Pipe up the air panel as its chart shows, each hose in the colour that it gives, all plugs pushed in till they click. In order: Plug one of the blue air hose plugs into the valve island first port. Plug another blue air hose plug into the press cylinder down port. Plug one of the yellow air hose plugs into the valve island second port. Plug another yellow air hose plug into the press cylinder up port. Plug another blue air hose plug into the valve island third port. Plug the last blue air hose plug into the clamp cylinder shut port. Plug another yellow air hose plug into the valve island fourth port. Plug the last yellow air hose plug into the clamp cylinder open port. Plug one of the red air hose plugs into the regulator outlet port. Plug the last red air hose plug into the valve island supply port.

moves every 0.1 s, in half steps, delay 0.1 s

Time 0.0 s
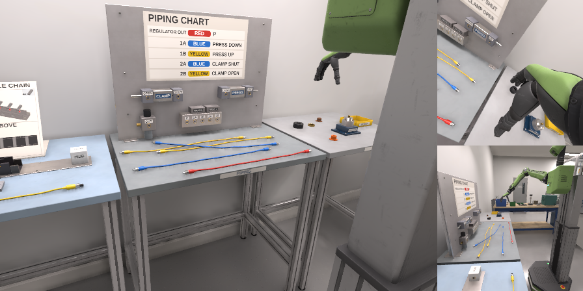C520 R619534551500600500457500590096t515488623i521606624m504606625r487607622e647433482

hold
Rm500498500
Ri498500500m500481499r500489501
Ri496500500m500456485r500458494
Ri495500500m502445462r502436467
Rm502458456r503449447
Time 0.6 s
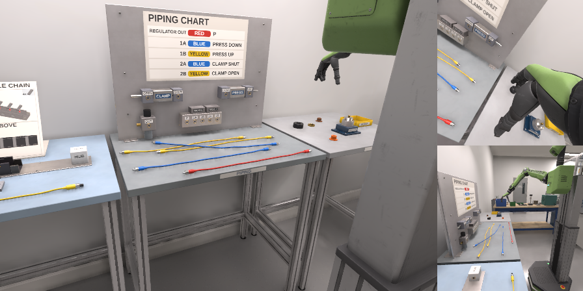C520 R619534551500600500457500590086t515488623i518605624m504573618r487578620e647433482

Ri498500500m502482468r502477457
Rr501496479
Rm500499494r500499493
Rm500500496r500500495
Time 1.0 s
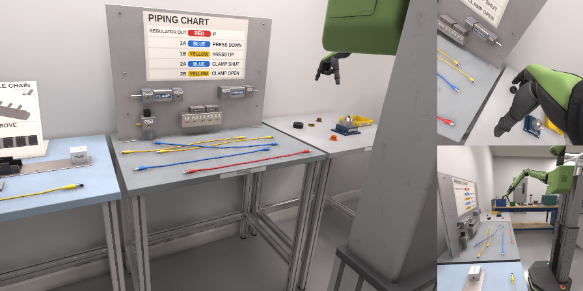C520 R619534551500600500457500590072t515488623i516605624m506544578r490540571e647433482

Rr500501496 B500500503
B501500511
B502500522
R496500501 B503500533
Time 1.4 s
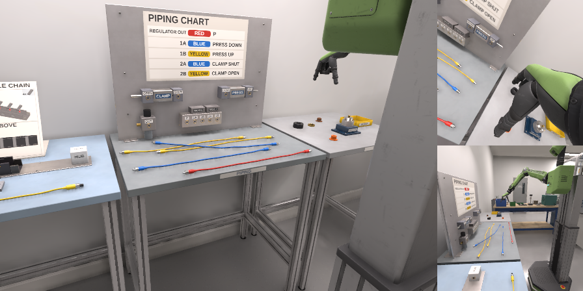C520 R616534552500600500455500589072t515488623i516605624m506544575r490540566e646433483

R494500502 B504500543
R494500500 B505500552
B505500560
B506500566
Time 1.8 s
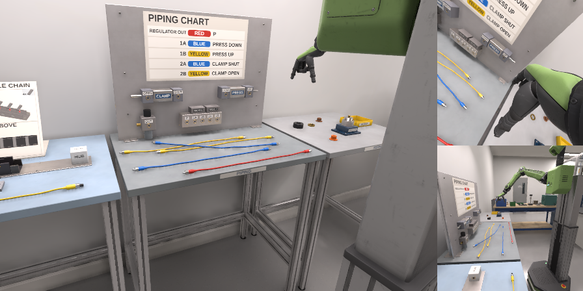C520 R590534557500600500443500582072t515488623i516605624m506544575r490540566e631433491

B506500572
R497500499 B507501576
R496500500 B507501579
B507501580
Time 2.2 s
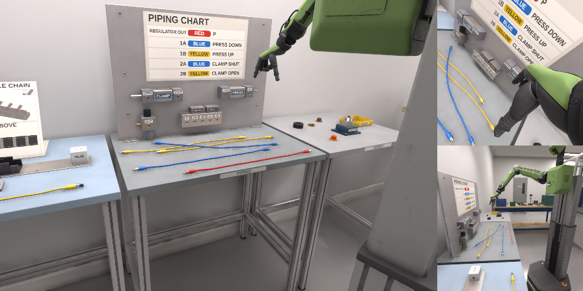C520 R549534556500600500427500568072t515488623i516605624m506544575r490540566e604433502

B507501580
B507501578
B507501574
B506500569
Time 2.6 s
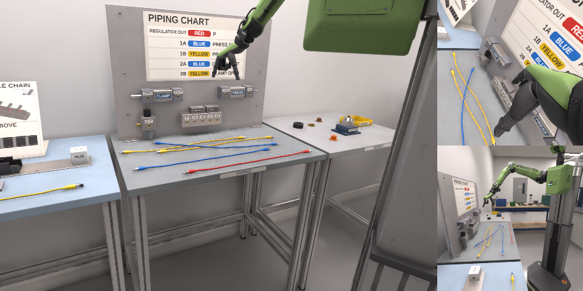C520 R505534546500600500413500549072t515488623i516605624m506544575r490540566e571433506

B506500563
B505500556
R503498501 B504500547
B503500538
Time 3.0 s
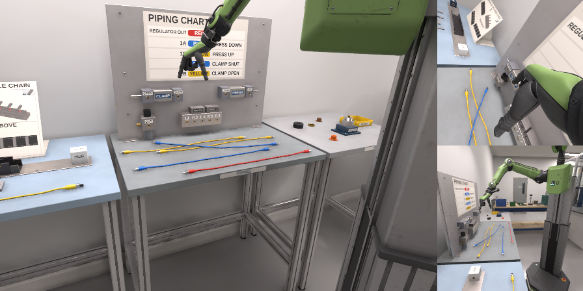C520 R474534532500600500405500532072t515488623i516605624m506544575r490540566e545433504

R504498500 B503500528
R504500500 B502500517
R505500502
hold
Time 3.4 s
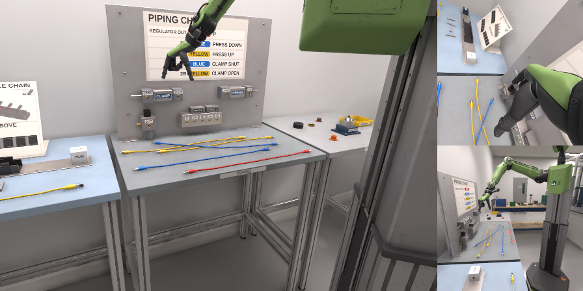C520 R462534525500600500403500525072t515488623i516605624m506544575r490540566e533433502

hold
hold
hold
hold
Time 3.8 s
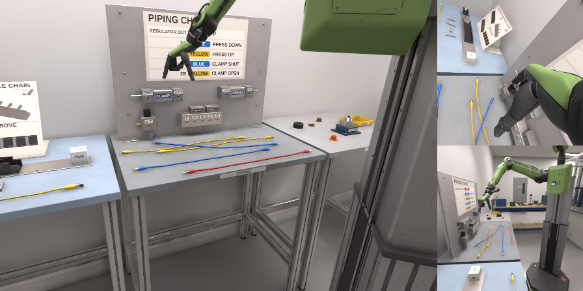C520 R463534525500600500403500525072t515488623i516605624m506544575r490540566e534433502

hold
R500508500e500508500
R500520500e500522500
R500534500e500534500
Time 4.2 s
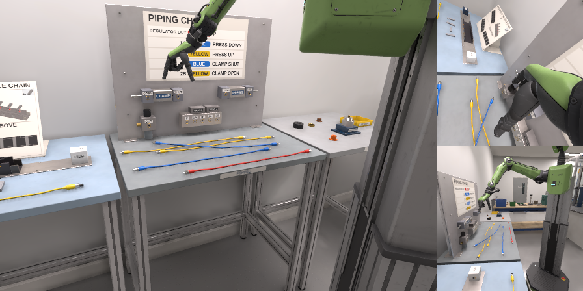C520 R463535525500600500403500525072t515488623i516605624m506544575r490540566e534434502

R498546501e497542499
R498556501e493548499
R498554501e493548499
R500548500e497546499
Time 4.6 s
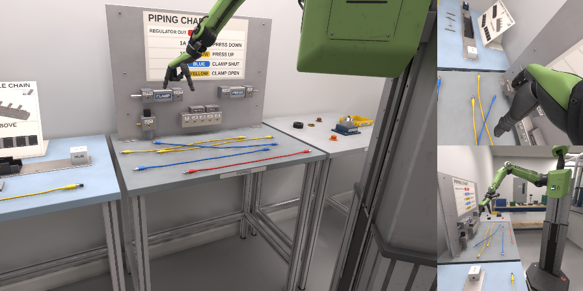C520 R463545525501600500403501525072t515488623i516605624m506544575r490540566e533443502

R499546498e498544501
R499548498e497544499
R498548501e497546499
R498546501e500544500
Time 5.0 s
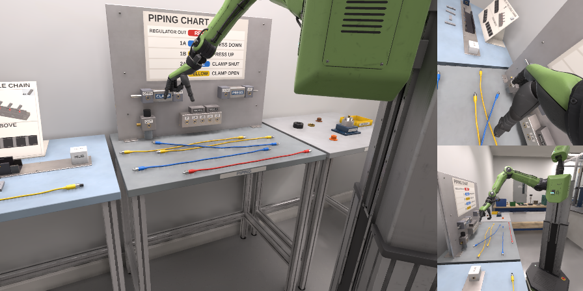C520 R463555525501600500403501526072t515488623i516605624m506544575r490540566e533453502

R498546501e500544500
R500546500e500544500
R500542500e503544501
R500532500e508540503
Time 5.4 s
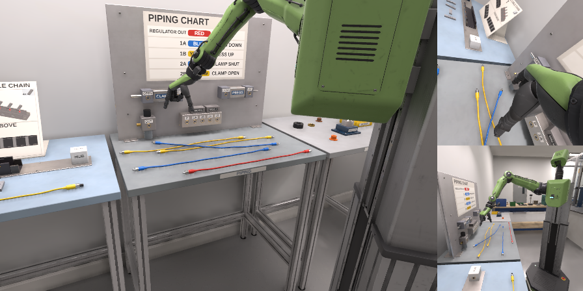C520 R463565525501600500403501525072t515488623i516605624m506544575r490540566e533463502

R500518500e507526501
R499506498
hold
hold
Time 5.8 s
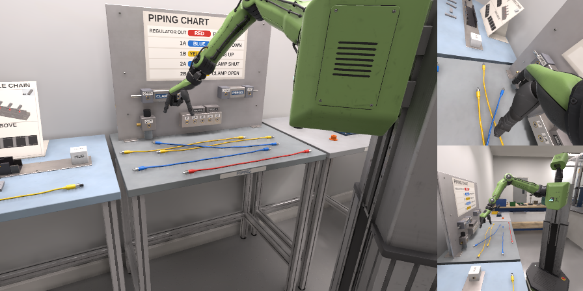C520 R463569525500600500403500525072t515488623i516605624m506544575r490540566e534468502

hold
hold
R492514501509496496500t500507502i500493502
R483528500520492492500t500512501i500489501
R483530500528490495500t500511501i500488501
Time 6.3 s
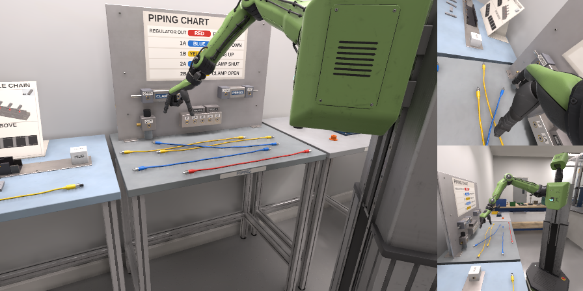C520 R463570525501600502403500524070t515489623i516604624m506544575r490540566e532468501

R494520500529490502500t500510499i500488495
R524498501513500510500t500509495i500488488
R551480503493510520500t500511488i500487483
R558474505482516524500t501512484i501490487
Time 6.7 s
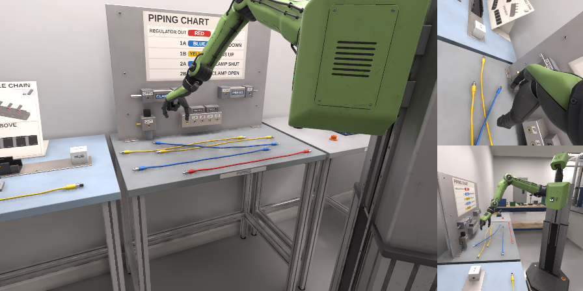C520 R462574526500598519402496519046t515504623i516585621m506544575r490540566e529469500

R547482505477518524500t501510487i501490494
R533488502477518524500t501512493i501490499
R525492499477518524500t501510497i501495500
R522494500477516524500t500505499i500496500
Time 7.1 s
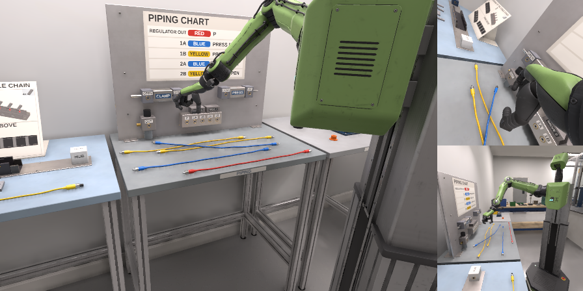C520 R472569527484599505407483533024t517518608i517572608m506544575r490540566e553474509

R520496501477516524500
R515498500480518525500
R511502500480518525500t500502500
R506504500480516525500
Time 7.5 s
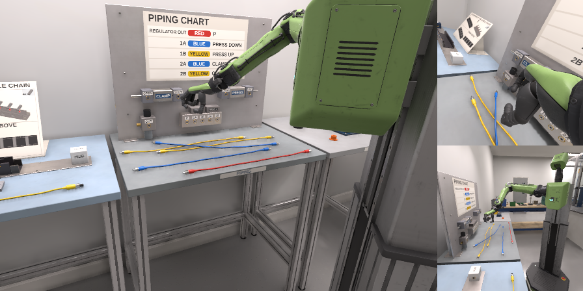C520 R475568526466594493417473549017t517524607i517568608m506544575r490540566e571487512

R502504499480518525500t500500499
R500506500480518525500t501501499i501496498m500500499r500500499
R496508500480518525500t500501500i500499500m500499500r500500499
R494512500480518525500r500499500
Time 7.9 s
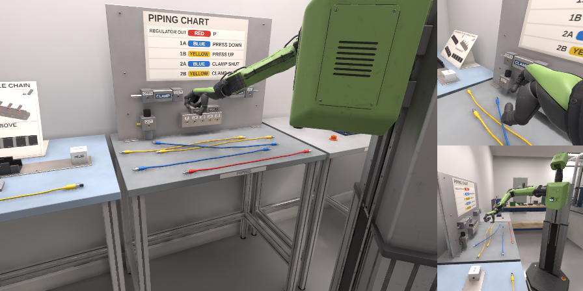C520 R475569526448584484429468563015t517525606i517567608m506544574r490540566e583504511

R489514500479520523500r500500501
R485516500479520523500i500501500
R480518499479520523500m500501500
R476522499478522522500
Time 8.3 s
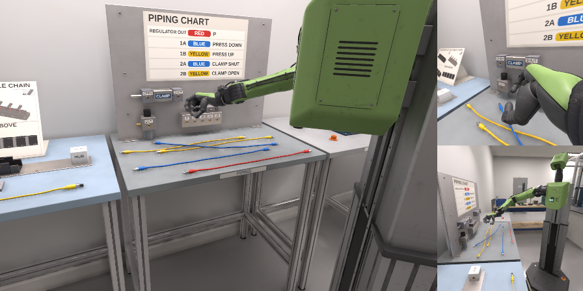C520 R472571526432570481445468577013t517526606i517567608m506543574r490540566e588524505

R471524498478522520500
R464528497480522519500
R456532498478524515500
R446538500477526511500
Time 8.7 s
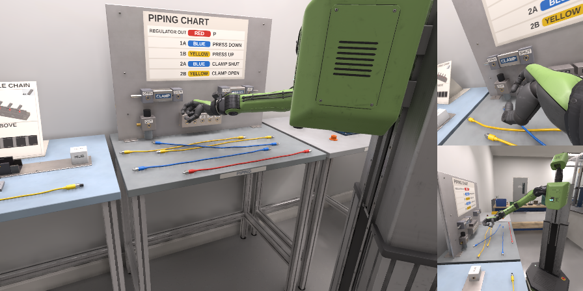C520 R466576526419556483463475589014t517526606i517568608m506544574r490540567e585545495

R441542504478528504500
R445542509488526492500
R457536515496522478500
R474532515501516470500
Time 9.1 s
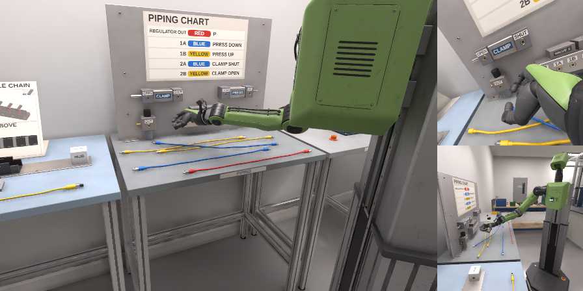C520 R454584526415552491482487598014t517526606i517568608m506544574r490540567e570561483

R485528512506510465500
R487528511505508464500
R486528514502506462500
R483528517499506464500
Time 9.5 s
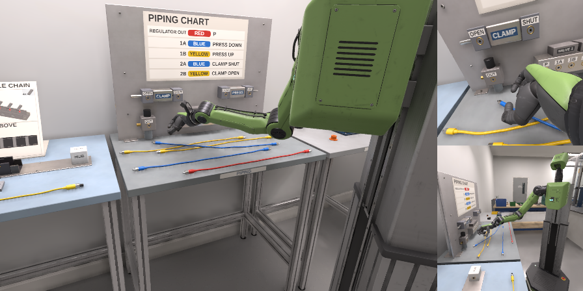C520 R450592529430571500488488599014t517526606i517568608m506544574r490540567e557564478

R483526522495506465500
R484522526494506468500
R489518526494504474500
R496508517497502486500
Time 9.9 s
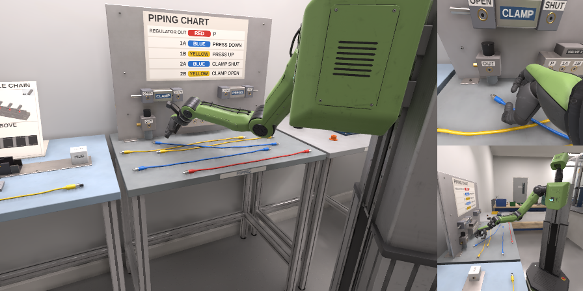C520 R447599534450587500490494599014t517526606i517568608m506544574r490540567e542561477

hold
R503498501
R501498502500500500500
R500500500
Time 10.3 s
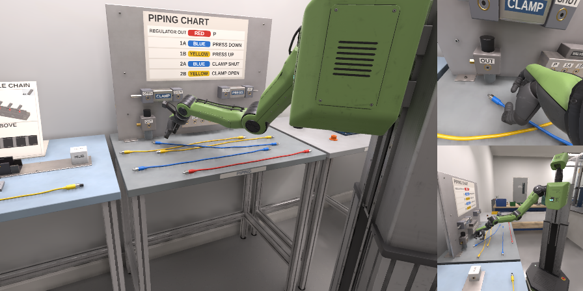C520 R447600536455590499491496599014t517526606i517568608m506544574r490540567e537559477

R496500500
R479508502499498503500
R461516505497496503500
R459528505496496501500
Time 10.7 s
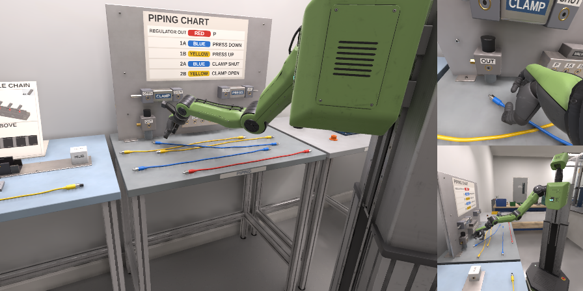C520 R445600536455589499490497599014t517526606i517568608m506544574r490540567e535559477

R467536504496496500500
R484538502
R496534501497498499500
R502526499
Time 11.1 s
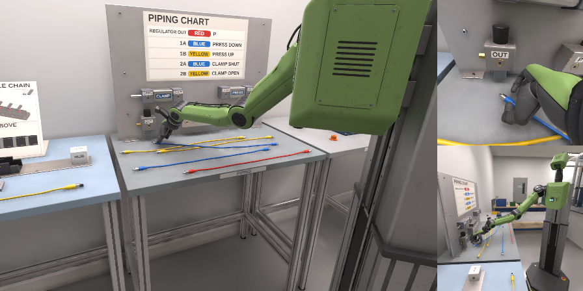C520 R438608537455589494487500599014t517526606i517568608m506544574r490540567e526554475

R502518499
hold
hold
hold
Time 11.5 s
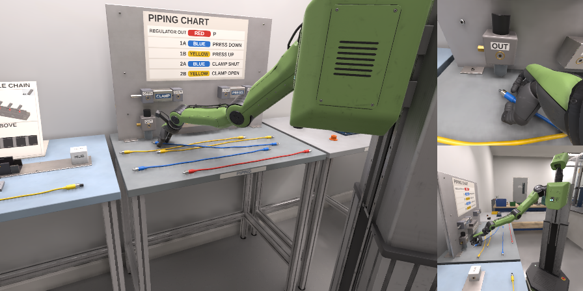C520 R438611536455589493486500599014t517527606i517568608m506544574r490540567e524553475

Rt500505500i500495500
hold
hold
Ri500495500
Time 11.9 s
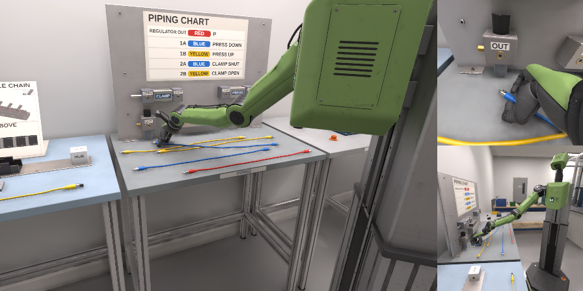C520 R438611536455589493486500599009t517530606i518564608m506544574r490540567e524553475

hold
Rt500501500i500495500
Rt500502500i501495500
Rt500502499i500497499m500500499r500500499
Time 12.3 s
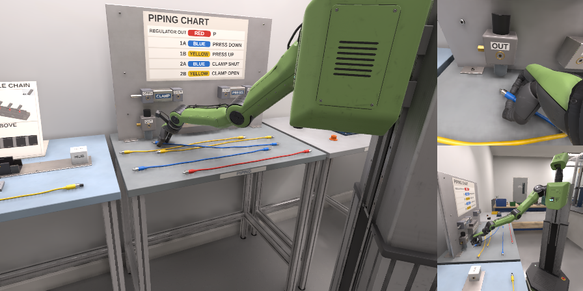C520 R438611536455589493486500599005t517532606i518560608m506544574r490540567e524553475

Rt501511495i502490494m500500497r500500497
Rt502519490i503484489
Rt503519489i504483488m500500497r500500497
Rt503520489i504481488m500500497r500500497
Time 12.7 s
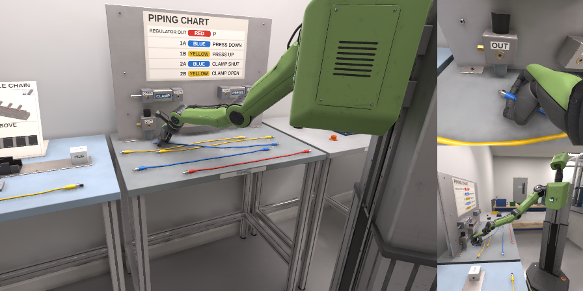C520 R438611537455589493486501599001t517534605i519558606m506544572r490540564e524553475

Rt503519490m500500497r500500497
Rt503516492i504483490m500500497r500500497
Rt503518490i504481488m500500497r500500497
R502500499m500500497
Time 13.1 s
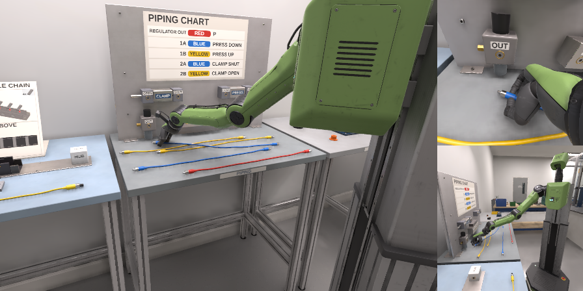C520 R438611536455589493486500599000t517536604i518558607m506544568r490540561e524553475

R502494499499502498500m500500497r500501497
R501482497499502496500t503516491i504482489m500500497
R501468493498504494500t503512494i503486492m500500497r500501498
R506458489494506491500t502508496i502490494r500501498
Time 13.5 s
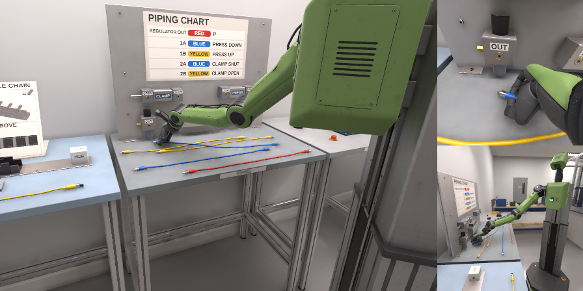C520 R439610536456590493487501599000t516536605i519558607m506544565r490541557e525554475

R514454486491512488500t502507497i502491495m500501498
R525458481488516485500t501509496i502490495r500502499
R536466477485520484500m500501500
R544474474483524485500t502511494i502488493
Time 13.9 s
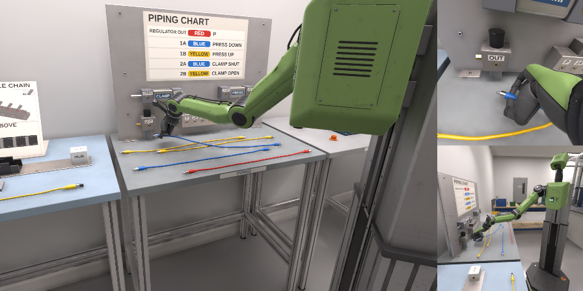C520 R442601533463592491496508600001t517535605i519558607m506545562r490542555e526554476

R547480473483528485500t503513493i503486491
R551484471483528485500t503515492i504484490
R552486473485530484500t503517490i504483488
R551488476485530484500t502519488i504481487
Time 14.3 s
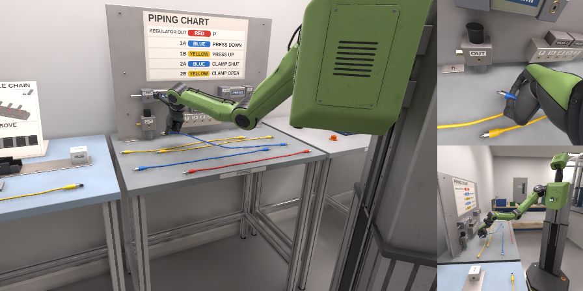C520 R453596527471595487517519597001t518535605i518557607m506545562r490544555e529556476

R551490477488532485500
R553492481490532487500t503519489
R553492487492532486500
R553492498495534487500
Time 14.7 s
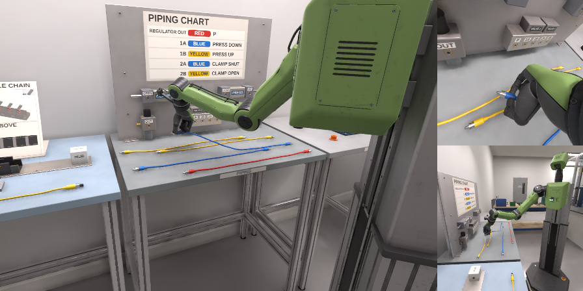C520 R464594523477596485541524588001t517536605i519557607m506545562r490544555e531557477

R554492511500536489500
R551494525503536492500t502517490i503483489
R545494536507534495500t502513493i502486492m500500499
R538494547508534499500t501509496i501490495r500500499
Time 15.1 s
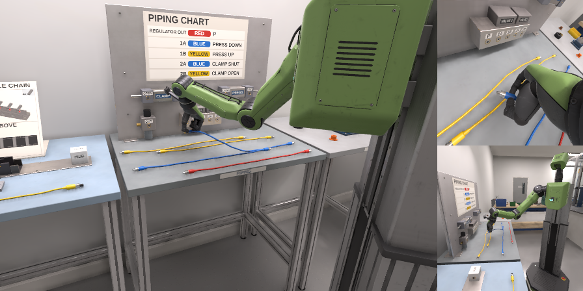C520 R475592525480598490564521574001t517536605i519557607m506545562r490544555e534556480

R531494552510534503500t502507496i501491495
R526496559512534504500r499500500
R523498562514532507500m500500501r500500501
R517500569515530511500t501510495i502489493
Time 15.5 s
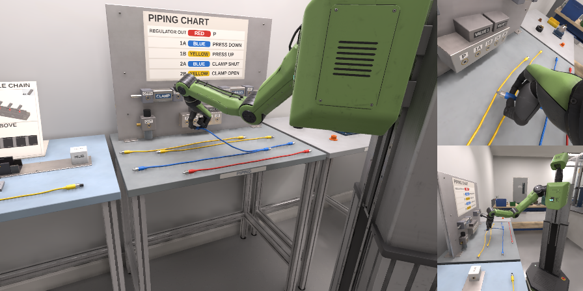C520 R482592536478598502580517557001t518535605i518558608m506545561r490544554e535552484

R510504574514528514500t501512494i503487492
R501508568515522516500t501514492i503485490
R491512558514512518500t502516491i504483489
R485510543513504516500t502518490i504482487
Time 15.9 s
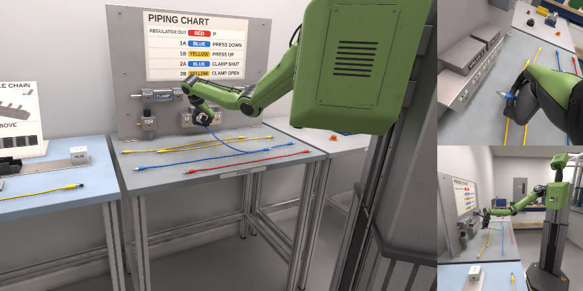C520 R483592552470594517589521542001t517535605i518557608m506545562r490544555e534547488

R486508529509498512500t503519489i504481486
R490504517505496507500
R494502507t502515492i503484490
R498500501t501511495i502488493m500500499r500500499
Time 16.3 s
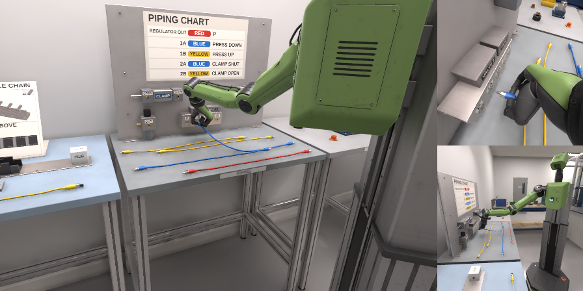C520 R480594560462590522587526542001t517535605i519557607m506545562r490544555e533545489

Rt501507497i501491495
Ri500491495
Rt502508496r500500501
hold
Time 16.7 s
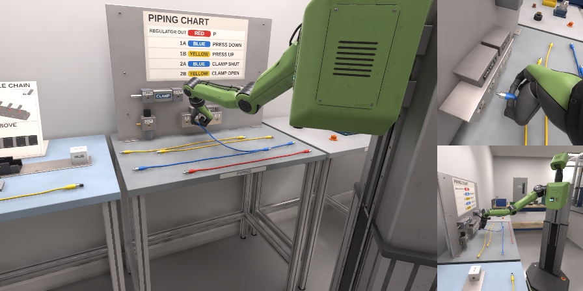C520 R480594560461590522586527543001t516535605i519557608m506545562r490544555e533545489

hold
R501500502499506503500
R501498504499510503500
R498498505499506503500
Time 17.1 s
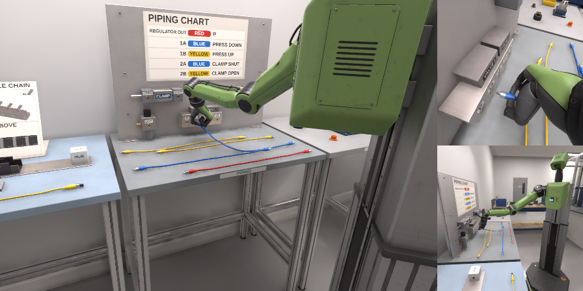C520 R480594560461589523587527541001t517535605i518558608m506545561r490544556e532545489

R497498508498502501500
R497500508498500501500
R495500509499500503500
R495498509
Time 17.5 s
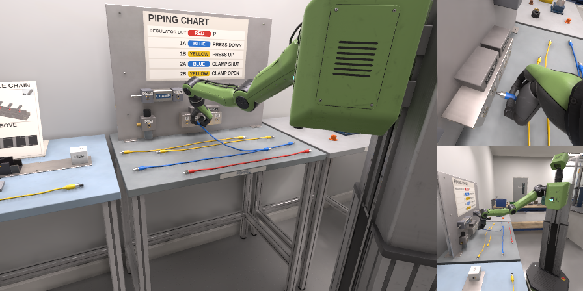C520 R480594561461589523588529538001t517535605i518558608m506545561r490544556e530543490

R496498506
R496498506499500503500t502509495i502490494m500500501
R497498508
R495498509t502511495i502488493
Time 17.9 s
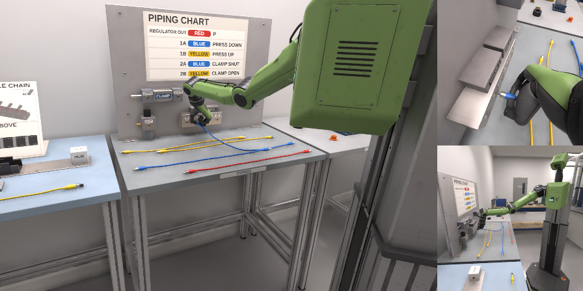C520 R479594563460589522587530538001t517535605i518558608m506545562r490544556e529541490

R495498509501500502500t503513493i503486491
R494498507t503515492i503484490
Rt504517490i504483488
Rt504519489i504481487
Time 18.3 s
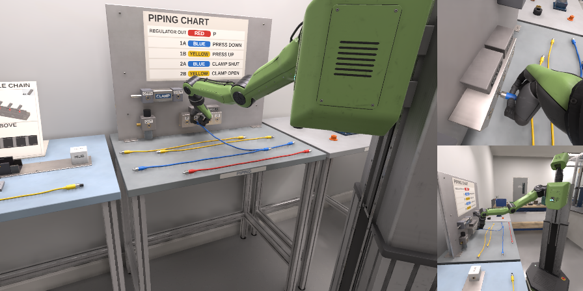C520 R478594563459588522587531538001t516535605i519558607m506545562r490544556e528540490

hold
hold
R494498507499500503500
R491496510
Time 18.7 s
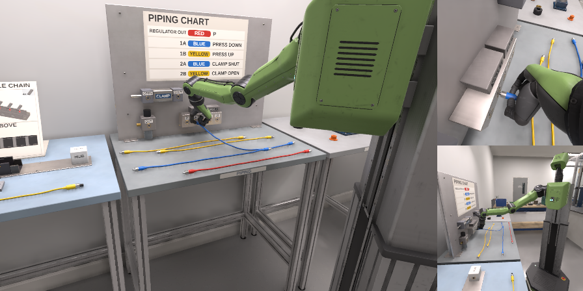C520 R478594564459588522587531538001t516536605i519557607m506545562r490544556e528540490

R488494513499498503500
R489496515500498504500
R487496516500500504500
R487496516
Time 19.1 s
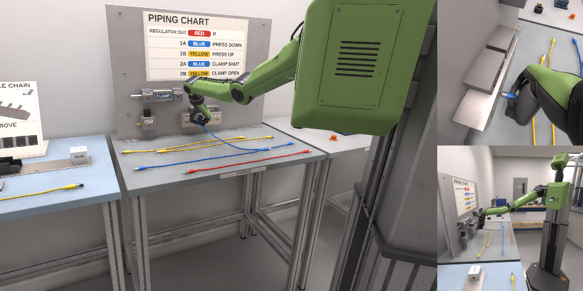C520 R478594564457588521587533537000t515536604i518558607m506545562r490544556e526537491

R486494514500498504500
R487494516500498504500
hold
hold
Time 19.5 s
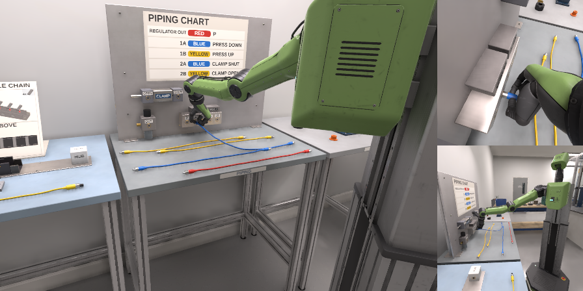C520 R477594565456587520586535536000t514537604i518558607m506545562r490544556e524534491

hold
R489496511t503509496i502489495
R491498510501500502500t501500500i500499500
R494500507t500498500i500501500
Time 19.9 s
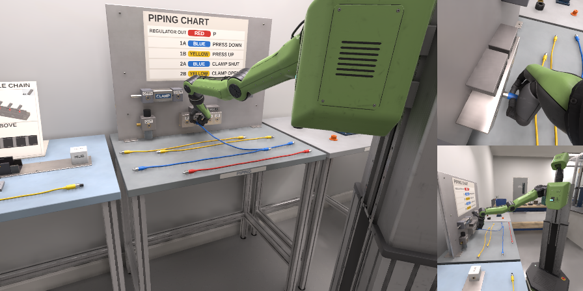C520 R477594566456587520586536536000t513537604i518559607m506545562r490544556e524534491

R497502503499500498500t501497500i500501499
R502504499t500495500i500502499
R503500497t500492502i499506500m500499503r500499502
R505490496501500497500t502493502i499508500m500499506r500499505
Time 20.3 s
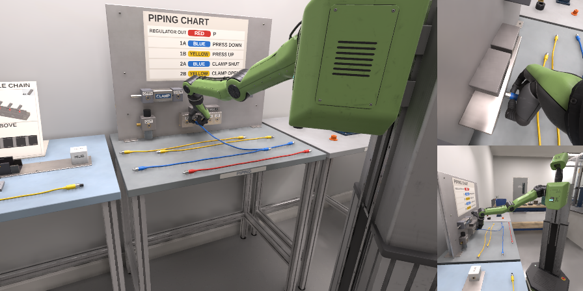C520 R476595566456587521587535535006t513533604i518562607m506545562r490544556e524534491

R509482496500502496500t503495502i499505500r500499505
R510470494501502493500t503498501m500500506r500499505
R509460484501502493500m500500506r500499505
R510452460505504491500r500498504
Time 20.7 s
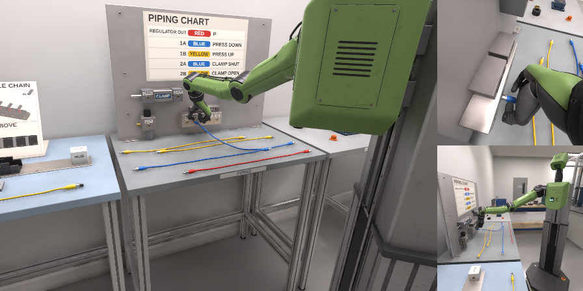C520 R478590565459589522588532535015t516526606i517568607m506544570r490542562e526536492

R511454440507504491500m500500503r500499503
R509472453t501500500r500499502
hold
hold
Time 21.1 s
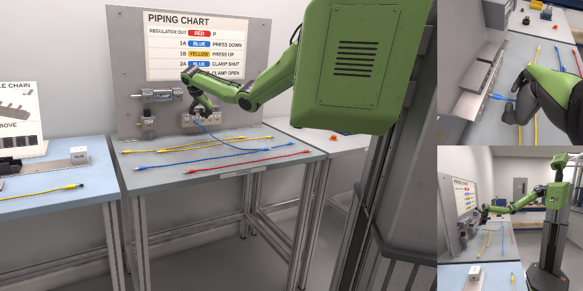C520 R481582556464589526590527534015t517526606i517568607m506544574r490540566e533544490

R498502501
R499500496499498498500
R495496483499490496500
R491494471495482493500
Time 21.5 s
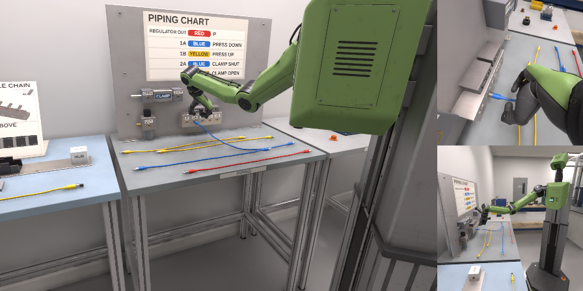C520 R480582556464590525590526535015t517526606i517568607m506544574r490540566e533544490

R490496470496474489500
R492496475497468488500
R494496479497464488500
R494496481497464488500
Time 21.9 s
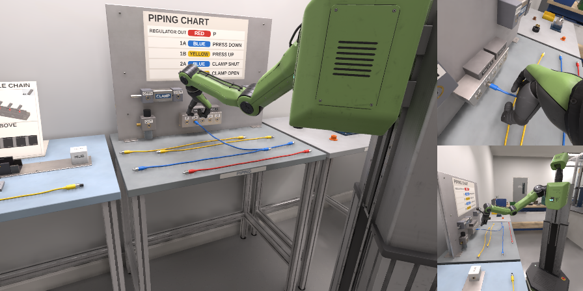C520 R479581549467593516582521553015t517526606i517568607m506544574r490540566e534546489

R494496481500464489500
R493498481500464489500
R493498483500466489500
R493498483502466488500
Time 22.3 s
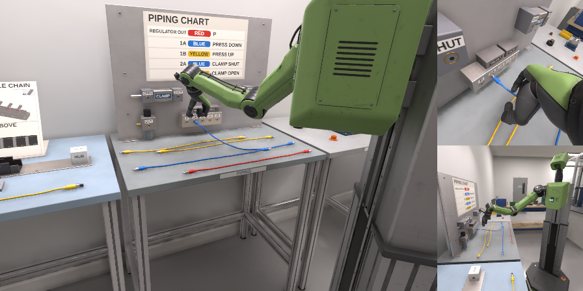C520 R478581545472596507567514573015t517526606i517568607m506544574r490540566e537549488

R494496485502464488500
R494496485502464488500
R494498485504466488500
R494498485504466490500
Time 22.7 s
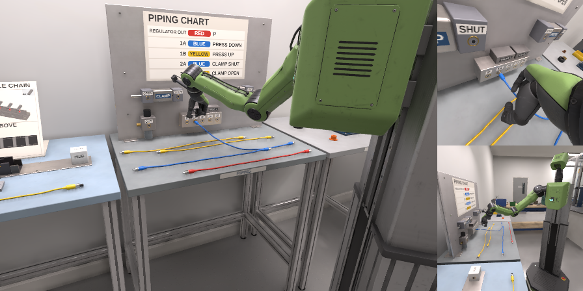C520 R477580542480598502547508588015t517526606i517568607m506544574r490540566e540551488

R494498485504466488500
R494496485504464488500
R494498485506464487500
R494498485506466489500
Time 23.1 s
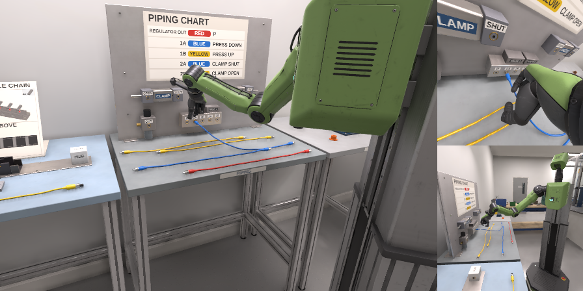C520 R477580539488599501522501598015t517526606i517568607m506544574r490540566e543553487

R494498485506466489500
R494498485506466489500
R494498485507466486500
R494498485507466486500
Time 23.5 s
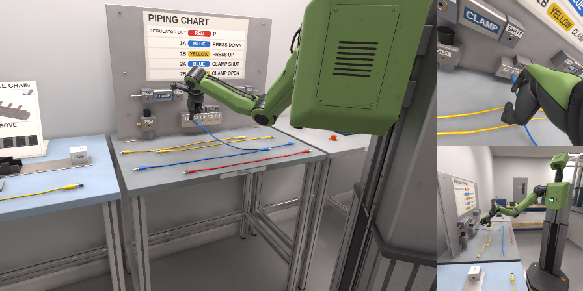C520 R476579536497600505496495600015t517526606i517568607m506544574r490540566e546555487

R492498486508466488500
R492496486508466488500
R494498485510468487500
R494498485510468487500
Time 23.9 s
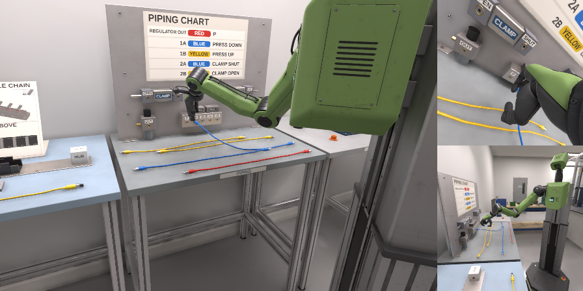C520 R475579533505599512471490595015t517526606i517568607m506544574r490540566e548556486

R494498485510466487500
R493498483512466487500
R493498483512468487500
R493498483512468487500
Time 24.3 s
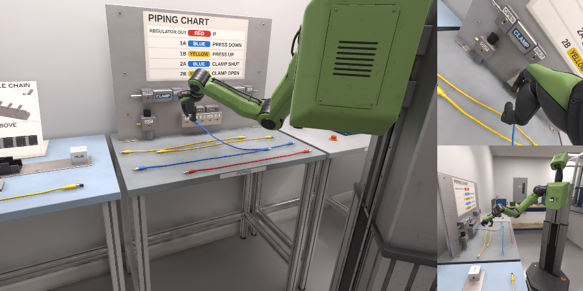C520 R474578530510597522447487584015t517526606i517568607m506544574r490540566e551558485

R494498485512468487500
R494498485514468486500
R493498483515468488500
R495498483515470488500
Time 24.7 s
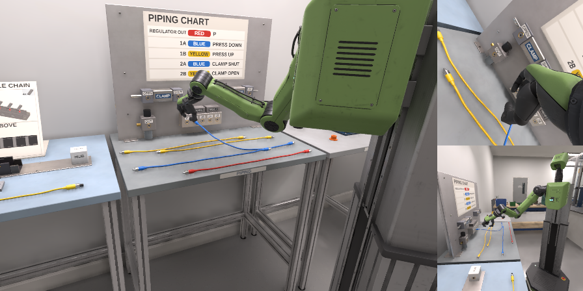C520 R473577528513593534427486567015t517526606i517568607m506544574r490540566e554559484

R495496483515470488500
R493498481516470487500
R493498481516468487500
R493498481516470487500
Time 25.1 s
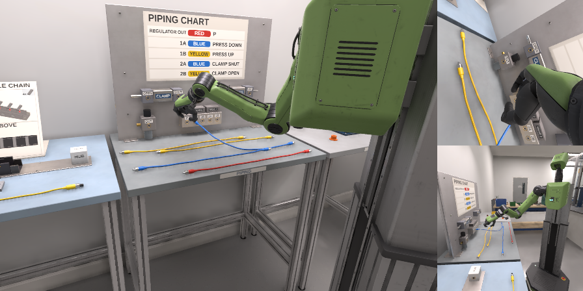C520 R472577525512587548413486547015t517526606i517568607m506544574r490540566e556561483

R494498481516470487500
R494498479519470488500
R494498479519470488500
R493498477519470488500
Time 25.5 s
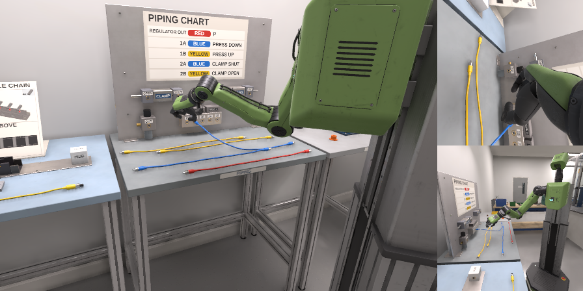C520 R471576521507579561403490524015t517526606i517568607m506544574r490540566e559563481

R492498475519470488500
R492498475520472490500
R493498477516476491500
R494498479515480494500
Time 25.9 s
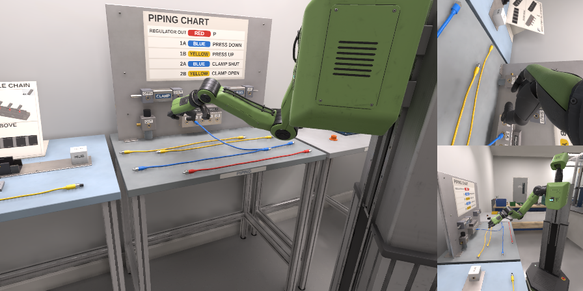C520 R469575517499569573400497501015t517526606i517568607m506544574r490540566e562565479

R495498487509488496500
hold
R499500498500500500500
hold
R500500500
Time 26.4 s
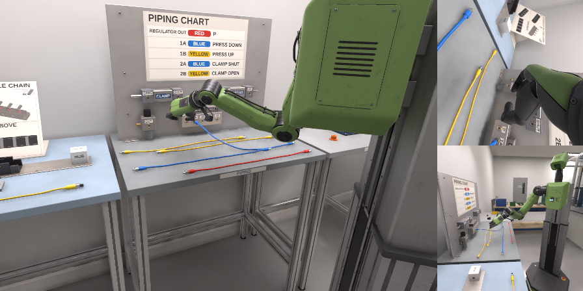C520 R468574514495565576400499494015t517526606i517568607m506544574r490540566e563566477

hold
B504500496
B517500485
B533499470
R493506505 B545498459
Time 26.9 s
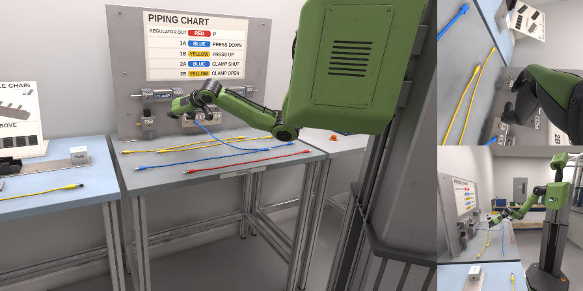C520 R468573518497565576400499497015t517526606i517568607m506544574r490540566e562566478

B549498455
R499502503 B545498459
B534499468
B518500484
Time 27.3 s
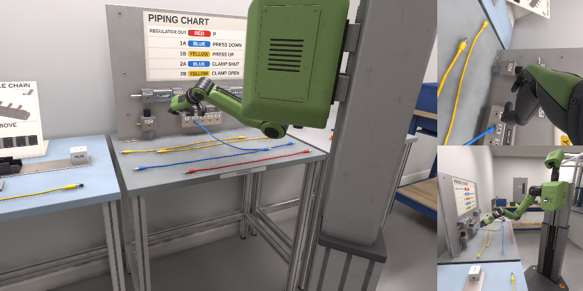C520 R467575538507565576400500510015t517526606i517568607m506544574r490540566e556566485

R504496494 B505500493
B499500488
B499500475
R501500502 B500500463
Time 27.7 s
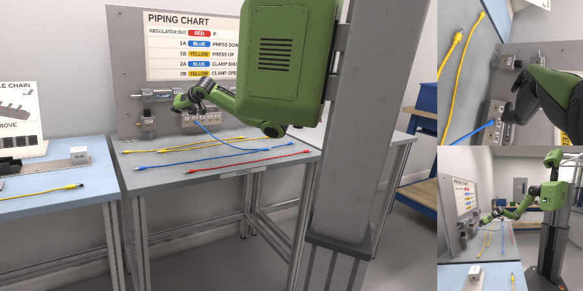C520 R470574541510565576401499513015t517526606i517568607m506544574r490540566e555566486

R501502504 B500500453
B500500444
B500500436
R502498499 B500500430
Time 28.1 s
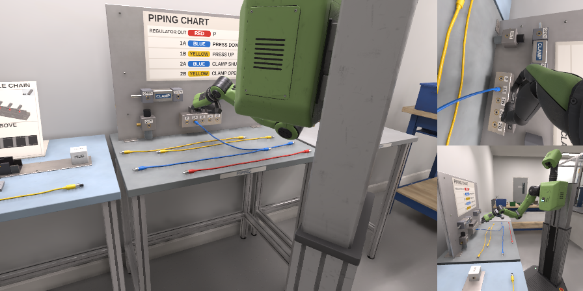C520 R494574551521565573404499528015t517526606i517568607m506544574r490540566e568565484

B500500425
B500500422
R502500499 B500500421
B500500421
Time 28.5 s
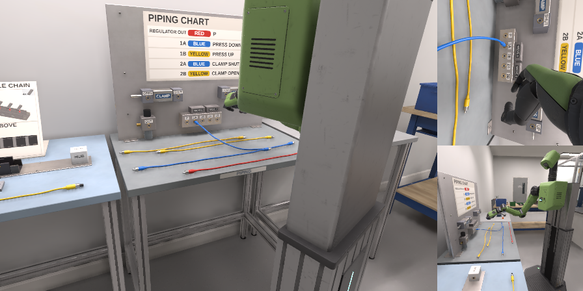C520 R531574559537565567413499549015t517526606i517568607m506544574r490540566e588565477

B500500424
B500500428
B500500434
B500500441
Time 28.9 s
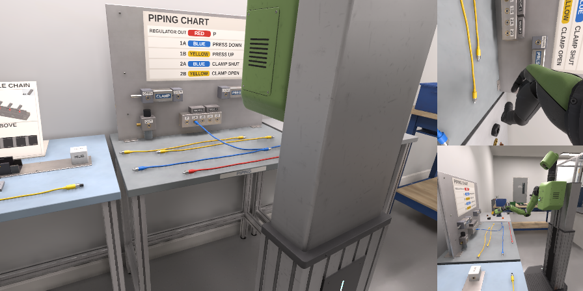C520 R569574558551565557426499567015t517526606i517568607m506544574r490540566e607565466

R498498501 B500500450
B500500459
R498500501 B500500470
R498500501 B500500482
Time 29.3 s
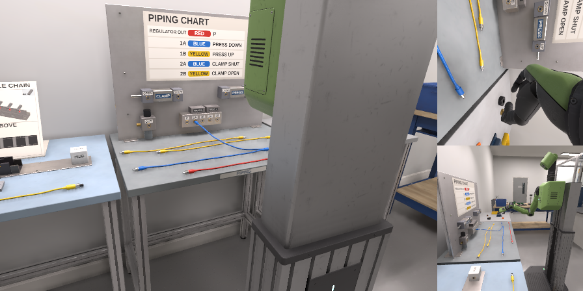C520 R592574553558565549436499577015t517526606i517568607m506544574r490540566e617565456

hold
R496498501
hold
hold
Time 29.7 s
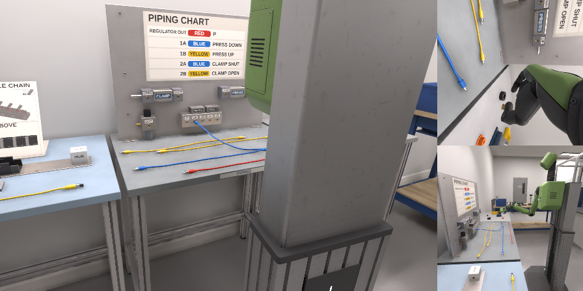C520 R595574553559565548438499578015t517526606i517568607m506544574r490540566e619566453

hold
R496532501497498503500
R493564503495496504500
R494576502495494504500
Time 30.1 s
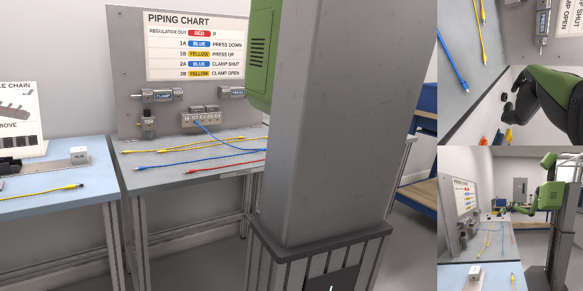C520 R594579553558566547437499578015t517526606i517568607m506544574r490540566e618566453

R496570501499492503500
R498544501
R497516499
hold
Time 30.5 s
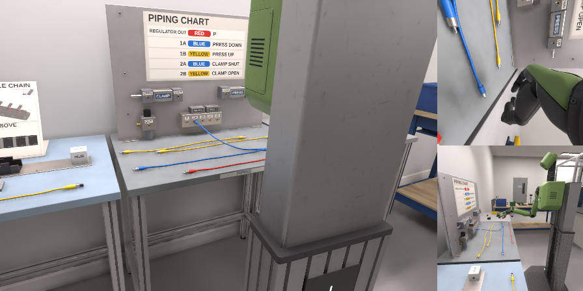C520 R594591553555568549434499575015t517526606i517568607m506544574r490540566e616569449

hold
R489524500499498503500
R483550500497494503500
R485564500499492503500
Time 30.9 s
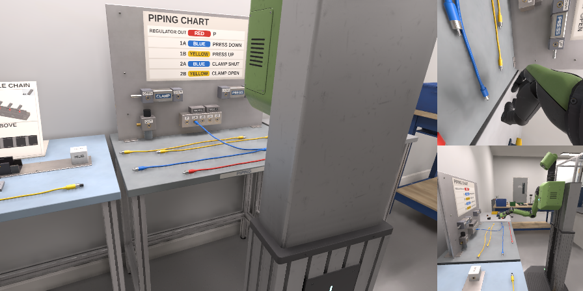C520 R592594553553569549433499574015t517526606i517568607m506544574r490540566e615570448

R491564499499492503500
R496556500496496501500
R497544499496500501500
R498530501496502501500
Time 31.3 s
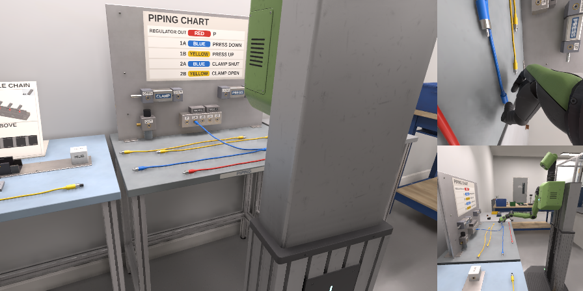C520 R591607554551570550430500572015t517526606i517568607m506544574r490540566e611572446

R499518498496502501500
hold
R499504498
Rt500504501i500496501
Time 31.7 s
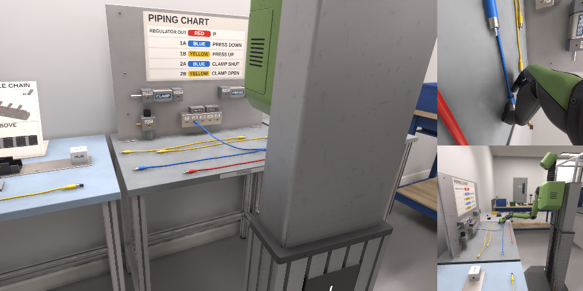C520 R590610553551572548431500572014t517526606i517568607m506544574r490540566e609573446

hold
Ri501495500
R503504501t501502500i501495500
Rt501502500i501495500
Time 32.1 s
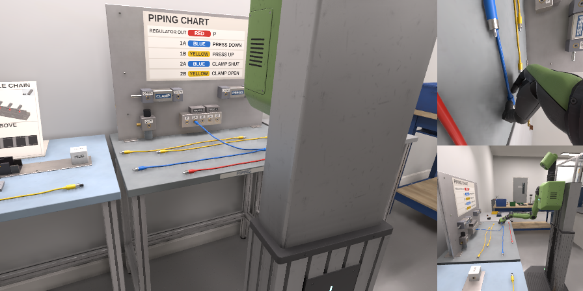C520 R590610553550572548431500572009t517530607i517565608m506544574r490540566e609573446

Ri501495500
Rt500502500i500495500
Rt500503500i500495500
Ri500495500
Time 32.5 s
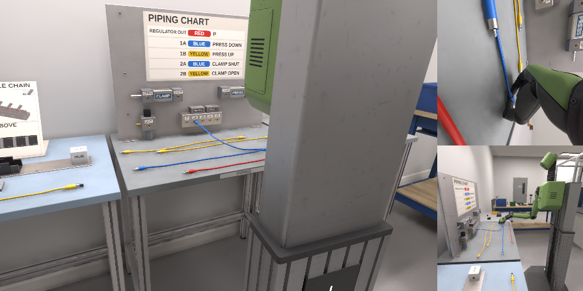C520 R590610553550572548431500572005t517532607i518560608m506544574r490540566e609573446

Rt501499500i500499500
Rt502507496i502493496m500500499r500500498
Rt502515491i503486491m500500497r500500497
Rt503521487i504481487
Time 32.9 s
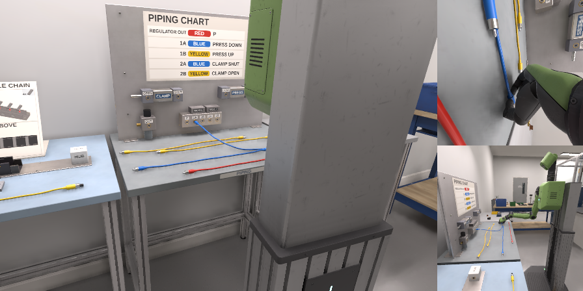C520 R590610553550572548431500572003t517533606i519558607m506544573r490540565e609573446

Rt503520488m500500497r500500497
Rt503521487i504480488m500500497r500500497
Rm500500497
Ri504480487m500500497r500500497
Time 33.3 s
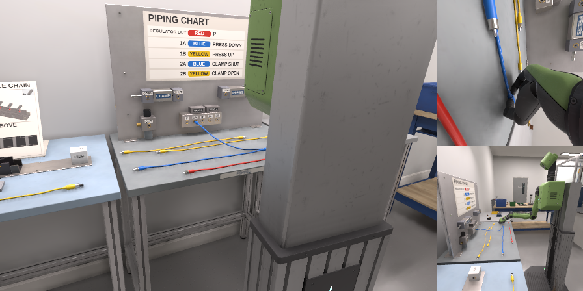C520 R590610553551572548431500572002t517534606i518558607m506544569r490540561e609573446

hold
R504494500501500497500m500500497r500501497
R503482501503498497500
R496460501505496496500t503520487i504482488m500500497r500501498
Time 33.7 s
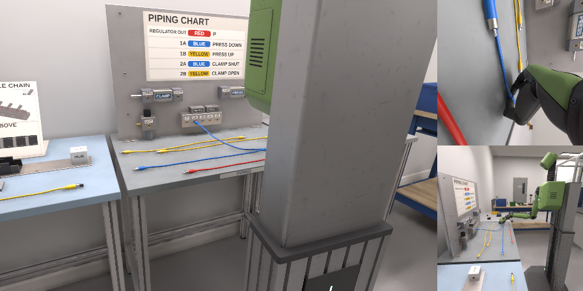C520 R590609553551571549431501572002t517534607i519558608m506544566r490541558e609573446

R486444501506494493500t502515490i503485491m500500497r500501498
R462434507502490488500t502511493i502489494r500501498
R441430513497486482500t501510494i502491495m500501498
R425436517492482480500r500501499
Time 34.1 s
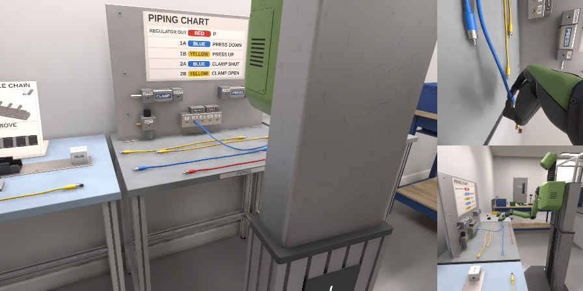C520 R585597554552566553427504568002t518533607i518558608m506544563r490542556e609573447

R421444518487478479500m500501500
R425452517485476478500
R432458514485476478500
R439466514484476481500t502512493i502489494
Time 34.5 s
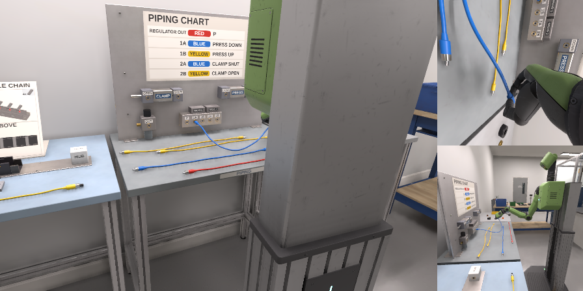C520 R569585558554563556418522553003t517534607i519558608m506545562r490543555e592573457

R442468512484474481500t501510494i501491495
R446470511484474481500
R448472510484474483500t501511494i500490494
R450474509484472483500t502510495i502491495
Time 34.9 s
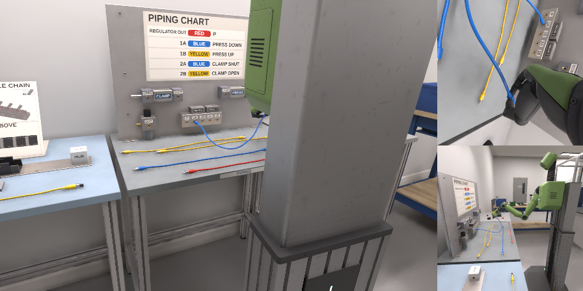C520 R557578561552562559414539533003t517534606i518558608m506545562r490543555e578569466

R452476510484472483500t501511494i502490494
R452476510487472484500t502513493i503488493r500500501
R452476510488470485500t502515491i503486492
R452476510488470485500t502517490i501484490
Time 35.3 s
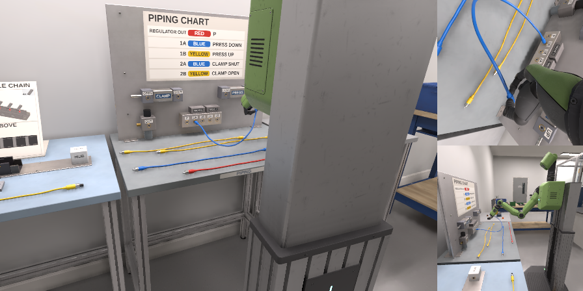C520 R547573563546562564415553510001t517535606i524557607m506545562r490543556e568563474

R452476510488470485500t504518489i499483489
R454476510489470487500t504517490i504484490
R452476510490468487500t503515491i503486491r500500499
R451474513493466488500t503518489i504484489
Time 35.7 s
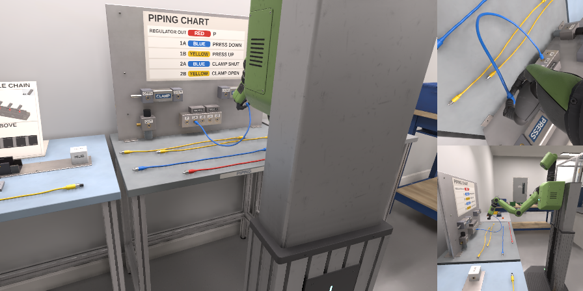C520 R537568566537563568422561486003t518534607i518558608m506545562r490543556e560555480

R448474516494466490500t502520487i504482488
R444476522496466491500t503522485i505481486
R444478527501468491500
R452484536506474493500
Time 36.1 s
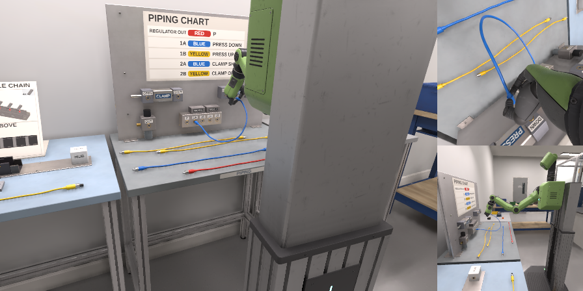C520 R525563570525563574434567465003t518534607i518558608m506545562r490543555e552546486

R462492541509480496500
R475500536511490500500
R489504526510498503500
R497504514t502520487i504482488
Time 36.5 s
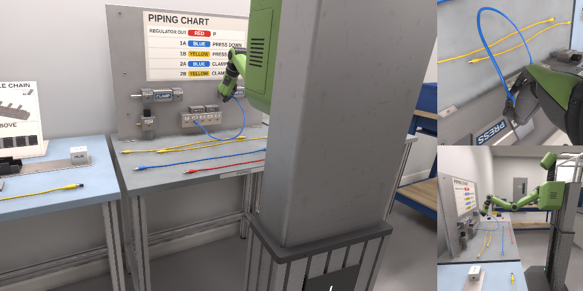C520 R518561578517558580440570462003t518534607i518558608m506545562r490543555e548538490

Rt501516490i503486491m500500499r500501500
Rt501511493i502490494r500501499
Rt501510494r500501500
Ri502491494
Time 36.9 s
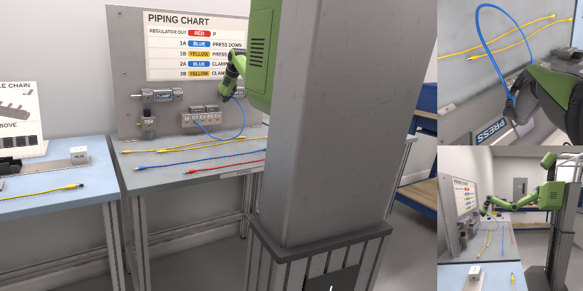C520 R518562580517556581439571464003t518534607i518558608m506545561r490544555e549538490

Rm500500501r500499501
hold
hold
hold
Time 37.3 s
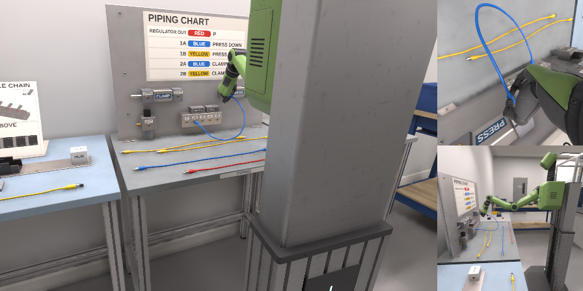C520 R518562580517556581439571464003t518534606i519558608m506545562r490543555e549538490

R495500504496502500500
R492500507493504499500
R493500509
R495500509497500499500
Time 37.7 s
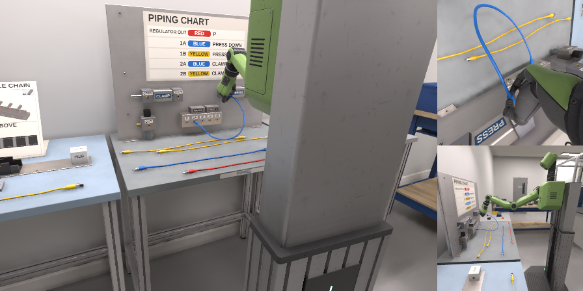C520 R517562581519559579439570462003t518534606i519558608m506545562r490543555e548535491

R496500506
R496498506
R496500506
R496498506
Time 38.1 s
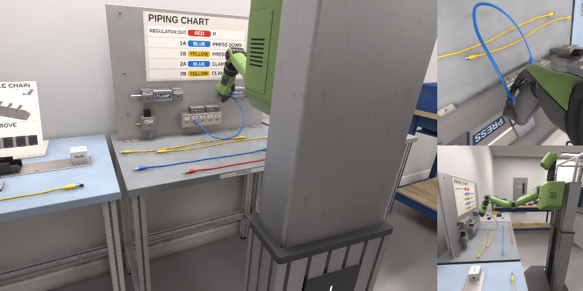C520 R516562582519559578439570462003t518534606i519558608m506545562r490543556e547532493

R497498508t500511494i501490494
R495498509t500513493i501488494
Rt500515491i502486492
Rt501517490i504484491
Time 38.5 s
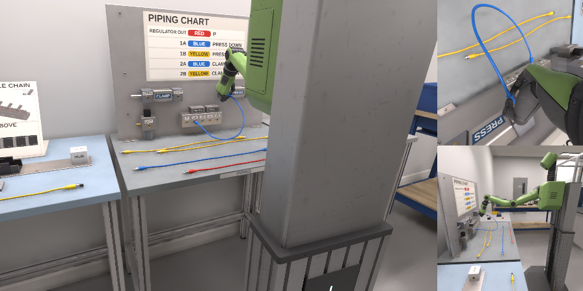C520 R516562583519559578440570462003t519534606i518558607m506545562r490543556e547530494

Rt501519489i504482489
Rt501521487i504480487
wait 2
R497498508
R494498511
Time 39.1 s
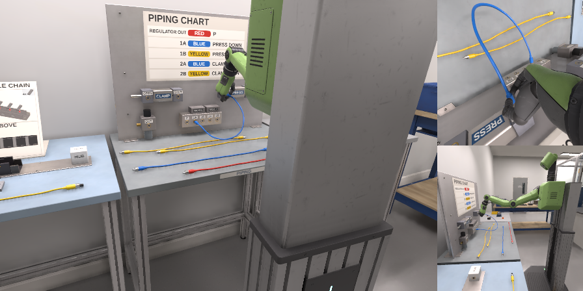C520 R516562583519559578440570462003t519534606i519558608m506545562r490543556e547530494

R493496514
R493496516
R492496518
R492496518
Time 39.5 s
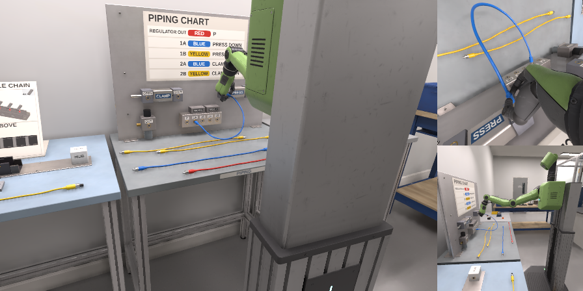C520 R515562583519560578440570462003t520534606i519558608m506545562r490543556e547528494

R492496518
R492496518
hold
hold
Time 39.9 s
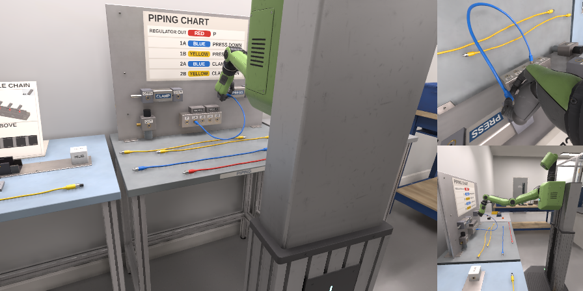C520 R515561585519560578440570461002t521534606i519558608m506545562r490543556e546525495

hold
hold
hold
Rt498521486i504480486
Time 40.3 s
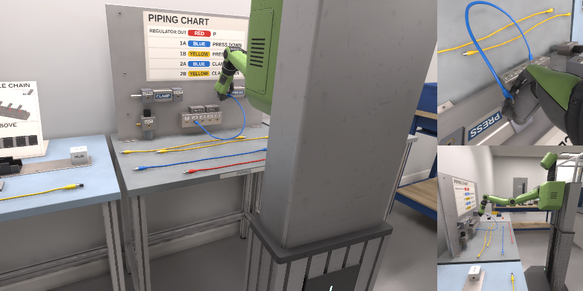C520 R514561585519559578440570462002t521534606i519558608m506545562r490543556e546524496

R499498509
hold
R499498507500500500500t499515491i503485491
R498500505t500505498i500495498
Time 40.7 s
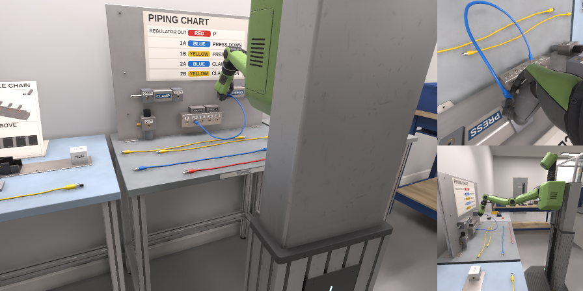C520 R514561586519559578440570462002t519534607i519558607m506545562r490543556e546524496

R499500503t501499500i500501500
Rt501497500i500502500
R500500500t501496500i500504500
Rt500495500i499506500m500500501
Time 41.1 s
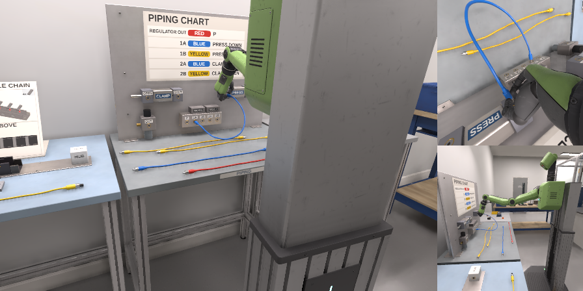C520 R514561586519559578440570462005t520532606i518559607m506545562r490543556e546525496

R499500496t499494501i499508500m500499505r500498505
R495494493t498496500m500499506r500497506
R491484488500498500500m500500506r500497507
R486468480499498503500m500500506r500499506
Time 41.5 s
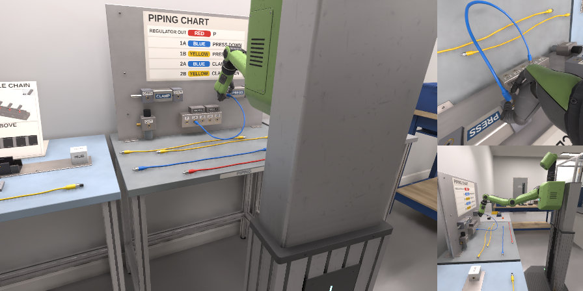C520 R514560585519560578440570461014t519526607i517567607m506544567r490540560e546526495

R484452470t499500500m500499505
R497442454499498503500m500499504
R512446448
R514468464498500501500r500500501
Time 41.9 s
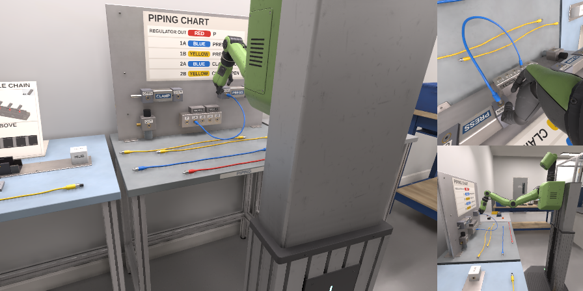C520 R512550577516560578439568460014t517526607i517568607m506543573r490540565e544529493

hold
hold
hold
hold
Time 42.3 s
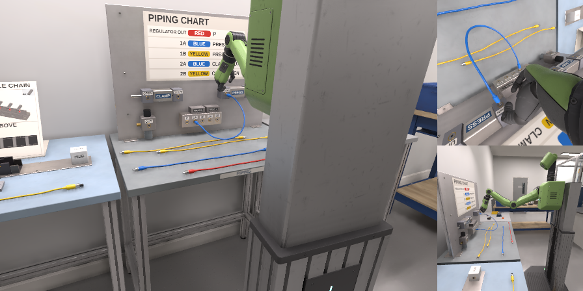C520 R513548574516561578439568459014t517526607i517568607m506543574r490540566e544532491

R502498499
R502498499
hold
hold
R503528514498508501500t500501500
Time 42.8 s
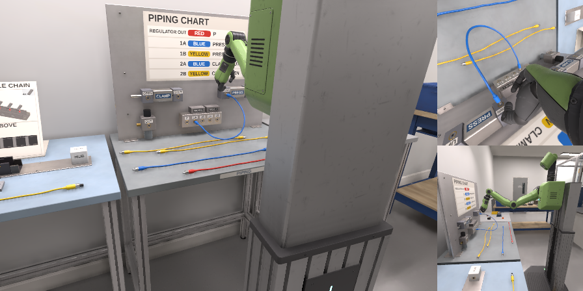C520 R513547574516561578439568460014t517526607i517568607m506543574r490540566e544532491

R508554527494516502500t500503499i500497499m500500499r500500499
R514564531494518502500t500500499i499500500m500500501r500501500
R516556528496516501500t500502499i500498499m499500500r500500499
R517542517498510501500t500499501i500500501m500500501r500500501
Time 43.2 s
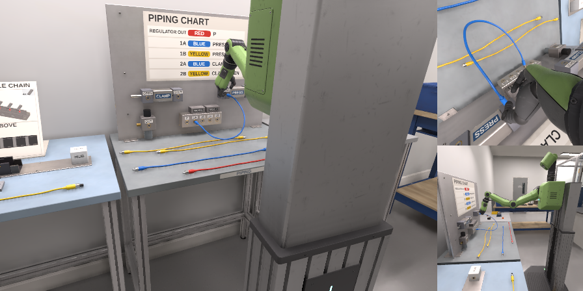C520 R515557578523563574434566463012t517528606i517566607m506543573r490540566e546531493

R516524507500506500500
R509512501
hold
hold
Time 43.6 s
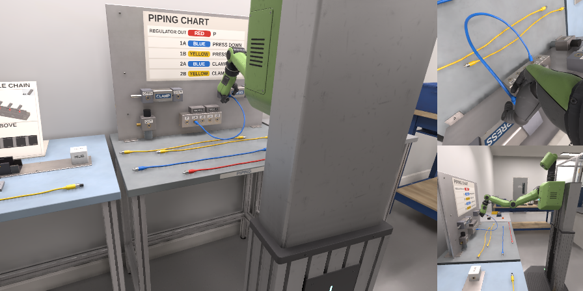C520 R519563581527564572432566467012t517527607i517566608m506543574r490540566e548531494

hold
hold
hold
hold
R498500501
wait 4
R499498498t500505500i500496500
Ri500495500
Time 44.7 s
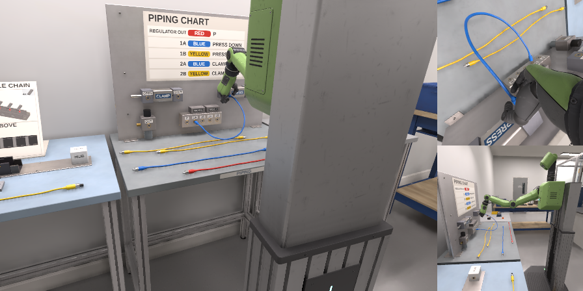C520 R519563581527564572432566466013t517527607i517566608m506543574r490540567e548531494

Ri501495500
Ri501495500
Rt500501500i501495500
Rt500502500i500495500
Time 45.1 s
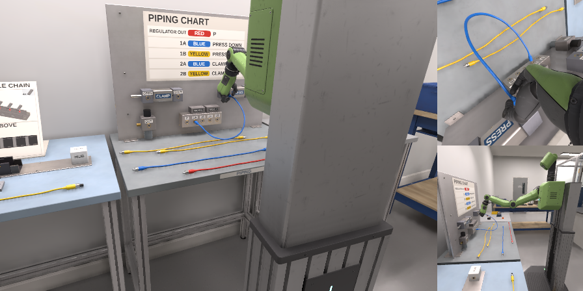C520 R518563581527564572432566466005t517532607i518561608m506543574r490540567e548531493

Rt500503500i500495500
Rt500503500i500495500
R500500500t500503499i500499499
Rt501503497i501496497r500500499
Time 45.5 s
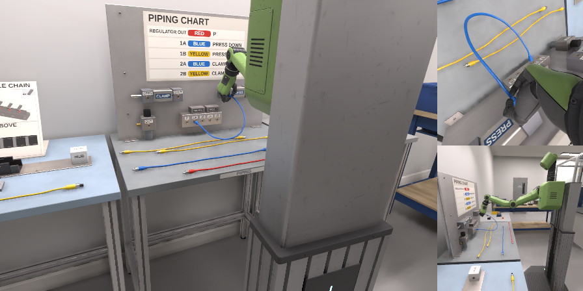C520 R518563581527564572432566466000t517534607i518556609m506543574r490540567e548531493

Rt502512493i503487492m500500497r500500497
Rt503519488i505480487
Rt503520487i505480486m500500497r500500497
R497494497t503520487m500500497r500500497
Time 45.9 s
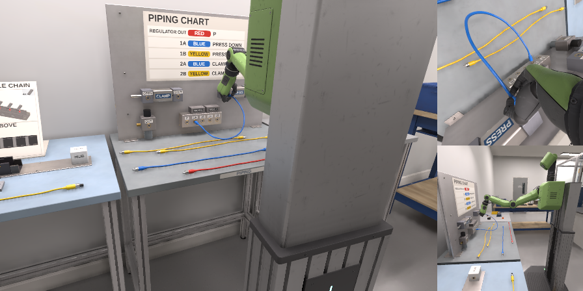C520 R518563581527564572432566466000t518536605i519553607m507543572r490540564e548531493

R492492497501500502500m500500497r500500497
R492492501t502516491i504484490m500500497r500500497
R492496507t501512494i503488493m500500497r500500497
R492496512t501510496i502490495m500500497
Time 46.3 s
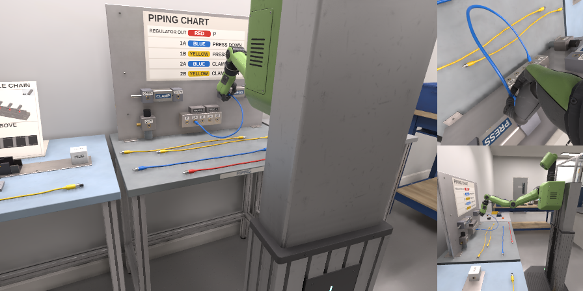C520 R518562580526564572432565466000t518537605i519553606m507543568r490540561e547531493

R491496514t501512494i502488494m500500497r500501497
R490498517t501514493i503487493m500500497
R490498519t501517491i503485491
R488498520t502518490i503483490m500501498r500501499
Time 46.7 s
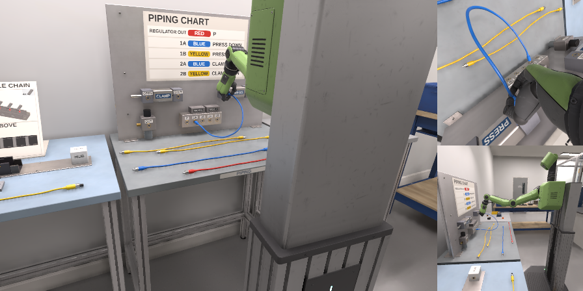C520 R518562581527565572432565466000t518536604i520552606m507543565r490541557e547528494

R489496522t502520488i504482488
Rt502520489m500501499r500502499
hold
hold
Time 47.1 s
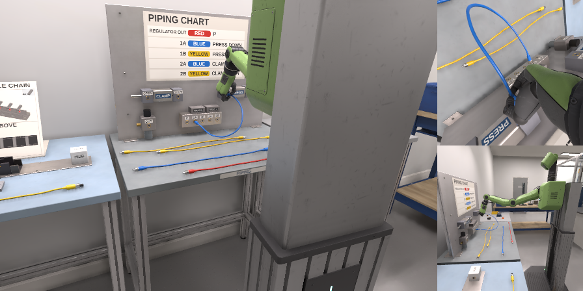C520 R517562581527565571432565466000t519537604i520552605m507544563r490542556e547527495

R493496514t501517491i503485491m500500501r500500501
R497498508500500500500t500507499i501496498m500499505r500498504
R497500503t499495503i498510502m500498508r500500506
R498500501t499490503i498515503m500500506r500498508
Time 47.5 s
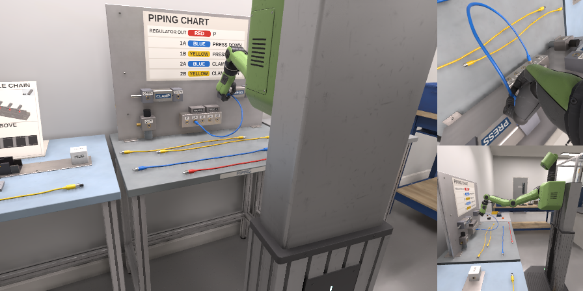C520 R517562581526565572432565466000t519537604i520553605m507544564r490543557e547528494

Rt499488502i498516502m499500506r500498507
R502500499t498491501i498509501m499500505r500498504
R502492495t499497500i499502500
R496484489501500502500
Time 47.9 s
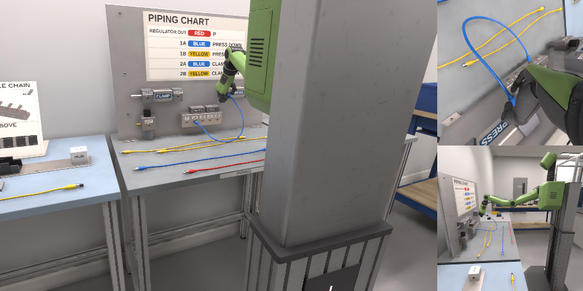C520 R517562581526565572432565466015t517526607i518569608m506543573r490540566e547529494

R486470480499500503500t500501500i500498500
R483456474499498503500
R490444474t500501500
R499446477498500501500
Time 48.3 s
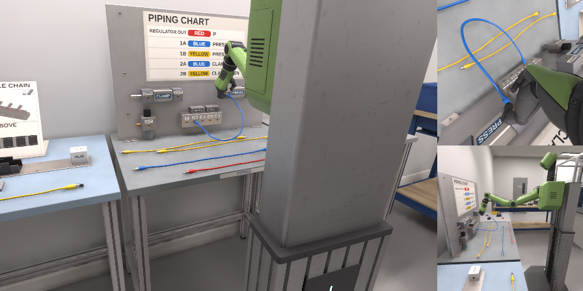C520 R515556577525565572431564465015t517526607i517568608m506543574r490540566e546530493

R503466486
R503488497
R498500501
hold
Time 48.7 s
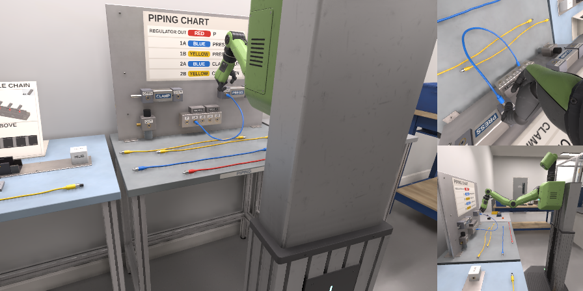C520 R515548574524566571431563465014t517526607i517568608m506543574r490540566e545529493

hold
hold
hold
hold
R501526513502500499500t500501499i500498499
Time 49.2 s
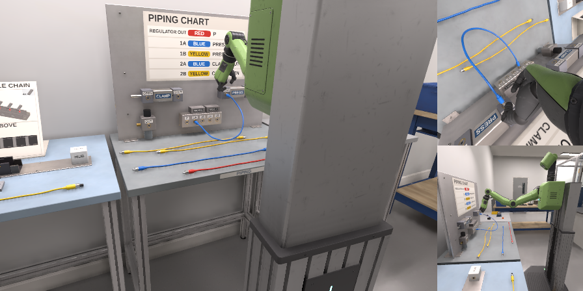C520 R514549574524566571431563465014t517526607i517568608m506543574r490540566e545529493

R501552523t501504498i501496498m500501498r500500499
R506564526501500497500t500501499i500498499m500501500r500500501
R511554522t500500501i500500501
R516540513502500499500r500500501
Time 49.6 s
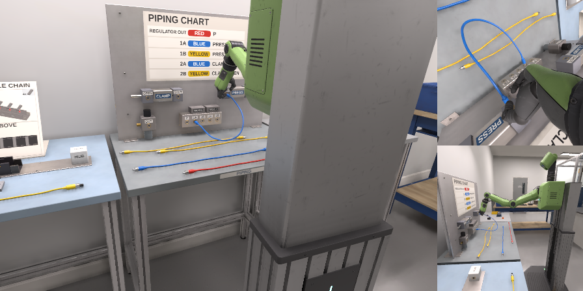C520 R515559579525565572432564465011t517529605i518565607m506544573r490540566e546530493

R516524507502502499500t500499501
R510510503
R503502501
hold
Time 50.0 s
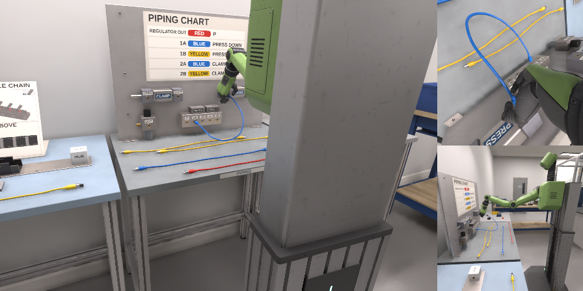C520 R518563580526564572432565467012t517528607i517567608m506544574r490540566e548532493

hold
R497498499500498500500
Rt500504500i500495500
Rt500505500
R499500498i500494500
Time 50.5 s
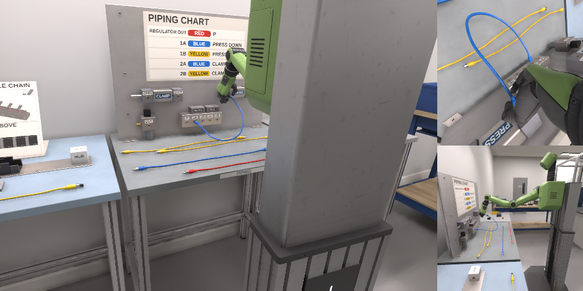C520 R518563580526564572432565466010t517529607i517564608m506544574r490540566e548532493

Ri501494500
Rt500501500i501494500
Rt500501499i501494499
Rt500503499i500494499
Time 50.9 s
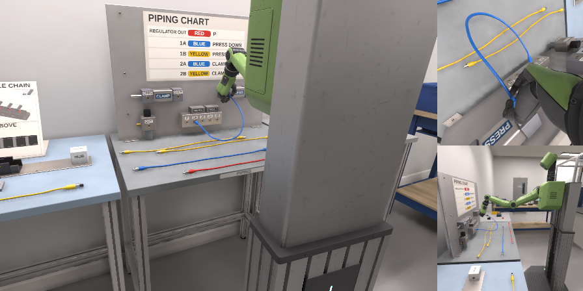C520 R518563580526564572432565466003t517533607i519558609m506544574r490540566e548532493

Rt500503500i500494499
Rt500501500i500499499
Rt501508496i502492495m500500499r500500498
Rt502516491i503484489m500500497r500500497
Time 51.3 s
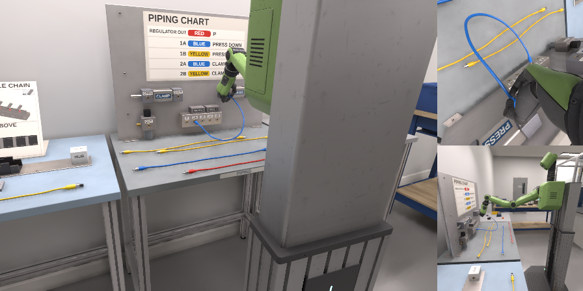C520 R518563580526564572432565466000t517534607i519555608m506544574r490540566e548532493

Rt503522486i504479484r500500497
R500498500t503519488i504482487m500500497r500500497
R498494501t502515492i502486491m500500497r500500497
R499488503t502510495i502490494m500500497r500500497
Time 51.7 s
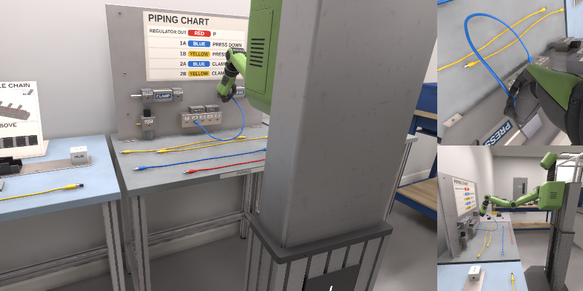C520 R518563580526564572432565466000t517536605i519553607m506544570r490540562e548532493

R497490508t501512494i502488493m500500497r500500497
R494494513t502514492i503486491m500500497r500501497
R493496514t502517491i503484490m500500497r500501497
R491498516t502519489i503483488m500500497
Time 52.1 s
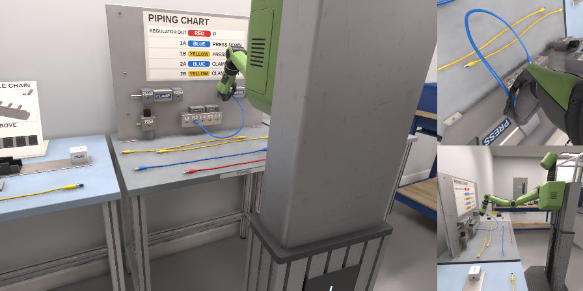C520 R518562580526564572432565466000t518536605i519553607m506544567r490541559e547530494

R490500519t503520488i504481486m500500497r500501498
R488498520t503521487i504480485m500501498
R488498520i504480486m500501498r500501499
R487498522r500501499
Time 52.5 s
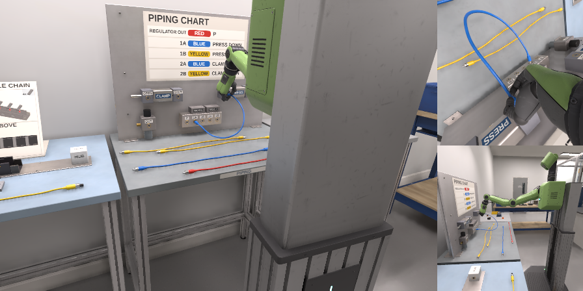C520 R517562581526564572433565466000t518536605i519553607m506545563r490542556e547528495

hold
R491494516503500501500
R491494516
hold
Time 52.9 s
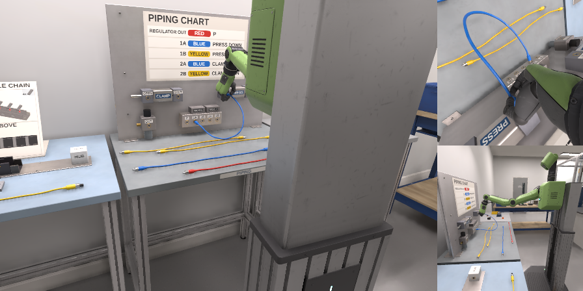C520 R517562582526565572433565466000t518537604i519553607m506545562r490543555e547526495

hold
hold
hold
hold
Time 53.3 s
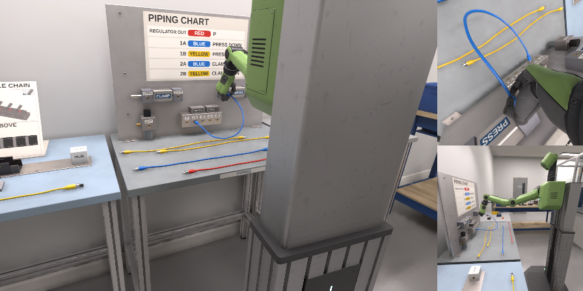C520 R517562582526565572433565466000t518537604i519553607m506545562r490543555e547526495

R494496511t502520489i504481487
R496496506500500500500t501512495i502489493m500499503r500499503
R497498503t500500501i500504499m500499506r500499506
R499500503t499492502i498513500m500498509r500499507
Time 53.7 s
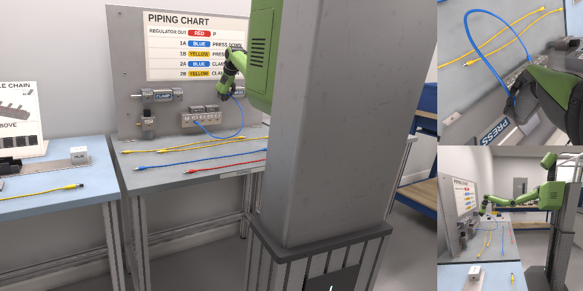C520 R517562582526565572433565465000t518536605i519554607m506544564r490542557e547527495

R501500502t499490503i498514501m500500509r500500506
R500500500t498488503i497513501r500499505
R498494494t499495500i499505500
R493484488i499500500m500500501r500499502
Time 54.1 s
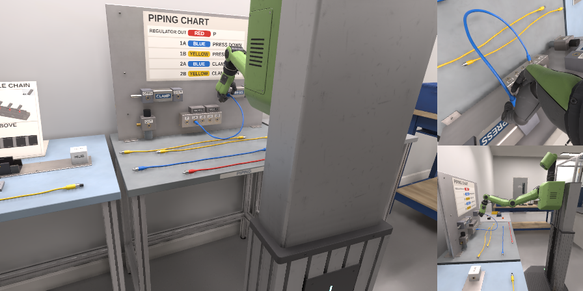C520 R517562582526565572433565466016t517526608i517569608m506544574r490541565e547528495

R486468482499498503500t500501499i500498500
R484454476
R491444471499498503500
R502446471
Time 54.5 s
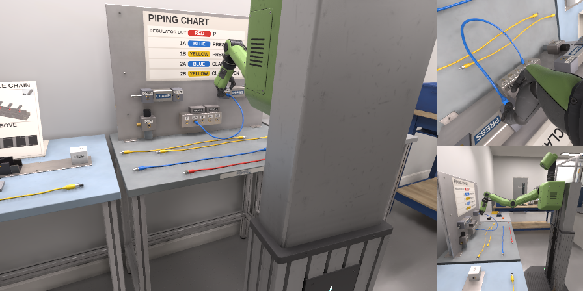C520 R514554577524565572432564464015t517526607i517568608m506544574r490540566e545529493

R504466483
R502488495
hold
hold
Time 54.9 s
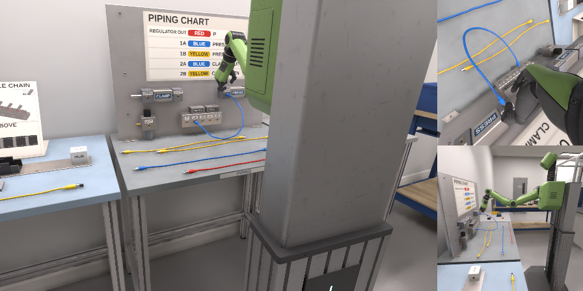C520 R515548574524566572432564464015t517526607i517568608m506544574r490540566e545529493

hold
R500500500 B499500501
B495500511
B488500528
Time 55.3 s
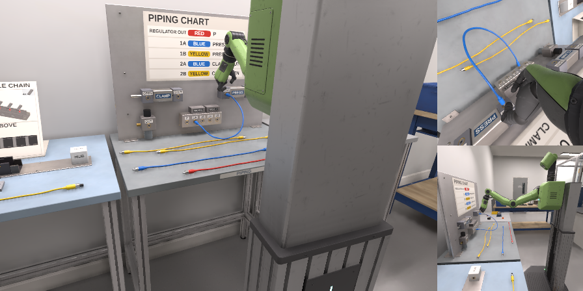C520 R514548574524566571432564464015t517526607i517568608m506544574r490540566e545529493

R497498497 B480499545
R495496493 B476499554
R498494494500500500500 B476499552
B482499540
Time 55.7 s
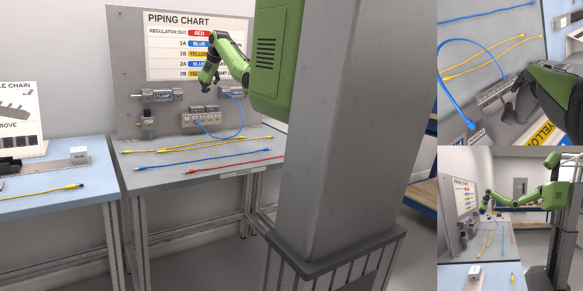C520 R493548560514566574437564455015t517526607i517568608m506544574r490540566e536529485

B490500521
B498500510
R502504506 B501500515
R498502501 B501500531
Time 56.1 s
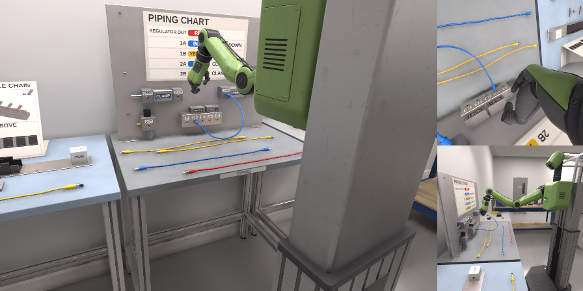C520 R484548553509566575440564451015t517526607i517568608m506544574r490540566e530529479

B500500546
R494498496 B500500557
B500500566
R498500501 B500500572
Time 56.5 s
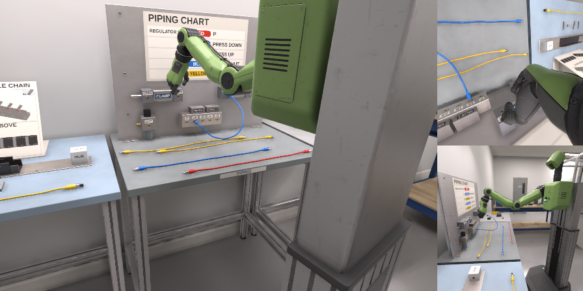C520 R459548541498566575448564443015t517526607i517568608m506544574r490540566e518529476

B500500573
B500500572
B500500567
B500500559
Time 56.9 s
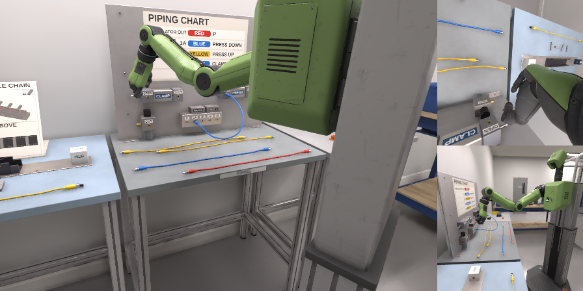C520 R426548517482566573462564433015t517526607i517568608m506544574r490540566e498529466

B500500548
R503500501 B500500535
R503500501 B500500521
R503500501
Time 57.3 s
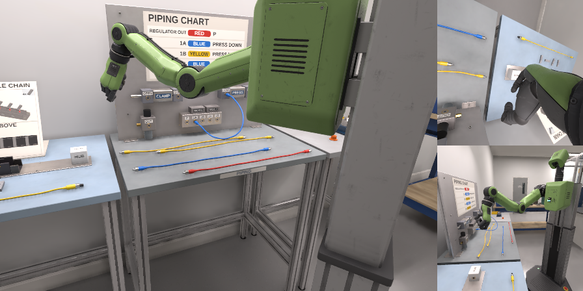C520 R410548500473566570471564429015t517526607i517568608m506544574r490540566e486529457

R503500501
R503500501
hold
hold
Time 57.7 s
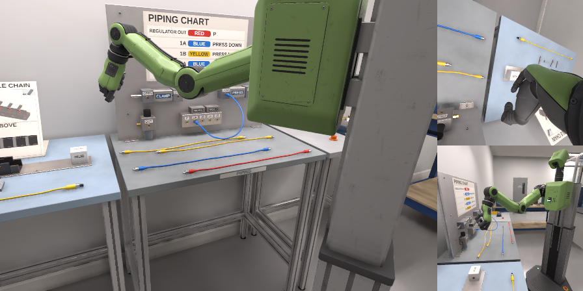C520 R410548499472566570471564428015t517526607i517568608m506544574r490540566e485529456

hold
R504516505496508501500
R508532510494518502500
R511536511491526506500
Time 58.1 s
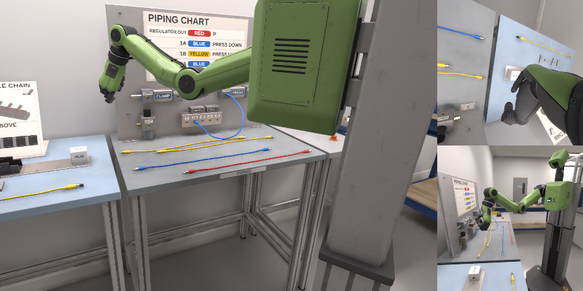C520 R410551500475567570468563429015t517526607i517568608m506544574r490540566e485529457

R507530508490532508500
R505526507488534509500
R505524507489534511500
R507522506489532511500
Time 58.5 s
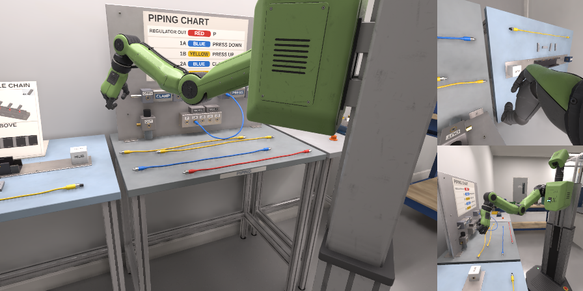C520 R412557502487571569448555434015t517526607i517568608m506544574r490540566e488533457

R507520506489532511500
R507520506489532511500
R505520507489532511500
R505520507487532511500
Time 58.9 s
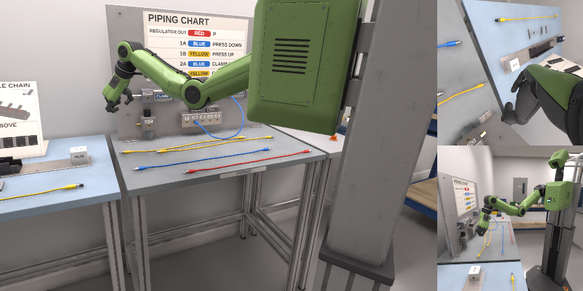C520 R414562503498576565429545445015t517526607i517568608m506544574r490540566e490537458

R504520505487532511500
R504518505488532513500
R505518507488532513500
R507518506487532511500
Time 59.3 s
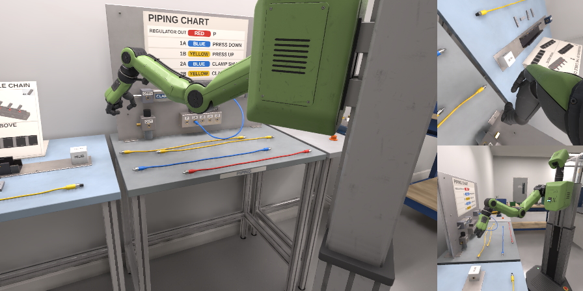C520 R415566504506582557414533461015t517526607i517568608m506544574r490540566e492540458

R507518506487532511500
R504518505488532513500
R504518505488532513500
R507516506488530513500
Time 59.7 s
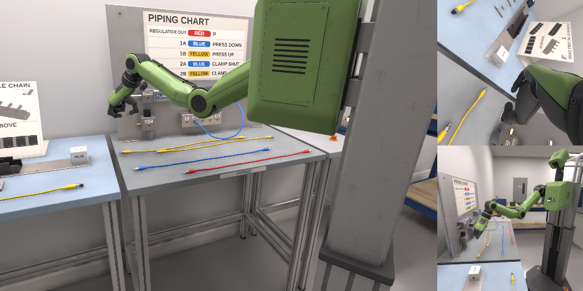C520 R416571505510588546404522480015t517526607i517568608m506544574r490540566e494543459

R507518506485530512500
R507518506485532512500
R505516507486532514500
R506518504486530514500
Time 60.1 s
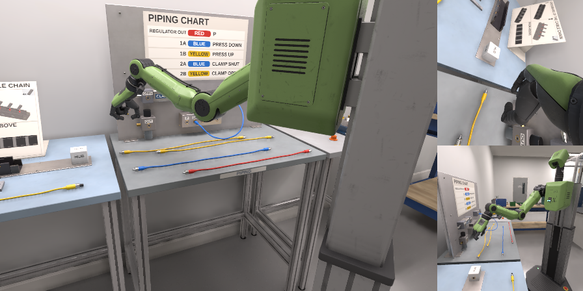C520 R418574506511593534401511502015t517526607i517568608m506544574r490540566e497546459

R506518504486530514500
R506518504486530514500
R507520506486530514500
R505518507486530514500
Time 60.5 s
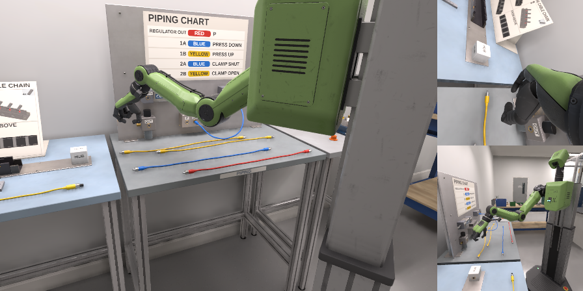C520 R419579506507597522403502523015t517526607i517568608m506544574r490540566e500550459

R505520507484530515500
R506520504484530515500
R506520504484528515500
R507520506484528515500
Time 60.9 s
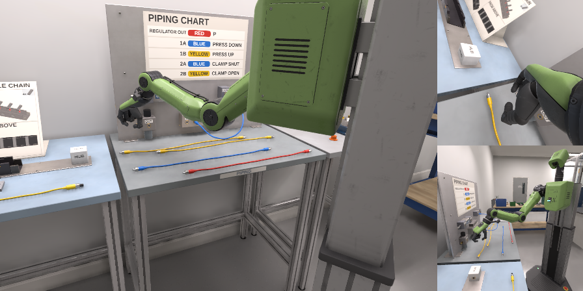C520 R420583507500600509411496545015t517526607i517568608m506544574r490540566e504553459

R507520506484528515500
R509522505484528515500
R507522506485528517500
R507522506483528517500
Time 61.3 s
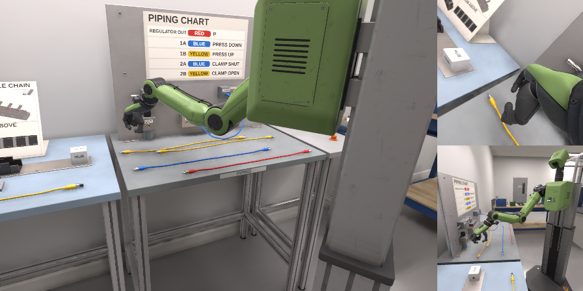C520 R421587508490599499423493563015t517526607i517568608m506544574r490540566e507556459

R506522504483528516500
R507524506483528516500
R507528506483528517500
R507528506483528517500
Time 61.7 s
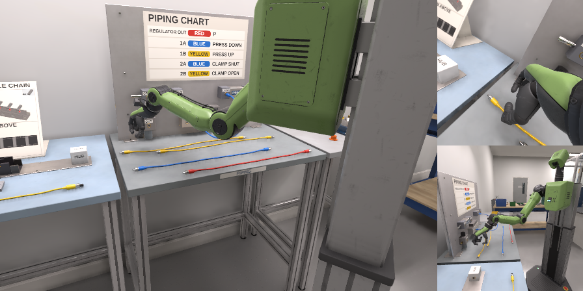C520 R422593509477597490439494579015t517526607i517568608m506544574r490540566e511559459

R508530503483526517500
R505528502484522515500
R503524501487518511500
R501512502492510507500
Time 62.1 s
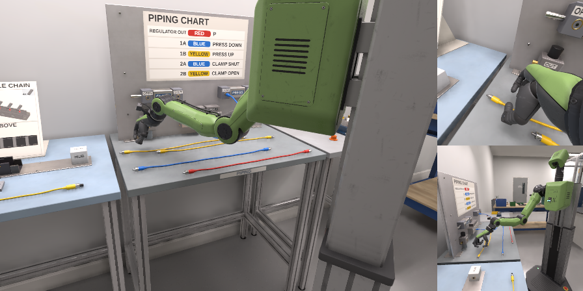C520 R422599509463592484456498590015t517526607i517568608m506544574r490540566e515563458

hold
R502502499500500500500
R500500500
R496500500
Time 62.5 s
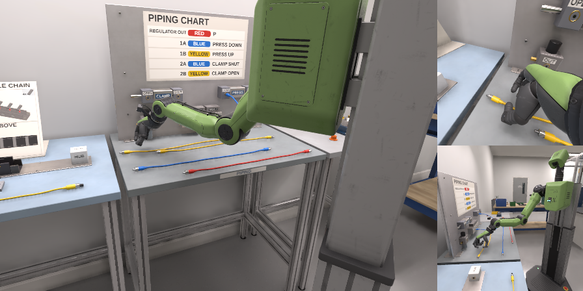C520 R422600509461590483458499591015t517526607i517568608m506544574r490540566e516563458

R479508496499498503500
R460518492500496504500
R458528493499496503500
R468538495498496501500
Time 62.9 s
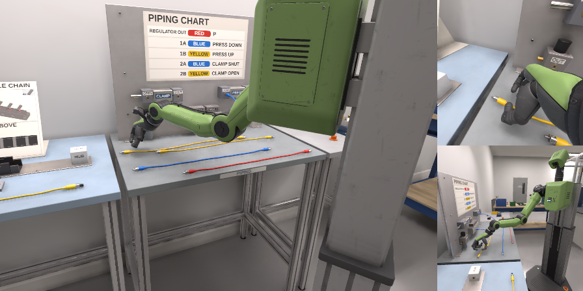C520 R417602508459590482457499590015t517526607i517568608m506544574r490540566e513561458

R483540496
R496536500
R503526501499500498500
R503516501
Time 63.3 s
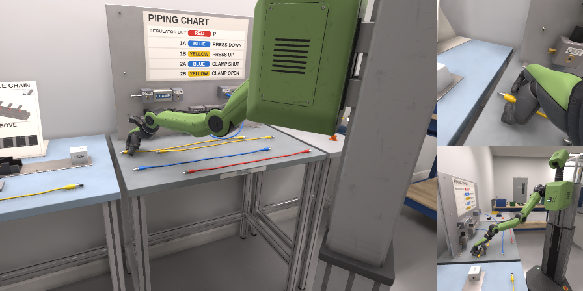C520 R414611507460590480455500589015t517526607i517568608m506544574r490540566e508557458

hold
hold
Rt500502499i501497499
Rt501509497i502490496m500500497r500500498
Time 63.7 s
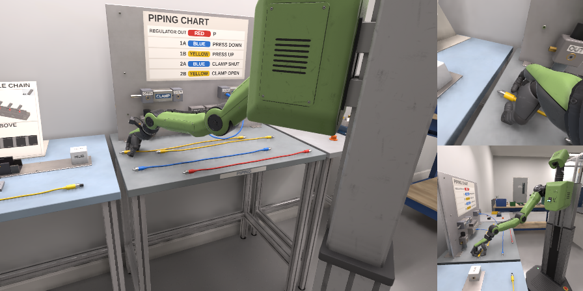C520 R414611507460590480455500589014t517526606i517568608m506544574r490540566e507557459

R502506499t501517493i503483492r500500497
Rt502520491i504481490m500500497r500500497
Rt502516493i503486493m500500497r500500497
Rt501512496i502489496m500500497r500500497
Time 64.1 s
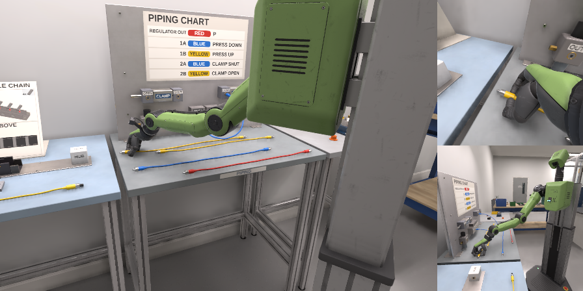C520 R414612507461590480455500589001t518535603i519559605m506543571r490540563e507557459

Rt501507498i502492497m500500497r500500497
Rt501506498i502493497m500500497r500500497
Rt501508496i502491495m500500497r500501497
Rt501510495i501489494m500500497
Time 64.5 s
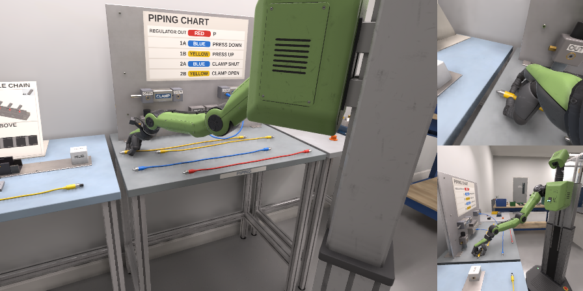C520 R414612507460590480455500589001t518536604i519560606m506544567r490540559e508557459

Rt501512493i502487492m500500497r500501498
Rt502514493i503485491m500501498r500501498
R500502500t502515492i503484490m500501498
R498496501501500502500t502518490i503481489m500501499r500501499
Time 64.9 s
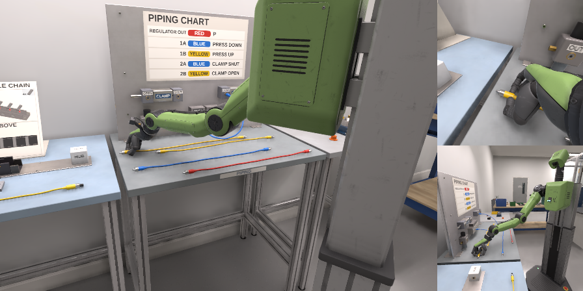C520 R414612507460590480455500589000t518536604i518559606m506544564r490542557e508557459

R499486498501500504500
R501470497504500505500t501515493i503484492m500501499r500501499
R507456495502500506500t501511495i502488494m500501498
R519452488500502506500t501507497i502491496
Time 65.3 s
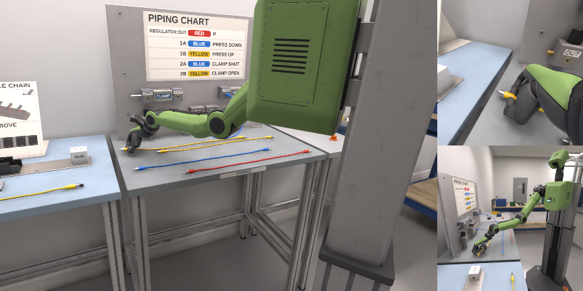C520 R414607507458589482455497589001t518536605i518559607m506545562r490543556e509559458

R533452480498506505500m501500500
R546458471495508504500t501509495i502490494m500500501
R556462463491508504500t501511494i502488493
R565468457487510501500t501514492i502486491
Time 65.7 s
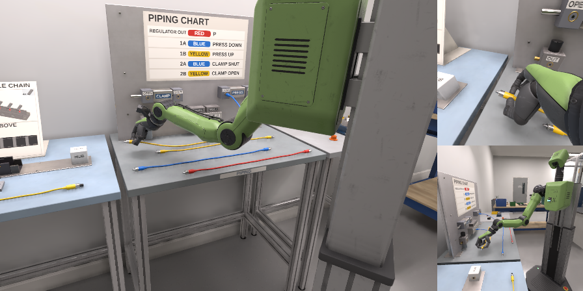C520 R422598503454587482460498591001t518536605i518559608m507546562r490543555e517566454

R571468452487512499500t502515491i503485490
R579468449485514500500t503517490i503483488
R584470445482516498500t503519488i501481486
R587470444480518497500i503481487
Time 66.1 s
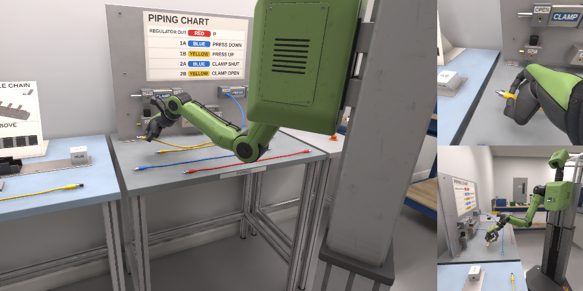C520 R438590493452585478469507595001t517536605i519558607m506546562r490543555e530574448

R589470443480520497500t503521488i504480487
R591472449481520497500
R596474455483522494500
R600476471486526491500
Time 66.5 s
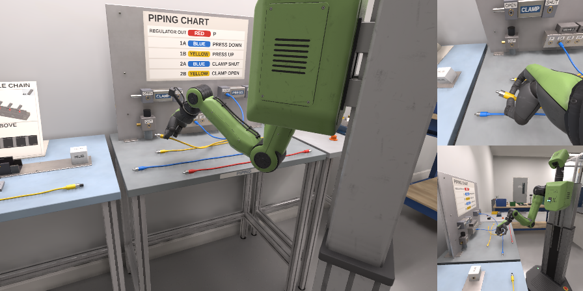C520 R458584482449582474484520597000t517537606i518558608m506546562r490543555e543578443

R602480492490528487500
R594486521496530484500
R583494547501532480500
R566502568503532480500
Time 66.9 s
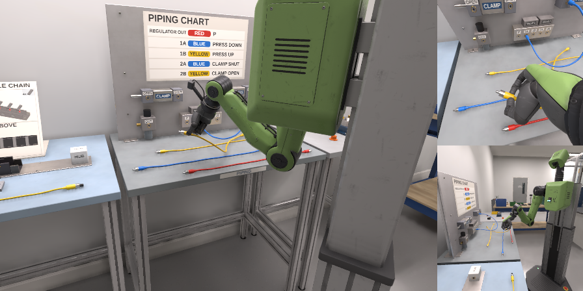C520 R480580483452585480507526596000t517537606i518559608m506546562r490543555e556579447

R550506583505534481500
R534508592505536485500
R524512594502538488500t504517490i504483489
R517514592501538491500t504516490
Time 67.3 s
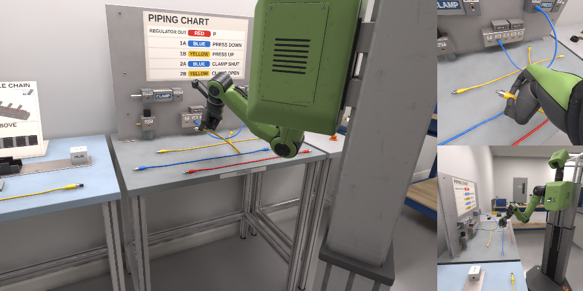C520 R489582501459591494534521592000t517537606i518559608m506546562r490543555e561574461

R515514591500538494500t503514492i503485491
R512514590500538496500t503516490i504483489
R509514589499538496500t503519488i504482487
R508516591499538498500t503520487i504480486
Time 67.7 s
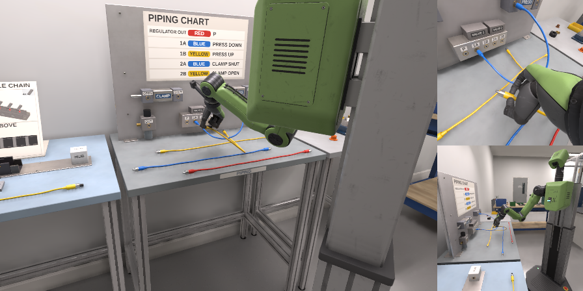C520 R492585520463593504559520578001t517537606i518558608m506546562r490543555e557568471

R509516593498538501500t504520487
R507516594499536503500
R506516597500536504500
R503518594500532506500
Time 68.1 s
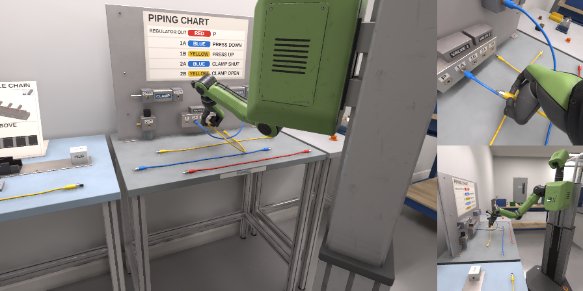C520 R493589541465593513578521558001t518537606i518558608m506546562r490543555e550562479

R498518587502528510500
R493516574503522512500
R489512558503516512500
R487510537501508508500
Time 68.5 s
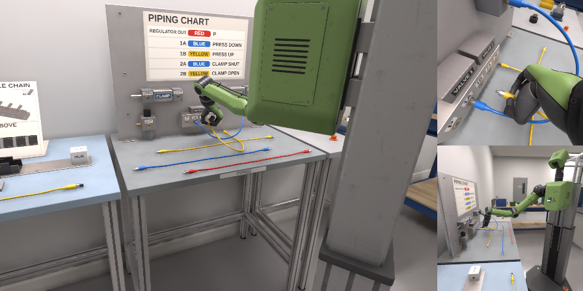C520 R491593559462590520587527542001t518537606i518558608m506546562r490543555e541554486

R487508522502502506500
R491504510t503519488i504481487
Rt503515491i503485490
Rt502510495i502489494m500500499
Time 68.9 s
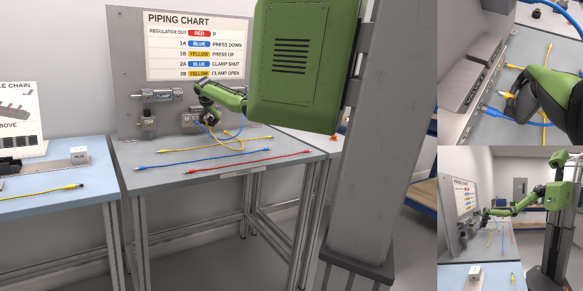C520 R489594563459589521586531540001t517537606i518558608m506546562r490543555e537551488

R499500498500500500500t502509495i502490494
hold
Rm500499501
R500498500
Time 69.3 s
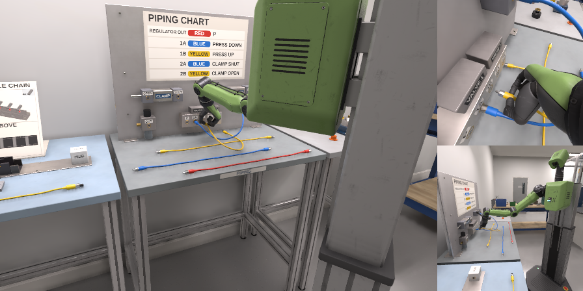C520 R489594563459589521586531540001t518536606i519558608m506546561r490543555e537551488

hold
R501498502500498500500
R501498508501494497500
R501496513501492497500
R498496512
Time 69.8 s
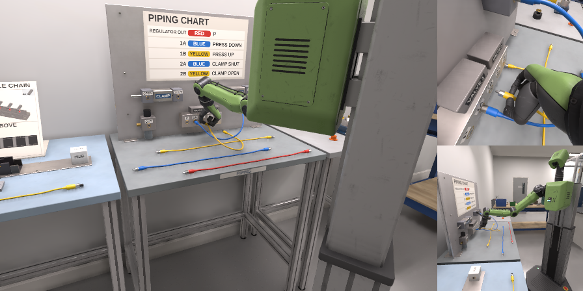C520 R489594564459589520586530542001t518536606i519558608m506545562r490543555e537550488

R497500510498498501500
R497500508
R494498507
R496498506501500502500
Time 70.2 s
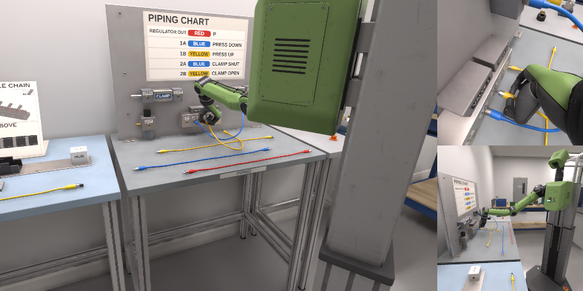C520 R489594566459589519585530544001t518536606i519558608m506545562r490543555e535549489

R497500508t502512494i502488493r500500501
R495498509t503514492i503486491
R493498509501500502500t504516491i503484490
Rt504518489i504483488
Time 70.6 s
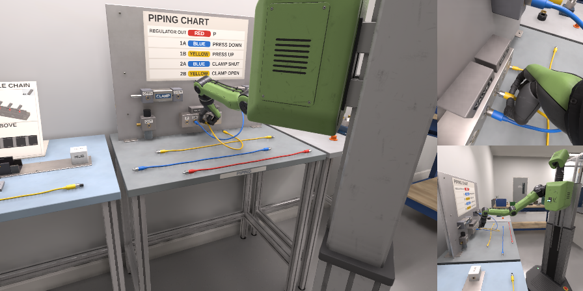C520 R488594567458589519584531544001t517536606i518558608m506545562r490543556e534548490

R496498506t504520488i504481487
R498498505500500500500t505521487i505480486
hold
R496498506
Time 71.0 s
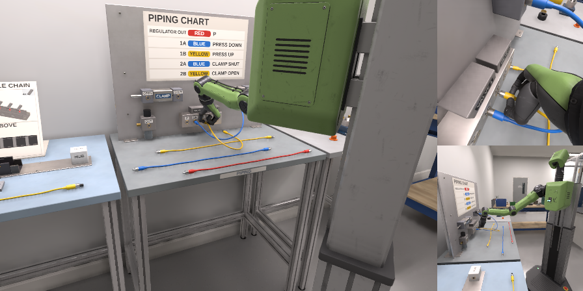C520 R488594567458589519584531544000t517536605i518558608m506545562r490543556e534547490

R493498509499500503500
R489498511
R488498513
R489498515
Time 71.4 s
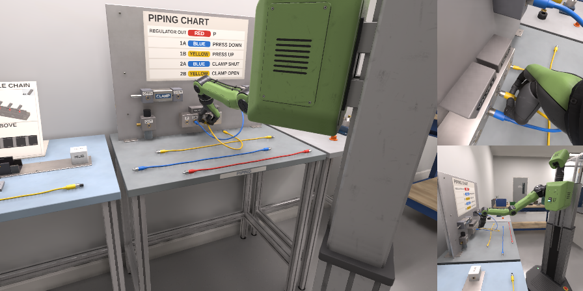C520 R487594567457589518584532543000t517536605i518559608m506545562r490543556e533547490

R487496516501498504500
R486494519t504520487
R490498517499500503500
R486496514
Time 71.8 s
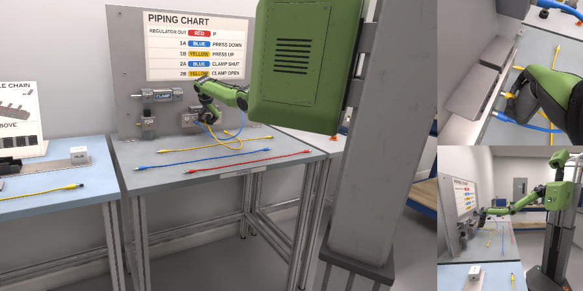C520 R487594569456588518584533543000t516537605i518559608m506545562r490543556e532545491

R486498514501498502500
R488498513
hold
hold
R491498510t503512493i503486492
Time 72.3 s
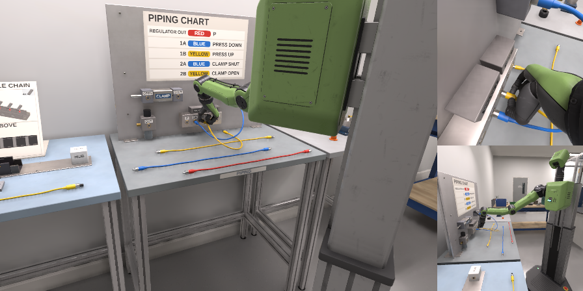C520 R487594569456588518584533542000t515537605i518559608m506545562r490543556e531544491

R494498507500498500500t501502499i501497499
R498500505500500500500t500499500i500501500
R499500503t500497501i500502500
R502502499t500496501i499503500
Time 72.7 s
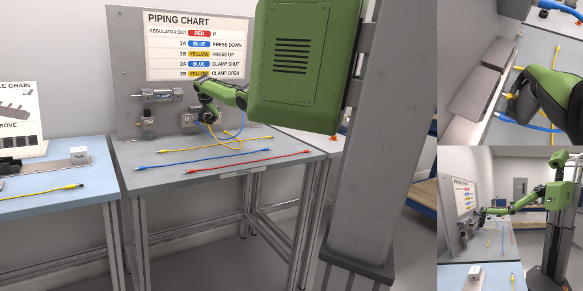C520 R486594569456588518585533542002t515536605i518561608m506545562r490543556e531544491

R504500499499500498500t500494501i499506500m500500502r500499501
R506492500501500497500t501492502i499507500m500499506r500498505
R507482497t502494501i500505499m500498507r500497507
R510470492501500497500i500501499m500499507r500498506
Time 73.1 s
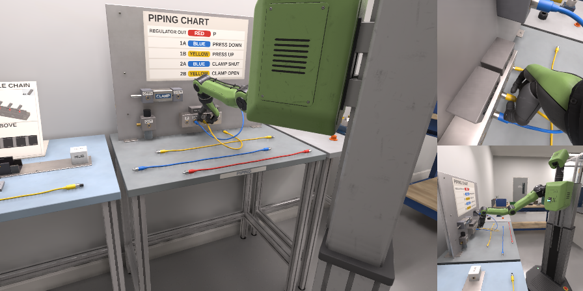C520 R487592569457589519585532542012t515529607i517567608m506544566r490542559e532545491

R511460485502502495500m500500506r500499505
R509454464502502495500
R510456449502502495500r500500502
R506472461m500500501
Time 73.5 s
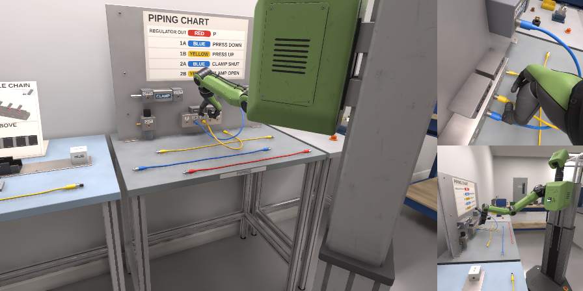C520 R490584564460589521586529542014t516527607i517567607m506543573r490540565e536547490

Rm500500501
hold
hold
hold
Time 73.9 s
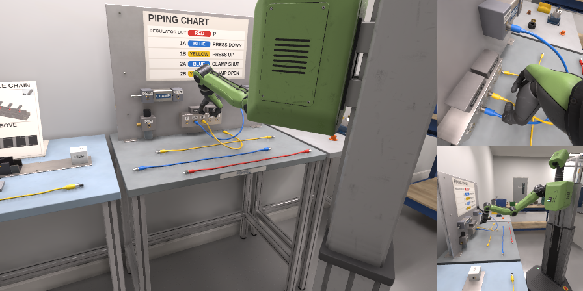C520 R490582561461590521587527541014t517527607i517567607m506543574r490540566e538550489

hold
R495500476504492499500
R490504454508482499500
R489506444513474501500
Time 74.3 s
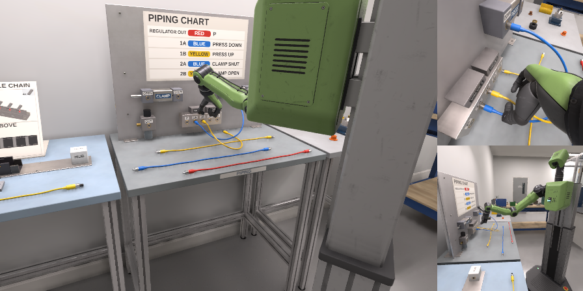C520 R490582558461590521585527546014t517527607i517567607m506543574r490540566e539551489

R487504445516468502500
R487504447517466504500
R486506449517466504500
R485506452516466507500
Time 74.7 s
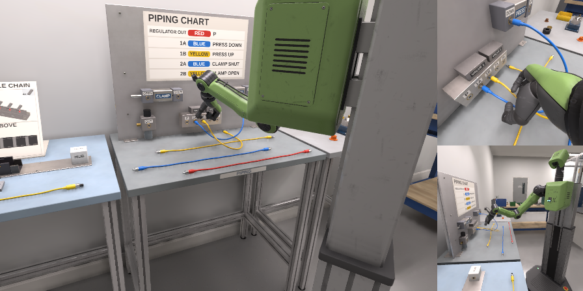C520 R487583546454586522571521567014t517527607i517567607m506543574r490540566e550560482

R486506454516466507500
R486504454516466507500
R488504453516466507500
R489504455516466507500
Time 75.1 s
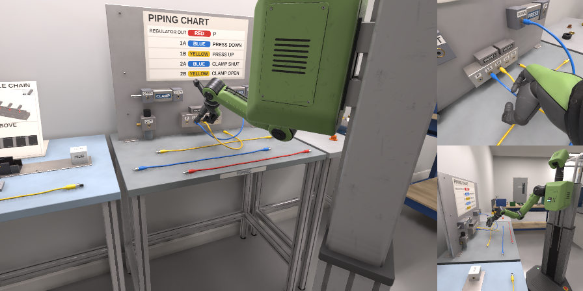C520 R484583536445581519551515585014t517527607i517567607m506543574r490540566e561565477

R489504455516466507500
R489506455516466509500
R489506455514466509500
R488504453514466509500
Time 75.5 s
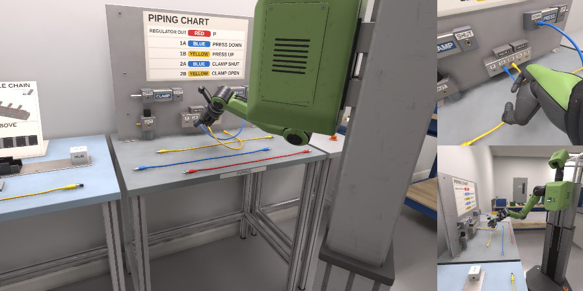C520 R482584526437576514528506596014t517527607i517567607m506543574r490540566e572566472

R488504453514466509500
R487506451514466509500
R486506449513466512500
R486506448512468515500
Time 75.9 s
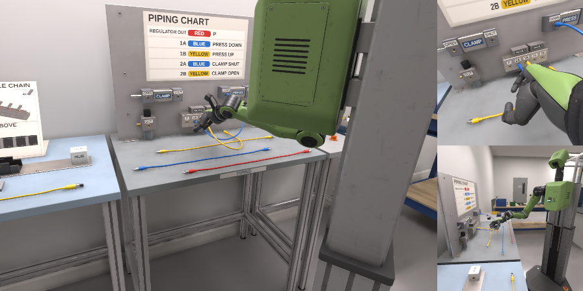C520 R479585516429570505503496600014t517527607i517567607m506543574r490540566e582566468

R487506445513468516500
R487506441512470519500
R486506437509472522500
R483508431507474527500
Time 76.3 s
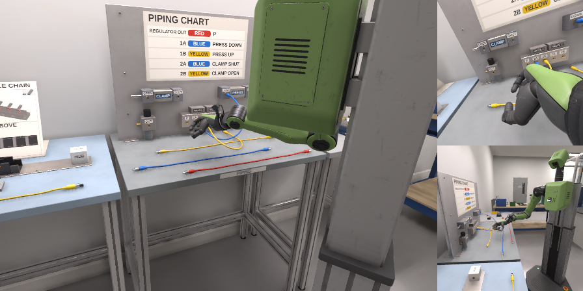C520 R476585504421561494481486597014t517527607i517567607m506543574r490540566e589567462

R484508427504478531500
R483506425501486534500
R484506427497492536500
R487506434494498533500
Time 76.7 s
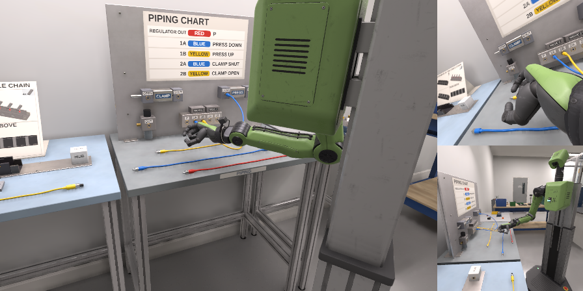C520 R471586488410541483472478594014t517527607i517567607m506543574r490540566e590572448

R491504445491500525500
R496502469493502516500
hold
hold
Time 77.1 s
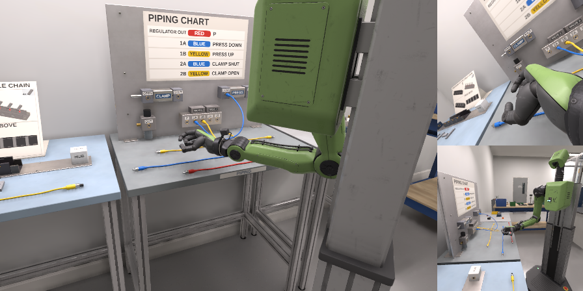C520 R469586478405526482476478595014t517527607i517567607m506543574r490540566e586576432

hold
hold
hold
B500500497
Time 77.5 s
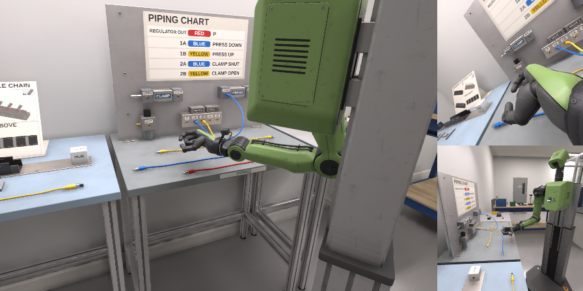C520 R470586478405526482476478595014t517527607i517567607m506543574r490540566e587576433

B500500487
B500500473
B500500459
R503500501500500500500 B500500447
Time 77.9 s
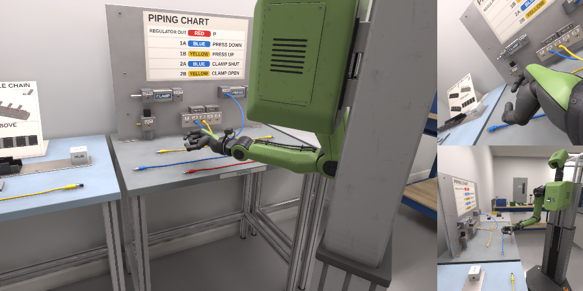C520 R475586483404526487481478596014t517527607i517567607m506543574r490540566e589576432

B500500437
B500500431
B500500427
B500500425
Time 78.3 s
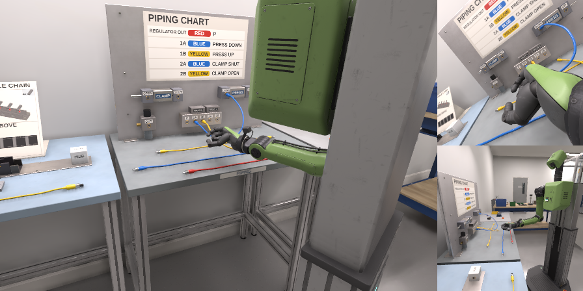C520 R496586496404526505499479598014t517527607i517567607m506543574r490540566e598576425

B500500427
B500500432
B500500440
B500500449
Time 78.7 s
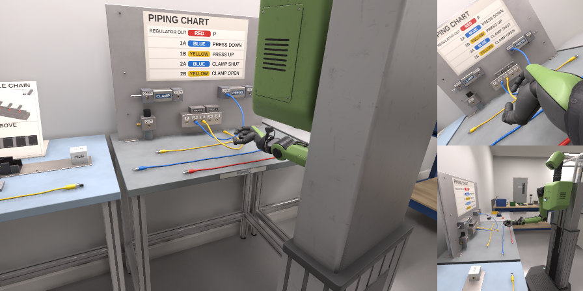C520 R522586505407526525520479596014t517527607i517567607m506543574r490540566e606576414

B500500461
B500500475
R497500499
B503500504
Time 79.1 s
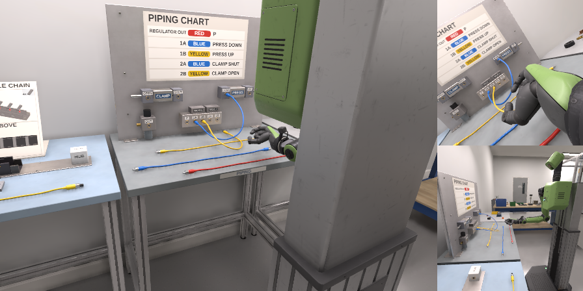C520 R535586507410526535530479593014t517527607i517567607m506543574r490540566e610576407

B508500518
B514500533
R495502504 B520501546
B526501557
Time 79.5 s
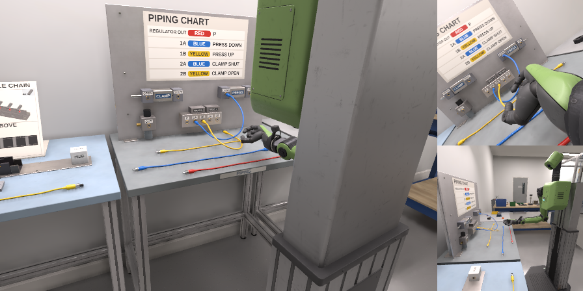C520 R524586509408526529524478595014t517527607i517567607m506543574r490540566e607576412

R496500501 B530502565
B532502571
B533502574
B534502575
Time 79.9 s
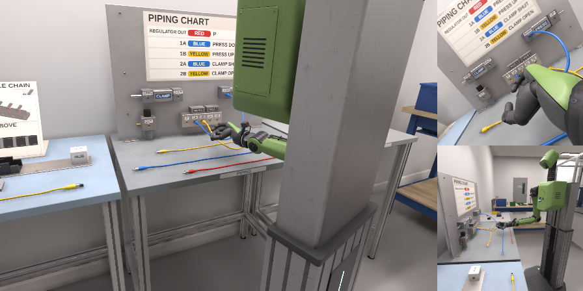C520 R492586512404526510505479598014t517527607i517567607m506543574r490540566e593576432

B534502574
B532502569
B528502562
B524502552
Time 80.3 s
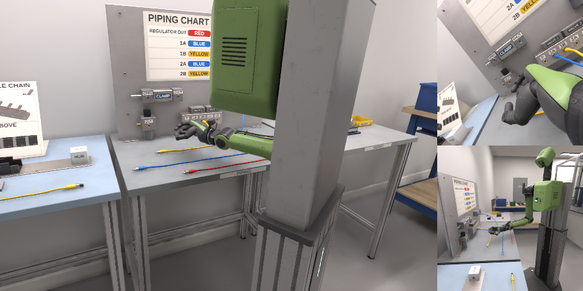C520 R456586508404526489484479596014t517527607i517567607m506543574r490540566e572576451

B519501540
B513501527
B506501514
R504498500
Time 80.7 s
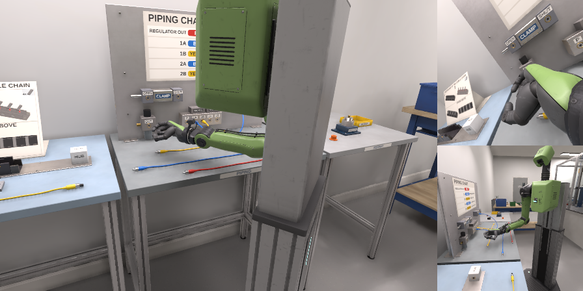C520 R439586502406526479473479594014t517527607i517567607m506543574r490540566e558576460

hold
R502500499
hold
hold
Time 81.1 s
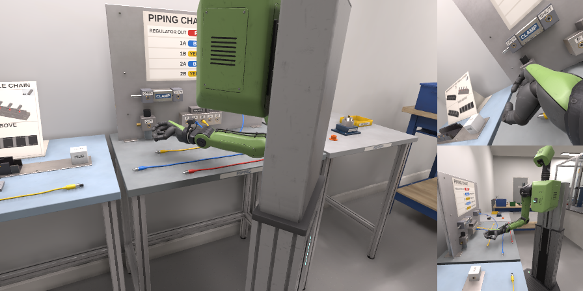C520 R439586502406526479473479594014t517527607i517567607m506543574r490540566e558576461

hold
hold
R500502500
R500512500e500512500
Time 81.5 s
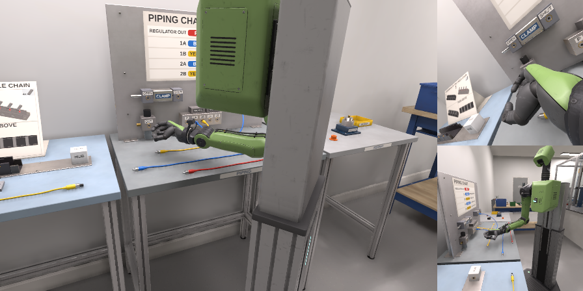C520 R439586502406526479473478594014t517527607i517567607m506543574r490540566e558576461

R500528500e500528500
R500538500e500540500
R500536500e500540500
R500526500e500530500
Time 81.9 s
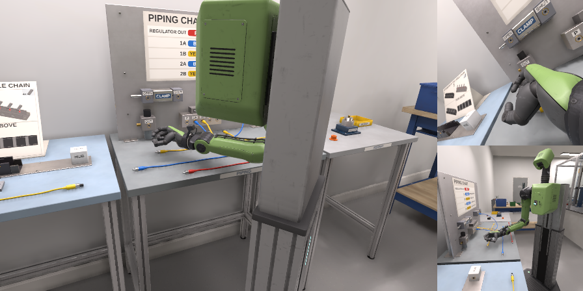C520 R439593502406526479473479594014t517527607i517567607m506543574r490540566e558581461

hold
hold
hold
hold
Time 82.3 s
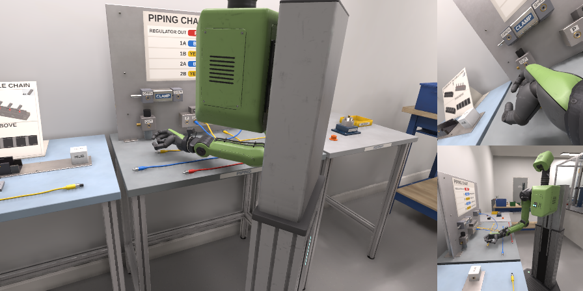C520 R439595502406526479473478594014t517527607i517567607m506543574r490540566e558584461

R522500500511494500500
R545498499519486499500
R561496495523480499500
R564494492526476500500
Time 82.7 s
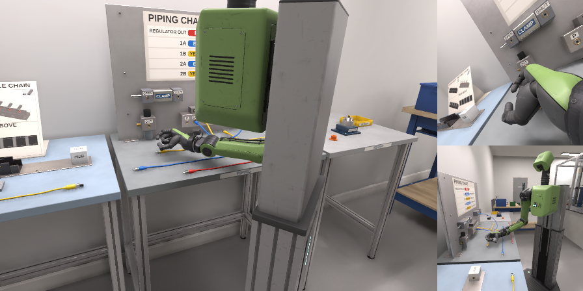C520 R446595502407528475467470589014t517527607i517567607m506543574r490540566e563582465

R561492486526472500500
R559492481524470501500
R559492476522470502500
R561492474520468501500
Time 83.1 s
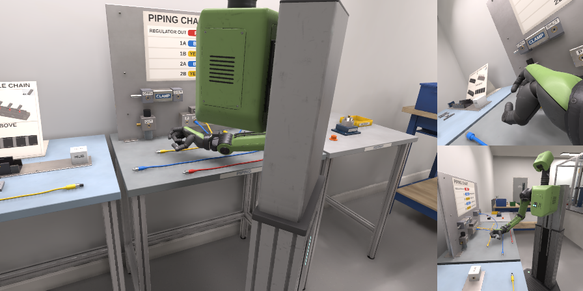C520 R459593498414534462450454574014t517527607i517567607m506543574r490540566e577571477

R561492474517466500500
R561492474515466500500
R562494473513464501500
R567494473512464502500
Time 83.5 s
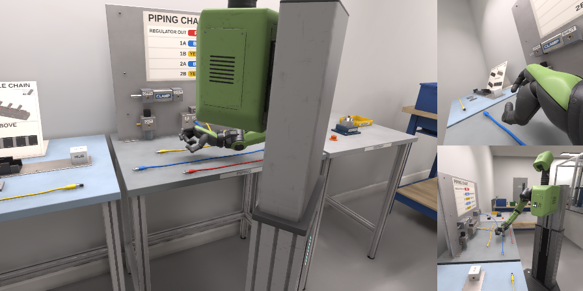C520 R473592492425539447434446553014t517527607i517567607m506543574r490540566e586557489

R571496478510464503500
R576498485508462503500
R583500493508462503500
R589502503508466503500
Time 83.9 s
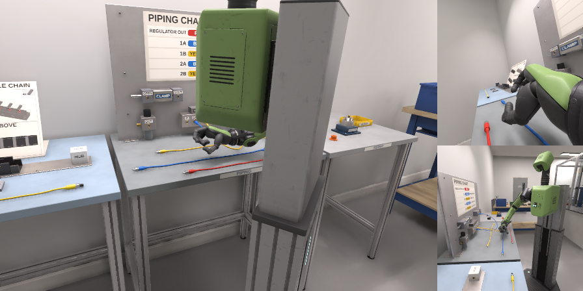C520 R489592487441543431424441529014t517527607i517567607m506543574r490540566e588543501

R594504521509470505500
R598508534512476508500
R595512548514482509500
R590512559517488510500
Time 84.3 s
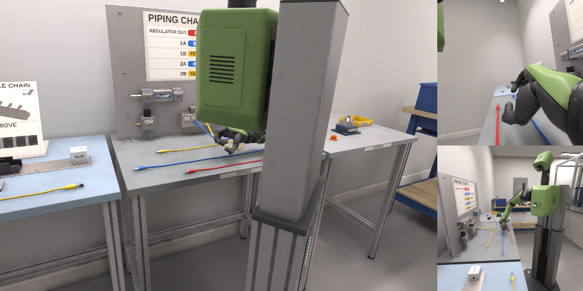C520 R510594492453546425423436508014t517527607i517567607m506543574r490540566e587532509

R586512565519494510500
R581510569523498510500
R576508573528500510500
R570506578533502508500
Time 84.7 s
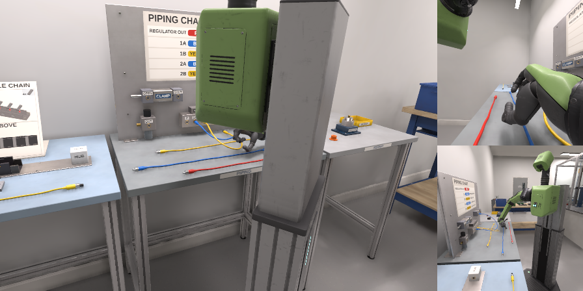C520 R528596507452554431428430495014t517527607i517567607m506543574r490540566e585529512

R559504578535502507500
R550500577537502507500
R538498575538502504500
R531496572538502504500
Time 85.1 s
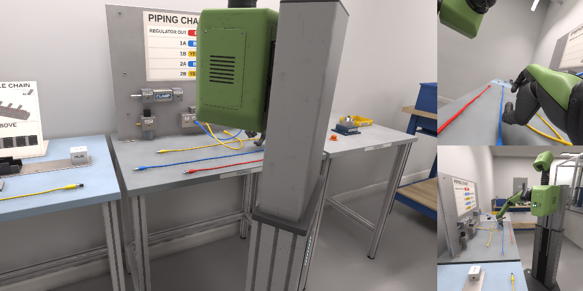C520 R541597524448568447432430477014t517527607i517567607m506543574r490540566e583528514

R522494571538502504500
R515492571538500502500
R508490570538500502500
R503490568538500502500
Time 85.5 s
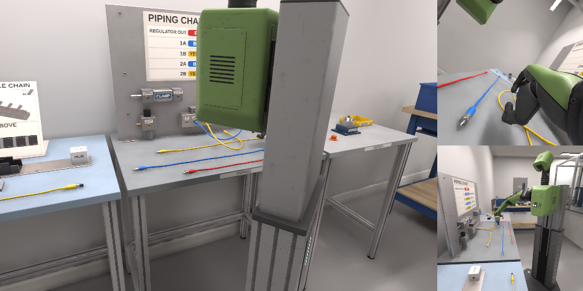C520 R545596541446578469433438459014t517527607i517567607m506543574r490540566e580526517

R494490567538500502500
R488490567538500502500
R477490567538502502500
R466494567538502502500
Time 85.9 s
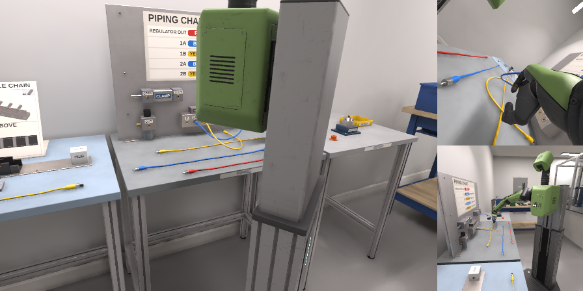C520 R543594556445583491435450443014t517527607i517567607m506543574r490540566e576524521

R452494564538502504500
R441496562536504505500
R429496560536504505500
R424496558536506505500
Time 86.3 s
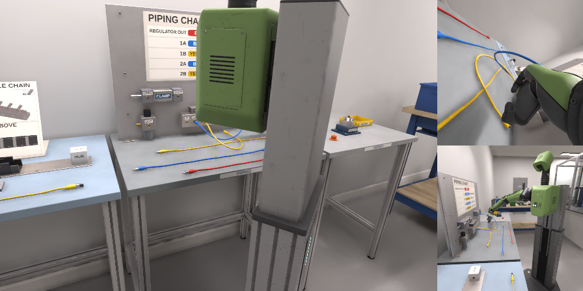C520 R532592571442580515435465433014t517527607i517567607m506543574r490540566e573522524

R429494548529506503500
R441494534523504504500
R467496520514502503500
R490498506
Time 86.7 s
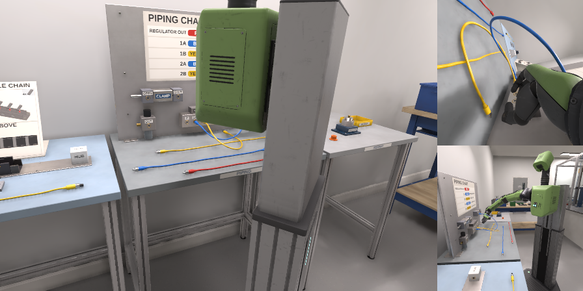C520 R518591580441574532434478429014t517527607i517567607m506543574r490540566e570520526

hold
hold
R494524500505506496500
R487548501514510492500
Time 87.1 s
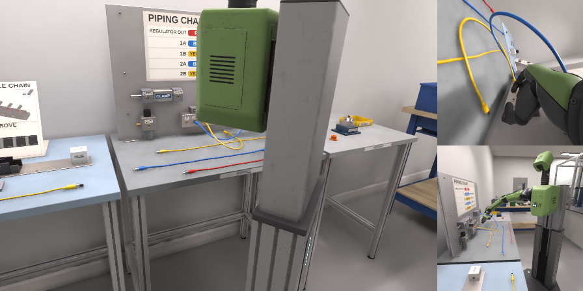C520 R517591581441573534433479429014t517527607i517567607m506543574r490540566e570520526

R484558502520512490500
R484554509522514489500
R485548517522518489500
R485538521520522492500
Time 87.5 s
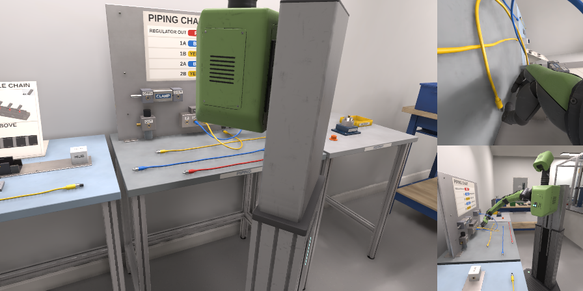C520 R514603583451571550425494434014t517527607i517567607m506543574r490540566e572523524

R491532516514522497500
R498528505506518500500
R500522500503512501500
R498512501501508502500
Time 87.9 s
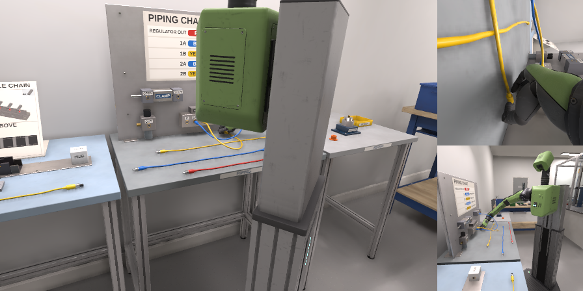C520 R513609586460567562416501446014t517527607i517567607m506543574r490540566e574528521

Rt501500500
Ri500500501
Rt502505500i500496501
hold
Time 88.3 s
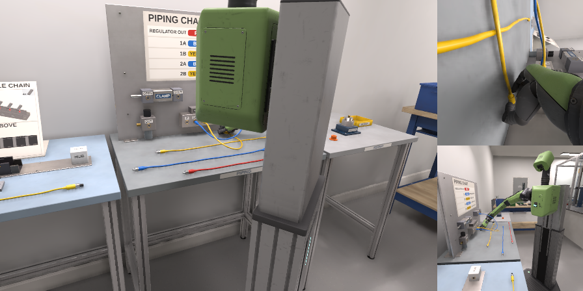C520 R513610586461567563415500448013t516527606i517567607m506543574r490540566e574529521

hold
R503506501i500496501
Ri500496501
Rt501502500i501496500
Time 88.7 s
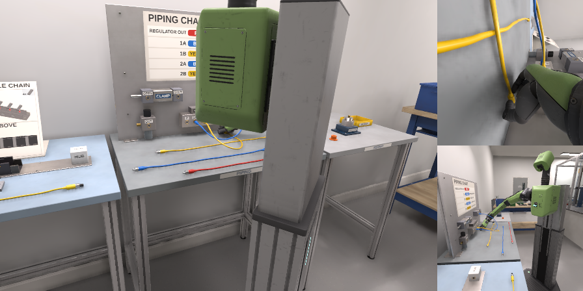C520 R513610586461567563415500448008t517531606i518564607m506543574r490540566e574529521

Rt501503500i501495500
hold
Rt501503500
Ri501495500
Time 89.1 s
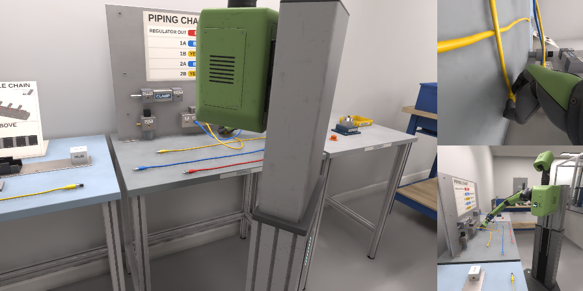C520 R513610586461567563415500448004t517533606i518561607m506543574r490540566e574529521

Rt501502500
Rt501498500i500500501
Rt501506497i501493497m500500499r500500499
Rt502514492i503486492m500500497r500500497
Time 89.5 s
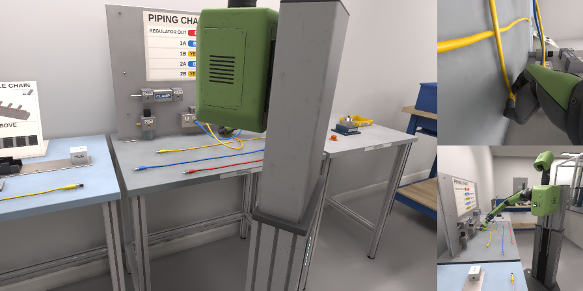C520 R513610586461567563415500448003t517534606i518560607m506543574r490540566e574529521

Rt503520488i504481488
Rm500500497r500500497
Rt503519488i501481488m500500497r500500497
Rm500500497
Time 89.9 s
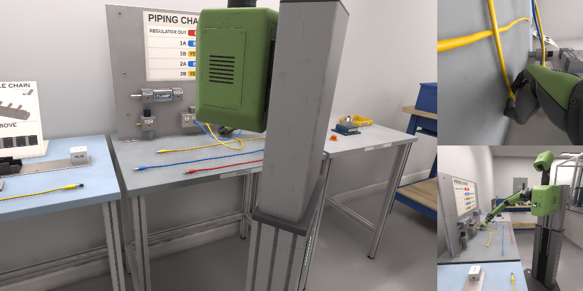C520 R513610586461567563415500448001t517536605i519560607m506543571r490540562e574529521

Rm500500497r500500497
Ri504480488m500500497r500501497
hold
R504504500m500500497r500501498
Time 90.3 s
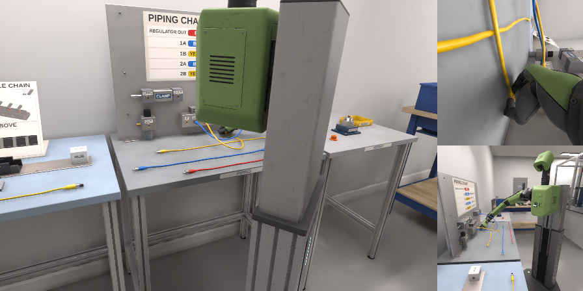C520 R513610586461567563415500448001t517536606i518560607m506543567r490541558e574529521

R504502500499496498500
R507494495497490499500
R509484490496482500500i504480487m500501498r500501499
R515472483494474500500t502518488i504482488
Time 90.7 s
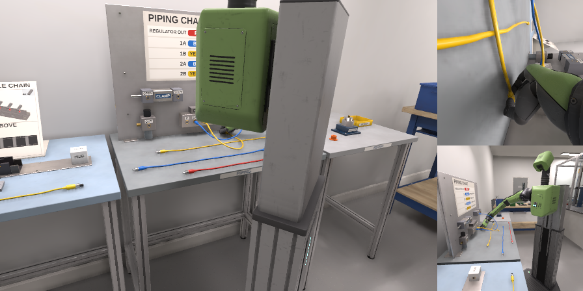C520 R514609585458568560418500443001t518535606i518560608m506544564r490541557e574528521

R527464481491470499500t501514491i503485491m500501498r500501499
R539460480487470499500t500509494i502489494m500501498r500501498
R548460479485472500500t500512493i502487492m500501499r500501499
R554458479484474502500t501514492i503486491
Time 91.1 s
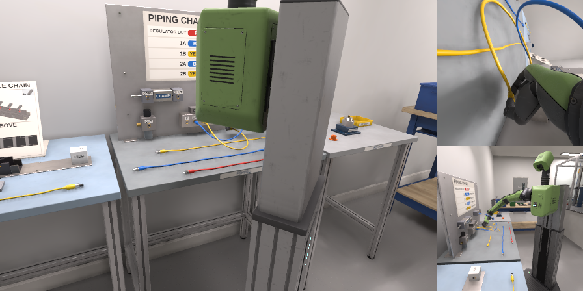C520 R520602581448572545431495428002t517535606i519559608m506545562r490543555e572522524

R562456477484478502500t502516490i504484489m500500501
R572454480484482502500t502518489i504482488
R581454483484488504500t503520487i505480486
R588464495490500502500
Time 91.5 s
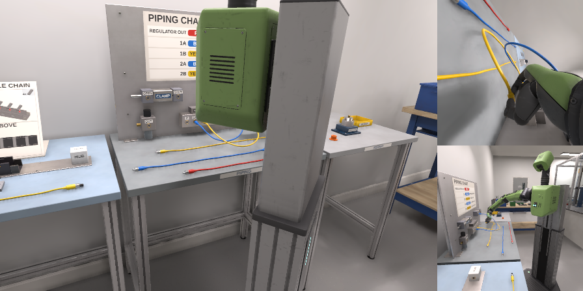C520 R534592576441575528443485419002t516535606i518559608m506545562r490543555e571519525

R591480513499514498500
R580496528507524497500
R559510539514530497500
R542520546516532496500
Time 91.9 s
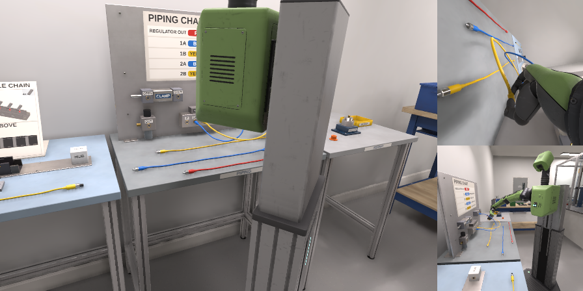C520 R552589580445575536433487427002t516535606i518559608m506545562r490543555e574522523

R534526547516534498500t502516490i504483489
R529530546516534498500
R527532545516534498500t502518489i504482487
R524534540513534499500t502520488i504480486
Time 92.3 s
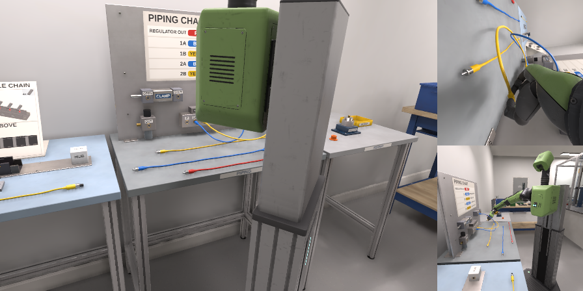C520 R559595591458571557417496444002t516535606i518559608m506545563r490543555e575528520

R522538534512534502500
R517540526510530503500
R509540516505524502500
R503534507501518502500
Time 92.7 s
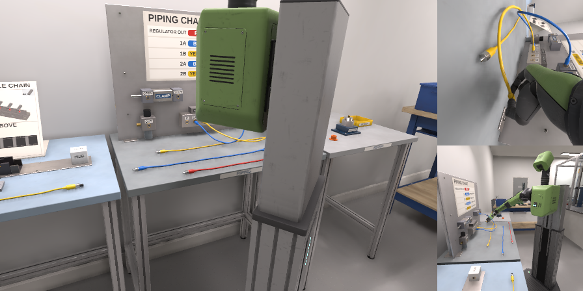C520 R564603598472565570406498465001t514536605i519559608m506545563r490543555e575535518

R501524502501512502500t504515491i502483488
R500512500t504511494i502487491m500500499
R500504500t503507497i500490494
Ri499491494
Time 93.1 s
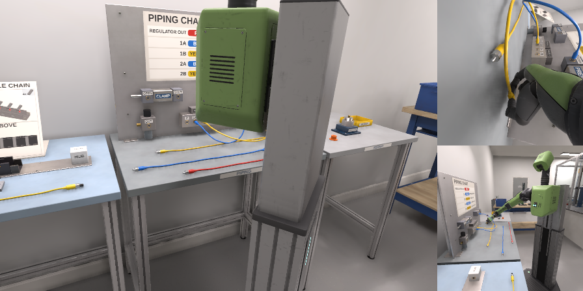C520 R564607599477565572404497472000t514536605i523558608m506545562r490543555e574539516

Ri497492495
hold
hold
Rt502509496i502491494m500500501
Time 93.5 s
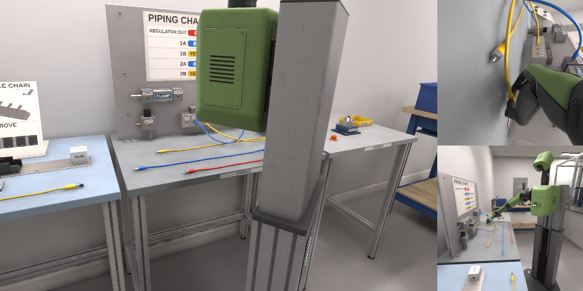C520 R564607599477565572404497472002t515535606i518559608m506545562r490543555e574539516

Rt501504498i501495497
Rt500501500i500500501m500500499
Rt500499500i500502500m500500499
Rt500497500i500503500
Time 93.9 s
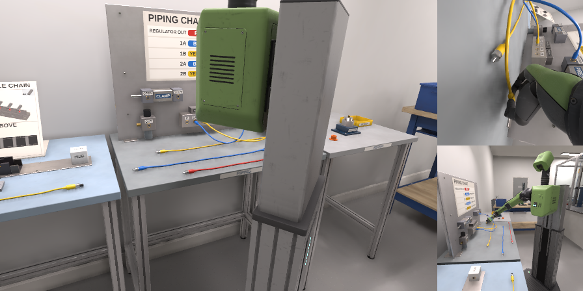C520 R564607599477565572404497472003t515534606i518560609m506545562r490543555e574539516

Rt500495501i500504499
Rt500492501i499508499m500499503r500499503
Rt500486502i498515500m500499506r500499505
Rt500487502i498515501r500499506
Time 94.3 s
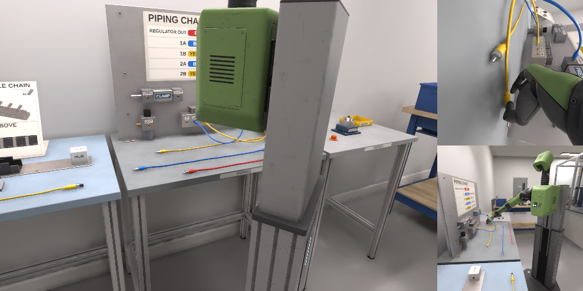C520 R564607599477565572404497472013t515528607i518566608m506545563r490543557e574539516

Rt500489501m500500506r500499505
Ri499504501m500500506r500499505
Rm500500506r500499504
Rr500499503
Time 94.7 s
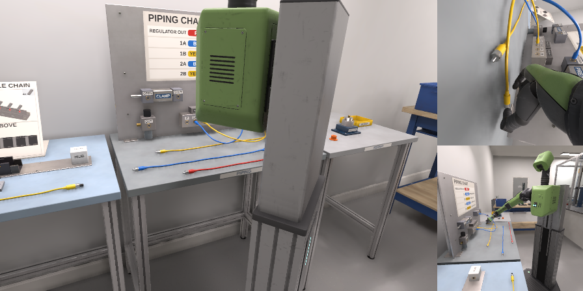C520 R564607599477565572404497472032t515515608i516579609m506544571r490541564e574539516

R500496500t500495508i499508512m500500502
R500488500498496501500t500491515i500509516
R499480498496494500500t498491514
R500476500495492498500t500494508i500503505
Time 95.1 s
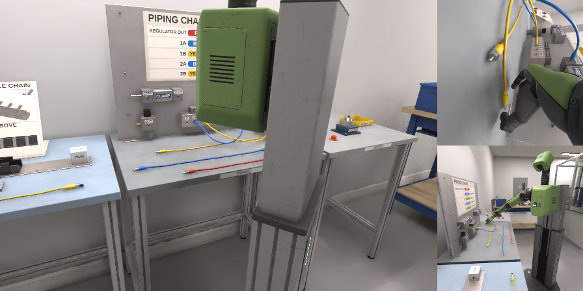C520 R564606599476565572405497470043t515508620i515588623m506544574r490540566e574538517

R503464501491492495500t502499502
R507446506486490493500t501499501
R509434507483490490500
R510432509484492487500
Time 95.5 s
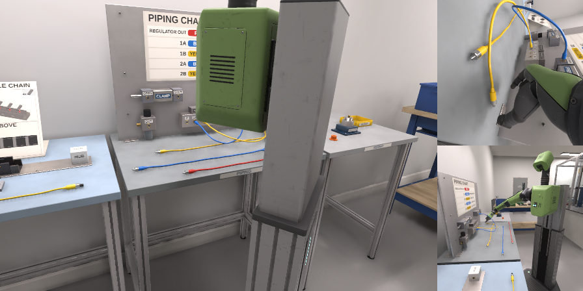C520 R565597599474572565407499464048t516504624i515590625m506544574r490540566e575532519

R507448508489494487500
R503474503
hold
R500500500500500500500
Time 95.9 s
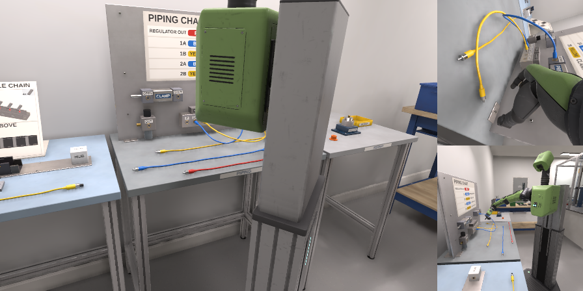C520 R567588600477578559408502461048t515503624i515590625m506544574r490540566e573524523

hold
R496490495497494499500t500503497i500493490
R487470490491486495500t501510489i501489482
R477452485484478491500t501512483i502490484
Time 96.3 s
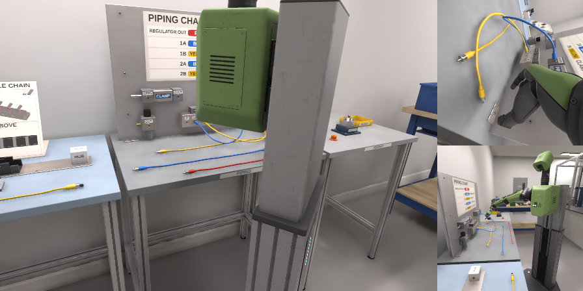C520 R566587599476579557409502458043t515506623i515584621m506544574r490540566e573523523

R465442484478476489500t501509485i502491491
R457440478472478490500t500509491i501490498
R450438472469480493500t500509497i500494499
R447440469467484498500t500505499i500495500
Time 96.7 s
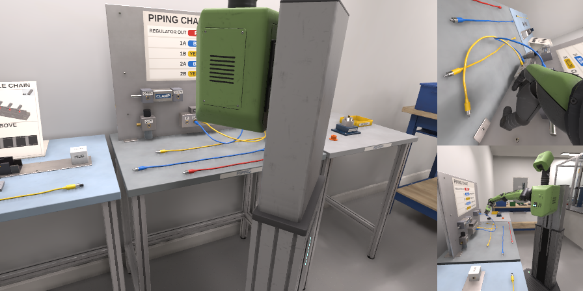C520 R558575595475589538418500443023t516519607i517571608m506544574r490540566e568514528

R445440464464486501500
R447442459464488506500
R449446458464492508500t500501500i500499500
R448454456463492510500
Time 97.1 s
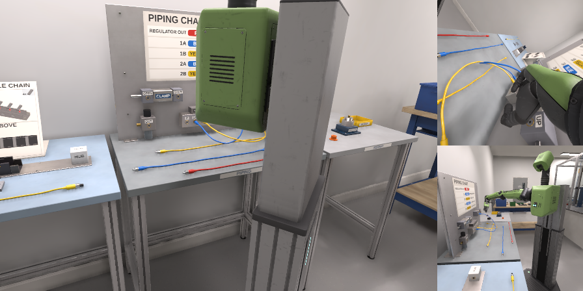C520 R547562586471595511423484438018t517523606i517568608m506544574r490540566e561508532

R444462456463492510500t500503500
R441472455463492510500t500501500i500497499
R436478452465490510500t501504499i501494498m500500498r500500498
R433482451464490508500t500501500i500498500m500499500r500500501
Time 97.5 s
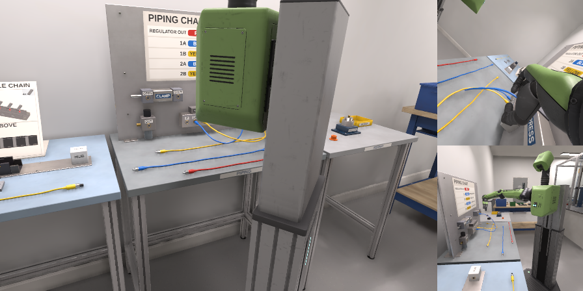C520 R535555576464592484429462441015t517525606i517567607m506544574r490540566e558505533

R430484448463490504500i500502501m500500501r500500501
R424488444463492500500t500499501
R419490442464492497500
R415490439465494494500
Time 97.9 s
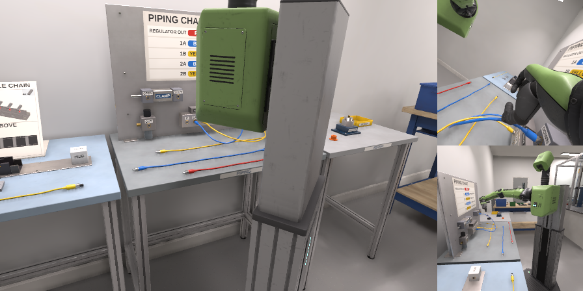C520 R519551563466584457433446448014t517526606i518567608m506544574r490540566e558503533

R413492438468498491500
R411494439471502488500
R411496439473506485500
R409498439476512484500
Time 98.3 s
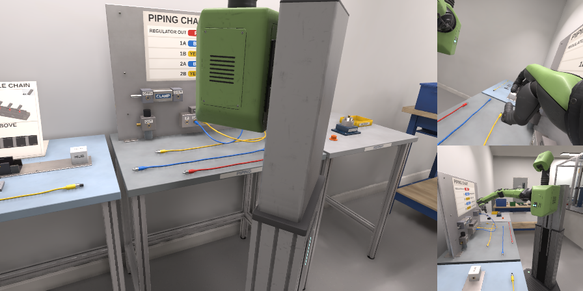C520 R500549549474574439429442460014t517526607i518567608m506544574r490540566e558502533

R408500442478516483500
R409504446482522481500
R414510452485526484500
R421516463489530487500
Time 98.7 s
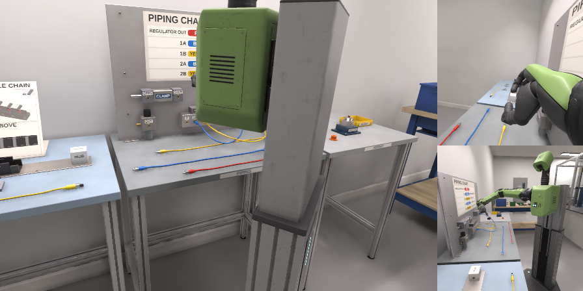C520 R482549536476568430418448478014t517526607i518567608m506544574r490540566e559502532

R426520471489534489500
R434524479490536491500
R438528486493536492500
R445532492494538491500
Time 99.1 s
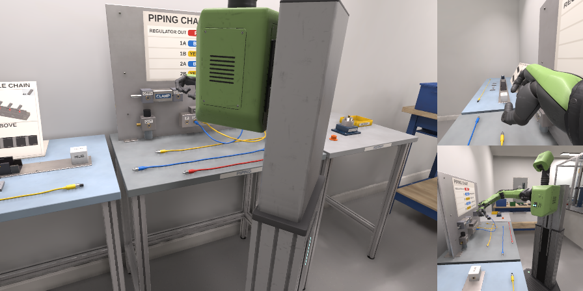C520 R467553529466564432411454502014t517526607i518567608m506544574r490540566e561505532

R452532498495540493500
R458530502495540493500
R465532505497540493500
R470532506495538493500
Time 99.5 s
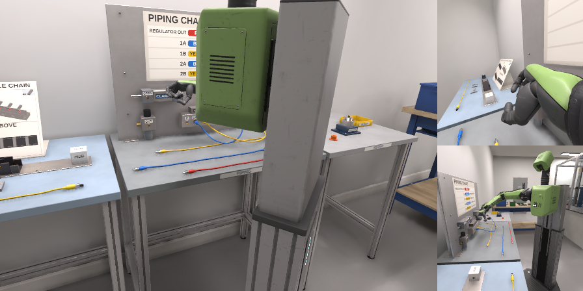C520 R456559528451564440413460528014t517526607i518567608m506544574r490540566e563511531

R473528507496538495500
R478524509496538495500
R484522509495538493500
R490520506495538493500
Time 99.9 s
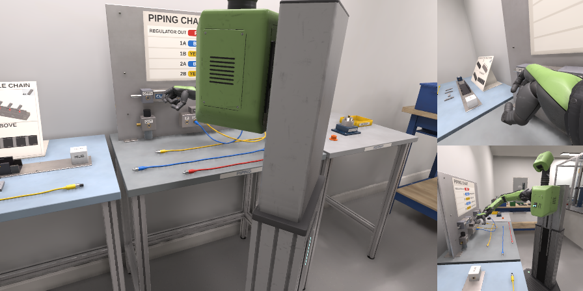C520 R451565530439564453423465553014t517526607i518567608m506544574r490540566e565518529

R493518505496538495500
R498514505496538495500
R504512505493536494500
R508510503493534494500
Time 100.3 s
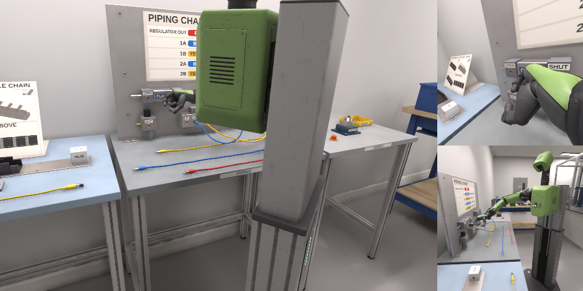C520 R449569532431566469439471574014t517526607i518567608m506544574r490540566e568525526

R510510503496530495500
R507506501497522497500
hold
hold
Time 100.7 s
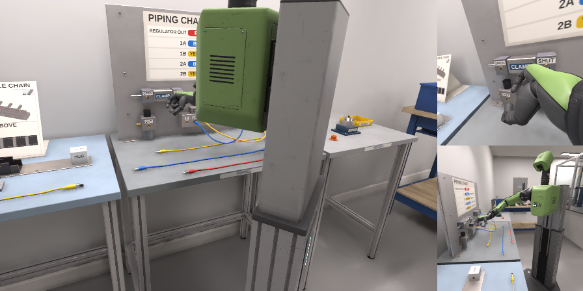C520 R451570533428567480454475585014t517526607i518567608m506544574r490540566e569531523

hold
R500500500 B500500504
B500500514
B500500530
B501500546
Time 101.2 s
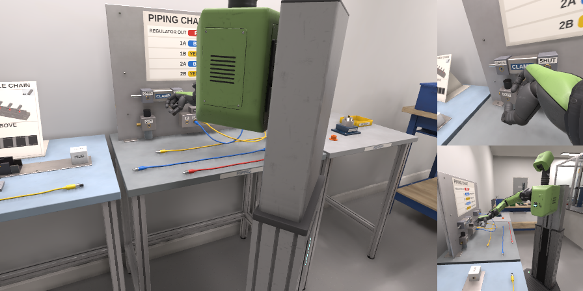C520 R449570532428567479452475584014t517526607i518567608m506544574r490540566e567531524

R497500499 B500500558
B500500565
B500500570
R501498497 B499500571
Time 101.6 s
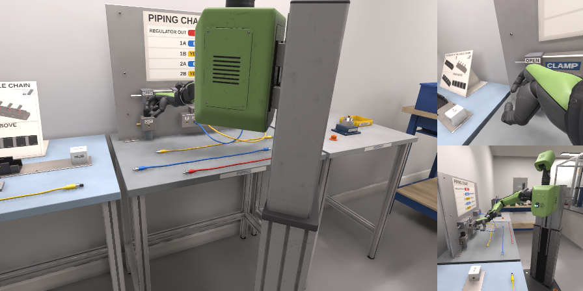C520 R429570518433567468439475575014t517526607i518567608m506544574r490540566e548531529

B499500567
B499500561
B499500550
R500500500 B499500536
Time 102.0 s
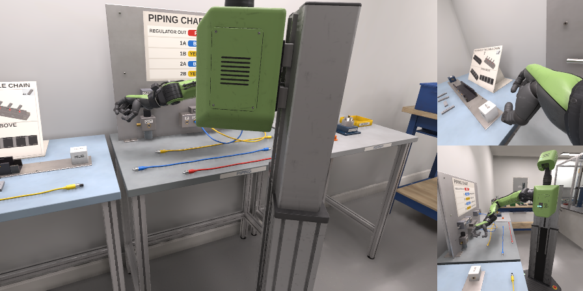C520 R409570496441567455425475562014t517526607i518567608m506544574r490540566e523531531

B499500521
R501500502 B497500505
B488500492
B476501483
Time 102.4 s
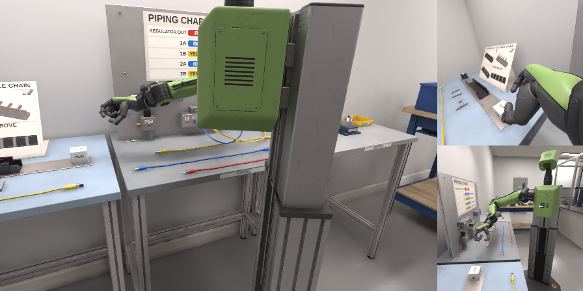C520 R403570488444567451421475556014t517526607i518567608m506544574r490540566e514531531

B463501479
B453501476
R504496499500502500500 B445501470
B439501464
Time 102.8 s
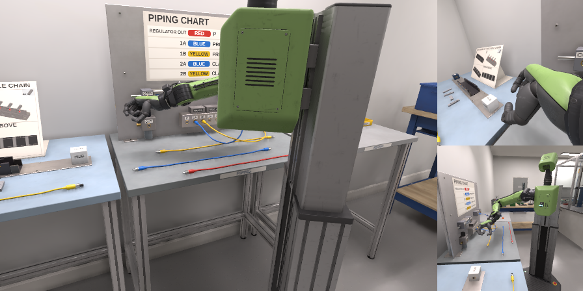C520 R425571498440567456426475563014t517526607i518567608m506544574r490540566e539531530

B436501461
B437501459
B441501461
B447501464
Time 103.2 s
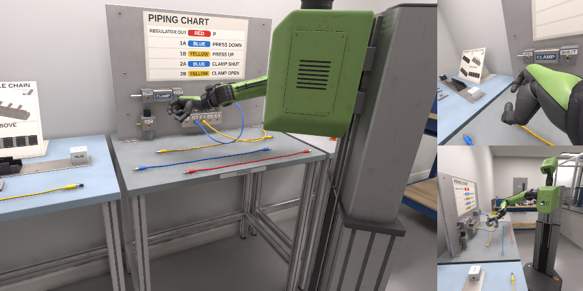C520 R464570507435567464435475572014t517526607i518567608m506544574r490540566e581531525

R496502500 B456500470
B467500477
B480499485
R494502500
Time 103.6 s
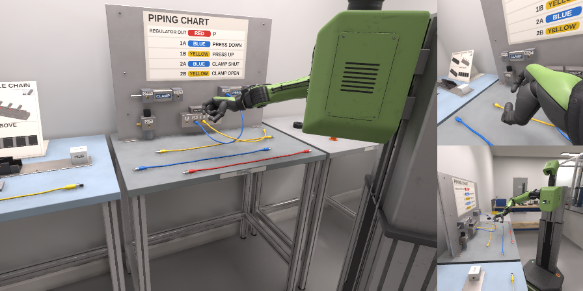C520 R494570510432567470442475578014t517526607i518567608m506544574r490540566e612531517

hold
hold
hold
hold
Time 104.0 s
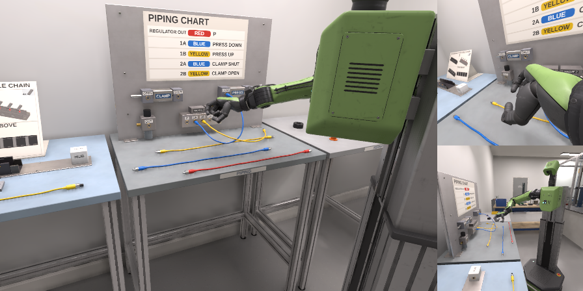C520 R495570510432567471443476578014t517526607i518567608m506544574r490540566e614531517

hold
R497502499
hold
hold
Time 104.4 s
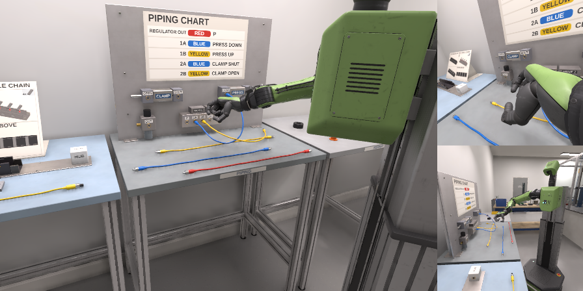C520 R496570510432567471443475578014t517526607i518567608m506544574r490540566e614531517

hold
R510504504505508491500 B500500500
R520508512511516485500
R528510521514522481500
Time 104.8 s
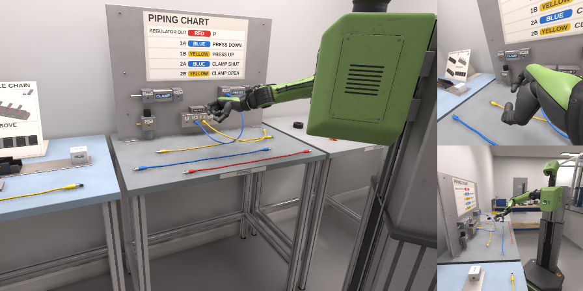C520 R497571511432569473444476579014t517526607i518567608m506544574r490540566e614529517

R534510527514528481500
R540508529512532482500
R544506530510532483500
R549506530509534484500
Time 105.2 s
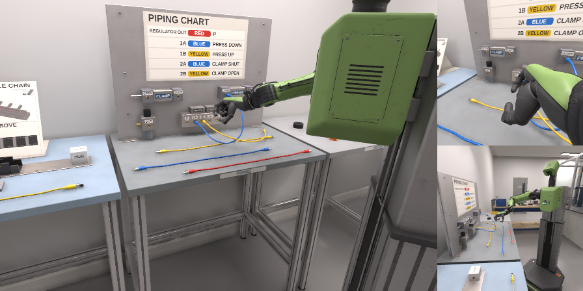C520 R504573517439579493457474587014t517526607i518567608m506544574r490540566e614527518

R551508531507536486500
R551510531506536489500
R554510532505536491500
R553512535502538495500
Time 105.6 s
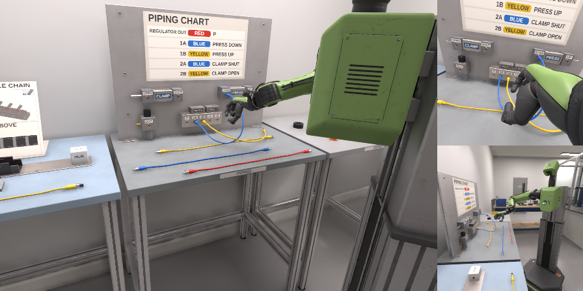C520 R515575525448584513478472593014t517526607i518567608m506544574r490540566e614526518

R549512536502538495500
R547514537501538497500
R547512537502538499500
R545512538500540500500
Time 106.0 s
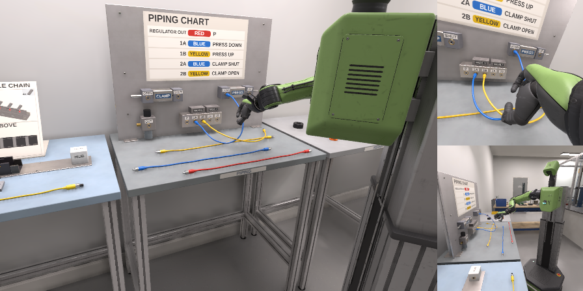C520 R526578533456586527504471596014t517526607i518567608m506544574r490540566e616530517

R542512539500540500500
R542512539501538502500
R540512540501538502500
R538512541501538502500
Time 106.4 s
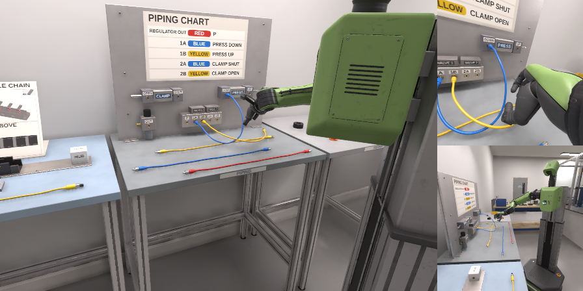C520 R535581542465585539531472591014t517526607i518567608m506544574r490540566e616538513

R538514541501538502500
R538514541501538502500
R536514542501538502500
R535512544501538504500
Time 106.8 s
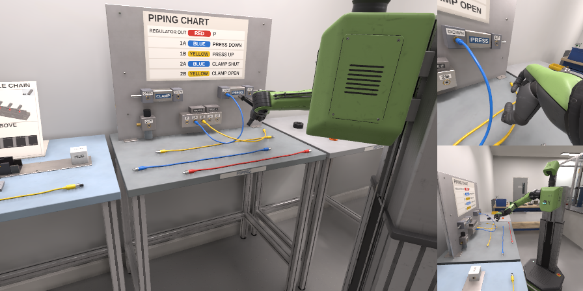C520 R544584551476585547556472578014t517526607i518567608m506544574r490540566e614545511

R535512544501538504500
R535514544501538502500
R535516544501538502500
R533516545501538504500
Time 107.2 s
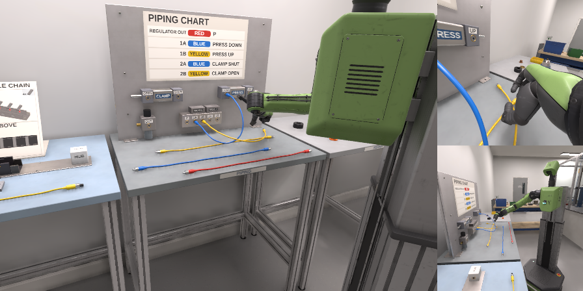C520 R551587561489584552576473559014t517526607i518567608m506544574r490540566e610550509

R531516546500538504500
R529516546500538504500
R527518547499536507500
R527518545499536507500
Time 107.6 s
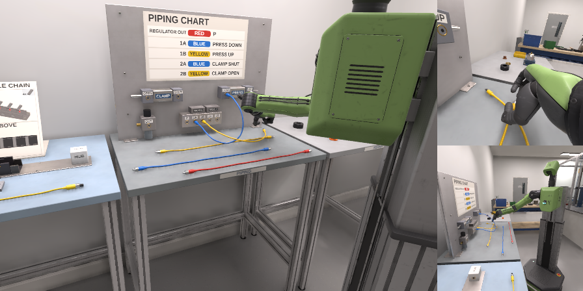C520 R558591571501585553591476535014t517526607i518567608m506544574r490540566e602554509

R524516544497536508500
R517518543496536510500
R511520543494532513500
R501520536495526515500
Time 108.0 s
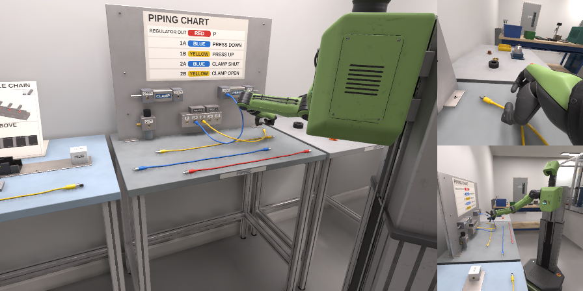C520 R563595581510586549598483509014t517526607i518567608m506544574r490540566e592555510

R493518526497520514500
R493510514497510510500
hold
hold
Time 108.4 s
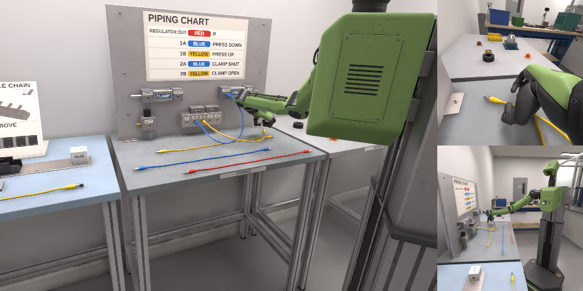C520 R563599587509589545600493495014t517526607i518567608m506544574r490540566e581554511

hold
R509506522501498504500
R518516545502496506500
R518528546501496508500
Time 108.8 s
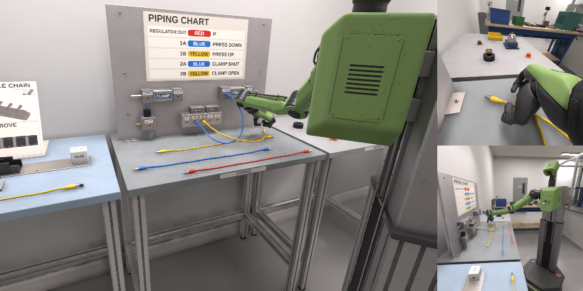C520 R563600588508589545600494496014t517526607i518567608m506544574r490540566e581553512

R513536538499496509500
R507540523499494507500
R501540508498492505500
R500530500499494503500
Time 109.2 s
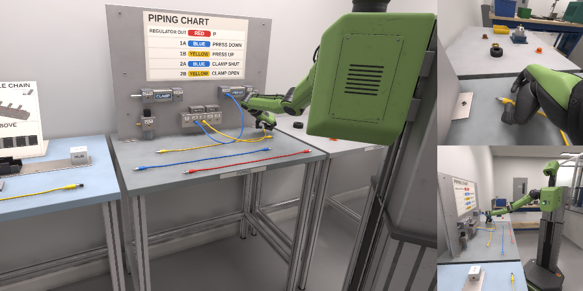C520 R566607597501590544600500499014t517526607i518567608m506544574r490540566e577551513

R500518500501496502500
R500508500
R500504500500498500500
hold
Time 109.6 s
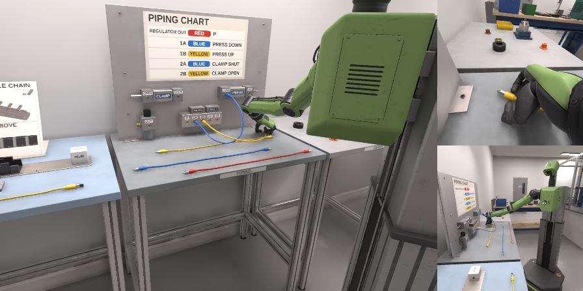C520 R566611597498590544600501502014t517526606i518567608m506544574r490540566e577552512

Rt500505500i500495500
hold
Ri500495500
R501504497i501495500
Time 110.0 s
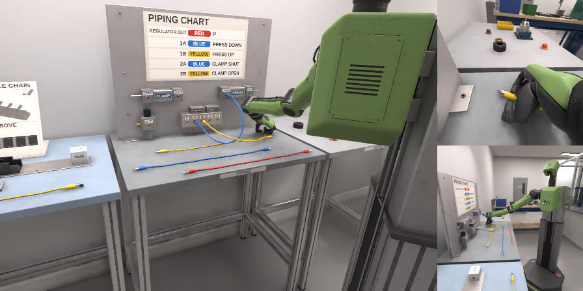C520 R566611597498590544600501503010t518529606i518564607m506544574r490540566e577552512

hold
Rt500502500i501496500
Rt499503500i500496500
Ri499500500
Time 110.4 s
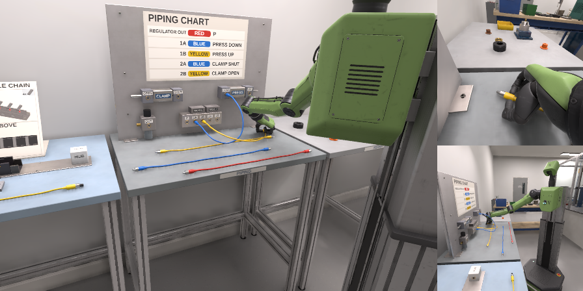C520 R566611597498590544600501503005t518532606i519559607m506544574r490540566e577552512

Rt500503499i500497499
Rt501512494i502489494m500500497r500500497
Rt502519489i504482489
Rt502521487i504480487m500500497r500500497
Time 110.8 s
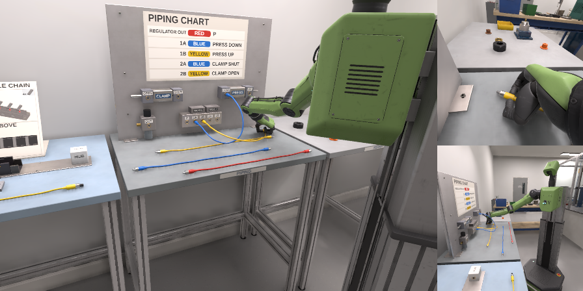C520 R566611597498590544600501503002t518534606i518558607m506544574r490540566e577552512

Rt502520488m500500497r500500497
Rm500500497r500500497
R500502500m500500497r500500497
Rt503520488i504480487m500500497r500500497
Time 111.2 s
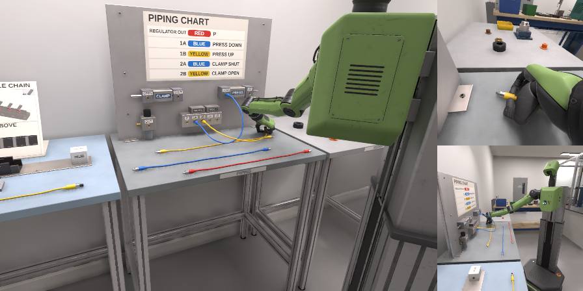C520 R566611597498590544600501503001t517535605i519557607m507544569r490541561e577553512

hold
Rm500500497r500501497
hold
Rm500500497
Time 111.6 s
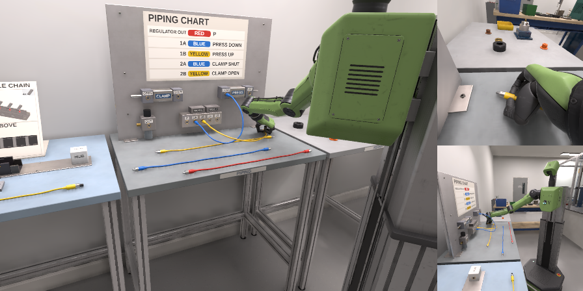C520 R566611597498590544600501503000t517535605i519557607m507544566r490541558e577552512

R500500500m500501498r500501499
R502492499501498497500
R503478497504496494500
R504464494504494490500t502516491i504483490m500500499r500501499
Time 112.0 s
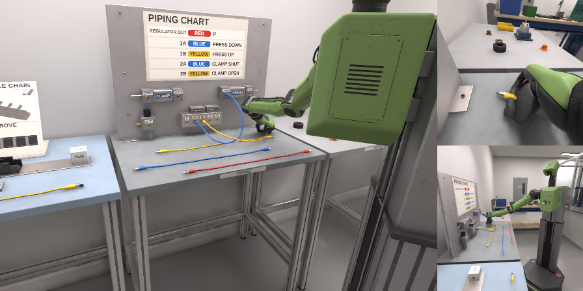C520 R566610597499589545600499504001t517535605i518557608m507545563r490542556e578553512

R505452485505490485500t502512494i503487493m500501498
R506444476504486479500t501508496i502490495
R509444468505480474500t501510495i502489494
R509450464502476473500t502512493i503487492m500499501
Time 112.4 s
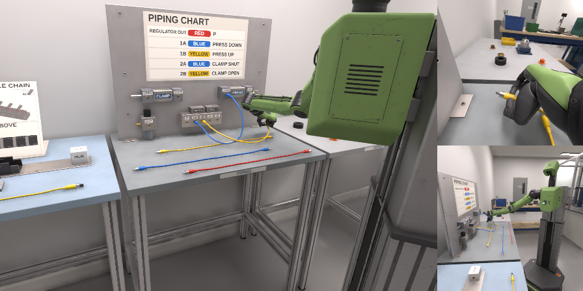C520 R568599593506587548598486512002t517535606i518557608m507546561r490543555e587553512

R509454462502474473500t502515492i503485490
R507460463502474473500t502517491i504483489
R507464465500474474500t502519489i504482487
R506468467500474472500t502520488i504480486
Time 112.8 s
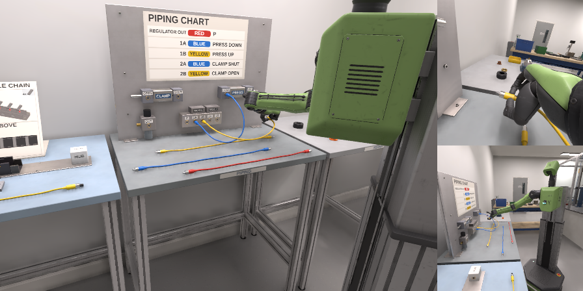C520 R570590585513584552589467530001t517535605i519557608m507545562r490543555e600550512

R506470467500474472500t503520488
R507470469500474472500
R504470473500476472500
R504472473497476471500t502519489i504482487
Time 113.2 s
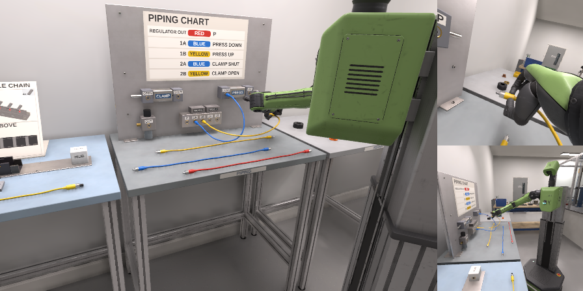C520 R572583579520581556573450546001t518535605i519557608m507545562r490543555e610543513

R500474474497476471500t502515492i503485491m500501499
R499474477499476470500t501510495i502489494r499501499
R494470479500476472500t501509496i502490495
R486468482500476472500
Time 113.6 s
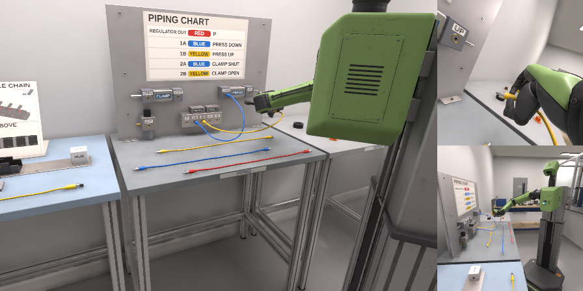C520 R572577573526576560551437558002t517535606i518557608m507546562r490544555e614533516

R474460493500480478500i502490494m500500501r500500501
R456444509501486491500
R452444519501498508500
R461458526501508523500t501511494i502489493r500499500
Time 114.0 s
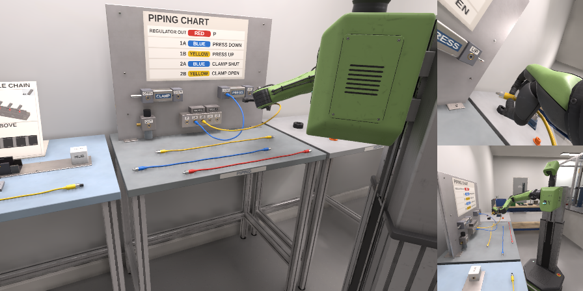C520 R565567573527572564535431563002t517534606i518557608m507546562r489544555e613523520

R471474529497516531500t502513493i503487492m500499500
R474484527495518532500t501515492i503485491
R474488527495518532500t502517490i504484489
R474490527495518532500t502519489i504482488
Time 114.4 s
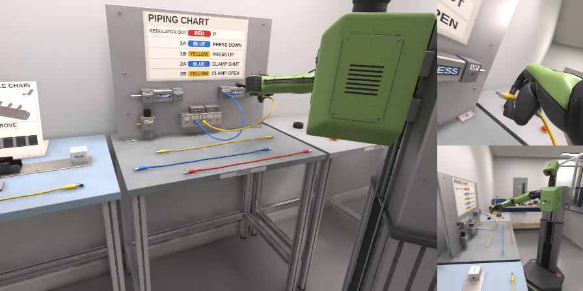C520 R558562579518579559557443560001t517534606i519557608m507545562r489543555e608532519

R477494529493520531500t503521487i504481486
R478496530492520529500
R480500532490520530500
R483502533490522528500
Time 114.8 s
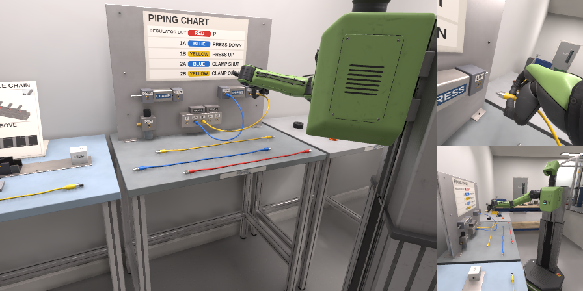C520 R553561585507585552576462552001t517535606i519557608m507545562r489543555e599540518

R484506530488520524500
R486508525489518522500
R490506519491514516500
R494504513494510511500
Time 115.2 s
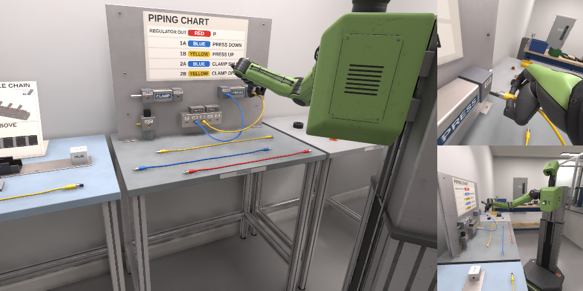C520 R549563591499590543589481542001t517535606i519557608m507545562r489543555e587543518

R497502508497506508500t503519489i504482487
Rt502515492i503485490m500501499r500501500
Rt501510495i502489494r500501499
Rt501509495i502490494
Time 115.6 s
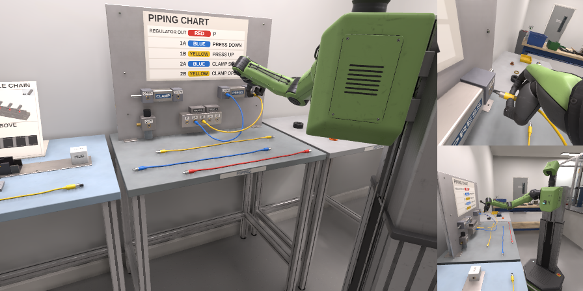C520 R548563593496591541591486539001t517535606i518557608m507545562r489543555e583542518

hold
Rm500499501r500500501
R499498503
R499498507499500503500
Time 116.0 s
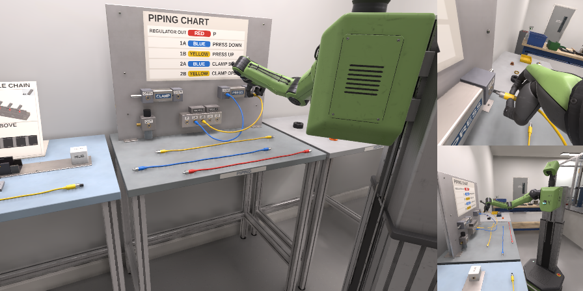C520 R548563593496591541591486539001t517535606i518557608m507545562r489544555e583542518

R498498512497500503500
R497500510497500503500
R495500509
R496498506499500503500
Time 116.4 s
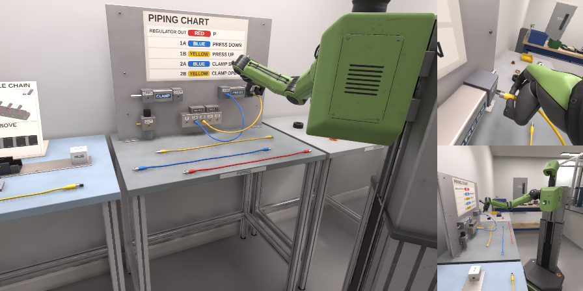C520 R548563595494592540591488539001t517535606i518557608m507545562r489544556e581542518

R496498506499500503500
R496500506499500503500
R496500506499500503500
R494500507499500503500t502511495i502488493r500499500
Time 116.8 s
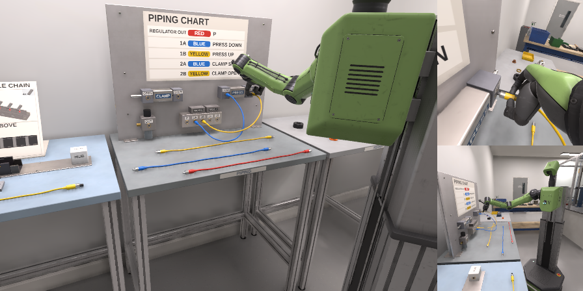C520 R547563596493592539591491539001t516535606i518557608m507545562r489544556e580541519

R494500507499500503500t503513493i503486491
Rt503515492i502484490
Rt504517490i500482487
Rt505519489i503481486
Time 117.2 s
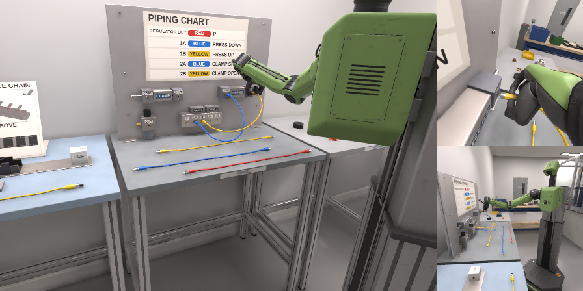C520 R547563597491592538592492539001t515535605i519557608m507545562r489543556e579541519

Rt505520488i504480486
hold
Rt505520488
hold
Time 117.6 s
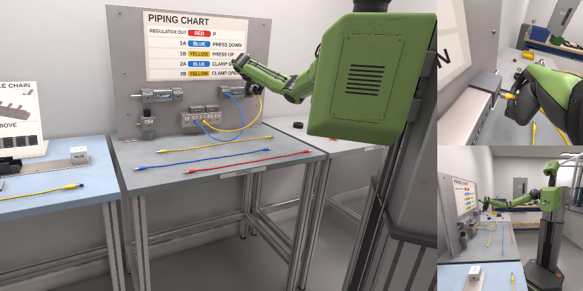C520 R546563596491592538592492539001t515535605i518557608m507545562r489543556e579541519

R498502505
R495502509499500503500
R492502512498500505500
R490502513
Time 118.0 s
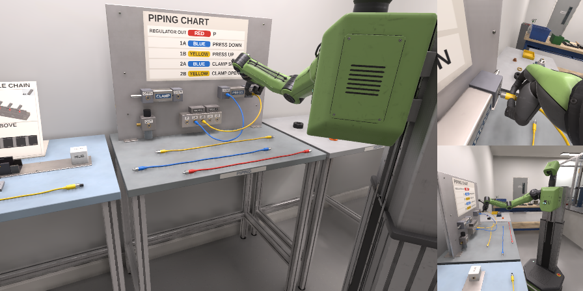C520 R546563597490592538592494539001t515535605i518557608m507545562r489543556e578541519

R491502514499498503500
R491504514497498503500
R490504517
R488506518500498504500
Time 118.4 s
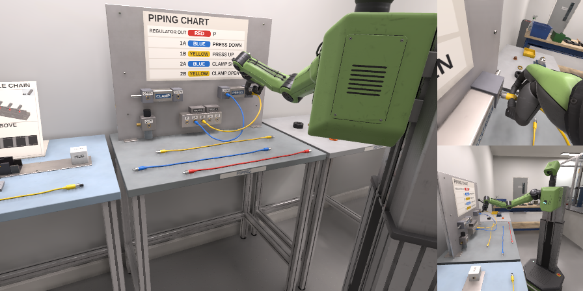C520 R545562598488592536592497539000t515536605i518558608m507545562r489543556e577540519

R491506514
R492502512
hold
hold
R491502510t503510495i502488494
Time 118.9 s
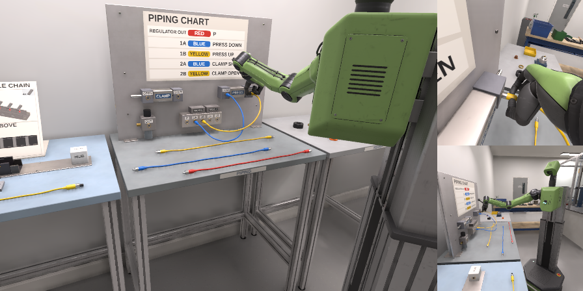C520 R545563598487592536592498539000t514536605i518558608m507545562r489543556e576539519

R490500508t501500500i500499500
R492500507500500500500t500498500i500501500
R497502503t500496501i500502499
R501502497t500495502i500502499
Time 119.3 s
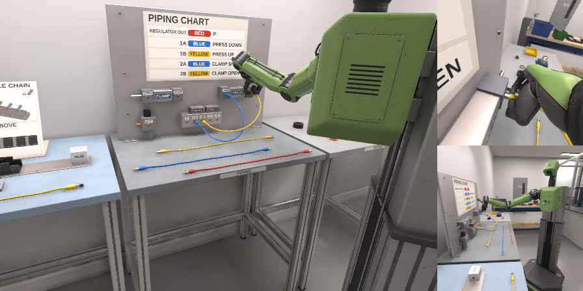C520 R544562600486592537592498539003t514535605i518561609m507545562r489543556e575539519

R502498495499500498500t500492501i499507499m500499503r500499502
R502490495t502494500i499507499m500499507r501498506
R504482494m500499509r501497507
R502470488499502498500t503499501i500501500r500498506
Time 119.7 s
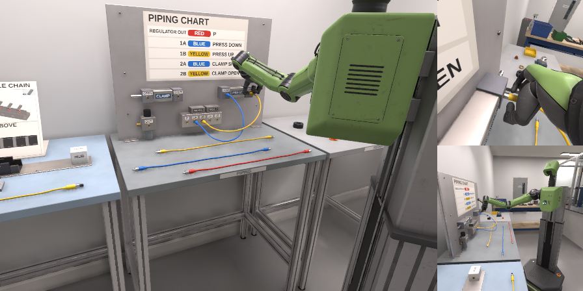C520 R544561599487592536592497539013t515527606i517568608m507544567r490541559e575539519

R497460477501500497500m500500505r500500505
R494458457512494493500
R492464443522490489500r500500502
R496480457516492491500
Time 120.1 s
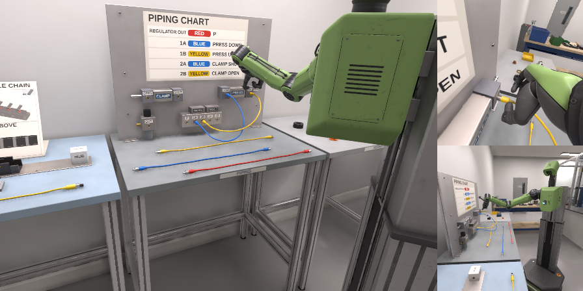C520 R544553592490590542591491540014t517527607i517568608m507543574r490541565e578539520

hold
hold
hold
R499500498500500500500
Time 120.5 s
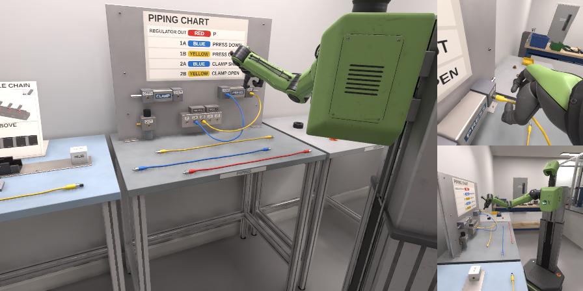C520 R544552589491589546590487542014t517527607i517568608m507543574r490540566e583540519

hold
R500496500
R500484500e500484500
R500466500e500466500
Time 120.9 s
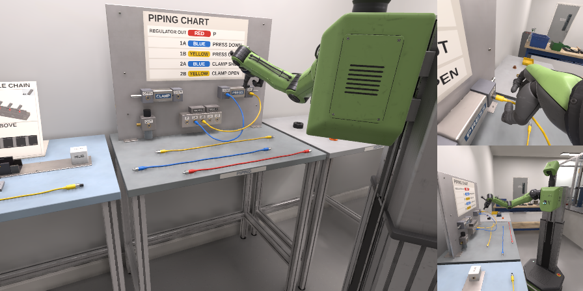C520 R544551589491588546590487542014t517527607i517568608m507543574r490540566e583540519

R499452498e500454500
R499446498e498452501
R500448500e498452501
R500454500e500456500
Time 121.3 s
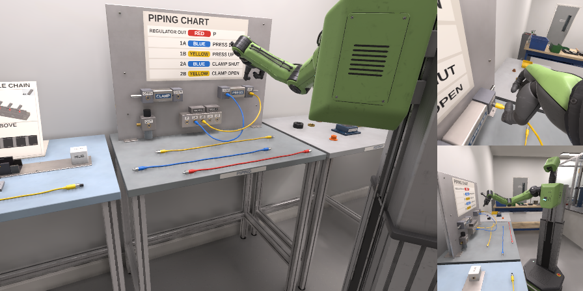C520 R544540589491588546590487542014t517527607i517568608m507543574r490540566e583531519

R498464501e500460500
R498478501e501472497
R499494498
hold
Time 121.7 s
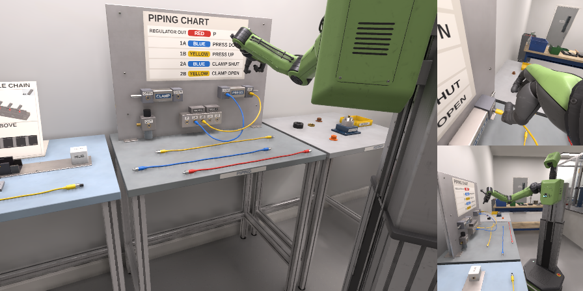C520 R544534589491588546590487542014t517527607i517568608m507543574r490540566e583523519

R500500500
hold
hold
R487506488501492497500
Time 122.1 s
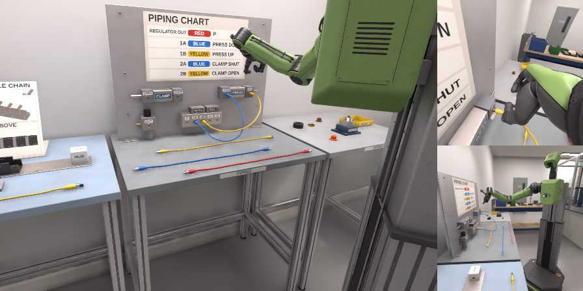C520 R544534589491588546590487542014t517527607i517568608m507543574r490540566e583523519

R468518469502480495500
R453528452500472494500
R447532442495468493500
R443534437493466492500
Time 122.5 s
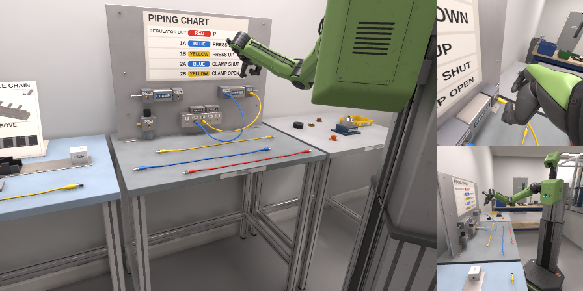C520 R536539582488589544582484555014t517527607i517568608m507543574r490540566e584526517

R444534434491466493500
R442534435490466496500
R442534435490464496500
R442534435490464497500
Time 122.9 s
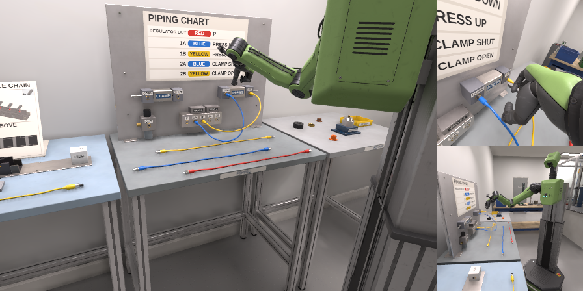C520 R524546567482592534564485575014t517527607i517568608m507543574r490540566e583534513

R443534437488466498500
R441534437488466498500
R441534437491464499500
R443534437491464499500
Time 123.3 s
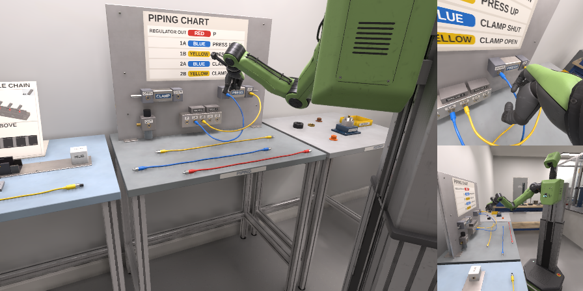C520 R512554553476595521542490590014t517527607i517568608m507543574r490540566e579542507

R443534437491464499500
R443534437492464501500
R443534437493464503500
R440536436493464503500
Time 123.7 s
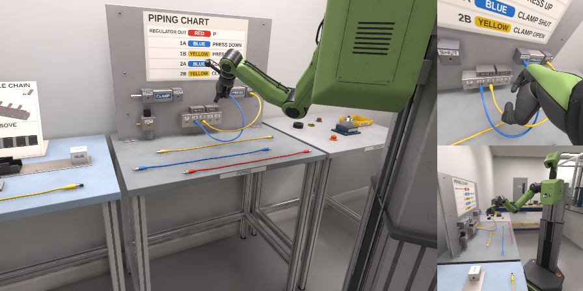C520 R500561539472596509516496599014t517527607i517568608m507543574r490540566e575550499

R439536434493464503500
R438536432495464504500
R438538430496464506500
R437540428496464506500
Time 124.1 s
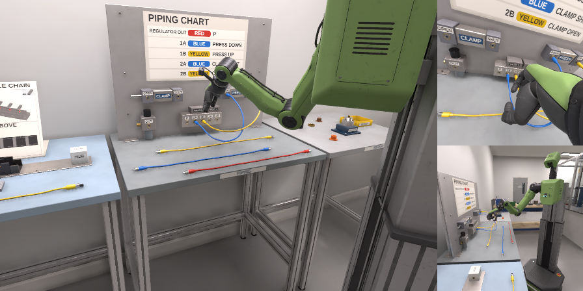C520 R487569524469595497489500599014t517527607i517568608m507543574r490540566e570557489

R434540427496466506500
R434540427497468508500
R434540427497470510500
R436542424497470510500
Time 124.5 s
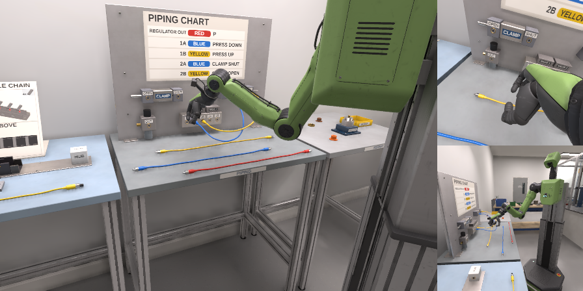C520 R474578509467593486465501593014t517527607i517568608m507543574r490540566e565563476

R436542424497472510500
R434540427497474508500
R434540427497476508500
R435542429497478510500
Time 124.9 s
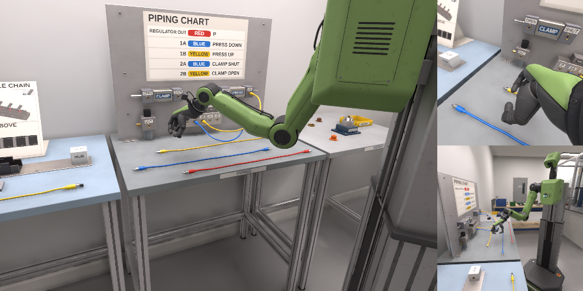C520 R460586493465591477446501584014t517527607i517568608m507543574r490540566e558566463

R437544428497480508500
R447546437498482505500
R458550450499486503500
R475538469500492500500
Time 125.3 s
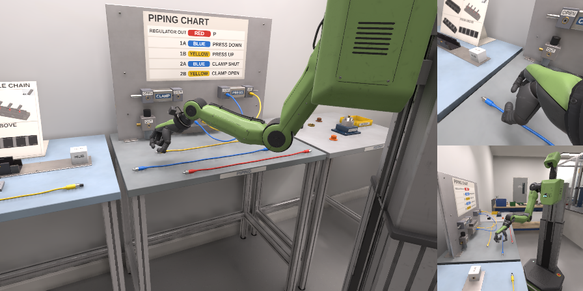C520 R448596478465589471434499575014t517527607i517568608m507543574r490540566e551566452

R491516488500496500500
hold
hold
R497502499
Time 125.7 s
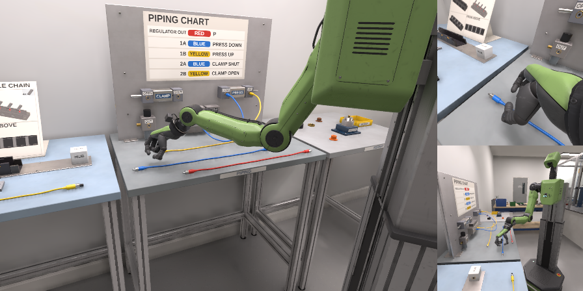C520 R445600475466589470432499574014t517527607i517568608m507543574r490540566e549565450

R478510489498500505500
R462518481497498508500
R462530481496498506500
R471538488
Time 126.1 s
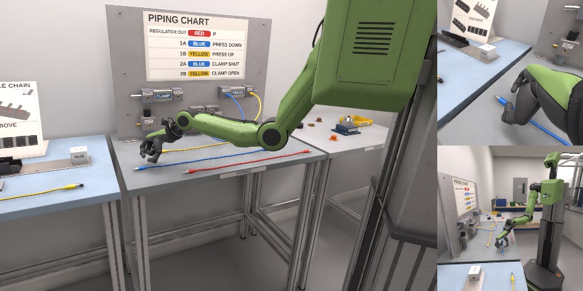C520 R440603473463587468432498573014t517527607i517568608m507543574r490540566e546564449

R486540493
R496534500499500498500
R501524502
R501514502499500498500
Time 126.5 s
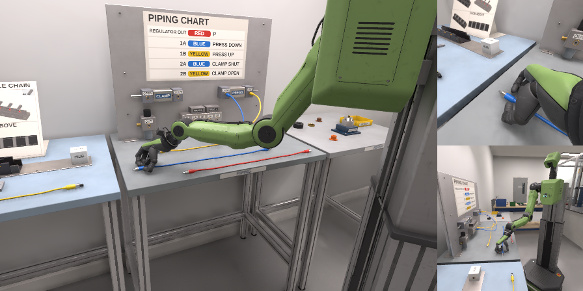C520 R437611471464587467432499573014t517527607i517568608m507543574r490540566e543562449

hold
hold
Rt500503500i500496500
Rt500504500i500495500
hold
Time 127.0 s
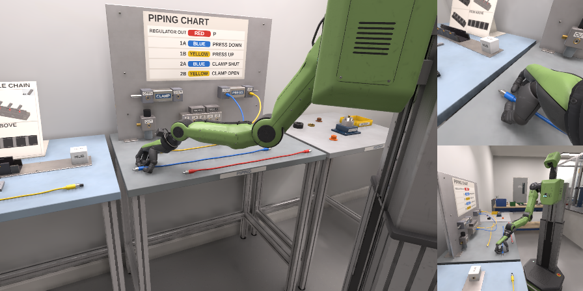C520 R437611471464587467432500573013t517527606i517567608m507543574r490540566e542562450

Ri501495500
Rt500502500i501495500
R502506499
Rt499503500i500495500
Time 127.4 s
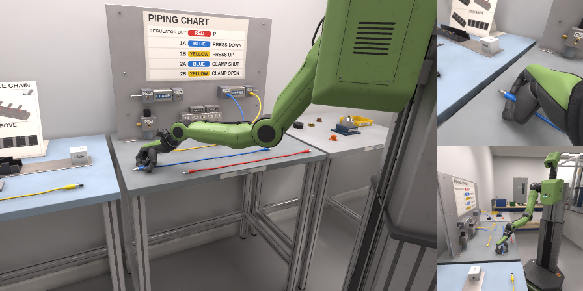C520 R437611471464587467432500573006t518531606i518561608m507543574r490540566e542562450

Rt499502499i500497499
Rt501510495i502490494m500500498r500501498
Rt502518490i504484489m500500497r500500497
Rt502521488i504481487m500500497
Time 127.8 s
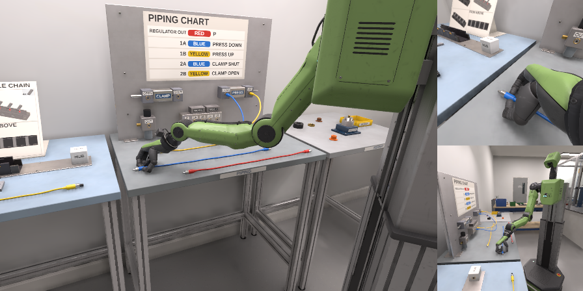C520 R437611471464587467432500573003t518533605i519558607m507543573r490540565e542562450

Rt502520490i504481488m500500497r500500497
Rm500500497r500500497
Rm500500497
Rm500500497r500501497
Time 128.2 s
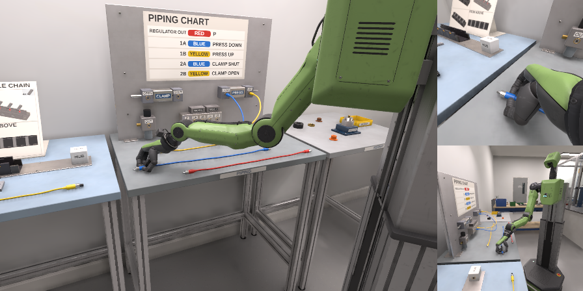C520 R437611471464587467432499573000t517535604i519557607m507544569r490540562e542562450

hold
Rm500500497r500501497
hold
hold
Rm500501498r500501498
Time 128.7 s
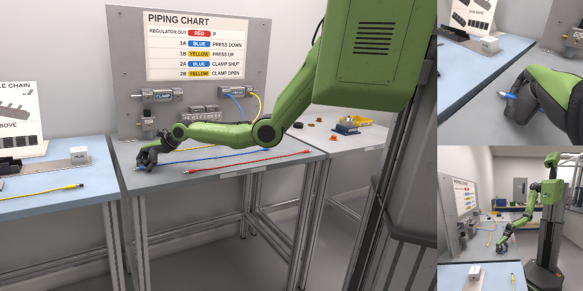C520 R437611471464587467432499573000t517535605i519557607m507544565r490542557e542562450

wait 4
R499496498500500500500
R497484499501500502500
R494460500501502508500t503517490i504482488r500501500
R492438501501502513500t503513493i503485491m500501499r500501499
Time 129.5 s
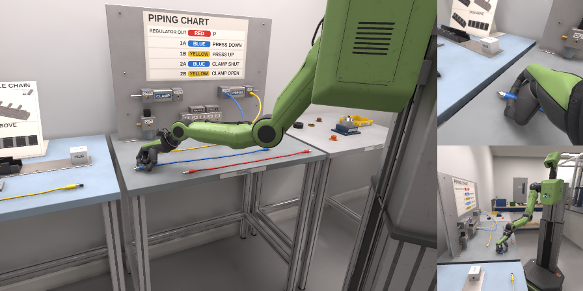C520 R437610471464587467432499573000t517535605i519557607m507545563r490543556e543562450

R491414504500504517500t502509496i502489494m500501498
R490394506497508520500t502507497i502490495m500501499
R488376509496510523500
R487366510495508526500m500500501r500500501
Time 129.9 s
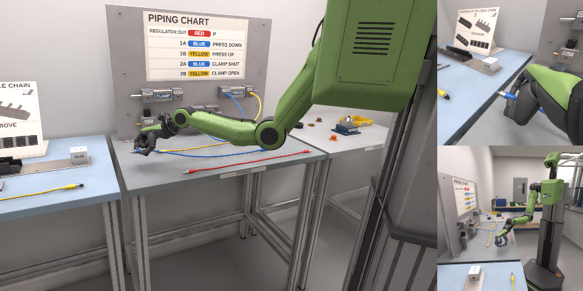C520 R435592472452582468435491576001t517535605i518558608m507546562r490543555e545563448

R484362509495508526500t501508496
R484364509493508524500
R483364511490508523500
R483364511490508523500
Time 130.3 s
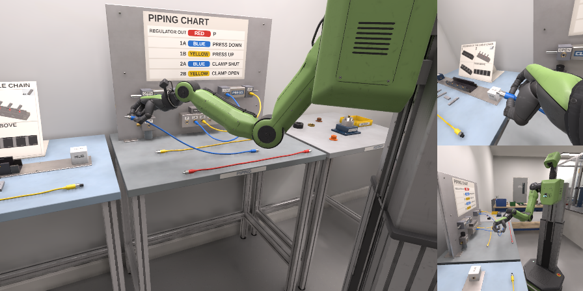C520 R431563475436570469443483580002t517535605i519558608m507546562r490543556e542561449

R483364511490508523500
R485364510490508523500t502509496i502489493
R488362509488506524500t501508497i501490494
R493364509488506524500t502509496i501489493
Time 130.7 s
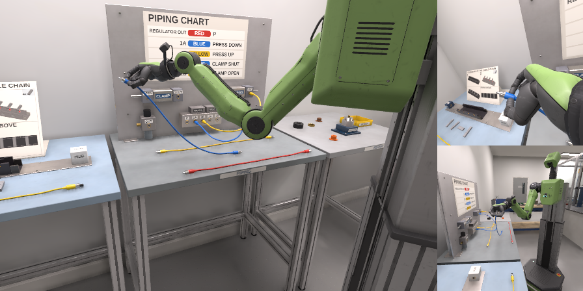C520 R427532477423555468451480585002t517535605i520558608m507546562r490544556e533555452

R501364508487506522500t502508496i500490494
R509362505487506522500
R522364502485506523500i500490494
R536368503486506525500t502510495i500488493
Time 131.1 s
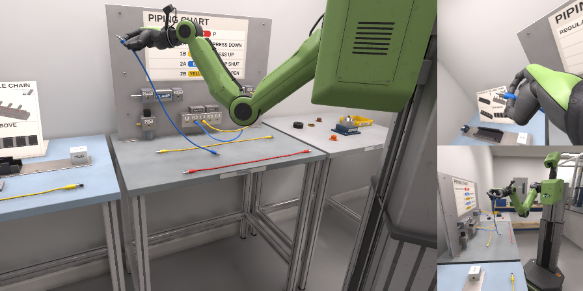C520 R426502479413538468458481589002t517535605i521557608m507546562r490544556e524546457

R554378511490508523500t503513494i501486491
R572394525490510519500t502512494
R586430554491518510500t502508497i502490495
R590472580492524501500t502509496i502490494
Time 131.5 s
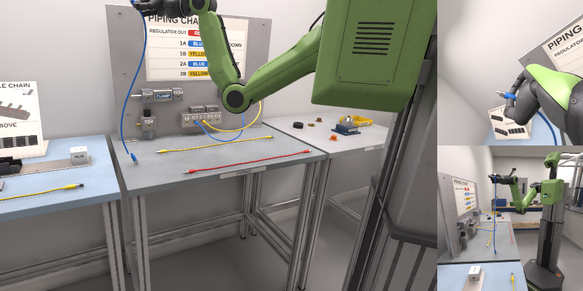C520 R437475482407520470467483593001t517535605i518557608m507546562r490544556e519538463

R581518595491528488500t502512494i503487492
R568552600487530479500t502514493i503485491
R559574599483532474500t502516491i503484489
R554584593482532471500t503518490i504482488
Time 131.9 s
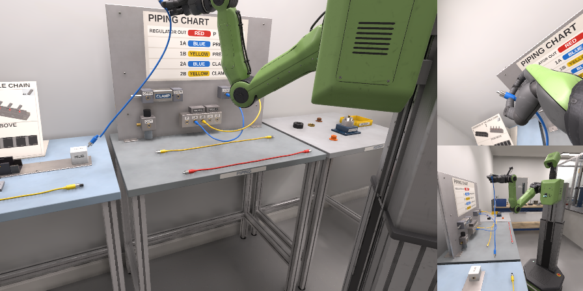C520 R455477501404525488486492599001t517535605i518557608m507546562r490544556e528538481

R551594585479532470500t503520488i504481486
R551598579477532470500
R550602571476532471500t503519489
R547604563474532472500
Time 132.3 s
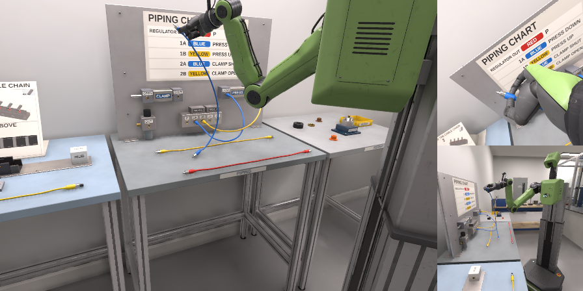C520 R466497521410544505509508599001t517535605i519557608m507546562r490544556e541540493

R546606557472532472500
R547608552474532472500
R547610548474532474500
R546612546474532474500
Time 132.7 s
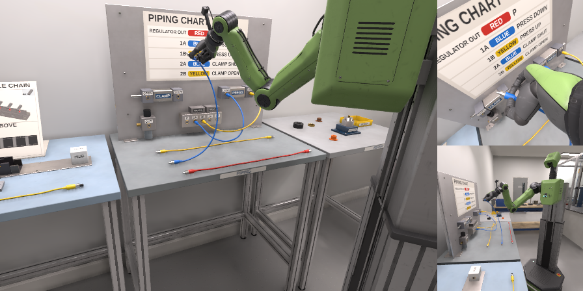C520 R476521534424563514535523591001t517535605i519557608m507546562r490544556e550543497

R546616544474532474500
R546618544474534474500
R546622544475534475500
R544622545478532478500
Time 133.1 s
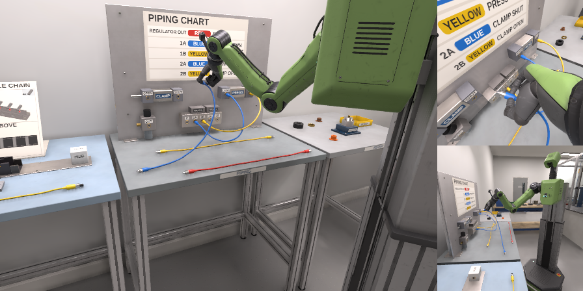C520 R486547543441579516560530574001t517535605i519557608m507546562r490544556e556545498

R541622548482530481500
R540620551483528485500
R533614551487524490500
R527604552491520495500
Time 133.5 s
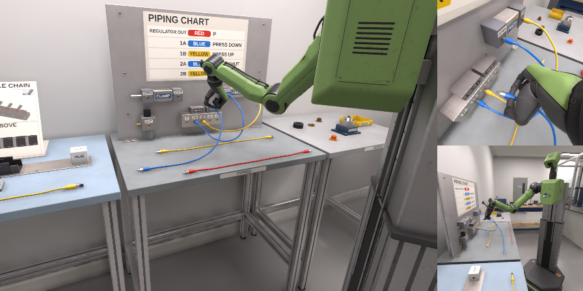C520 R495574554457589516579529554001t517535605i519557608m507546562r490544556e557546497

R517580549496516501500
R505554545500510506500
R496530534503504507500
R493516524505502507500
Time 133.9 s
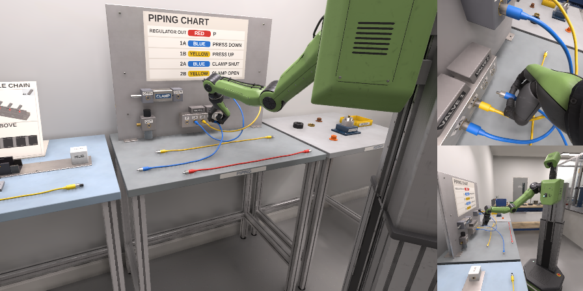C520 R499593565460590517585530542001t517535605i519557608m507546562r490544556e554544498

R494506513504500505500
Rt503515492i503484489
Rt503511495i502488493m500500499r500500499
Rt502508497i501491495
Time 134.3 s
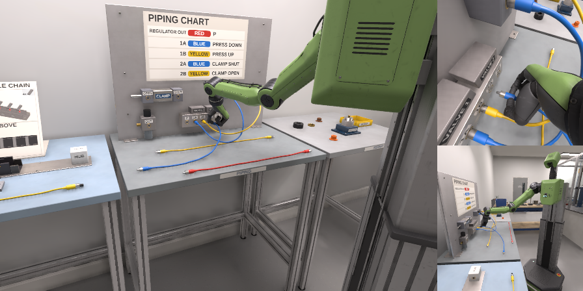C520 R498595568457588519585533542001t517535605i519557608m507546562r490544556e553542499

hold
hold
R498498501
hold
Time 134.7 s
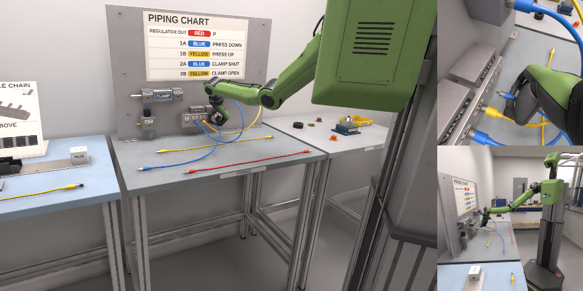C520 R498595568457588519585533542002t517535606i518557608m507546562r490543555e553543499

R498498501500500500500
hold
hold
R499500498
R500500500
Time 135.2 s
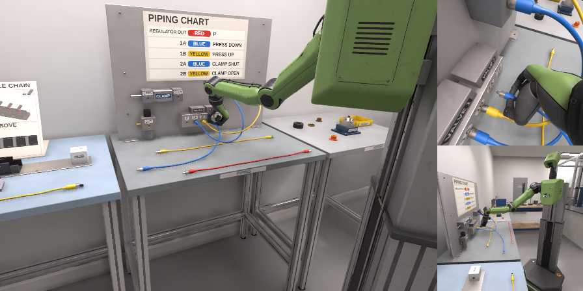C520 R498595568457588519584533542002t517534606i518557608m507546562r490543555e553542499

R501498502
R502498506503500501500
R500498506
R497500508
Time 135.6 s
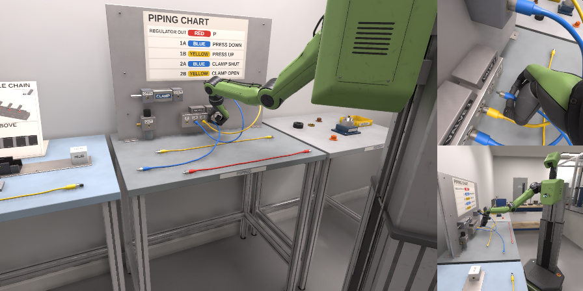C520 R498594569456588519584533543002t517534606i518557608m507546562r490543555e553542499

R495498509498500501500
R497500508
R497498508
R497498508501500502500
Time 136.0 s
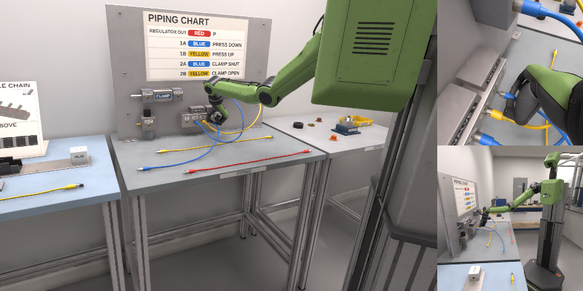C520 R497594571456588519584534543002t517534606i518557608m507546562r490543555e551540500

R496500506
R496500506
R494498507t502511495i502488493m500499501r500500501
R494498507500500500500t503513493i503486491
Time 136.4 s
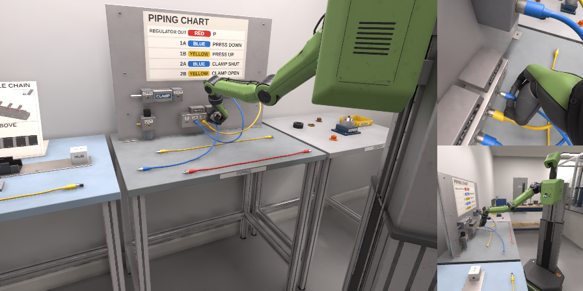C520 R497594572455587519584534543002t517535606i518557608m507546562r490543555e550539500

R496500506t503515492i503485490
Rt504517491i504483489
Rt504518489i504481487
Rt504519489
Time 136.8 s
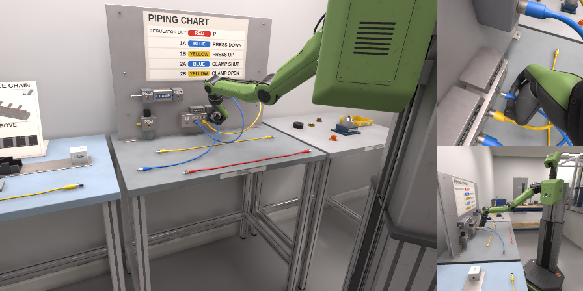C520 R497594572455587518584535542001t516535605i519557607m507545562r490544556e550539500

R494498507500500500500
R493498509499500503500
R489498511
R487496511
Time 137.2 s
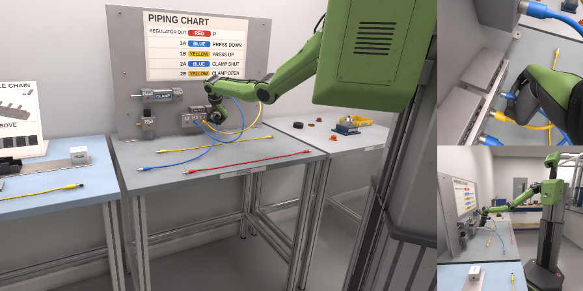C520 R496594572454587518584535542000t516536605i518557607m507545562r490544556e549538501

R488496513499498503500
R487496516
R488496518501498504500
R486496519
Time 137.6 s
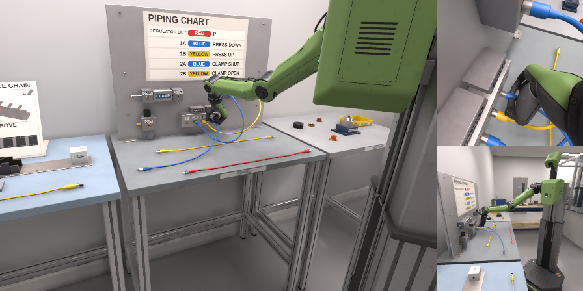C520 R496594573453587518583536542000t516536604i518558607m507545562r490544556e548536501

R488496513
R488494513501498502500
R488496513
hold
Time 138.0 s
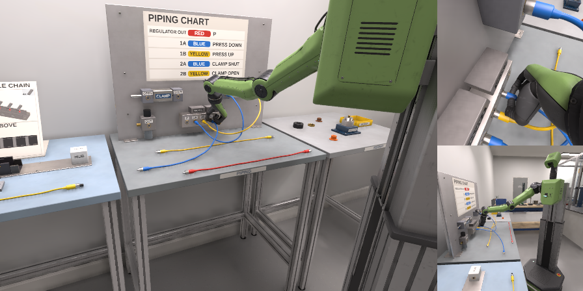C520 R495594574453586518583537541000t515536604i518558607m507545562r490544556e547535501

hold
R491498510t502510495i502489494
R493500505500500500500t500500501i500499500
R497500503t500498500i500501500
R498502501499500498500t500497500i500501500
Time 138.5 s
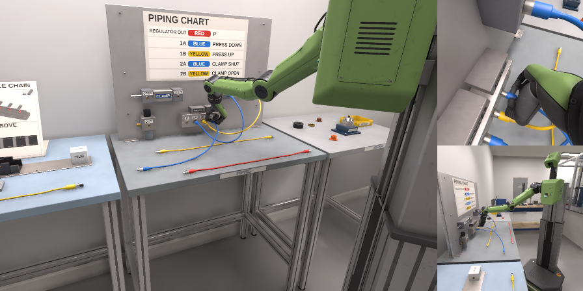C520 R495594574453586518583537541001t515536604i518560608m507545562r490544556e547536501

R500504500t500496500i500502499
R502500499t500492502i499507500m500499503r500499502
R506490498501500497500t501491503i499508500m500499507r500499505
R509482496t502495501i499505500m500498507r500499505
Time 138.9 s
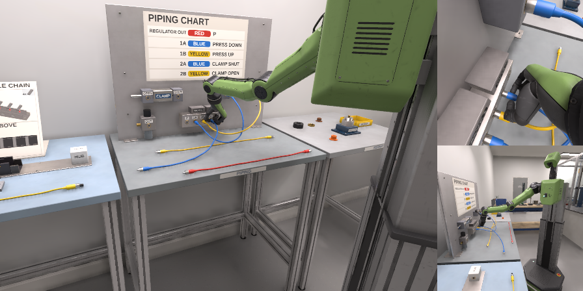C520 R495594574454587518584536541010t515529605i518564608m507544564r490543557e547536501

R510472492503502497500t502499500m500500506r500499505
R511460485502502495500m499500505r500499505
R511452463504502494500r500499504
R511454446504500494500m500500503r500499503
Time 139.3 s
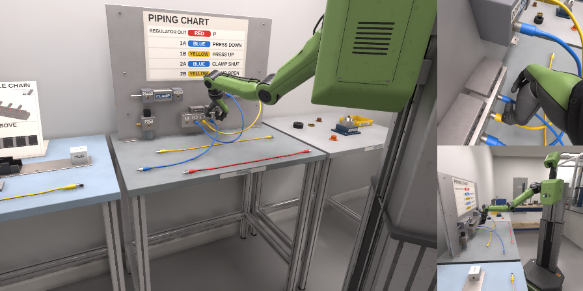C520 R498587571457588520585533541014t517526606i517568608m506543572r490541564e551539501

R510472460503500497500
hold
R497502499
hold
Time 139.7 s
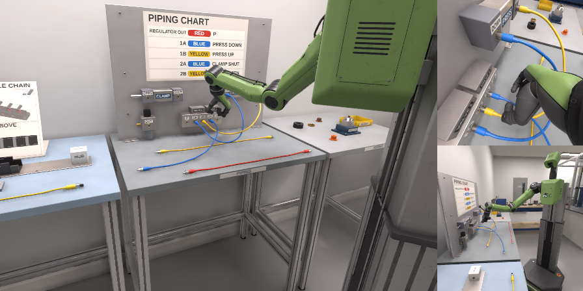C520 R500582565458588523586530541014t517526606i517568608m507543574r490541566e557543500

hold
hold
R485502474497490499500
R470506447495480498500
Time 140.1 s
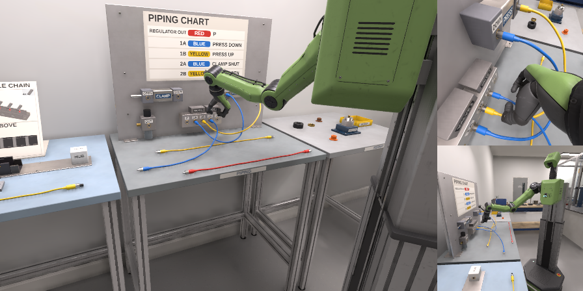C520 R499582564458588522586530542014t517526606i517568608m507543574r490541566e556543500

R463510433492472497500
R463510433495466498500
R464510437497462497500
R466508441497462499500
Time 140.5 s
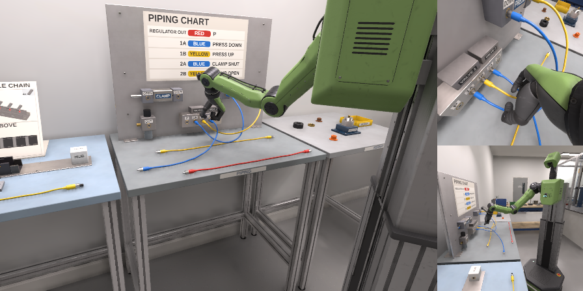C520 R491584550456590508575531559014t517526606i517568608m507543574r490541566e556548495

R464508443498462501500
R465508445500462500500
R466508447500462500500
R468508446501462502500
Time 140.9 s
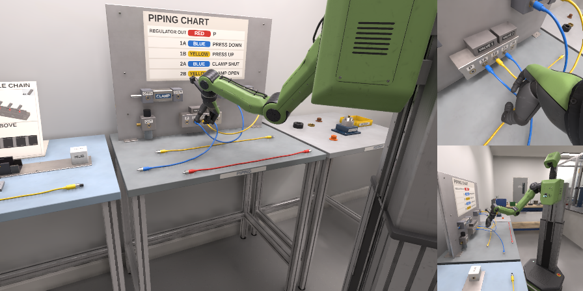C520 R485586538456590495555531577014t517526606i517568608m507543574r490541566e556553489

R469508448503462501500
R469508450503462503500
R469508450503462503500
R469506448506462504500
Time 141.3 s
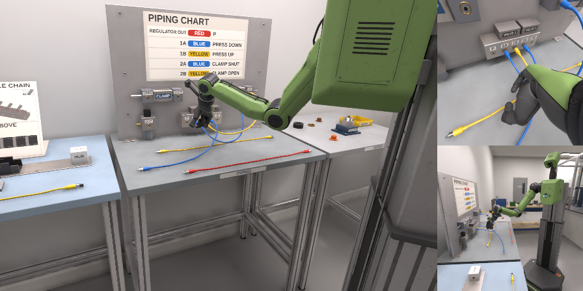C520 R478588526458590485531530590014t517526606i517568608m507543574r490541566e557557483

R469506448507462506500
R470508447507464506500
R469508448507464506500
R469508448509464505500
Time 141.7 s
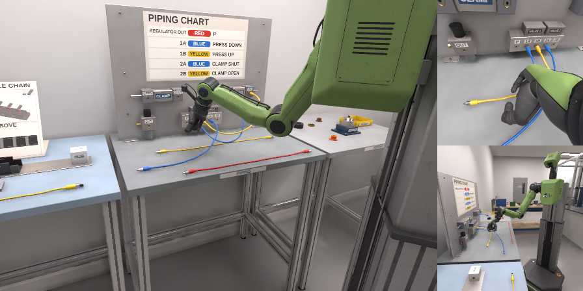C520 R472589515460589478503526597014t517526606i517568608m507543574r490541566e558561477

R468508446509464507500
R466508442510464509500
R466510441510464509500
R465510439510464509500
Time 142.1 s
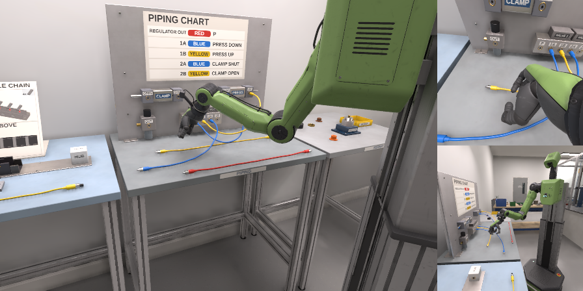C520 R465591503463589473476518595014t517526606i517568608m507543574r490541566e558564470

R463510435510466509500
R460512432511466511500
R455516425511466513500
R454518422511468513500
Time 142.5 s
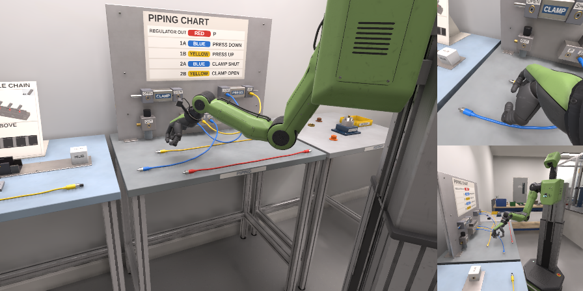C520 R457593489464588471451508587014t517526606i517568608m507543574r490541566e556566460

R459526428510472509500
R469534443509478505500
R483524468505488502500
R496510489
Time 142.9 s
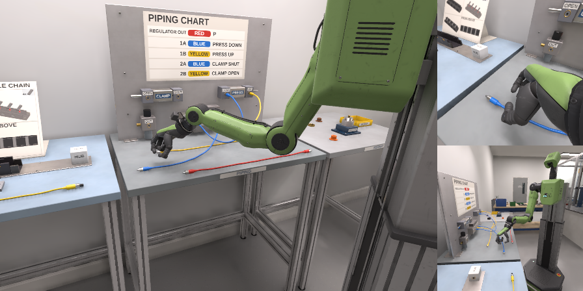C520 R450599476464588470434500576014t517526606i517568608m507543574r490541566e554567450

hold
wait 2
R499500498500500500500
hold
R502500499
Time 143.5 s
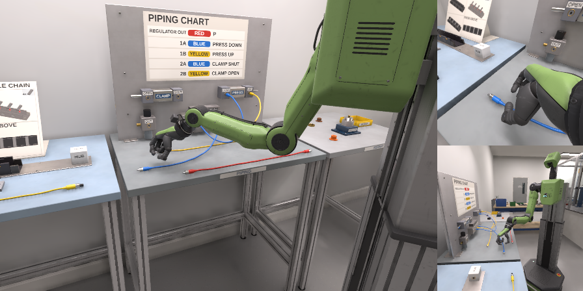C520 R449600475464588470434499575014t517526606i517568608m507543574r490541566e553567449

hold
hold
hold
R479508491499498503500
R460518481498498505500
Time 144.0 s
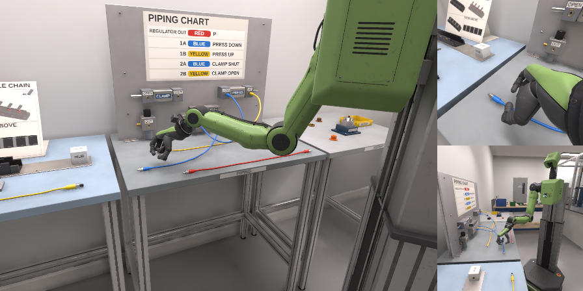C520 R450600475464588470434499575014t517526606i517568608m507543574r490541566e554567449

R458530480498498505500
R470540484500498504500
R484540491500498500500
R497534497499498496500
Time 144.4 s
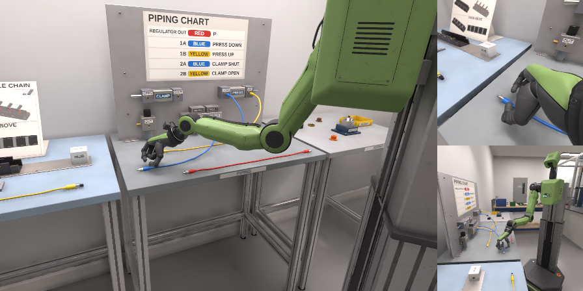C520 R442606471462587467433498574014t517526606i517568608m507543574r490541566e548565448

R501522502499500496500
R501514502
R501508502
hold
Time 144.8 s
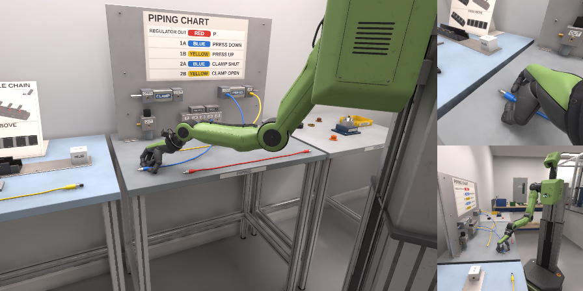C520 R441611471464587467432500574014t517526606i517567607m507543574r490541566e547564448

Rt500500501
Rt500503501i500496501
Rt500504501
Rt500505500i501495500
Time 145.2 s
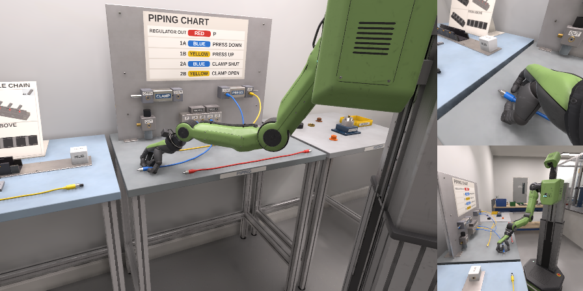C520 R441611471464587467432500574012t518527606i517566608m507543574r490541566e547564448

Ri501495500
Ri500495500
Rt499502500i500495500
Rt499502500i500495500
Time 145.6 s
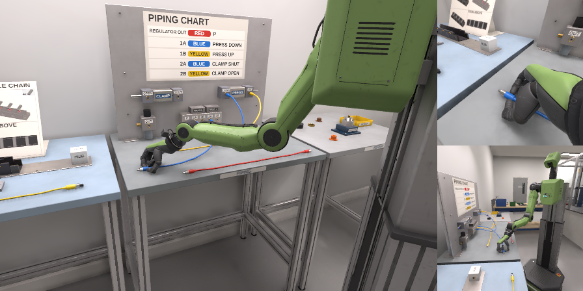C520 R441611471464587467432500574005t518531606i518560608m507543574r490541566e547564448

Rt500501499i501497499
Rt501510495i502490494m500500498r500500498
R501506497t502518490i504484489m500500497r500500497
Rt502521488i504481487m500500497
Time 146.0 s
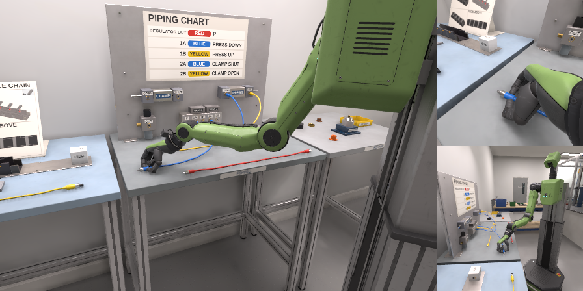C520 R441611471464587467432500574002t518533605i519557607m507543573r490541565e547564449

R501504497499500498500t502520490i504481488m500500497r500500497
Rm500500497r500500497
Rm500500497
Rt503519489m500500497r500501497
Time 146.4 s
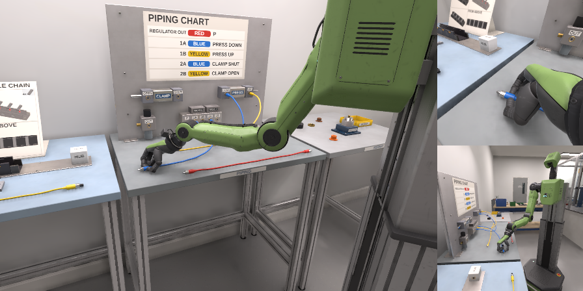C520 R441611471464587467432500574000t517535605i519557607m507543569r490541561e546564449

hold
Rm500500497r500501497
R501502497
R501494497500500500500m500500497r500501498
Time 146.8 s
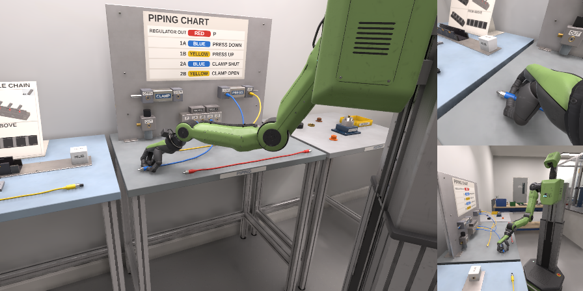C520 R441611471464587467432500574000t518535605i519557607m507543566r490542558e546564449

R500480500
R500456506499504503500t502515492i503483489m500501498r500501499
R506438515497508503500t501511495i502487493m500501498r500501498
R516436535491516499500t501507497i502490495
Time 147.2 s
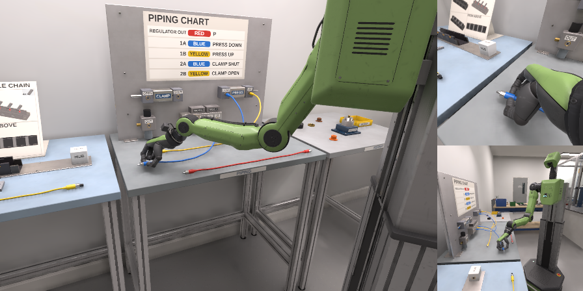C520 R442605472462587467434500575000t518535605i519557608m507544563r490543556e547564448

R523440553484526493500m500501499r500500499
R524448559481532490500t502509495i498489493r500500501
R523458558481532490500t503511494i500487492
R521464554483532490500i502488493
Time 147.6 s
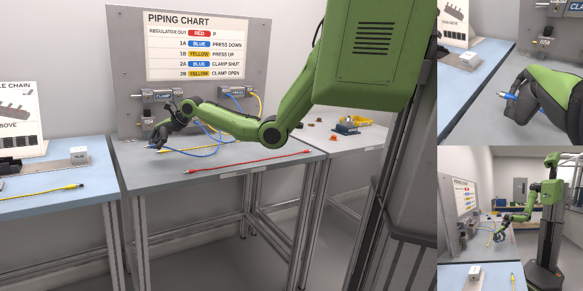C520 R446593483459584465450512586001t517535605i518557608m507545562r490543555e548564454

R520468550483532490500t501508496i502490494
R518470546483532490500t501509496i502489494
R520472546485532489500t501508496i499490494
R520474546486532491500m500500501
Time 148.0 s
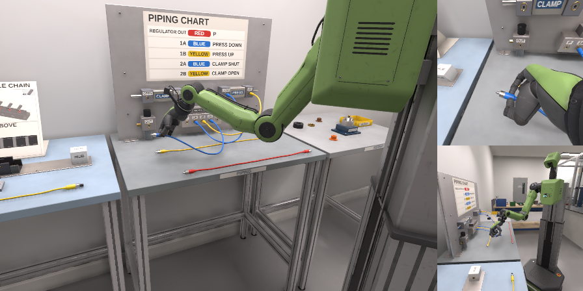C520 R450586493457583464473526593001t517535605i520558608m507545562r490543556e546561462

R518476545486534491500
R517476543486534491500
R516476541486534493500
R518478540488534492500
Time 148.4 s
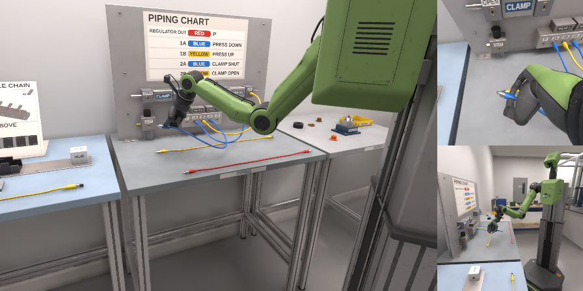C520 R454581503454582467499537593001t518535605i518558608m507545563r490543556e543557469

R518478540488534492500
R516476541489536494500
R516478541490536496500
R516476541491536495500
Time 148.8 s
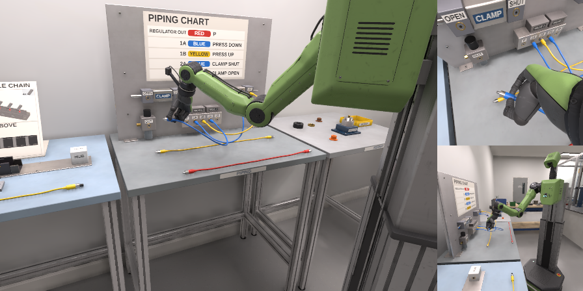C520 R457576511449582473525545586001t518535605i518558608m507545563r490543556e540553475

R517478543491536495500
R517478543492536497500
R517478543494536496500
R517476543495538498500
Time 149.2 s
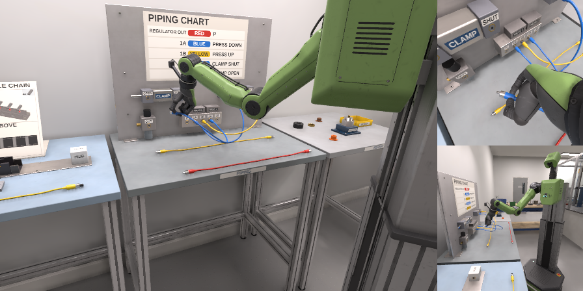C520 R460571521446582482549548573001t518535605i518558608m507545563r490543556e537547480

R516476545495538498500
R516476550496538500500
R514476552498538501500
R514476557500536504500
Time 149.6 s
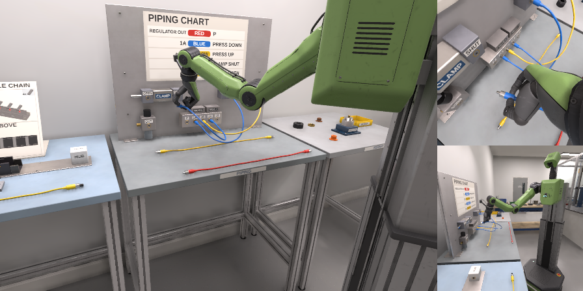C520 R463566531443582495567550554001t518535605i518558608m507545563r490543556e535541486

R509478561503534507500t501509496i502489493
R498486561504530511500t501508497i502489494
R490496556505522513500t501509496i502489493
R487502542507512512500t502511495i503487492
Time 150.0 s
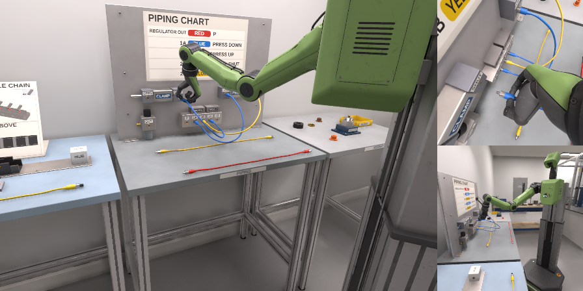C520 R463562545438578510575555538001t517535605i518557608m507545563r490543556e533534491

R487504527508502510500t502514493i503485490
R492504512t502513494i503486491
Rt501508496i502490494m500500499r500500499
Rt501508497
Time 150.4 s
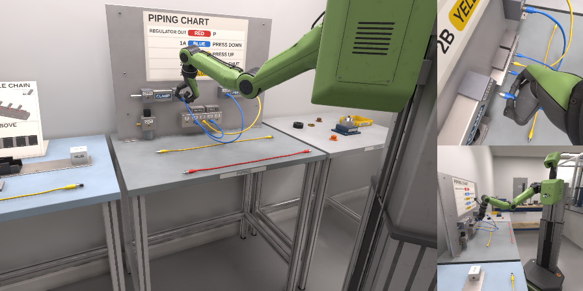C520 R461563550434574515573557538001t517535605i519557608m507545563r490543556e533532493

hold
Rr500500501
hold
hold
hold
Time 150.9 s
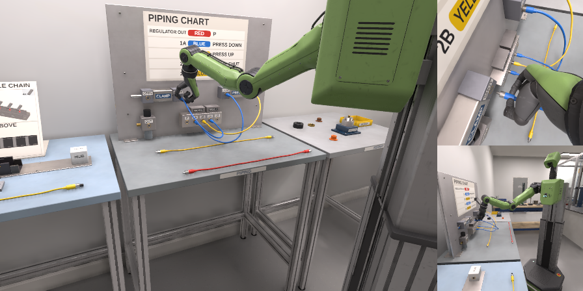C520 R461563550434574515572557538002t517535606i518557608m507545562r490543556e533533493

hold
R499498507497502499500
R496498512495504498500
R496498512
R497498510
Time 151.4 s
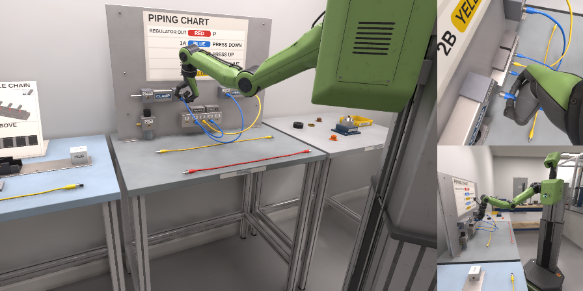C520 R461563551435575514573557536002t517535606i518557608m507545562r490543556e531530493

R497498508
R497498508
R498500505500500500500
R497500508
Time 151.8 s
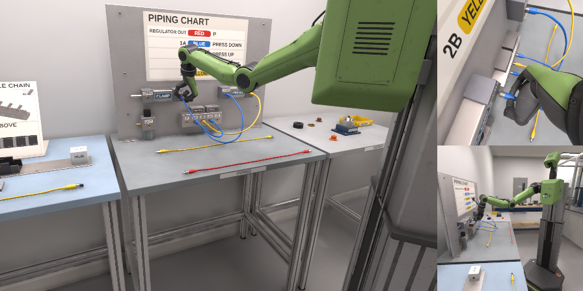C520 R460563553435575514574558536001t517535605i518557608m507545562r490543556e530528494

R495500509t503511495i503488493m500500501
R495498509t503513493i503486491
R495498509500500500500t503515492i503484490
Rt504516491i503482488
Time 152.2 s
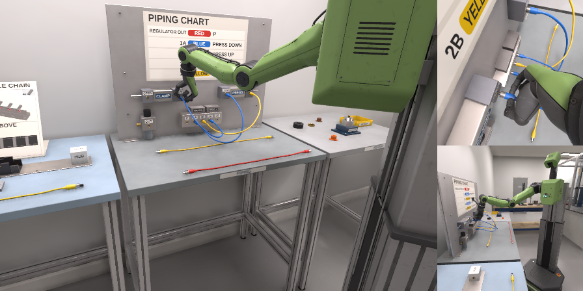C520 R460563554435575513574558535001t516535605i519557608m507545563r490543556e530526494

R496498506t504518490i504481487
Rt504519489i504480486
hold
hold
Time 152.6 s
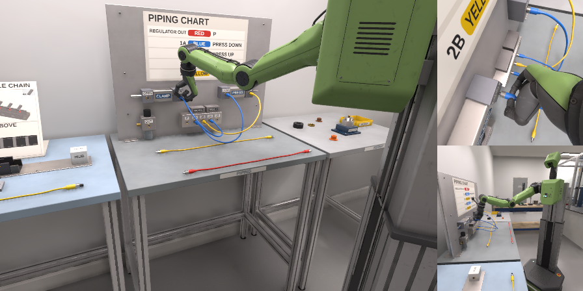C520 R459562554435575513574558535001t516535605i518557608m507545563r490543556e529526494

R495500509
R492498512501500502500
R490496513
R491496514
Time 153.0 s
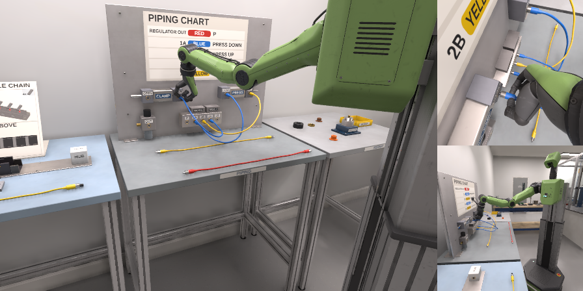C520 R459562554435574513573558535001t516536605i519558608m507545563r490543556e529525494

R490496517501498502500
R488496520
R487496520
R488498518499500503500
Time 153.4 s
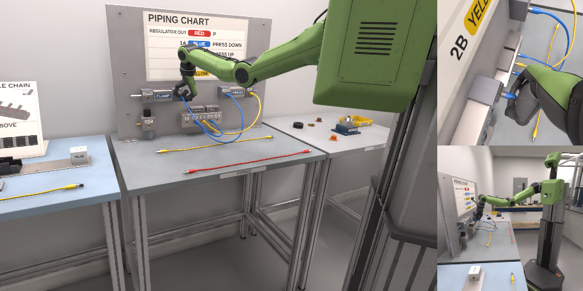C520 R459562555434574513573559535000t516536604i518558608m507545563r490543556e528524495

hold
hold
hold
hold
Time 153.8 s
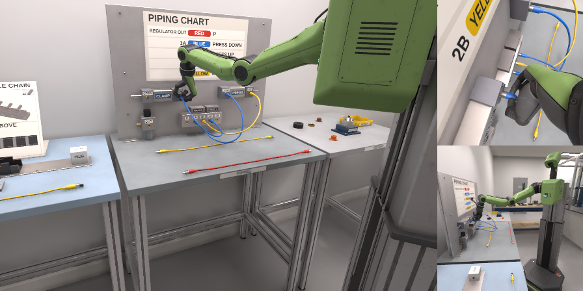C520 R458562556434574513573559534000t515536604i518558608m507545563r490543556e528522495

hold
R494496511t505516491i504481488
R494498507500500500500t502508496i502491495
R497498503t499500500i500499500
R499500503500500500500t500498500i500501500
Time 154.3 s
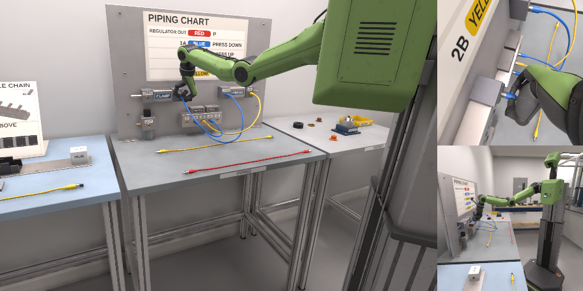C520 R458562555434574514573559534001t515536604i519559608m507545563r490543556e528523495

R499502503t500496501i500502500
R501502502t500495500i500503499
R506494500499500498500t501491502i499508499m500499504r500498503
R512484497501500497500t502493502m500498507r500499505
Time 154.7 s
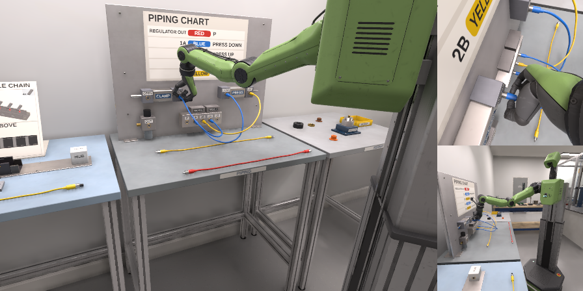C520 R458562556434574514574559534007t515531605i518562608m507545563r490543556e528524495

R517472495t502496501i499504500m500498508r500499505
R522462489501502497500m500500506r500499506
R522454470501502497500m500501504
R522454453m500501503r500499504
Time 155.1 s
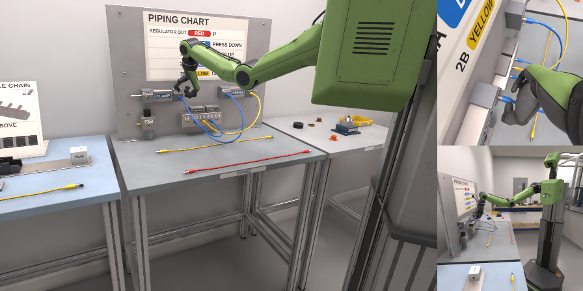C520 R463556554436575515575557534014t517526606i517568608m507543572r490541563e530526496

R514470464502500499500r500499502
R505490485
hold
hold
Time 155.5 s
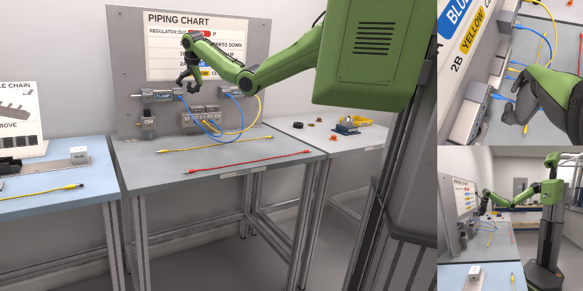C520 R465551548436575516575556534015t517526606i517567608m507544574r490540566e533530494

hold
R499498498
hold
R500496500
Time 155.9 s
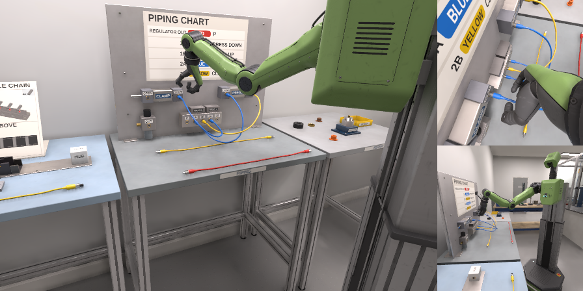C520 R465551548436575516575556534015t517526606i517567608m507544574r490540566e532530494

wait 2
R499500498
hold
R486502493501494504500
R466506479506486509500
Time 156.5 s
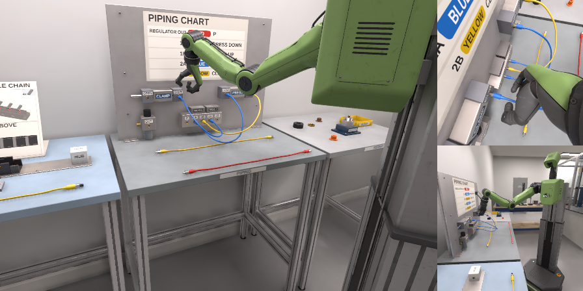C520 R465550548436575516575557534015t517526606i517567608m507544574r490540566e532530494

R449510469509478512500
R442510463511472513500
R445508459514468514500
R451506453513468512500
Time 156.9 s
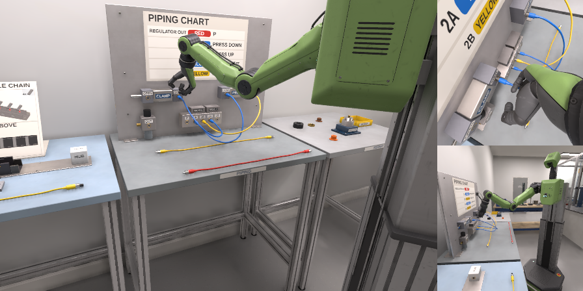C520 R455552542429569510565559548015t517526606i517567608m507544574r490540566e531533490

R461506445513468510500
R470506436514466507500
R482506432515466505500
R493504428514466503500
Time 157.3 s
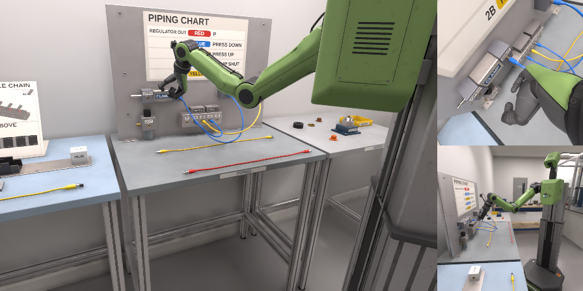C520 R447553530423564498546558568015t517526606i517567608m507544574r490540566e532540484

R503502426514466503500
R512500426516466502500
R519500428516466502500
R522500427516466502500
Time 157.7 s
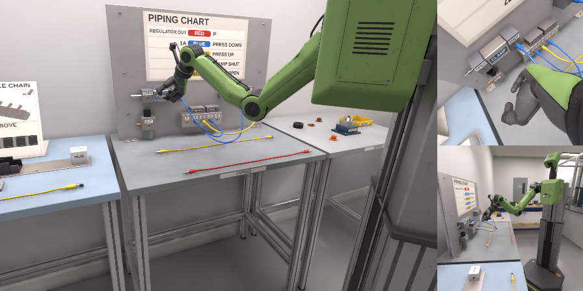C520 R447553515424563485525550583015t517526606i517567608m507544574r490540566e537549477

R525502428518466502500
R525504428515466500500
R526514429514466499500
R525530434516466496500
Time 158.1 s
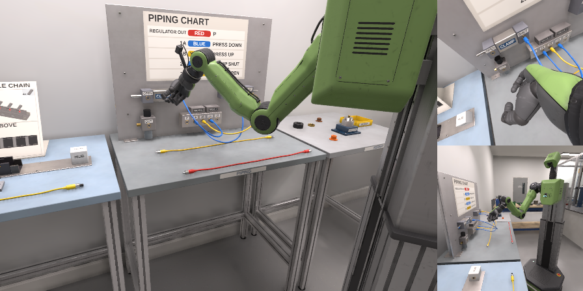C520 R453554499428565475503539592015t517526606i517567608m507544574r490540566e544558469

R523548454519468493500
R517564484520472490500
R509570516523476487500
R500570539525478486500
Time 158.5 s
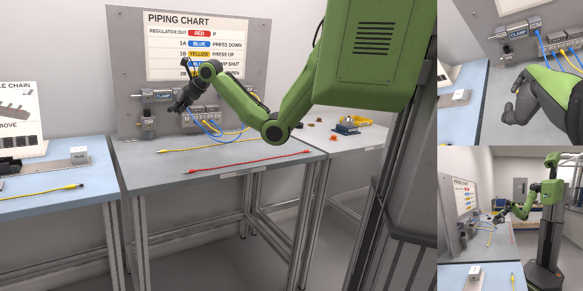C520 R459564490438572469482526595015t517526606i517567608m507544574r490540566e553564462

R495568552526480485500
R491568559527480487500
R489570565527480487500
R489576569527480487500
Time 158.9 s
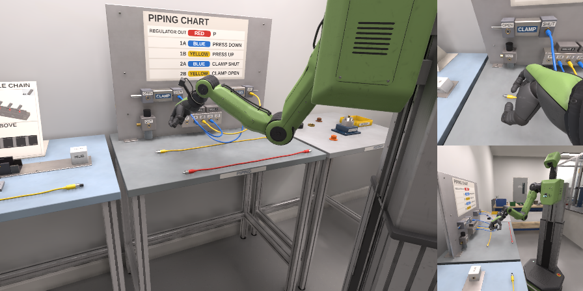C520 R458579500451584475469510595015t517526606i517567608m507544574r490540566e556564467

R492576561522484489500
R495572547515488490500
R498552529510492492500
R501522513
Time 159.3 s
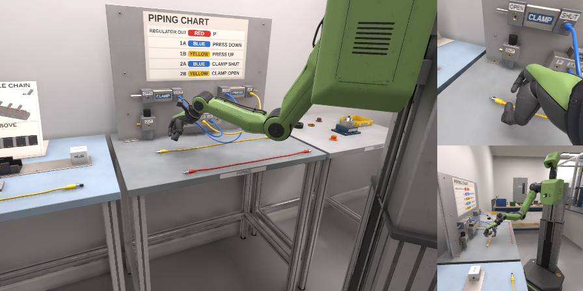C520 R457596512462591483457499590015t517526606i517567608m507544574r490540566e555562471

R501504504
hold
hold
hold
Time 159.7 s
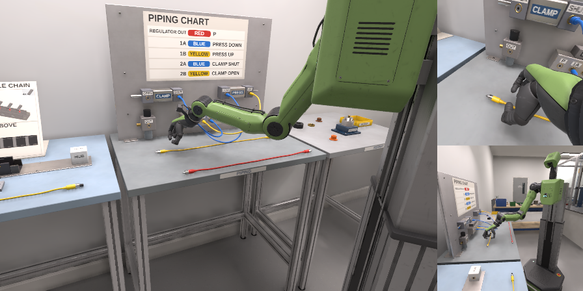C520 R457599514463592484456498590015t517526606i517567608m507544574r490540566e554562472

hold
R500500500
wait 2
R478510498499498503500
R458520493498496505500
R458534493498496505500
R471542497
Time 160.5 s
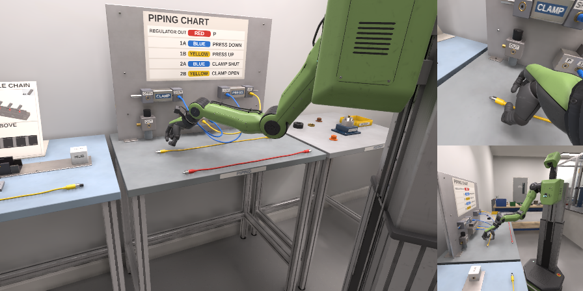C520 R452601513462591483455498589015t517526606i517567608m507544574r490540566e551560471

R487542499498498501500
R496534501497500499500
R503526501497500497500
R500514500
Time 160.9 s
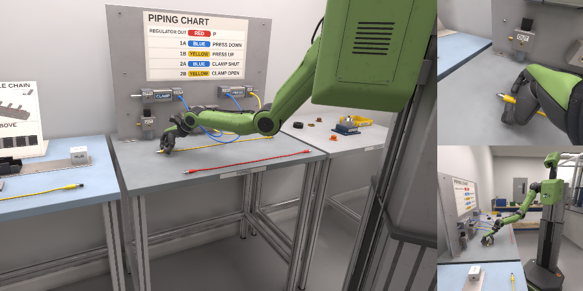C520 R448610513462590481454499589015t517526606i517567608m507544574r490540566e546558470

R500506500499500498500
Rt500500501
hold
Rt500503501i500496500
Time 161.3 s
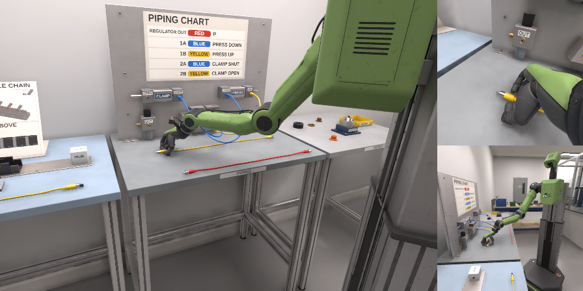C520 R448611513463591481454500589014t517526606i517567607m507544574r490540566e545558470

Rt500504501
Ri500495500
Rt500503500i500495500
Rt500502500i501495500
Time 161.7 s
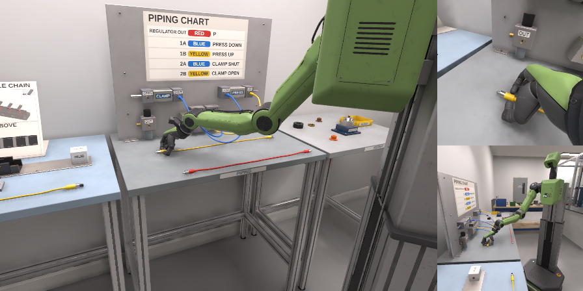C520 R448611513463591480454500589009t518529606i518563608m507544574r490540566e545558470

Rt500502500i501495500
Rt500503500i501495500
Rt499504500i500495500
Rt500503499i500497499
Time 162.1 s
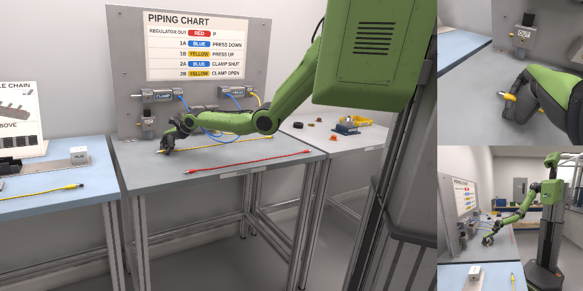C520 R448611513463591480454500589004t518532606i519558608m507544574r490540566e545558470

R503506501t501511494i502490493m500500498r500500498
Rt502518489i504484488m500500497r500500497
Rt502520488i504482487
Rt502520489i504481488m500500497r500500497
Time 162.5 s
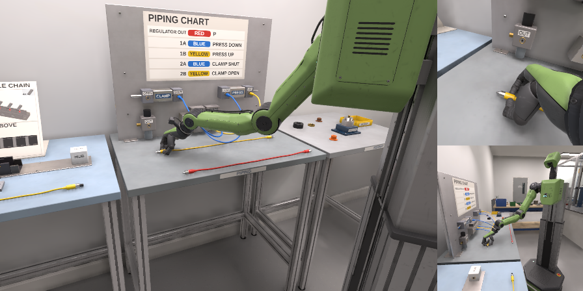C520 R448612513463591481454500589001t518534605i519557606m507544572r490540564e545558470

Rm500500497r500500497
Rm500500497
Ri504480487m500500497r500501497
hold
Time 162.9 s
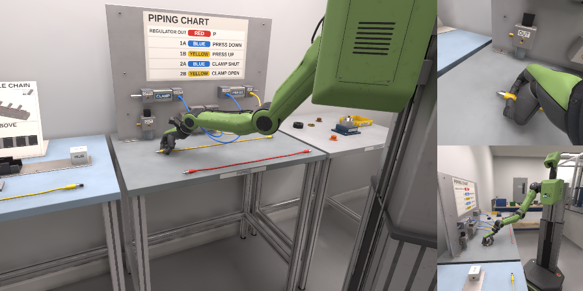C520 R448611513463591481454500589000t518535605i519557607m507544568r490540560e545558471

R502502499500500500500m500500497r500501497
R500496500501500502500
R496484500501500504500m500500497r500501498
R491460499503500507500t502516491i503483489m500500497
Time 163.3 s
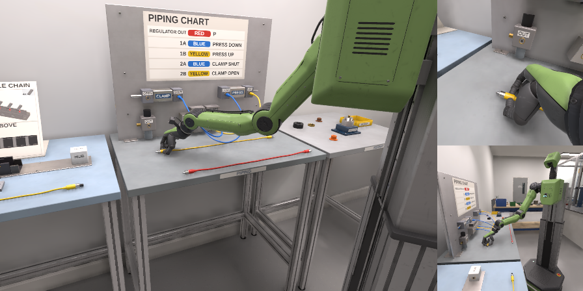C520 R448611513462591481454499589001t518535605i519556608m507544565r490541557e545558470

R487440494504500511500t501511494i502487492r500501498
R480418488504500516500t501508496i502490494m500501498r500501498
R473400481501500519500r500501499
R467384472499502524500i500490494m500501500
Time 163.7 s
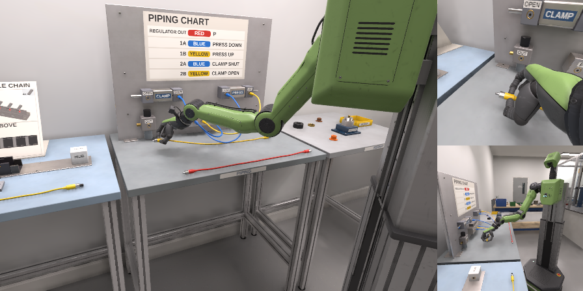C520 R445596512453587483454493588001t518534606i521557608m507545562r490543555e547559470

R464376465495502526500
R460374460493502526500
R457376457491502527500
R456378459487502527500
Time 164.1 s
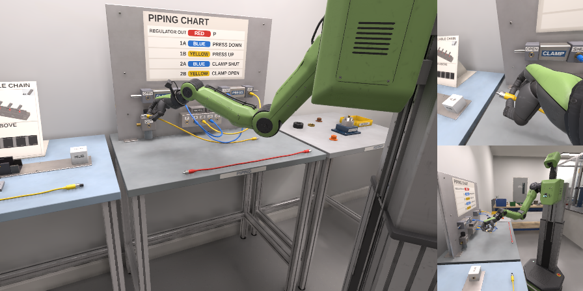C520 R436569504438576481457488590002t518534606i519557608m507545562r490543555e545559468

R454378460484502526500
R454376460484502526500
R455376458484500526500t502510495i502489494r500500501
R461376457484500524500t502508496i502490495
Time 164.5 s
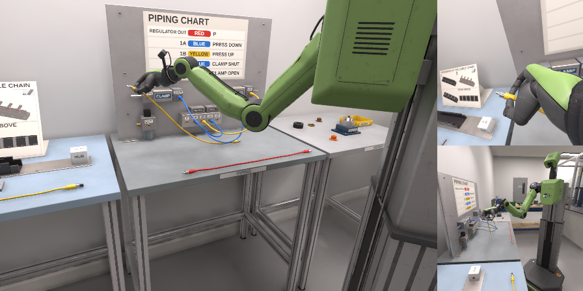C520 R426542496424560474461490592002t518534606i519557608m507545562r490543555e535554464

R468376457481500523500
R475374454481498523500i502490494
R485374452482498524500
R503374449482498524500
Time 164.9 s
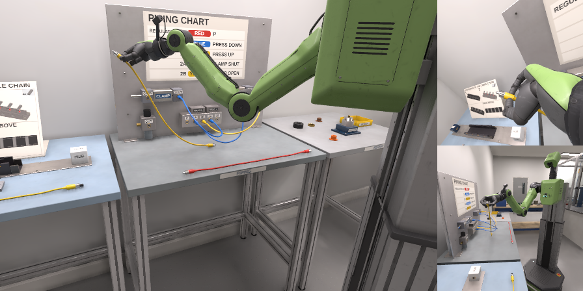C520 R419514486415542467462496592002t519534606i519557608m507545562r490543556e524545461

R521378451481498523500
R550390458483500522500t500508496
R575412472481502518500
R591476502483508505500t500510495i502489493
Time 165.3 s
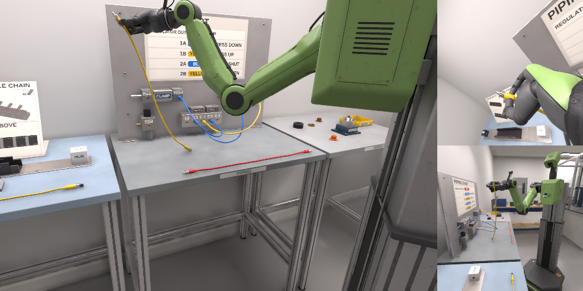C520 R427489476410522463462502592002t518534606i518557608m507545562r490543556e518540457

R597540532483516490500t501512494i503487492
R586586550484518476500t501514493i503485490
R574602557486520469500t502516492i504483489
R565608560487522467500t502518490i504482487
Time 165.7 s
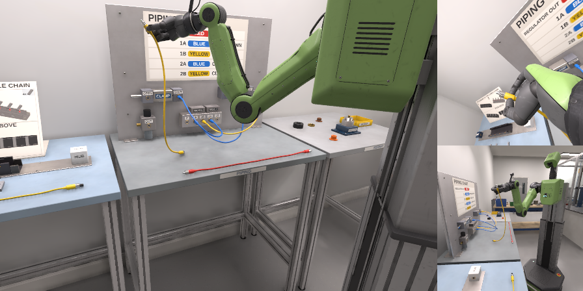C520 R446498484408526470474517595001t518534606i519557608m507545562r490543556e526547462

R562606564488522464500t503520488i504480485
R562602568490524463500
R561598573490526463500
R563596576488528464500
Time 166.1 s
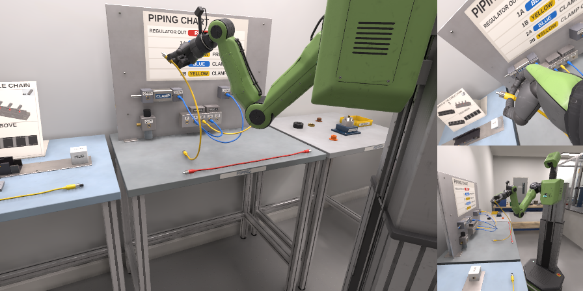C520 R459521498414547483497529596001t518535606i519556608m507545562r490543556e539553473

R563592578488530464500
R563588578489532466500
R563588578489532466500
R566586579489534466500
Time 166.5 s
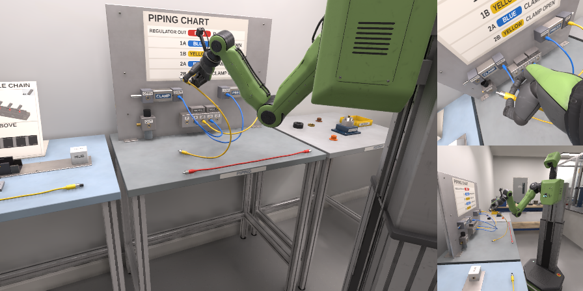C520 R473541515426567497527534590001t518535606i519556608m507545562r490543556e551554483

R565582582489534466500
R565582582489536468500
R565582582488536470500
R566582584488538470500
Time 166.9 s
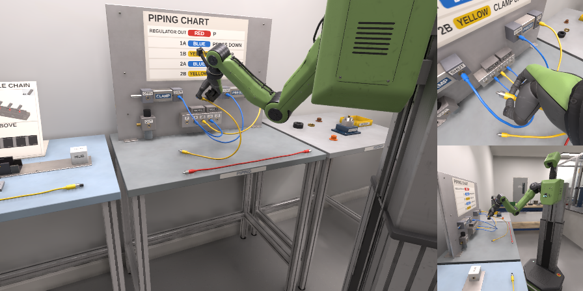C520 R487560533445583507557531576001t518535606i519556608m507545562r490543556e558553491

R564582586487538473500
R561584588489536478500
R559582588491534482500
R551574585494530490500
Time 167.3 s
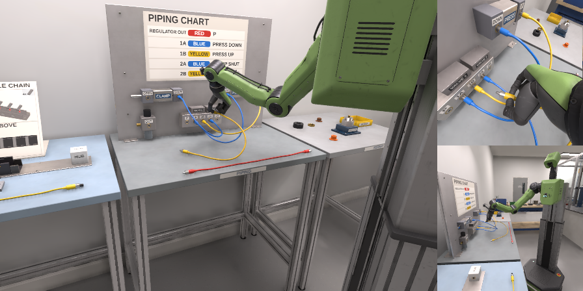C520 R501579552464593511580524555001t518535606i519556608m507545562r490543556e560548496

R541564581497524497500
R524548566501518502500
R512532551502512506500
R500518537503506507500
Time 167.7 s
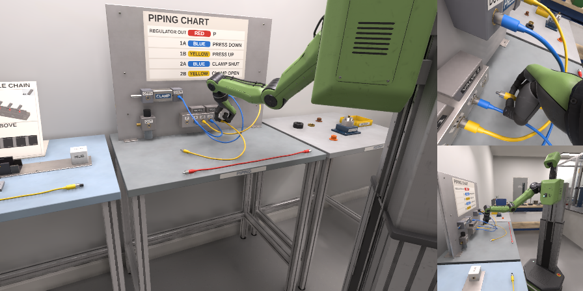C520 R508592568469594514589523540001t518535606i519556608m507545562r490543556e556542501

R494510524503502507500
R496504512
Rt502516492i503483489r500500499
Rt502511495i502487492m500500499r500501499
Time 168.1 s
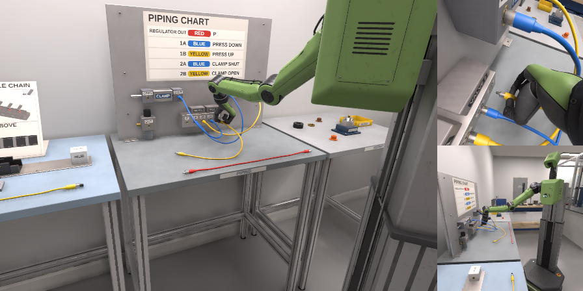C520 R508594573466593516589526538001t518535606i519556608m507545562r490543556e554539502

Rt502508497i502490494
hold
Rm500500501r500499500
hold
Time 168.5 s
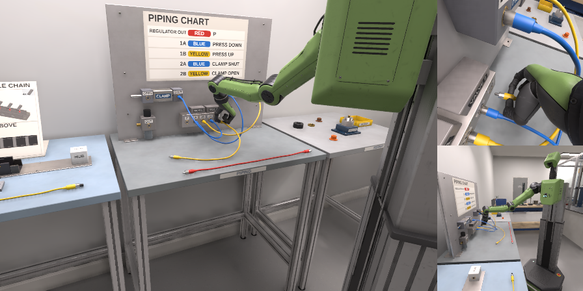C520 R508594573466593516589526538002t518534606i522556608m507545561r490544555e554539502

hold
R500500500499510503500
R499500503500516504500
R498498505499512503500
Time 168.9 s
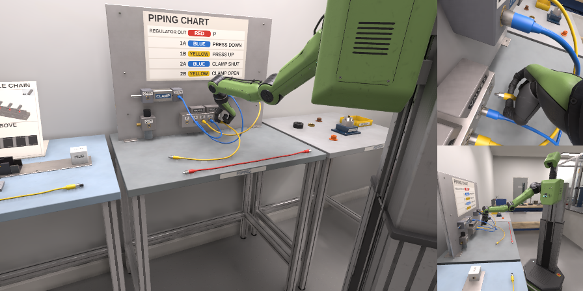C520 R508594573465592517590527534002t518534606i522556608m507545562r490543555e553539502

R498498505499504503500
R497500508
R497500508499500503500
R497498508
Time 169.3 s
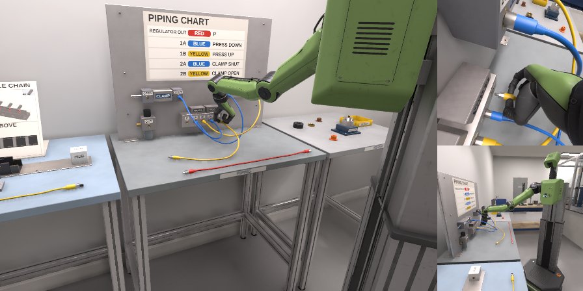C520 R507594574464592518590529531002t518534606i522556608m507545562r490543555e551537503

R497498508t503509495r500500501
R498500505499500503500
R494498507t503510495i499489493
R494498507t503512494i499487491
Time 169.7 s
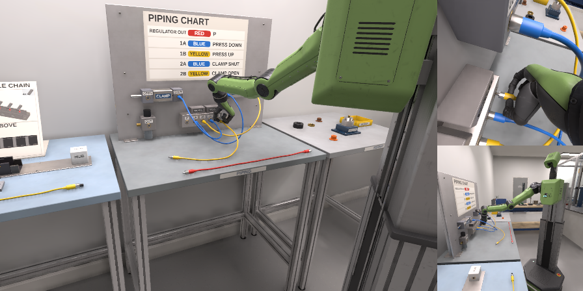C520 R506594575463591517590530531002t518534606i522556608m507545562r490543556e550534504

R493498509499500503500t504514492i500485489
Rt504516491i501483488
Rt505518490i502482488
Rt505520488i504481487
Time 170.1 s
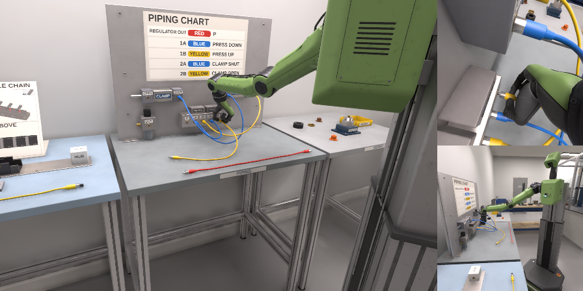C520 R505594576462591517590532530001t518534606i519556607m507545562r490543556e548533504

hold
hold
R500502506
R501504508
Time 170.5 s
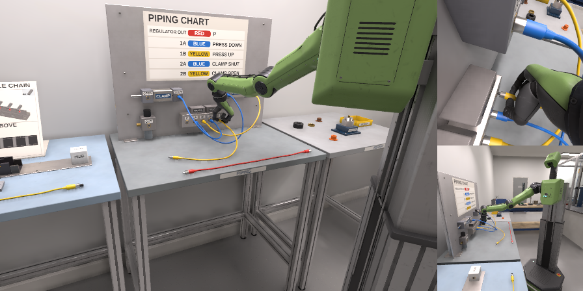C520 R505594576462591517590532530001t518535605i519556607m507545562r490543556e548533504

R499502509
R498500512499500503500
R495500515
R493500516499500503500
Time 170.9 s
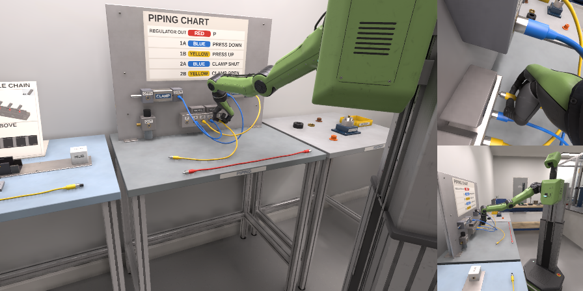C520 R505594576462591516590532530001t517535605i519556607m507545562r490543556e547532504

R491498516498500505500
R490498519t503520488
R492500518498500505500
R493498516
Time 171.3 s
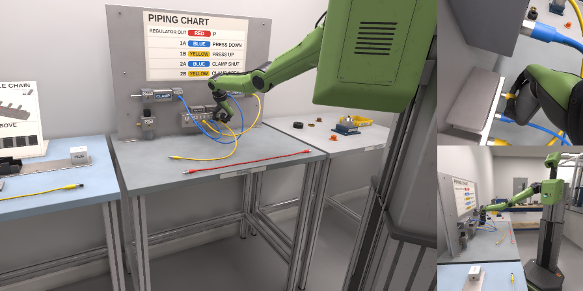C520 R505594578460590515589534530001t515535605i519557607m507545562r490543556e545529505

R493496514
hold
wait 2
R493500509t503510495i502489494
R494500507500500500500t501500500i500499500
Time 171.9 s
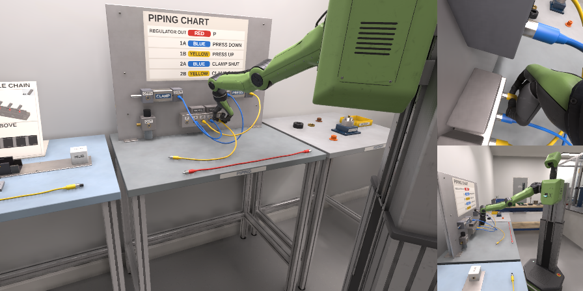C520 R504594578459590515589536529000t514536605i519557607m507545562r490543556e544527506

R495500504t500498500i500501500
R497502503499500498500t500496501i500501499
R500502500t500495501i500502499
Rt501492501i499508500m500499503r500499502
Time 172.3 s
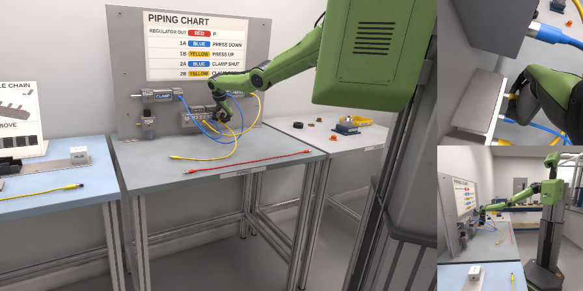C520 R504594579459590516589535529003t513534605i518560608m507545562r490543556e545527506

R505490496499500498500t503493501i499509500m500499506r500498506
R509482494500502496500t503496500i499506500r500497507
R510470492501502493500t503499500m499500506r500498506
R509460484503502492500m499500505r500499504
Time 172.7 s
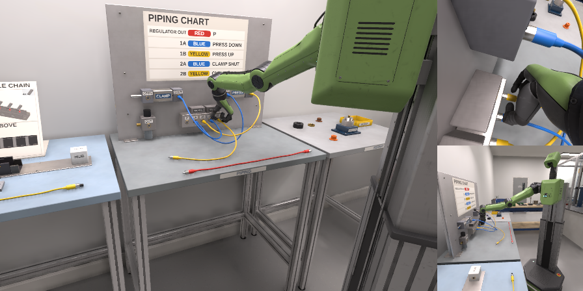C520 R505592578461591516590534528015t515526606i517568607m507544568r490541561e546529506

R509452464504502490500i500499500m500499505r500500503
R512454444506502489500
R508470456
Rt500500501m500500501
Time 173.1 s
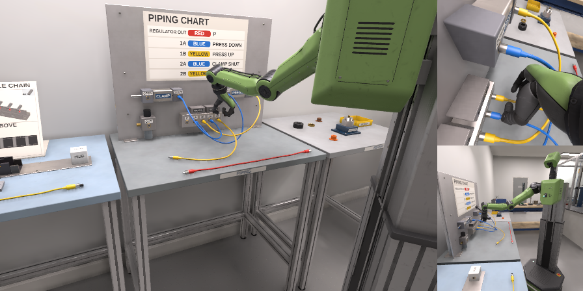C520 R507583571468593520592526528014t517526606i517568607m506543573r490540566e553537504

hold
R498502501
hold
R499498498500498500500
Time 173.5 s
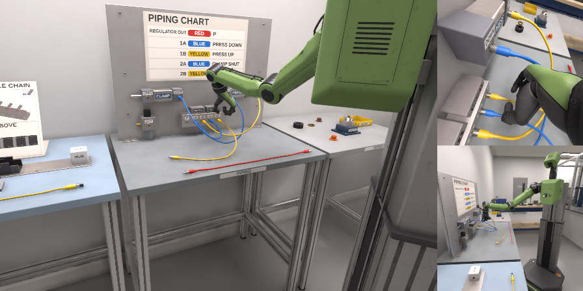C520 R508582569469593520593525528014t517526607i517567607m506543574r490540566e554538503

R495498487505492502500
R488496475512486504500
R485494467516480509500
R483492464520474512500
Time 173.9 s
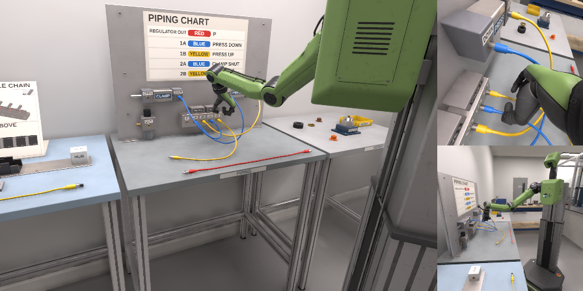C520 R507582567466591522591525534014t517526607i517567607m506543574r490540566e557542502

R484492461520472513500
R484492461520472513500
R485492463519472514500
R485492463519472514500
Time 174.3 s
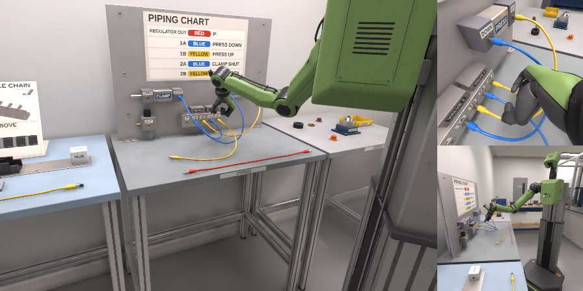C520 R503579559453584528579526555014t517526607i517567607m506543574r490540566e569550498

R485492463519470514500
R487492462517470515500
R489492461517472515500
R490492463515470516500
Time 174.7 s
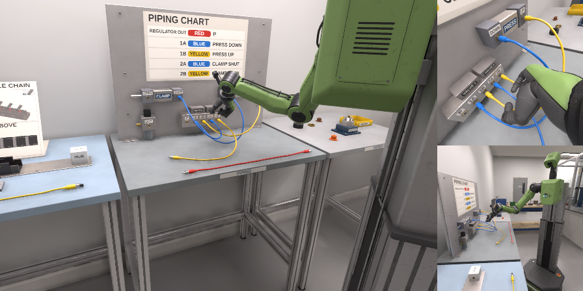C520 R500577551439575526562525574014t517526607i517567607m506543574r490540566e581554496

R492492462515470516500
R493492462514468514500
R495492461514468514500
R498492462513468512500
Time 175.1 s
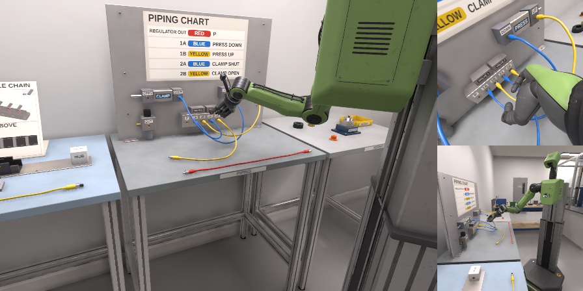C520 R498575543426564519542522588014t517526607i517567607m506543574r490540566e594554495

R500494461513468512500
R502496461513466510500
R504496462512466508500
R507496463511466506500
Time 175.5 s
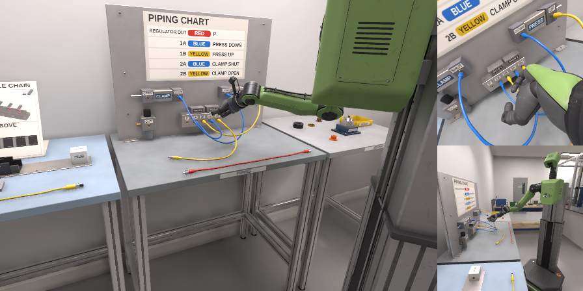C520 R498573534418557506517515597014t517526607i517567607m506543574r490540566e606549496

R507496463509464507500
R509496462509464505500
R511498463508464503500
R511498463507464501500
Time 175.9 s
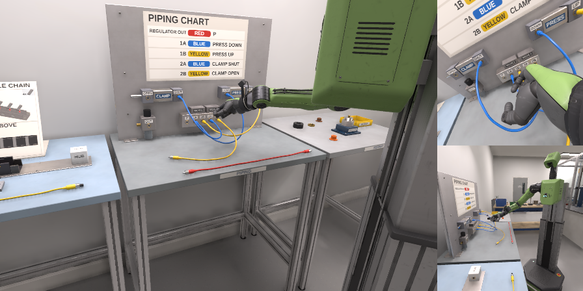C520 R499572526416553488491508599014t517526607i517567607m506543574r490540566e615541501

R512500465507464501500
R512500465504462500500
R514500464503462501500
R516500464500462500500
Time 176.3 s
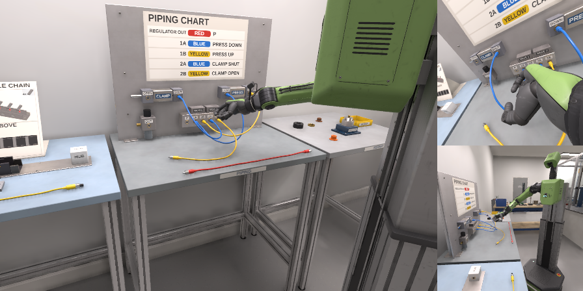C520 R502571517422553468464503593014t517526607i517567607m506543574r490540566e620530506

R518500463500464500500
R520500464497464499500
R524500463494462500500
R527500459492462501500
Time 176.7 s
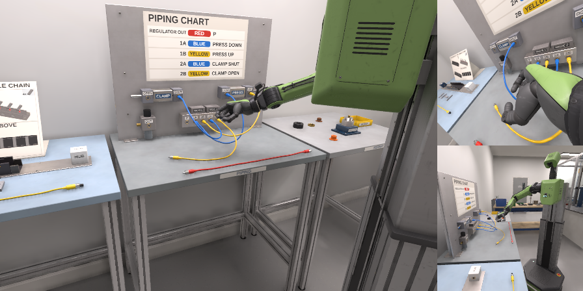C520 R506572508433553448440503580014t517526607i517567607m506543574r490540566e620519512

R529498458490464502500
R532496455488466503500
R534494450484468502500
R538490444480470504500
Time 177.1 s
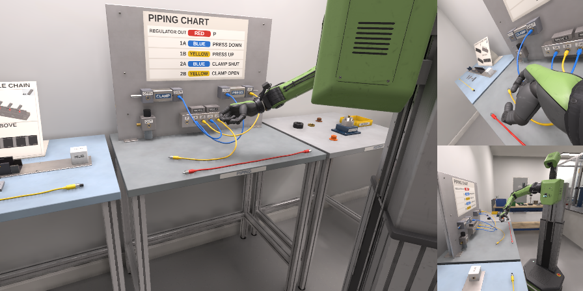C520 R513571499449547428421507561014t517526607i517567607m506543574r490540566e619511516

R539486437476472505500
R541482430474474506500
R540476422471478507500
R537470414469484508500
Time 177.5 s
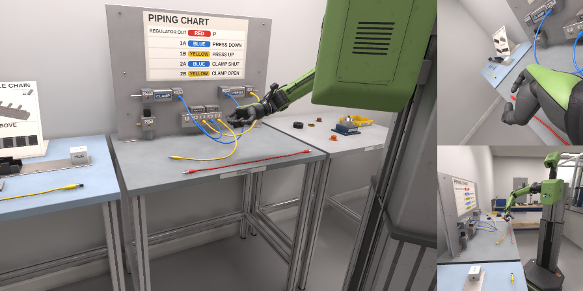C520 R522568484464533413410512542014t517526607i517567607m506543574r490540566e620509516

R528464409469492508500
R521458408471498507500
R515454408473502507500
R511452409475508501500
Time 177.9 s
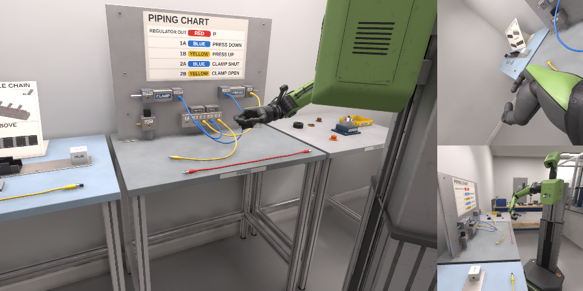C520 R528559465469509405406515532014t517526607i517567607m506543574r490540566e627514511

R509452419478510498500
R508458434483510496500
R506474461490508497500
hold
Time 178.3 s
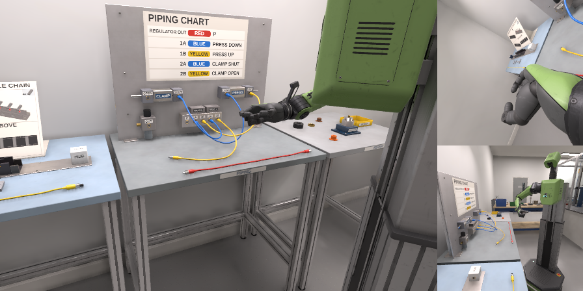C520 R531549448463494407409521536014t517526607i517567607m506543574r490540566e635520502

hold
hold
hold
hold
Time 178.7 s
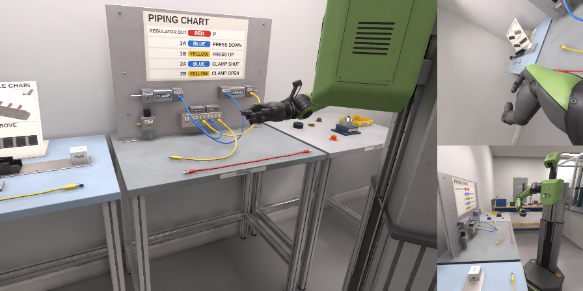C520 R531548446461493408410522537014t517526607i517567607m506543574r490540566e636520500

hold
R502500499
hold
hold
hold
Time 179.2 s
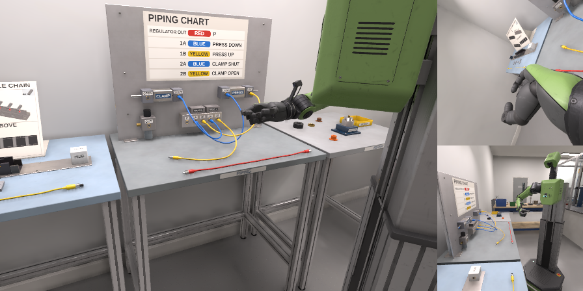C520 R531548446461493408409522537014t517526607i517567607m506543574r490540566e636520500

B500500502
B500500509
B500500521
B500500533
R497500499 B500500544
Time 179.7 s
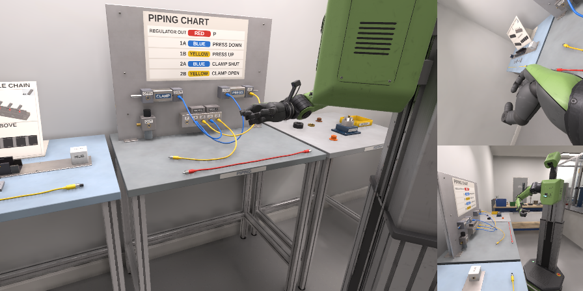C520 R530548445464493407408522534014t517526607i517567607m506543574r490540566e633520502

B500500553
B500500562
B500500568
R499498498 B500500574
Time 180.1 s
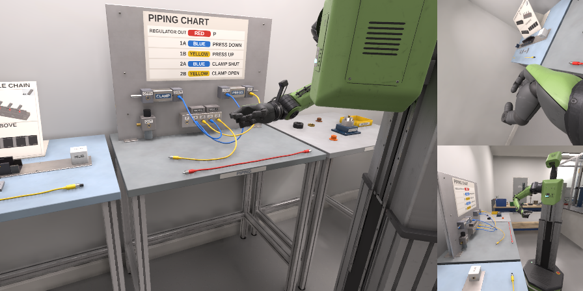C520 R523548435478493403404522520014t517526607i517567607m506543574r490540566e617520508

B500500577
B500500578
B500500579
B500500577
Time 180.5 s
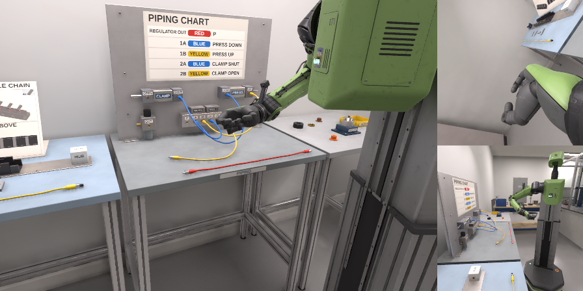C520 R515548420501493400402522497014t517526607i517567607m506543574r490540566e590520512

B500500573
B500500568
B500500562
B500500553
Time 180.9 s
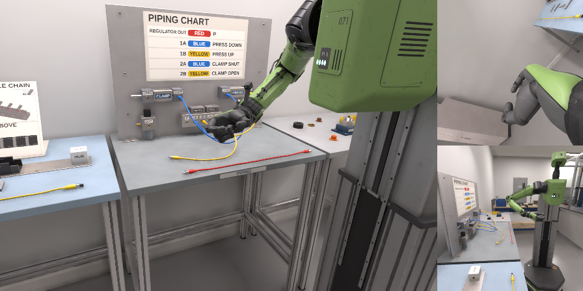C520 R512548403523493403405522476014t517526607i517567607m506543574r490540566e565520510

B500500543
B500500532
B500500521
R501502502 B500500510
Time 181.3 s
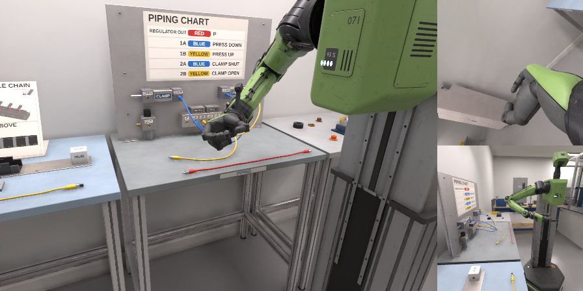C520 R512548393536493407410522463014t517526607i517567607m506543574r490540566e550520506

B504500502
B511500499
B520500499
B530500500
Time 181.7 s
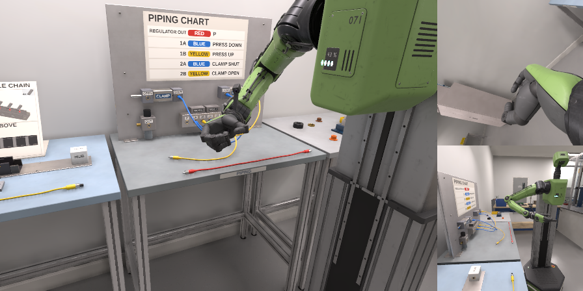C520 R511548392537493408410522462014t517526607i517567607m506543574r490540566e546520504

B539500500
B546500500
B552500500
B558500501
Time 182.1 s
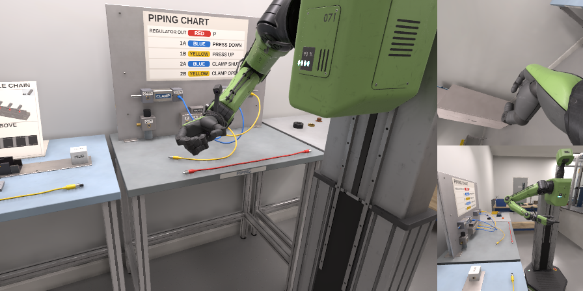C520 R496548385537493407410522462014t517526607i517567607m506543574r490540566e532520497

B563500501
B567500500
B570500500
B570500500
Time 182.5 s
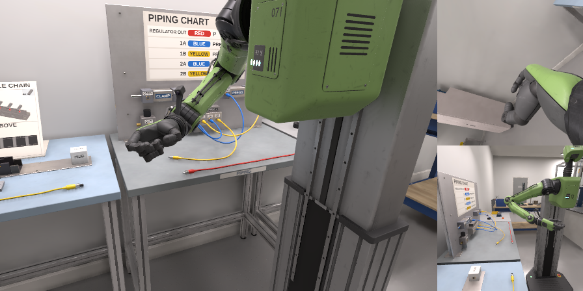C520 R472548373537493408410522462014t517526607i517567607m506543574r490540566e508520486

B570500500
B569500500
B566500500
B561500500
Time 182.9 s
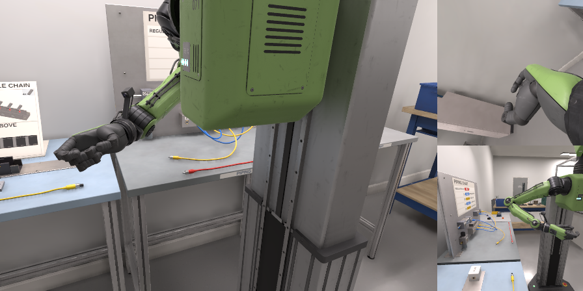C520 R444548360537493408410522462014t517526607i517567607m506543574r490540566e480520473

B556500500
B550500500
B543500500
B535500500
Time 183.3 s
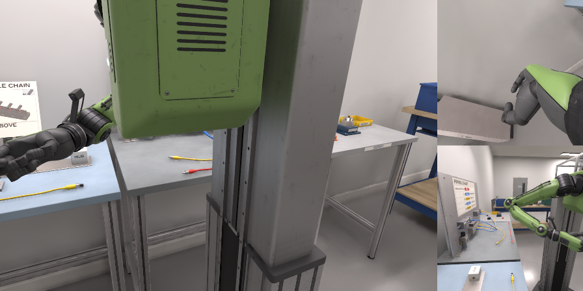C520 R422548349538493408410522462014t517526607i517567607m506543574r490540566e458520462

B526500500
B517500500
B508500500
B501500495
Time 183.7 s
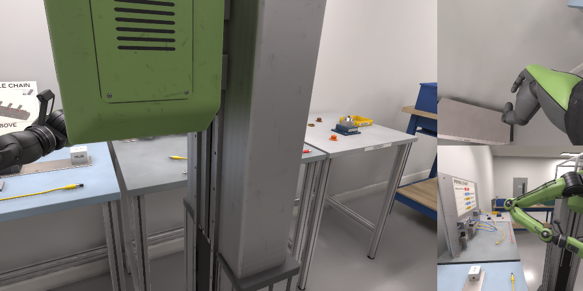C520 R411548344538493408410522462014t517526607i517567607m506543574r490540566e447520457

B499500486
B499500474
B500500462
B500500451
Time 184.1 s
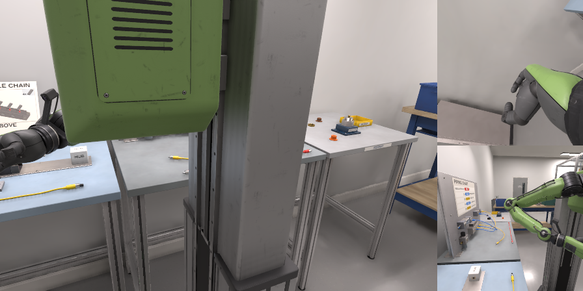C520 R411548347534493406409522465014t517526607i517567607m506543574r490540566e451520458

B500500442
B500500435
B500500429
B500500425
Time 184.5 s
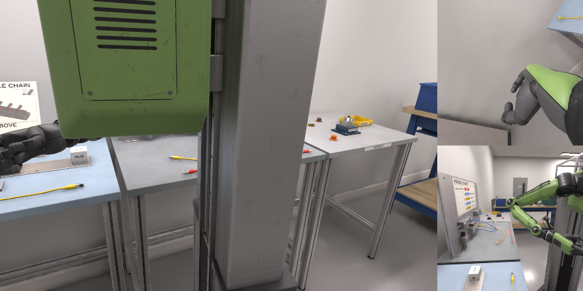C520 R412548359518493402404522481014t517526607i517567607m506543574r490540566e470520462

B500500422
B500500422
B500500423
B500500426
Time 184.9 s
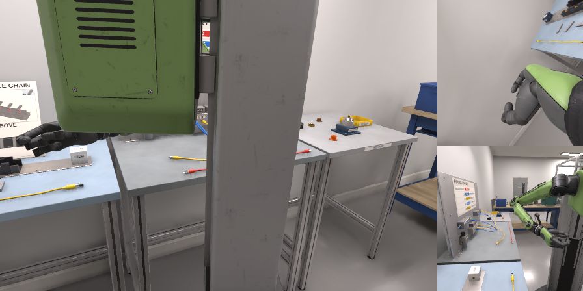C520 R416548376495493400402522503014t517526607i517567607m506543574r490540566e497520463

B500500430
B500500437
B500500444
B500500454
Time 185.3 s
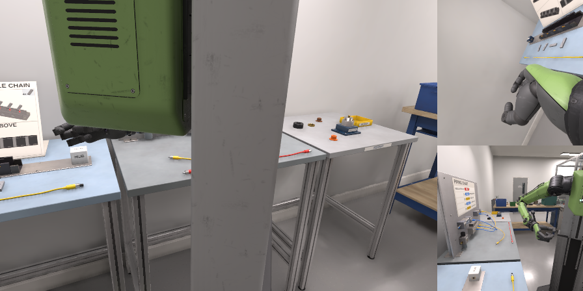C520 R424548390474493404405522524014t517526607i517567607m506543574r490540566e521520458

B500500465
B500500476
B500500488
hold
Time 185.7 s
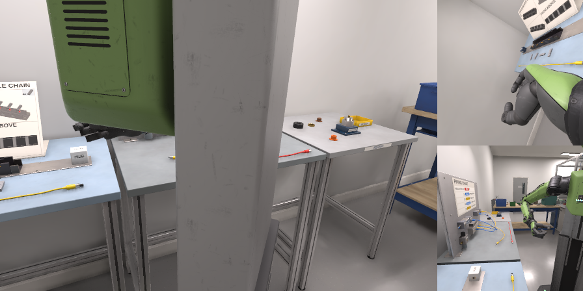C520 R429548397463493407409522534014t517526607i517567607m506543574r490540566e533520453

hold
R505508513500492504500 B500500500
R514514529499484509500
R519522548499478507500
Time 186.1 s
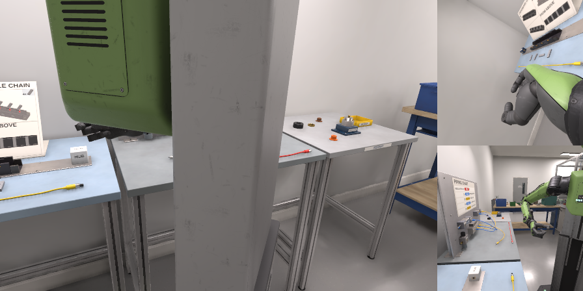C520 R430548398465492407408521533014t517526607i517567607m506543574r490540566e533520454

R524528561500474504500
R531532574501470497500
R537532578504470488500
R529536568508480477500
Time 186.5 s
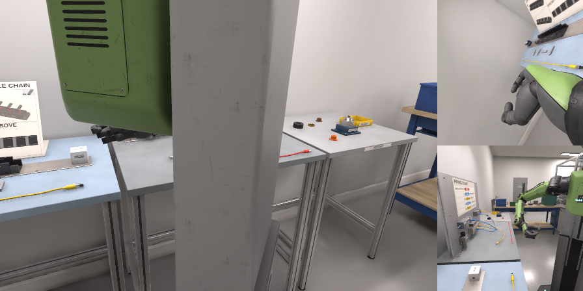C520 R436554410483492402403518515014t517526607i517567607m506543574r490540566e525513463

R516542552512490471500
R501548530518500469500
R487550511520510470500
R480550504524514473500
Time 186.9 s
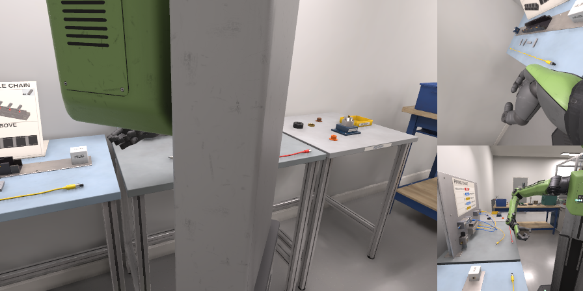C520 R440564422491502400407536509014t517526607i517567607m506543574r490540566e516502470

R479548502525516477500
R481544501526518479500
R481540501526520479500
R484536504529520480500
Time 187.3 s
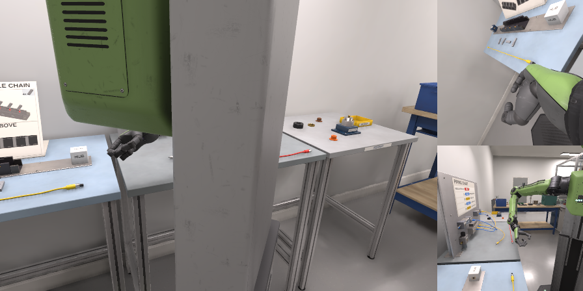C520 R436575423482522404417549527014t517526607i517567607m506543574r490540566e513500472

R488534507528520483500
R493530509528522483500
R496526512528522483500
R500520515528522483500
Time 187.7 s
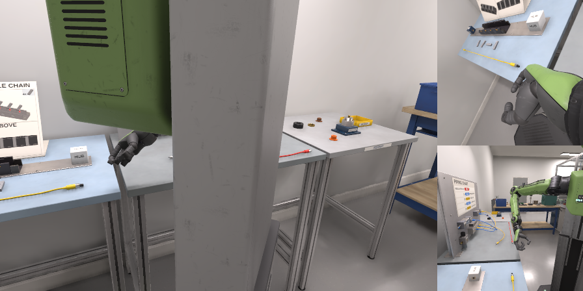C520 R433583425472544415430552549014t517526607i517567607m506543574r490540566e512498472

R503516518528522484500
R508512520528520484500
R511508523528520484500
R515502526528522484500
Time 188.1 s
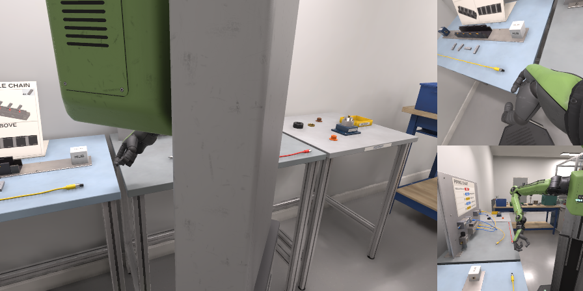C520 R433587429466564431445547569014t517526607i517567607m506543574r490540566e512498473

R518498529528522484500
R521496532529522486500
R525494535529522486500
R527492541529522486500
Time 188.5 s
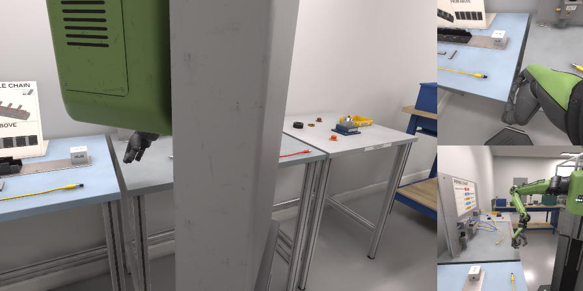C520 R437588437465580452463535586014t517526607i517567607m506543574r490540566e511498473

R529490546529522486500
R533492549527524487500
R534492553527524487500
R537490554527524487500
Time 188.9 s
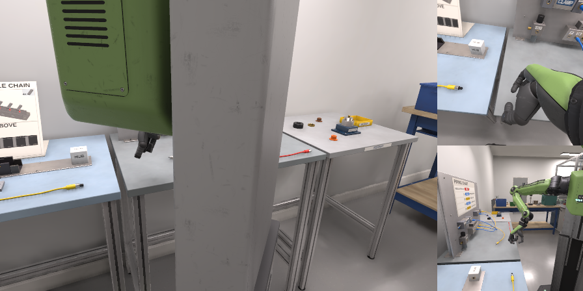C520 R443587447467591476481519596014t517526607i517567607m506543574r490540566e512498473

R539488555527524487500
R545488553527524487500e483488507
R549488552526526490500e485490506
R551492553525528492500e496498501
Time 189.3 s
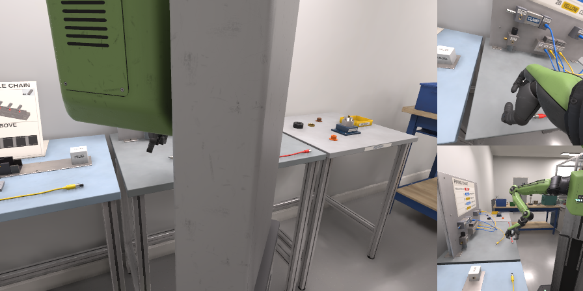C520 R452585460473596500499500600014t517526607i517567607m506543574r490540566e509496474

R555500558523530493500
R554518571520528496500
R548532584516524498500
R542544589511518500500
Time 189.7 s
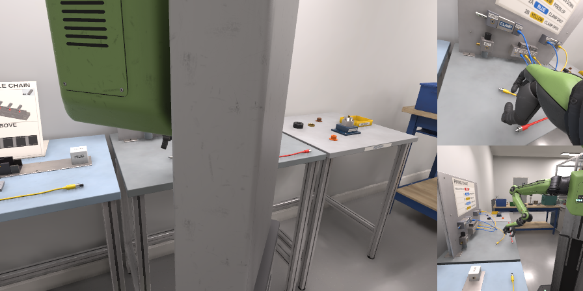C520 R463585474479596521520483596014t517526607i517567607m506543574r490540566e510497473

R538548584504516505500
R530548565496510506500
R521544543490506508500
R513524521
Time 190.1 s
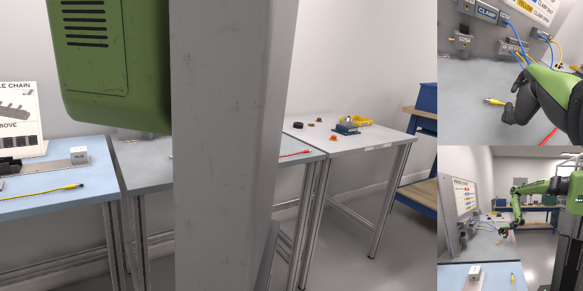C520 R471595491480594527531480593014t517526607i517567607m506543574r490540566e513498472

R504508505
hold
hold
R488506507497494499500
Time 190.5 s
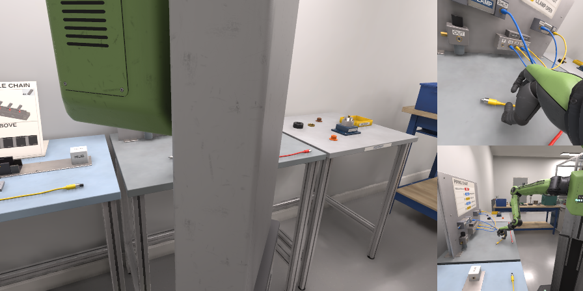C520 R472599494478595524533484593014t517526607i517567607m506543574r490540566e514498472

R472514516494488500500
R469522519492486501500
R472528517490484502500
R481534512489486504500
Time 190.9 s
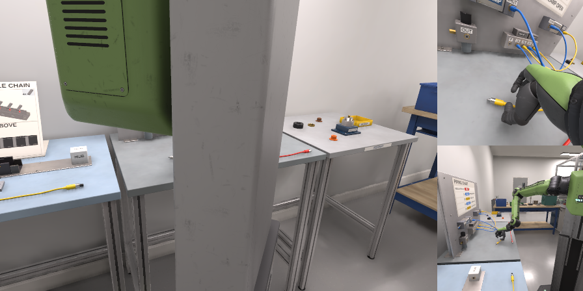C520 R468602496477596519526488596014t517526607i517567607m506543574r490540566e520504468

R488538507490490506500
R495534504490496508500
R498524501491502510500
R498514501495504509500
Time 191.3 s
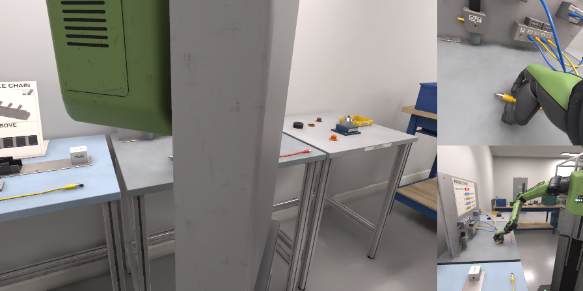C520 R465610498472596509520497598014t517526607i517567607m506543574r490540566e526513462

R498508501498504505500
hold
R499504503
R499504503500500500500t501503501i501496501
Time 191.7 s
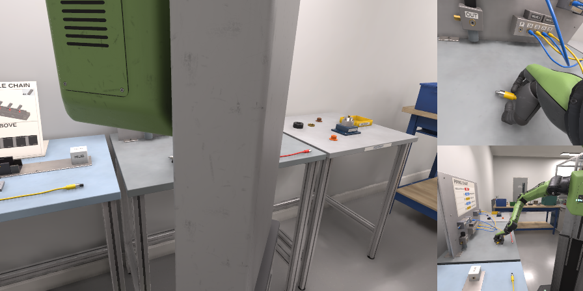C520 R465611497468594507522500598013t517527606i517567607m506543574r490540566e527515461

Rt501504501
Ri500496501
Rt500503500i500495500
Ri500495500
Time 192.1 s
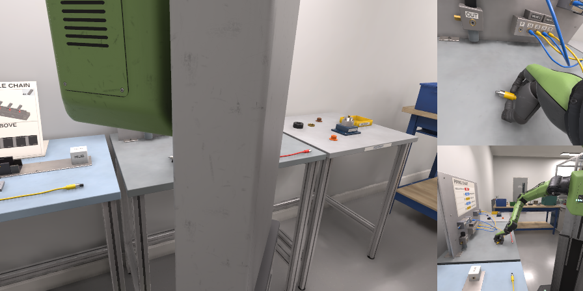C520 R465611497468594507522500598008t518530606i518563608m506543574r490540566e527515461

Rt499502500i500495500
Rt499503501i500496501
Rt500503501i501496501
Rt500502499i500497499
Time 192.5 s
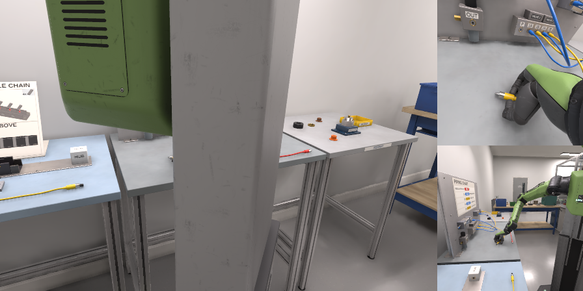C520 R465611497468594507522500598004t518532606i518558608m506543574r490540566e527515461

Rt501510494i502490493m500500497r500501498
Rt502518489i504484488r500500497
Rt502520489i504483488m500500497r500500497
Rt502520489i504482489m500500497r500500497
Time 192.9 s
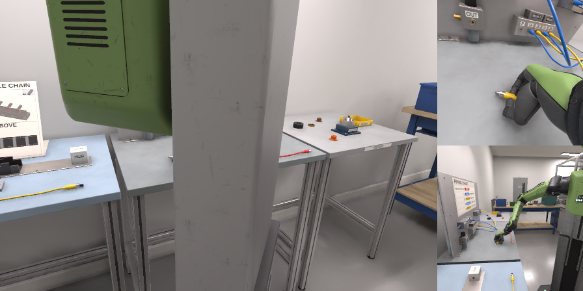C520 R465612498468594507522500598001t518534604i519557606m507543572r490540564e527515461

Rt502519490i504482490m500500497r500500497
Rm500500497
Rt502519489i504482489m500500497r500501497
hold
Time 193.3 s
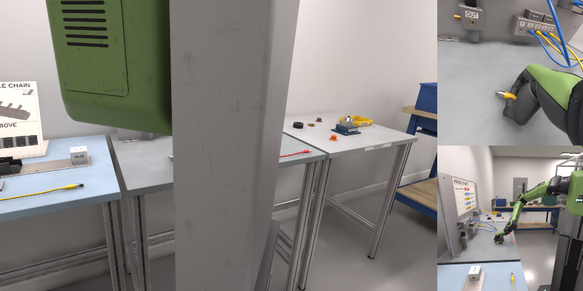C520 R465612497468594507522500598000t518535605i519556606m507543568r490540560e527515461

Rm500500497r500501497
R501496502503500497500
R501488502506498493500m500500497r500501498
R498474501508496488500t502518490i504483490m500501498
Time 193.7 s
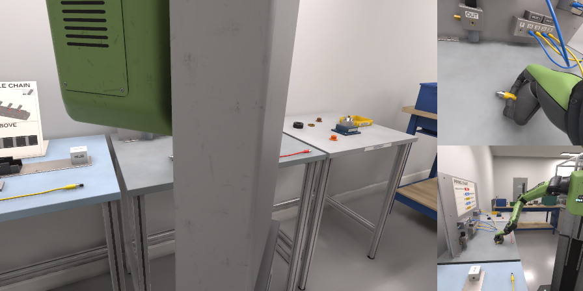C520 R465611498469595508522499598000t518535605i519557607m507543565r490542557e527515461

R497462499513496484500t501514493i503487493m500501498r500501498
R493448505521502483500t501509495i502491495m500501498r500501498
R486438514526508483500t501508496i502491496m500501499
R475434523526516490500t501509495i502490495r500501500
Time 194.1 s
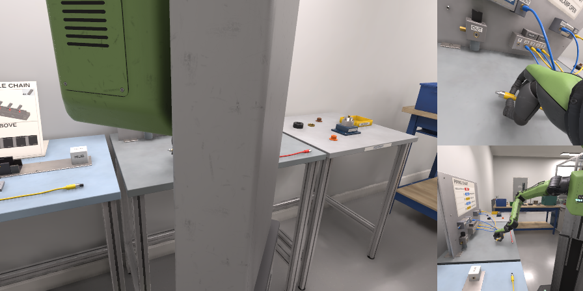C520 R464602499480596520521485597001t518535606i519557607m507545562r490543555e523510465

R467432530525524497500t501512494i502488493
R466436533521530504500t501514492i502486491r500500501
R465440536518534508500t501516491i503484490
R463442536514536507500t502518489i504483488
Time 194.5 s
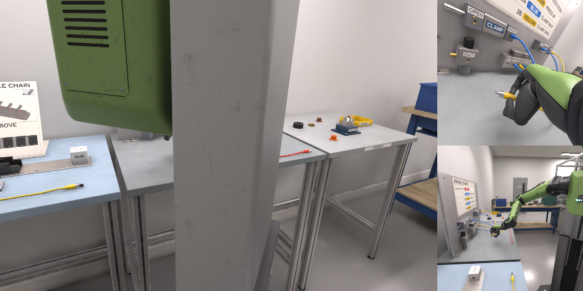C520 R458588506487591538537469587001t518535605i519557607m507545562r490544555e521517464

R463444536510536509500t502520488i503481487
R463448536506534509500i504481487
R465448537502534510500t502518490i504483489
R464448538498536512500t502514492i503486491
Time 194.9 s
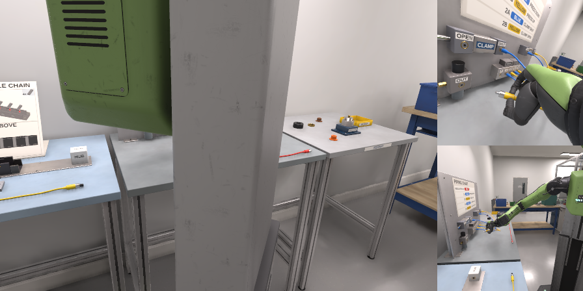C520 R450577514492589545561468573001t518535605i519557607m507545562r490543556e512530461

R462448541494534511500t502517491i503484490
R459452544490532513500t503519489i504482488
R459456549487530516500t502520488
R462464550485528517500i504481487
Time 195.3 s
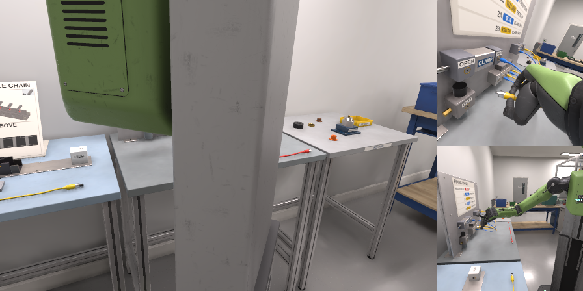C520 R441566523495591541580479556001t518535605i519557607m507545562r490543556e494537462

R467474547483526517500
R475488540484522515500t503519488
R483500533488516513500
R488504524493512509500
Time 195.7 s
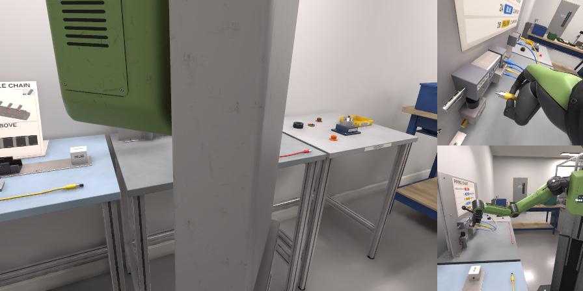C520 R434562532491595531590495542001t517535605i519557607m507545562r490543556e476534464

R491504516497508508500
R495502509t503518490i504483489
Rt503513493i503487492r500500499
R500500500500500500500t502509495i502491495m500500499
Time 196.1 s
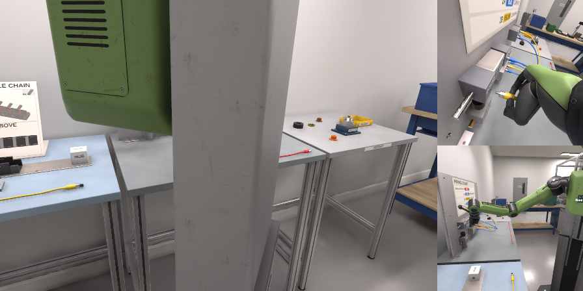C520 R432563535488595528592500538001t517535606i519557607m507545562r490543556e470532465

Rt502508496i502492496
Rt501508496
Ri501491495m500500501r500500501
hold
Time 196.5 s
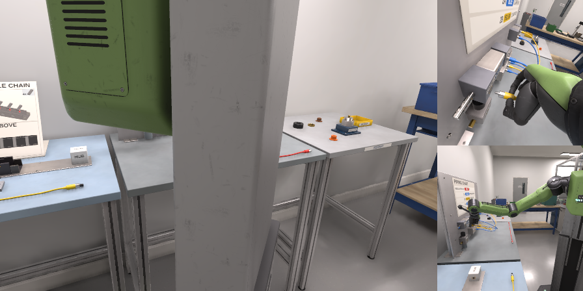C520 R432563536488595528592500538002t518535606i520557608m507545561r490543555e470532465

hold
hold
R500498504498502501500
R498498512495504504500
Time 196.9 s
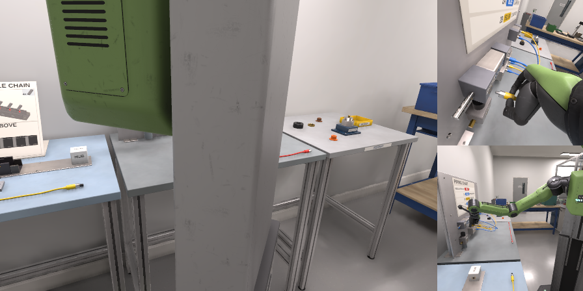C520 R432563536488595528593500538002t518534606i518557608m507545562r490543556e470532465

R496498512
R495500509499502503500
R496500506499502503500
R496498506499500503500
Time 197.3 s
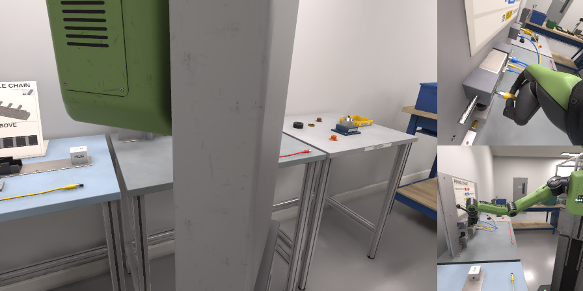C520 R431563538486596526593503536002t518534606i518557608m507545562r490543556e467530465

R496498506
R496498506499500503500
R494500507t502510495i502489494
R495500509499500503500t503513494i503487492
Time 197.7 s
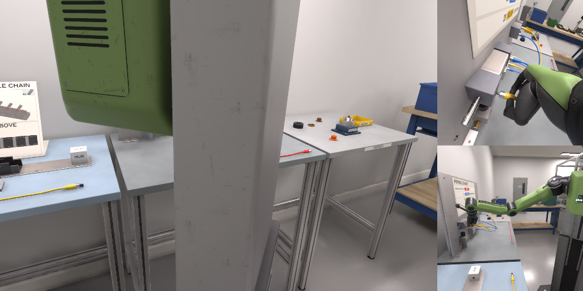C520 R431563539485596525593505536002t517535605i518557608m507545562r490543556e466529466

R494500507t503515492i503485490
Rt504516491i504483489
Rt504518490i504481488
Rt504519489i504481487
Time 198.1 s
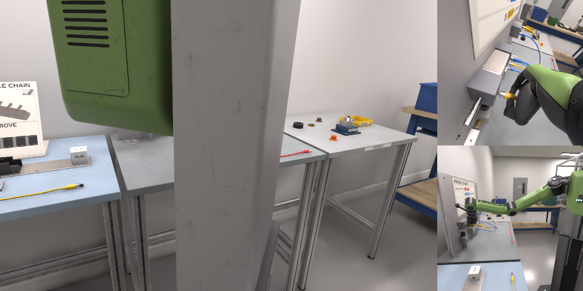C520 R431563539484596525593506535001t517535605i519557607m507545562r490543556e465529466

hold
hold
R495500509501500502500
R494500511499500503500
R490500513
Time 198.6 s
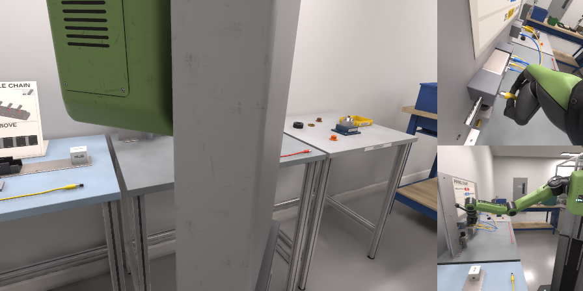C520 R430563539484595525593507535001t517536605i519557607m507545562r490543556e465529466

R488500513499498503500
R487502516500498504500
R488502518
R490502517499498503500
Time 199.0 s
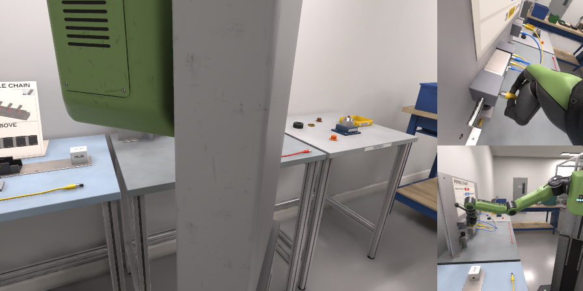C520 R430563540482595524593509535000t516536605i518558607m507545562r490543556e463528466

R491500514499498503500
R491498514499498503500
hold
hold
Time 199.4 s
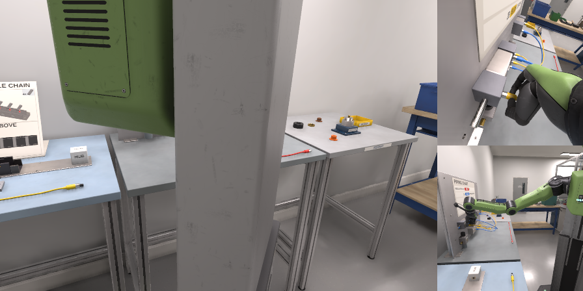C520 R429563541481595523593511535000t515536605i518558607m507545562r490543556e462527466

hold
R491500510t503509495i502489494
R490500508500500500500t501500500i500499500
R494500507t500498500i500501500
R497500503t501496502i500501500
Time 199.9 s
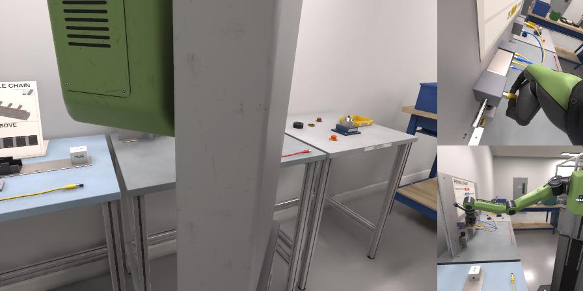C520 R429563541480595523593511534001t514536604i518559608m507545562r490543556e462526466

R502500499499500498500t500495502i500501499
R503496497t500493501i499506499m500499503r500499502
R504488494499500498500t501494500i499507499m500499506r500499505
R506480493t502496500i499507499r500499505
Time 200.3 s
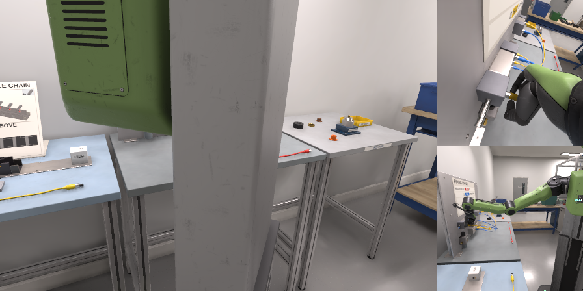C520 R428563542481595523593511534008t514531606i518563608m507545563r490543556e462526466

R504470490499502498500i500502500m500500506r500499505
R502460482503500497500t502499500m500500506r500499505
R497456460515494494500r500499504
R497462443523488493500r500499503
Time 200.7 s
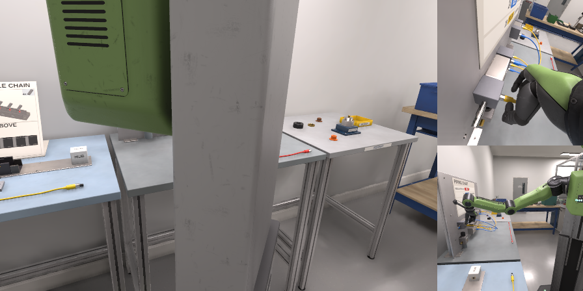C520 R429557540483596524594509534014t516527606i517569607m507544571r490541563e463526467

R500480457517490495500i500499500m500500501
R500494483
Rt500500501
R498502501
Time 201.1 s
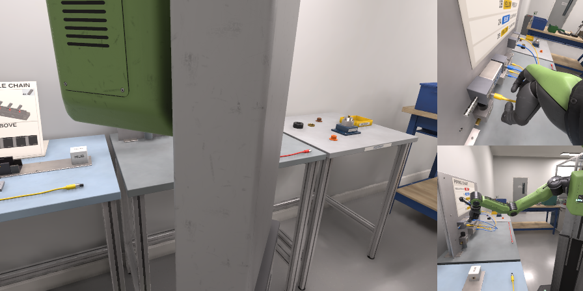C520 R429551532484593534592501540014t517526606i517568607m507544574r490540566e471531466

hold
hold
R502498499500500500500
hold
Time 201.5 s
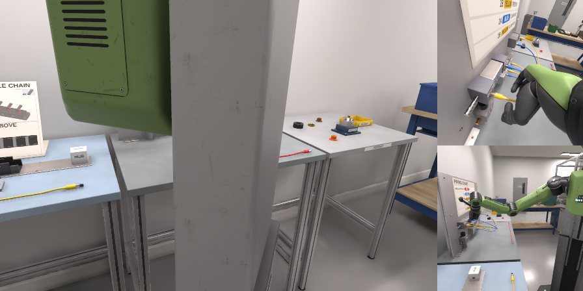C520 R429552532484593534592501540014t517526607i517567607m507544574r490540566e471531466

hold
hold
hold
R501498497
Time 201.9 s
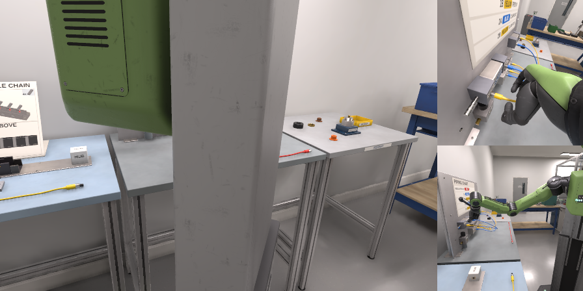C520 R429552532484593534592501540014t517526607i517567607m507544574r490540566e471531466

R500490500e500490500
R500476500e500476500
R500460500e500462500
R499448498e499454503
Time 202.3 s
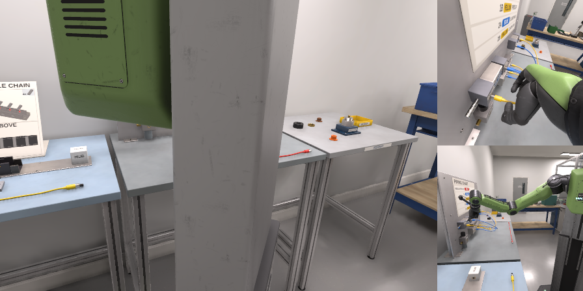C520 R429548532484593534592501540014t517526607i517567607m507544574r490540566e471528466

R499446498e499454503
R499454498e500458500
R500460500e500460500
R500462500e500460500
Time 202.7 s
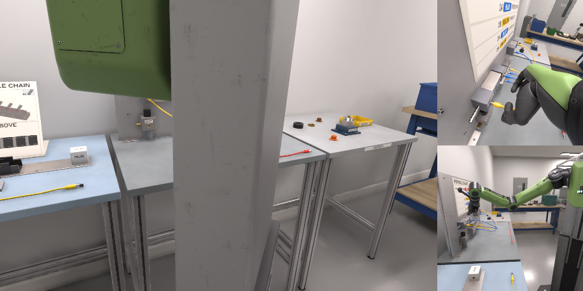C520 R429537532484593534592501540014t517526607i517567607m507544574r490540566e471519466

R500464500e502460499
R500472500e501464497
hold
R499498498
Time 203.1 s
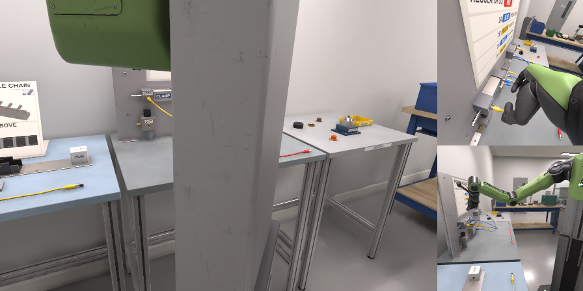C520 R429530532484593534592501540014t517526607i517567607m507544574r490540566e471510466

hold
hold
hold
R513512489505490491500
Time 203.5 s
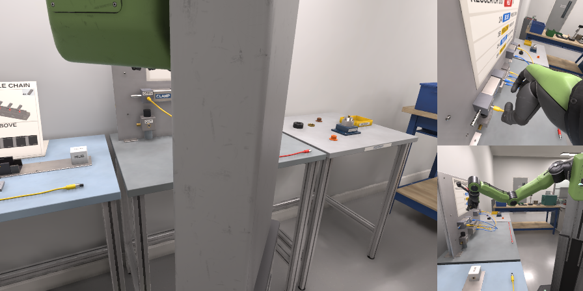C520 R429531532484593534592501540014t517526607i517567607m507544574r490540566e471510466

R524528480510480483500
R532536472511476478500
R537536468507474476500
R536536466505472474500
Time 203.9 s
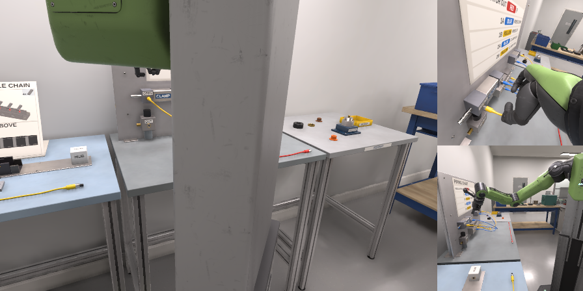C520 R435536528491592538584487552014t517526607i517567607m507544574r490540566e480513465

R535536464505472474500
R533534465503472475500
R532534468501472476500
R532534468499472477500
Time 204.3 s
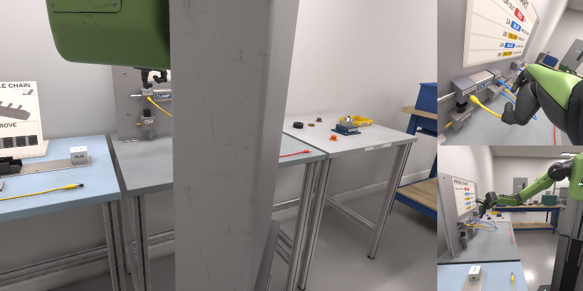C520 R443544521500591541567470568014t517526607i517567607m507544574r490540566e495514463

R531532470497472475500
R529532471497472475500
R528532472496472478500
R528532472496472478500
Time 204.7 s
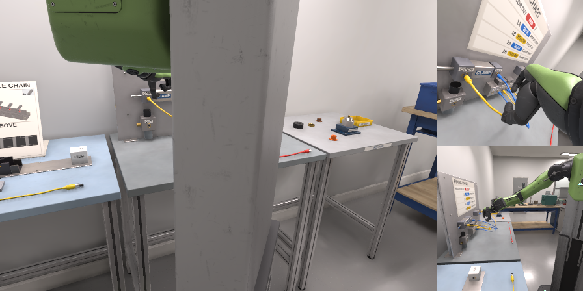C520 R450551514508591540545460580014t517526607i517567607m507544574r490540566e507510463

R528530472493470477500
R526530473493470477500
R526528473491472478500
R525528475491472478500
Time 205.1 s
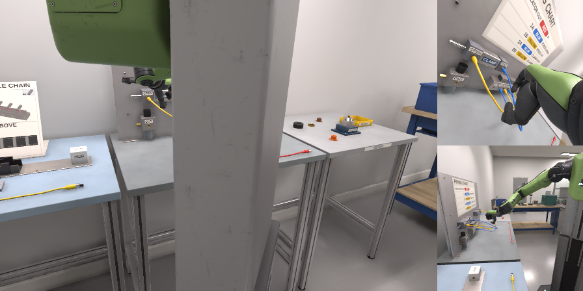C520 R457558509515591539519458589014t517526607i517567607m507544574r490540566e515503463

R525528475491472478500
R526526473490472476500
R526526473490472476500
R525526475489472477500
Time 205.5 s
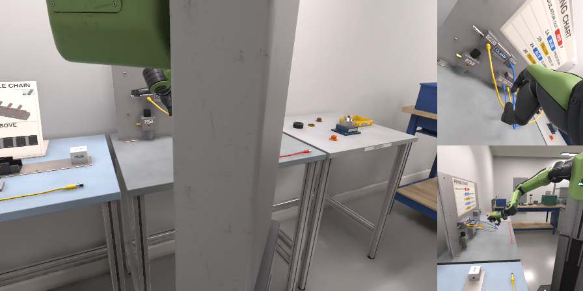C520 R463563503523590538492463592014t517526607i517567607m507544574r490540566e519494465

R523526476489474477500
R523528476487474477500
R523530476486472480500
R521534477484472481500
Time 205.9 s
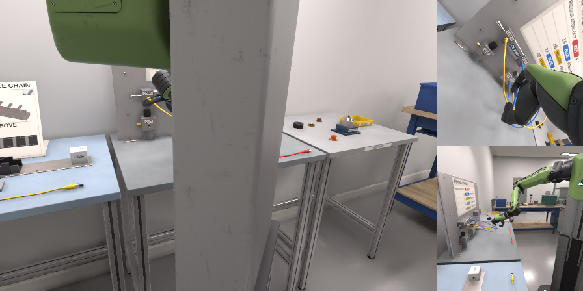C520 R468569498530588536468474591014t517526607i517567607m507544574r490540566e518486468

R518540480482472481500
R517548483478474487500
R515552483473476491500e486482508
R511554485471478497500e494490502
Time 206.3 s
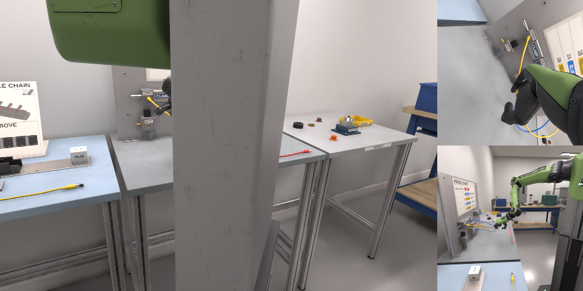C520 R472578494534589530447491585014t517526607i517567607m507544574r490540566e513478472

R509554486470480501500
R506552489470484506500
R503546490470486510500
R503538490470486512500
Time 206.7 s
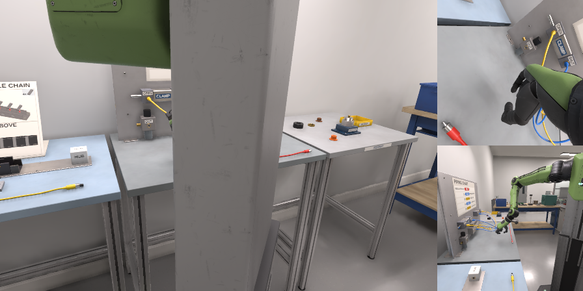C520 R474589491529595514436508576014t517526607i517567607m507544574r490540566e515478471

R500534489471488514500
R502528488472488516500
R506522489472490516500
R508516488472490516500
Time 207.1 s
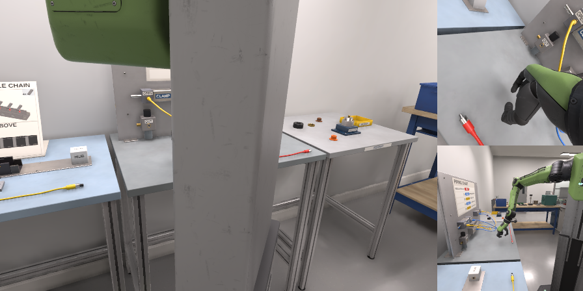C520 R474596488519598496428517567014t517526607i517567607m507544574r490540566e518480469

R511512485472490517500
R515508483472490517500
R519502484472492517500
R523498482472492517500
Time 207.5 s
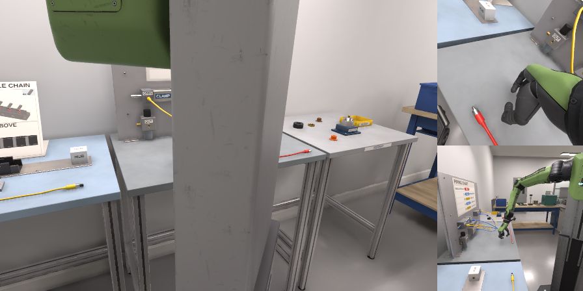C520 R477599484508597476421521557014t517526607i517567607m507544574r490540566e522482467

R528494478473494519500
R533494476473496519500
R542492475474498521500
R544496474477506524500
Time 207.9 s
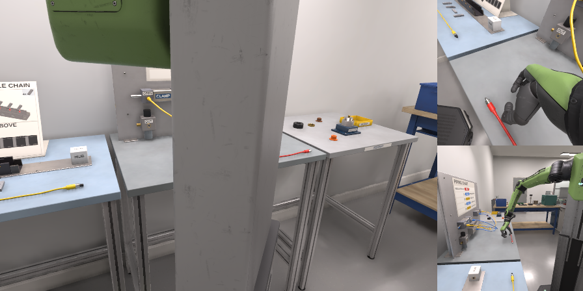C520 R483597479496591458416520550014t517526607i517567607m507544574r490540566e526485464

R541504473482514526500
R528512478487518522500
R516516485494518517500
R506512493497512510500
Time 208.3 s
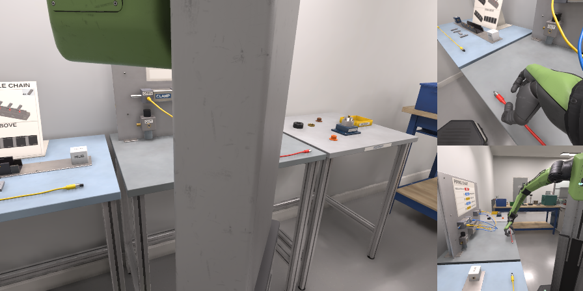C520 R490598474476583449418511557014t517526607i517567607m507544574r490540566e535494455

hold
hold
R500500500500500500500
hold
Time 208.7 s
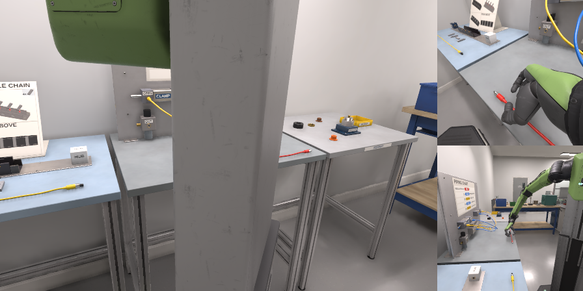C520 R490599473472581449420510559014t517526607i517567607m507544574r490540566e537497452

R497502497
R477510485506498504500
R457520474513498506500
R460534475516504502500
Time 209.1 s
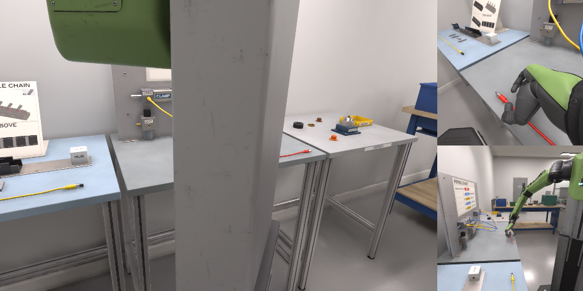C520 R487601471471582451419506559014t517526607i517567607m507544574r490540566e537498451

R474544482516512498500
R488542492512516497500
R497532497507514497500
R500522500503510497500
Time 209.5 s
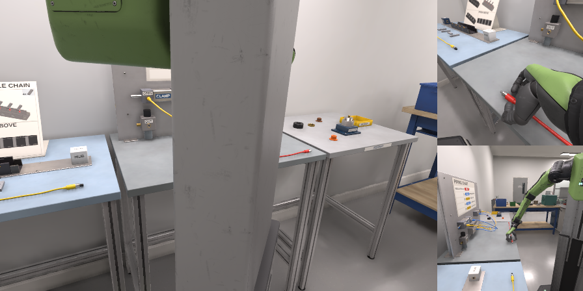C520 R482609468468587462425501566014t517526607i517567607m507544574r490540566e539506444

R498512501499508498500
R501506502
Rt500505500i500496501
hold
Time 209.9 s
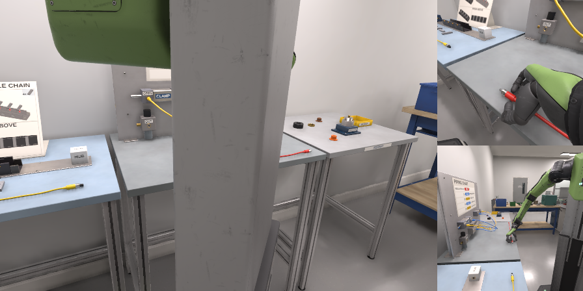C520 R482611469467587464428501569014t518526606i518567607m507544574r490540566e539508442

R502506499
Ri500496501
Rt499502501
Ri500497502
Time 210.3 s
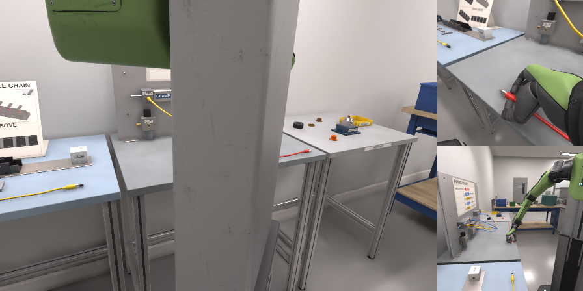C520 R481611469467587464428501569007t519531605i518562606m507544574r490540566e539509442

Rt499503501i500497502
Rt499503501i500497502
Rt499499500i500501501
Rt500507497i501494497m500500499r500500499
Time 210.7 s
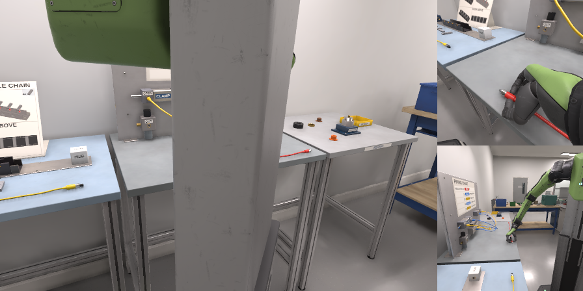C520 R481611469467587464428501569004t519533606i518560607m507544574r490540566e539509442

Rt500515493i502487493m500500497r500500497
Rt501520490i503482490
Rm500500497r500500497
Rt502518491i504483491m500500497r500500497
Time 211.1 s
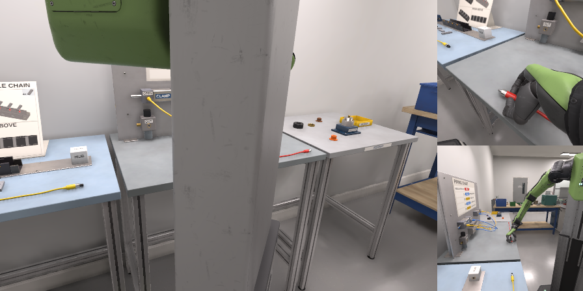C520 R481612469467587464428501569001t518536604i519558605m507544571r490541563e539509442

Rm500500497
Rm500500497r500500497
hold
Rm500500497r500501497
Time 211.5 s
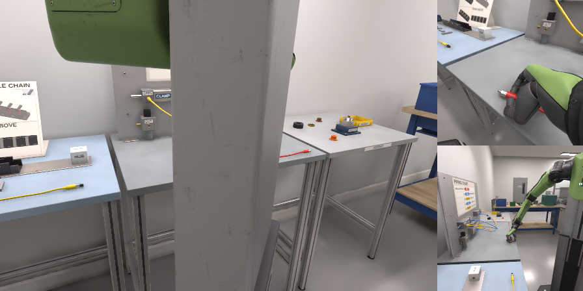C520 R481612469467587465428500569000t518537604i519559605m507544567r490541560e539509442

hold
hold
Rm500501498r500501498
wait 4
R506498498500498496500
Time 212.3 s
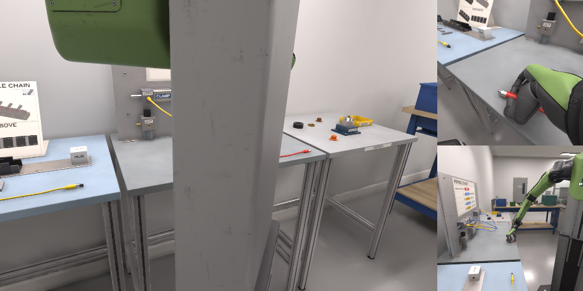C520 R481612469467587465428500569000t518537604i519559605m507545563r490542556e539509442

R506492498501494493500
R504484500502490488500i504482489r500501500
R501476502503484486500t503515492i504483490m500500499
R499470498505480481500t502512494i503486492
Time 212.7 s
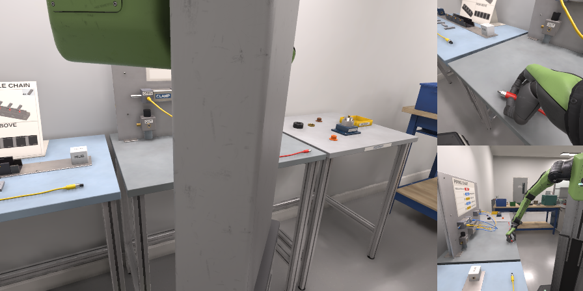C520 R482610469474590464424504565000t518537604i518558607m507545563r490543556e539505444

R497470497507478476500t502510495i502488493
R492476501510482472500t502512494i503486492
R486482508512488471500t503515492i504484490
R481484512518496474500t503517491i504483489
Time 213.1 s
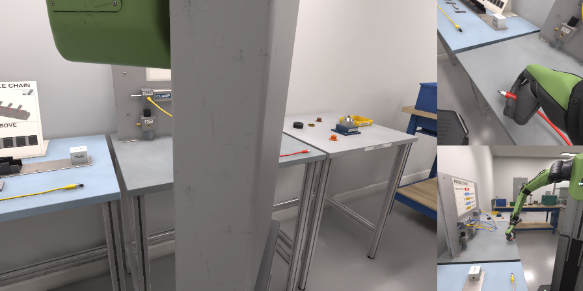C520 R482605470496595469418515555001t518536605i518558607m507545562r490543556e535493455

R478484515520502475500t503518490i504482488
R478482515522508478500t503516491i504484489
R479482517523512482500t503517491i504483489
R481480518524516484500t503516491i504484489
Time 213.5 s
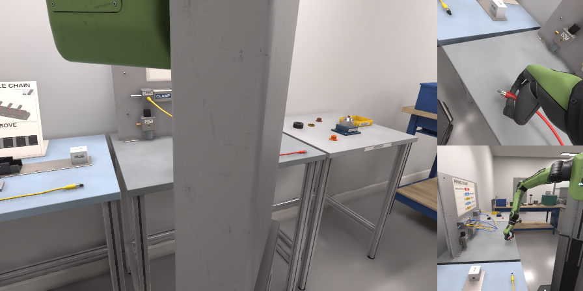C520 R478601473512598483422520560001t518536605i518558607m507545562r490543556e528486463

R486476519525518486500i504483489
R486472519523520489500t502515492i503485490
R487468520523524493500t503517491i504483489
R485468521523528497500t502516492
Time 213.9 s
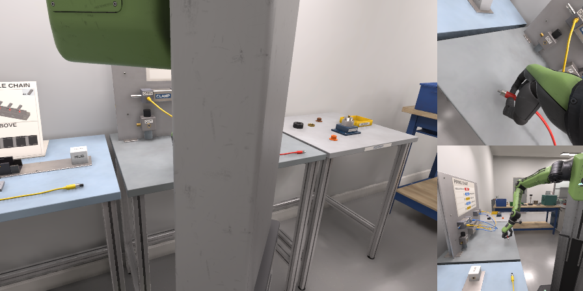C520 R475596478520598498434515573001t518536605i519558607m507545562r490543556e524484465

R485470521520530503500t502517491
R484474519517532506500t503518490i504482488
R484478519515532511500t502514493i503485490
R484480519511532513500t502509496i502489493m500500499r500501499
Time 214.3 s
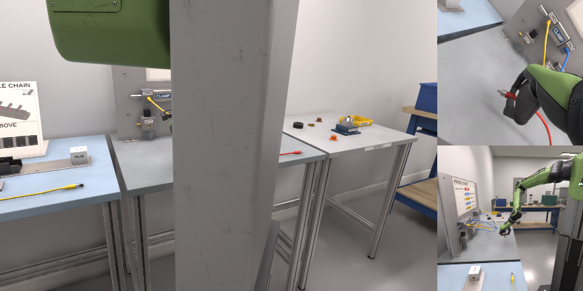C520 R471590483518598507453502588001t518536605i519558607m507545562r490543556e524486465

R482482520510532515500t501506498i501492495
R481484518510534515500t502506498
R481486518510534515500m500500501r500499500
R483486517509532516500
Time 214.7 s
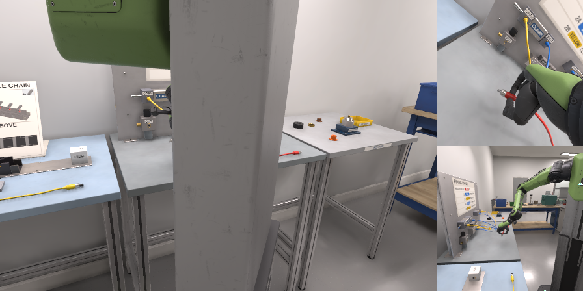C520 R468586487509599511476491597002t519534606i519558606m507545561r490544555e526492462

R484484519509532516500
R482484520509532516500
R482486520507532517500
R484486519507532517500
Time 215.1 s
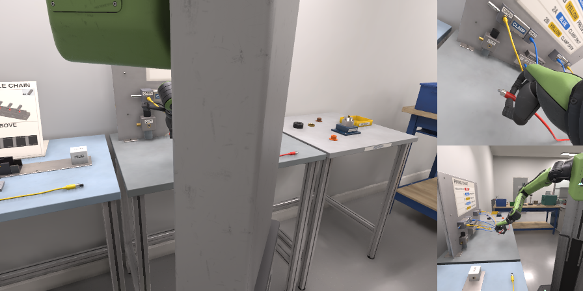C520 R464584491500599516502484599002t519534606i519558606m507545562r490543555e527500458

R483486517507532517500
R483486517506532515500
R484486519506532515500
R482484520507532517500
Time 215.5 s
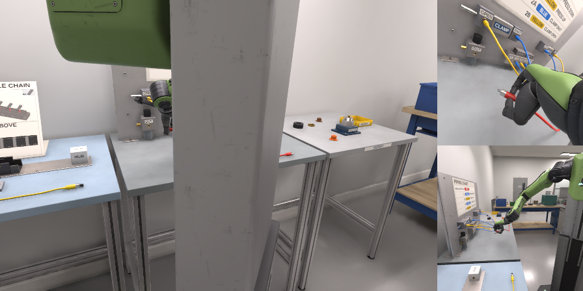C520 R460581495493597522527481594002t519534606i519558606m507545562r490543555e525508455

R482484520507534517500
R482484520506534515500
R482484520506532515500
R480484521506532515500
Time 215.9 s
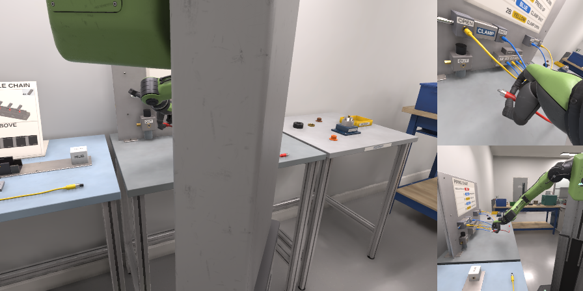C520 R455578500487595529552481583002t519534606i519558606m507545562r490543555e519515453

R478484522506534515500t501508496i501493496r500500501
R478484522504534516500
R477482524506534515500
R475482525506534515500
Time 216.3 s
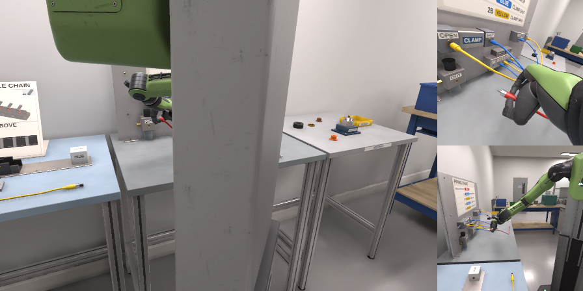C520 R451575505485592536573486567002t519534606i519558606m507545562r490543556e511522452

R475480525504532516500
R477482524503528514500
R481484523504524511500
R488490513503514507500
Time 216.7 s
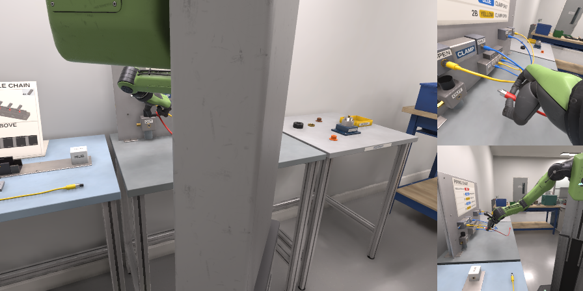C520 R445571510484589542587493548002t519534606i519558606m507545562r490543556e501526452

hold
hold
hold
hold
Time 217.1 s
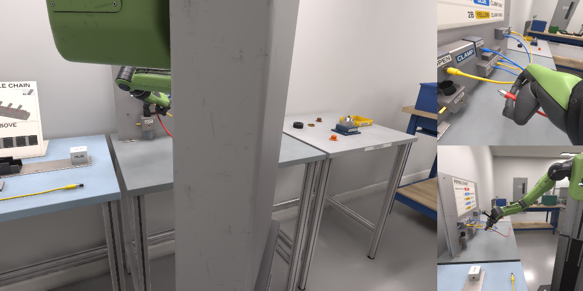C520 R444570511484588544589495545002t519534606i519558606m507545562r490543556e498526453

hold
R498500501
R496500501
hold
R500500500500500500500
R500500500
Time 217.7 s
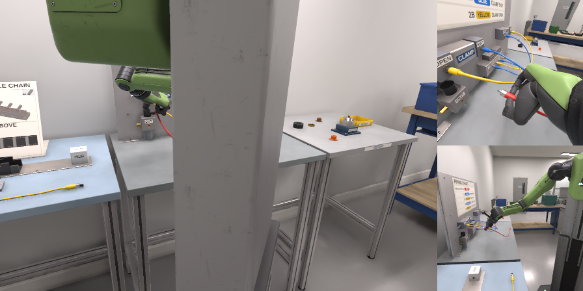C520 R444570512483588544589495545002t519534606i519558606m507545562r490543556e498526453

hold
R499504498
R499516498e497516499
R500532500e498534501
R500546500e497546499
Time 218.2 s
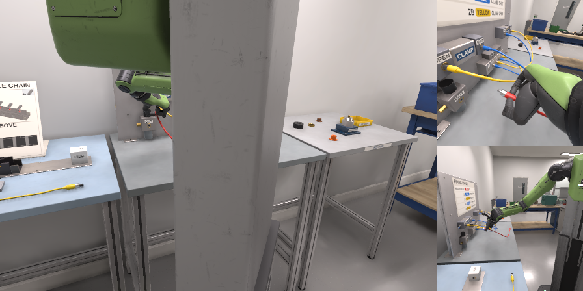C520 R444573512483588544589495545002t519534606i519558606m507545562r490543556e498527453

R498550501e497548499
R499550498e497546499
R499540498e498544501
R499524498e498530501
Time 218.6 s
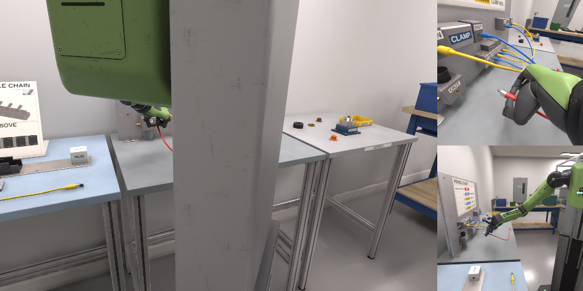C520 R444583512483589543589495545002t519534606i519558606m507545562r490543556e498537453

Re498510501
hold
hold
hold
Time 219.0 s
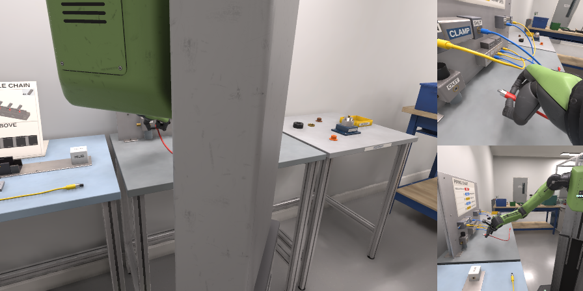C520 R444585512483588544589495545002t519534606i519558606m507545562r490543556e498541453

hold
R474500495496498506500
R449500490494496511500
R426502488491494516500
R422510494489494515500
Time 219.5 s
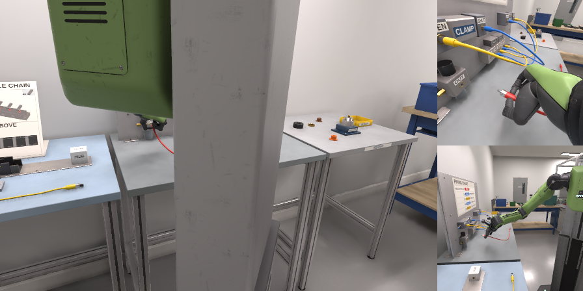C520 R439585511479589541589500546002t519534606i519558606m507545562r490543556e494543452

R460528514486498503500
R510546537487506488500
R544550551486510482500t502511495i502491496
R553540558489510483500t502513493i502489494
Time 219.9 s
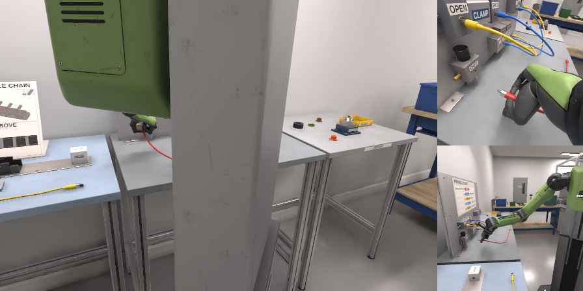C520 R430591513477592533589506546002t519534606i519558606m507545562r490543556e484545451

R530516565t502515492i503488493
R498494570500500504500t502516491i503485491
R476486563504496511500t503518490i504484489
R468488549508494514500t503519489i504483488
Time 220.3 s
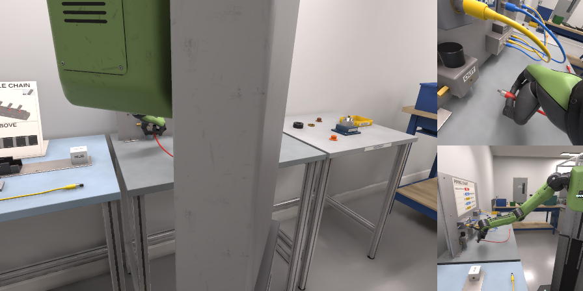C520 R436596527484595529591502542001t519535605i518558607m507545562r490543556e477541455

R475492534508492514500t502520489i504481488
R487498522506494510500t502520489
R496500510t502518490i504482489
Rt502514494i503486492m500500499r500501499
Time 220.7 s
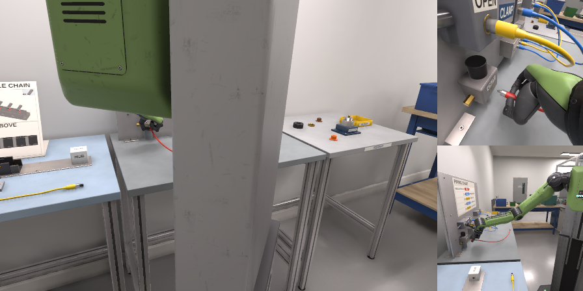C520 R431595535475591532588508547001t519536605i519558607m507545562r490543556e473538456

Rt502509496i502490494
Rt502508497i502491495
hold
Rm500500501r500499500
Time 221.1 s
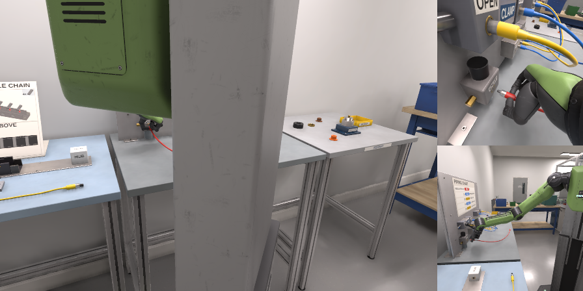C520 R430595536474591532588509547001t519535606i519558607m507545562r490544555e473538456

R500500500500498500500
R500498506499494498500
R502496510498490494500
R500496511499492496500
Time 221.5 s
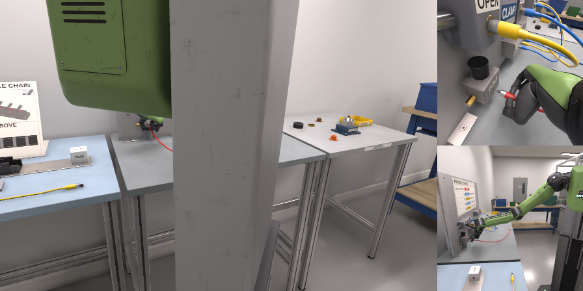C520 R430595536474591532587508548002t519535606i519558607m507545562r490543555e473538457

R497498508
R496500506499500503500
R496500506
R496500506
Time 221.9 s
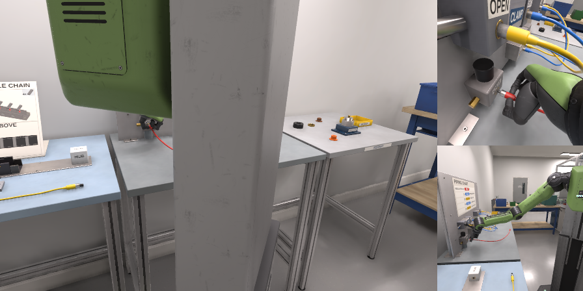C520 R430594538474592530585508551002t519535606i519558607m507545562r490543555e472537457

R496498506
R495498509501500502500t502512494i502489493r500500501
R493498509t502514493i502487492
Rt503516491i503485490
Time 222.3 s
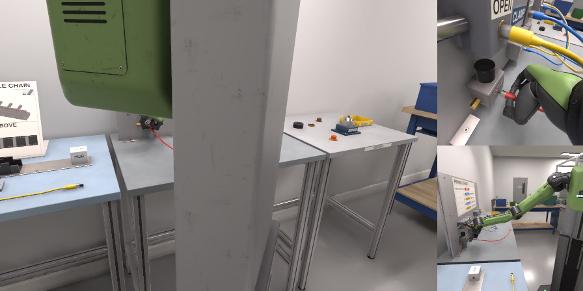C520 R430594539473592529586509551002t518535606i519558607m507545562r490543555e470536458

R491496506500498500500t503517490i502482488
Rt504519490i503481487
Rt504520489
R495498504
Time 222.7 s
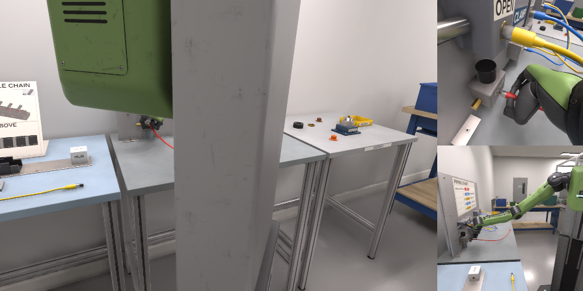C520 R430594539473592529585509551001t518536605i518558607m507545562r490543556e470536458

Rt504519489
R495498504501500502500
R491498506
R486496508499500503500
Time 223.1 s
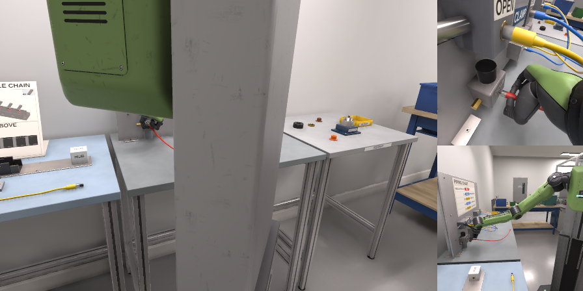C520 R430594540473592529586509551000t518536605i518558607m507545562r490543556e469536458

R485496510499498503500
R485496512499498503500
R484496515500498504500
R483494517t502519488
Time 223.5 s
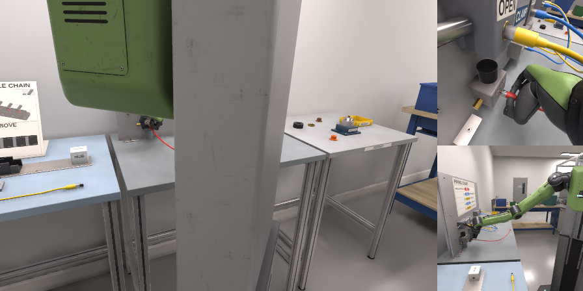C520 R429594540472592528586510550000t518537605i518558607m507545562r490543556e468535458

R485496517
R484496515499498503500
R485494512
hold
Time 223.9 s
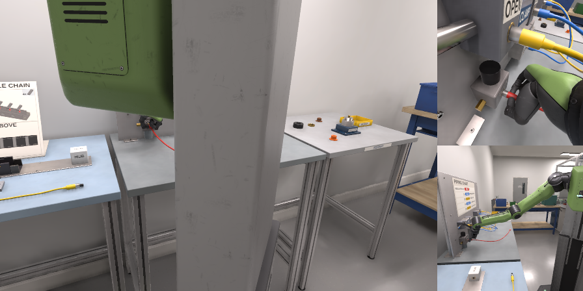C520 R428594541471592528586512550000t516537604i518559607m507545562r490543556e466534458

hold
R490496508t502510495i502489494
R493498505500500500500t501500500i500499500
R497500503500500500500t500498500i500501500
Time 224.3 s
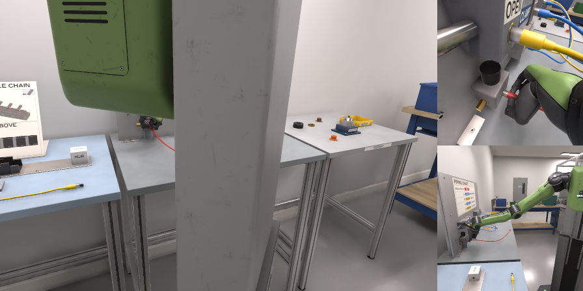C520 R428594541471591528586512550000t516538604i518560607m507545562r490543556e466534458

R499502503t500497501i500502500
R503502501499498498500t500496501i500502499
R504498499t500493500i499506500m500499503r500499502
R507490497501502497500t501493501i499506500m500499506r500498506
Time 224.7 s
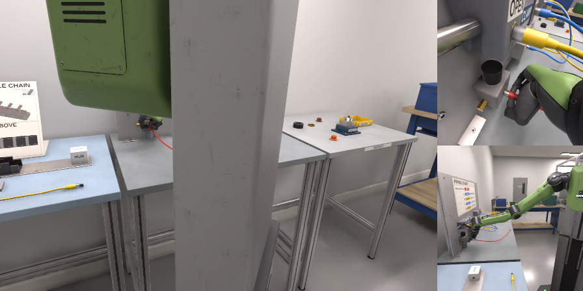C520 R428595542471592528586511550005t516534605i518563608m507545562r490543556e466535458

R507482495503502497500i499504500r500497507
R500478485t501497501i500501500m499500506r500498506
R492476469501502497500m499500506r500499504
R479472437501500497500m500499505r500500503
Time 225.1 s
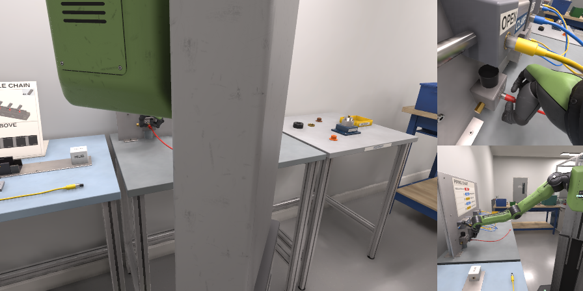C520 R429592540473592530587509549014t517527606i517568608m507544569r490540563e469535458

R473468416502500499500
R485480439
R496494478500500500500m500500501
hold
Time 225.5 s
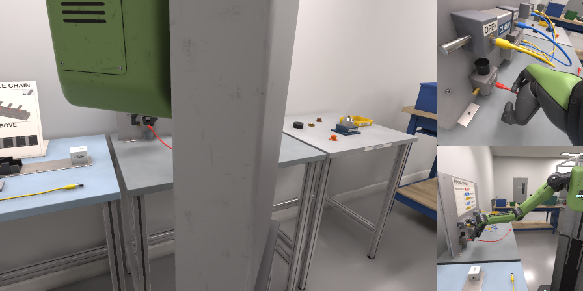C520 R425586527475591532587507549014t517527606i517568608m507543574r490540566e475540455

hold
R509498473498498494500
R520494442497494488500
R528490424498488484500
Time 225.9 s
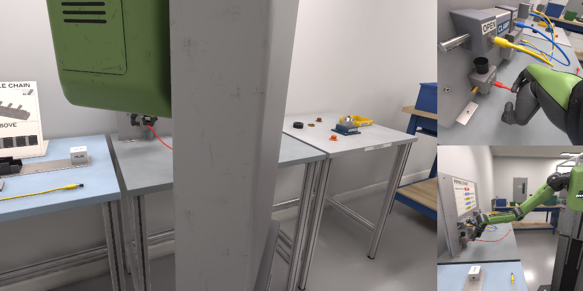C520 R426586525476592531587506549014t517527606i517568608m506543574r490540566e476541455

R531490416498484484500
R532492414499480486500
R534492413499478487500
R535492409498474490500
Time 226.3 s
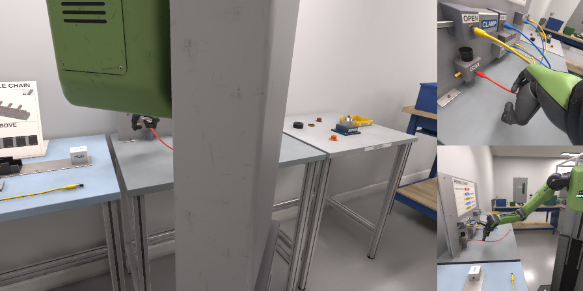C520 R433584507483595528581497559014t517527606i517568608m506543574r490540566e489544451

R534492407499472492500
R533494405495470493500
R533496405493470494500
R533500405491470495500
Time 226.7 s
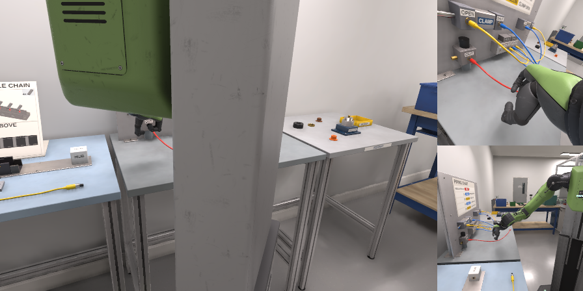C520 R441582488484596524567493574014t517527606i517568608m506543574r490540566e504544448

R533504405488472498500
R531510404485474500500
R530516406481478501500
R530524406480482504500
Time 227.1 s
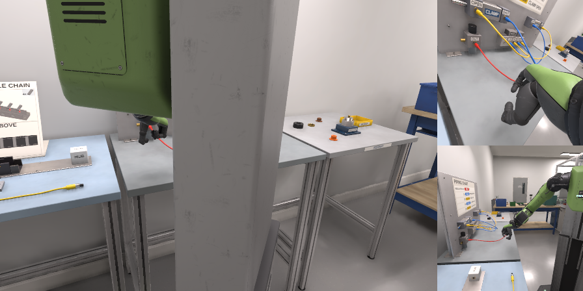C520 R448583467482597513550497586014t517527606i517568608m506543574r490540566e518542443

R528532409476488505500
R525542412474494506500
R523552418474498506500
R520558421474502506500
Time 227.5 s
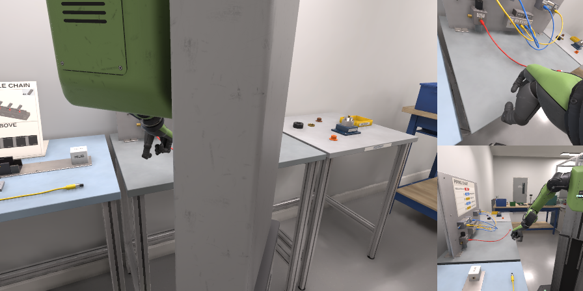C520 R455589448478598496542513590014t517527606i517568608m506543574r490540566e528543432

R518560426474506506500
R517556435479508506500
R515546445483508505500
R508528467490506502500
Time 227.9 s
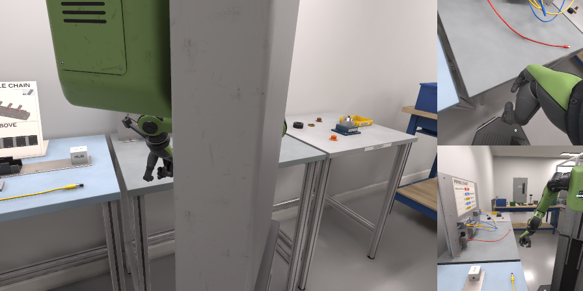C520 R459602432473594480544531585014t517527606i517568608m506543574r490540566e535546416

R502510488496502501500
hold
hold
hold
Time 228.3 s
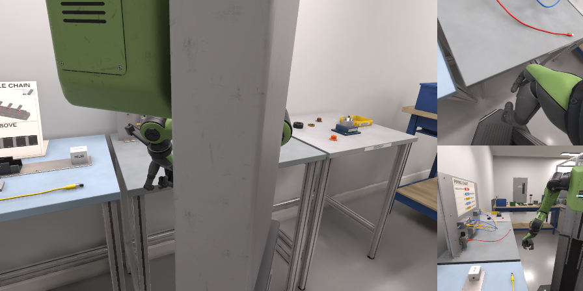C520 R460605428472593476545535582014t517527606i517568608m506543574r490540566e536546411

R499490498e497492499
R499474498e497476499
R500460500e498462501
R500450500e499456503
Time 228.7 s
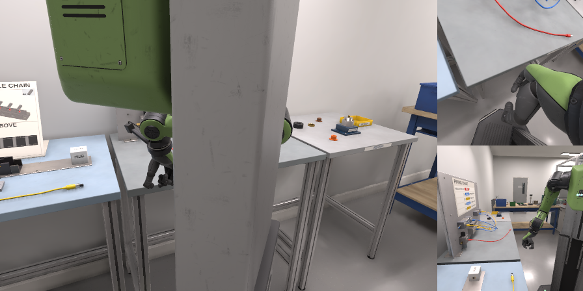C520 R460602427472593476545535582014t517527606i517568608m506543574r490540566e536544411

R500448500e499456503
R500454500e499458503
R501458502e498460501
R501460502e498458501
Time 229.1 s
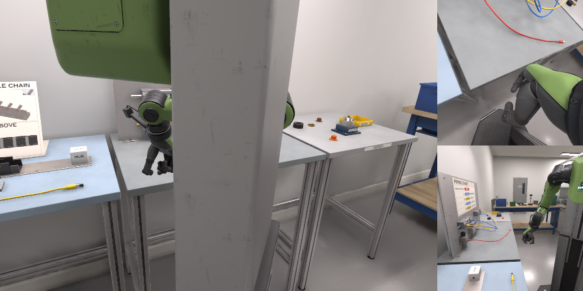C520 R460592427472593476545535582014t517527606i517568608m506543574r490540566e536535411

R500464500e499458498
R500478500e499468496
hold
hold
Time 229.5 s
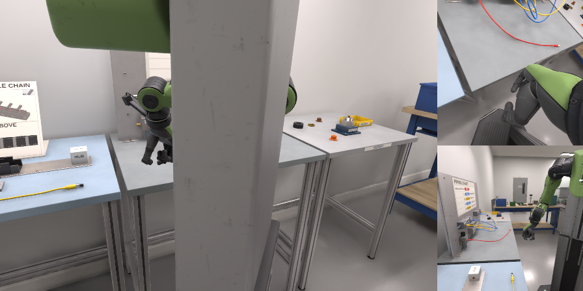C520 R460585428472593476545535582014t517527606i517568608m506543574r490540566e536526411

hold
hold
hold
B500500501
B500500507
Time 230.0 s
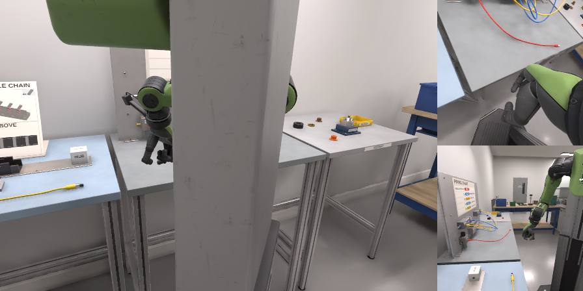C520 R460585428472593476545535582014t517527606i517568608m506543574r490540566e536526411

B500500515
B500500524
B500500532
R497500499 B500500540
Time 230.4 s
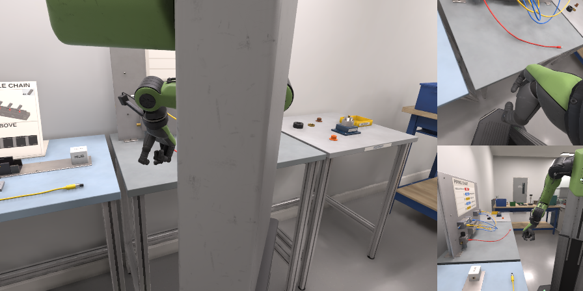C520 R457585427472593475542535584014t517527606i517568608m506543574r490540566e533526413

B500500547
B500500554
B500500560
B500500566
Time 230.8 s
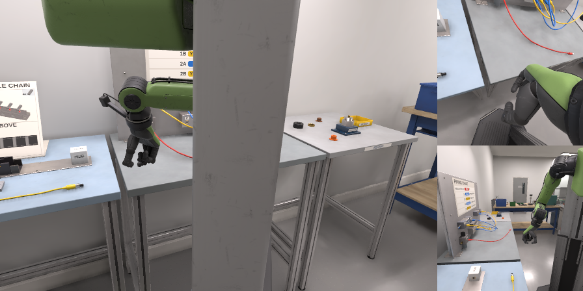C520 R446585422476593471530535589014t517527606i517568608m506543574r490540566e524526419

B500500571
B500500575
R499498498 B500500578
B500500581
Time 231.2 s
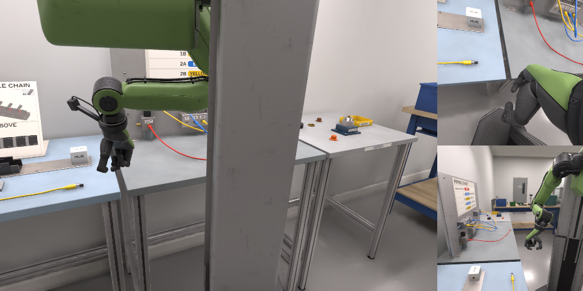C520 R431585412483593467511535593014t517527606i517568608m506543574r490540566e508526425

B500500583
B500500583
B500500583
B500500583
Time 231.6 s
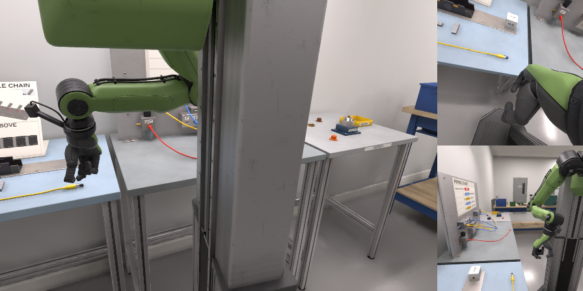C520 R417585396491593464488535593014t517527606i517568608m506543574r490540566e488526428

B500500582
B500500579
B500500575
R500500500 B500500570
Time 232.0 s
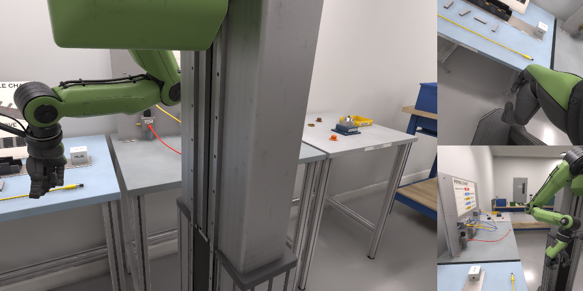C520 R407584378501593463466535587014t517527606i517568608m506543574r490540566e469526426

B500500566
B500500560
B500500554
B500500547
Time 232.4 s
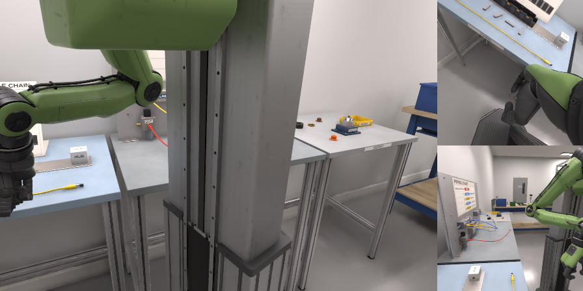C520 R403585362508593464449535579014t517527606i517568608m506543574r490540566e453526421

B500500540
B500500531
R501500502 B500500523
B500500515
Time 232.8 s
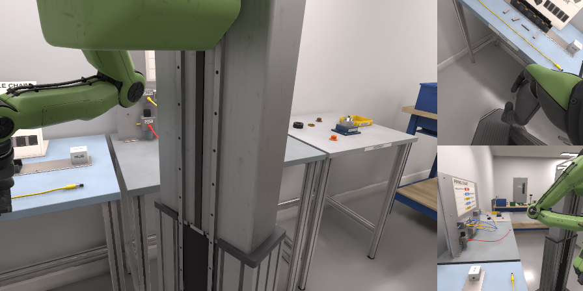C520 R402585351512593465440535572014t517527606i517568608m506543574r490540566e444526417

B500500507
B496500497
B488500484
B477500469
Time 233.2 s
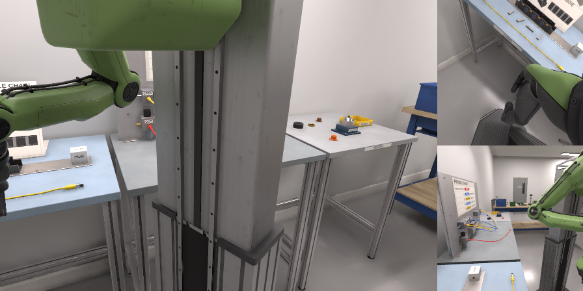C520 R402585350513593465438535570014t517527606i517568608m506543574r490540566e443526416

R505498507 B467501456
B458502445
B451503437
B446503431
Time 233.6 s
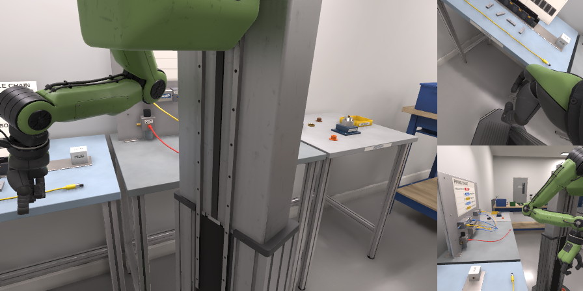C520 R411585370509593464447535577014t517527606i517568608m506543574r490540566e460526431

R503500501 B442504427
B441504424
B441504425
R502498499 B443504429
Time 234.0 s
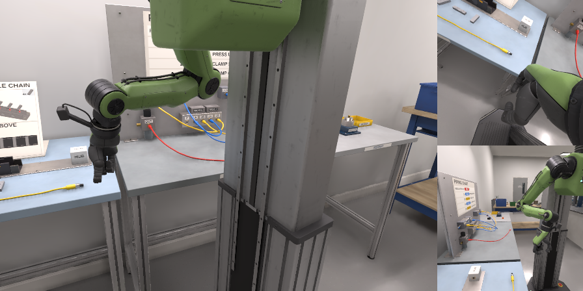C520 R435585404501593463465535587014t517527606i517568608m506543574r490540566e496526452

B447503434
B454503442
B462502451
B470502463
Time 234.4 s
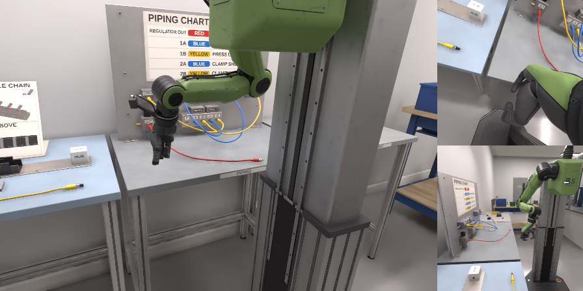C520 R464585429493593463483535592014t517527606i517568608m506543574r490540566e533526465

R494500496 B480501476
B491501490
hold
R492502497
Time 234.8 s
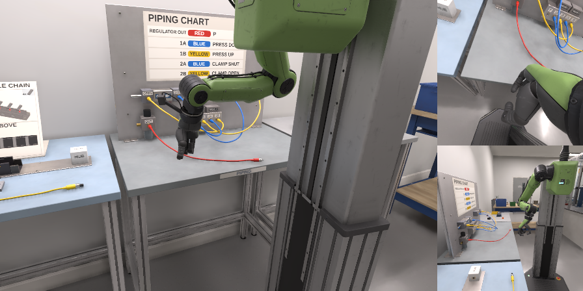C520 R477584438490593464490535593014t517527606i517568608m506543574r490540566e548526467

hold
hold
hold
hold
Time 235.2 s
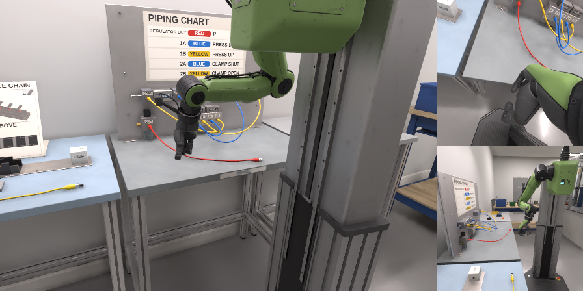C520 R475585437491593464490535593014t517527606i517568608m506543574r490540566e547526467

hold
R523500519507496491500 B500500500
R549502541515494483500
R565502556519492477500
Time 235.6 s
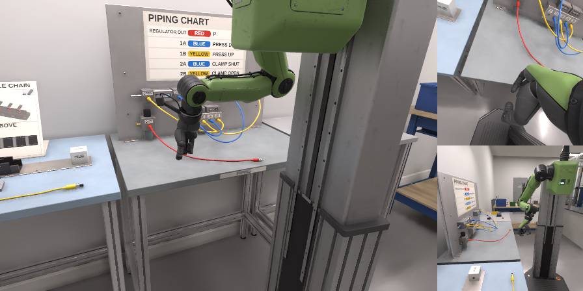C520 R477585439493594466490533594014t517527606i517568608m506543574r490540566e548525468

R570500563522490474500
R572500562521488472500
R572502562520488470500
R572502562520490470500
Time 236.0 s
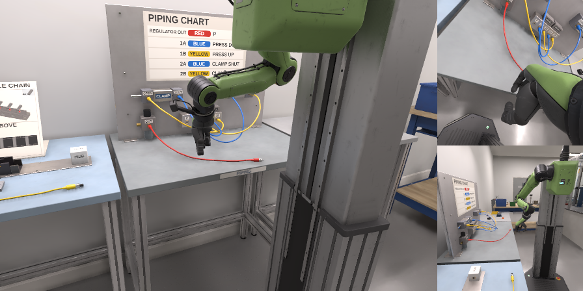C520 R493585452512597480488521597014t517527606i517568608m506543574r490540566e551516477

R573502564520492470500
R573502564520492468500
R573502564520494468500
R573502564519494467500
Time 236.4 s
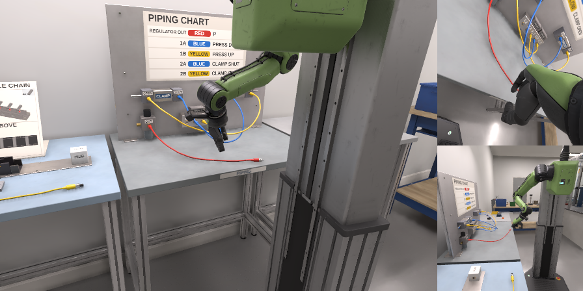C520 R510586467535594496485509598014t517527606i517568608m506543574r490540566e552508482

R575502565519496467500
R576504567518498469500
R577504568518498469500
R577506568516500470500
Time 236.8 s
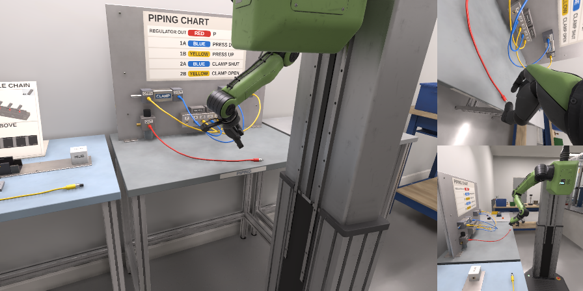C520 R527586481556582510483500599014t517527606i517568608m506543574r490540566e554503485

R575510565513500473500
R563520555506502483500
R546528540503502490500
R526518522
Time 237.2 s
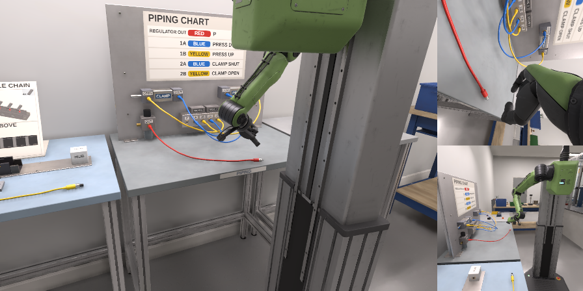C520 R543588495570569517482494598014t517527606i517568608m506543574r490540566e556500486

hold
hold
R497500499
R498504501
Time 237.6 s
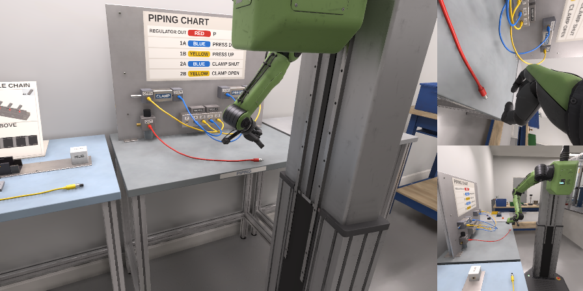C520 R546591498571568517483494598014t517527606i517568608m506543574r490540566e557500485

R496526506497502499500
R492548512
R492562512495504498500
R494564507494506496500
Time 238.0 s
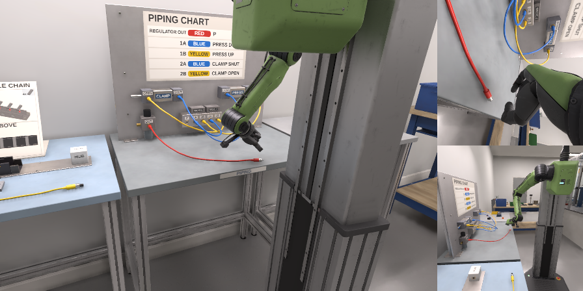C520 R545596499572568515484495599014t517527606i517568608m506543574r490540566e556504483

R496556501495506498500
R498542501496504501500
R500528500497502503500
R502516499497502503500
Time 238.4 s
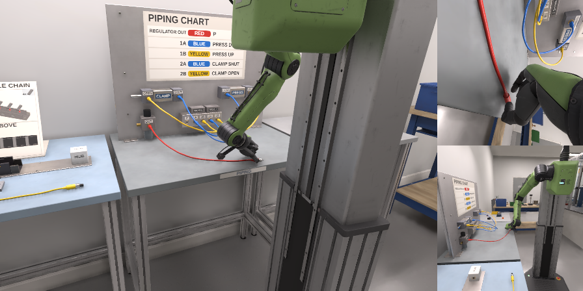C520 R544608500574567509488500599014t517527606i517568608m506543574r490540566e553513478

R500508500
hold
Rt501504501i501496501
hold
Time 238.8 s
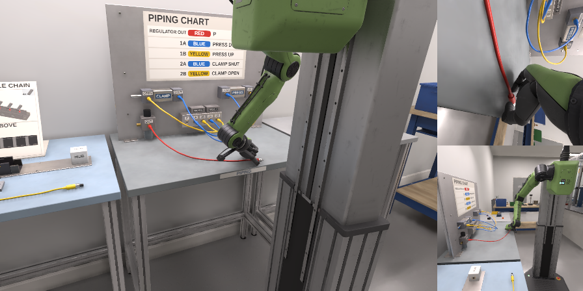C520 R545610500573568508489500599014t517527606i517568607m506543574r490540566e553514477

hold
Rt501502500i501495500
Rt501502500
Rt501499500
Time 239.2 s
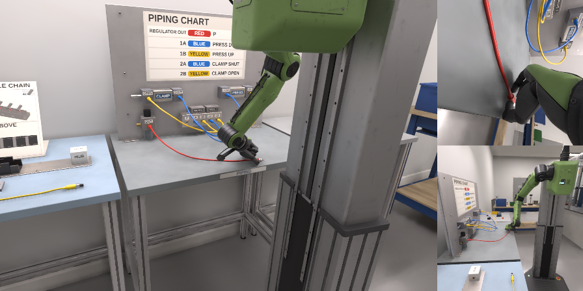C520 R545610500573568508489500599009t517530606i517566607m506543574r490540566e553514477

Rt501496500i501495500
hold
R499504498498500501500
Ri500496501
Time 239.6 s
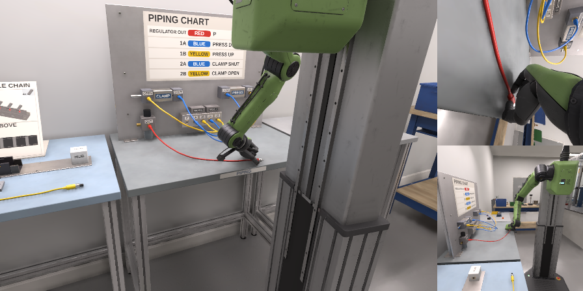C520 R545610500573568508489500599010t517529606i518563607m506543574r490540566e553514477

Rt500499501i500496501
Ri500496501
Ri500495501
hold
Ri500495500
Ri500495500
hold
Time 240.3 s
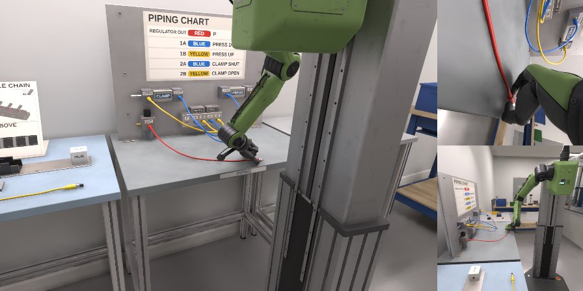C520 R545610500573568509489500599009t517527606i518560608m506543574r490540566e553514477

Ri500495500
hold
hold
Ri500495500
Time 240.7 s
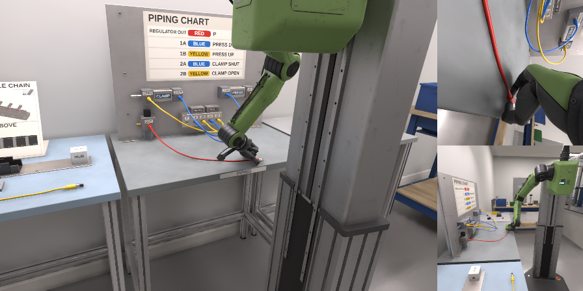C520 R545610500573568509489500599008t517527606i518557607m506543574r490540566e553514477

Rt501504499i501497499m500500499
Rt501513495i502489494m500500497r500500498
Rt503521491i504483489r500500497
Rt503520490i504481488m500500497
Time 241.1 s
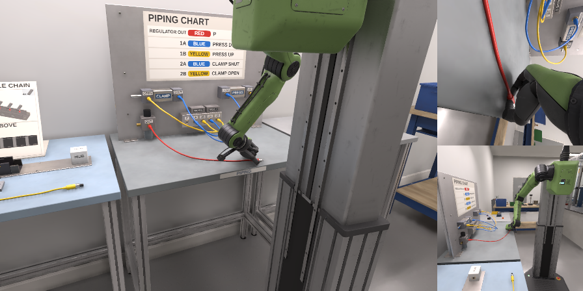C520 R545610500573568508489500599004t517531606i519556607m506543573r490540565e553514477

Rt503520489i505479487m500500497r500500497
Rt503520488m500500497r500500497
Rm500500497
Ri505479485m500500497r500501497
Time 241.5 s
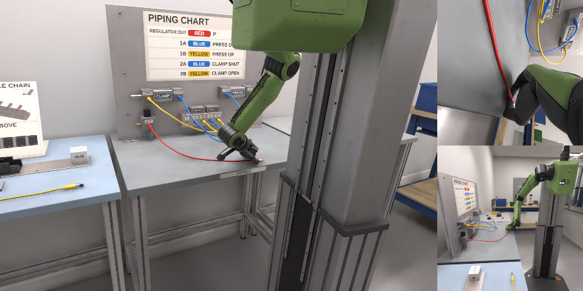C520 R545610500573568508489500599002t517533607i518557608m507543569r490540561e553514477

R501500502499500498500
R500490500501498497500m500500497r500501497
R499468498501496493500
R497444497504492488500t502518488i505479485m500500497r500501498
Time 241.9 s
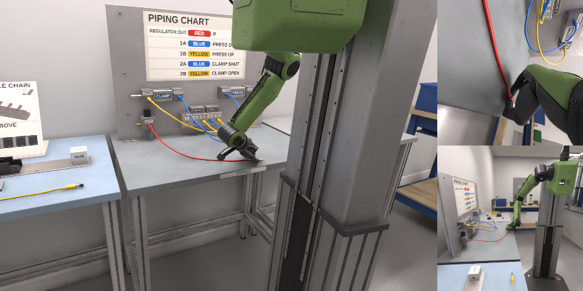C520 R545608500573567509488500599002t518533607i518557608m507544565r490541558e553514477

R489426487500484485500t501514491i504483489r500501498
R478414477493478483500t500512492i503484490m500501498
R467410470489472483500t501515490i504483488r500501499
R461414468486470482500t501517488i504481486m500501499
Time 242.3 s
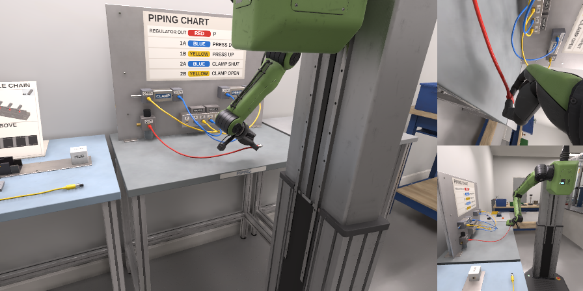C520 R541591497578559518475504597002t518533608i519556608m507544563r490542556e554506483

R460424481488470481500t501519487i504479484
R461436505494470479500i505478484
R463450532501470476500
R467464558509474473500t501518488i504480485
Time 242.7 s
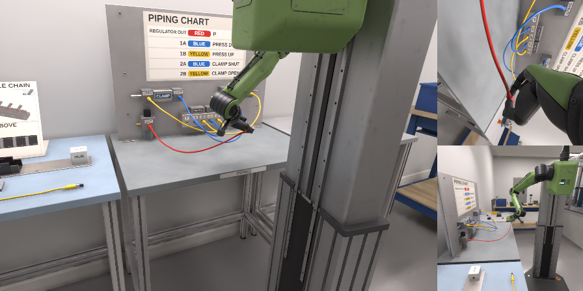C520 R533575496580550533455515588003t518533608i519556609m507545562r490543555e550498490

R476474574512478471500t501515490i504483488
R484476584517484472500t500512491i503484489
R491472585519488471500t501515490i504482488
R497470585520490468500t500517488i504481486
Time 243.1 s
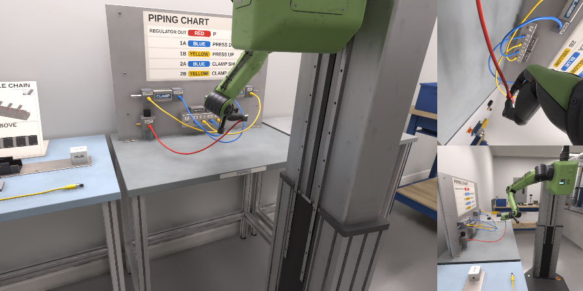C520 R528569513583528549446517582003t518533608i519556609m507545562r490543555e541494496

R501468588520494468500t501519487i504479484
R500468592519494467500t501520486i505478483
R498472598513494467500
R493478602505492470500
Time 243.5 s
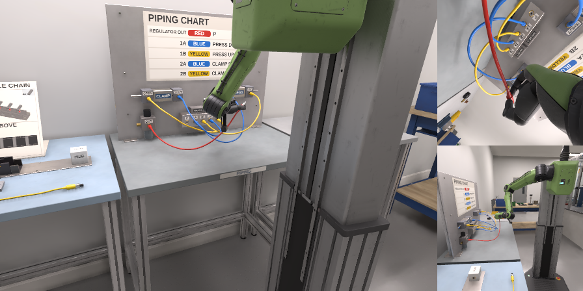C520 R528561532584500555446519582003t518533608i519556609m507545562r490543555e535492499

R485486603498488473500
R476494602490484476500
R465504591484482481500
R453514572479478485500
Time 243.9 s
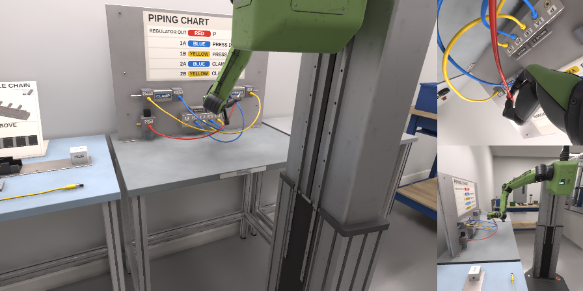C520 R524558555577485562444532577003t518533608i519556609m507545562r490543555e529489502

R444522548473476487500
R441528524470474490500
R441534504469476493500
R446536494471476492500
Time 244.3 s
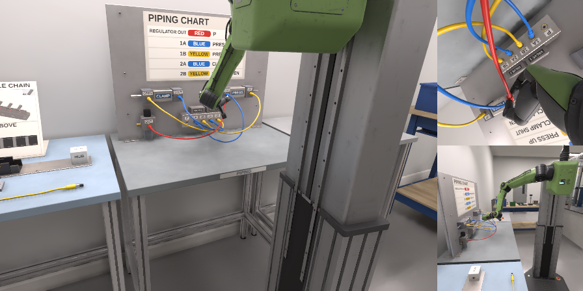C520 R511564564564492577436551558003t518533608i519556609m507545562r490543555e523487503

R449538486472476494500
R449538479470476495500
R450538477470476495500t500516489i504481486
R452538476470476495500t500515489
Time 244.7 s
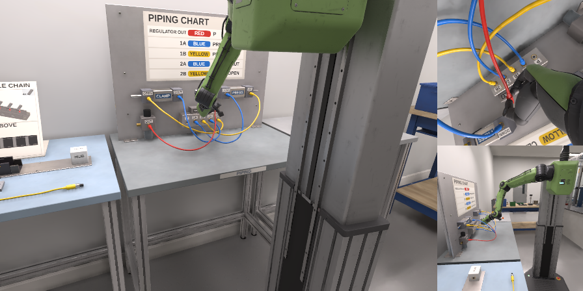C520 R499573561549507587431564534003t518533608i519556609m507545562r490543555e520485504

R454536477471476497500t501517488i505480485
R457534478471476497500t501519486i505478483
R457534478471476498500
R458534480470476499500
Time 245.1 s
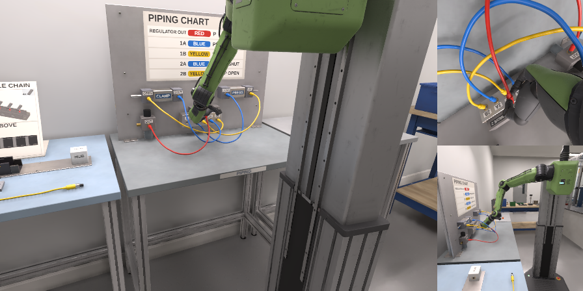C520 R489581556533524591430571506003t518533608i518556609m507545562r490543555e518484504

R457534483468476502500t501518487i505479484
R458532487469478504500
R456526492471480507500
R457522500471480509500t500516489i504481486
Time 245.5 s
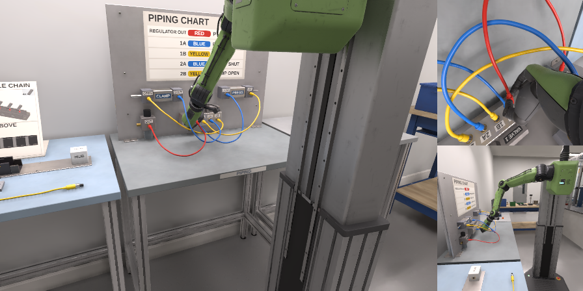C520 R479589553517545588430568479003t518533608i518556609m507545562r490543555e516484504

R462516508476484510500t500514491i504483488
R474510515480490510500t500514490i504482487
R486504519485496510500i504483488
R494502517488500509500t499509493i503486491m500501499
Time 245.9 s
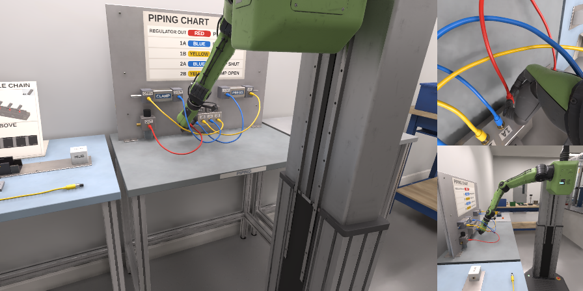C520 R472593555504560580428558461003t518533608i518556609m507545562r490543555e516486504

R498502512t499507494i503488492m500501500
R500500504499500503500
Rm500500501
R500500500
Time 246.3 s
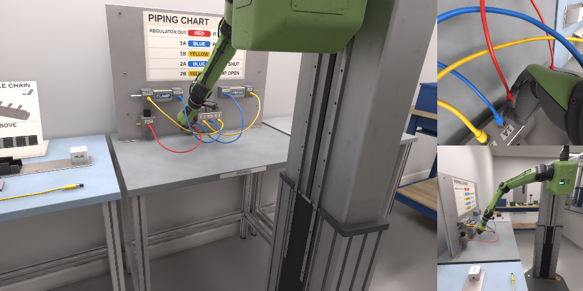C520 R471593557503563578426554459003t518533607i518556609m507546562r490543555e516488503

hold
hold
hold
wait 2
R498498505503498501500
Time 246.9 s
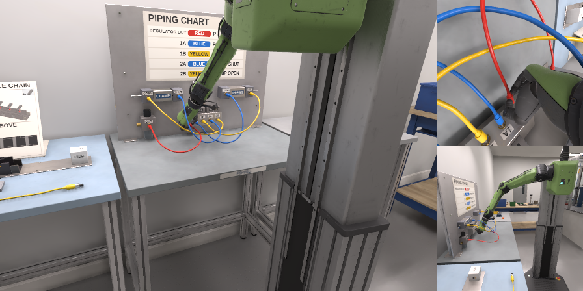C520 R471593557502563578426554459003t518533607i518557609m507546562r490543555e516488503

R496498510504498500500
R494498511503498501500
R495498509499498503500
R496500506499500503500
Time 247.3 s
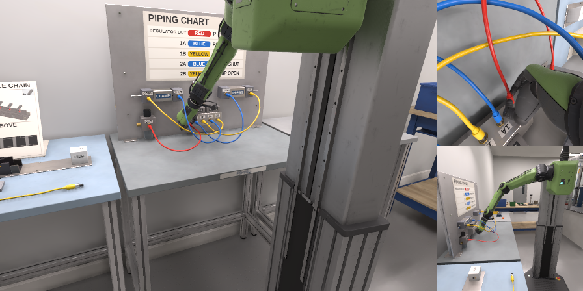C520 R470593559501562579427554459003t517533607i518557609m507546563r490543555e516489503

R497500508499500503500
R496500506499500503500
R496498506499500503500
R497498508499500503500t499509494i503485491
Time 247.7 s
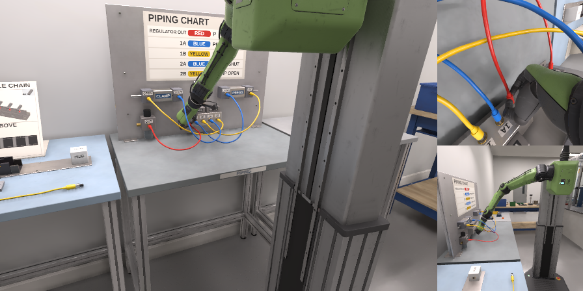C520 R470593560499562578425552458003t518533607i519557608m507546563r490543555e517490502

R495498509499500503500t499512493i504483489
R497498508t499514491i504482487
Rt499516490i504480486
Rt500518488i505479484
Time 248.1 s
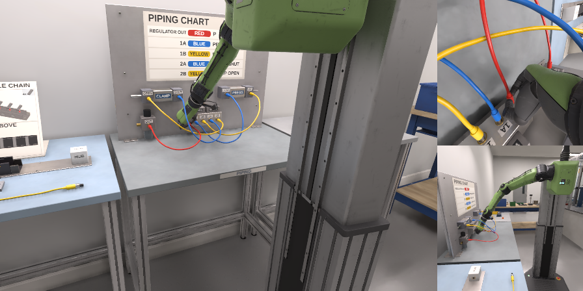C520 R470593560499563578425550458003t518533607i518557608m507546563r490543555e517491502

Rt500519487i505478483
hold
R495500509499500503500
R494498513498500505500
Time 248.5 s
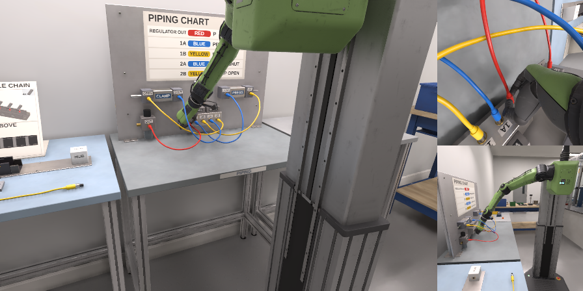C520 R469593561498563578425550458003t518533607i519557608m507546563r490543555e517491502

R493498516
R494496517499500503500
R492496518499500503500
R493496520499500503500t501520487i505479485
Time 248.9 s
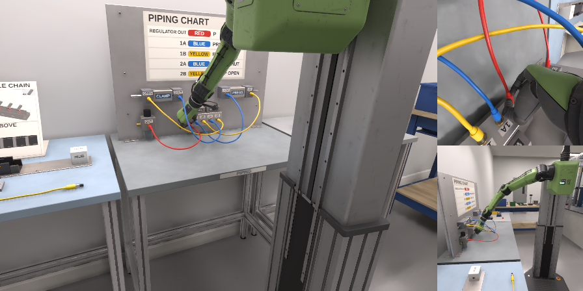C520 R469593561497565576423547457003t520533607i519557608m507546563r490543555e517493501

R493498520500500504500
R493496520500500504500
hold
hold
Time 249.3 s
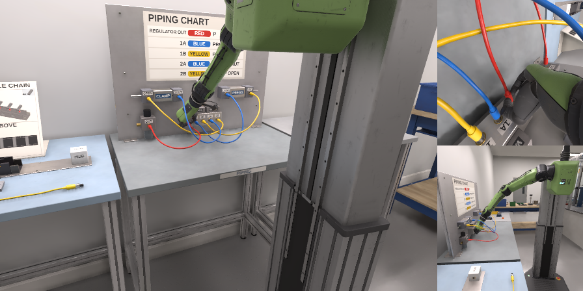C520 R468592563495565575421544456003t522533607i519556608m507546563r490543555e516495501

hold
R497500510500500500500t499511494i503488493
R497502508t500499500i500499500
R498502505t500498500i500501500
Rt500497500i500503500
Rt500496500i500504500
R502498499499500498500t498493500i499510500m500499503r500499503
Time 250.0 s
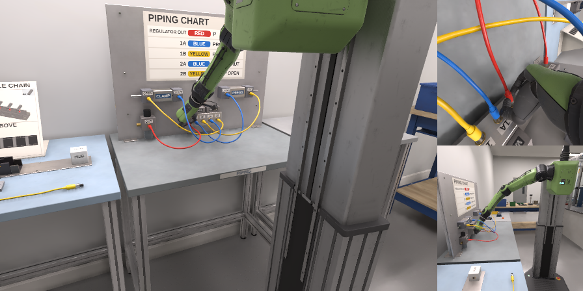C520 R468593564495566575422544456006t523531607i518558608m507546563r490543555e516495501

R500488494499500496500t496493501m500498507r500498506
R498480490498500494500t496498500m500498507r500497507
R506476489496502489500t497501500m500499507r500498506
R515476488492504486500m500500505r500499505
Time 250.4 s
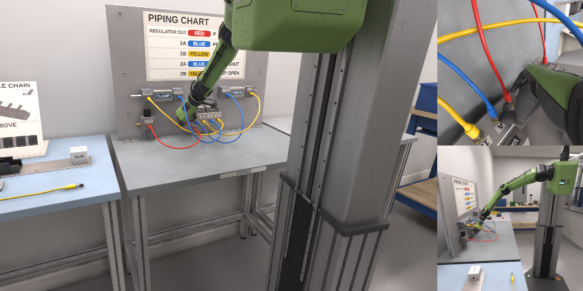C520 R468591563496566575423545456016t520524607i518567608m507543569r490541561e515491502

R522482489484500487500t499501500r500500503
R526488490476494493500t499501500m500500502
R529488491473490496500
R530484488473490496500
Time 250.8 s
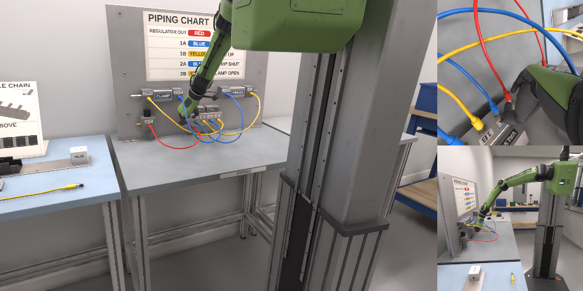C520 R472587560502574567427547450014t518526607i517567608m507543573r490540565e512482505

R532480487472492494500
R529478486473492496500
R518484491482496498500
hold
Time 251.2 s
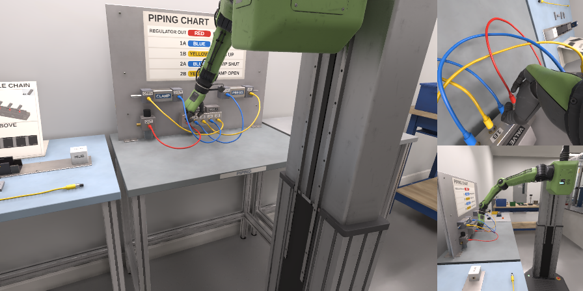C520 R478584557500586550432537436014t517526607i517567608m507543574r490540565e512480505

R502498499499500498500
hold
hold
R511496489492494501500t499496500i499504500
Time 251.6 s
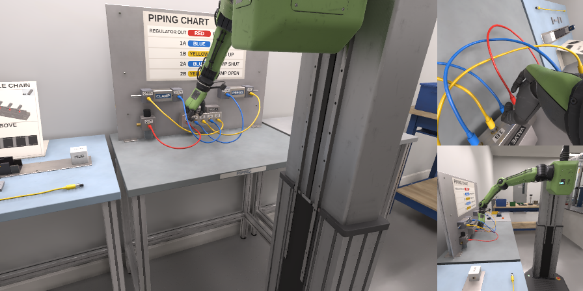C520 R479583557501588548433536435014t517526607i517567608m507543574r490540565e512480505

R525490477482486503500t499493501i499507500
R537486468474480506500t499493500
R542480464473478507500
R545478463473476508500t500499499
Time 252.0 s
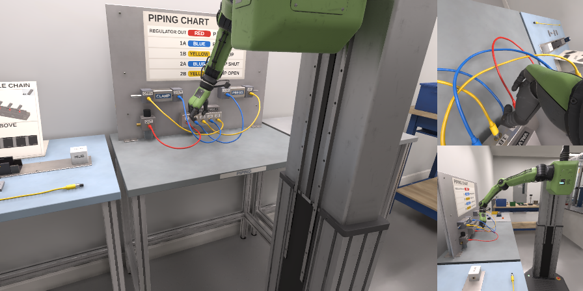C520 R483582552495593537439526426023t516520607i517573608m507543574r490540566e514481505

R546478460476474510500
R548478457477474511500
R548478457478476515500
R548478457478478520500
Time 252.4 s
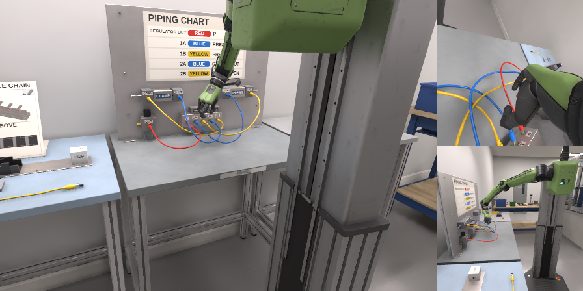C520 R493577543483597517453507412024t517519606i516574608m507543574r490540565e519483504

R549478457479480523500
R551476456480482525500
R551476454481484527500
R552476453481486529500
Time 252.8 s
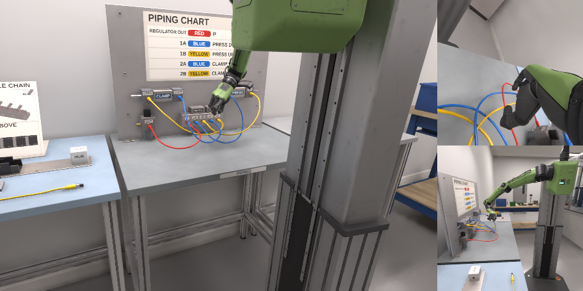C520 R503573534466594498467486406024t517519606i516574608m507543574r490540566e526488502

R554476451481488529500
R549478455484490524500
R541480462486494519500
R523488478491498510500
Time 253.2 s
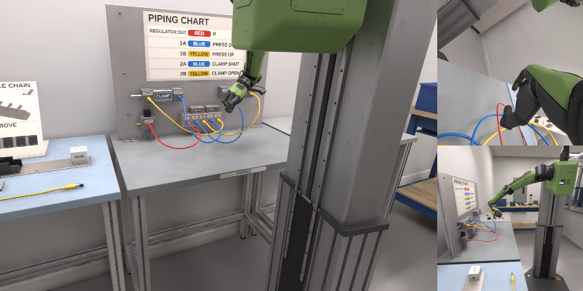C520 R514567524448584483481469407024t517519606i516574608m507543574r490540566e534493499

R507496491
hold
hold
hold
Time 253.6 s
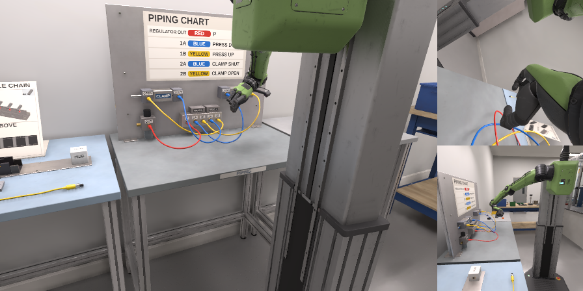C520 R517566521445580479483464408024t517519606i516574608m507543574r490540566e536494498

hold
hold
hold
hold
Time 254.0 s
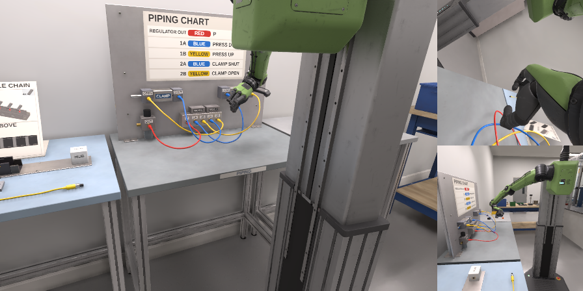C520 R517566521445581479483464408024t517519606i516574608m507543574r490540566e536494498

hold
hold
hold
hold
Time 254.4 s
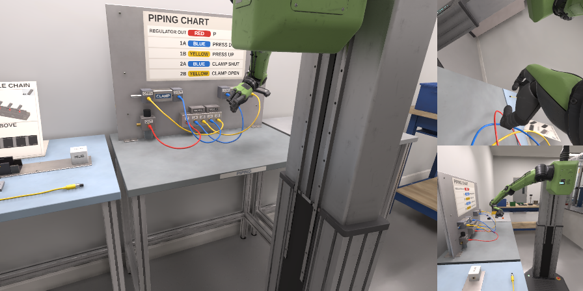C520 R517566521445581479483464408024t517519606i516574608m507543574r490540566e536494498

done
